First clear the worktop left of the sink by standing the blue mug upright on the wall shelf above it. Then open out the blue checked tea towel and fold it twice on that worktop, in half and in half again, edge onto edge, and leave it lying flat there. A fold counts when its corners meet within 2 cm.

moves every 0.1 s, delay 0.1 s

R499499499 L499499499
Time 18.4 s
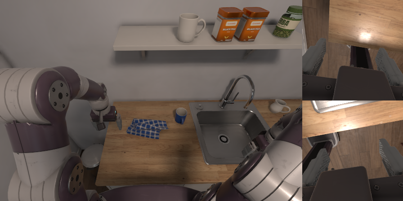C546 R618653319500600500600500501094e580545290 L452641346500600500600500501094e452537294

R491503506502500498500
R478508516505501495500
R467513524509502492500
R461514529512502491500
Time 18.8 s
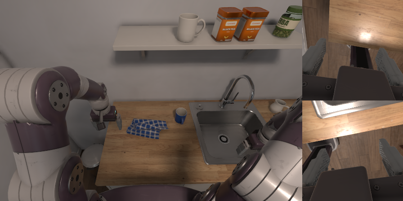C546 R612656323505600504600495500094e577545291 L452641346500600500600500501094e451537295

R460514531515502491500
R460514531518503492500
R461515531521503494500
R460514533523502496500
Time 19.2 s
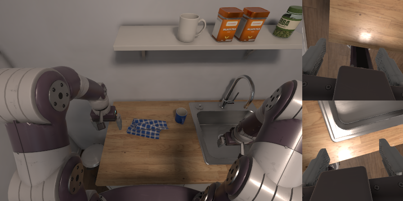C546 R598662336518595526598483494094e569546295 L453641346500600500600500501094e452537294

R455513535524501498500
R455513534525500500500
R457512533525499502500
R458512532525497504500
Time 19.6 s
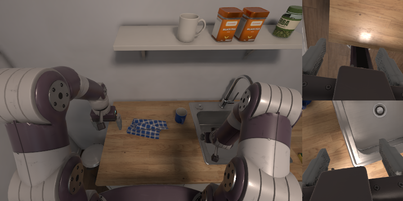C546 R580669351522581555597483486094e563553303 L452641346500600500600500501094e452537294

R457513532524495505500
R457515534523494506500
R461518536521493506500
R466523537518493505500
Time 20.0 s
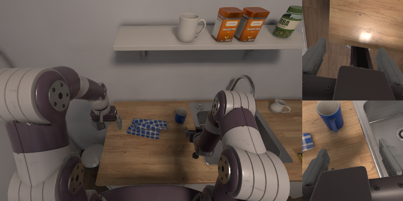C546 R563675366514560579599494488094e555569315 L452641346500600500600500501094e452537294

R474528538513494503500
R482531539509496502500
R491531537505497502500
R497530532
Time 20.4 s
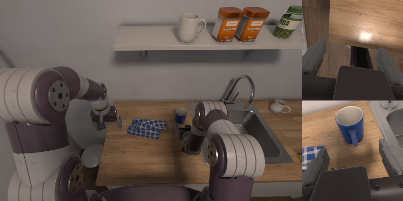C546 R554687383506546588600499494094e550590325 L453641346500600500600500501094e452537294

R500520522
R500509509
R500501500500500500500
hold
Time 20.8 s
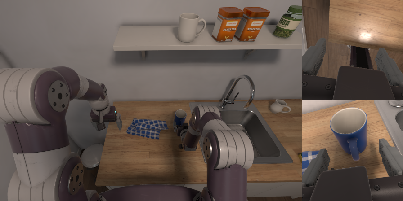C546 R553695391504546589600500495094e550600329 L452641346500600500600500501094e452537294

hold
R499500500
R495501502500499500500
R491503504500498500500
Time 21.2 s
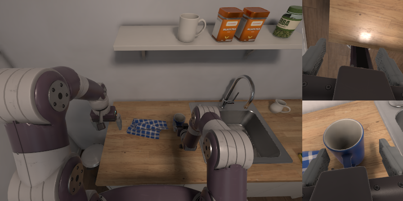C546 R553695391504546589600500495094e550600329 L452641346500600500600500501094e452537294

R491504508500498500500
R494505512500498500500
R497506516
R499507518
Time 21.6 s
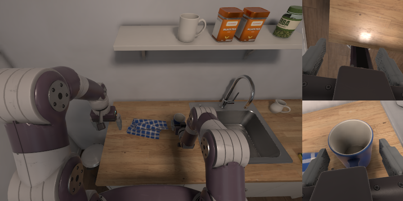C546 R550696395502546589600500498094e548602330 L453641346500600500600500501094e452537294

R500507520
R500507518
R500504510
hold
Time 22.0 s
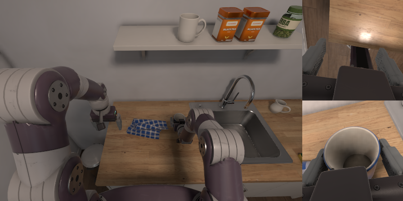C546 R550700404502546589600500498094e548607332 L452641346500600500600500501094e452537294

hold
R500499499500500500460
R500499499500500500460
R500499499500500500460
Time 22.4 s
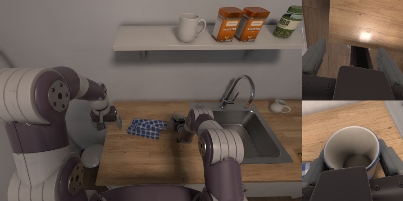C546 R550700404502546589600500498086e548608333 L452641346500600500600500501094e452537294

R500499499500500500490
R500499499500500500490
R500499499500500500490
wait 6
R500498498
hold
hold
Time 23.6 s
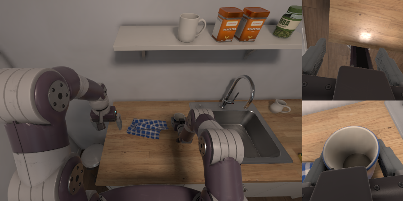C546 R550700404502546589600500498081e548608333 L452641346500600500600500501094e452537294

hold
R500480499
R499460499
R496447498
R492444497501499500500
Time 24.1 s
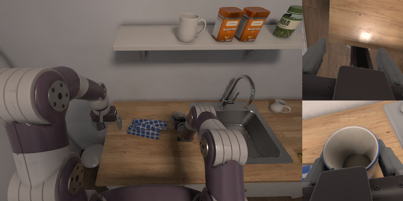C546 R550693403502546589600500498081e548600331 L452641346500600500600500501094e452537293

R488443495501497500500
R485444494501496500500
R483445493501496500500
R482445492501496500500
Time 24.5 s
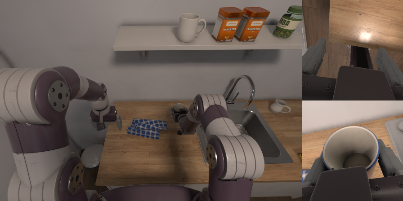C546 R546670401499546589600500501081e546579325 L452641346500600500600500501094e452537294

R482445492501496500500
R481444492501496500500
R481444492500496500500
R481444492500496500500
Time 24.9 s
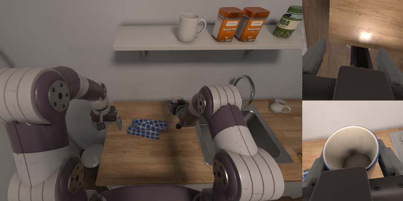C546 R538648398494546589600500506081e543561313 L453641346500600500600500501094e452537294

R481445491501496500500
R481445491501495500500
R482444492500495500500
R483443492500496500500
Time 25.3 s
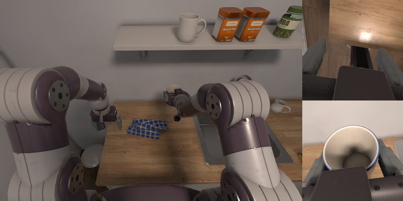C546 R530626395489546588599500512081e542547298 L453641346500600500600500501094e452537294

R485443493501496500500
R485443493501496500500
R486442493501497500500e503481474 Le500501500
R488442494500497501500e503480478 Le500502500
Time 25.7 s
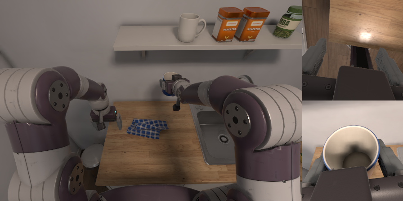C546 R524604392484546587598500518081e543539284 L453641346500600500600500501094e452537294

R489445495500497501500
R490445495501497500500
R491444495
R492442495501498500500
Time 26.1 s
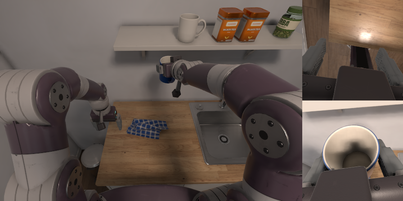C546 R520584390481546587598500521081e545533276 L453641346500600500600500501094e452537294

R493442496
R493443496501498500500
R492443500
R490446506501498501500
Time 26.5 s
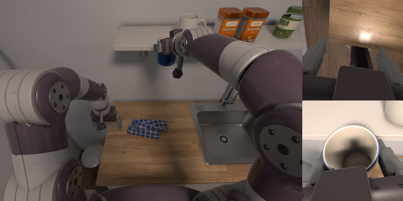C546 R516558388479546586597500524081e545531272 L453641346500600500600500501094e452537294

R488460521
R486478538
R484494550
R484503553
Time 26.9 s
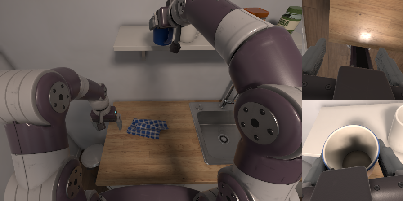C546 R512542395477546586597500525081e542532284 L453641346500600500600500501094e452537295

R486507548
R489506540
R494502524
hold
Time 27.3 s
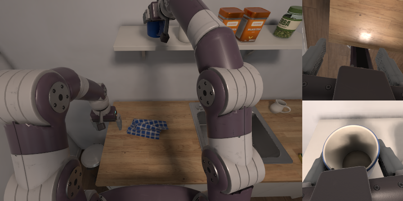C546 R506544417477546586597500526081e536542305 L453641346500600500600500501094e452537293

hold
hold
R501499498
hold
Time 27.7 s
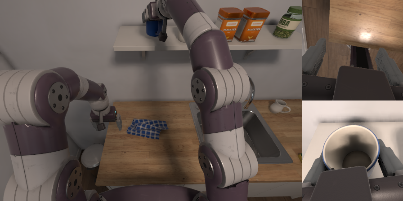C546 R505544420477545586597500526081e535544308 L453641346500600500600500501094e452537293

R500501500
R500505499
R501508497
R501508496
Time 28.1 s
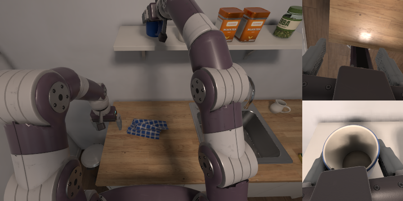C546 R505546420477545586597500525081e535544308 L453641346500600500600500501094e452537293

R501508496
R501510498
R501508499
hold
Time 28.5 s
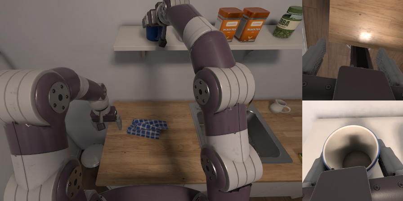C546 R505550420477545586597500526081e535543306 L453641346500600500600500501094e452537294

hold
R500502499499500499512
R501499496 L501500500
R505496484 L504504503500501500500
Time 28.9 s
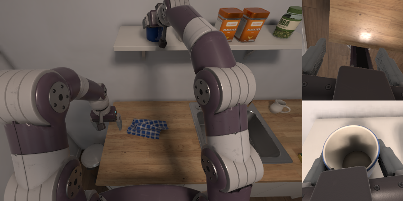C546 R505550420477545587597500525081e536543306 L453641346500600500600500501094e452537294

R509492469 L507509506500502500494
R511491460 L510513509500503500500
R512491458 L512515511501503500497
R513493459499500500500 L513517514501504500500
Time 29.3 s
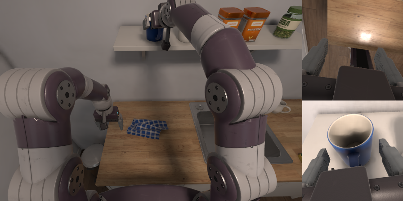C546 R508548410477545587597499526093e539537294 L455645349500600500600500498088e453540298

R514497460498501500500 L513517515500504500496
R519505460496502500500 L512517516500504499500
R525514460494503500500 L512517515501504499496
R530521459492505499500 L513518514501504500500
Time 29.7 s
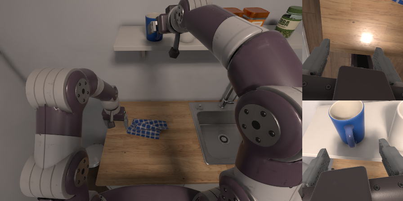C546 R514547393478546586597500524093e543531278 L460652355500600499600500493081e456545307

R534525459491507499500 L513517514501504500497
R535528460490507499500 L512517515501504500500
R535529461490507499500e505497469 L512517515501504500496e504509509
R534530462490508499500e502498483 L512518515501504500500e508517517
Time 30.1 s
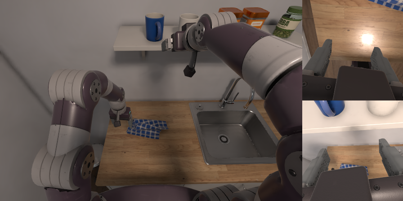C546 R525556379484554583598502517093e547530262 L465659361500600500599500488074e459552315

R534530462490509499500 L512518515500503500496
R533534463490509498500 L512518515500503499500
R532536464489509498500 L512517515501503499497
R531540467488509499500 L512518514501503500500
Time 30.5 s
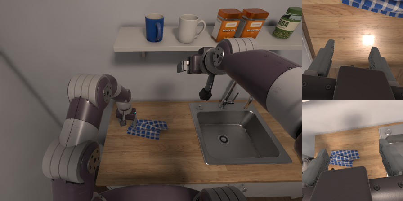C546 R541571362495565576600502505093e548532249 L471668368500600499598500482066e462560322

R529543470487509500500 L511518514501503500496
R526547474487509500500 L511518515501503500500
R524549477487509500500 L511518515501502500496
R522551479486509501500 L511518515
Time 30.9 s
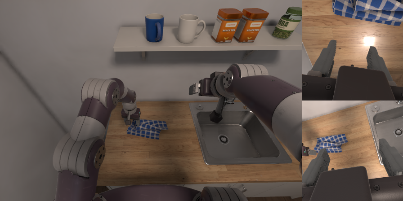C546 R552589350504577564600502492093e546532245 L476676375500600500597500478059e465569328

R521552480486509501500 L510518515501502499496
R520553481486509502500 L510519514
R519553482486508502500 L510519514500501500495
R519552482486508502500 L510518514
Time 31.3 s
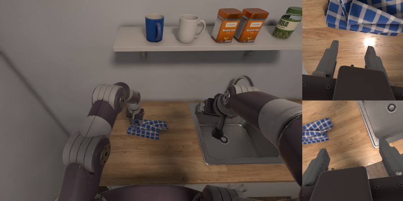C546 R561611342508587548598502479093e545531253 L480684381500600500597500475051e468579333

R519552482487508502500 L509518514501501500497
R519552482487508503500 L509518514
R518551482487508503500 L508517513501500499497
R516546483489507503500 L507515511
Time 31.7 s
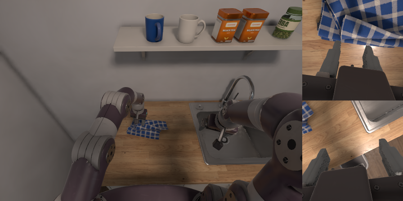C546 R569634335508595529595501469093e549531269 L484692387500600499597500475043e470590337

R513539486491505502500 L505511508
R507523491495503501500 L503506503
R502508495
L499498499
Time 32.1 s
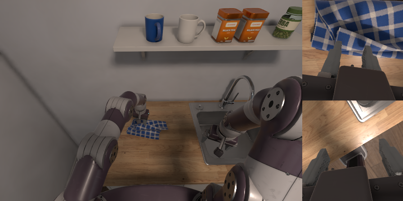C546 R574649329506598517592500462093e555535284 L487698391500600499597500475040e471598338

hold
hold
R500499500
hold
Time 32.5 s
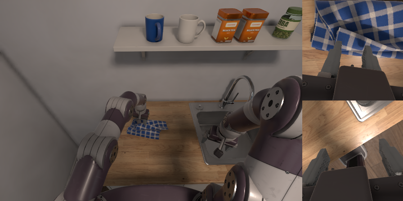C546 R574650329507598516592500461093e556535285 L487697391500600500597500475040e472598338

L499499499
hold
hold
L499515497
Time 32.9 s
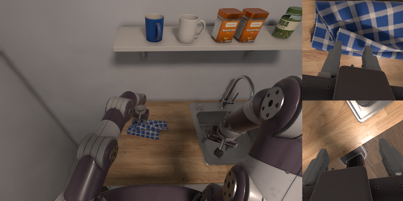C546 R574650329507598516592500461093e555535284 L487698391500600500597500475040e471598338

L499530496
L499532497
L499524498
L499520498
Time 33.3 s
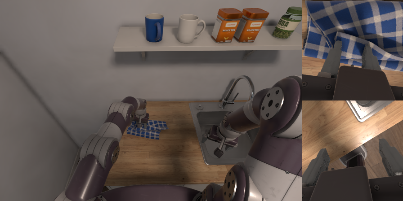C546 R574650329507598516592500461093e555535284 L487707390500600500597500475040e471606339

L500517498
L500511498
L499506498
hold
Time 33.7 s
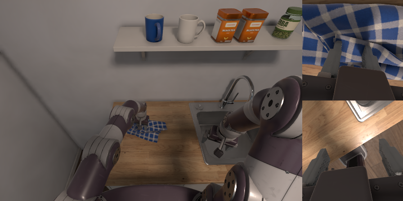C546 R574650330507598516592500461093e555535285 L487713391500600500597500475040e472612339

hold
hold
hold
hold
L499505497500500500490
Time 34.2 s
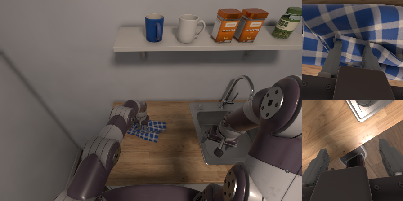C546 R574650330507598516592500461093e555535285 L487713391500600500597500475040e472612339

L499505498500499500500
L499505498500499499490
L499504497500500499490
L499504497500501499490
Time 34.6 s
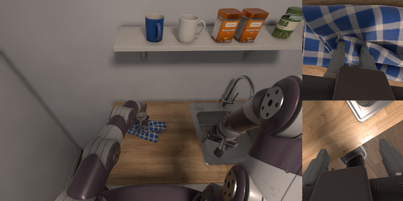C546 R574650330507598516592500461093e556535285 L487713391500600500597500476021e472612339

L500504497500501499490
L500504497499501499490
L500504497499502500494
L500504497500502500495
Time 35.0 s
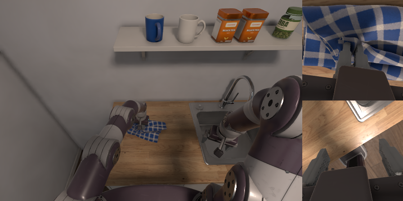C546 R574650330507598516592500461093e556535285 L487713391500600500597500475006e472612339

L500504497500502499500
L500503497
L500501498
L500499498500499500490
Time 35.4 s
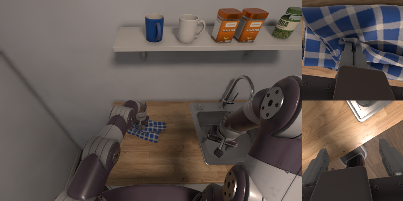C546 R574650330507598516592500461093e555535285 L487713391500600500596500473006e472612339

L500495498500498500500
L499492497
hold
L499497498500499500500
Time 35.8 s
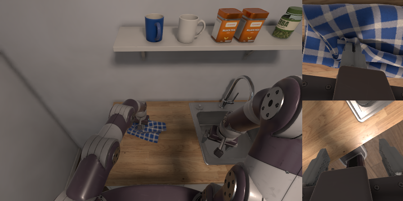C546 R574650329507598516592500461093e555535284 L487711390500600500597500474004e472609339

hold
hold
L499499499
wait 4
L499482495500497500500
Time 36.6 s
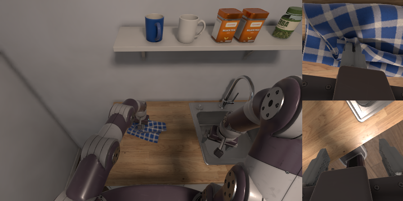C546 R574650329507598516592500461093e555535284 L487711390500600500597500475003e472609339

L500464491500494500500
L501451489500492500500
L501448487499492500500
L501446487499491500500
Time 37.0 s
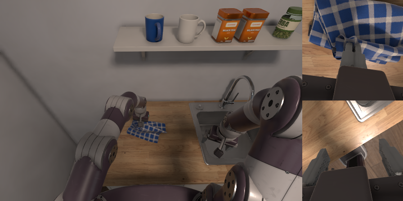C546 R574650329507598516592500461093e555535284 L487696387500600501599500484003e472595337

L501446486500490500500
L501447485501488499500
L502447483501487499500
L502448481502486498500
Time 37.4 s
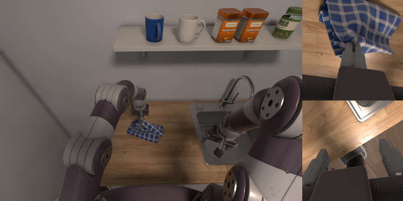C546 R574650329507598516592500461093e555535284 L487674381501600503600499499002e471575330

L503449479504485498500
L503451479505484497500
L503454479506484496500
L503458480506484495500
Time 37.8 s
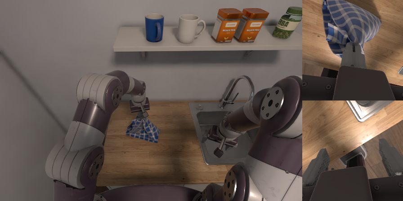C546 R574650329507598516592500461093e555535285 L489654374503599510598495521002e469557317

L503461480507484494500
L504462480507483494500
L504463480507483493500
L504463481508483492500
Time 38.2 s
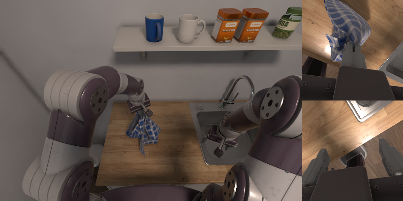C546 R574650330507598516592500461093e556535285 L490638366508597522589483542002e466544302

L503464481508484491500
L504464481507484489500
L504464481507484488500
L504463481507484488500
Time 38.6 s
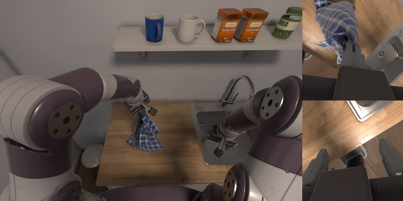C546 R574650330507598516592500461093e555535285 L492626359514593534576469556002e461535285

L504463481507485488500
L504463481506486487500
L504462481505487486500
L504462480505487485500
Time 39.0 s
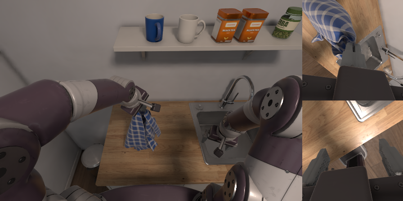C546 R574650330507598516592500461093e556535285 L493609351522585548552449568002e455531268

L504462480504487485500
L505461479503488484500
L505461479503490484500
L505463480502491485500
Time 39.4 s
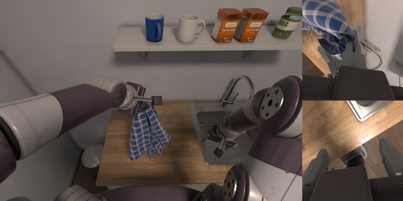C546 R574650330507598516592500461093e556535285 L495593342530576557527436572002e447531252

L504467483501493487500
L503479490500496492500
L501492496500498497500
hold
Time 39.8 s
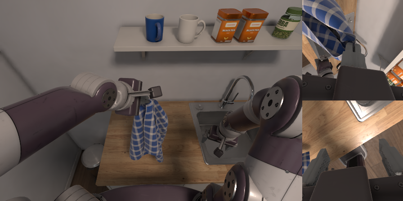C546 R574650330507598516592500461093e556535285 L497582337536571560511432573002e441533243

hold
L500499500
hold
hold
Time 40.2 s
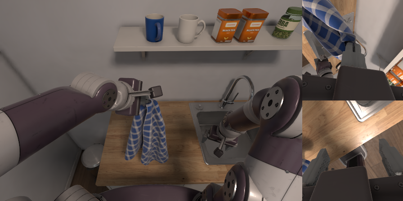C546 R574650330507598516592500461093e556535285 L497582336536571561511432573002e441533242

hold
hold
hold
hold
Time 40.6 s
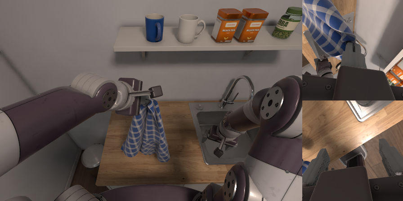C546 R574650330507598516592500461093e556535285 L497582336536571561511432573002e441533242

hold
hold
hold
hold
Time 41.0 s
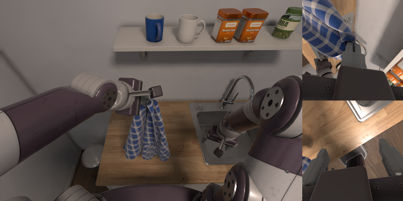C546 R574650330507598516592500461093e556535285 L497582336536571561511432573002e441533242

hold
hold
hold
hold
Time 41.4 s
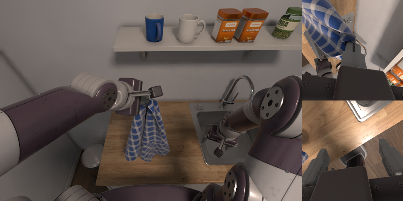C546 R574650330507598516592500461093e556535285 L497582336536571561511432573002e441533242

hold
hold
hold
hold
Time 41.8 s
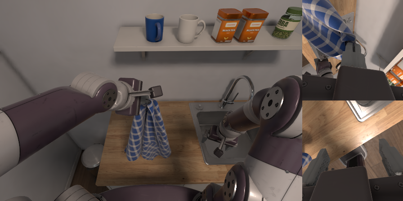C546 R574650330507598516592500461093e556535285 L497582336536571561511432573002e441533242

hold
hold
hold
hold
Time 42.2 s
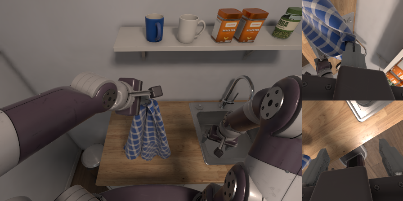C546 R574650330507598516592500461093e556535285 L497582336536571561511432573002e441533242

hold
hold
hold
hold
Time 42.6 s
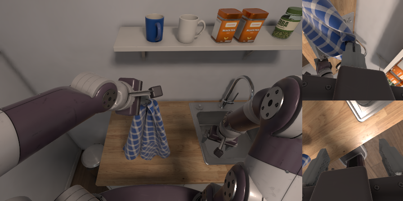C546 R574650330507598516592500461093e556535285 L497582336536571561511432573002e441533242

hold
hold
hold
hold
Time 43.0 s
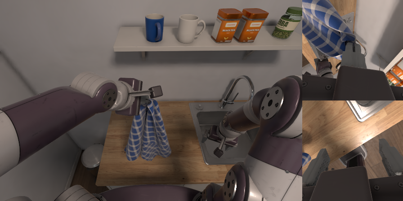C546 R574650330507598516592500461093e556535285 L497582336536571561511432573002e441533242

hold
hold
hold
hold
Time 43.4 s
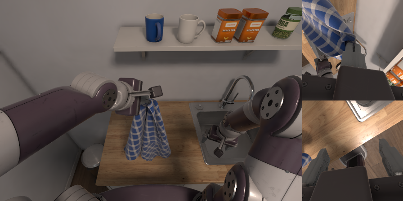C546 R574650330507598516592500461093e556535285 L497582336536571561511432573002e441533242

hold
hold
hold
hold
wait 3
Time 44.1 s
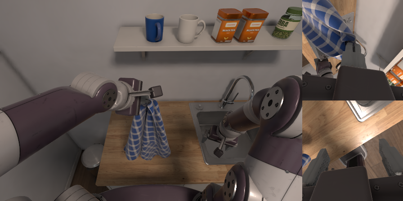C546 R574650330507598516592500461093e556535285 L497582336536571561511432573002e441533242

hold
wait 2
L498500500503505505500
L497501500506510510500
L496502499507513512500
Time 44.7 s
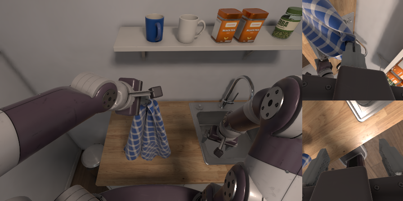C546 R574650330507598516592500461093e556535285 L497582336536571561512432572002e441533242

L495502499506513512500
L495502499506513512500
L496502500507512512500
L496502500507512512500
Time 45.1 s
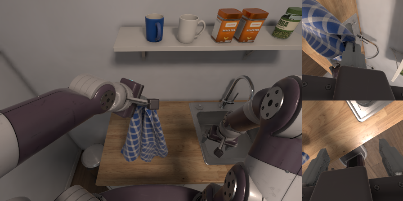C546 R574650330507598516592500461093e556535285 L495583336535571561539430560002e441533242

L496503499506513512500
L496511500505512511500
L496520501504510510500
L497532501501507508500
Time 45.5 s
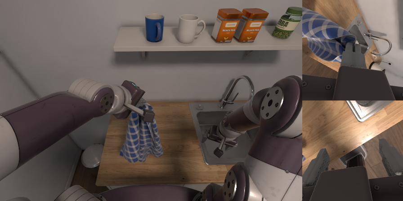C546 R574650330507598516592500461093e556535285 L493586337534571561560433544002e441533241

L499540501499503505500
L499545503498501504500
L499545505497501503500
L498544509497500503500
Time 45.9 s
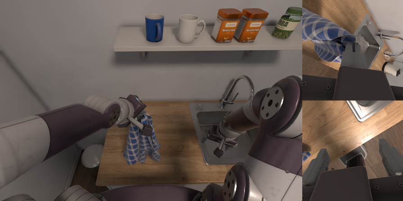C546 R574650330507598516592500461093e556535285 L493602338531574559569439540002e445531248

L498542513497500503500
L497541517498499504500
L497539521498499504500
Re500500501 L497538523499499503500e519510544
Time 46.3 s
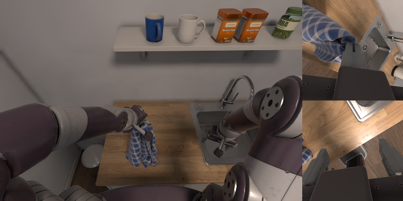C546 R574650330507598517592500461093e556535285 L493618342528578556571444542002e453530264

Re500500501 L496538524499499503500e517515544
L495537525499499503500
L496535526499499503500
L496535529
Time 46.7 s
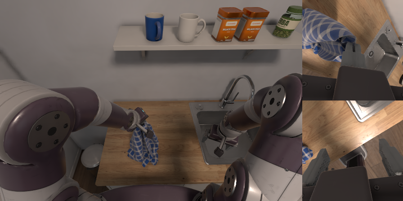C546 R574649330507598517592500461093e555534285 L492636353523581554574449544002e461534283

L497535532500499502500
L497535535501498502500
L497534536
L498533536501499501500
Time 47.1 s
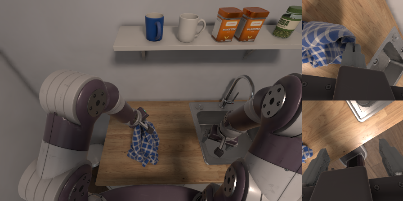C546 R574649330507598517592500461093e555534285 L491651366520582553575452545002e467544302

L498532535501499501500
L498532535501499502500
L498533535
L498533536502499501500
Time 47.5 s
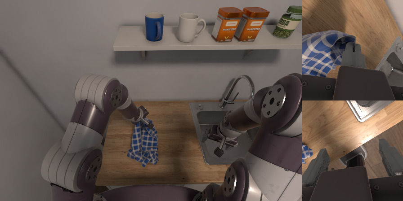C546 R574649330507598516592500461093e555534285 L491666381518583554576454546002e469558317

L498533536502499501500
L498532536
L498532535501499501500
L498532535
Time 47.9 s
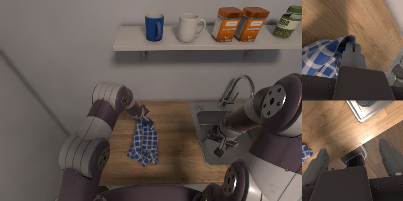C546 R574649329507598516592500461093e555534284 L491678395516582554576455546002e470574329

L499532536
L499532536502500501500
L498532535
L498529533
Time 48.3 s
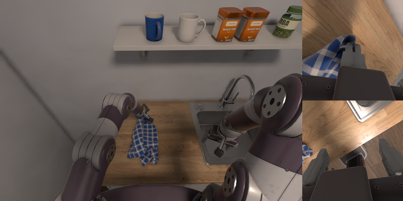C546 R574649329507598516592500461093e555534284 L491695412514583555577456546002e471594337

L498524528
L498514517501499500500
hold
hold
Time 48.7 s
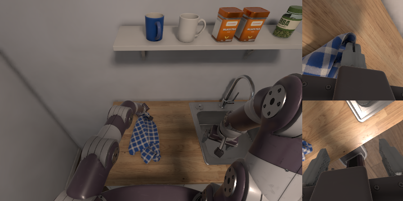C546 R574649329507598516592500461093e555534284 L491705423513582555577457546002e470613339

L500498499501500500500
hold
hold
hold
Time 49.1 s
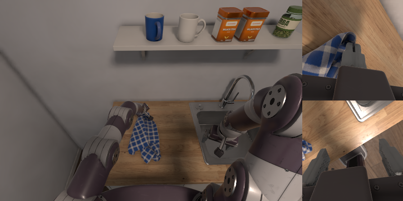C546 R574649329507598516592500461093e555534284 L491705423513582556577456546002e470613340

L499498499500500500512
hold
hold
hold
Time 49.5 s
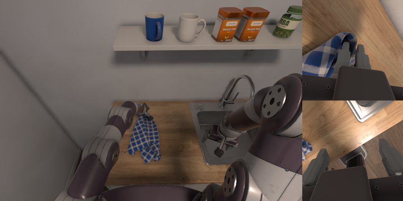C546 R574649329507598516592500461093e555534284 L491705423513582556577456546014e470613339

hold
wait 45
L499499499500500500514
L499498499
L500496498500500500519
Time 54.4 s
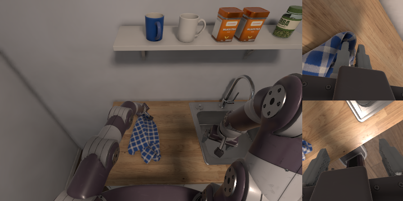C546 R574649329507598516592500461093e555534284 L491705423513582556577456546028e470613340

L500492498
R498500500500501500495 L499487499500500500503
R491506504499504502500 L498476498
R482512509498508503490 L497465496499499499503
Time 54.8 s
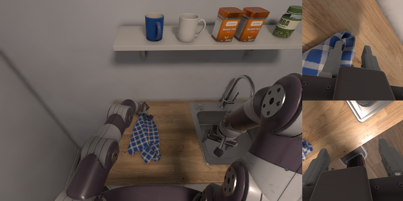C546 R574649330507598516592500460088e555534285 L491701423513582556577456546038e470610340

R477516513498511504500 L489462487496496499500
R474518515498513504494 L478465477493492498500
R472519514497513504500 L469474467491489497500
R472519514497513504494 L465483461489487497500
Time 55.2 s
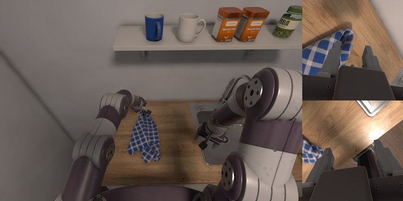C546 R566656335504599512585503448076e554538294 L486688418511584553574457552041e467593338

R473519515497513503500 L463489459488486498500
R473519515497514503493 L463490459487486498503
R473519515498514503500 L463490459487485498500
R473519515498513502494 L463490458487485498500
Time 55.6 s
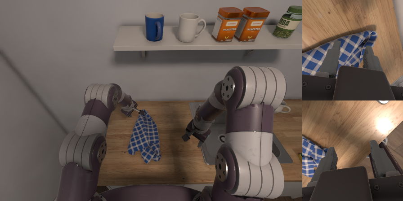C546 R554665342501600505571503430063e551545307 L470682401505592539558465574044e461578333

R474519514497513501500 L463490457488486499500
R474519514497513501495 L464490458488486499500
R477517513498512501500 L467490463489487499500
R481513511499510501500 L473492469490489499503
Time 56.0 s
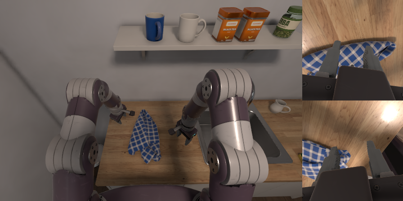C546 R543673349501600500557500418052e545553317 L455678384501597525541477588044e454568328

R489507506500506501500 L484495480494493500500
R496502502 L494498491497497500500
hold
hold
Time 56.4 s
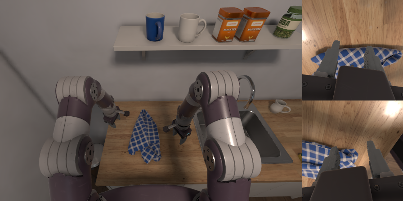C546 R539676351500600500551500414052e542557321 L449676378500598518533483593047e450564325

hold
hold
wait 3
L501499499
hold
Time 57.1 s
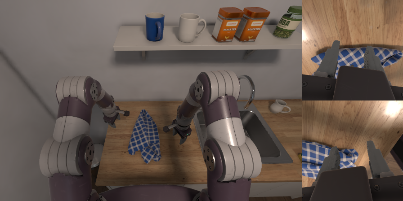C546 R539676351500600500551500414052e542557321 L449676378500598517534484593047e450564326

hold
hold
R487509507500506500500
R473518515500513500500
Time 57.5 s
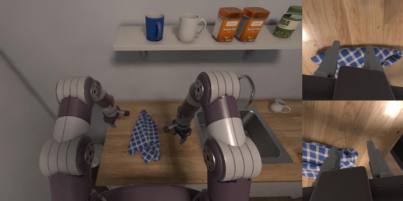C546 R539677352500600500550500413052e542557321 L449676378500598517534484593047e450564326

R463524521500516499500 L500500499
R460526523500518500500
R459527523501519500500
R460526523501519500500
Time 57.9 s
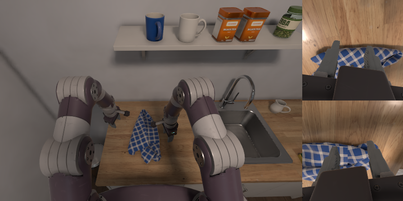C546 R524687361501600499528499404052e533567327 L449677378500598517534484593047e450564325

R463524520501517501500
R469520517501514501500
R482512510501508501500
R493503504502503501500
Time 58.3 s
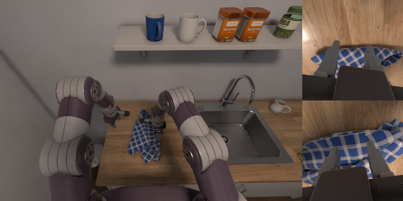C546 R511696368501600499507498400052e523581332 L449677378500598517534484593047e450564325

hold
R501499499
hold
R501499499500500500500
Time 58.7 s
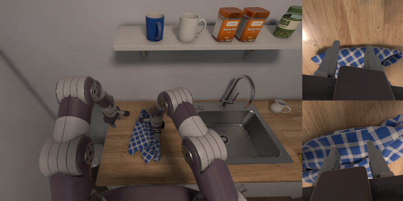C546 R509697370500600500505500400052e522582333 L449676378500598517533484593047e450564326

R500507500500499500500
R500520501500497500500
R500528501500497500500
R500527501500497500500
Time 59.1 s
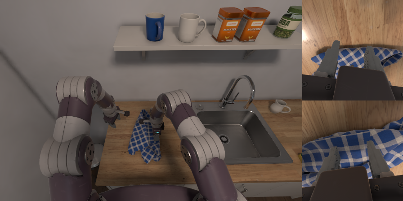C546 R509701370500600500506500400052e522586334 L449676378500598517534484593047e450564326

R500523500
R500518499
R501515499501499500497
R501515499501499500508
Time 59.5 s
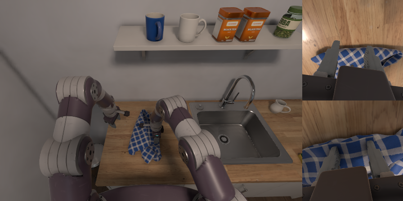C546 R509711371500600499509499400052e521595336 L449677378500598517534484593047e450564325

R501512499
R501509498
hold
hold
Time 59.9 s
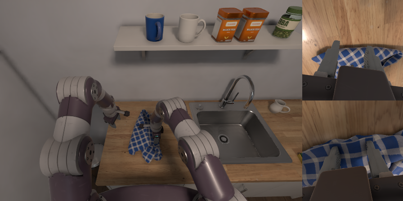C546 R509714372500600500510500401050e521598338 L449676378500598517534484593047e450565327

hold
hold
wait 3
R501509498501499500490
R501509498501498500490
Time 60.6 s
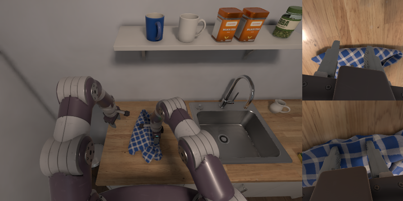C546 R509714372500600499510499401050e521598338 L449676378500598517534484593047e450565327

R501509498501499499490
R502509498501501499490
R502509498501502499490
R501508498501502499490
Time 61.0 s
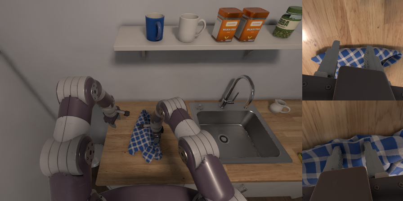C546 R509714372499600499512499401041e521598338 L449676378500598517534484593047e450565327

R501508497501502499490
R502508497500502499490
R502508497500502499490
R502508497500502499490
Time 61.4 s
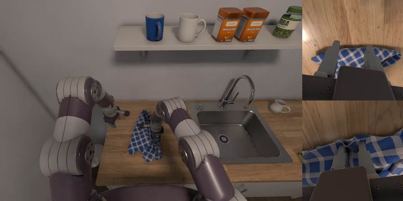C546 R509714372499600500509500400020e521598337 L449676378500598517534484593047e450565326

R501508497500501499492
R501507498500501499493
R501504498500500499494
R501499499500499500495
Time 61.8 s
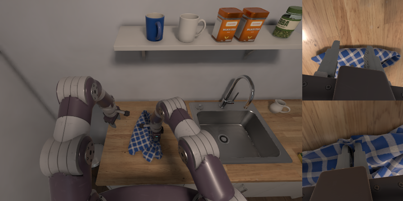C546 R509714372500600500507500400010e521598337 L449676379500598517534484593047e450565327

R501495499500498500500
R501492498500498500500
R501493497
hold
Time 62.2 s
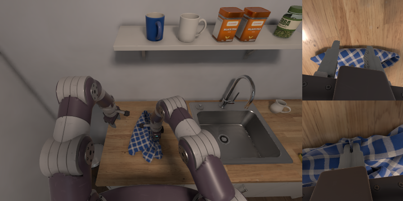C546 R509712371500600500509500400003e521595336 L449677378500599517534484593047e450564325

hold
hold
hold
hold
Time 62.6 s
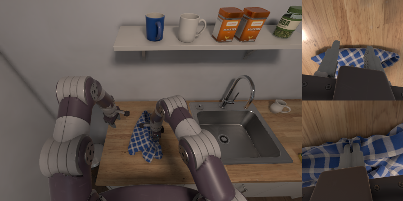C546 R509711371500600500509500400003e521595336 L449676378500598517534484593047e450564326

hold
R501499499
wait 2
R509491501500492500500
R517483503500484500500
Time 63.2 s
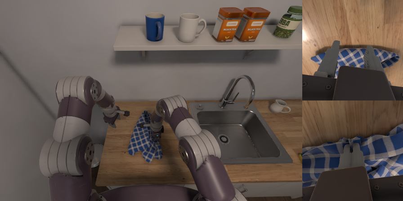C546 R509711371500600500509500400003e521595336 L449676378500598517534484593047e450564325

R521481504500481500500
R522484504500480500500 L504499498500499500500
R522488504500480500500 L514501495499494499500
R522490505500481500500 L526504491497489498500
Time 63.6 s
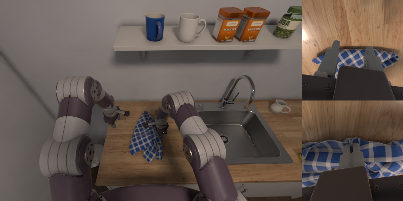C546 R516705372500600500531500405003e527589336 L449676378500598517533484593047e450564325

R522493505500481500500 L534506489496486497500
R523494507500481500500 L537507489496485497500
R523495506500481500500 L538507488496485497500
R522496506500481499500 L537507488495485497500
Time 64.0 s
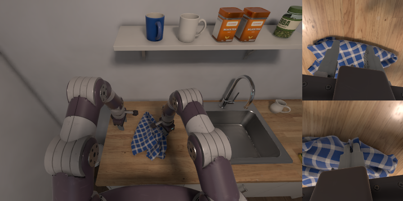C546 R525702375500600500556500417003e533586337 L460679374500599513517487598047e458565326

R521497506500480499500 L537506488495484498500
R521497506500480500500 L536506489495484499500
R522496506500481500500 L536506489496484499500
R522496506500481500500 L536506489496485499500
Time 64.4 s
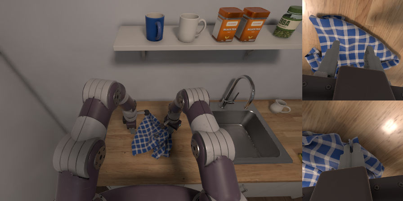C546 R535700378500600500580500440003e539586338 L477682369500600505491495599047e467568326

R522496506500481500500 L534506489497486500500
R520496506500482500500 L529506490498488500500
R513497503500489499500 L517503493499492500500
hold
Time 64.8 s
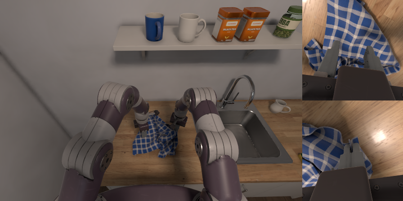C546 R544699381499600500593500463003e545587339 L491685365499600501471499596047e476571326

L499499499500500499500
R498499499
L499499499
hold
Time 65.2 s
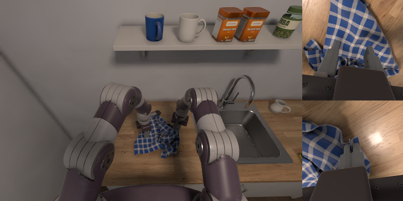C546 R545699381500600500594500466003e545587339 L493685364500600500468500595047e477572326

hold
hold
R502499499500496500500 L504502497500511500500
R504499500500493500500 L509505495500522500500
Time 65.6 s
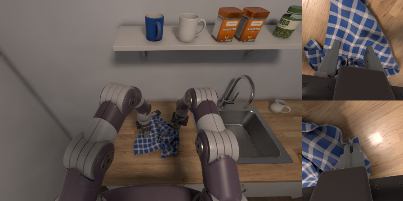C546 R545699381500600500594500466003e545587339 L493685364500600500468500595047e477572326

R505499501500491500500 L512506493500528500500
R505499501501491500500 L512506493500530500500
R505499501501491500500 L512506493500531500500
R504499501500492500500 L512506493500530500500
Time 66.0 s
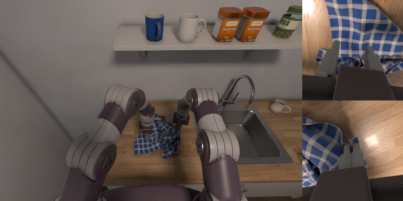C546 R547699382500600500597500477003e546587339 L497688362500600500505500600047e480574325

R504499501500492500500 L511506493500530499500
R504499500500491500500 L511506493500530499500
R504499500500491500500 L512506494500530500500
R505499500500492500500 L512506493500530500500
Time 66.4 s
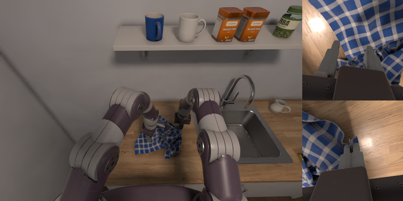C546 R549699383500600500599500488003e548588339 L502690360500600500543500590047e484576325

R505498501500492500500 L511506493500530500500
R504498501500491500500 L511506493500530499500
R504499501500491500500 L511505493500528499500
R504499501500492500500 L510505494500525500500
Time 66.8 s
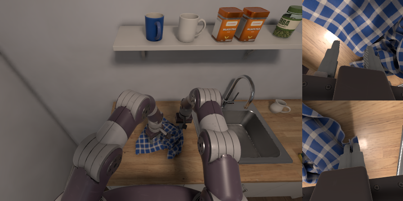C546 R551699383500600500600500501003e549588339 L507693358499600500577500563047e487578324

L506503496500515500500
hold
hold
hold
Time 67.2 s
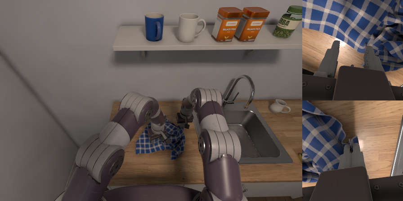C546 R553699384500600500600500509003e550588339 L511695356500600500592500538047e489580323

hold
hold
R499498498 L498499499
R498498498
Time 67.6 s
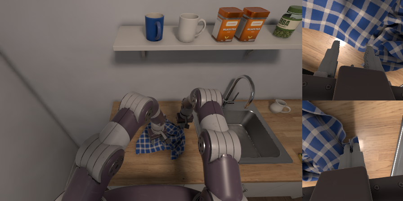C546 R553699384500600500600500509003e550588339 L511695356500600500592500538047e489580323

hold
hold
hold
L499514497500503500497
L498529495500505500500
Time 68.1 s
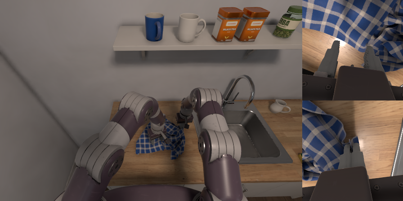C546 R552699384500600500600500509003e550588339 L510695356500600500592500539047e489580323

L498534495500505500500
L498530495501504500500
L499524496
L499518497
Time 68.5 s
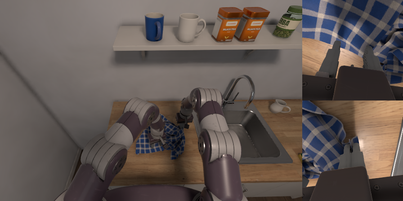C546 R552699384500600500600500509003e550588339 L510706355500600500594501533044e491590326

L499514499
L499513499500500499500
L499508499
L498506498
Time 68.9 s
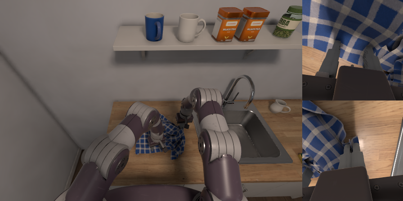C546 R552699384500600500600500509003e550588339 L510714354500600500595500532044e492595327

hold
hold
hold
L498505498499499502490
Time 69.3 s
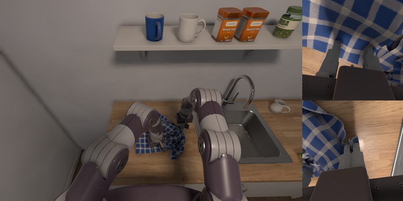C546 R552699384500600500600500509003e550589340 L510715355501600501595498532044e492595328

L498505498499498502490
L498506498499499501490
L497506497499500501490
L497506497499501501490
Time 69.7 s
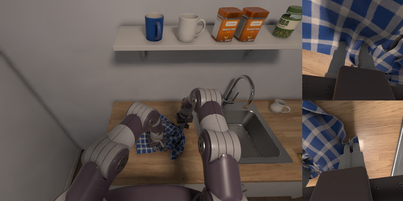C546 R552699384500600500600500509003e549588340 L510714355501600501594499533026e491596328

L496506496499501502490
L496506496499501502491
L496506496499502501492
L496506496499502501500
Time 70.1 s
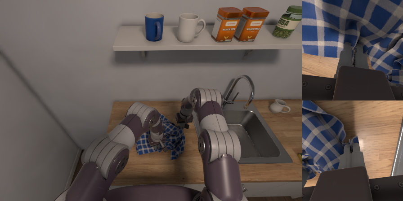C546 R552699384500600500600500509003e549588340 L510714355501600501595499532009e491596328

L496506496499502501500
hold
L497505496499501501500
L497503496
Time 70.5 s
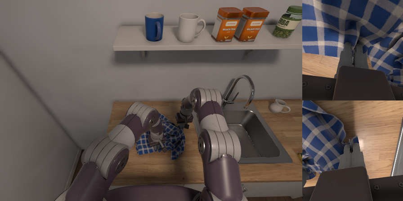C546 R552699384500600500600500509003e550588340 L510714355501600501596499529008e491595328

L497501496499499501500
L497496497499498501500
L498493497500498501500
L499494498500498500495
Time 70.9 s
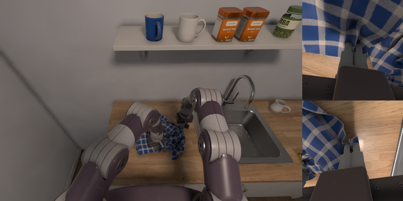C546 R552699384500600500600500509003e550588339 L510714354500600500595500530006e491595327

hold
L499498499
hold
hold
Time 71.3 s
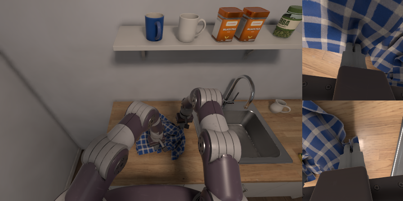C546 R552699384500600500600500509003e550588339 L510712354500600500595500532003e491593327

hold
R500499501 L492487502500504500500
R502499503500501500500 L484474505500509500500
R502499504500503500500 L479468507500512500500
R502499504501503500500 L476469508500513501500
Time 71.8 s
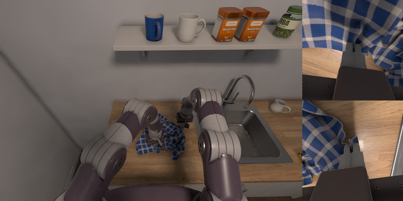C546 R553699385500600499600500509003e550589339 L507707355501600500597499526003e489589327

R503499505501503500500 L473472511500515501500
R504499506500503499500 L471475514500516500500
R503499506500503499500 L469479518499517500500
R503500506500503500500 L466484520499518501500
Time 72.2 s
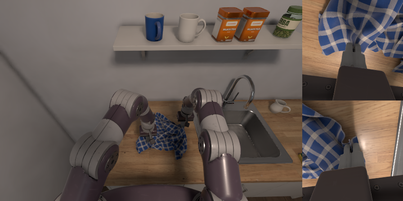C546 R554699387500600500600500504003e551590340 L498697359501600501600499508003e480579327

R503500506501504500500 L465488520500518501500
R504501505501504500500 L466491521501518501500
R504501506501504500500 L467492521501518500500
R503502506501503500500 L467492521500518500500
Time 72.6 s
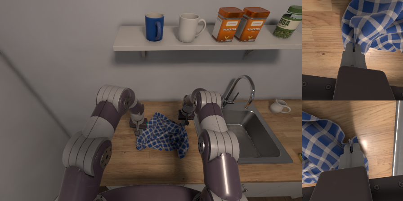C546 R556699390500600500600500498003e552593340 L483690369500600500598500479003e471577330

R503504505501503500500 L467493521500518501500
R503505504501503500500 L467494522501519501500
R502505504501503500500 L468496522502518500500
R501506503501503500500 L469497522503518500500
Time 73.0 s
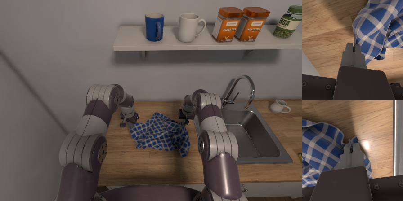C546 R558701393500600501600500494003e553596341 L469688379500600500589500454003e462578333

R501507502502503500500 L469499522504518501500
R501508501 L470500523505518501500
R500507501501501500500 L471502522505517502500
R500506501501501500500 L472504522506517502500
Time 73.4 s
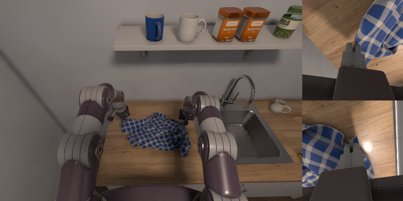C546 R559705394500600502599500490003e554600342 L457687389501600504574502432003e454583335

R500507499501501499500 L473506523507517502500
R500507499502501499500 L474507523508517503500
R500506499502501500500 L475509522508516504500
R500505499501501500500 L476510522508516505500
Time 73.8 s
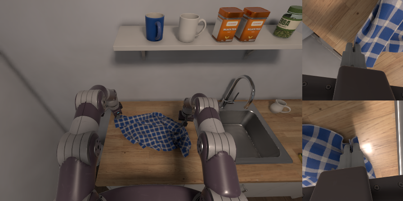C546 R559708395501600504599500488003e553602342 L445690399500599512554510417003e447589337

R500504500 L477510521509515505500
R500503500501501500500 L479510519508513505500
R500501499 L487506512506508504500
L495502504503503502500
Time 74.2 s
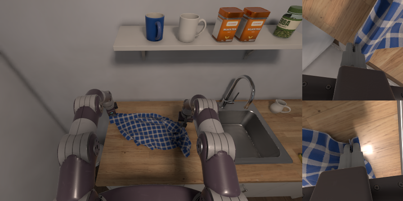C546 R558710395501600505599500487003e553604342 L437694407498598522536521409003e442597339

L500498499
hold
hold
hold
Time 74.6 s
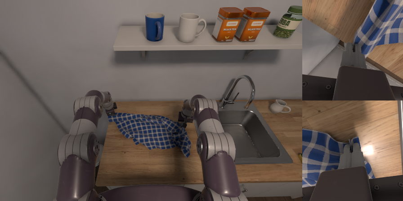C546 R558710395500600506599500487003e553604342 L435695410497597526531525408003e442598339

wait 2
R501499498500500500517
R501498498
R501496499499500500531
R500495499
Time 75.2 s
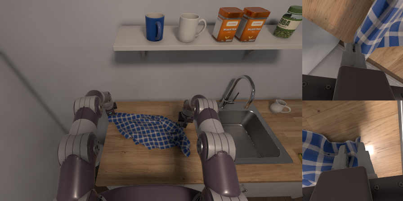C546 R559710395500600506599501487020e554604342 L435695410497597526531525408003e442598339

R500494499500500500506
R500490499
R500484499
R500472498
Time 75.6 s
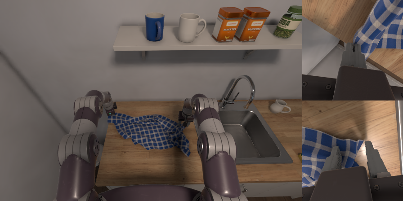C546 R559708395500600505599501487046e554602342 L435695410497597525531525408003e442598339

R500465498
R500475499
R500490499
hold
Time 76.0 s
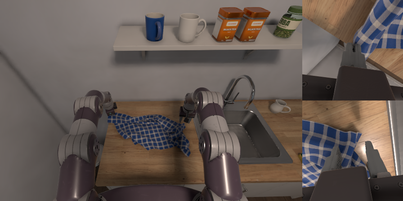C546 R559697395500600506599501487046e554593340 L435695410497597526532525408003e442598339

hold
hold
R500499498
R499503498500503500497
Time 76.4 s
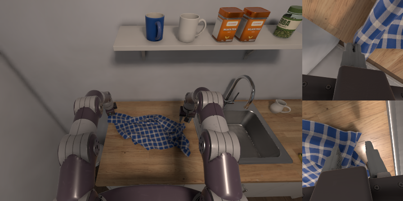C546 R559697395500600505599501487046e553593340 L435695410497597525532525408003e442598339

R497510498499510500500
R495516498498515500500
R494518498498516500500
R495519498498516501497
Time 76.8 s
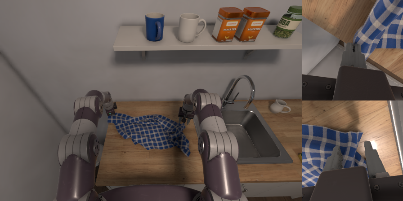C546 R557701395501600503597500475043e553597341 L435695410497597526532525409003e442598339

R495519498498516501500
R496518498499513500500
R497516498500508500500
R498516499500504500500
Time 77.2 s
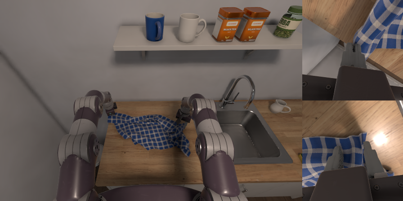C546 R555709395500600500589500454040e552605342 L435695410497597526532525409003e442598339

R500515499
R500512499
hold
hold
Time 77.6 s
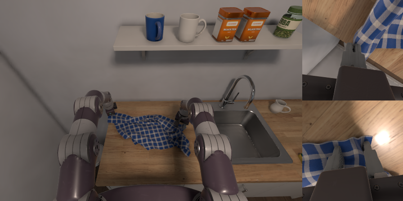C546 R555714395500600500587500451040e552611343 L435695410497597526532525409003e442598339

hold
R501504498500499500490 L500500500
R501504498500498500490
R501504497500499499490
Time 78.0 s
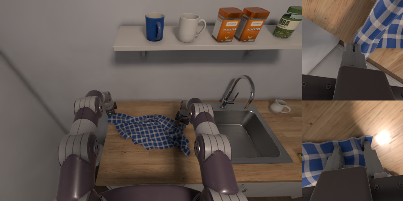C546 R555714396499600500587501451032e552612343 L435695410497597526532525409003e442599340

R501504497500501499490
R501504497499502499490
R502504497499501499490
R502504497500501499493
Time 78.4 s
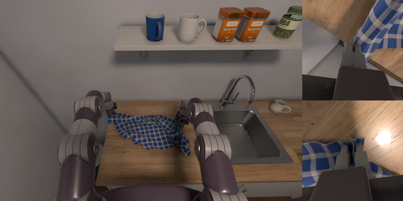C546 R555714396499600501587501451014e552612343 L435695410497597526532525409003e443598340

R502504496500501499494
R501504496500502499500
hold
R501502497499500500500
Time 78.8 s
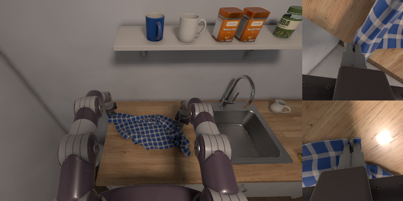C546 R555714396500600501586500449005e552611343 L435695410497597526532525408003e442598339

R501499497499499500500
R501495497500498500500
R500491498500497499500
R500492499
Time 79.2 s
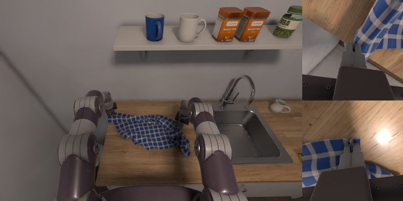C546 R555714395500600500586500449004e552610342 L435695410497597525532525408003e442598339

R500496498
hold
hold
hold
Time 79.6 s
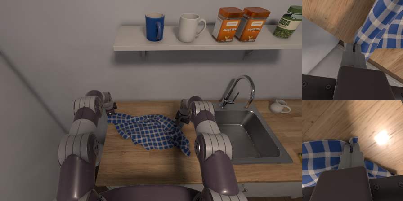C546 R555712395500600500587499451003e551609342 L435695410497597525532525408003e442598339

hold
hold
R501499499
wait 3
R501491499502499500500 L500495499500501500500
R502481499504497500500 L500490499500502500500
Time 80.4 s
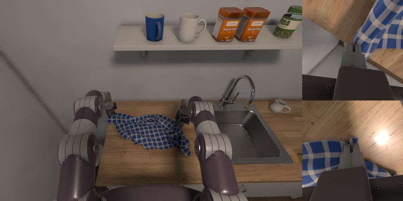C546 R555712395500600500587499451003e551609342 L435695410497597525532525408003e442598339

R503466501506494500500 L499483498500503501500
R504455502508491499500 L498477497500503501500
R505448502510490498500 L498474498500504501500
R505447502510490498500 L498473499500504501500
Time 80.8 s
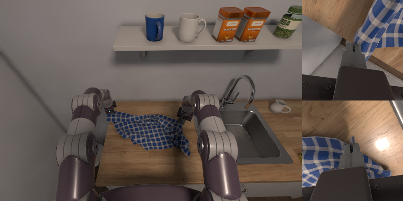C546 R556702395501600507590502456003e552594340 L435691410497597526528525408003e442593338

R505446504510490498500 L499473499500504501500
R505447505510490497500 L499472500501504501500
R505448508512492497500 L498469502503503502500
R504449511514495497500 L497467503506502502500
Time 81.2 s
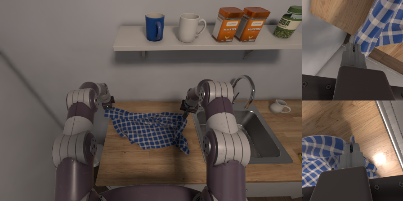C546 R558678397502597524596505473003e553574333 L434678410497596527522526406003e442585336

R504450513516496497500 L498464505508502502500
R503450514517497496500 L498463506509502502500
R503451515518497496500 L498463506509502502500e501475490
R503451515518497497500 L497463506509502503500e501476489
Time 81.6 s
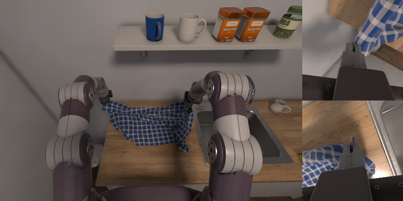C546 R560657403505589546598505480003e552560324 L433664413495593537519537409003e442575332

R503452515518497497500 L497463506510502503500e501478488
R503452515518497496500 L498464506510502502500e501482488
R503451515518498496500 L498463507509502502500e501483488
R503453515518498496500 L497464507509501503500e501485490
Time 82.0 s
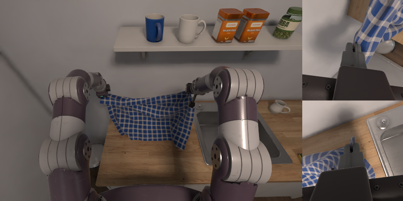C546 R561640409506576565599505485003e552552316 L432652415494588548515548414003e443566326

R504457517518498496500 L497467508509501503500e501488492
R504460518518499496500 L497469510508501502500e501491493
R504463518518499496500 L497471511507501502500e500494496
R503465519518499496500 L497472512507501502500e500496497
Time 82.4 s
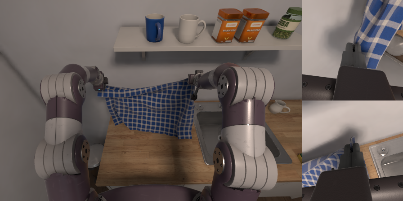C546 R563619417508554584599502489003e552549312 L431636420492580560511560421003e443560323

R503466519518499496500 L497472511508501502500e500496498
R503468517517500496500 L498474510507501502500e500497498
R502474512513500497500 L498479507505501502500e500498499
R501482507509500498500 L499486505504501502500
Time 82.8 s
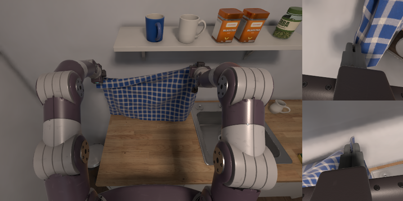C546 R564605425510531595599498490003e552549313 L430625425491573567509568427003e443557321

R501491503505500499500 L499492502
L500497500501500500500
hold
R500498498
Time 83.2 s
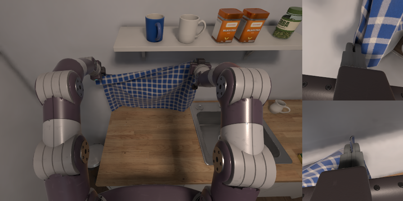C546 R564601428510523597599497490003e552550314 L429621426490571570507570429003e443557321

hold
L500499498
hold
L501499497
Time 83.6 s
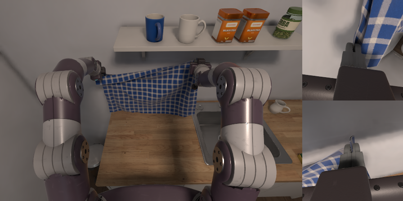C546 R564601428510523597599497490003e552550314 L429621426490571570507570429003e443557321

hold
hold
hold
hold
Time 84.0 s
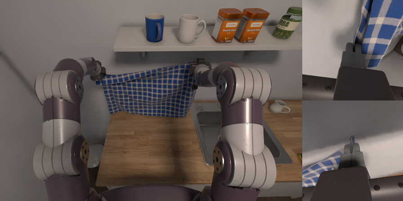C546 R564601428510523597599497490003e552550314 L430621426490571570507570429003e443557320

L500499499
hold
hold
hold
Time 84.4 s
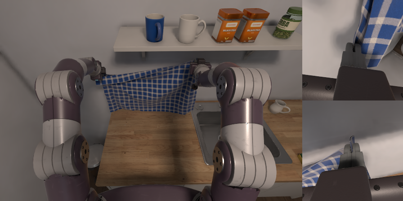C546 R564601428510523597599497490003e552550314 L430621426490571570507570429003e443557320

hold
hold
hold
hold
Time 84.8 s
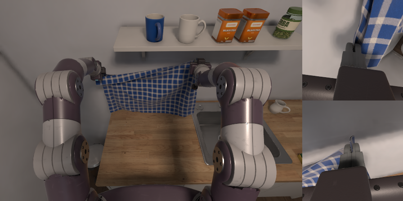C546 R564601428510523597599497490003e552550314 L430621426490571570507570429003e443557320

hold
hold
hold
hold
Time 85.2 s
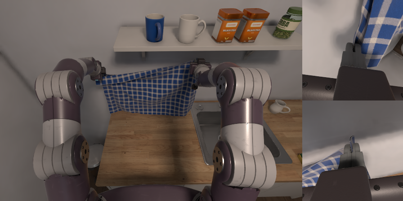C546 R564601428510523597599497490003e552550314 L430621426490571570507570429003e443557320

hold
hold
hold
hold
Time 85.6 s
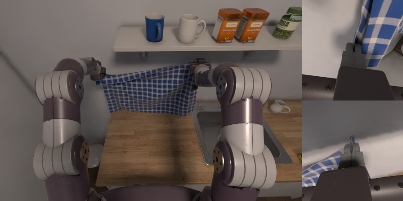C546 R564601428510523597599497490003e552550314 L430621426490571570507570429003e443557320

hold
hold
hold
hold
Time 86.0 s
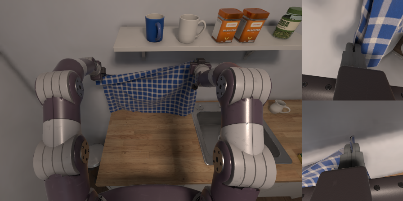C546 R564601428510523597599497490003e552550314 L430621426490571570507570429003e443557320

hold
hold
hold
hold
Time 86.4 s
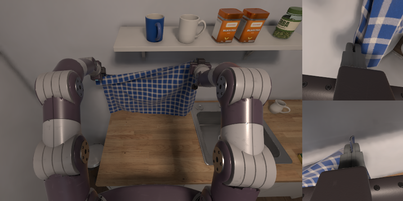C546 R564601428510523597599497490003e552550314 L430621426490571570507570429003e443557320

hold
hold
hold
hold
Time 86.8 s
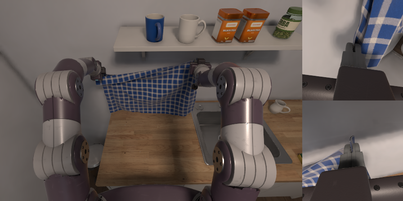C546 R564601428510523597599497490003e552550314 L430621426490571570507570429003e443557320

hold
hold
hold
hold
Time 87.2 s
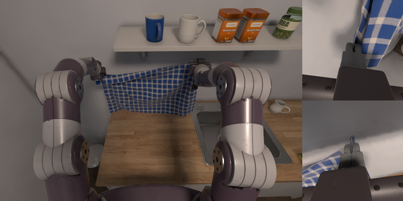C546 R564601428510523597599497490003e552550314 L430621426490571570507570429003e443557320

hold
hold
hold
hold
R501504498497500500500 L500503498499500500500
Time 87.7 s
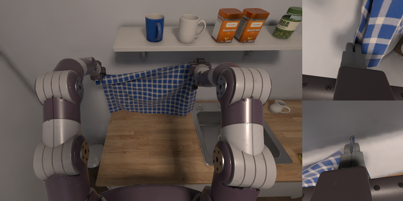C546 R564601428510523597599497490003e552550314 L430621426490571570507570429003e443557320

R502509497494500500500 L500508497498500500500
R503515496489500499500 L500516496496500499500
R504521494485499499500 L500521494494500499500
R503523488482499499500 L500523489493500499500
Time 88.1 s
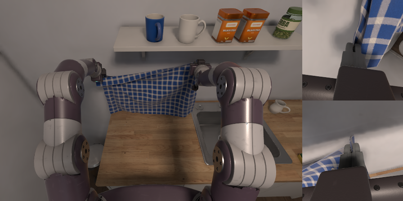C546 R565605427511531594599496490003e552550314 L430625426491573567508568427003e443558322

R503523482482500500500 L500522483493500499500
R501521476483500501500 L501520477493500499500
R501521472484500501500 L501519474493500500500
R501520471484500501500 L500519473493500500500
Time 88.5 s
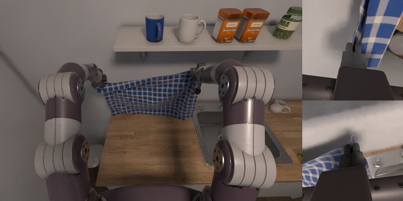C546 R566615421510554584600494492003e553549312 L430635419492580560508560421003e443559322

R502521471484500501500 L500520473492500499500
R502523471485501501500 L501521473492500499500
R501524470487501501500 L501520472492499499500
R502526467490500501500 L501521470492499499500
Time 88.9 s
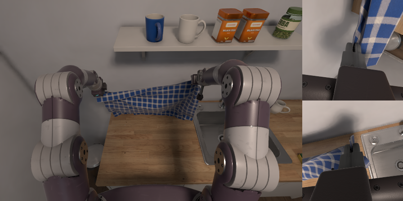C546 R566624409509571570600494493003e553547310 L430644409492586551509552415003e442558321

R502528464493500500500 L501520469492500499500
R502529463494500500500 L501521468492500499500
R501529463493501500500 L501521468493500499500
R502529464493501500500 L501522468493500499500
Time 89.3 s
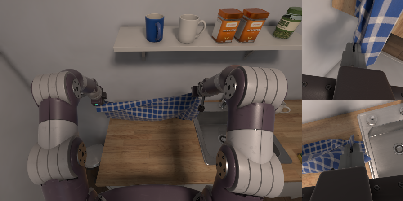C546 R566636395509579561600494494003e553546308 L430653397493591541510542410003e442557319

R502529464494500500500 L500522469492500499500
R501529464494500500500e503501504 L500521469492500499500e498503500
R501529464493500500500e503502506 L501521469492500499500
R502529464493501500500 L501521468492500499500
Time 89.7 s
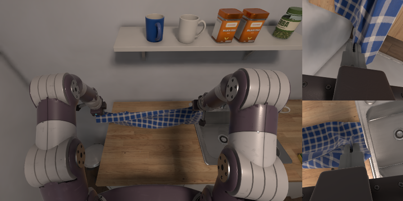C546 R567647383509583555600493494003e554546307 L430661386494594533510533406003e441557318

R502529464494501500500 L501522468492500499500
R502529464494500500500 L501521469493500499500
R502530463494500500500 L501521468492500499500
R502530463495500500500 L501521468491500498500
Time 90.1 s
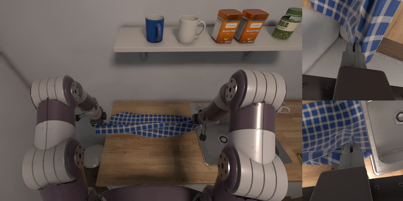C546 R567662366509588546600493494003e556549309 L430673371496598521511522403003e440560319

R501529464496500499500 L501521467490500498500
R501529465496500499500 L501522467490500498500
R501530465496501500500 L501522467490500498500
R501530465497501500500 L501522467490500497500
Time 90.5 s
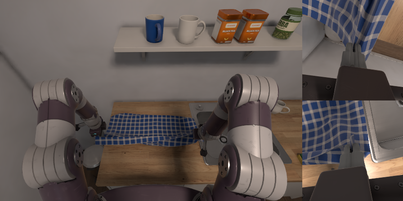C546 R567675352509591540600492494003e558555314 L430682358498600508511508401003e438564321

R501530465497500499500e505514507 L500521467490500497500e491513510
R501530464496500499500 L500521467490500497500
R500530465497500499500 L501521467490500497500
R500527469497501499500e513532523 L501522471491500498500e496511503
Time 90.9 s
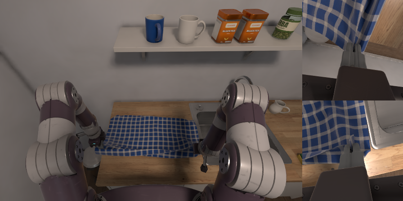C546 R568688337510593536599491494003e562566317 L430692345502600493511493401003e434569324

R501523474e507518517 L501522477493500498500e493520509
R501518483498500500500e508524512 L501522486495500498500e495512506
R500514491e505512506 L500522493497500499500e495522510
R500510495500500500500e502514506 L500522498498500500500
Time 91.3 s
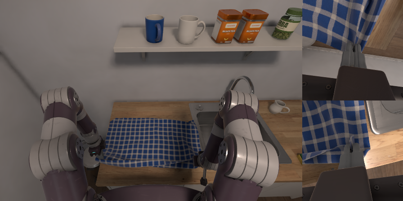C546 R568699327511594533599491494003e566577324 L430701335506598483511483402003e431577327

R500508497e501512506 L500521500498500500500
R500506498 L500516500
R500504499 L500510500
R500502499 L500504499
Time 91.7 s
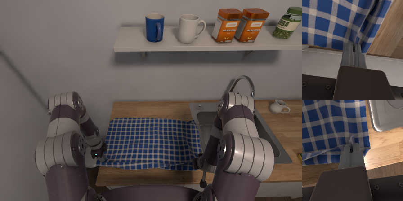C546 R568702326511594532599491494003e567582326 L430709335506598480510479403003e431585331

hold
hold
hold
hold
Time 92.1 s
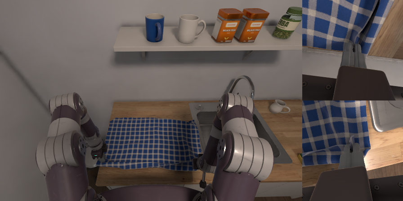C546 R567703326511594532599491494003e567583326 L430711335506598480510480403003e430587331

hold
L500499500
hold
L500499500
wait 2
R501499499500500500515 L500498499500500500512
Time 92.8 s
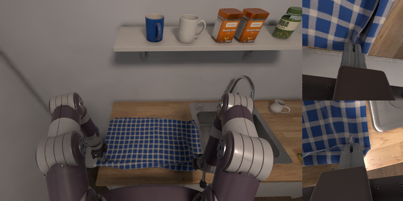C546 R567703326511594532599491494003e567583326 L430711336506598480510480403003e430587331

R501499499500500500533 L500497498501500500527
R500498499 L500496497504500501500
R500497499500500500509 L500496494506500502511
R500493499 L501496489506500502500
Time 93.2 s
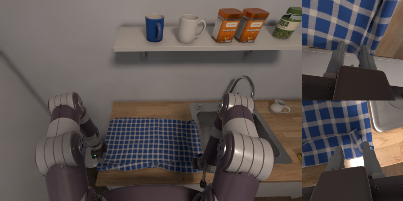C546 R568702326511594532599491494036e567582326 L430710335505598483510482402030e430585331

R500489499 L501495485506500502504
R500484499 L501491482506500502500
R500481500499498500500 L500487481506500501500
R503482507495490498500 L500485490504501501500
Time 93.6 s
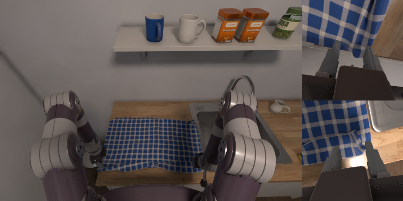C546 R568698326511594532599491494045e567577324 L430708330502600492511491401045e430581328

R505486515490481497500 L500485502502502501500e504486491
R507488521487476497500 L500484511502503501500e507486491
R507488522487474498500 L500483515502503501500e507485492
R507489522488474499500 L500483518502503500500
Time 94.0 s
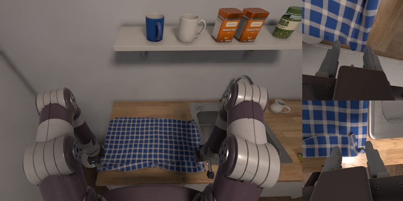C546 R569691332508597523598488518045e566567321 L430701330501600497508497400045e431574324

R507492521489473499500 L500486521502503500500
R506496522492472499500 L500491523502503500500
R505500522494472499500 L500495525501502500500
R505504522496472499500 L500498526500502500500
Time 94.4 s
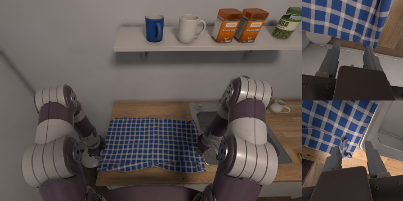C546 R572689340503599510585492552045e566564322 L430696337500600499505499400045e434571323

R505506522497471500500 L500499526
R504507522497471500500 L500500525
R504507521498471499500 L500500525501501500500
R504507521498471499500 L500501524
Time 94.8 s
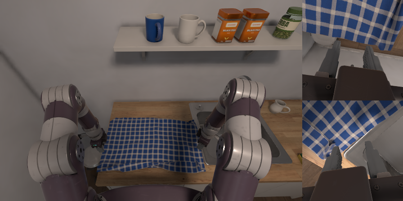C546 R574691349501600504556496583045e566568326 L431696348500600499502499400045e435573326

R504507521498472500500 L500501522
R504507521499473501500 L500500519
R504507519499475501500 L500499515500501500500
R503504511500485500500 L500499508
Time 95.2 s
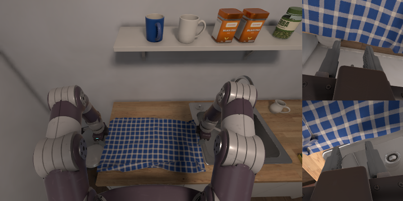C546 R576694359500600501518499598045e567575330 L431696358500600499501499400045e436576329

hold
R500498499501499500500
R500498499
hold
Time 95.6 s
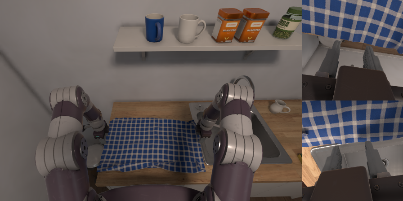C546 R577696363500600500499500600045e567577331 L431696361500600499500499400045e437577329

R498500499 L503500499
R487502495 L515502496
R474503491 L530504492
R464505487 L541505489
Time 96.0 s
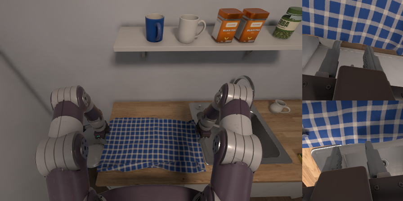C546 R576696363500600500499500600045e566577332 L432696361500600499501499400045e438577330

R459506485 L546505488
R457506485 L548506487
R457506485 L548506488
R457508485 L548506488
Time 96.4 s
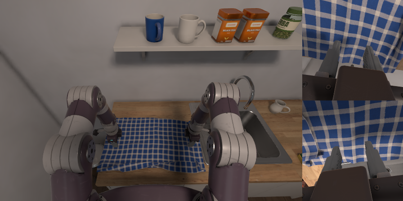C546 R558699357500600500499500600045e555576333 L452699356500600499501499400045e451577330

R458509485500500500500 L547507487
R464512485 L542511488
R470514487 L536515488
R475517489 L530518489
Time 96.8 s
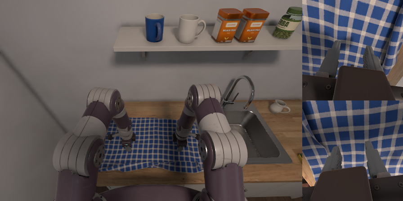C546 R541703352501600500499500600045e542579334 L471703351500600499501499400045e465579330

R478519489 L525520490
R481519489 L521522490
R484518489 L518520489
R492511482 L510512484
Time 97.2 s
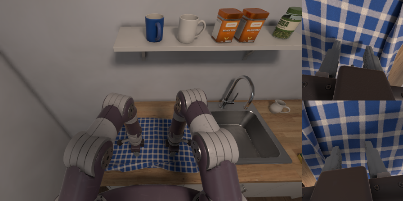C546 R532711348500600500499500600045e533585335 L482712347500600499501499400045e475587330

R500503475 L502504479
R503499471e499498493 L498500475501500500500
R504498470e499499493 L498498475
R504499470e499499495 L498499475
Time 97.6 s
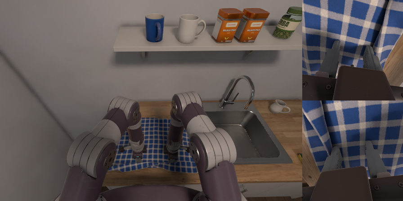C546 R530714339500600500499500600045e531587333 L484715339500600500501500400045e478589328

R505499471e501500496 L498499476
R509500472 L497500475
R514499475 L497499476
R519499478 L495499476
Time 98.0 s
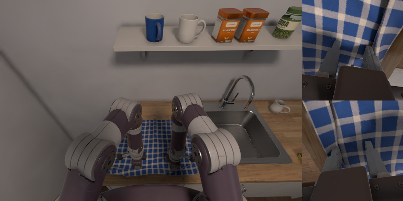C546 R532714328500600500499500600045e531587331 L483715330500600500501500400045e480588326

R520499482 L493499478
R513500489 L494500486
R505500496 L497500494
hold
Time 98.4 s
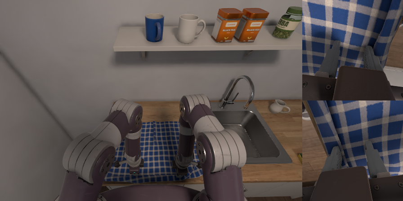C546 R540714320499600501499499600045e538588332 L480715321500600500501500400045e480588325

hold
hold
hold
R511499495 L495499490
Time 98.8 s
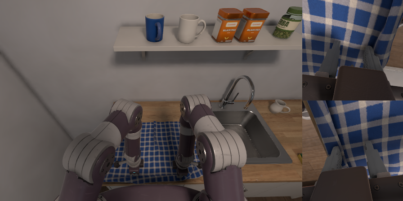C546 R540714320500600500499500600045e538588332 L480715321500600500501500400045e481588324

R522499491 L488499481
R528499490 L482499479
R529499492e520501499 L479499483e485504508
R529500494e537501498 L475499489e491502506
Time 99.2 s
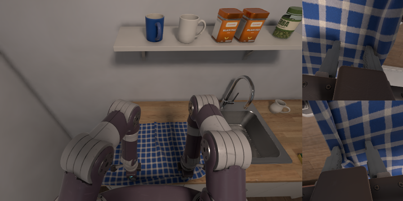C546 R547714317499600500499500600045e547589332 L476715316500600500501500400045e478588324

R529500496 L472500493
R529500496 L470500496
R529499497 L470499497
R529498497 L470499497
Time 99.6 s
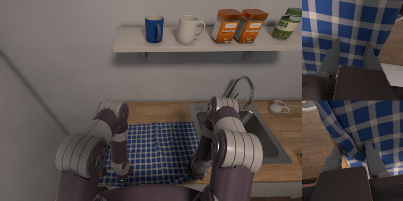C546 R558715315499600500499500600045e563590330 L466716313500600500501500400045e466591328

R529498497 L471498497
R528496498 L473492499
R527492501 L475484503
R521477506 L479471509
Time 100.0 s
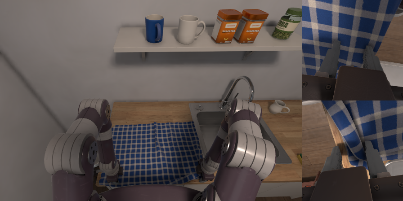C546 R572714314499600500499500600045e578589325 L453714312501600500500500400045e451589329

R514464512 L485462517
R503464525 L490467531
R495473539 L494479544
R489483549 L496488552
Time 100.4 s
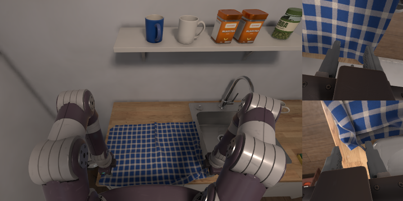C546 R578703320500600501499499600045e578576321 L446702320500600500501500400045e444575325

R486490553 L498492554
R485493553 L499494553
R486493551 L499493551
R486493546 L499493545
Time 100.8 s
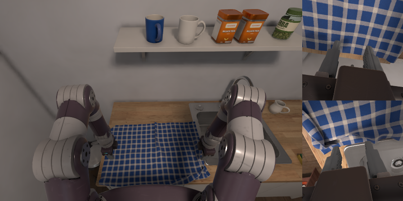C546 R574698338500600500499500600045e568573326 L446698339500600500501500400045e446572326

R488493538 L499494537
R492496522 L499497522
R497498508
hold
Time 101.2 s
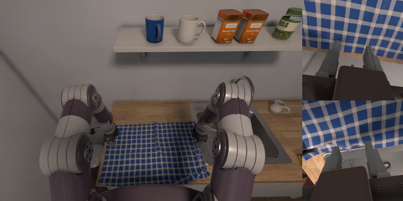C546 R569696356500600500499500600045e562574329 L446696357500600499501499400045e447575329

hold
hold
L500499499
hold
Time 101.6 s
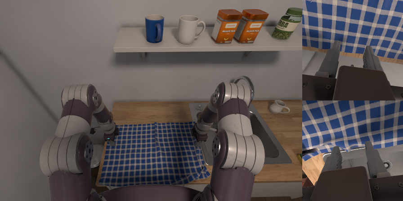C546 R569695357500600500499500600045e562574330 L445696358500600500501500400045e446575329

R500500500
hold
hold
hold
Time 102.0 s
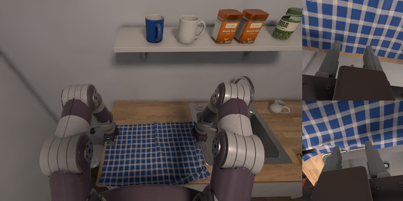C546 R569696357500600500499500600045e562575330 L446696358500600500501500400045e447575329

R496502508502511500505 L502502508502490500506
R493505519504521500511 L504506517505480500512
R492507525506527500500 L505508521507475499500
R492507526508528500506 L505507522508473498506
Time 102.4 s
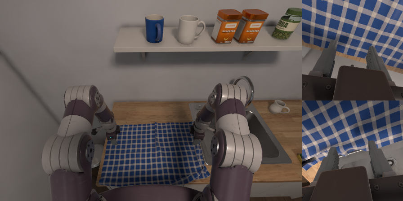C546 R568697363501600504518496598056e561576331 L447697363500600504519504402057e447576330

R492507524509529501500 L505506522509472497500
R492506524510530503505 L506506521509472497506
R492506523510529504500 L506506520510473496500
R492505524511529504506 L506506521510473495505
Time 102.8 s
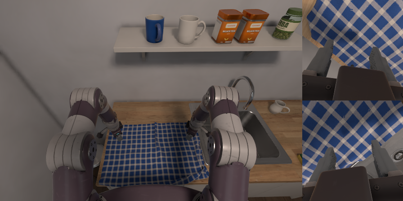C546 R565700373502599516558486580067e558581334 L449701372500599516557514419069e449581332

R492505524511529505500 L505506521510473494500
R492505525511529507505 L505506522510473493506
R492506524511528508500 L505506522510473492500
R491505525511528509506 L506505522510474491506
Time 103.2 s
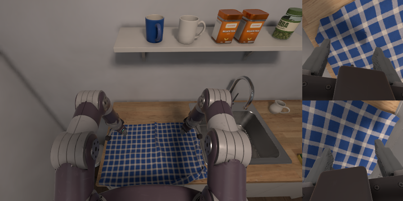C546 R562703384503596529587483547078e556585336 L452704381500595530585516449080e451585334

R491505525510527510500 L507506521510475489500
R491506525510526511505 L506506521509476489504
R491507523509523511500 L505507518508479489500
R492509519507519509500 L504510515506484491500
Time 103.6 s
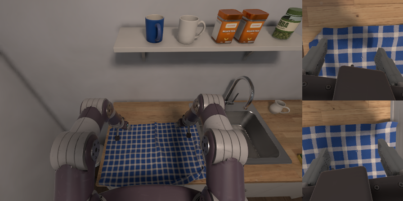C546 R559706393504592540599490512089e553592336 L454707389500592540598508481090e452593332

R495512512505511506500 L503513509504490494500
R497515505502505503500 L502515504
R499516501501501501500 L501515500
R500515499 L500514499
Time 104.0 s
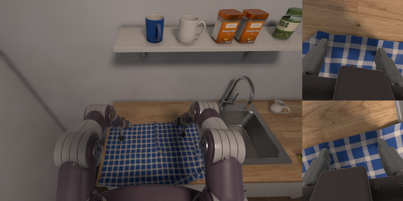C546 R556712399503589545600500492089e552601336 L455713394501589545600500498090e453601332

R500509498e500516494 L500508498
Le500516483
Le500515484
Le500514484
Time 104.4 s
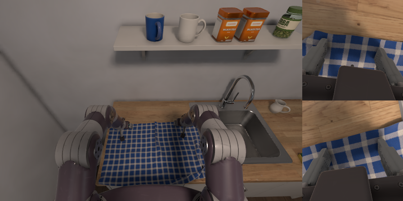C546 R557713400503589546600500493089e552604335 L455713395501589546600500498090e453603333

Le500514484
Le500514484
Le500514484
Le500514484
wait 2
R499502505 L498503504
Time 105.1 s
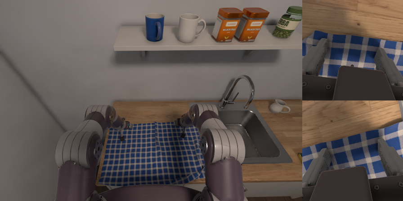C546 R557713400503589546600500493089e552604336 L455714395501589546600500498090e453603333

R499502511 L496503511499499500500
R498502517500499500500 L493503519
R496502521 L491503525500499500500
R495502524 L490503527500499500500
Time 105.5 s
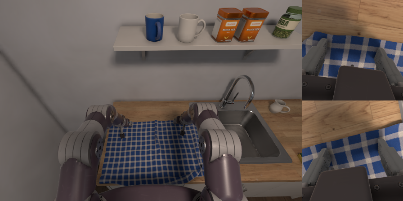C546 R557713404503589546600500493089e552605339 L455714400501589546600500499090e452605336

R495502525500499500500 L488503528500499500500
R494502525 L488503529500499500500
R494502524500499500500 L490503528
R496502522500499500500 L492503525500499501500
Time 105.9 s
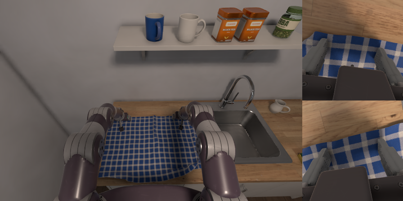C546 R555713415503589545600500494089e551611341 L451713413500589545600500501090e450612338

R497502518 L493503521
R499498511e499515498 L496500512500499500500e498518498
R499493503500499500492 L497494503500499500492
R500480496 L498481495501501501500
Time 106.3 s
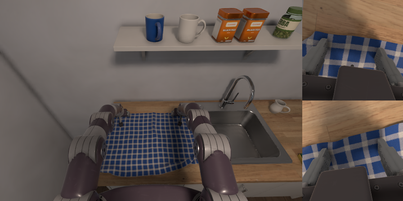C546 R554714421502589545600500495089e550619341 L449714420500589545600500502090e449620339

R502469488500497498491 L498470488500503502488
R506467479497490495500 L495468479498509505500
R510476471494482491495 L491475472494517509495
R512486469492477489500 L489485469492522511500
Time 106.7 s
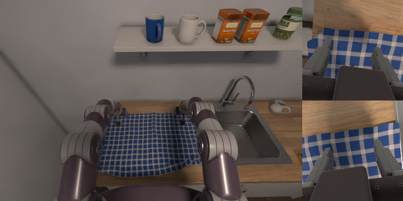C546 R556703415502590543600495505070e551606339 L447704414499590544600505493071e449608337

R513494470491475489496 L488493469491525511496
R514498470490474490500 L488497470490526510500
R513498470489473490495 L488498470489527509495
R512497470489472491500 L489497469489527509500
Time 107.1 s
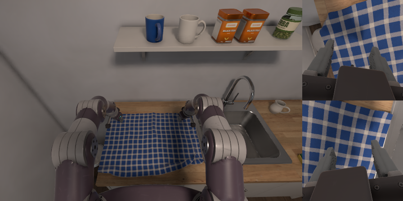C546 R561701403503595533589483541061e554597337 L442701402498594533589517457062e446598334

R513496470489471492496 L488497469489527508496
R513497470489471494500 L488497469489528506500
R512498470489471495496 L489497469489528505496
R512497470489471496500 L489496470489528504500
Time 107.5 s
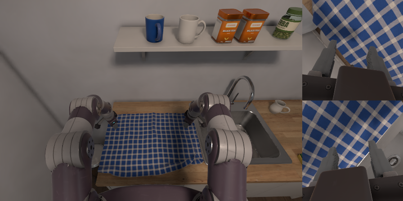C546 R566700392502598519563484576054e557592335 L437701390498598519563516424054e443593333

R512497469490471497495 L488496470490529503495
R513497469491471498500 L488497468491529502500
R513496469492472499496 L488496468492528501496
R513496470493474500500 L489496470493526500500
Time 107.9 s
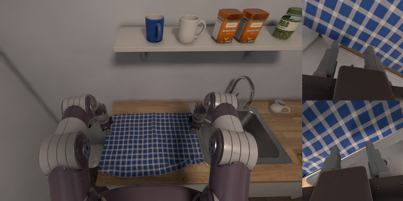C546 R571699379501600507526493596045e561588333 L432700377499600507527507404045e440588330

R511497474494477500500 L490497474494522500500
R506498484496486500500 L494498483496513500500
R502498494499495500500 L498499493498505500500
hold
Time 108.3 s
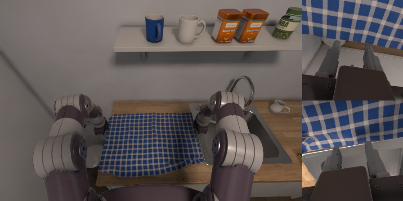C546 R575698371500600500499500600045e564585332 L429699369500600500501500400045e437585329

R500500499
R500502499 L500501499
R500513499 L500513498
R500524499 L501525497
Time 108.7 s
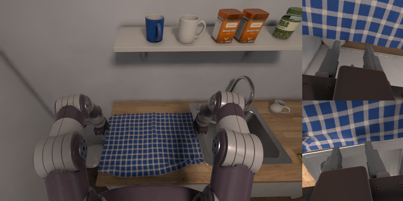C546 R575699371500600500499500600045e564585331 L429699369500600500500500400045e437586328

R500528499 L501529497
R501526499 L501526498
R501521499 L501521498
R500516498 L501516498
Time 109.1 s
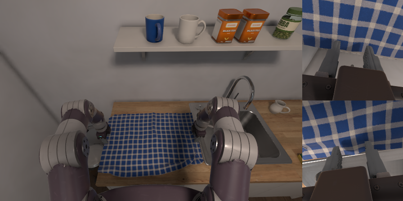C546 R575711371500600500499500600045e565594333 L429711368500600499501499400045e436595331

R500513498 L500513499
R500512499 L500513498
R500508499 L500508499
hold
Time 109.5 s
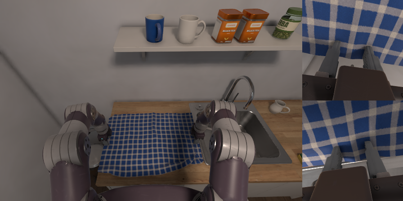C546 R575716371500600500499500600044e565600335 L429716369500600500501500400045e436600332

hold
hold
R499504499499498500490 L500504498500499500490
R499504499499497500490 L500504498500498500490
R500504498500499501490 L500504498499498500490
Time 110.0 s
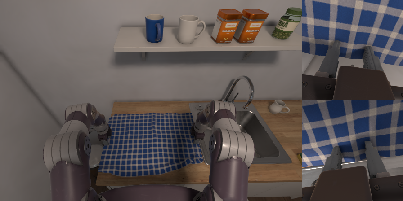C546 R575716372500600500499500600045e565600336 L429716370500600500501500400045e436600333

R499503498500501501490 L500504498499500499490
R499504497499501500492 L500504498500501499490
R499504498499501500490 L501504497500502500490
R500503498500502500491 L501504497500502500490
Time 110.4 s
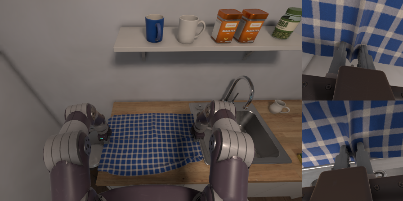C546 R575716372500600500498500600017e565600336 L429716370500600500502500400025e436601333

R500503497500502501492 L501504498499502500492
L500504498499502500492
R499504498499502500495
R499504498499502500500 L501504498500501499500
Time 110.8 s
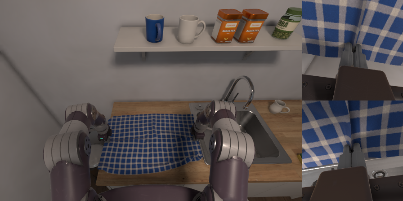C546 R575716372500600501500499600005e565600336 L429716370500600500499500400005e436600333

R499503498 L500504498500502499500
R499502498 L500503498500501500500
R500500498 L501500498500499500500
R500496498500498500500 L501496498500498500500
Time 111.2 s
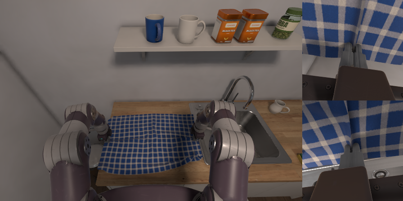C546 R575716372500600500502500600002e565600336 L429716370500600500497500400005e436600333

R499492498500497500500 L500493498500497499495
R500492498 L500493498
hold
hold
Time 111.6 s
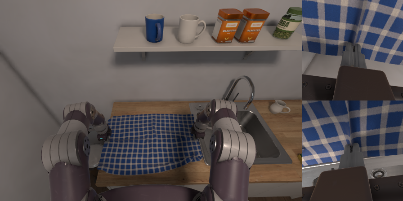C546 R575714371500600500499500600002e565598334 L429715368500600500501500400003e436598331

L500499499
hold
hold
hold
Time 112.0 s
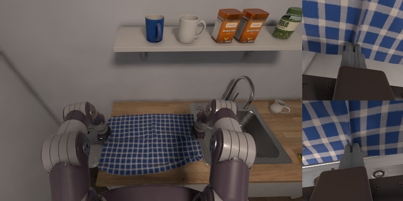C546 R575714371500600500499500600002e565598334 L429714368501600500501500400003e436598332

hold
R500490499 L499490500
R500479500 L499479501
R501464502 L498464502
R502454504501499500500 L498453504501500501500
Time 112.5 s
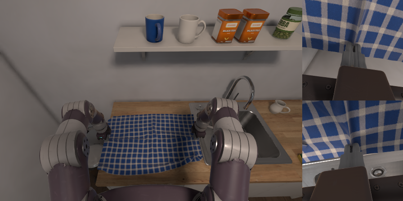C546 R575711371500600500499500600002e565594333 L429712369501600500501500400003e436595331

R502448508503499500500 L498447508503500501500
R501446511505500499500 L499446511505500501500
R500446514508500498500 L500446515508500502500
R499447517510500498500 L500447518510500502500
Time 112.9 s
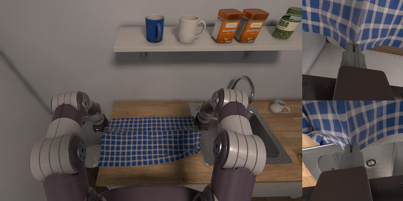C546 R576690374501600505499495600002e564578329 L428690372499600505501505400003e437578326

R499449521511500497500 L499449522511500502500
R500452525513500497500 L499452526513500502500
R500456530516500497500 L499456531516500503500
R500460532517500497500 L499460533517500503500
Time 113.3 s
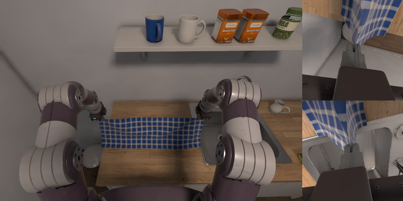C546 R576668383505598521498479598002e561565322 L428669382496598521500521402003e440565319

R499469527514500498500 L499469526514500503500
R499478518510500498500 L500479517510500502500
R500489508 L500489508
R500495502502500500500 L500496502502500500500
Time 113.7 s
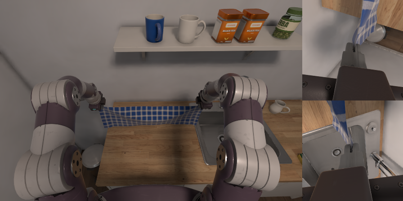C546 R576655395509591540497461592002e559560318 L428656393493591540499540408003e442560315

hold
R500499499501500500500
hold
hold
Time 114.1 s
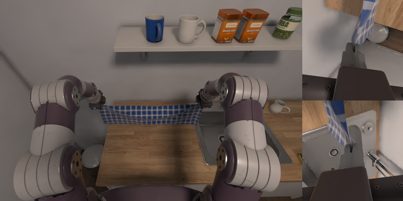C546 R576654395509591541497459591002e559560318 L428655394493591541499541409003e442560315

hold
hold
hold
L500499498
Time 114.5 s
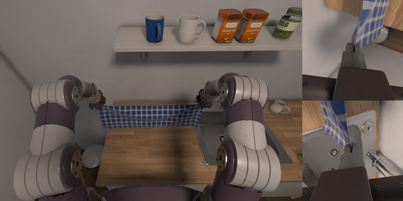C546 R576654395509591541497459591002e559559318 L428655394493591541499541409003e442560315

hold
hold
hold
hold
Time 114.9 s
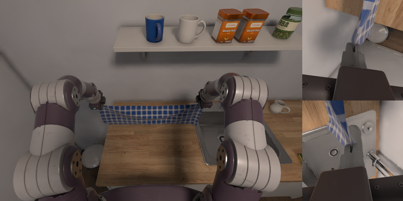C546 R576654395509591541497459591002e559560318 L428655393493591541499541409003e442560315

hold
hold
hold
hold
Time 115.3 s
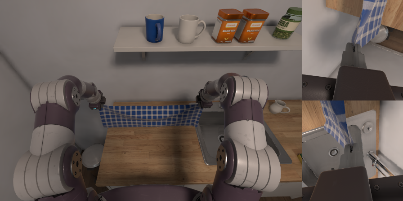C546 R576654395509591541497459591002e559560318 L428655393493591541499541409003e442560315

hold
hold
hold
hold
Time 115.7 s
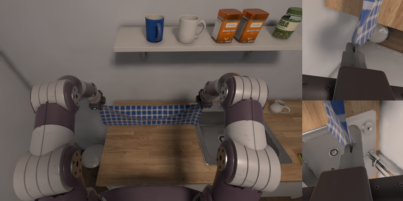C546 R576654395509591541497459591002e559560318 L428655393493591541499541409003e442560315

hold
hold
hold
hold
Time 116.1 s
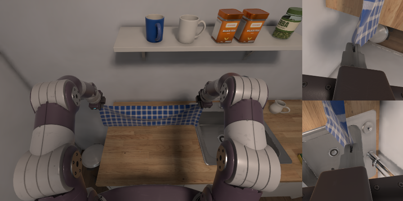C546 R576654395509591541497459591002e559560318 L428655393493591541499541409003e442560315

hold
hold
hold
hold
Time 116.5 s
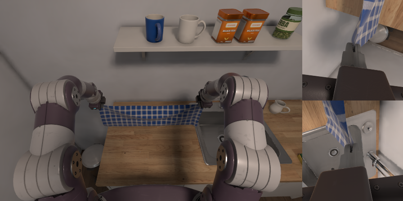C546 R576654395509591541497459591002e559560318 L428655393493591541499541409003e442560315

hold
hold
hold
hold
hold
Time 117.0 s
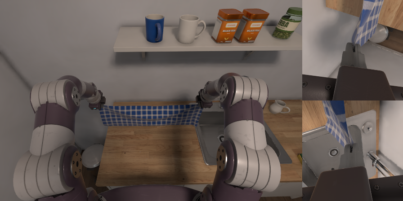C546 R576654395509591541497459591002e559560318 L428655393493591541499541409003e442560315

hold
hold
L499499501
L499499510
L499499515
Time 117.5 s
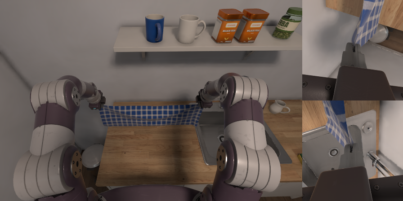C546 R576654395509591541497459591002e559560318 L428655394493591541499541409003e442560315

L500499492
L501499469
L501498489
L500498521
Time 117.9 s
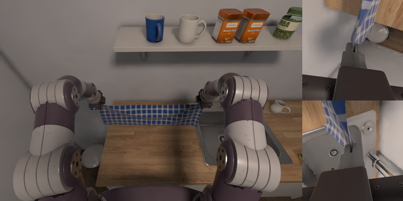C546 R576655395509591541497459591002e559560317 L428655393493591541499541409003e442559313

L500500512
L500501485
R500499499 L500499483
L500497497
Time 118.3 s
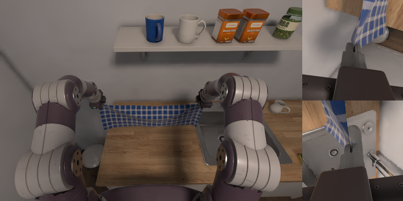C546 R576655395509591541497459591002e559560317 L428655393493591541499541409003e442560314

hold
R500500500 L500499503
L499500501
hold
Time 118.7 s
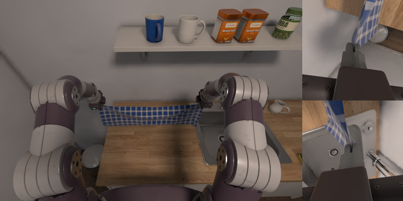C546 R576654395509591541497459591002e559560318 L428655393493591541499541409003e442560316

R500498498 L500499498
hold
hold
hold
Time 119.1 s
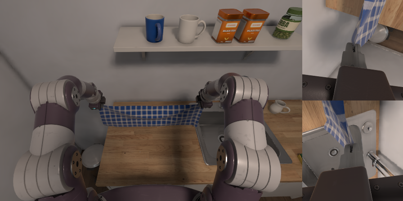C546 R576654395509591541497459591002e559559318 L428655393493591541499541409003e442560315

hold
hold
hold
hold
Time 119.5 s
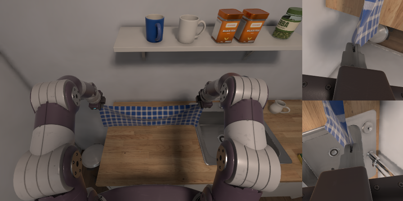C546 R576655395509591541497459591002e559560318 L428655393493591541499541409003e442560315

hold
hold
hold
hold
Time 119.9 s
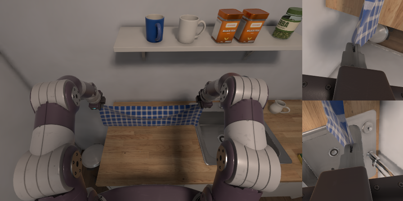C546 R576654395509591541497459591002e559559318 L428655393493591541499541409003e442560315

hold
hold
hold
hold
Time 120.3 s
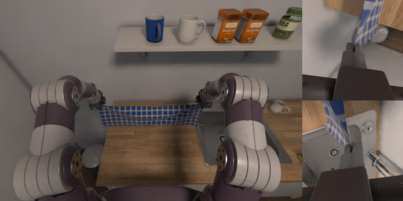C546 R576655395509591541497459591002e559559318 L428655393493591541499541409003e442560315

hold
hold
hold
hold
R500499498 L500499498
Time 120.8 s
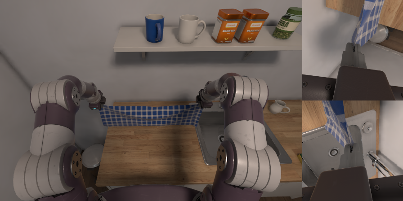C546 R576654395509591541497459591002e559559318 L428655393493591541499541409003e442560315

R500499494499500500500 L500498494
R500498488498500500500 L500498488499500500500
R500498479497500500500 L500498479497500500500
R501498470496500501500 L500497470495500500500
R501498459493500501500 L501497460493500499500
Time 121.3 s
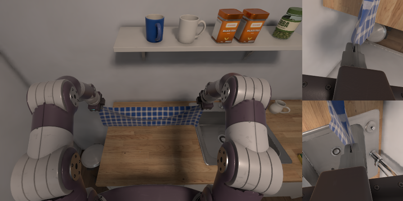C546 R576654391509592539497461592002e558557315 L428655389493592540499540408003e442558312

R501498451492500501500 L502498451492500499500
R501498446491501501500 L502499445491500499500
R501499443490501501500 L501500443490499499500
R501499442490500501500 L501500442490499498500
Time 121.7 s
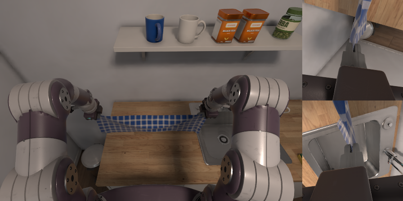C546 R576654372508595530498470595002e558551307 L429654370493595530499530405003e443551303

R501500442490500501500 L502500442490500498500
R501500442490500502500 L501499442490500498500
R501500443490500502500 L501499443490500498500
R501500449491500502500 L501500449491500498500
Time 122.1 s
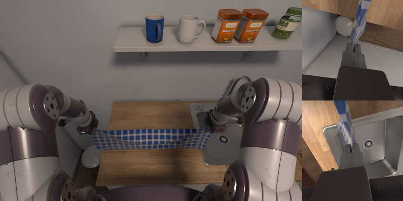C546 R576654349506598518499482598002e558545296 L429654347495598518500518402003e444545292

R501500456493500501500 L502501456493500499500
R501501464494500501500 L501501464494500499500
R501502471495500501500 L501501471495500499500
R500501480496500501500 L500501480496500499500
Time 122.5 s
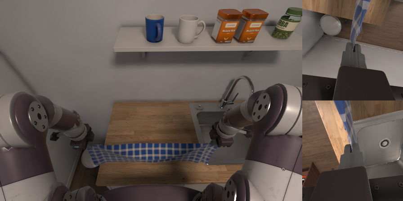C546 R576654331503600509499491600002e557542288 L429655329497600509501509400003e444542284

R500500487 L500501487
R500500493 L500500493
L500500497499500500500
R500500499499500500500
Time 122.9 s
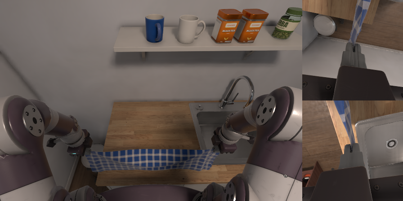C546 R576655325503600505499495600002e557541286 L429655323498600506501506400003e445542281

hold
R500499500
hold
hold
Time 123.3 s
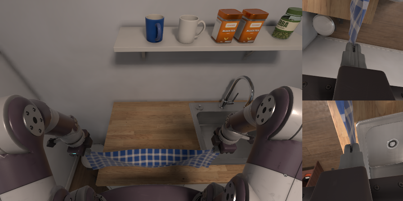C546 R576655324503600505499496600002e557541286 L429655323498600505501505400003e445542282

hold
hold
hold
hold
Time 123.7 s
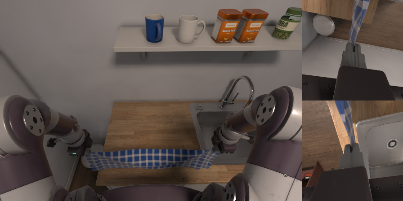C546 R576655325503600505499495600002e557541286 L429655323498600505501505400003e445542282

hold
hold
hold
hold
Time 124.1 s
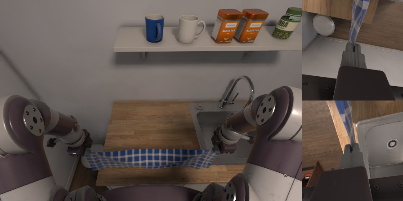C546 R576655325503600505499495600002e557541286 L429655323498600505501505400003e445542282

hold
R500504501499500501500 L500503501499500499500
R501509503 L499509503498500499500
R501516507498500501500 L498516507497500499500e490508524
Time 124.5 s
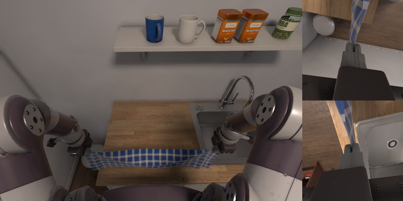C546 R576655325502600504499496600002e558542287 L429656323499600504501504400003e444542283

R501520511497500501500 L498521511497500499500e489512530
R500523518497500501500 L499523518498500499500e490516532
R500523523 L499523523e492518532
R500522526 L499522527500500500500
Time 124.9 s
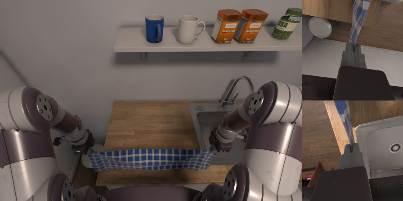C546 R577664329500600500499500600002e562547297 L428664328500600500501500400003e440547294

R500522527 L499522527
R499523529 L499523528
R499524531 L499524531
R499526533 L499526533
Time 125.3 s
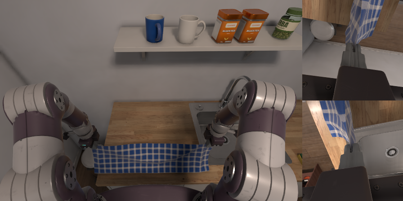C546 R577674341500600499499501600002e564557309 L428674339500600499501499400003e438556307

R500527534 L499527534
R499528535 L499528535
R499528535 L499528535
R499528534 L499528535
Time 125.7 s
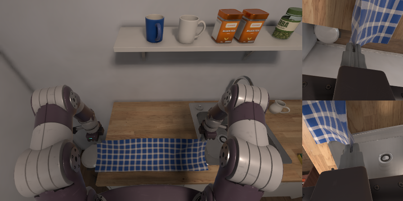C546 R577686355500600499499501600002e565569321 L428686353500600499501499400003e436569319

R500527535 L500528534
R500527535 L499528534
R499527535 L499527535
R499526533 L499526533
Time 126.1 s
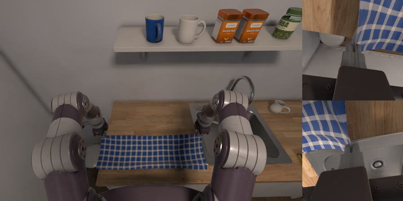C546 R576698370500600499499501600002e565585331 L428698368500600499501499400003e436584329

R500523530 L499524530
R500519525 L499519525
R499514520 L500514520
R499509514 L500508514
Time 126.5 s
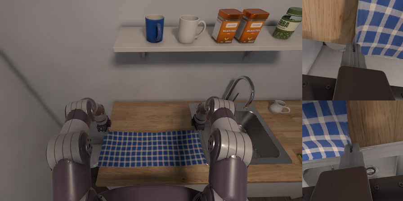C546 R576709382500600499499501600002e565600336 L428709381500600499501499400003e436600335

R500505509 L500505509
hold
hold
L500499499
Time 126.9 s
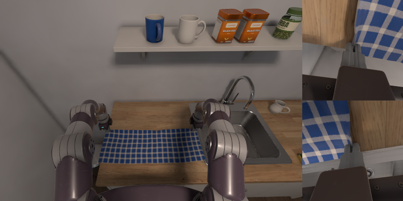C546 R576712387500600500499500600002e564606338 L428712385500600500501500400003e436606336

R500499499
R500499500500500500512 L500499499500500500512
R500498500 L500498499
R500497499500500500527 L500497499500500500515
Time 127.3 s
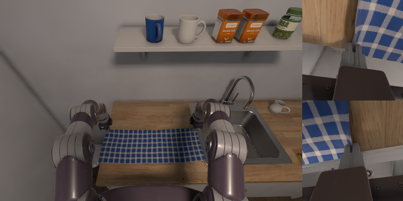C546 R576712387500600500499500600002e564607338 L428712386500600500501500400015e436606336

R500496500 L500496500
R500495502500500500538 L500495502500500500511
R500495506 L500495505
R499495509500500500513 L499495508500500500504
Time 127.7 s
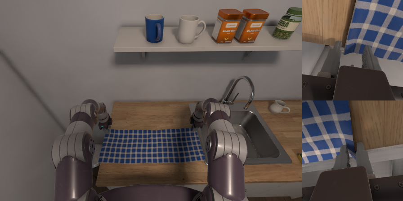C546 R576711388500600500499500600032e564606338 L428711386500600500501500400041e436606336

R499492511 L499491512
R500485512 L500486513
R500474509 L500474510
R498465505500502500500 L499466503
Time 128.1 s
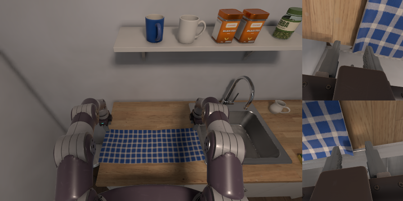C546 R576707393500600500499500600045e564607339 L428707391500600499501499400045e437607337

R486469498500510500500 L496472493
R473479493500520500500 L493487484
R465485492500526500500 L491496478
R463487491500528500500 L490497475
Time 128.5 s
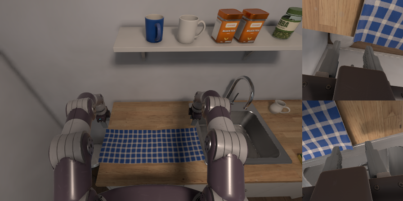C546 R571696394500600500514500599045e560597338 L426697390500600500501500400045e436597336

R462489491500528500500 L490498472
R460491491499528500503 L491500470
R457495491499528501500 L492501470
R454499491500528501506 L492503471
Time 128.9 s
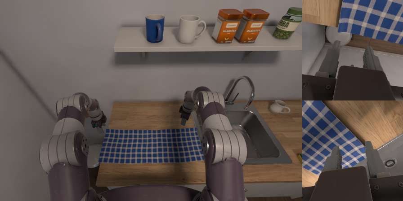C546 R555691390501600500552499585045e551589337 L422697379500600500501500400045e433590332

R451503490500528500500 L493505471
R449506490500528500503 L494506471
R449508490500528501500 L495507471
R449508490500528501504 L495507471
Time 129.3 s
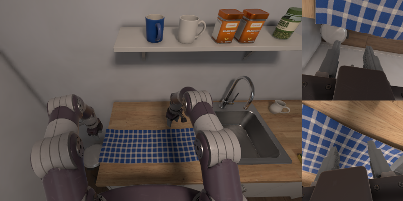C546 R534692387501600500582499557054e539588336 L419700367500600500501500400045e430586328

R449508491500528500500 L496507472
R450507491500527500500 L496507473
R455507491500525501500 L497506477
R463506493500520501500 L498504481
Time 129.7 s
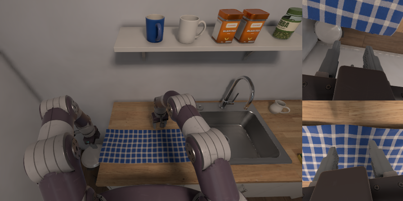C546 R513696384501600500598499520058e526592334 L417703356500600500501500400045e428584324

R479503496500512501500 L499501489
R493500498
R501499499
hold
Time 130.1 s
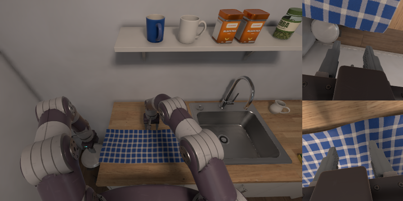C546 R502698382501600500600499501058e521595333 L416705351500600500501500400045e427584323

hold
hold
hold
R502499499
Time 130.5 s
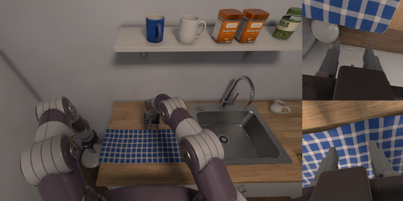C546 R502698382500600500600500501058e520595333 L416704351500600500501500400045e426584323

hold
hold
hold
hold
L507500495500489500500
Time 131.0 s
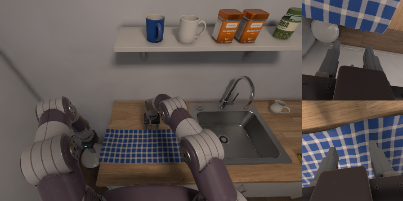C546 R503698382500600500600500501058e521595333 L416704351500600500501500400045e426584323

L514501492500477500497
L518502490500470500500
L518502490500469500500
L518502489500469500500
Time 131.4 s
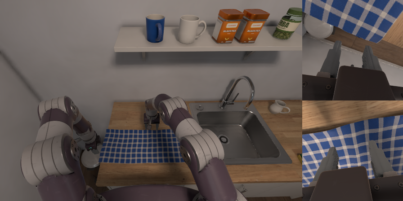C546 R503698382500600500600500501058e521595333 L420705349500600500528500404042e429583323

L517501490500469500500
L517502490500469500500
L517502490500469500497
L517502490500468500500
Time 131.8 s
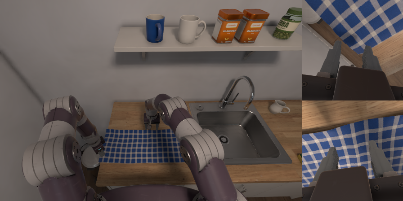C546 R503698382500600500600500501058e521595333 L426706345500600500563500422042e433583323

L517501490500468500500
L517502490500468500500
L517502490500469500500
L516504490500471500500
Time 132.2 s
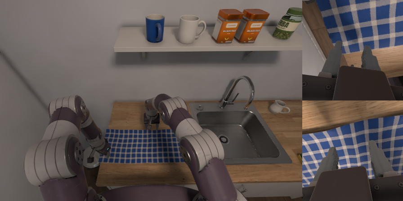C546 R503698382500600500600500501058e520595333 L434708341500600500593500464039e437583324

L515506491500475500497
L511511494500484500500
L507515496500492500500
L504517498
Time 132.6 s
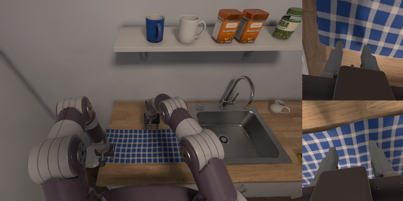C546 R502698382500600500600500501058e520595334 L439710338500600500600500497036e441585325

L503516499
L502509499
hold
L501503499
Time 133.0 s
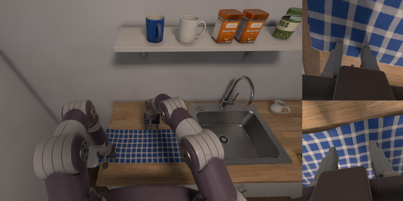C546 R502698383500600500600500501058e520595334 L440716338500600500600500501036e441590327

hold
hold
L504504499500500500491
L507504499500500500490
L508504498500501500490
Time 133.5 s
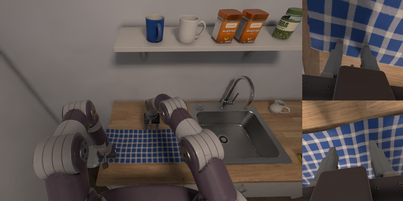C546 R503698383500600500600500501058e520595334 L441716338500600501600500501029e442590327

L507504498500501500490
L506504498499500500490
L506504498499500500491
L506504498500500500495
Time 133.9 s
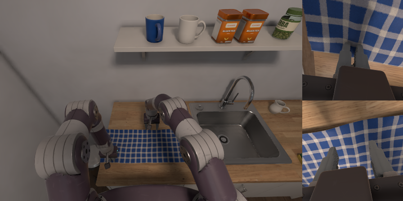C546 R502698383500600500600500501058e520595334 L443716338500600501600500501011e444590327

L505504498
L503504498500501500500
hold
L501503498
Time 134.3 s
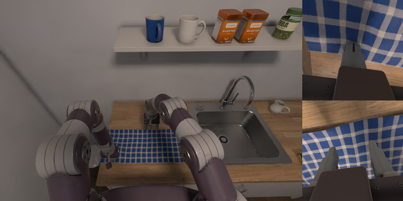C546 R502698383500600500600500501058e520595334 L445716338500600501600500501002e445590327

L502500498499500500500
L503495498
L504489499
L507481502
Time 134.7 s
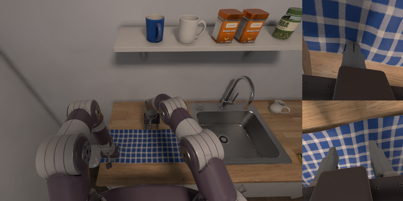C546 R503698382500600500600500501058e520595333 L445716337500600500600500501000e445589327

L509478504
L507485503
L503494501
hold
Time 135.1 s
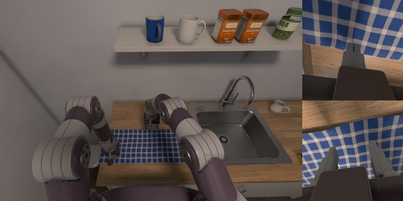C546 R502698382500600500600500501058e520595334 L448709339500600500600500500001e448583325

hold
L496500497500500500529
L492500496500500500540
L488501494500500500533
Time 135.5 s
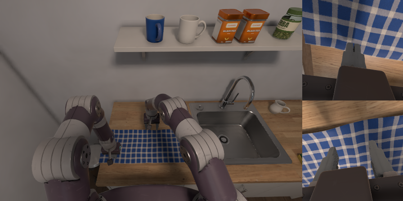C546 R502698382500600500600500501058e520595333 L447709339500600500600500501015e447583325

L485503494
L490507495
L496511498
R501499499 L500513499
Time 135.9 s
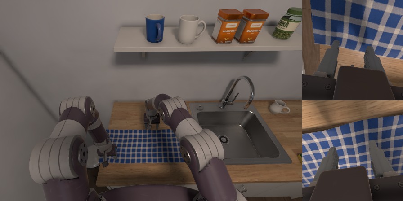C546 R502698382500600500600500501058e520595334 L442710337500600500600500501048e443584325

L501513500e500514500
L501512499
L501510499
hold
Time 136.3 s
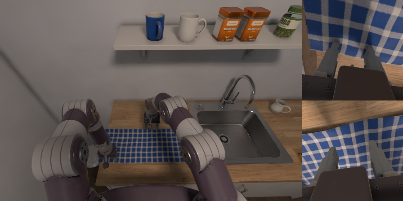C546 R503696382500600500600500501058e521593333 L442714337500600500600500501048e443588325

Re500501501 Le500507498
hold
hold
hold
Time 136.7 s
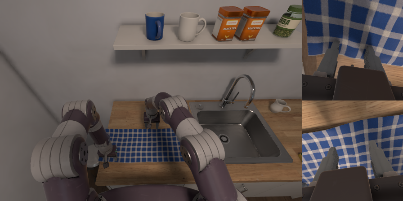C546 R502695383500600500600500501058e520593334 L442714338500600500600500501048e443588325

L504505499500500500490
L506505499500500500490
L507505498500500500490
L508505498500500500490
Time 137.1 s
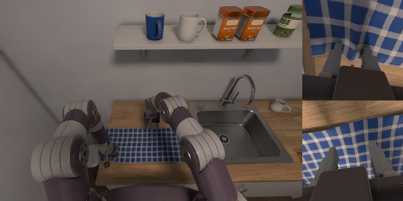C546 R502695383500600500600500501058e520593334 L443714338500600500600500500029e444588325

L508505498500500500490
L507505498499500500490
L507505498499500500491
L507505498500500500491
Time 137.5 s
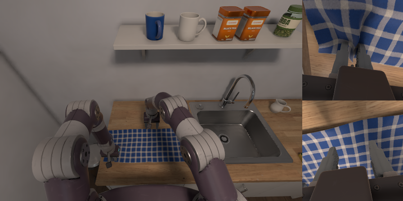C546 R502695383500600500600500501058e520592334 L446714338500600500600500501012e446588325

L507505498500500500494
L506505498499500500495
L504505497499501499500
hold
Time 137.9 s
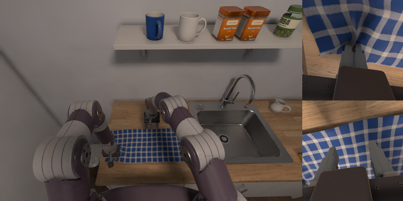C546 R502695383500600500600500501058e520592334 L448714338500600500600500501005e448588325

L502503497
L502501497500499500490
L502496497
L503490498
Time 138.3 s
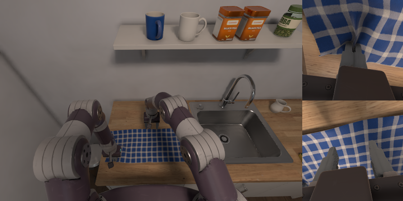C546 R503695382500600500600500501058e521592333 L448714338500600501600500501004e448588325

L504484500
L505482502
L504488501
hold
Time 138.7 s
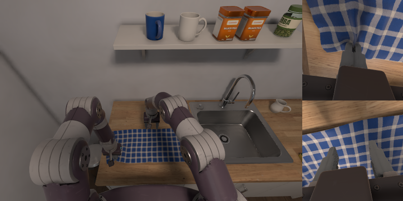C546 R502695382500600500600500501058e520592333 L449708338500600501600500501004e449582323

hold
hold
L500499499
hold
L500500499
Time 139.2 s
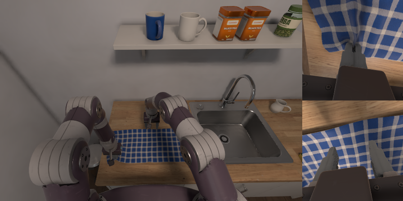C546 R502695382500600500600500501058e521592333 L449707338500600500600500501004e449582323

L499508497
L497516496
L497518497
L497514498500500500500
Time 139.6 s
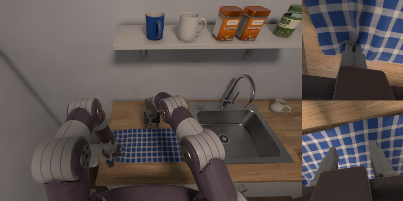C546 R502695382500600500600500501058e520592333 L448711338500600500600500501004e448585324

L498511499500501500500
L497505499500501500510
L495505499499500500509
L492505498499499500513
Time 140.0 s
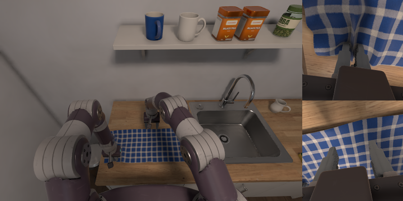C546 R502695383500600500600500501058e520592334 L447714338500600501600500500013e447588326

L491505498
L490505498499499500514
L491505498
L491505497499500500514
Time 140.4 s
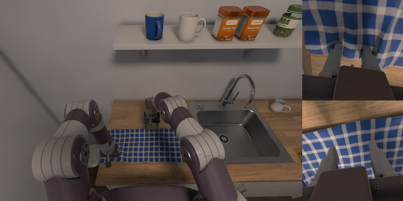C546 R502695383500600500600500501058e520593334 L444714338500600501600500501038e445588326

L492505497
L494505497
L497504498499499499500
L498502497
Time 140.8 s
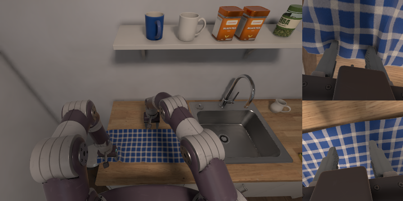C546 R502695383500600500600500501058e520592334 L441714338499600501600501501052e442588325

L497494496
Re500499500 L494486493500501500496e496488490
L486482485500501500500e488484485
L479483478e482484484
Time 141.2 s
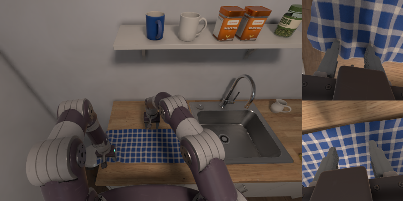C546 R503695382500600499600500501058e521592333 L440710336500600501600500500048e442585323

L484489483
hold
hold
hold
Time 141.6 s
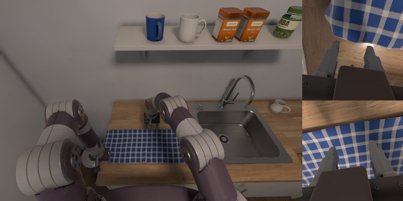C546 R503696383500600500600500501058e521593334 L434708331500600500600500500048e437582319

hold
hold
hold
L501506497500502500500
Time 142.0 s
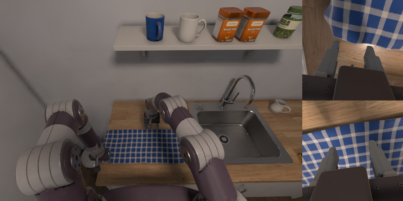C546 R503696382500600500600500501058e520593334 L434708331500600500600500500048e437582319

L502514496500503500500
L502516497
L501513498500501500500
L501510499
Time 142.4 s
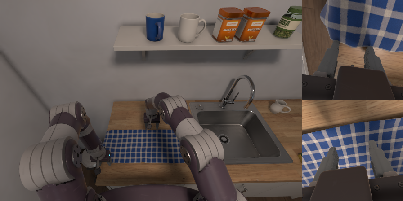C546 R503696382500600500600500501058e520593334 L435713330500600500600500498048e436586320

L501508499
L501505499501500500500
Le503507488
Le504507488
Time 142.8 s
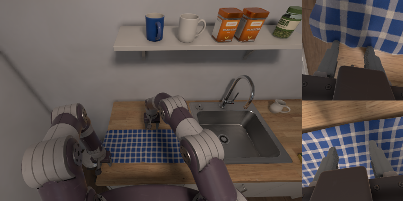C546 R502696383500600500600500501058e520593334 L434715331500600501600500497048e436589322

Le504507487
Re500501500 Le499505506
R500499499
hold
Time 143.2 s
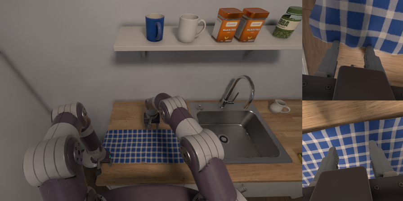C546 R502697383500600500600500501058e520594334 L434715331500600501600500497048e435589323

hold
hold
L504505499499500500491
L507505499499500500490
L508504499499500500490
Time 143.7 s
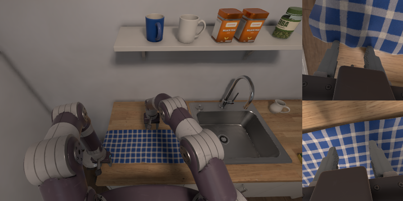C546 R502697383500600500600500501058e520594334 L435716331500600501600500497039e436589323

L507505498499500500490
L507505498499500500490
L507504497499500500490
L507504497499500500491
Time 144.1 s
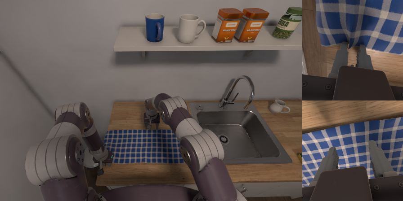C546 R502697383500600500600500501058e520594334 L437716331500600501600500497020e438589323

L507504497499500500491
L506504497499500500495
L505504498
L504504498499501500500
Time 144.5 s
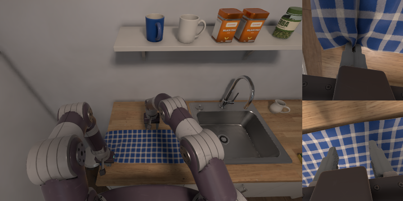C546 R502697383500600500600500501058e520594334 L440716331500600501600500497003e440589323

hold
L502502498
L502500498
L503494499
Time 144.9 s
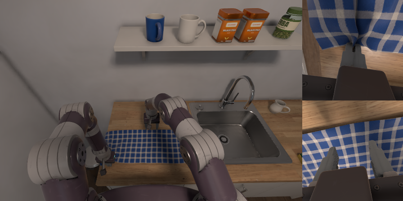C546 R502697383500600500600500501058e520594334 L440716331500600501600500497003e441589324

L505487500
L508479503
L510476504
L508484503500499500500
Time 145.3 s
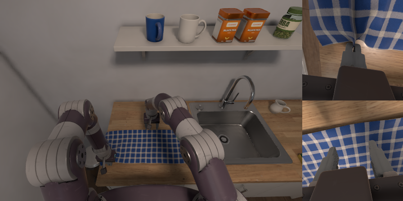C546 R502697382500600500600500501058e521594333 L442711331500600500600500497003e443584322

Le500494515
hold
hold
L500499499
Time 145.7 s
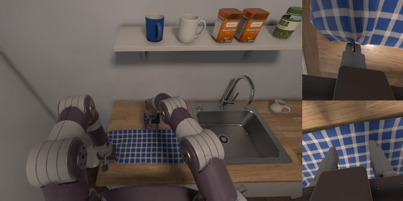C546 R502697382500600500600500501058e520594334 L444707332500600500600500497003e444581323

Le500500494
hold
hold
hold
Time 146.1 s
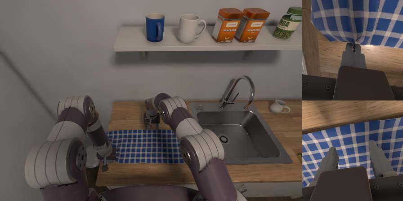C546 R502697382500600500600500501058e520594334 L444707332500600501600500497003e444581322

hold
L496509497
L493518494
L493520494e491520509
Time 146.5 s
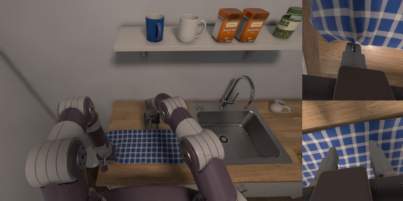C546 R502697382500600500600500501058e520594334 L443710331500600500600500497003e444582323

Re500502501 L495516495e492516511
L497511497e495512507
L499506498500500500500e498507503
L500503498500501500500e499504501
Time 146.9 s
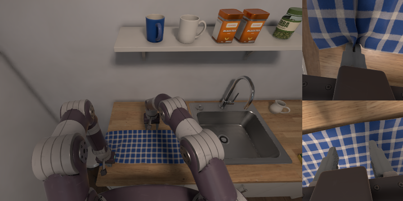C546 R502697382500600500600500501058e520594333 L441716330500600500600500497003e441589326

L500503498500501500511e499504501
L499503498e499504501
L497503499499499500512e497503501
L495503499e495504501
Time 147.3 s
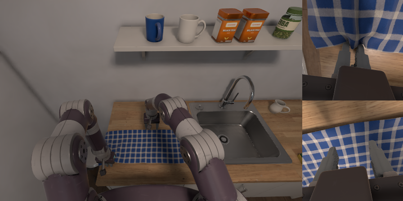C546 R502697383500600500600500501058e520594334 L440716330500600501600500496023e440589326

L494503498499500500510
L493503498500500500500
L493503498500500500510
L493503499
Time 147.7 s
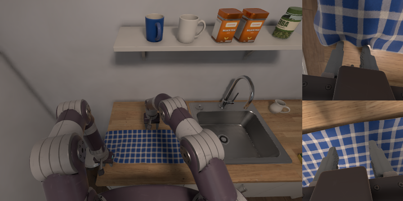C546 R502697383500600500600500501058e520594334 L437716330500600501600500497042e437589326

L493503499499500500508
L493503499
L494503499
L497502499499499500500
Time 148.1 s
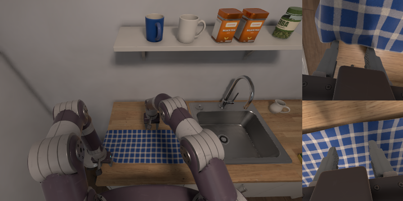C546 R502697383500600500600500501058e520594334 L435716331500600501600500497050e435589326

L499500499
L500493498
L501484499
L503472501
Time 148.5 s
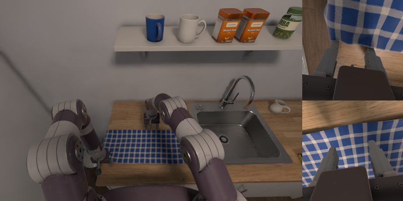C546 R502697382500600499600500501058e521594333 L434714330500600500600500498050e435588325

L505467503
L505477502500501500500
hold
hold
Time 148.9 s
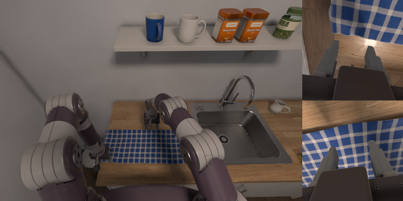C546 R502697382500600500600500501058e520594334 L435704331500600500600500497050e437578322

hold
L500499499
hold
hold
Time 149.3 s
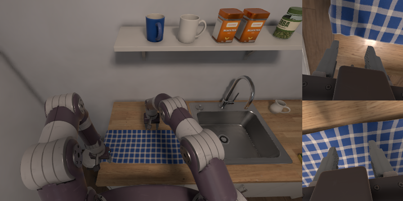C546 R503697382500600500600500501058e521594333 L436704331500600500600500497050e437578322

L502498499
hold
hold
hold
R498500499 L515499501
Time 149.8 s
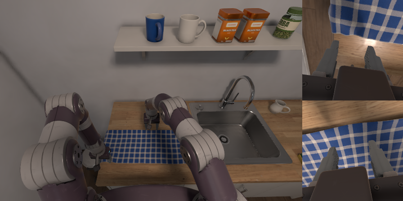C546 R502697382500600500600500501058e520594333 L436704331500600500600500497050e437577322

R495501499 L531498503500499500503
R494502499 L543497504
R493503499500501500500 L547497504500500500505
R492504499 L549497504500500500500
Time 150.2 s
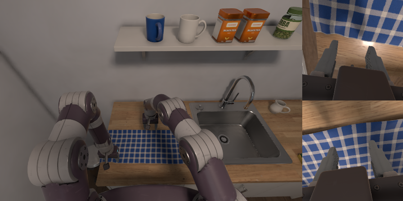C546 R501698383500600500600500501058e520595333 L446704332500600500600500498053e447577324

R490503498 L548496506
R490503499 L548496506
R491503499 L549496506500499500504
R492503499501501500500 L549496507
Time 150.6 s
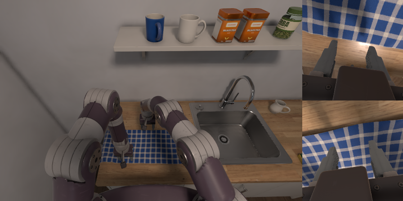C546 R496700382500600499600500500058e517598333 L466703334500600500600500498055e464576326

R493502499 L547496508
R494501499 L540497507
R495501499 L533497505
R496501499 L524497503
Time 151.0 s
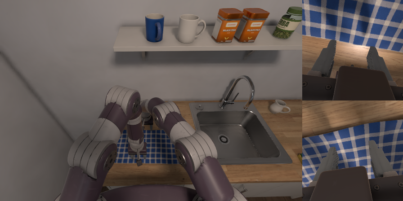C546 R493701382500600500600500499058e514600333 L486702336500600500600500499059e479576327

L512498501
hold
hold
hold
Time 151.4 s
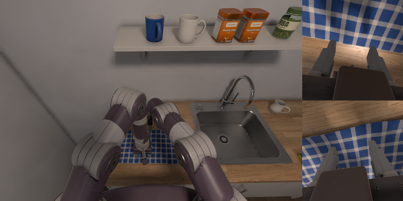C546 R492701383500600500600500499058e514601333 L490702337500600500600500499059e484576326

hold
L501499499
hold
hold
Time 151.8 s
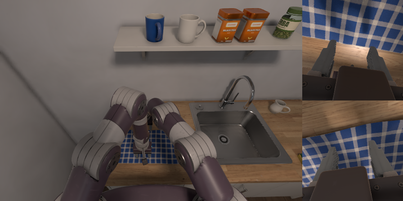C546 R492701383500600500600500499058e514601333 L491702337500600500600500499059e484576325

hold
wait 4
R500513498 L501514500
R501526498500501500500 L501527500
R501528498 L501528500
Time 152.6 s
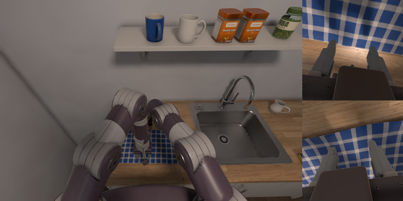C546 R492705383501600500600499499058e514603333 L491706337500600500600500499059e485578327

R500521499 L500521500
R500517498 L500518499501501500500
R500515498 L500516498
R500509499 L500510498
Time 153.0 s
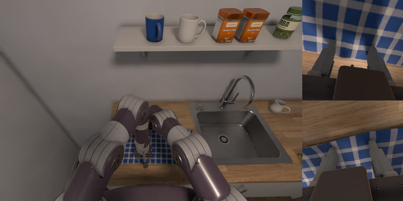C546 R492714382501600500600499498058e514612333 L491714337500600500600500498059e486588329

R499503499500500501503 L500504498500500500500
R500503498500500500503 Le495506489
L500504499
Le495506489
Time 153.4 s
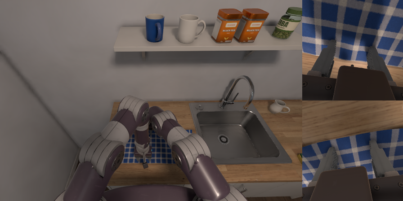C546 R492716383500600500600500498060e514614334 L491716338500600500600500498059e486589330

R501503499500500500497 Le495506489
R501503499500500500490 Le495506489
Le495506489
R501503498499500500509 Le495506489
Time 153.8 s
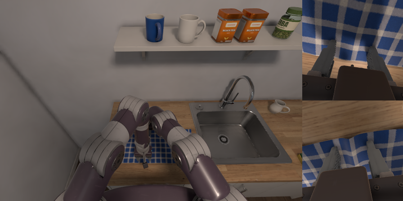C546 R492715383500600501600500498051e514614334 L491716338500600500600500498059e486589331

Le495506489
Le495506489
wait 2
R501503498500498500490 L500504499500498500490
R501503498500497500490 L500504499500497500490
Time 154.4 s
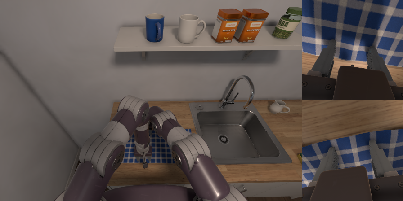C546 R492715383500600500600500498059e514614334 L491716338500600500600500498059e486589330

R501503499500498500490 L500504498500498500490
R501503499500501500490 L500504498500500500490
R501503498500502500490 L500504499500501500490
R501503498499502500490 L500504499500502500490
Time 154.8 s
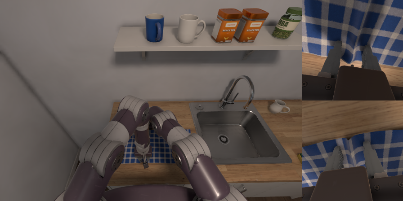C546 R492715383500600500600500500040e514614334 L491716338500600500600500500040e486589330

R501503498499501500490 L500504499500502500490
R501503498500501500490 L500504498500502500490
R501503498500502500490 L499504498500501500490
R500499500500500500490 L500500500500500500490
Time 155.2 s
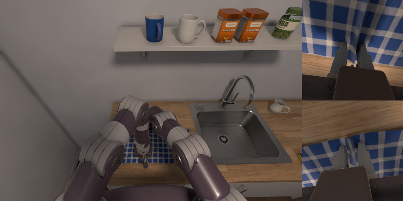C546 R492715383500600500600500498021e514614334 L491716338500600500600500498022e486589330

R500499500500499500491 L500500500500500500490
R501500499500499500494 L501500500500500500494
R501500498 L501500499500500500495
L500500498
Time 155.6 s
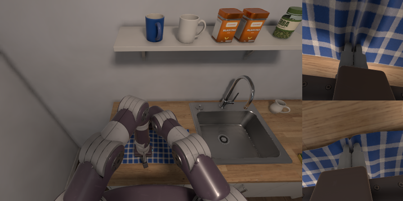C546 R492715383500600500600500498005e514614334 L491715338500600500600500497006e486589330

L500500498
hold
R500500499500500500490 L500500498500500500490
hold
hold
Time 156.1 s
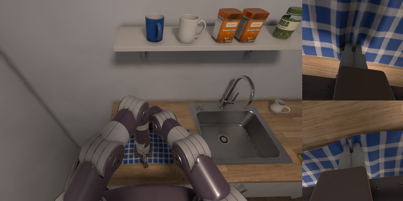C546 R492715383500600500600500498004e514614334 L491716337500600500600500497005e486589330

hold
R503495499500503500500 L498495498500503500500
R506489499500507500500 L495489498500506500500
R509480500500512499500 L491480499501510500500
R512471500500514499500 L488471500501514500500
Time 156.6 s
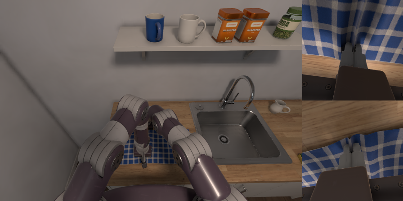C546 R493714382499600500600501494004e515611333 L490713337500600500600500493005e485587329

R512461502500514500500 L488462503500514500500
R511453505500512500500 L491455506499512501500
R510448507500511499500 L493450509499511500500
R510447509501511500500 L494449511499511500500
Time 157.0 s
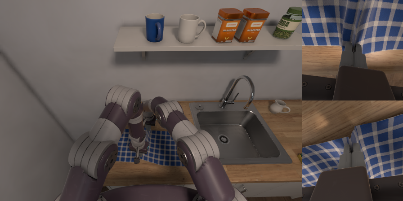C546 R498699383499600500597501475004e518597333 L486699339500600501597500475005e479573326

R511450511503512501500 L493452515501512500500
R513453513505513502500 L492455519503513500500
R514456515507515503500 L491457522504515500500
R514458516509516503500 L491459525505516500500
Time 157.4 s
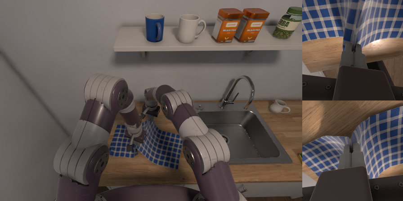C546 R502679388498600504591504459004e522582331 L483678346502600504591500458005e472557318

R515459516510517504500 L491460527506516500500
R515459515510517504500 L491461527506516501500
R515460514509517505500 L492462528506516502500
R514462514509516505500 L492464529507516502500
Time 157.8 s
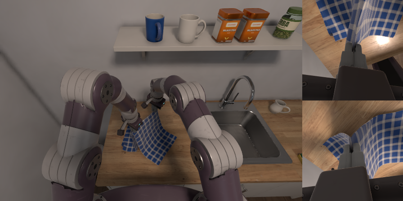C546 R508662394494598517578515440004e528570326 L480661358504599512579504439005e466548311

R514468515508516505500 L493470531508516502500
R514474516508516505500 L493476532509516503500
R513480516508516505500 L494481533510515503500
R513482515508516505500 L494483534511515503500
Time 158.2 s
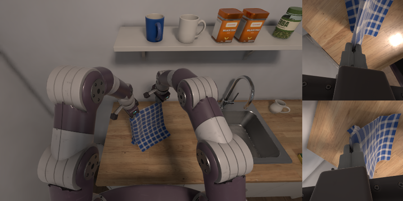C546 R513649400492595529561528426004e532563322 L477649371506597522562513423005e462546309

R513483515508516506500 L495483534512515504500
R512483514508516507500 L495483534512515505500
R511483514508516507500 L496483535512515506500
R511482513508516507500 L496484536512515506500
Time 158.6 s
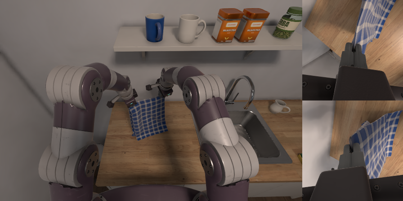C546 R517642405490591541540541418004e535560320 L476642386508593535543529415005e461547311

R511483513507515507500 L497483537513514507500
R510483513507515508500 L497483536513514507500
R509483512507515508500 L498483536512513508500
R508484511506514508500 L498484535512512508500
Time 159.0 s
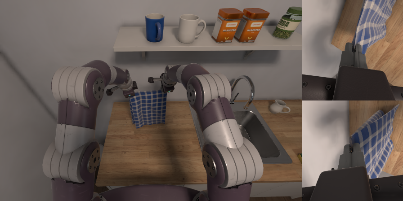C546 R519636410490586550520551416004e537558319 L476636400509588547524544414005e460550314

R507487509505511506500 L498487527510509506500
R506491505504507504500 L498491518507506504500
R505495502502504502500 L498495509
hold
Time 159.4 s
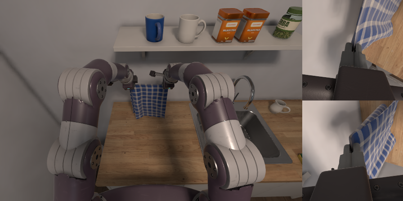C546 R521631414489581558500558419004e538557317 L476631412510581557506557418005e460553318

L497498500501499501500
hold
hold
hold
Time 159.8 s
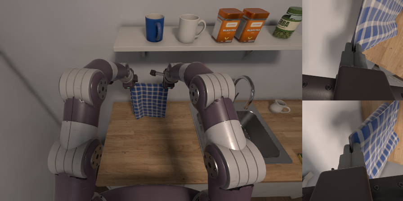C546 R521630415489580559498559419004e538557318 L477630414511580559504559419005e460553318

hold
hold
hold
hold
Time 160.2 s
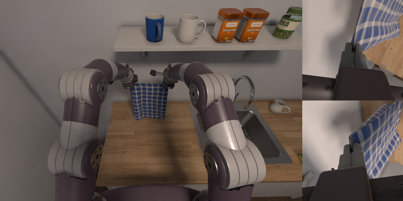C546 R521630415489580559498559419004e538557318 L477630414511580559504559419005e460553318

hold
hold
hold
hold
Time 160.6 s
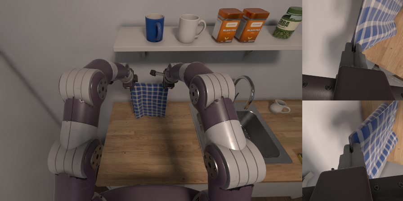C546 R521630415489580559498559419004e538557318 L477630414511580559504559419005e460553318

hold
hold
hold
hold
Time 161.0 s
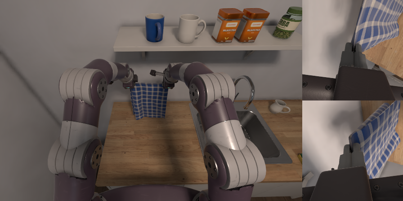C546 R521630415489580559498559419004e538557318 L477630414511580559504559419005e460553318

hold
hold
hold
hold
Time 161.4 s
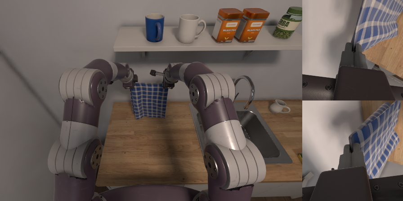C546 R521630415489580559498559419004e538557318 L477630414511580559504559419005e460553318

hold
hold
hold
hold
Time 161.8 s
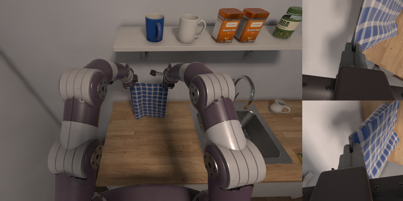C546 R521630415489580559498559419004e538557318 L477630414511580559504559419005e460553318

hold
hold
hold
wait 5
R503503496498501498500 L497504497498499501500
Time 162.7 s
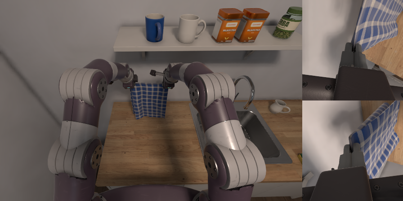C546 R521630415489580559498559419004e538557318 L477630414511580559504559419005e460553318

R503509493495501498500 L497509494495499502500
R503516489491501498500 L497516489491499502500
R503520484489501498500 L498520484489499502500
R503519477490500498500 L498519478490500502500
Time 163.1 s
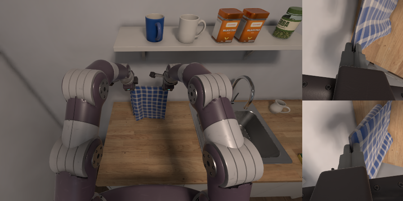C546 R521635412490585552498552414004e537558319 L477635411509585552503551414005e461555320

R504515471493500498500 L499516471493500501500
R504511466495500498500 L499512466495500501500
R503511463496501499500 L499512464496499501500
R503513464497501499500 L498513465
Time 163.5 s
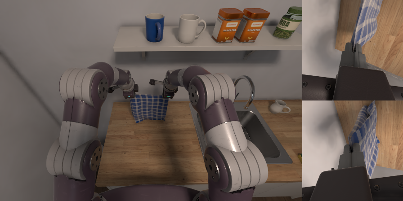C546 R521642400491589544499544410004e537556316 L477642399509590544502544410005e461553317

R503516465498500499500 L499517465498500500500
R503520466498500500500 L499520466
R503522466 L499523466
R503524465 L499524466499499500500
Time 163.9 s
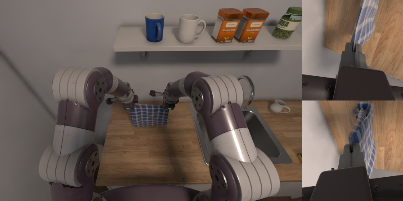C546 R521648388491590542499542409004e537553311 L477648388509590542502542409005e461549313

R503526465 L499526465
R503529465498500500500 L498529465498500500500
R503532465 L498532466498500500500
R503533466498500500500 L498533467498500500500
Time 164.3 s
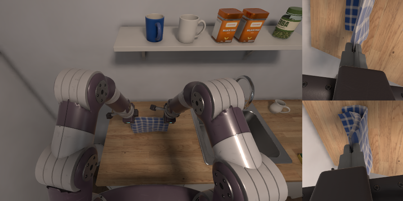C546 R522659375491591541499541409004e537553308 L477659374509591541502541409005e463549312

R503533467497500500500e495510508 L498533468498500499500
R503533467e495512511 L498534467497500499500
R503534466498500500500 L499535466
R503535465498500500500 L499535465498499500500
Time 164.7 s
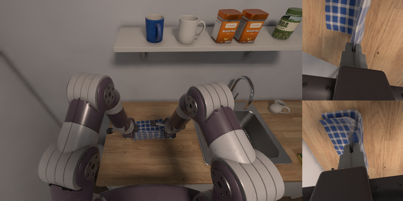C546 R522676360490592538499538408004e535558310 L477676359511592538502538407005e465555317

R504533466498500500500 L499533467498499500500
R503525473498500500500 L499525474
R503516482 L497516483499500501500
R502510488 L495511488499499502500
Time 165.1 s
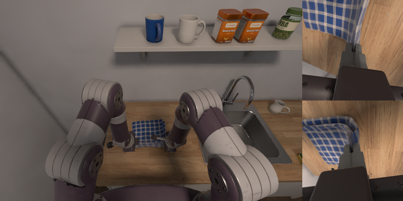C546 R522688348489593536499536407004e532566314 L477687348511593536503536407005e468564322

R502509489 L498510489499499500500
R503510489499501499500 L500510489
R503510489 L499509489499500500500
R503510488 L498509489
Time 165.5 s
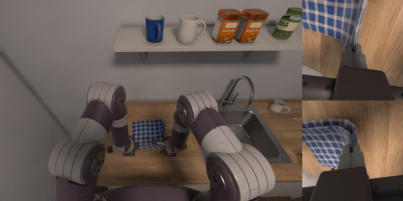C546 R522692344489593535499535407004e531569315 L477692344512593535503535406005e470568324

R503516482498500500500 L498517483
R503526473 L499527474498499500500
R503531468498500500500 L499531469
R503531467498500500500 L499531468498500500500
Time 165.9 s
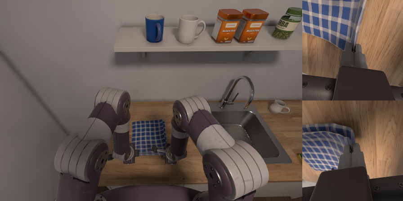C546 R522700336488593534499534406004e529576317 L478700336512593533503533406005e472576326

R503525470498500500500 L498526471
R502519474 L498520475499499500500
R502513480499500500500 L498513480499499500500
R503509486 L498508486
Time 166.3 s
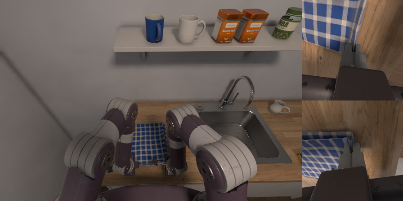C546 R522710326487594532499532405004e525587318 L477710325513594532503532405005e477590328

R503505492 L498504492500500500500
L498502496
R502500497
hold
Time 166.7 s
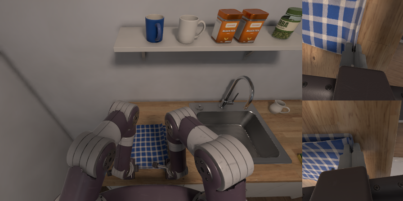C546 R522712324486594532499532405004e524590318 L478712323514594532502532405005e477593328

hold
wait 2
R503499497498501499510 L498499499498499501510
R502498497496501498525 L498498498497499502525
R501496497494500497500 L499497497494499503500
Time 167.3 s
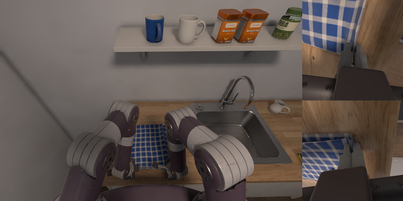C546 R522712324486594532499532405004e524590318 L477712323514594531502531405007e477593329

R500496495492500496511 L500496495492500504511
R500496492491500496500 L501496492490500504500
R500495488490500496505 L501495488490500504505
R500491484490500496500 L500491484490500504500
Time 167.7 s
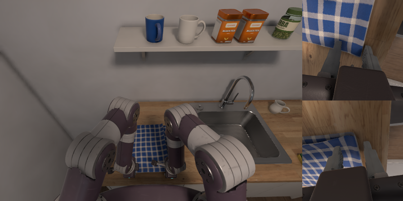C546 R523711321491597521500521402040e523586318 L477710321509597521502521402041e479588328

R500486483490500495500 L500485483490500504500
R500475487490500495500 L501475486490500503500
R500466493491499496500 L500467493491499503500
R499472507495492498500 L499473506497497501500
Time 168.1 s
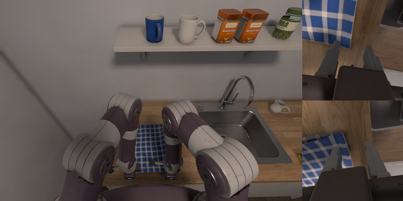C546 R523704315498600507501507400045e522578315 L477704315503600507501507400046e480579324

R499485520500485500496 L497485519503495499503
R499493529502482500500 L496492529507493497500
R499494530503482500500 L496493534508492497505
R499494529503482500500 L496494536508491497500
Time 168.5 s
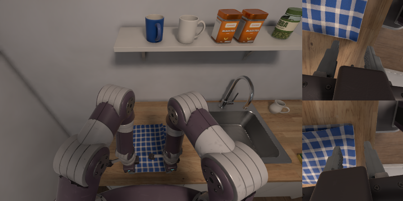C546 R523696323499600504518504402041e525570315 L476696322504600508508508401049e475570323

R499495529504482500500 L495496535507490497500
R500497529504482500500e504500512 L496498535505491498500e491500503
R501498530504482499496e503501516 L496501536504491499500e492504508
R501500532504483499500e503503518 L497504536503492499500e496503506
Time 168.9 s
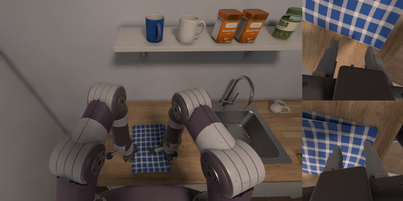C546 R522695333497600508540508409041e528569318 L475695335506598517520516403051e469569324

R501502533503483498497e502503509 L497506535502492499503e494510511
R502503532503483498500 L497507534501492499500
R503502531503483498500 L497505534501492499500
R502502528502485498500 L498505530501493499500
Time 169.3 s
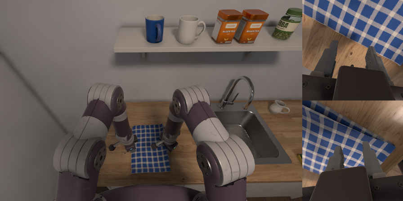C546 R523696348497599511565510425037e529572323 L474698352505598521533518407054e467573328

R501503525501487499500 L498505526501494499500
R501503522501488499497 L498504524501494499500
R502502519501488498500 L498503522501494499503
R502501518501489498500 L498503520501495499500
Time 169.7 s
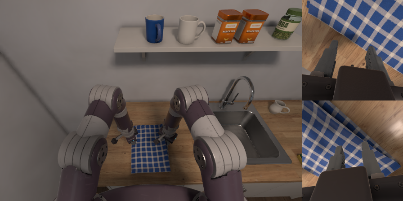C546 R524698360497599512579510439034e531576328 L473700364505598522542518411054e465578331

R501502517501490499500 L498503519501496499500
R501503520500488502500 L499502513501497499500
R500503524499486505500 L499501505
R499502520499488506500e509507517 Le500500506
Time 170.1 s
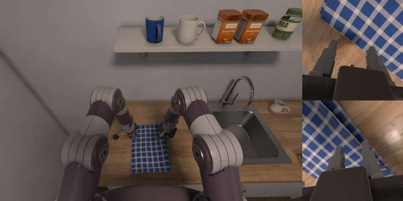C546 R524699368496599512588509454034e533579331 L472702372504597523548518414057e465581334

R499500509e503500517 Le501499506
R500499501501498501500e500497511 Le501499506
Re499498505 Le501499506
Le501499506
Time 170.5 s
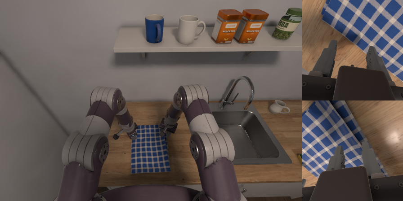C546 R524699373489599510592514463034e535581336 L472702372504597523548518414057e464581333

Le501499506
Le501499506
Le501499506
Le501499506
L500499500
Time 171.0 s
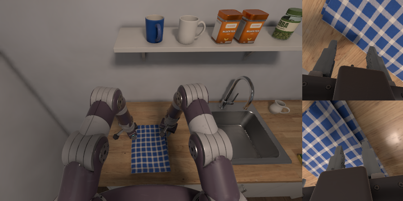C546 R524699373489599511592514464034e535580336 L472702372504597523548518414057e464581334

Le501500506
Le501500506
Le501499506
Le501499506
L500499499500500500500
hold
R500500500500499501500 L500499500
R499501508500494503500 L499501508500498500500
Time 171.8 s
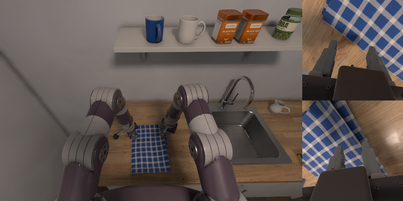C546 R524699373489599511592514464034e535580336 L472702373504597523548518414057e464581334

R499502517499489506497 L499503519499495499500
R499502523499487508500 L498506527498493499500
R499502524500486508500 L497506532497492499503
R499502523501486508500 L497506534497491499500
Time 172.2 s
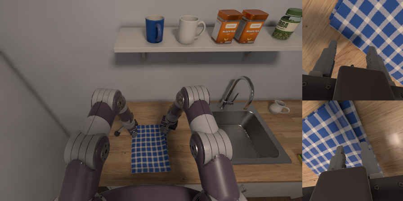C546 R524700380481598507595520476031e538585339 L472704380504598521553516417057e464586336

R499502522500486508500 L497506532498491499500
R500502522500486508500 L497505527499493499500
R500502520500487507500 L498503521499495500500
R500501512501492504500 L499501512500497500500
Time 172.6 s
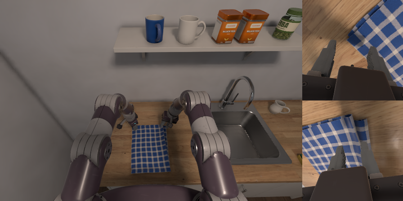C546 R523702389470595502595530496031e543595342 L471707393503598518563512423060e462596339

hold
hold
hold
hold
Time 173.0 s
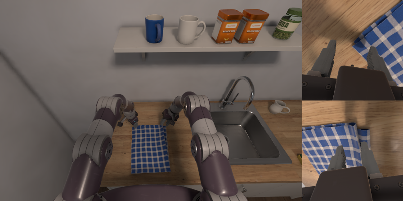C546 R523702393466594500594534503031e544600342 L470707396502598517565512425060e462599339

hold
L500500499
R499499499
hold
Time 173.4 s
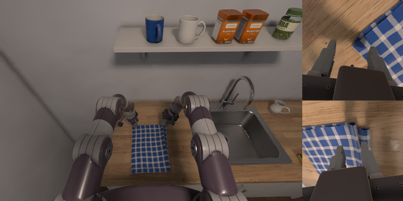C546 R524702393466594500594534503031e544600343 L470707397502598518565512425060e462599340

hold
hold
R498510501
R496520503
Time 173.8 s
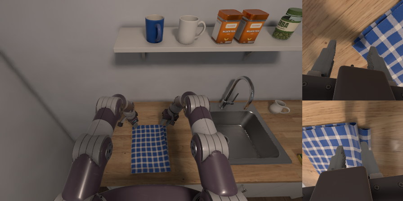C546 R523702393466594500594534503031e544600343 L470707397502598518565512425060e462599340

R494521502
R494517500
R494515498
R495513498
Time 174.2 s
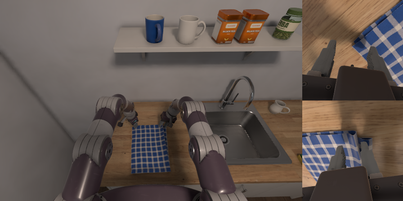C546 R521711394466594500594534503031e543609343 L470707397502598518565512425060e462599340

R497507499
hold
hold
R500499498500500500489
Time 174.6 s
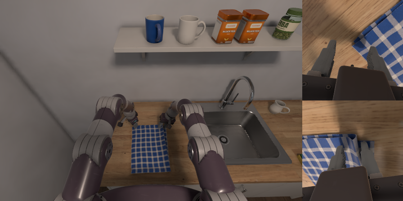C546 R520714394466594500594534503031e542613343 L470707397502598518565512425060e462599340

hold
hold
hold
R500499499500500500490
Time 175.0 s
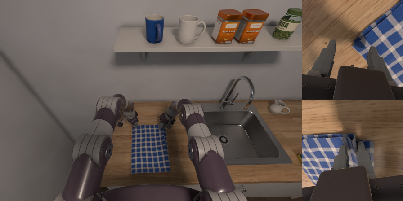C546 R520714394466594500594534503020e542613343 L470707397502598518565512425060e462599340

hold
hold
R500499498
R500499498500500500490
hold
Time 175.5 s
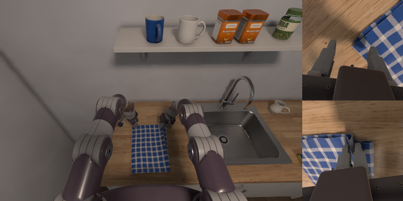C546 R520714394466594500594534503010e542613343 L470707397502598518565512425060e462599340

hold
hold
hold
hold
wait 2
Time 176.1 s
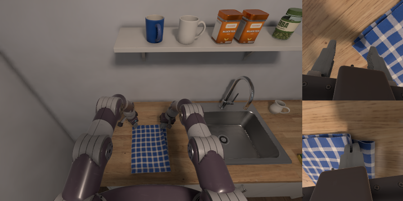C546 R520714394466594500594534503003e542613343 L471707397502598518565512425060e462599340

R502497497500501500500
R503494496
R504493495500502500500
R504494495500502500500
R505495495500502500500
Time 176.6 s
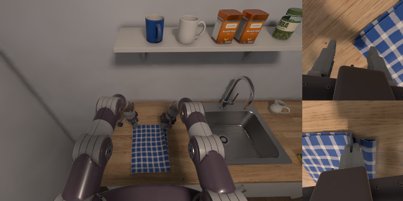C546 R521713393466594500594534502002e543610343 L471707397502598518565512425060e462599340

R505498494500502500500
R504499494
R504499494500501500500
R503498495500501500500
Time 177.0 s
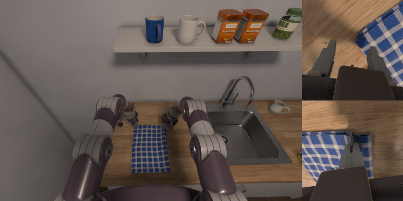C546 R523712391466594501594534499002e544607343 L470707397502598518565512425060e462599340

hold
hold
hold
L500501500504501493503
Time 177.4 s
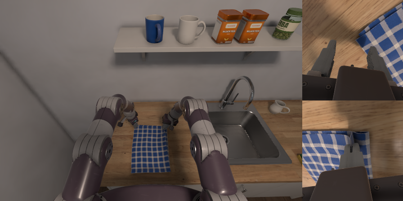C546 R523711391466594502594534498002e544606343 L470707397502598518565512425060e462599340

L500504502507503486505
L498504503509504483500
R499499499 L497504503510503483500
L497503503511503483500
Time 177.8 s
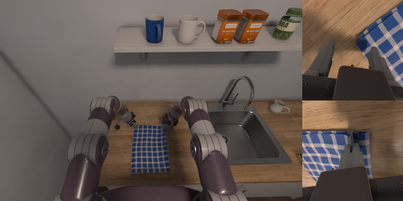C546 R523711391466594502594534498002e544606343 L471709397518595524564507423065e456600340

L498502503511503483503
L498502503511503483500
L498502503511504483500
L498501503511504483500
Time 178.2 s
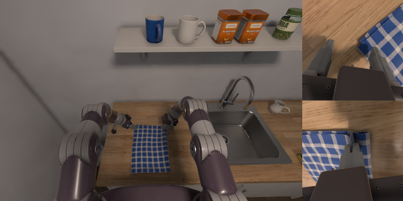C546 R523711391466594502594534498002e544606343 L470711399544582537561503421068e447606337

L498501502510503484500
L498500500507502489500
L499499500503501495503
L500498500501500499500
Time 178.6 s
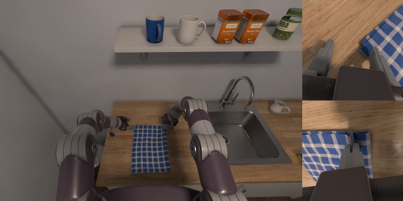C546 R524711391466594502594534498002e545606343 L469712400559569542558500419068e440616335

hold
hold
hold
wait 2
L501499498
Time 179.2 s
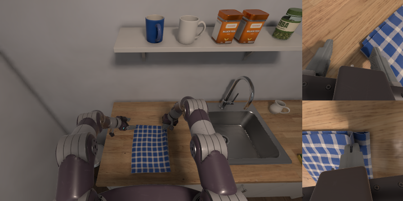C546 R523711391466594502594534498002e544606343 L469712400559568543558500419071e440616335

hold
L501499498
L501499498
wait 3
R501499499500500500510
R503499499500500500526
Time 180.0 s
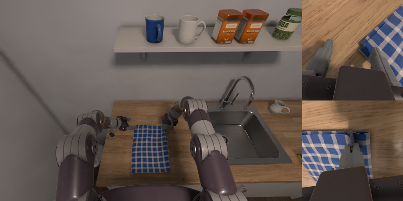C546 R523711391466594502594534498002e544606343 L469712400559568543558500419071e440616335

R504498499
R506496498500500500511
R508488495
R509481490
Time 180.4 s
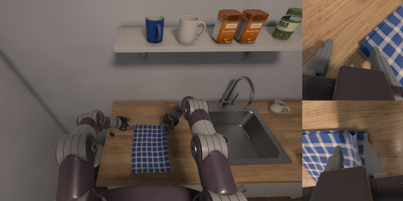C546 R525711391466594501594534498039e545605343 L469712400559568543558500419071e440616334

R508482478500499500500
R507488465500499500504
R506494456500498500500
R505498453499498500500
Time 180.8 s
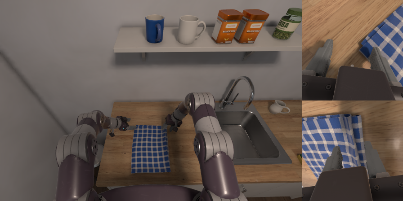C546 R528705384466594502594534498043e547594341 L469712400559568543558500419071e440616334

R505500456499498500500
R504500463
R503500477499499500500
hold
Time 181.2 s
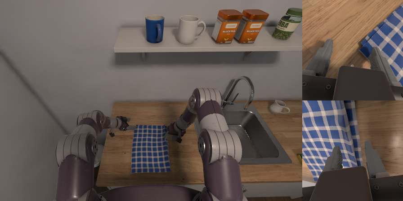C546 R530705365466594501594534500043e549586338 L469712400559568543558500419071e440616335

R500499498
hold
R499501498500500499504
R495509498500500492500
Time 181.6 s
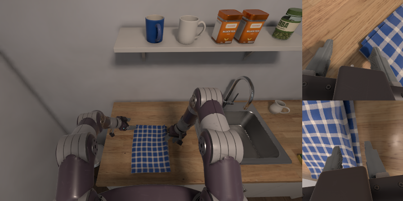C546 R530705363466594500594534501043e549586338 L469712400559568543558500419071e440616335

R491517498500500486500
R491519499500500487500
R493517499501500492500
R496516499
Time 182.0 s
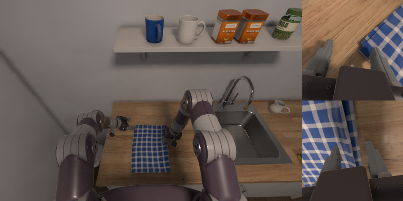C546 R528711363480598499598520500047e541589339 L469712400559568543558500419071e440616335

R498514498
R500509498
hold
hold
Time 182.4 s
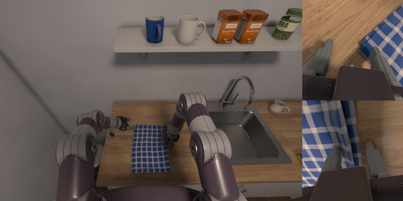C546 R526716363483599500599517501047e538594340 L469712400559568543558500419071e440616335

hold
R499503499500500501491
R497503499500500501481
R494503500
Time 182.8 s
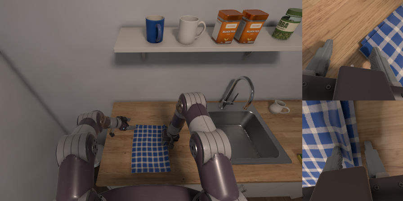C546 R526716363483599500599517500038e538594340 L469712400559568543558500419071e440616335

R493502500500499501490
R491503500500499501500
R492502499500500501491
R493502498
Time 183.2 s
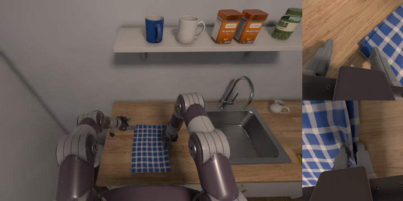C546 R524716364483599500599517501018e536594340 L469712400559568543558500419071e440616335

R495501498500500501495
R497501498500500500495
R498501499
R499500499
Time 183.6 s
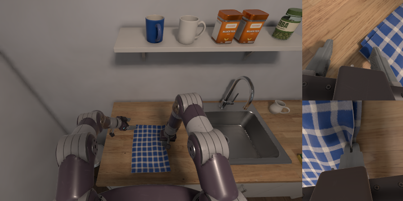C546 R522716363483599500599517501002e535594340 L469712400559568543558500419071e440616335

R499499498
R500496498
R500493498
hold
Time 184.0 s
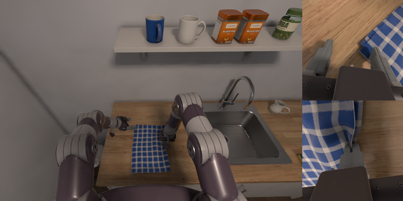C546 R521716363483599500599517501002e535594339 L469712400559568543558500419071e440616335

hold
hold
hold
R501499499
R502499499500500500511 L501498497498501503497
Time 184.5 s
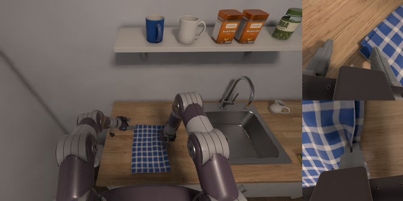C546 R521715363483599500599517501002e535593339 L469712400559568543558500419071e440616335

R504498499 L502495493495503508497
R507497499500500500519 L503492491494504512500
R509495499 L504490490493505514500
R509491498500503499506 L504490490492505514500
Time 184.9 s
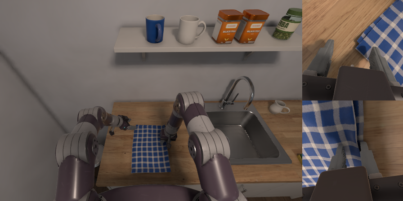C546 R523714363483599500599517501029e536592339 L470710397552577536555502416068e442610335

R506487497499508495500 L503490490492505514500
R504484496499512492506 L502491491492505514497
R503483494499514492500 L502491490492505514500
R503483492499516492503 L502490490492505514500
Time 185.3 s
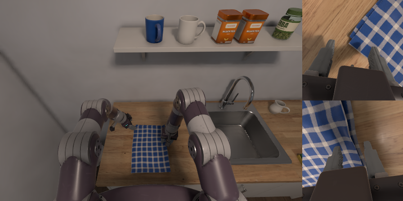C546 R526709362490600501599510488041e535587338 L471707394538590523548503412065e448601337

R502485490499517492500 L502490490492505514500
R501487487499518494500 L502490488493505514497
R500490485499518497500 L502490486493505514500
R500492482499519499500 L503489483493506513500
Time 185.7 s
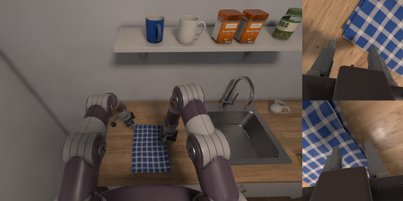C546 R526703358500600501593501464044e531580335 L472703390520597512541503409062e455594338

R499494481500519499500 L503489478493507512500
R498495480500518500500 L504491469495508511500
R498496479499518500500 L504493461498508509500
R498497480500519500500 L504495456500508507500
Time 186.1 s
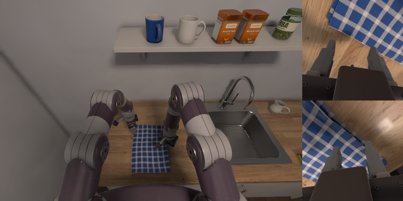C546 R525701351500600501580500441044e529576333 L473699379505600504531502405062e462587336

R498498479500519500500 L505497454502508503500
R498499479500518500500 L505499454502508501500
R498500478500518500500 L505499454502508500500
R498501479500518500503e494501492 L505500454502508500500
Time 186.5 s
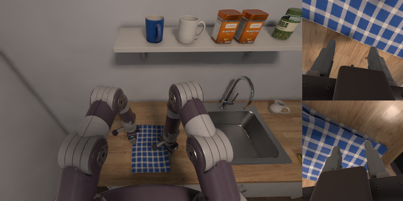C546 R525700342500600500561500421044e527574332 L474698361501600507520506402062e466578331

R497502479500518500500 L505501454501507500500
R498503477499518499500 L506503454500506500495
R498503478500518500500 L506504455499506500500e512497495
R497505478500518500500 L507508454497505501493
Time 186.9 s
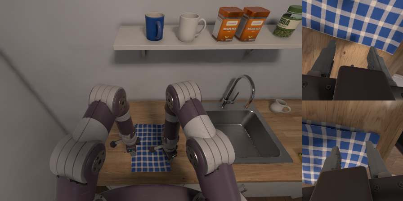C546 R523699334501600500538500408047e525572329 L476697343503600509510508401057e470572325

R497506477500518500500 L507509454495504502500
R498506477500518500503 L507509458495504501497
R498506477500518500500 L506508463495503501500
R498504482500514500500 L504506474496502501500
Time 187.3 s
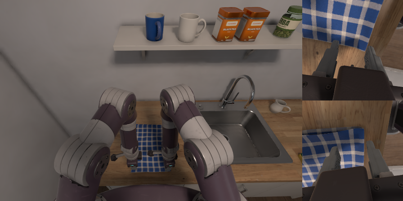C546 R522702324501600500512500401050e520575328 L479701324501600503504503400050e477574323

R499502491500507500500 L501503487
Re508499486 L500500497
hold
Re509498486
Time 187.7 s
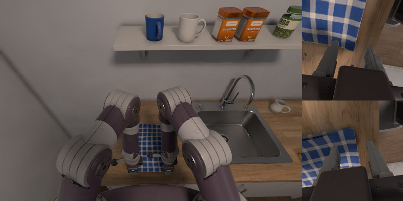C546 R522703321501600500503500400050e518577327 L479703320500600500503500400050e480576322

Re509498486
hold
hold
R501508502500500500505 L500508502500500500506
R501516506500500501507 L500517506500500500508
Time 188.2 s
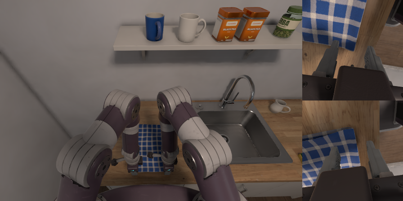C546 R522703322501600500503500400050e518577327 L479703320500600500503500400050e480575322

R502518507 L500519506
R501515505500499500500 L500516504
R501513502 L500514501501499500500
R500511500 L500512500
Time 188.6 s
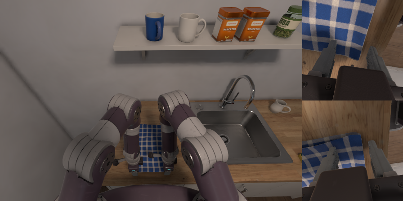C546 R522711324500600499504499400057e519584330 L479711322500600500503500400058e480583325

R500507499 L500506499
hold
hold
R500499499500500500487 L500500499500500500487
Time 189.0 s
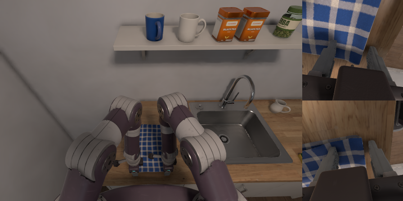C546 R522713324500600500504500400057e519587332 L480713323500600500504500400058e480586326

hold
hold
hold
R500499499500500500487 L500499500500500500487
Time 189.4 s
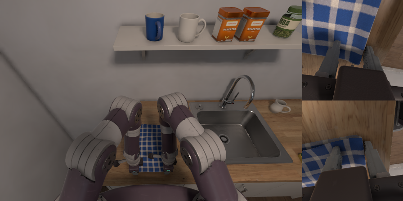C546 R522713324500600499504499400044e519587332 L480713322500600500504500400045e480586326

hold
L500499499
hold
R500500499501500500490 L500499499500500500488
R500500499501500500490
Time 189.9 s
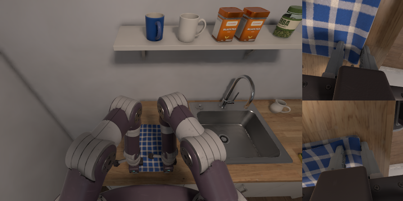C546 R522713324500600499504499400031e519587332 L480713323500600500504500400032e480586326

R500499499500500500497
hold
hold
hold
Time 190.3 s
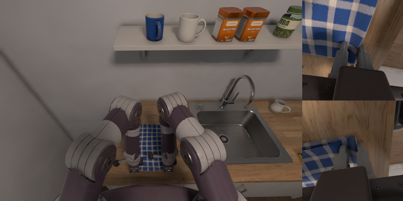C546 R522713324500600500504500400018e519587332 L480713323500600500504500400020e480586327

R500500499500500500491 L500500499500500500490
hold
R500499499500500500497 L500499499500500500497
hold
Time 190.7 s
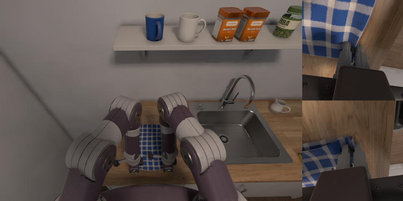C546 R522713324500600500504500400006e519587332 L480713323500600500504500400009e480586327

hold
L500500499501500500495
hold
R500500499500500500490 L500499499500500500500
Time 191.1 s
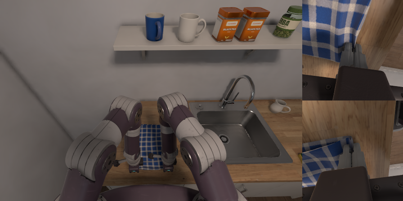C546 R522713324500600500504500400006e519587332 L480713323500600500504500400005e480586326

hold
hold
L499500499
hold
R500497499 L500498499
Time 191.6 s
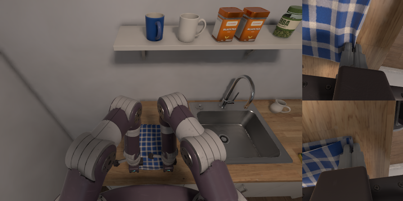C546 R522713324500600499504499400004e519587332 L480713323500600500503500400005e480586327

R500493499 L500494499
R500493499 L500493499
R500496500
hold
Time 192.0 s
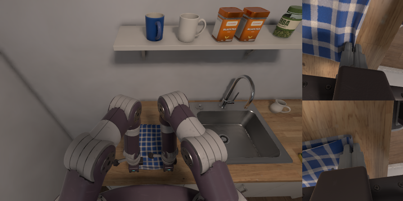C546 R522712324500600499504499400004e519585331 L480711323500600500504500400005e480584326

hold
R500499499
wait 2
R500499498
hold
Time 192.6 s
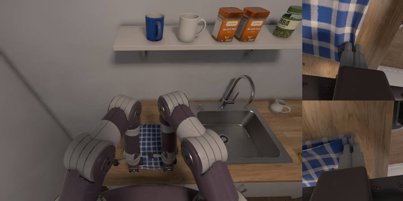C546 R522711324500600499504499400004e519585331 L480711323500600500504500400005e480584326

hold
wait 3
R500492499 L500492499
R500484500 L500483500
R500472500 L499471500
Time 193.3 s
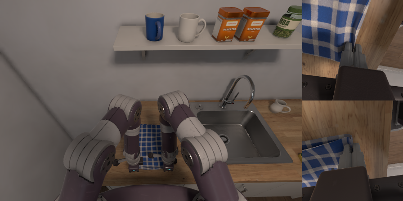C546 R522711324500600499504499400004e519584331 L480711323500600500504500400005e480583325

R501462500 L499462500
R501456500500501500500 L499456500500501500500
R500455500 L500455501
R500454501 L500454501
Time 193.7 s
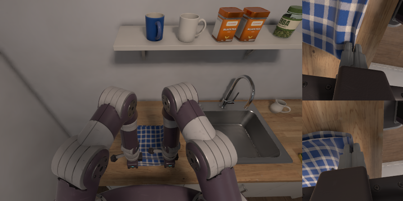C546 R523696325500600500503500400004e522569325 L479696323500600501503501400005e477569319

R500453502 L499453502
R500452502 L499451502
R500451502 L500450502
R500450501499501499500 L500450503
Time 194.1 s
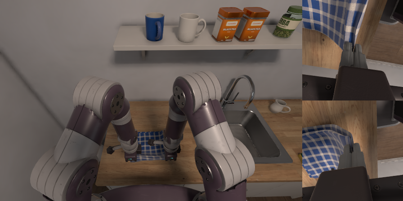C546 R522676326500600500503500400004e527551312 L479676324501600501503501400005e471551307

R500450501 L500451503499501501500
R500452502 L500453502
R500455502 L500455503
R500460502500501500500 L500460503
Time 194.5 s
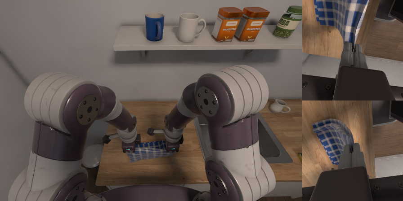C546 R522656327500600500502500400004e534538295 L479656326500600501502501400005e465539292

R500464503 L500464503
R500467503 L500467503
R500468503 L500468503500501500500
R500468502 L500469503
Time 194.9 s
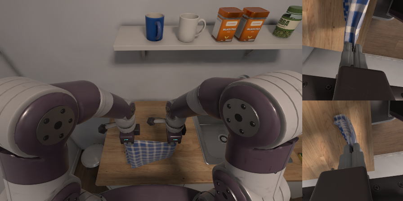C546 R522642328500600500501501400004e539532284 L479642327500600501502501400005e460534282

R500470502 L500470502
R500477501 L500477501
R500485501 L500484501
R500492501
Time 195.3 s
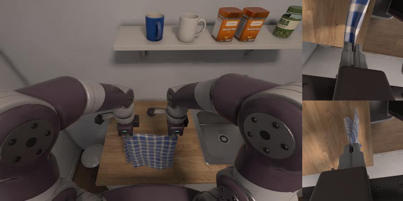C546 R523629329500600500501500400004e542531277 L479628328500600501501501400005e458531275

L500497500
hold
hold
hold
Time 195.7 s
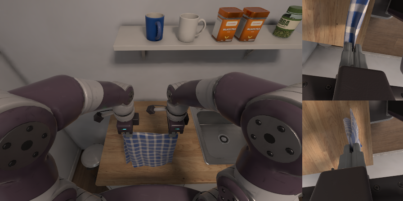C546 R522627329500600500501500400004e543530276 L479626328500600500501500400005e457531274

hold
L499500500
hold
hold
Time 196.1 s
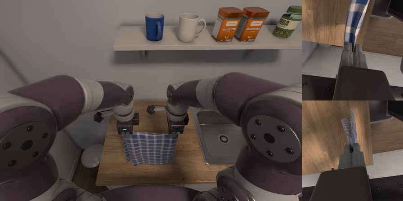C546 R522627329500600500501500400004e542530276 L479626328500600500501500400005e457531275

hold
hold
hold
hold
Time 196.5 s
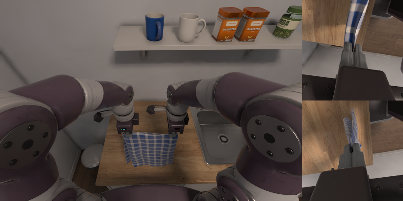C546 R522627329500600500501500400004e542530276 L479626329500600500501500400005e457531275

hold
hold
hold
hold
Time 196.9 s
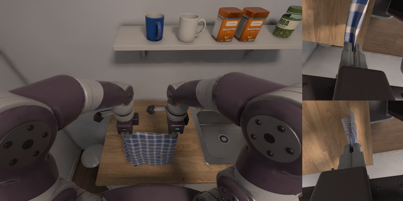C546 R522627329500600500501500400004e542530276 L479626329500600500501500400005e457531275

hold
hold
hold
hold
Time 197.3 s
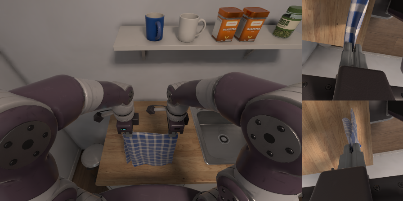C546 R522627329500600500501500400004e542530276 L479626329500600500501500400005e457531275

hold
R501501497500502500500 L501500498
R503503496500503500500 L502502496500499500500
R504507494500505500500 L503506493
R505509491500507500500 L504508491500498500500
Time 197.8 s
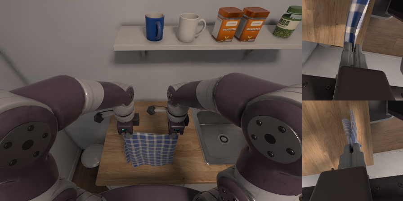C546 R523627328500600500499500400004e543530276 L480627328500600500501500400005e458531275

R506511490500508499500 L505509490
R506511491500508499500 L505509491500498500500
R503512496500507500500 L503510496
R500513501500505500500 L499511501
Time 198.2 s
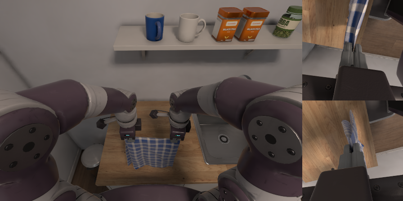C546 R525632325500600500488500401004e543531276 L481631325500600500503500400005e458532275

R497514508 L495512508
R494514513 L493513513
R492513518 L491511518
R491510522 L490509522
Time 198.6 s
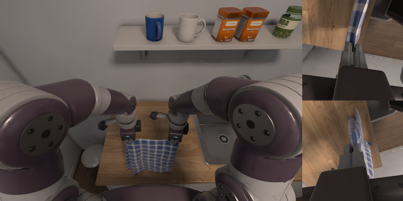C546 R524638328500600499484499401004e540532283 L480636328500600500504500400005e460533280

R490507527 L489506526
R489504530 L488504530
R489503532501499500500 L487503532
R489502532 L487503532
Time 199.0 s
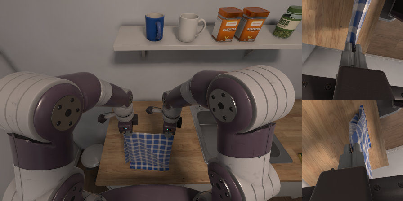C546 R520642339500600499484499401004e536536293 L476639338501600500504500400005e461536289

R489503532501499500500 L488503532
R490504532501499500500 L489504532
R493508532501498500500 L492509532
R496512533501497500500 L494514533501501500500
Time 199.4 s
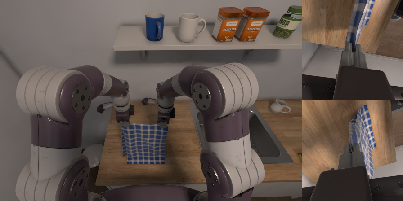C546 R515643352500600499485499401004e533541303 L472641352500600500504500400005e460540299

R499516534501496500500 L497519534501502500500
R500518534501495500500 L498522534
R501522532502495500500 L499526532502501501500
R501527530503496500500 L499529530503501500500
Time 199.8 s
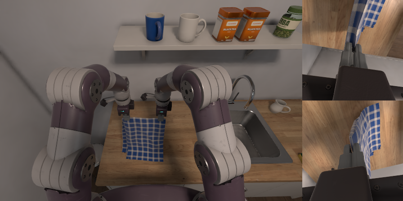C546 R514650366500600499491499400004e530550315 L471649366501600499502499400005e461549312

R502533528504497501500 L500534527504501500500
R502537526505498501500 L501538526505500500500
R503539525506499501500 L501540525506500500500
R503540524506498501500 L501540524507500500500
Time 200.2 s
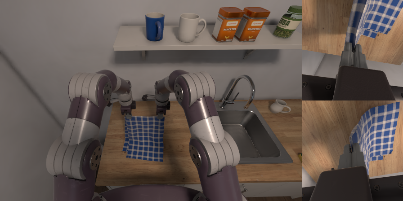C546 R514661377499600502495502400004e529562325 L471661377501600502501502400005e462561323

R503541524506498501500 L501540524507500500500
R503541525506498501500 L501540525506500499500
R503540525506499500500 L501541525506500499500
R503540525506499500500 L501541525506500500500
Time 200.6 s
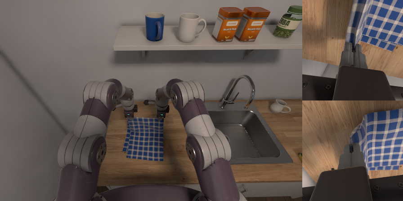C546 R515681389497600509498509400004e529577334 L472680389502599510501510400005e462576332

R503540525507498501500 L500541525506500500500
R503540524507498501500 L501539524506499500500
R503536523507499500500 L501536523507499500500
R503530522507499500500 L500531522508500500500
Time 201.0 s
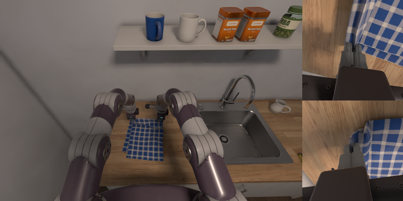C546 R516696398496599515499515401004e529595339 L473696398503599515501515401005e463594338

R502522520508499501500 L500523520509500499500
R502516517509500501500 L500515517509500499500
R502510513507500501500 L499509512507500500500
R502505509505500501500 L499506508505500500500
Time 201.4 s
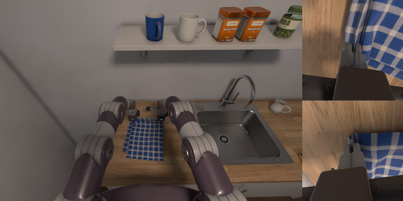C546 R516708407495597524500524403004e530608341 L473708407504597525501525403005e463607340

R502502504503500500500
L499500501
R501499499
hold
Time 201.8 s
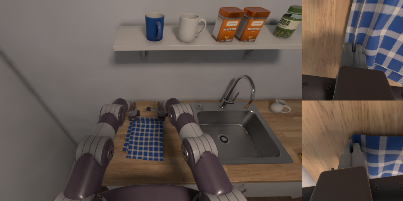C546 R517711411494595530500530405004e530611341 L474710410505595530501530405005e462610340

R501498499 L499498499
R502492499 L499492499501500501500
R502483499501499499500 L499483500501501501500
R502469500502497499500 L500469500502502501500
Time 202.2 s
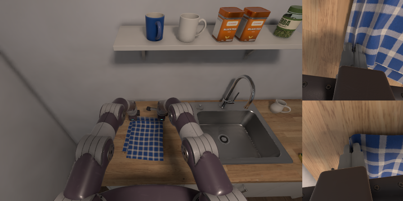C546 R517710411494595530500530405004e530610341 L474709410505595531501531405005e463609340

R502459500502497499500 L500459499502503501500
R503452500502497499500 L500453499502503501500
R503452500502496499500 L501452500502503501500
R503452500502496499500 L501451500502503501500
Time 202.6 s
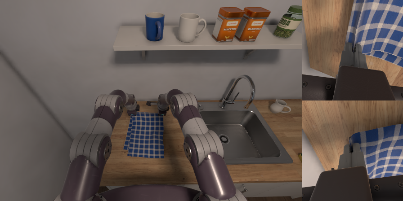C546 R517692411493594533505533406004e531595340 L474692411505594534497534406005e463595338

R503452500503497499500 L501452500503503501500
R503451501504497499500 L500452501504503501500
R503451501505497498500 L500452501505503502500
R502451500505497498500 L500451500505503502500
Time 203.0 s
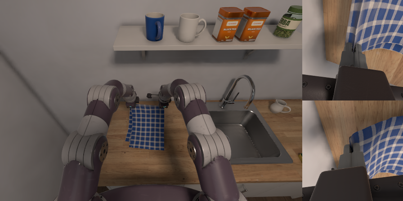C546 R518673412492592537509538408004e532580336 L475673411506592538492539408005e462580334

R502452500505497499500 L501452500504503501500
R503453501505497499500 L501453500504503501500
R503456501505497499500 L501456501505503501500
R503460501505498499500 L500461501506502501500
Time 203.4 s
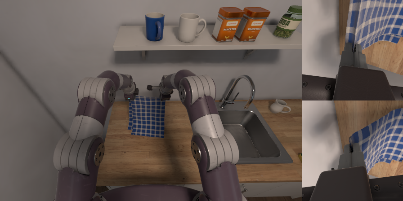C546 R518656412492590543513544411004e534567329 L475656412507590543489544411005e462568328

R503464501506498500500 L500465501506502500500
R503467500506499500500 L500467500506501500500
R503467500506499500500 L500467500506501500500
R503468501506499499500 L500468500506501501500
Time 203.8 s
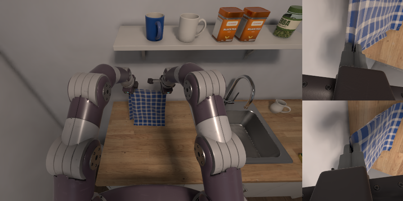C546 R519642413490586550515551415004e535559324 L476641412508586551486551415005e461559322

R503469501506499499500 L500470500506501501500
R502476500505499500500 L500476500505501500500
R502483500504499500500 L500483500503501500500
R502490500 L499491500502500500500
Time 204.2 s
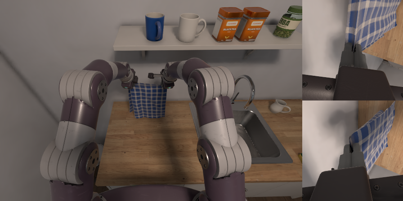C546 R519630413489582557516558420004e536553319 L477629413510581557485558420005e461554317

hold
hold
hold
hold
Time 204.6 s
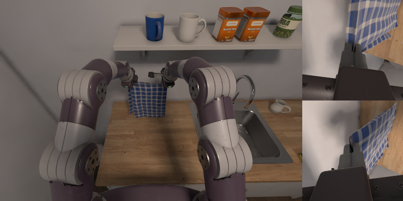C546 R520628414489581557516558420004e537552318 L477628413510581558485559421005e460553317

hold
hold
hold
hold
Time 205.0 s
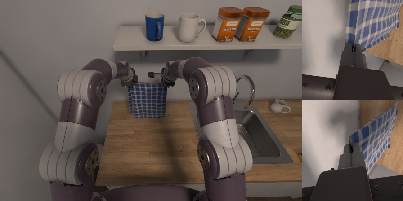C546 R520628414489581557516558420004e537552318 L477628413510581558485559421005e460553317

hold
hold
hold
R501502497498500499500 L499502497498500501500
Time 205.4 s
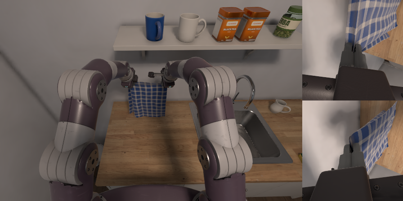C546 R520628414489581557516558420004e537552318 L477628413510581558485559421005e460553316

R501508495496500498500 L499508495496500501500
R501516491492500498500 L499515491492500502500
R501521486490500498500 L500521486490500502500
R501522479490500498500 L500522479490500502500
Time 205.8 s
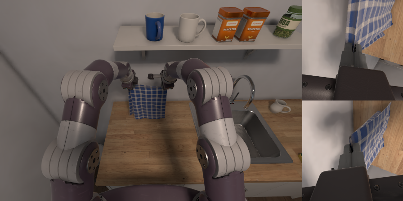C546 R520633411491586550517551416004e536554320 L477633411509586551484552416005e461555318

R502521471492500498500 L500521471491500501500
R502518465493500499500 L501519465492500501500
R502518463493500499500 L501519463493500501500
R502520463492500499500 L501520463493499500500
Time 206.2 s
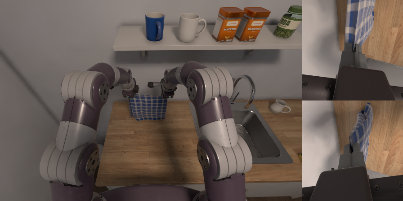C546 R520642401492591542518542411004e536553318 L477641401507591542484542411005e462554317

R502522463492501499500 L501522463492498500500
R502524464492502499500 L501524463491498500500
R502526463491503499500 L501526463491498500500
R501528462492503499500 L501529462492497500500
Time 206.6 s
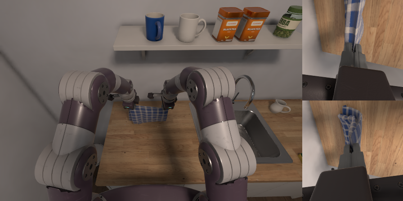C546 R520652385494595530516531406004e535552316 L477652385507595531486531406005e462553315

R501530462493503500500 L501531462493497501500
R501533462493503500500 L501533462493497501500
R502534463493503499500 L501535463493497500500
R501536464494503499500 L500536463494497500500
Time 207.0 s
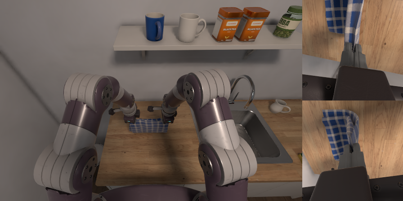C546 R521666370495598521511521403004e533554317 L478666370505598521490522403005e464554315

R501536464494503499500 L500536464494497500500
R501536463494503499500 L501535463494497500500
R501535463494503499500 L501535463494497501500
R501535463495503499500 L501535464494497501500
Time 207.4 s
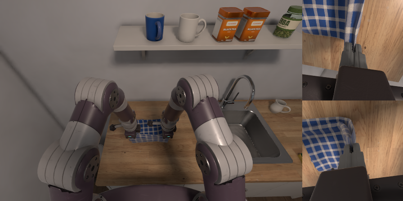C546 R521680357497599513508514401004e530560321 L478679356504599514494514401005e467560318

R501535463495503499500 L501536463494497501500
R501536463494503499500e488526517 L501536463495497501500e506514505
R501535464494502499500e486528517 L501535464495497501500
R501533465496502499500e486529513 L501533466495498501500
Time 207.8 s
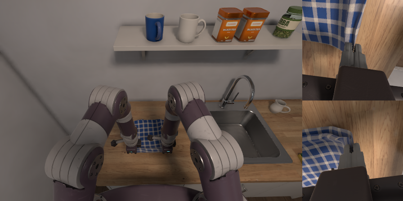C546 R521698340499600504503504400004e526571326 L478698340502600505498505400005e471571322

R502530468497502498500e492517505 L501529469496498501500e514525514
R501522473 L501522474498499501500
R501516479 L501516478
R501511485 L500511484
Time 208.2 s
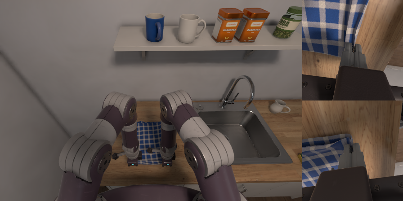C546 R521710328501600500501500400004e520582328 L478709328500600500500500400005e476581326

R500506489 L500506490
R500503494
hold
Re500500506
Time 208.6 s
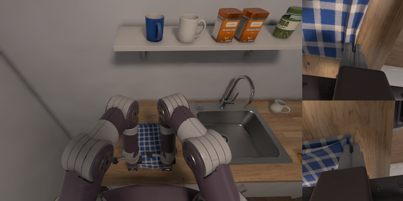C546 R521712325500600500501500400004e519586329 L478712325500600501500501400005e478585326

hold
hold
R500499499
L500500498500499500510
L500499499500499500508
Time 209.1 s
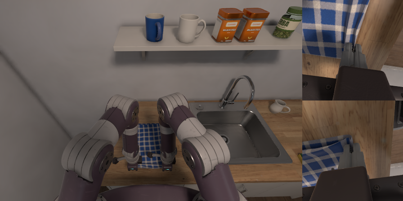C546 R521712325500600500501500400004e518586329 L478712325500600501500501400005e478585326

L500497500500500500511
L499493501
L499490501500500500524
L500491502
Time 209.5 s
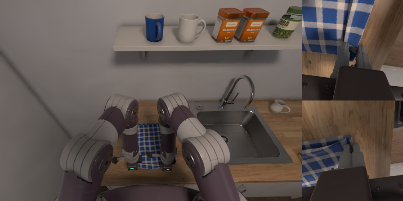C546 R521712325500600500501500400004e518586329 L478710325500600501501501400028e478583326

L500494503499500500512
L500497504
L500498504500500500500
R500499499499501500500
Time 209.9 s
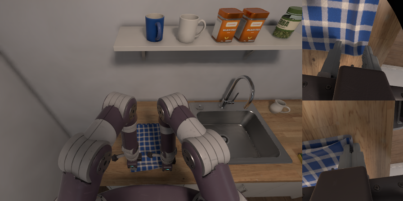C546 R521712325500600500501500400004e518586329 L478708327500600500501500400041e476581326

R500499499
R500499499500500500500
hold
L500500500
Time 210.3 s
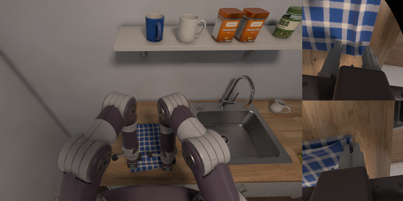C546 R521712325500600500501500400004e518585329 L478708327500600500501500400041e476581326

hold
L500497501500500500506
L497487510
L494477522500500500503
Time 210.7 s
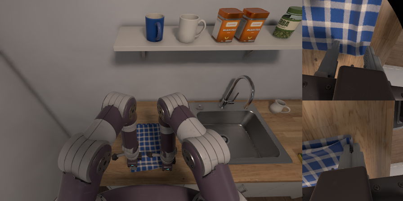C546 R521712325500600500501500400004e518585329 L478708328500600500501500400047e476581326

L492477535
L492482544500499500500
L492490549
L492496551500499500500
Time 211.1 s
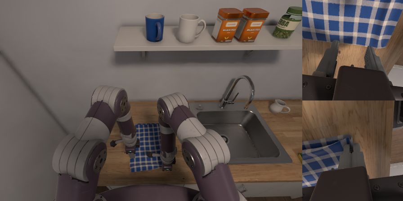C546 R521712325500600500501500400004e519585330 L475699344500600500501500400050e470574326

L492500551501498500500
L492500551
L492502551
L492504551502499501506
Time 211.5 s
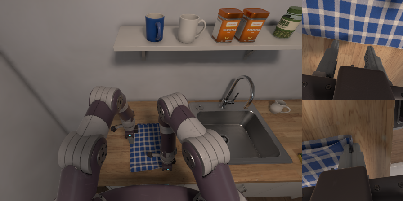C546 R521712325500600500501500400004e518585329 L472698366501600500503500400050e465579332

L493508551503498500500
L493510550504498500504
L494512544504499500500
L494511536504499500500
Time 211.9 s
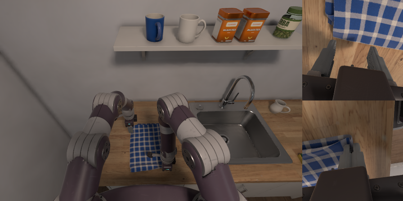C546 R521712325500600500501500400004e518585329 L469702387500600502505502400060e462592338

L497507521
hold
hold
hold
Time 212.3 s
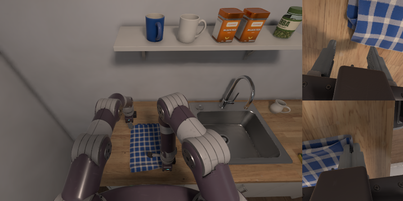C546 R521712325500600500501500400004e519585329 L468705395501600505506505400060e461602340

hold
hold
L501499500
hold
hold
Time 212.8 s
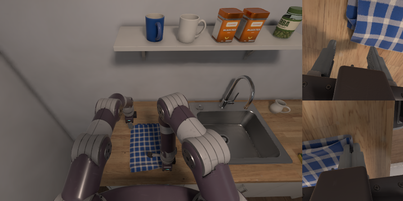C546 R521712325500600500501500400004e519585329 L468705395501600505506505400060e461601340

hold
L497508486498502500492
L495517475496504500490
L495520477496504501500
L497518487
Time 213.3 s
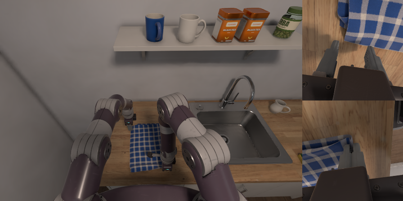C546 R521712325500600500501500400004e518585329 L467708390501600502503502400050e460602340

L499517494499501500500
L500516497
L501509499
L500505497
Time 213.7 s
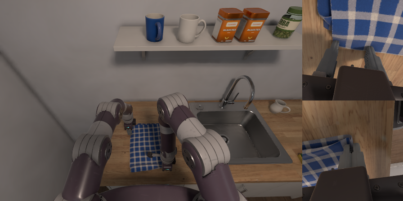C546 R521712325500600500501500400004e518585329 L466715387500600500501500400050e460607340

hold
hold
L500505498500499500490
L500505498500498500490
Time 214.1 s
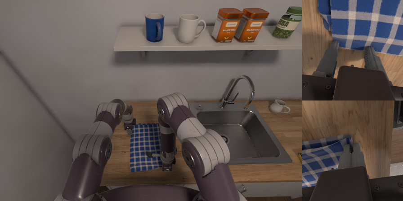C546 R521712325500600500501500400004e518586330 L466716388500600500501500400050e460607341

L500505498500498501490
L500505498500500501490
L500505498500501500490
L500505498500502500490
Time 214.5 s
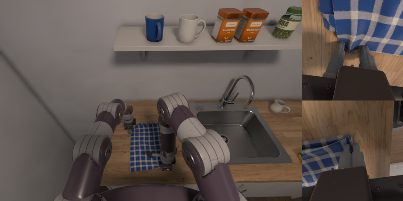C546 R521712325500600500501500400004e518586330 L466715388500600500502500400026e460608341

L500505498500502500490
L500505498500502501490
L500505497500501501492
L500505497500501500494
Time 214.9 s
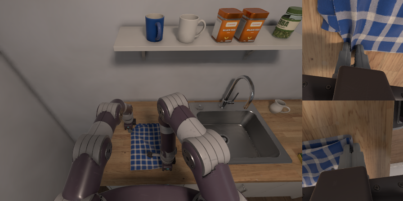C546 R521712325500600500501500400004e518586330 L466715388500600500499500400010e460608341

L499505497500502500495
hold
L500503497
L499500497499499501500
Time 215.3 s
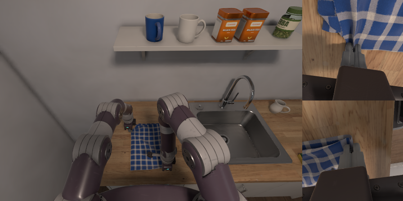C546 R521712325500600500501500400004e518585330 L466715388500600501497501400003e460607341

L499495497499498500500
L500490497500497500500
L500491498
hold
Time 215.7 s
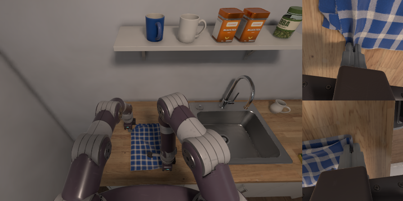C546 R521712325500600500501500400004e519585329 L466714387500600500500500400003e460605340

hold
hold
L502492498
L504484497
L506480496
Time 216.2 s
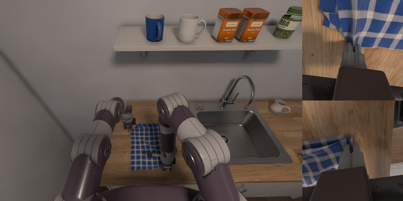C546 R521712325500600500501500400004e518585329 L466713387500600500501500400003e460603340

L507480495
L508482495
L510484494
L512485494
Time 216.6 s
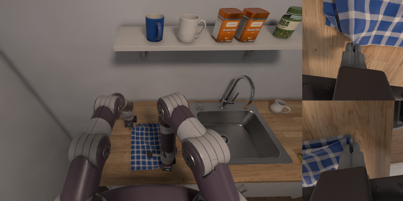C546 R521712325500600500501500400004e518585329 L469704385500600501501501400003e462595339

L513486494
L514487493
L513487494
L508491496
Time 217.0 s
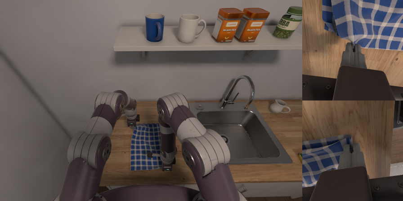C546 R521712325500600500501500400004e518585329 L474699383500600501501501400003e465590337

hold
hold
L500499499
hold
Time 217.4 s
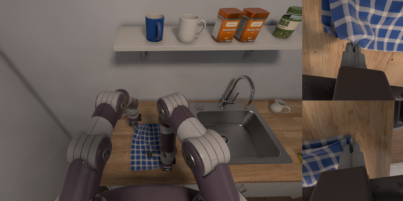C546 R521712325500600500501500400004e518585329 L476697382500600500501500400003e466588336

hold
hold
L500499498
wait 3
R500499499500500500511 L503500495506500499500
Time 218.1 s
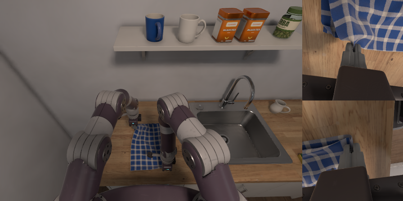C546 R521712325500600500501500400004e518585329 L476697382500600500501500400003e466588336

R500498499500500500525 L505501491512500498500
R501496497 L506501488515500497500
R501496494500500500511 L506500488515499497500
R500496491 L507500488514499497500
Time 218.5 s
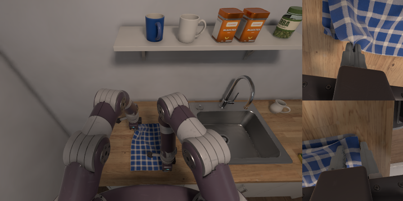C546 R521711325500600500501500400029e519585329 L478697379503599514501514401003e467583333

R500495488500500500505 L507500489514500496500
R500491485 L506500489514500496500
R501486483 L506500489515500496500
R500475487 L507500488515500496500
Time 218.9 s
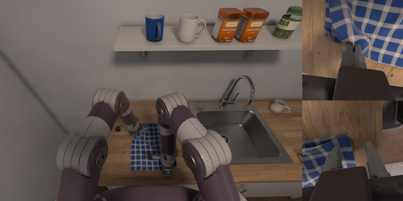C546 R521710321500600500501500400045e517583327 L480698376508595532503531405003e468580329

R501467494500499500495 L507499488514500495500
R505472512500497500500 L506499488514500495500
R509484531500495500491 L507500489514501495500
R512490545499493500500 L507500489514501495500
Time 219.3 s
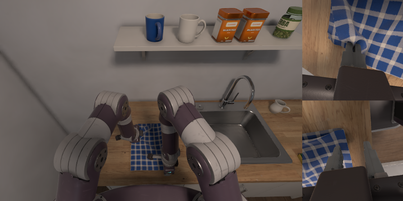C546 R522699318500600500502500400040e520571323 L483698371514585550506550413003e470581328

R512491551499492500495e516496505 L507500489515501495500e507518506
R509491552500492500500e520499507 L506499488515501494500e508521506
R507492552501494500495e515502509 L506499488514501494500e506522502
R501495553501496500500e509508512 L504498492509501496500e504515500
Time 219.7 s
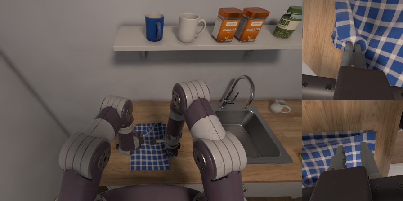C546 R526694336500600499512499401030e529568326 L485698366520572566509566425003e473588328

R496498553501497500495e503514514
R491501553
R488502553501499500495
R486503552
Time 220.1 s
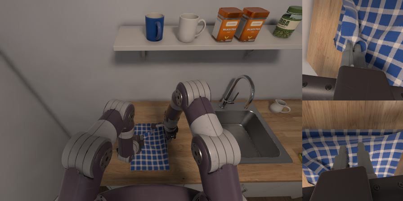C546 R526693362500600499518499402020e532573332 L487697364524564573512573432003e474591328

R484504549501500500497
R477507542503501500500
R469509534505500501500
R461511523506500502500
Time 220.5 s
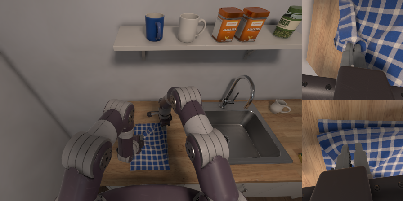C546 R519695382500600500518500402012e529586337 L487697364524564573512573432003e474591328

R457512513506500502500
R456513507507500503500
R456513504507500503500
R458512503506500503500
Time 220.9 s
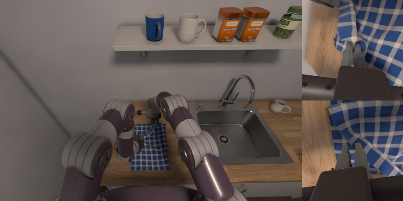C546 R503700390498600507518508402012e520596337 L487697364524564573512573432003e474591328

R463511503505500503500
R478507502503500503500
hold
R499500498
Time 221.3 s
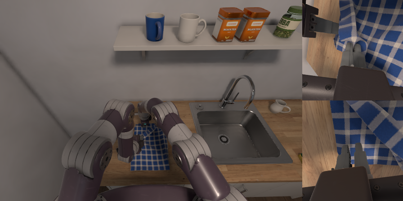C546 R489704392495599513518514403012e514603335 L487697364524564573512573432003e474591328

R500499498
hold
hold
hold
hold
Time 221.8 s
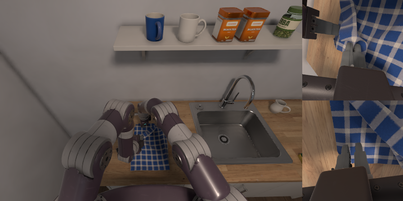C546 R488704392494599514518515403012e513603335 L487697364524564573512573432003e474591328

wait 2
R498505501501500500497
R496511503502500501495
R495513503503500501500
R495512503503500502495
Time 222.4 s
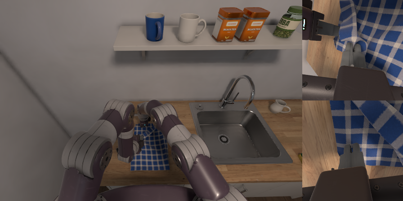C546 R487707393493599515518516403003e513606335 L487697364524564573512573432003e474591328

R493511504503500502500
R492509505504500502500
R490505505504500502500
R488502505505500503500
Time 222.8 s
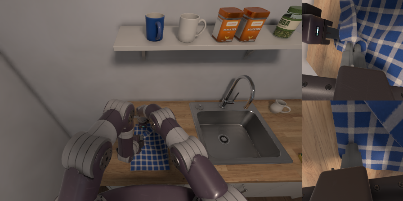C546 R484712395491598519517520404000e512612335 L487697364524564573512573432003e474591328

R488500506505500503500
R488499506505500503500
R489500506505500503500
R489501505505500503500
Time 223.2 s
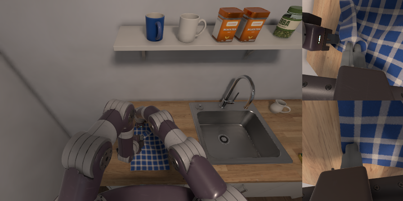C546 R478713398487596526516528405000e511615334 L487697364524564573512573432003e474591328

R489500505505500503500
R490500505505500503500
R490501506505500503500
R491501505504500503500
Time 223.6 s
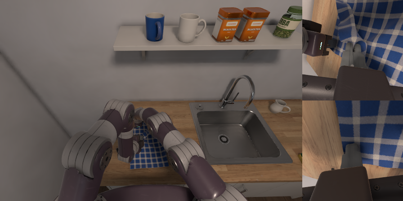C546 R474713401483593533515535408000e509617333 L487697364524564573512573432003e474591328

R494495502503500502500
R497487500501500501500
R500482497499500500500
R504482493496500498510
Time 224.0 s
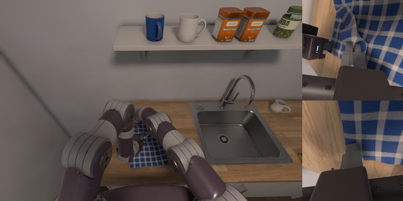C546 R472710402481592535514538409000e508616333 L487697364524564573512573432003e474591328

R509485488493500496508
R513488484491500495500
R516490482490500494505
R515491483490500494500
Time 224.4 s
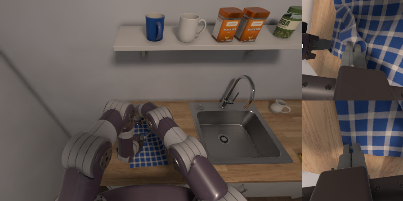C546 R474705398485595528516530406006e509608333 L487697364524564573512573432003e474591328

R510494489493500496500
hold
R502499498
hold
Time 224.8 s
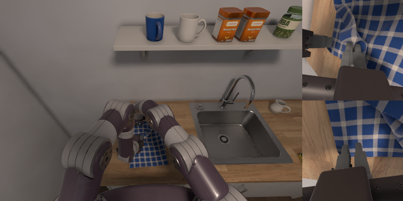C546 R478703394491598519517520404011e509605333 L487697364524564573512573432003e474591328

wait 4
R501500499
hold
R501499499
hold
hold
R498502501503494501503
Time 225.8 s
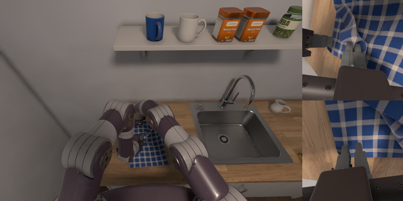C546 R479703394491598518517520403011e510605333 L487697364524564573512573432003e474591328

R496504502506487502497
R495505503507485502500
R495504504508485502500
R495505503508485502500
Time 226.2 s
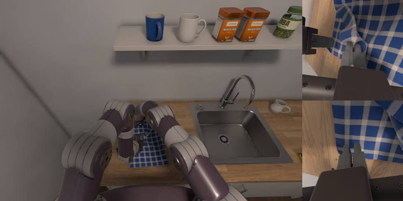C546 R477704395486596523530526408007e510605333 L487697364524564573512573432003e474591328

R495505502508485502500
R494505503507485503500
R494505502507484503493
R494505503508484502500
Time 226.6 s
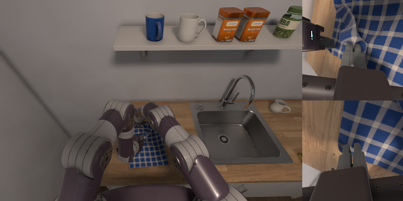C546 R475707397477593529548537421007e511607334 L487697364524564573512573432003e474591328

R495504503507486502500
R497502501505491501500
hold
hold
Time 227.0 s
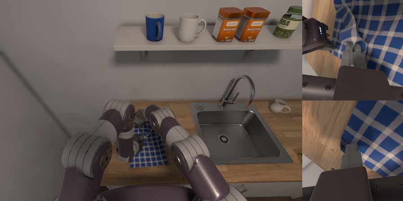C546 R472709398470589533561545435000e512610334 L487697364524564573512573432003e474591328

hold
R496500503
R492502506
R490502507
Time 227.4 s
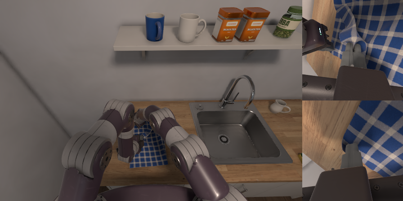C546 R471710399469589533562545435000e511610334 L487697364524564573512573432003e474591328

R490501508500500501500
R490500508
R491500507
R492501506
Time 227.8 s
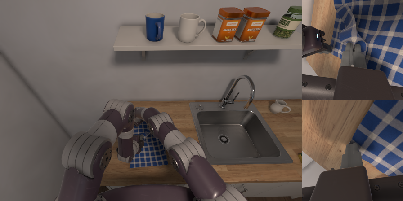C546 R467710403469589533561545435000e511618333 L487697364524564573512573432003e474591328

R493503505
R495505504
R497506502
R499504500
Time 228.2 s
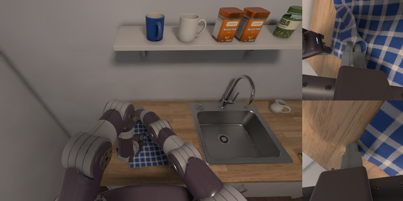C546 R464712405469589532561545435000e510627332 L487697364524564573512573432003e474591328

hold
hold
hold
hold
R501490498
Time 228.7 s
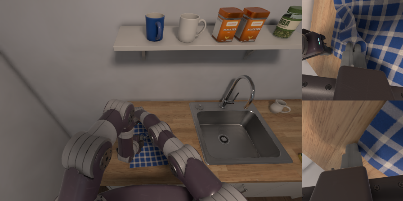C546 R464713406469589533561545435000e511631331 L487697364524564573512573432003e474591328

R503482497500500499500
R508479493498500498500
R513483487496500497500
R517485484496500496500
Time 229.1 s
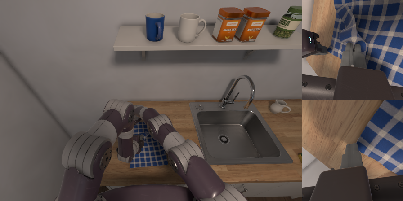C546 R466707404470590532562543435000e510620333 L487697364524564573512573432003e474591328

R517487483496500496500
R512491488497500497500
hold
R501499499499500499500
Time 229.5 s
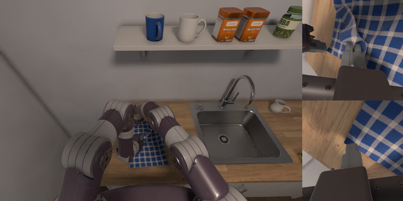C546 R471703399474593528564538433000e510607334 L487697364524564573512573432003e474591328

R500499499
hold
hold
R518494499501490492510
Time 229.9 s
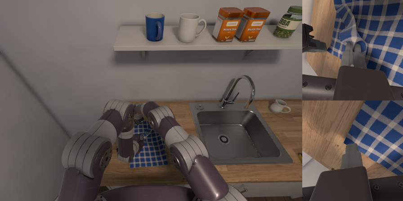C546 R471703399475593527564537433000e510607334 L487697364524564573512573432003e474591328

R535489500501480483519 L500498499
R544486501500473481500 L499497500500500501500
R544487500499469482506 L499497500
R538490499500466485500 L500497500499500501500
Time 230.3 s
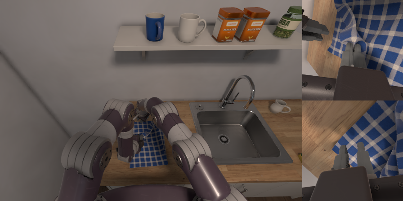C546 R485699399487597522587522456025e514603335 L486696364524564573511573432003e474591328

R531494497500464488506 L500498500
R523497496500464490500 L499498500
R518500494499464491505 L499497500499499500500
R515500495500464492500 L498496501499499501500
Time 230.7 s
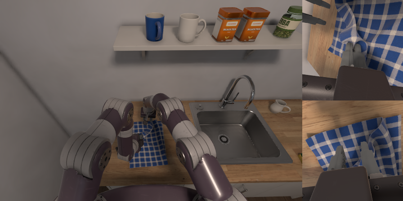C546 R495697399493598518600507499031e518598337 L486696365524565572511572431003e473590328

R514501495500463493505 L498495503498500502500
R514501494499463493500 L497493505497500502500
R514500495499464493504 L496493506496499502500
R514500495499464494500 L495493506496499502500
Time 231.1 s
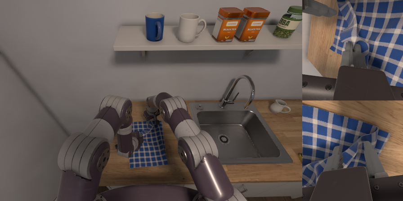C546 R501698397495599514586497550041e521597337 L485694366522568570510570429003e472586328

R513500495498463495505 L495492506496499502500
R514500495498463495500 L495492505496500503500
R514500495499463495506 L495492506496500503500
R515501495499463495500 L495493506496499502500
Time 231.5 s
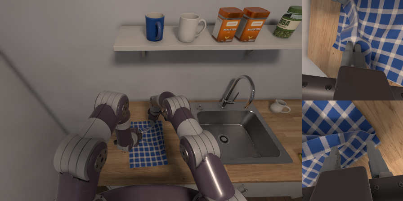C546 R508699395497600509542493590056e524597338 L483691369518573566508566425003e470581327

R514501495499464496504 L495493506496499502500
R513501495499468497500 L495492506496500502500
R511500496500474498500 L496492506496500502500
R507499497500485499500 L498495503
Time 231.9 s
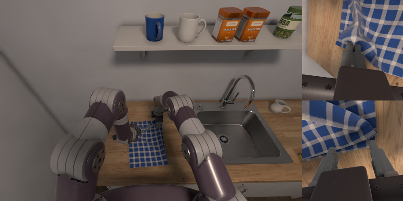C546 R513699393498600507494493600060e527596339 L480688372516577561506561421003e468576326

R503499498 L499498500499500501500
hold
hold
hold
hold
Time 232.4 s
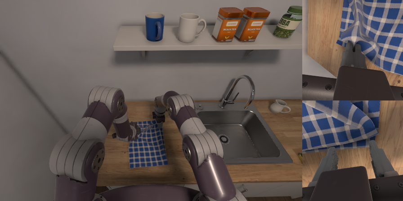C546 R515700393498600507485493599060e528596339 L480688373515579560506560420003e468574326

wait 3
R498505501503498493492 L501499499
R495511503506496487484 L502499499
R493514504507495484500 L501500499
R494513505507495485500 L501500499
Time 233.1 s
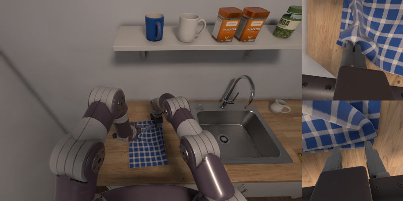C546 R513703394509599511481490598044e524598338 L480688373515579560506560420003e468574326

R496513504505496489500 L502500499
R499512502503498494500 L502500500
hold
R501502499501500500497 L501499499
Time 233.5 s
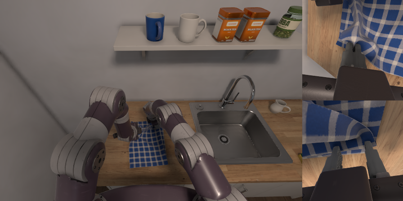C546 R512708396522596517475488596044e518607337 L481688373515579560506560420003e469575326

L501499498500500499500
R500499498
hold
hold
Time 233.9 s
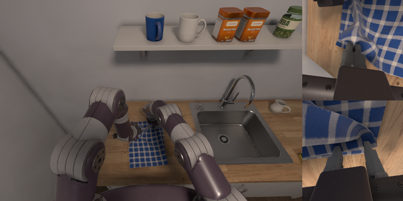C546 R512708396522596518475488596041e518607337 L481688373515578560506560420003e468575326

hold
hold
R499503499498499504500 L501499500
R499507499496499507500
R502507499495501508500 L502500500
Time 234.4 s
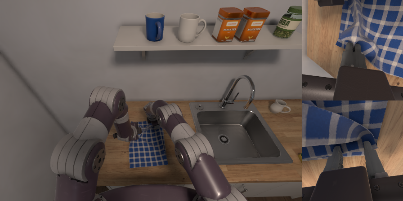C546 R512710396518597516475489596041e518607337 L481688373515578560506560420003e468575326

R505504498495502507500
R506501499497503505500 L502500499
R507500499498504503500 L502500499
R508499498498504502500 L502500499
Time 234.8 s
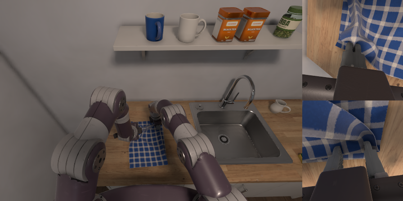C546 R513711396510599510479492597041e522610339 L482689373515579560506560420003e469575326

R508499498498504502500 L502500500
R508499499499504502500
R508500499499504502500 L502500500
R506501499499504503500
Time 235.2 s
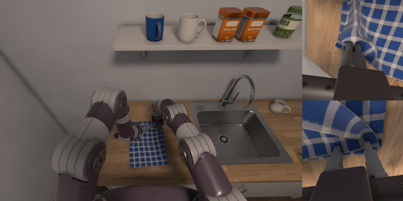C546 R517711396508599507485494599041e525610340 L483689374515578560506560420003e469576326

R504502499499503503500 L502500499
R502502499500502502500 L501499499500500499500
hold
L500499499
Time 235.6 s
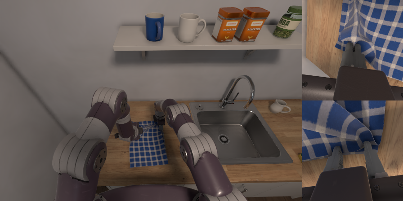C546 R518712396505600506489495599041e527611340 L483689374516578560507560420003e469576326

hold
hold
L493504504499500501500
L486510509499499502500
L482513512499498503500
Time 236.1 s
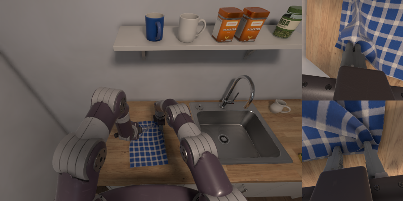C546 R518712396505600506489494599041e527610340 L481691376515579559506559420003e469577327

R500499499 L482512511499497502500
L483512511499497502500
L484513510499498502500
L486514510499498502500
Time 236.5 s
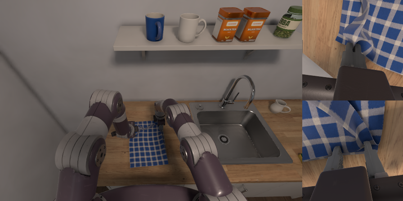C546 R518712396505600506489494599041e528610340 L474697381511580559507558419003e465582330

L487514509499498502500
L488515508
L488515508500499502500
L489515508500499502500
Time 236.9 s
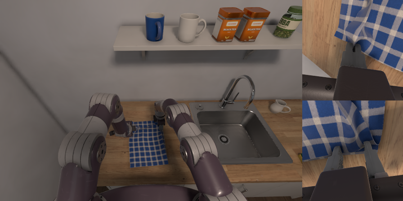C546 R518712396505600506489494599041e528610340 L469703385508581558508557418003e461588334

L490514508500499501500
L494509504
hold
hold
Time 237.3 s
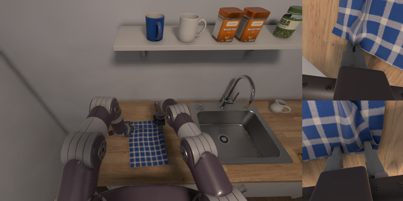C546 R518712396505600506489495599041e528610340 L465709388506582558508557418003e459594335

L500498499
L500499500
L499503502
L498507504500499501509
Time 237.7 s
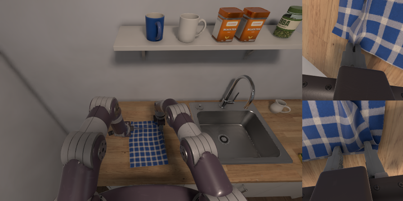C546 R518712396505600506489495599041e528610340 L465708388506581558508557418003e459595336

L499504505
L500499504500500500508
L500495504
L499495503500500500506
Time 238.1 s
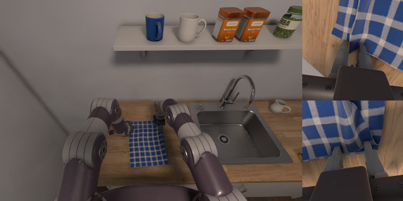C546 R518712396505600506489495599041e528610340 L465710391505582557508557418020e459597336

L500496503
L500497502
hold
hold
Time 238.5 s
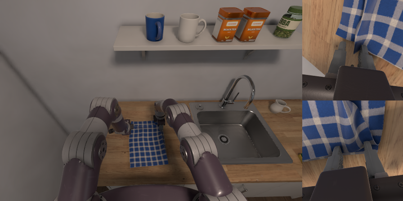C546 R518712396505600506489495599041e528610340 L465709392505582557508557418026e458596336

hold
L502497498494500500504
L503496496488500501511
L503497495485500501500
L504498493484500501507
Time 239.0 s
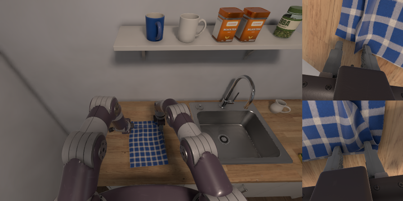C546 R518712396505600506489495599041e528610340 L465708392505585553508552415037e459594336

L504499490483500501500
L503499488484500501504
L502500486485500501500
L502500486487500501500
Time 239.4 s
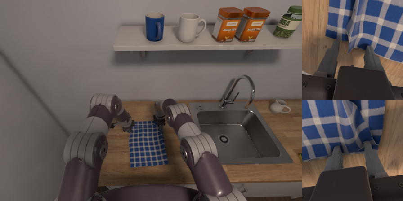C546 R518712396505600506489495599041e528610340 L466708388503596529507529405048e460592337

L502500486492500501500
L501500487496500501500
L501500487
L501500488
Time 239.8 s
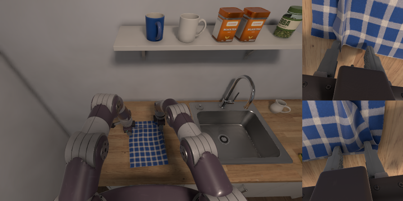C546 R518712396505600506489495599041e528610340 L467709383501599517507516402048e461592337

hold
L500500497
hold
L500499499
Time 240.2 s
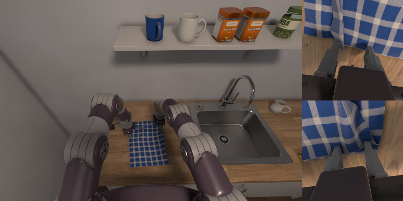C546 R518712396505600506489495599041e528610340 L467709380501599516506516402048e461591337

hold
L500498500
L500496504
L500492510500500500512
L499488518
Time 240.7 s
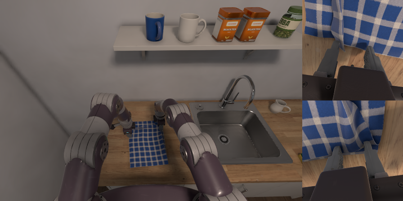C546 R518712396505600506489495599041e528610340 L467708381501599516507516402048e461591337

L499486523500500500515
L499488522
L498491518
L498495510
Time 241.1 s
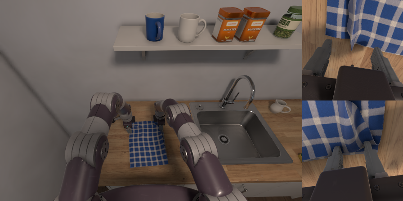C546 R518712396505600506489495599041e528610340 L466704389501599516507516401075e460592338

hold
hold
hold
L497500500501500494497
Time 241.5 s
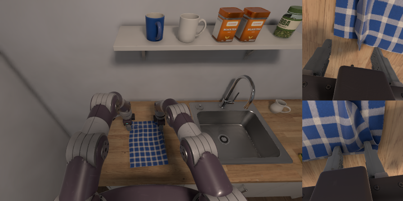C546 R518712396505600506489495599041e528610340 L466703392501599516507516401075e460593338

L492501502502499488494
L489501502503498485500
L489501502503498484497
L489500503503498484500
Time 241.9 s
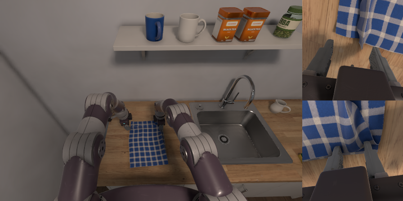C546 R518712396505600506489495599041e527610340 L464703393512598517509516402069e453593338

L490500503503498484496
L491500503504498484500
L491501502504497484500
L491502501504497485500
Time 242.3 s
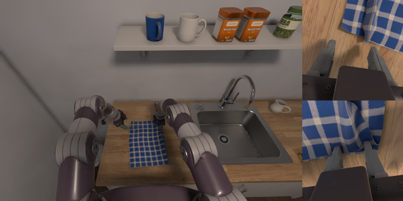C546 R518712396505600506489495599041e528610340 L459704395535591522517517403062e443598337

L493504500504497485495
L495508498504497485500
L497510498504497485500
L498512497504497485500
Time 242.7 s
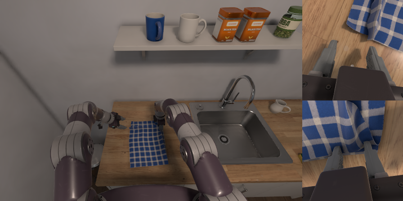C546 R518712396505600506489495599041e528610340 L456706395553580528525518405057e434606336

L498511496504496486500
L499507497503497491500
L501502498502499496497
L501499499501500499497
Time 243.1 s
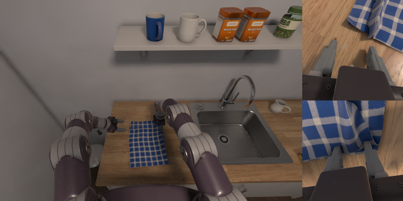C546 R518712396505600506489495599041e528610340 L455711395565568534532517407057e429617334

hold
hold
hold
L503499496
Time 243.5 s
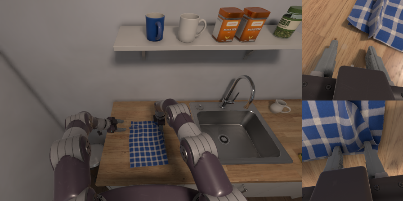C546 R518712396505600506489495599041e528610340 L455711395566567535532517407054e428617334

L505499493
L505499493
L505499493
hold
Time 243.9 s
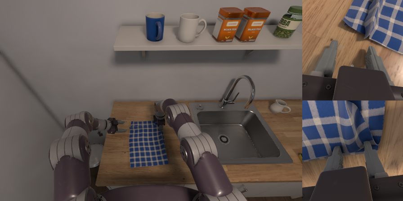C546 R518712396505600506489495599041e528610340 L456711393566567535532517407054e429616334

hold
hold
L502499501498501506500
L503500503497501511500
L503499504497502513500
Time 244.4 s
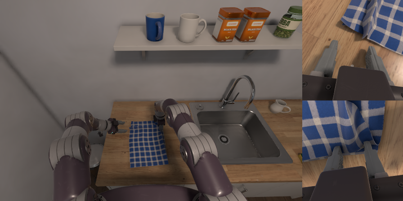C546 R518712396505600506489495599041e528610340 L457711392564569534531517406054e430615334

L503500503496502513500
L503499503496502513500
L503500503496502513500
L504499503497502510500
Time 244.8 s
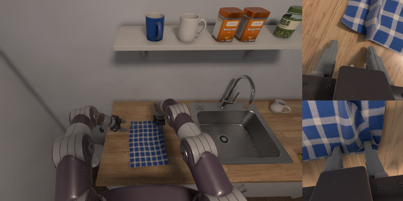C546 R518712396505600506489495599041e528610340 L457712394553580529526517405054e435609336

L506499502499501506500
L507500501500500503500
L508500501
L507499501
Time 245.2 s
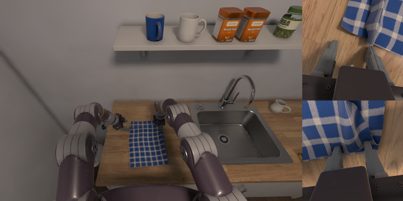C546 R518712396505600506489495599041e528610340 L459712396543586526522518404054e440608337

L507499500
hold
L503499499
L501499499
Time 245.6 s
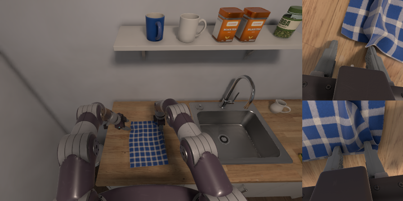C546 R518712396505600506489495599041e528610340 L462712396543587526522518404054e442608338

hold
hold
L501499501
L501499504
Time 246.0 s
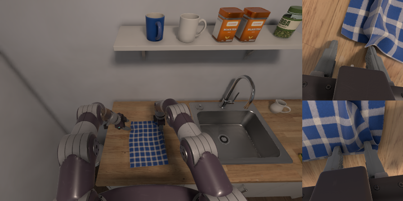C546 R518712396505600506489495599041e528610340 L462712396543587526522518404054e442608338

L501499506
L501499506
L501500503500500500500
hold
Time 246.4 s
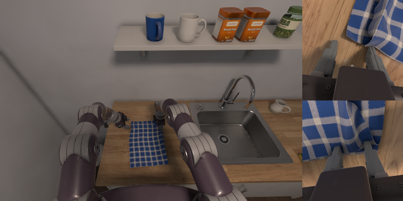C546 R518712396505600506489495599041e528610340 L462712399543587526522517404054e442610338

hold
L501499494
L500498489
L497497487
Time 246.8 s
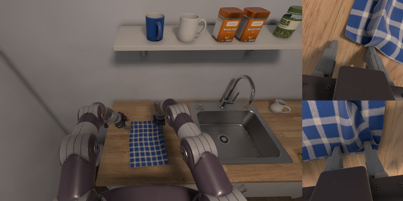C546 R518712396505600506489495599041e528610340 L463712398543587525522517404054e442609338

L493494488500500501503
L491489491499500503500
L492484494497501506503
L497481496495501511500
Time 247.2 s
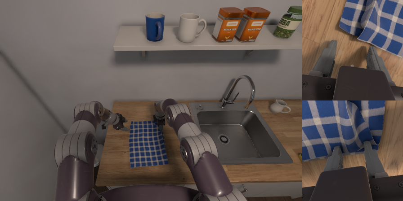C546 R518712396505600506489495599041e528610340 L459709394540588525522517404060e441604337

L504480496493501516500
L511485496493501518500
L517492496493500519500
L520498495494500518500
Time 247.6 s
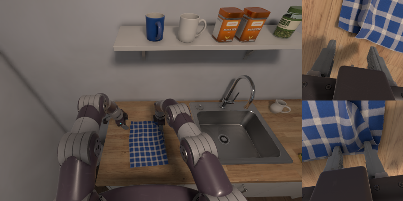C546 R518712396505600506489495599041e528610340 L460703393524596518518514403060e448594338

L518500496495500517500
L511500498497500511500
L504499499499500505500
hold
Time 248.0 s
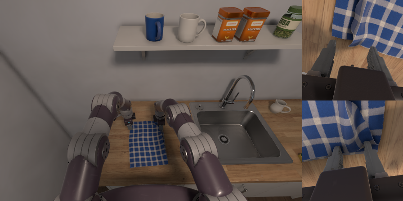C546 R518712396505600506489495599041e527610340 L467703392501599511515511402060e459594338

hold
L505499500501503500463
L510499501502505500460
L512501502503505500460
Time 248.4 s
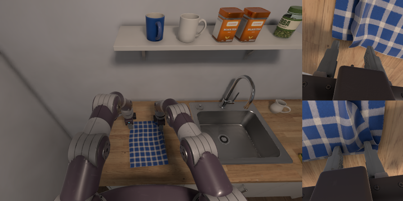C546 R518712396505600506489495599041e528610340 L468703392501599512512511401033e461594339

L509503501502504500480
L504506500
L501507498
L500506496
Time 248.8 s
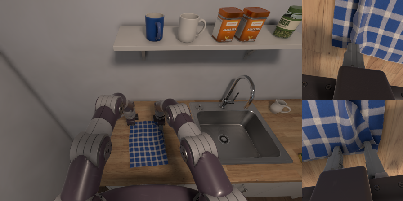C546 R518712396505600506489495599041e527610340 L471705393502599514508513401000e462596339

L501504495501500500500
L501503494
L500503494
L500503494
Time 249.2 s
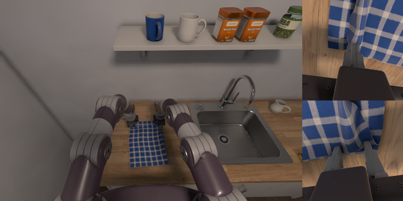C546 R518712396505600506489495599041e528610340 L471707391502599514508514401000e463597338

L500503495
L500502496
hold
hold
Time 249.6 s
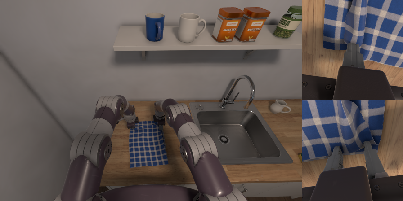C546 R518712396505600506489495599041e528610340 L471709390502599514508514401000e463597338

hold
L499490501500500500510
L497483503500500500540
L492489503500500500532
L489502502500500500505
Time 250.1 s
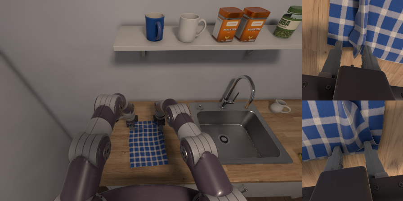C546 R518712396505600506489495599041e528610340 L470705391502599514508514401041e462595338

L492512501
L497515499
L499510498
L500503498
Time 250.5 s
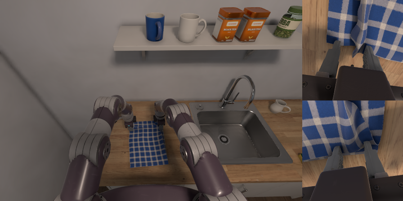C546 R518712396505600506489495599041e528610340 L468710391502599514508514401044e461598339

hold
hold
L500498493
L500498488499500500500
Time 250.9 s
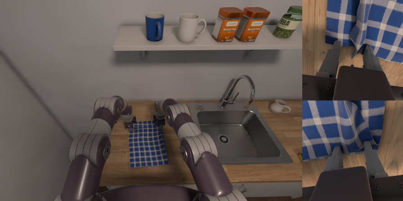C546 R518712396505600506489495599041e528610340 L467710391502599514508514401044e460599339

L501498486
L501498486499500500500
L501496488
L500495490499500500500
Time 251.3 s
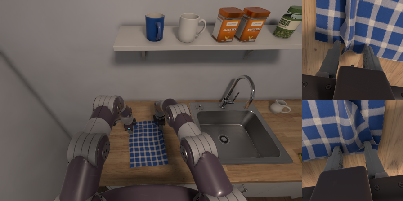C546 R518712396505600506489495599041e528610340 L467709386502599513508513401044e461596338

L500496490
L500497490498500501500
L501497491
L501498491499500500500
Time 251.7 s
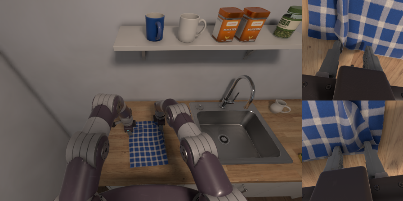C546 R518712396505600506489495599041e528610340 L468708382501599511508511401044e461593337

L500501490
L500503491499500500500
L500504492
L500505493498500500500
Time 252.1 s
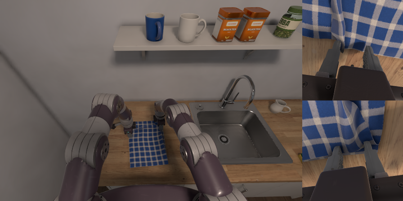C546 R518712396505600506489495599041e528610340 L468709379501599510508510401044e461592337

L500503495
hold
hold
hold
L501500501500498500495
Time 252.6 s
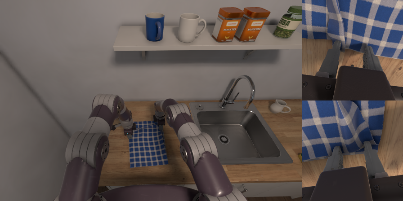C546 R518712396505600506489495599041e528610340 L468710377501600509508509401044e461593337

L501501502500497500489
L500501503500497500500
L500501503500497500496
L500502502501496500500
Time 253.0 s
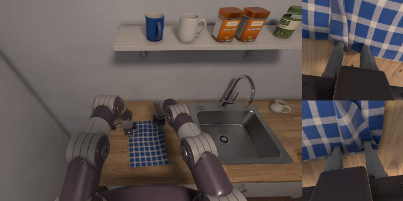C546 R518712396505600506489495599041e528610340 L468711378501600509511508401033e461594337

L500504501501496500500
L500506501
L501507501500499500500
hold
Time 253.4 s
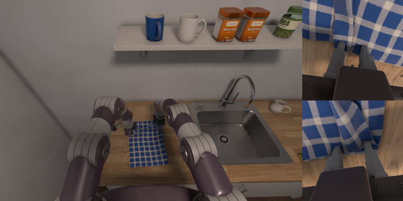C546 R518712396505600506489495599041e528610340 L468714380501600509516509402029e462596338

L500501499
hold
hold
L500501501500501500507
L500502502499502500514
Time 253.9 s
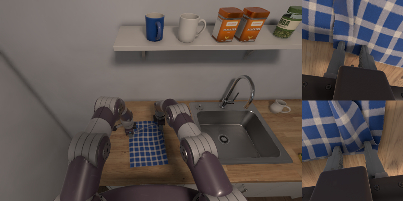C546 R518712396505600506489495599041e528610340 L468714380501600509516509402029e461597338

L500502502498502500500
L500502502499502500507
L500502504499503501500
L500502503499503501507
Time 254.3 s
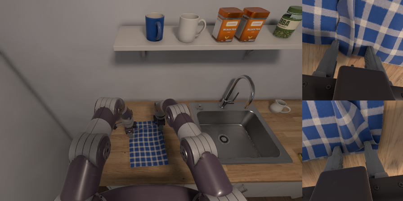C546 R518712396505600506489494599041e528610340 L468714382501600507513507401050e461599339

L500502504499504501500
L500502503498504500507
L500502503498504500500
L500501503499503501500
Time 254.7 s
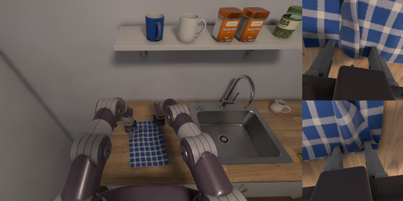C546 R518712396505600506489494599041e527610340 L468714383501600503508503400064e461601339

L500501502
hold
hold
hold
L501496500499499500500
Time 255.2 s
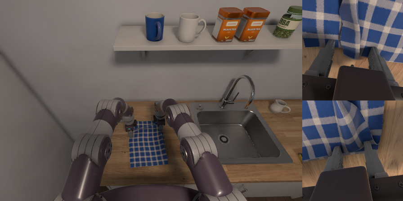C546 R518712396505600506489495599041e528610340 L468714384500600502506502400064e461603340

L503492500497497500497
L507492501496494501500
L510494501495491501500
L511497500495490501500
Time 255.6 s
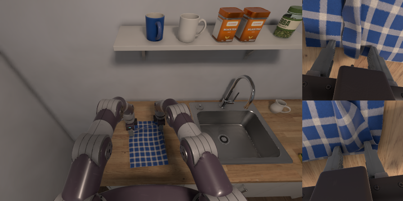C546 R518712396505600506489495599041e528610340 L469712384500600499509499400061e462603340

L510499500496490501500
L507502498498494501500
L504504497
L502504497500500500500
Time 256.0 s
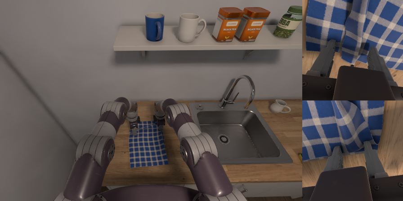C546 R518712396505600506489495599041e527610340 L473712385499600492523493403061e464606340

hold
L500499499
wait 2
L501499496500499500500
L501499493
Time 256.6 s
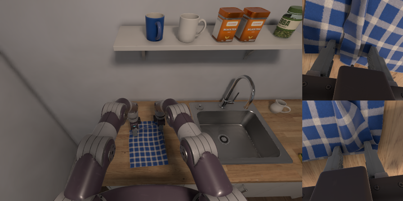C546 R518712396505600506489495599041e528610340 L474713384499600492523492403061e465607340

L501499492500499500500
L501499492500499500500
L501497494
L501495496
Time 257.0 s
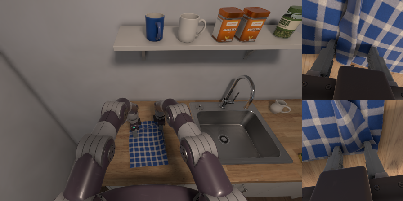C546 R518712396505600506489495599041e528610340 L474713382499600492524492403061e465605339

L501494496
L501493497501500500500
L501492497502500500500
L500493496
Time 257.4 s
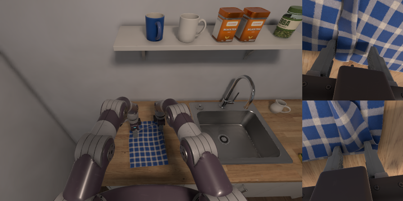C546 R518712396505600506489495599041e528610340 L474711381499600493525493403061e466602339

L500493496501500500500
L501493496501500500500
L501495497501500500500
hold
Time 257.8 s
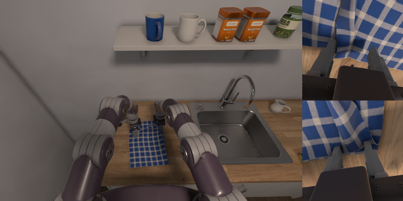C546 R518712396505600506489495599041e528610340 L474709380499600494525495403061e466598338

hold
hold
hold
L498500500500504500500
L495502502500507499500
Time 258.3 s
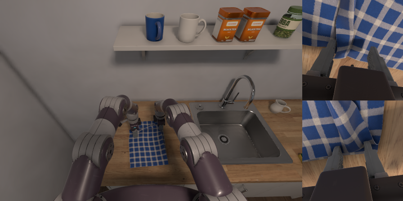C546 R518712396505600506489495599041e528610340 L474708380499600495524495403061e466598338

L495505501499507499500
L496507499499505500500
L498506496
L499502494500501500500
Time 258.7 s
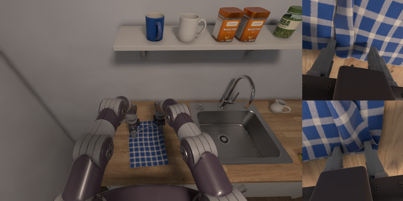C546 R518712396505600506489495599041e528610340 L473711380499600494515494401061e465600339

L500499493
L500497493
L501496494501500500500
L500495494
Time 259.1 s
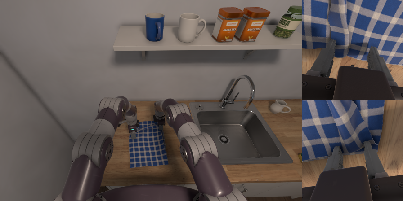C546 R518712396505600506489495599041e528610340 L472711378499600494515494401061e465599339

L500495494502500500500
L500496493
L501496494501500500500
L500497494501500500500
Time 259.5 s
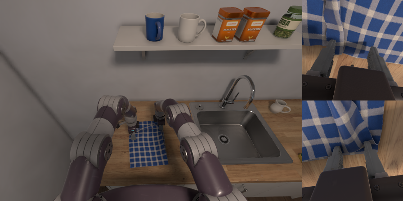C546 R518712396505600506489495599041e528610340 L472709376499600496515496401061e465596338

hold
hold
L501499499
hold
L501498500
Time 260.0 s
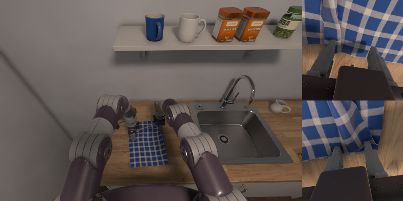C546 R518712396505600506489495599041e528610340 L472709375499600497515497401061e465594337

L501495505500499500500
L503493510500498500500
L505493513501497500500
L508494516501496500500
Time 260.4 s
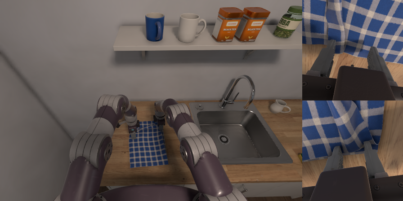C546 R518712396505600506489495599041e528610340 L473707377499600497516497401061e465594338

L510497516501496500500
L511500517502496500500
L511501517503496500500
L511500516503497499500
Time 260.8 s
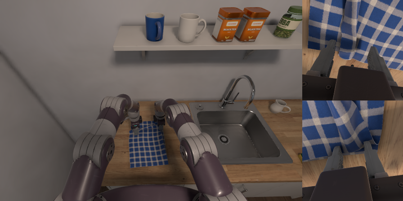C546 R518712396505600506489495599041e528610340 L477706384499600498522498402061e467598338

L507500510
L503499503501499500500
hold
L500499498500500500500
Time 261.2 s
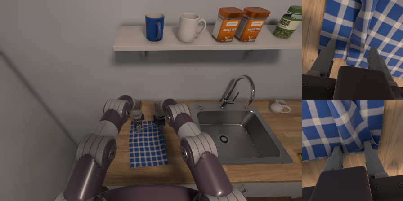C546 R518712396505600506489495599041e527610340 L480707389500600500525500403061e468602339

hold
hold
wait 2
L494503493498502500500
L489508487496504500500
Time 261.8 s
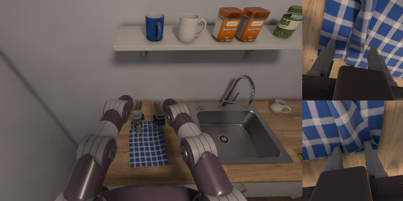C546 R518712396505600506489495599041e528610340 L480707389500600500525500403061e468602339

L488510485495505501500
L490509487496504501500
L494509491497502500500
L497508493497501500500
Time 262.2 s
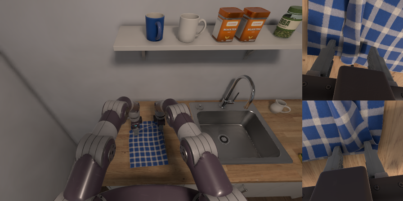C546 R518712396505600506489495599041e528610340 L476710385499600495520495402061e466604339

L499505496
L500501498
L501499495
L501498492
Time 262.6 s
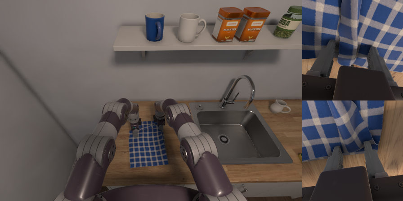C546 R518712396505600506489495599041e528610340 L475713383499600491518492402061e466606339

L501496492
L501494494
L501492496501500500500
L500491496502500500500
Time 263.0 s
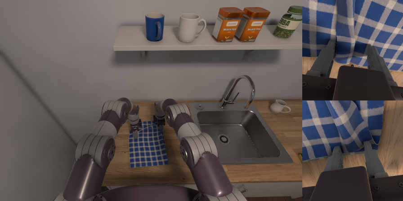C546 R518712396505600506489495599041e528610340 L475713380499600492518492402061e466603339

L500490494
L501491493
L501493492501500500500
L501494490502500500500
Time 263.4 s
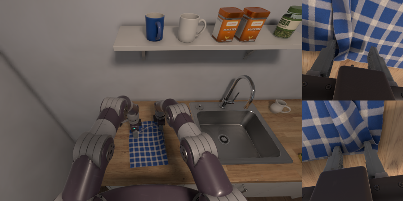C546 R518712396505600506489495599041e528610340 L475709378499600493518494402061e467598338

L501497488502500500500
L502499488502500500500
L501499492
hold
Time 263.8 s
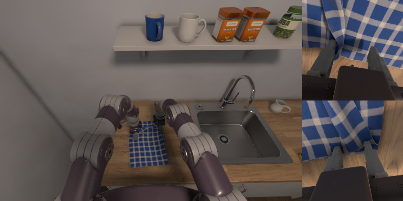C546 R518712396505600506489495599041e528610340 L476708374499600497518497402061e467594337

L500499499
hold
hold
hold
L496499501500503499486
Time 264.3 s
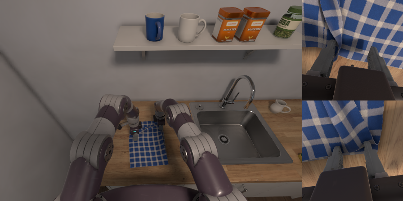C546 R518712396505600506489495599041e528610340 L476708374499600497518497402061e467593336

L492500504500506499473
L490500505501507500500
L489500505502507500487
L490500505503506500500
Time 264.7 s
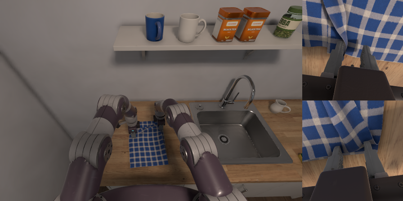C546 R518712396505600506489495599041e528610340 L473708375499600497511497401034e465594337

L492500505503505499488
L495499505
L497499505500501500492
L499499505
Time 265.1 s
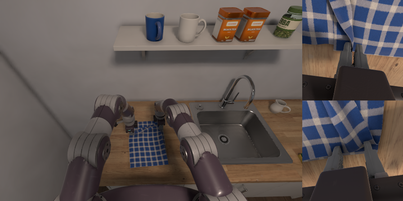C546 R518712396505600506489495599041e528610340 L470708378500600500504500400002e463594338

L500499504
hold
hold
hold
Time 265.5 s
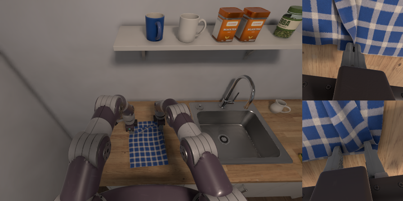C546 R518712396505600506489495599041e528610340 L470708380500600500504500400002e463596338

L502494501501499500500
R501499498 L503490504501497500500
L503488507500497500500
R502499499 L502490508500498500500
R502499499 L501492510500498500500
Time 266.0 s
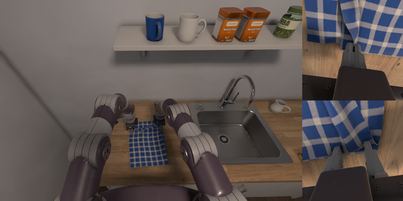C546 R518712395505600506489495599041e528610340 L470705382500600501507501400002e463594338

R502499499 L500494510
R503499499 L499495511
R503499499 L499498511
R503499499 L499500511501501500500
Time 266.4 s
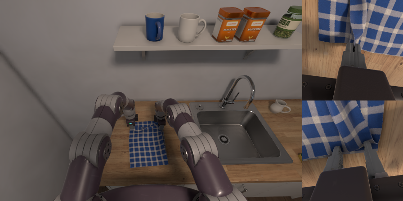C546 R519712396505600506489495599041e528610340 L471703387500600500509500400002e463595338

R503499499 L499501511
L499502510502501500500
R502499498 L499503509502502500500
hold
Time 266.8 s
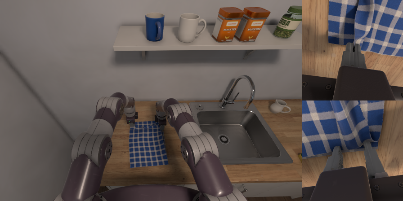C546 R520712396505600506489495599041e529610340 L470703391500600501508501400002e462600339

L500499501
hold
hold
hold
R500492499
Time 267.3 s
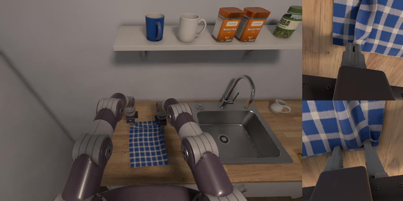C546 R521712395505600506489495599041e529610340 L470704393500600502506502400002e462601340

R500486501501500501509
R498484506502499503500
R497486511504499504514
R496488517506500505500
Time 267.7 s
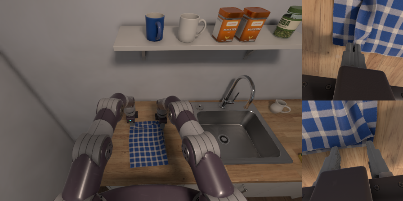C546 R520708398502600508488492599060e529606340 L470704393500600502506502400002e462601340

R495490518506500506500
R497493511504500504500
R499497503502500502500
hold
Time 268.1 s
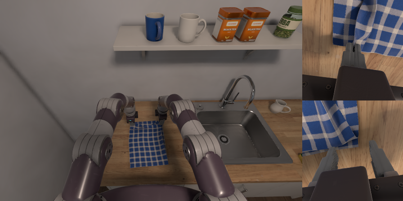C546 R518704404496599515489485598060e531605341 L470704393500600502506502400002e462601339

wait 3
R500499498
hold
hold
R500499498
hold
hold
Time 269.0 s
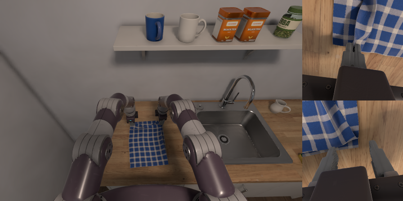C546 R518705403496599515489484598060e531605341 L470704393500600502506502400002e462601340

R497500500501500498484
R494502501501500496468
R493503500501501495500
R493502500501501495484
R493502501501501495500
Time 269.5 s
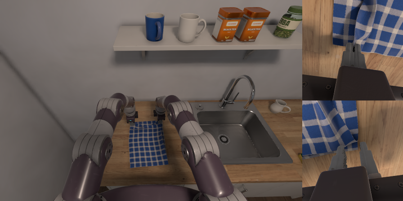C546 R516706404500599516489484598028e528607340 L470704393500600502506502400002e462601340

R494503501501501496489
R494505501501500496500
R495507500501500497500
R497509499501500498500
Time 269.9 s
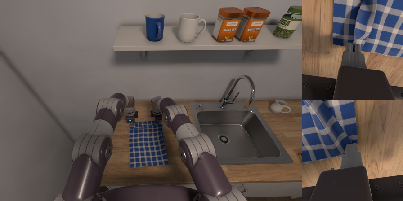C546 R514707405507598517489484598000e525612339 L470704393500600502506502400002e462601340

R500510499
R503509498 L501500501
R507506498500500501500 L501501503501500500500
R508502499500500502500 L501502504
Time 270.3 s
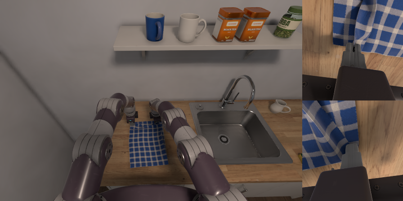C546 R513712405509598517489484598000e524617339 L470704394500600502506502400002e462601340

R509500499500500503500 L500502504502501500500
R510499499500499503500 L500501504
R509499499500499503500 L500501504502501500500
R507501498500500503500 L501501504
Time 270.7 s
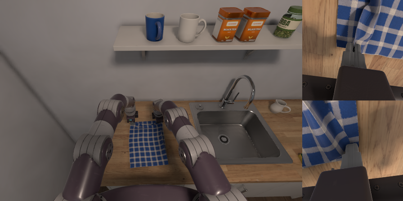C546 R517713405505598517489483598000e527616340 L470705396500600504505504400002e462604340

R505502498500500503500 L500501504
L500500502501500500500
hold
hold
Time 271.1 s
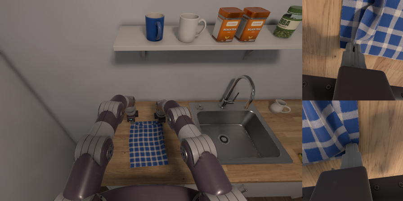C546 R519713405501599517489483598000e529615340 L470706398500600505505505400002e462606340

hold
R500500499
R500501499
R501501498 L497498500501500500500
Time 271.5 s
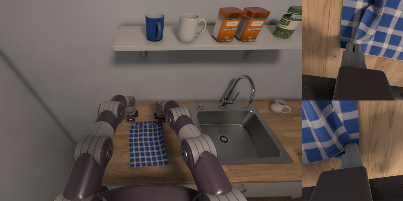C546 R519714405501599517489483598000e529615340 L470706398500600505505505400002e462606340

R501501498 L494498501502500500500
L492499501
L492501501502500500500
L493503502
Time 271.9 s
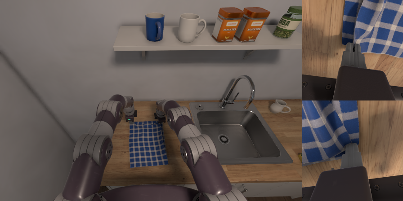C546 R519714405501599517489483598000e530616341 L468706399500600507504507400002e461605340

L495504502502500500500
L497503501
hold
hold
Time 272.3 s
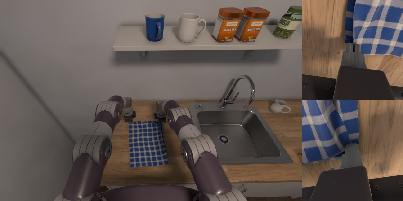C546 R519714405501599517489483598000e530616341 L466708400501600509504509401002e459606341

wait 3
L499493498
L499487497
L500485496
L500486496
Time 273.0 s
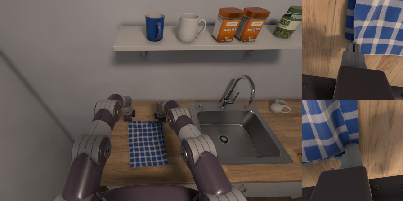C546 R519714405501599517489483598000e530616341 L466704399501600510505510401002e459603340

L501487498
L501488498
L502488498
L501489498
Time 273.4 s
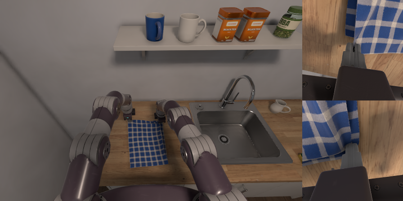C546 R519714405501599517489483598000e530616341 L466700398501600509504509401002e459598340

L501493498
hold
hold
hold
hold
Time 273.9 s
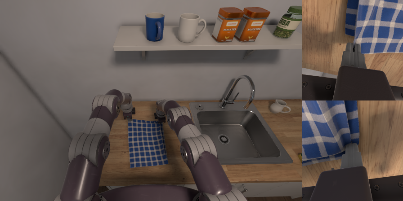C546 R519714405501599517489483598000e530616341 L466697398501600509504509401002e459596339

hold
L500499500
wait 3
L504502500
R501499498 L507506500
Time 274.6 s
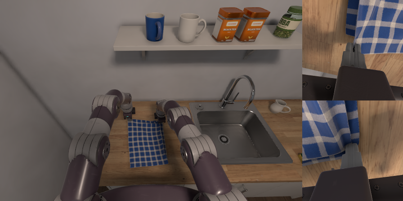C546 R519714405501599517489483598000e530616341 L466697398501600509504509401002e459596339

R502490498
R503481498500502500510 L502501499
R502478498501512502507
R500483496500523504509
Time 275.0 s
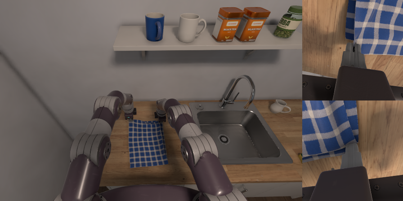C546 R519710405501598517490483598002e530611340 L468699398501600509504509401002e460598339

R499489495500532506500
R498493496500537507511
R498495496500540507500
R498495495499541507506
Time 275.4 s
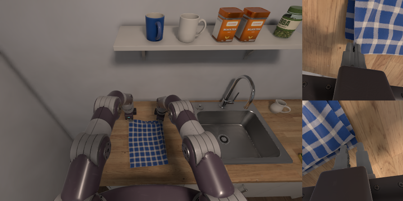C546 R519705404501598518533483593016e530605340 L468699399501600509504509401002e461598339

R498495495500540508500
R498495495500540508507
R497495496500541508500
R497495495500540507504
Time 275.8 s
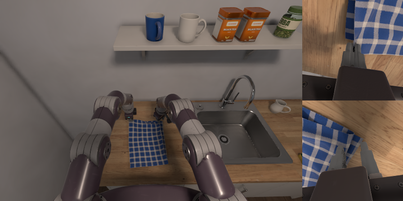C546 R518703403500598518580490558029e529602340 L468699399501600509504509401002e461598339

R498495495500535506500
R498495496500528505500
R499498497500517504500
hold
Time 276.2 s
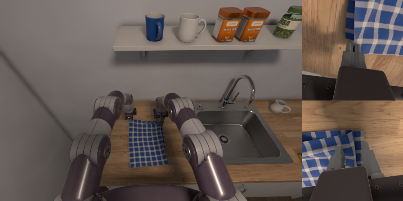C546 R517702401500598518599498511033e529600339 L468699399501600509504509401002e461598339

R501499499
hold
hold
hold
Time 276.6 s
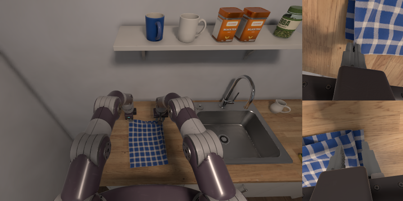C546 R517702401499598518600500506033e529600339 L468699399501600509504509401002e460598339

R498507500 L500505500
R495515502 L500510501
R495518502 L500513501
R497515501 L500511501
R499512499 L500507499
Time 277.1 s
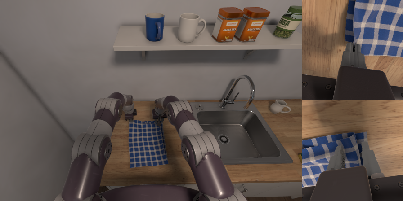C546 R515707402499598517600500506033e528606340 L468703399501600509504509401002e460602340

R500510498
R500509499
R501509499
R500505499
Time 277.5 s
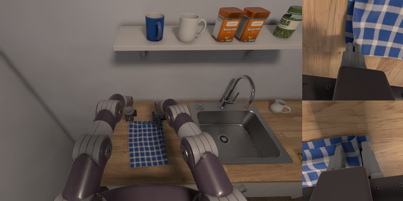C546 R515711402499598518600500506033e528611340 L468705399501600509504509401002e461604340

hold
hold
R501500499
hold
R501500499500500500490 L501499499
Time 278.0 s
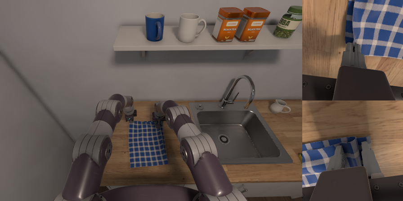C546 R515714403499598518600500506034e528613340 L468705400501600509504509401002e460604340

R502500499500500499490 L504498500
R503499499500500499493 L506498500
R504499499500500500500 L508498499
R505500499500500500492 L508498499500500499500
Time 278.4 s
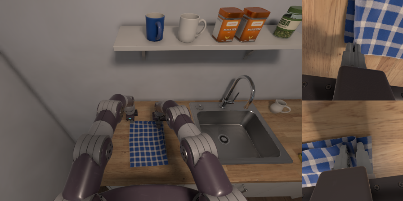C546 R516713403499598517600500506017e528613340 L470705400501600509505509401002e461604340

R505500499 L508497499
R505500499500500500495 L507497499
R505500499 L507498499
R505500498 L507499499
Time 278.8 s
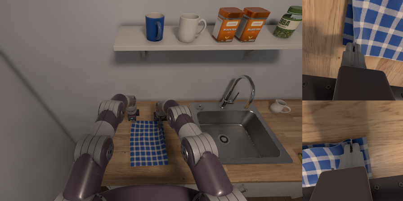C546 R518713403499598517600500506003e529613340 L473704400501600509505509401002e463604340

hold
R502499499
L501499499
hold
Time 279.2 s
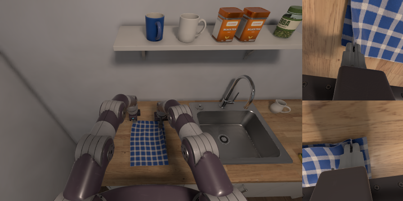C546 R518713403499598517600500506003e530612340 L474704400501600509505509401002e464604340

hold
L500498499
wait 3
R502497498 L501501502
R503494498 L503504504
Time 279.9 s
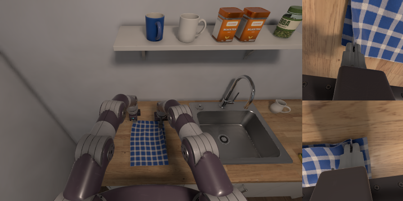C546 R518713403499598517600500506003e530612340 L474704400501600509505509401002e464604340

R505494499 L504507505
R506495500 L504509506
R506498499 L503511504
R505500499 L502511502
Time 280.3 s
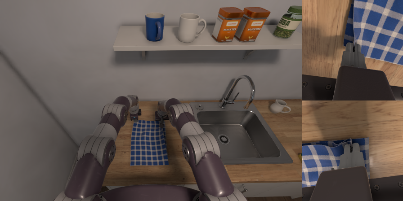C546 R520712403499598517600500506002e531610340 L476706402501600509505509400002e465611340

R503501498 L501509501
R501501498 L500506500
L500503499
R500500499
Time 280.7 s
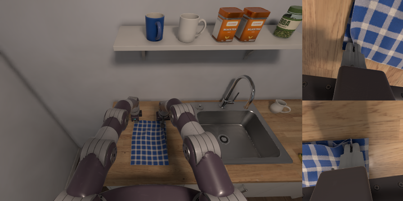C546 R522712403499598517600500506002e532610340 L476711403501600509505509400002e465617340

hold
hold
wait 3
L500499497
hold
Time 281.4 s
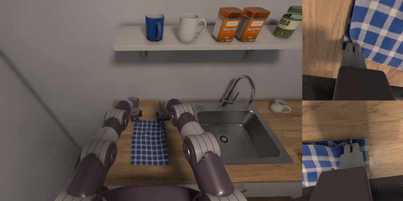C546 R522713403499598517600500506002e532611340 L476712404501600509505509401002e465618340

hold
hold
hold
R500495499 L500487498
R500492499 L501476498
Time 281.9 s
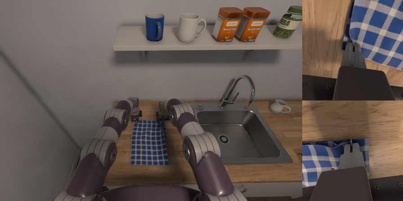C546 R522712403499598517600500506002e532611340 L476711403501600509505509400002e465617340

R501490498 L502471497
R502491498 L503474495
R504493499 L506480497
R506496499 L508489498
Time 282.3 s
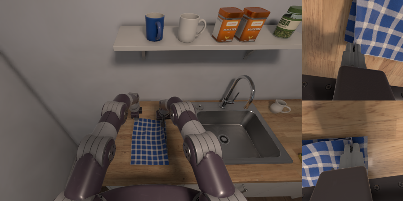C546 R522709403499598517600500506002e532607341 L477701403501600510505509401002e465606340

R507498500 L508495499
R507499499 L507498499
hold
hold
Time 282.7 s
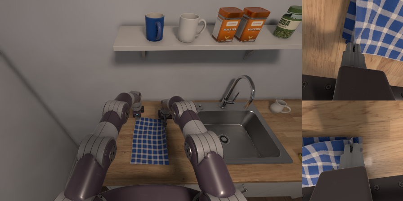C546 R525709403499598517600500506002e533607341 L480699402501600509505509400002e467605339

R500499498
hold
R500499499
R498499499 L498499498
R496500499 L496500497
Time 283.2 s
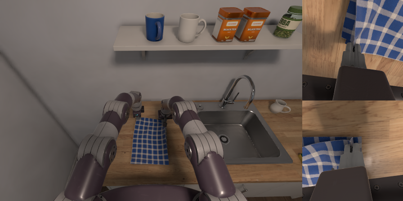C546 R525709403499598517600500506002e533606341 L480699403501600509505509401002e467605340

R494501498 L494502497
R494503498 L493503496
R495504499 L495504496
R497505499 L497505497
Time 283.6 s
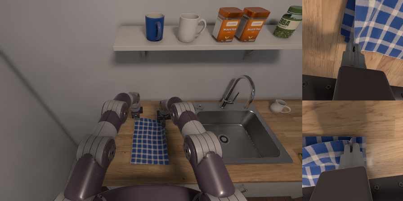C546 R522710403499598517600500506002e532608340 L478700402501600509505509401002e466604340

R498505499 L499505498
R499504499 L499504499
hold
hold
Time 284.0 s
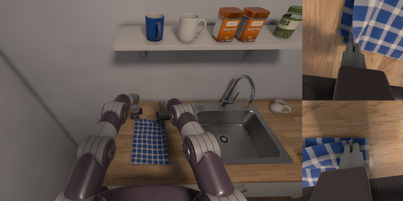C546 R522712403499599517600500506002e531610340 L477703401501600509505509400002e465606340

hold
L500499498
L500500499
L502504502
R499498499500500501500 L504508504
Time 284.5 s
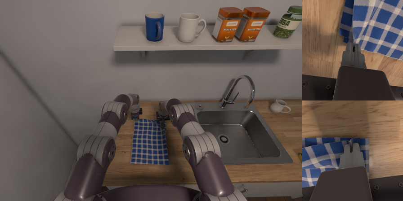C546 R522712403499598517600500506002e532610341 L477703402501600509505509401002e465606340

R499497499500500506500 L505513505
R500497498500500511500 L504515504
R501498498500500514500 L503514502
R500497499500500515507 L502511501501500500510
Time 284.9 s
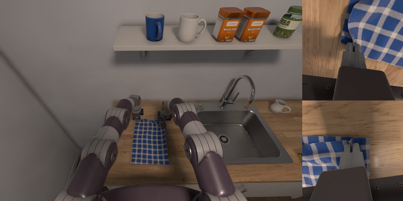C546 R521712403489598517599510506002e534609341 L479709404501600509505508400002e466616340

R502498499500500515500 L501506502
R504498500500500515513 L500501504502500499511
R505499499500500514500 L499496503504500499500
R504500499500500512500 L499491501505500499496
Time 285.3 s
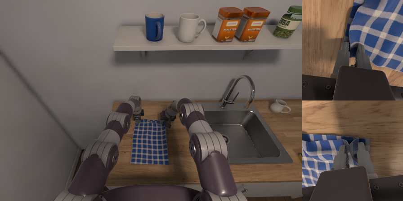C546 R522711403469594517595530506020e542610341 L480711406502599510505510401016e466623339

R503500499500500509500 L501484499506500499500
R501501499500500507500 L503481499507500499488
R500501498 L506485503507500499500
R500502498 L506493508506500499500
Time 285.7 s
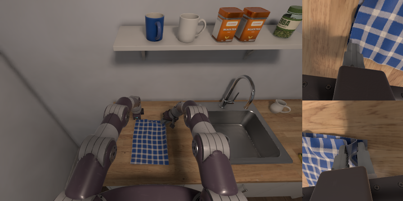C546 R523712403459589517591541506020e547614341 L480706406503598518505518402000e466610340

L503498507504500499500
hold
R499503498
hold
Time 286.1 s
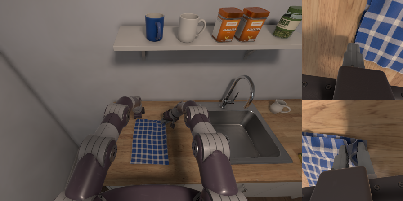C546 R523712404458589517591542506020e547615342 L482705409505597524505524403000e467609340

hold
L500499499
hold
L500500500
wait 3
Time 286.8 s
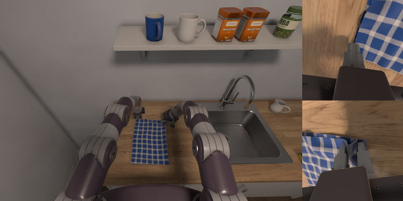C546 R523712404458589517591542506020e547615342 L482705410505597524505524403000e467610340

R500501498500500493500
R500500498500500486500
R499499498500500482500
R499498498500500481494 L499498498
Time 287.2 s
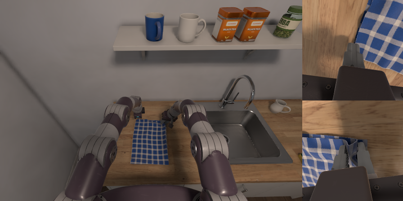C546 R523712403469594517595530506020e544612341 L482705409505597524505524403000e467610339

R498497499501500482500
R497498499501500485493
R496498499501500489500
R496498499501500493495
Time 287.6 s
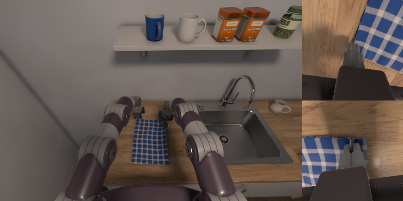C546 R523712403491598517599508506004e536609341 L482705409505597524505524403000e467609340

R497498499500500496500
hold
R499499498
R500499498
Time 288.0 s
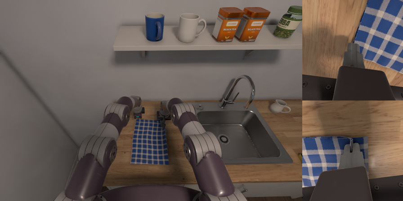C546 R522712403496598517600503506003e533610341 L482705409505597524505524403000e467609339

R503499499500500502500
R507498499500500504500
R508499498500500507500
R507499499500500508500
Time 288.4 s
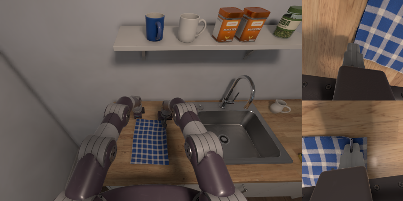C546 R523712403492598517600507506003e535609341 L482705409505597524505524403000e467609339

hold
R502499499500500502500
hold
hold
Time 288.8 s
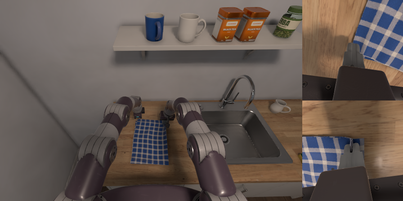C546 R525712403486597517599514506003e538609341 L482705409505597524505524403000e467609339

R499498499500500505510 L499502500
R498498500500500510516 L499506502
R498498501500500513500 L499510503
R498498502500500514519 L499513502
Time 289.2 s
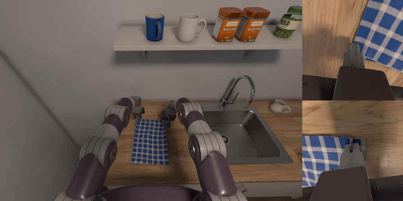C546 R524712403477596517597522506003e540610342 L482707410505597524505524403000e467611340

R498498502501500514500 L499514500
R498500501501500513500 L499513499
R499502499500500509500 L499509499
R500502498 L500506498
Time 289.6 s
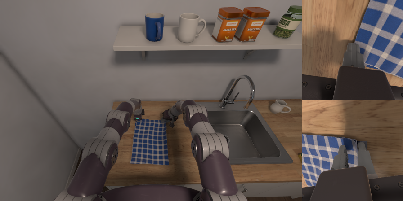C546 R523712404460590517592540506022e546614341 L481713411504597524505523403000e466619339

R500502498500500502500 L500503498
hold
hold
hold
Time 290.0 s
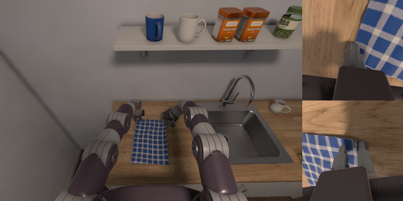C546 R524712405457589517590542506021e547616342 L481714412505597524505524403000e466622339

L498500498
L496500497
L494500497
L493500497
L494500496
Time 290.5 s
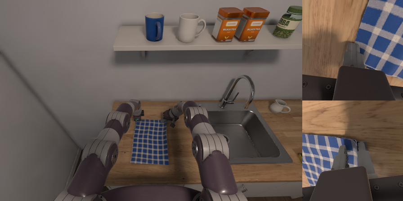C546 R524712405457589517590542506021e547616342 L480714411505597524505524403000e466621340

L495500495500500501500
L496500495
L498498497
L499493498
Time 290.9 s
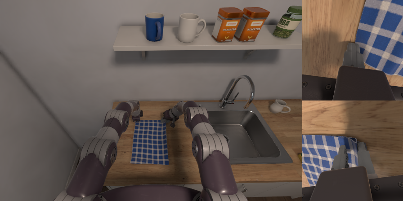C546 R524712405457589517590542506021e547616342 L478714410504597524505524403000e465618340

L500486498e500485502
L503479499e502479503
L505476500
L504483499
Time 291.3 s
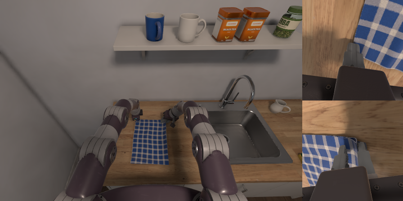C546 R524712405457589517590542506021e548616342 L479709410504597524505524403000e465612340

hold
hold
hold
R501493498500500499505 L506499489498500500500
R503485497500500499507 L513500479496500500500
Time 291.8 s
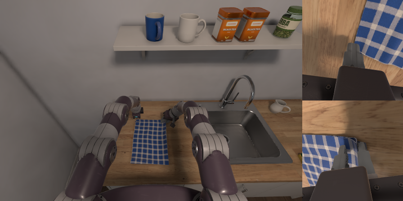C546 R524712405457589517590542506021e548616342 L480705410504597524505524403000e466608340

R506479496500499498500 L516499474495500500500
R510479492500497496492 L516499473494500500500
R516480486501494492500 L516500474494500500500
R521482481501492488493 L515503475495500500500
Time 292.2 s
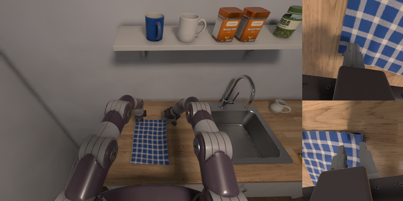C546 R526705403460590517592539508020e548607341 L485705400504598518505518402000e470603339

R523482479501491486500 L511508481496500500500
R524482478500490485495 L506513488
R524482478500489485500 L502514493
R523483479501490485494 L500512496
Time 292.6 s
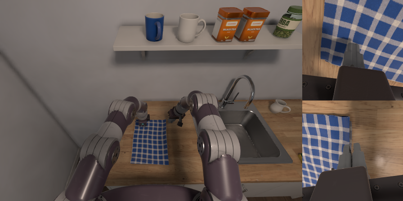C546 R536698395475596515595522520006e548593339 L490709393503599512505512401000e473603338

R523483479501490485500 L500509498
R521484481500491486500 L500507498
R513489488500495491500
hold
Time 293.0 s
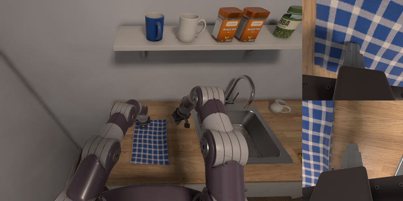C546 R545691387492599514594503534000e548581334 L491713392503599512505512401000e474607338

R500499498
hold
L499500499
hold
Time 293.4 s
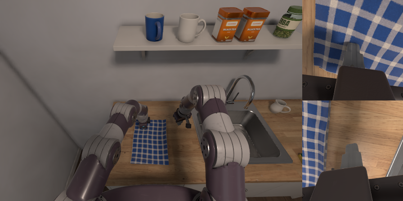C546 R546690386495599514594500535000e548580334 L490714392503599512505512401000e474607338

L499500498
L494500497500497500500
L488499495500494500500
L481499494499491499500
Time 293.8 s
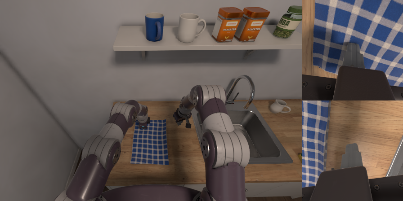C546 R546690386495599514594500535000e548580334 L490714392503599512506512401000e473607338

L476499492499488499500
R499499499 L472499491499486499500
L472499491499486500500
L476499493499488500500
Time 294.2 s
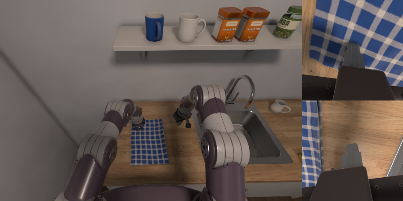C546 R546690386495599513594500535000e548580334 L480714389503599511523510403000e468603339

L481500493499491500500
L489499496500495500500
hold
hold
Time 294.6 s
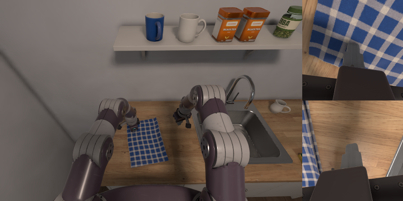C546 R546690386495599513594500535000e548580334 L473714387502599511536510407000e464601339

hold
L500500499
L499501499
L494501497500498500500
R498499497500499500500 L488500494499495500500
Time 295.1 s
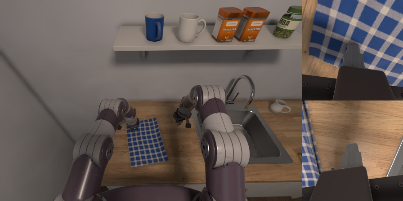C546 R546690386495599514594500535000e548580334 L472714387501599511536510407000e464601339

R487500486499497499500 L479501491499492499500
R475502474498496499500 L471501489499489499500
R468503466497495499500 L465500486499487500500
R465503464497494498500 L463500485499487500500
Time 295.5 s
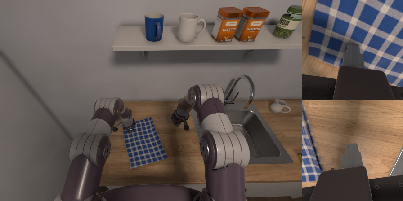C546 R541691381495599512593500538000e544578333 L464714385501600510546508411000e458600339

R463504464497494498500 L463500486499487500500
R461505467497494499500 L463500486499487500500
R460507473497495499500 L464500486498488500500
R459509479497496499500 L464500486498489500500
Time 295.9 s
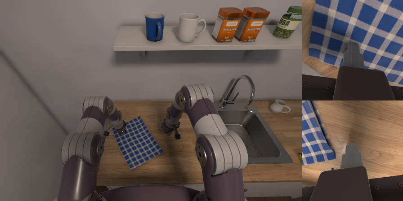C546 R526693367497600508589499545000e534575329 L450714380500600509561507421000e449597339

R458511483497498499500 L465500487499490500500
R457511487497499500500 L467500488499491500500
R457512489497499500500 L471500489499492501500
R458512490498498499500 L476500490499494501500
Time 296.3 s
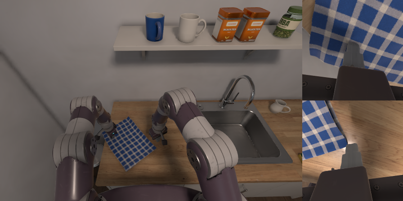C546 R509697360499600504587499549000e521579327 L435714375500600507573505431000e440596337

R460511491498498499500 L483500492499496501500
R465509492498499500500 L489500494499497500500
R479505494 L495500496
hold
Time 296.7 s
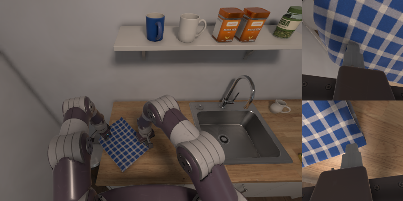C546 R494702357501600501586499551000e510586325 L428714372499600505577504436000e435596336

hold
hold
Re497500505
hold
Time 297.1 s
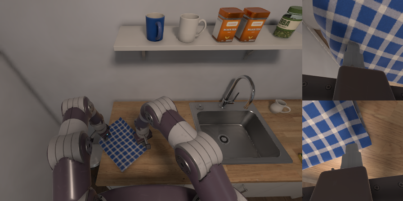C546 R490703356500600500586500551000e509586325 L427714372499600505578504437000e434596336

R500499500
hold
hold
R498506497 L501490499
R495513495 L500480499501500501500
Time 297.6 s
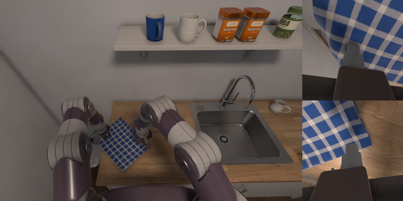C546 R490703356500600500586500551000e508586325 L427714372499600505577504437000e434596336

R493516494 L496476499504499501500
R494516494 L491479497508497502500
R496513496 L486485496511495503500
R498510498 L483491495513494504500
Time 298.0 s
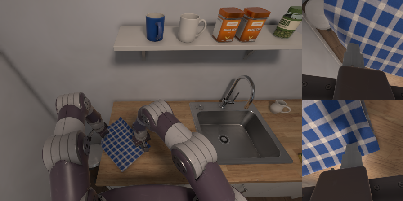C546 R487709354500600500586500551000e506591325 L425706371497599511579509439000e433587333

R500509499 L482493495515494504500
R501508499 L481493495515494505500
R501505499 L480493495515493505500
L480495494515493506500
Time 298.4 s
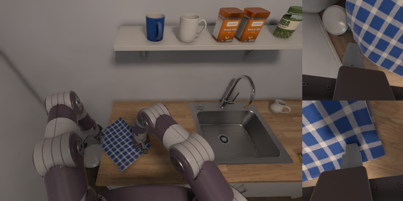C546 R487714354500600500586500551000e505595326 L417703370490595530583525449000e429583329

L483501495516495505500
L487508496516498504500
L490512497517499503500
L490512497518499503500
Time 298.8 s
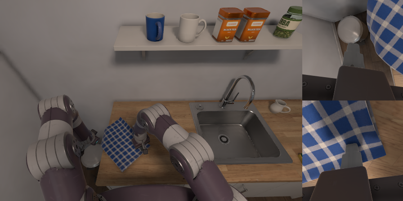C546 R486714354500600500586500551000e505596326 L410703369482586547584538462000e424587327

L490512496518499503500
L490512496517499502500
L489512496517499502500
L490511496516499503500
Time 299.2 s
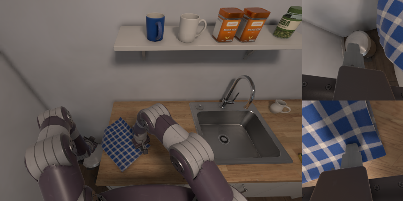C546 R487714354500600500586500551000e505596326 L405709367479571567583549474000e417600325

L495506496511499502500
hold
L501499499
hold
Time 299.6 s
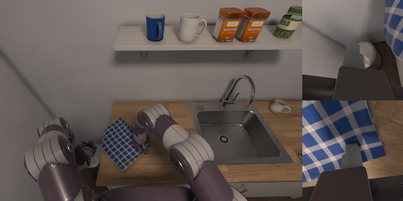C546 R487714354500600500586500551000e505596326 L402712366477557578582555485000e414610322

hold
hold
hold
R502499500 L502499499
hold
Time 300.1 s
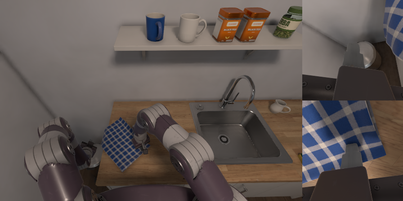C546 R487714354500600500586500551000e505596326 L402712367477557578582555484000e414610322

hold
R501500499
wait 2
R501501499
R503501499
R507501498
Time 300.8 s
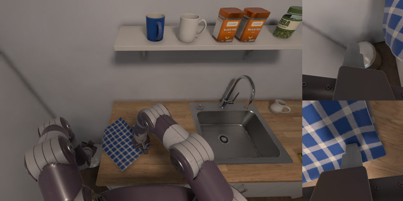C546 R487714355500600500586500551000e505596326 L402712367477557578582555484000e414610322

R510501498
R512501497 L501499500
R511501497
hold
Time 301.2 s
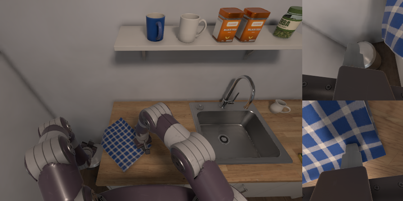C546 R490714354500600500586500551000e507595327 L402713367477557578582555484000e414610322

hold
hold
hold
hold
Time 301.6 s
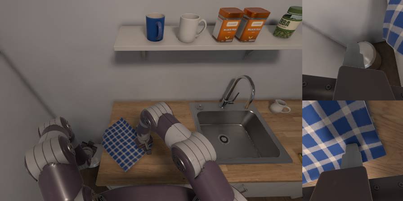C546 R491714354500600500586500551000e507595327 L402713367477557578582555484000e414610322

hold
hold
hold
hold
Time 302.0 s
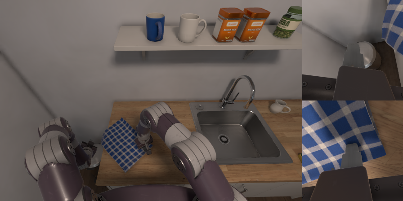C546 R491714354500600500586500551000e507595327 L402713367477557578582555484000e414610322

R505501498
R509501498
R510501497
R510501497
R510501497
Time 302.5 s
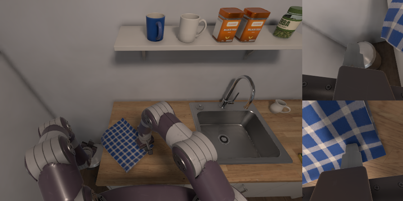C546 R493714354500600500586500551000e509594327 L402713367477557578582555484000e414610322

R509501497
R506501498
hold
hold
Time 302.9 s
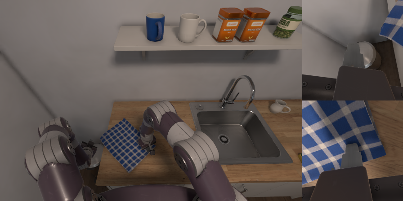C546 R496714353500600500586500551000e510594328 L402712367477557578582555484000e414610322

hold
R506501498
R510501497
R512501497
R512501497
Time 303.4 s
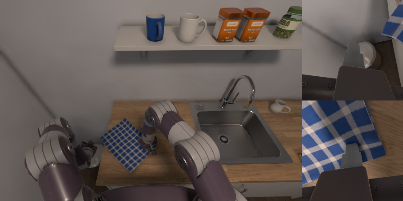C546 R498714353500600500586500551000e511593328 L402713367477557578582555484000e414610322

R511501497
R511501497
R511501497
R510501497
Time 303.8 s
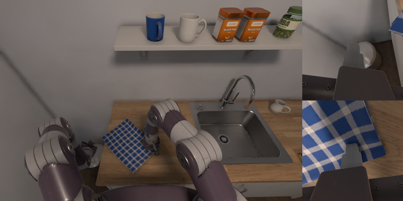C546 R502714353500600500586500551000e513593329 L402713367477557578582555484000e414610322

R507501498
hold
hold
hold
L505497505500506500500
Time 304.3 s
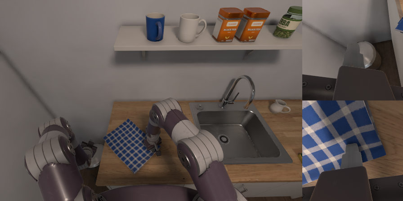C546 R504714352500600500586500551000e515592329 L402713367477557578582555484000e414610322

L509496512501513499500
L510495515501516499500
L511496514500517499500
L511495514500517499500
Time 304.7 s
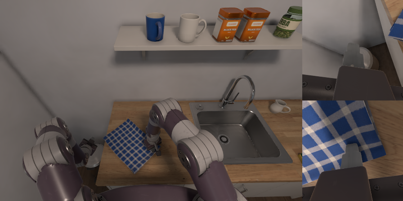C546 R504714352500600500586500551000e515592329 L405712372491557582579554471000e412610321

L511495514500517499500
L510495514500516499500
L510496512500515499500
L507496507500510499500
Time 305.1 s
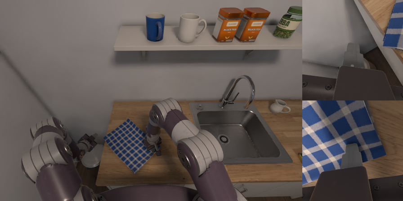C546 R504714352500600500586500551000e515592329 L409710378510557581571553453000e409609321

hold
hold
hold
hold
R506501498500499500500 L499495497499494498500
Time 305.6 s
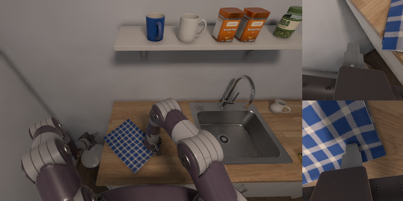C546 R504714352500600500586500551000e515592329 L410710379516557580568553449000e408609321

R512501499500498500500 L497492495497487496500
R518501500500497500500 L497490494496484496500
R521501501500496500500 L497490494496484496500
R524501505500494500500 L497490493496484495500
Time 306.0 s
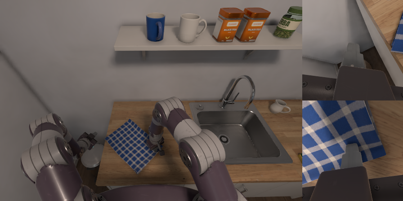C546 R509714353500600500584500554000e517592330 L409707377505560580579547460000e410604322

R525501509500493500500 L496490493496484495500
R524501514500490500500 L496490494496485496500
R523501518500488499500 L497491494496485496500
R521501523500487499500 L497491494496484496500
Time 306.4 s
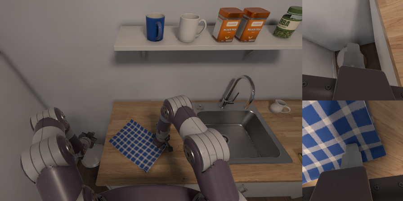C546 R518714358499600500577500564000e524592333 L407703375491565576589539476000e414598323

R518501527500486500500 L497491493496484495500
R516501529501485500500 L497490493496484495500
R515501530501485500500 L497490493496484496500
R514501530502485500500 L497490493496484496500
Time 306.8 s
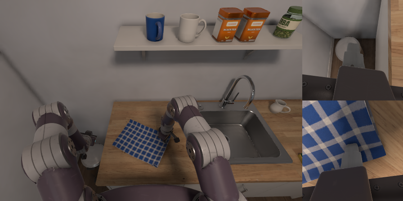C546 R525714369500600500563500578000e531595337 L405699372480570568595532496000e419591324

R514501530503485500500 L499491495495485495500
R513501531503486500500 L508495500490492493500
R513501531503486500500 L519500506484498490500
R512501530504487499500 L525501510481501489500
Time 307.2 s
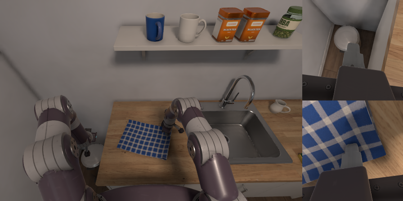C546 R530714382499600502545498589000e535600340 L406697371476579556597524508000e424584325

R512501528504488499500 L526501510481501489500
R509501522503491500500 L522500507483501491500
R507501516502494500500 L519499504486501493500
R506501513502495500500 L520499504488501494500
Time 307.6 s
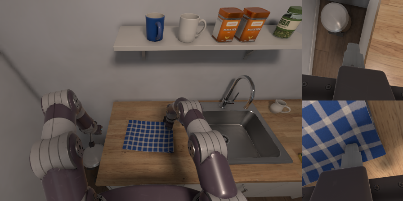C546 R534714392499600506531495595000e538606341 L416698374488593534599511503000e430580328

R506501513502495499500 L524500502487500494500
R506501514502494499500 L532501499484500495500
R506501513502495500500 L540501494485500495500
R505501510502496500500 L546501488489500496500
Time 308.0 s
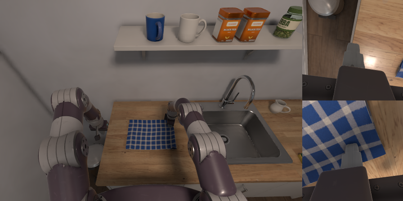C546 R536714397500600507525493597000e540610342 L425698375495598517600505502000e435581332

R503501505 L548501481493500497500
R502501501501499500500 L548501477495500498500
L547502476
L546502477497501499500
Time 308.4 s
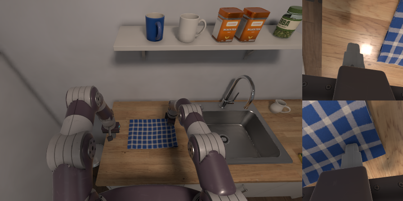C546 R537714400499600509521492597000e541612342 L446699367499600504600501502000e446580333

L544503478497501499500
L539502481497500499500
L527501486
L513500493
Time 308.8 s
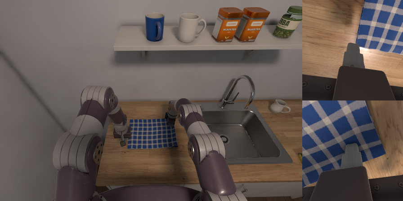C546 R536714400499600509521491597000e540612342 L463700358499600500600501501000e459578332

hold
hold
hold
L500500499
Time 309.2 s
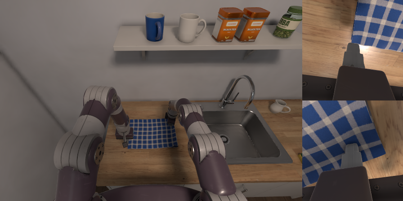C546 R537714400499600509521491597000e541612342 L465700357499600500600501501000e461578332

L501501499500500499510
L504509498500500493500
L506518498500500487511
L505522498501500485500
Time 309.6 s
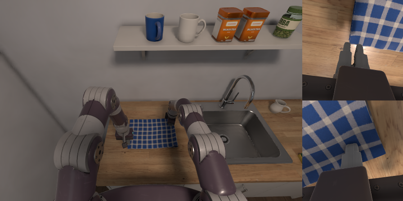C546 R536714401499600509521491597000e540612342 L465702357503600500600497501010e459580332

L505520500501500486500
L504515500501500491500
L502511499
L501510499
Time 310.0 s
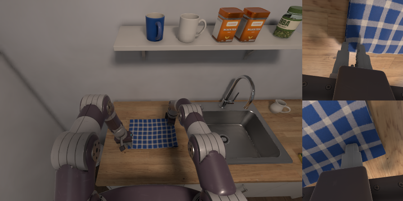C546 R537714400499600509521491597000e541612342 L468711357521598500598479501017e454589333

L501509499
L500505499
hold
L500500499
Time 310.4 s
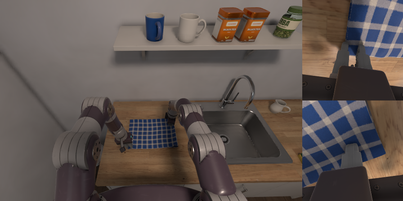C546 R537714400499600509521491597000e541612342 L468714357522598500598478501017e453592333

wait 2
L502500499
L503501499
L504500498
L504500497
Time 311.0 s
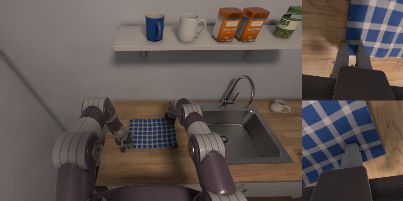C546 R537714401499600509521491597000e541612342 L468714357522598500598478501017e454593333

L504500498
L504500499
hold
hold
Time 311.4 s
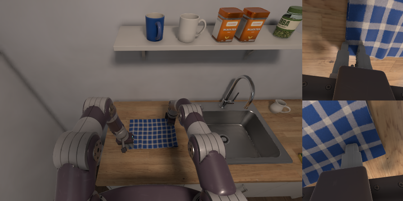C546 R537714401499600509521491597000e541612342 L470714357522598500598478501017e455592333

hold
L500500498500500493500
L500499498500500486500
L500499499500500483500
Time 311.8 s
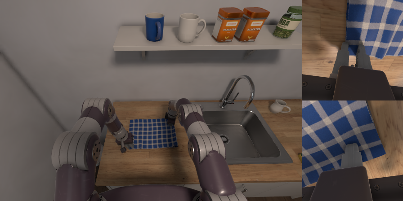C546 R536714401499600509521491597000e540612342 L470714357527596500596473501017e453593333

L500499499501500483500
L502499499501500489500
L504500499
L505500499
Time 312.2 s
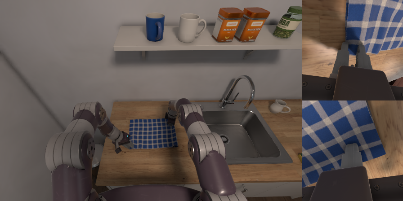C546 R537714401499600509521491597000e541612342 L470713357544590501590456501017e446597331

L505500499
hold
hold
hold
L501501498499500507500
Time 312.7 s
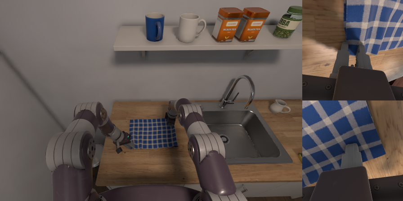C546 R537714401499600509521491597000e541612342 L471713357545589501589455501017e446597331

L501502498499500515500
L501502498499500519500
L501502498499500520500
L501502499500500519500
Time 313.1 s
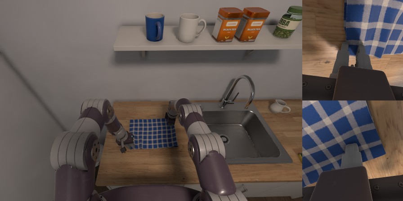C546 R537714401499600509521491597000e540612342 L471714357526597500597474501017e453594332

L500502500500500517500
L498501499500500510500
L495501499500500504500
L493501499
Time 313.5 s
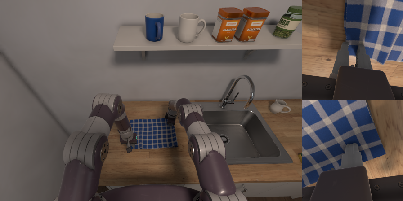C546 R536714401499600509521491597000e540612342 L471714357507600500600493501017e462591336

L491500499
L491501499
L492501499
hold
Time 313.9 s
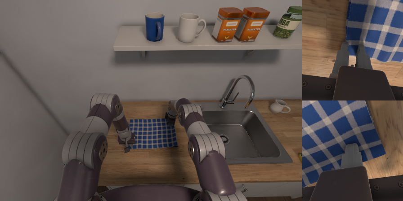C546 R537714401499600509521491597000e541612342 L468714357507600500600493501017e460591336

hold
hold
hold
R500491498 L498491499501500503500
R500481498 L496482499501500506507
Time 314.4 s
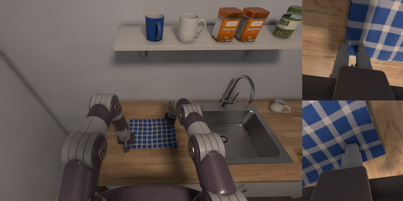C546 R536714400499600509521491597000e540612342 L467714357506600500600494501017e460591336

R502474497 L493477500503502506500
R505475492500501500511 L489480500506504503500
R509478485 L489488501509504501500
R512480480500502500500 L491496501510504500500
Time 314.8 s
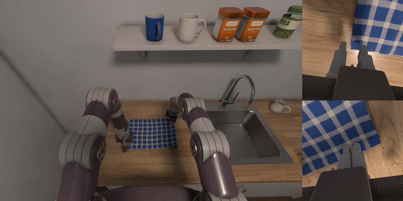C546 R538704398499600510522491597011e541602341 L463706357501600507600500498024e460582334

R515482478499502500511 L494501501511504500505
R517483476499502500500 L495502500512504501500
R518484475499503500500 L494502499512504501500
R516485477 L495501498510504501500
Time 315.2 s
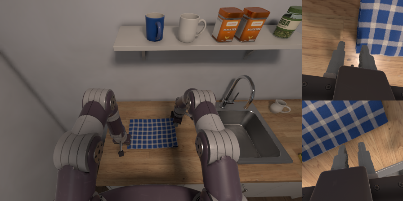C546 R544697389499600509525491596022e545589338 L461707358501597522600500491029e458582332

R509491486 Le492523426
L499499499502501500500
L500499500501500500500
Le497513446
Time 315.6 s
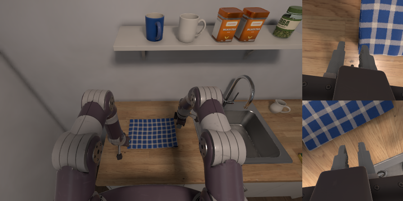C546 R547694385499600509526492596022e547583336 L460707358502596529599501489029e457583332

R500498498500500499510 L500500499500500500503e494532402
R508491487500502499500e504488497 L499497495505502500500e493523419
R517480474501503500510 L493493490511504502500e494512446
R524476465501503500500e509478498 L490497492516505503500e495508476
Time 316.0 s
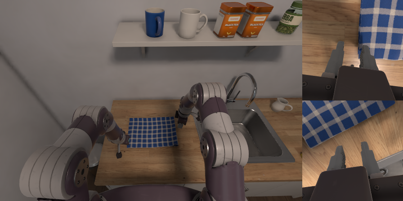C546 R550689381500600509528491596042e547579333 L460704359502594534599502487032e456586315

R525479463500503500508e515471481 L490505495517506504505e496510497
R524480468499504500500e514474479 L492504499517505504500e496511503
R520481472e512477481 L492502498517505504503e496513503
R513487480499502499500e507485488 L491501497517504505500e496516504
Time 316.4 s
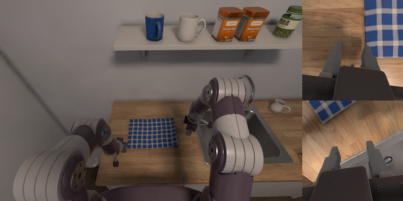C546 R559683368501600510532491594050e554567327 L456708358501583555598511481040e454592310

R505494490e502494495 L490502495517503505500e496520505
R501498497e500500500 L493501496512502504500e497516504
Re500501501
hold
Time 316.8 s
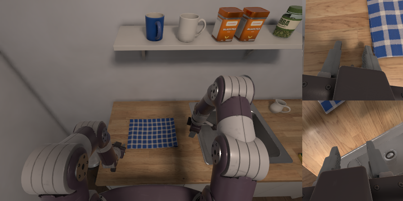C546 R562680364501600509533491594050e556563324 L453708358500571570596520480040e452598311

L500500498501500500500
hold
hold
hold
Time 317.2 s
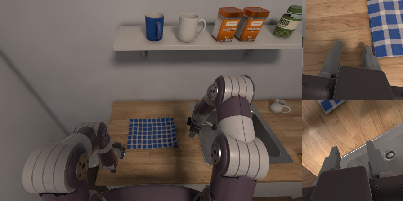C546 R562681364501600509533491594050e555564324 L453708357500571571596520480040e452599311

hold
hold
L499499499
R499499499
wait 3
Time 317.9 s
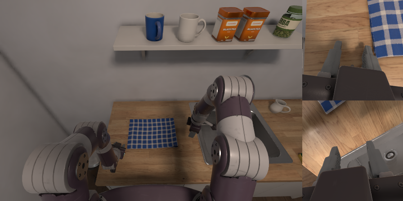C546 R562681364501600509533491594050e555564324 L453708357500571571596520480040e452599311

R486507498499500501491e500500500 L503498500493498498497e502489509
R472515497498500501480e484512508 L506497500485497496494
R462521497 L508497500482496495500
R459522496498500501490 L508497500482495495497
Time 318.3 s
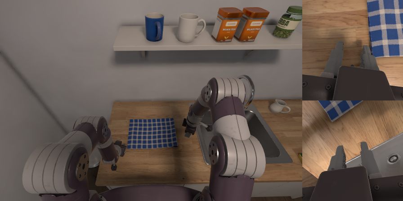C546 R556684364500600507533493594030e552566326 L454708358500577563597516481034e453595314

R458523495498500501500 L507497499481494495500
R459523495498500501490 L507496499481494495497
R459523495498500501500 L508496498481494496500
R460522495498500501490 L507496499482493498497
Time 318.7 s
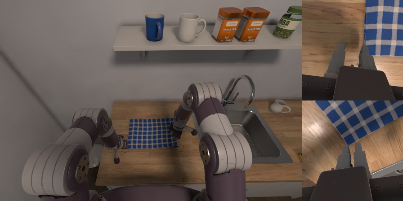C546 R537695363500600504534496594010e541574330 L457707358502592538599504487028e455587316

R469517496498500500500 L506496499485494499500
R479512497 L506496499489496499500
R484510498 L504497499491497500500
R485509498499500501500 L504498499492497500500
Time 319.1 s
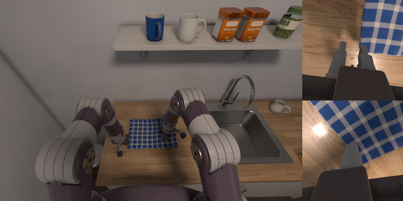C546 R525702361501600501534499594000e532581332 L460706357501598519600500494025e457583324

R488506498 L503498498494498500500
hold
R499500498
R500501498 L502499499499499500497
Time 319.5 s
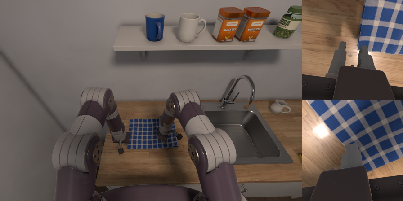C546 R521705361500600500534500594000e528584332 L461705357501599512600499496025e458581332

R496507498 L505498499493497500500
R493514498 L505497499488495500500
R493517498 L503502499490497495500
R495516498 L504508499496499488500
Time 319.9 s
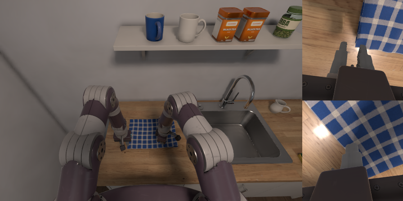C546 R519709361500600500534500594000e527587333 L462705357501600502600499501022e458581335

R497513498 L505510499500500485500
R499509498 L504510500501500485500e479515502
R500505498 L504510500501500487500e482516504
L503510500501500491500
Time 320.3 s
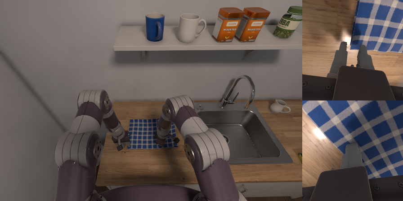C546 R518714361500600500534500594000e526593334 L464710357521598499598479501022e452586336

L501509500501500495500
L500508500
L500505500
hold
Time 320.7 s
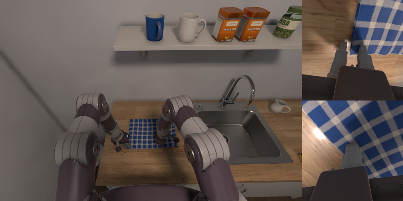C546 R518714361500600500534500594000e526593334 L464713357527596499596473501022e448591337

hold
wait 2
L503499499
L506499499
L507499499
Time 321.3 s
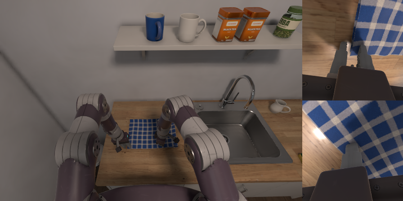C546 R518714361500600500534500594000e526593334 L464713357527596500596473501022e449591337

L507499498
L507499498
L506499498
L504499499
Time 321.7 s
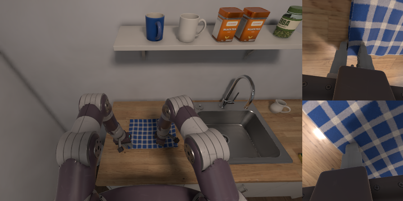C546 R518714361500600500534500594000e526593334 L468713357527596500596473501022e451591337

hold
hold
hold
L500496499
L500492499
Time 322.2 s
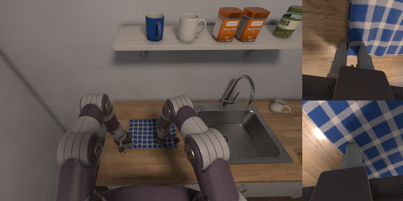C546 R518714361500600500534500594000e526593334 L469713357527596500596473501022e451591337

L498488501
L495485503
L493485505
L492487508
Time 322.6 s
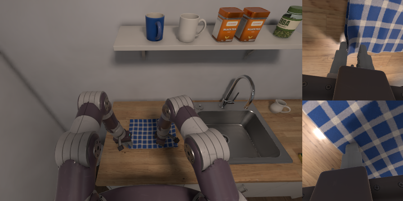C546 R518714361500600500534500594000e526593334 L468710358527596500596473501022e451587336

L495493505
hold
L500499499
hold
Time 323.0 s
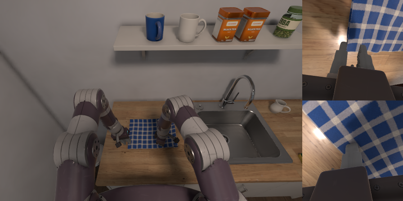C546 R518714361500600500534500594000e526593334 L465706360527596500596473501022e449585336

hold
hold
hold
L502499499
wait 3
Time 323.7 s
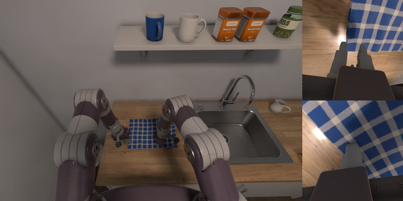C546 R518714361500600500534500594000e526593334 L465706360527596500596473501022e449585336

R500490499 L501496489500500501519
R501480499500500500510 L502493480500500503539
R504474497500500500506 L503492475500500504500
R508474494500501500513 L503492474500500503519
R518474488500504500500 L503492474500500503500
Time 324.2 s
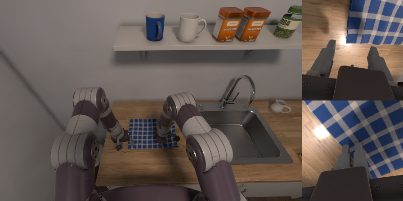C546 R519707360500600500534500594003e527586332 L466704354524597500597476501061e451581333

R527473482500507500534 L502492476500500503500
R534472477500508500500 L502495484
R536473476500508499512
R533476478499507499500
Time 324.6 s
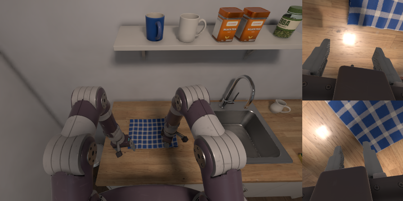C546 R528696354499600501541499591037e534574328 L466701345521598500598479501081e453577329

R526480482499506500500
R516488488499504500500
hold
hold
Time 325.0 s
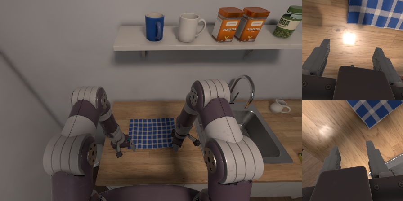C546 R539688347499600501549500587050e541565323 L467701345521598500598479501081e453577329

hold
R514488498500505499507 L491486499
R529476495500509500516 L481473499
R539469493500512500500 L475464499
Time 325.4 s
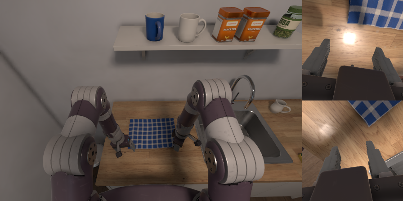C546 R541687346500600500551500586057e543564322 L465699345521598500598479501081e452575328

R543467493500513500508 L473462498
R544466493500513499500 L471461498
R543467493499513499506 L470460499
R539469494499513499500 L470460500
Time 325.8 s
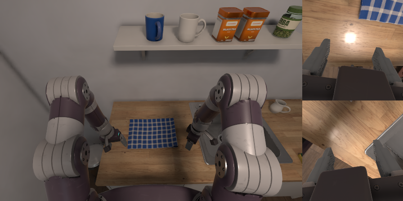C546 R558673344499600501566500575074e554553313 L454683346521598501598479501081e444561323

R533474495500511499500 L471461500
R520484497500506499500 L474465499
R508494498 L478471499
L487483499
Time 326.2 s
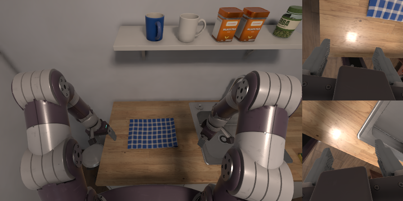C546 R571664342500600501576499565080e560548306 L444669346521598501598479501081e438551313

L495494499
hold
hold
hold
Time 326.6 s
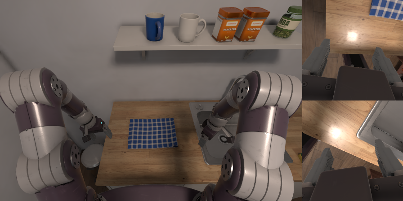C546 R572663342500600500576500565080e560548306 L439663346521598500598479501081e437548310

hold
hold
hold
hold
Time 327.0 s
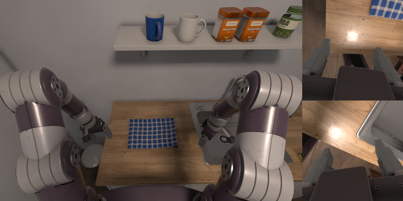C546 R572663342500600500576499565080e560547306 L439663346520598500598480501081e437548310

hold
hold
hold
hold
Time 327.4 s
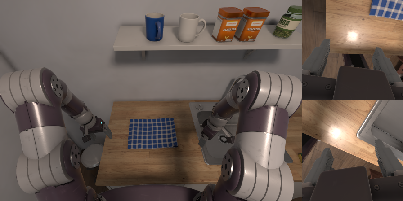C546 R572663342500600500576499565080e560547306 L439663346520598500598480501081e437548310

hold
hold
hold
hold
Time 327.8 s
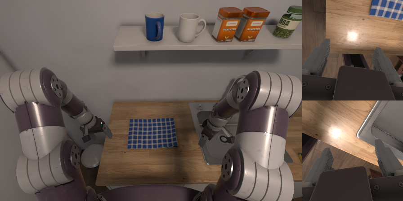C546 R572663342500600500576499565080e560547306 L439663346520598500598480501081e437548310

done
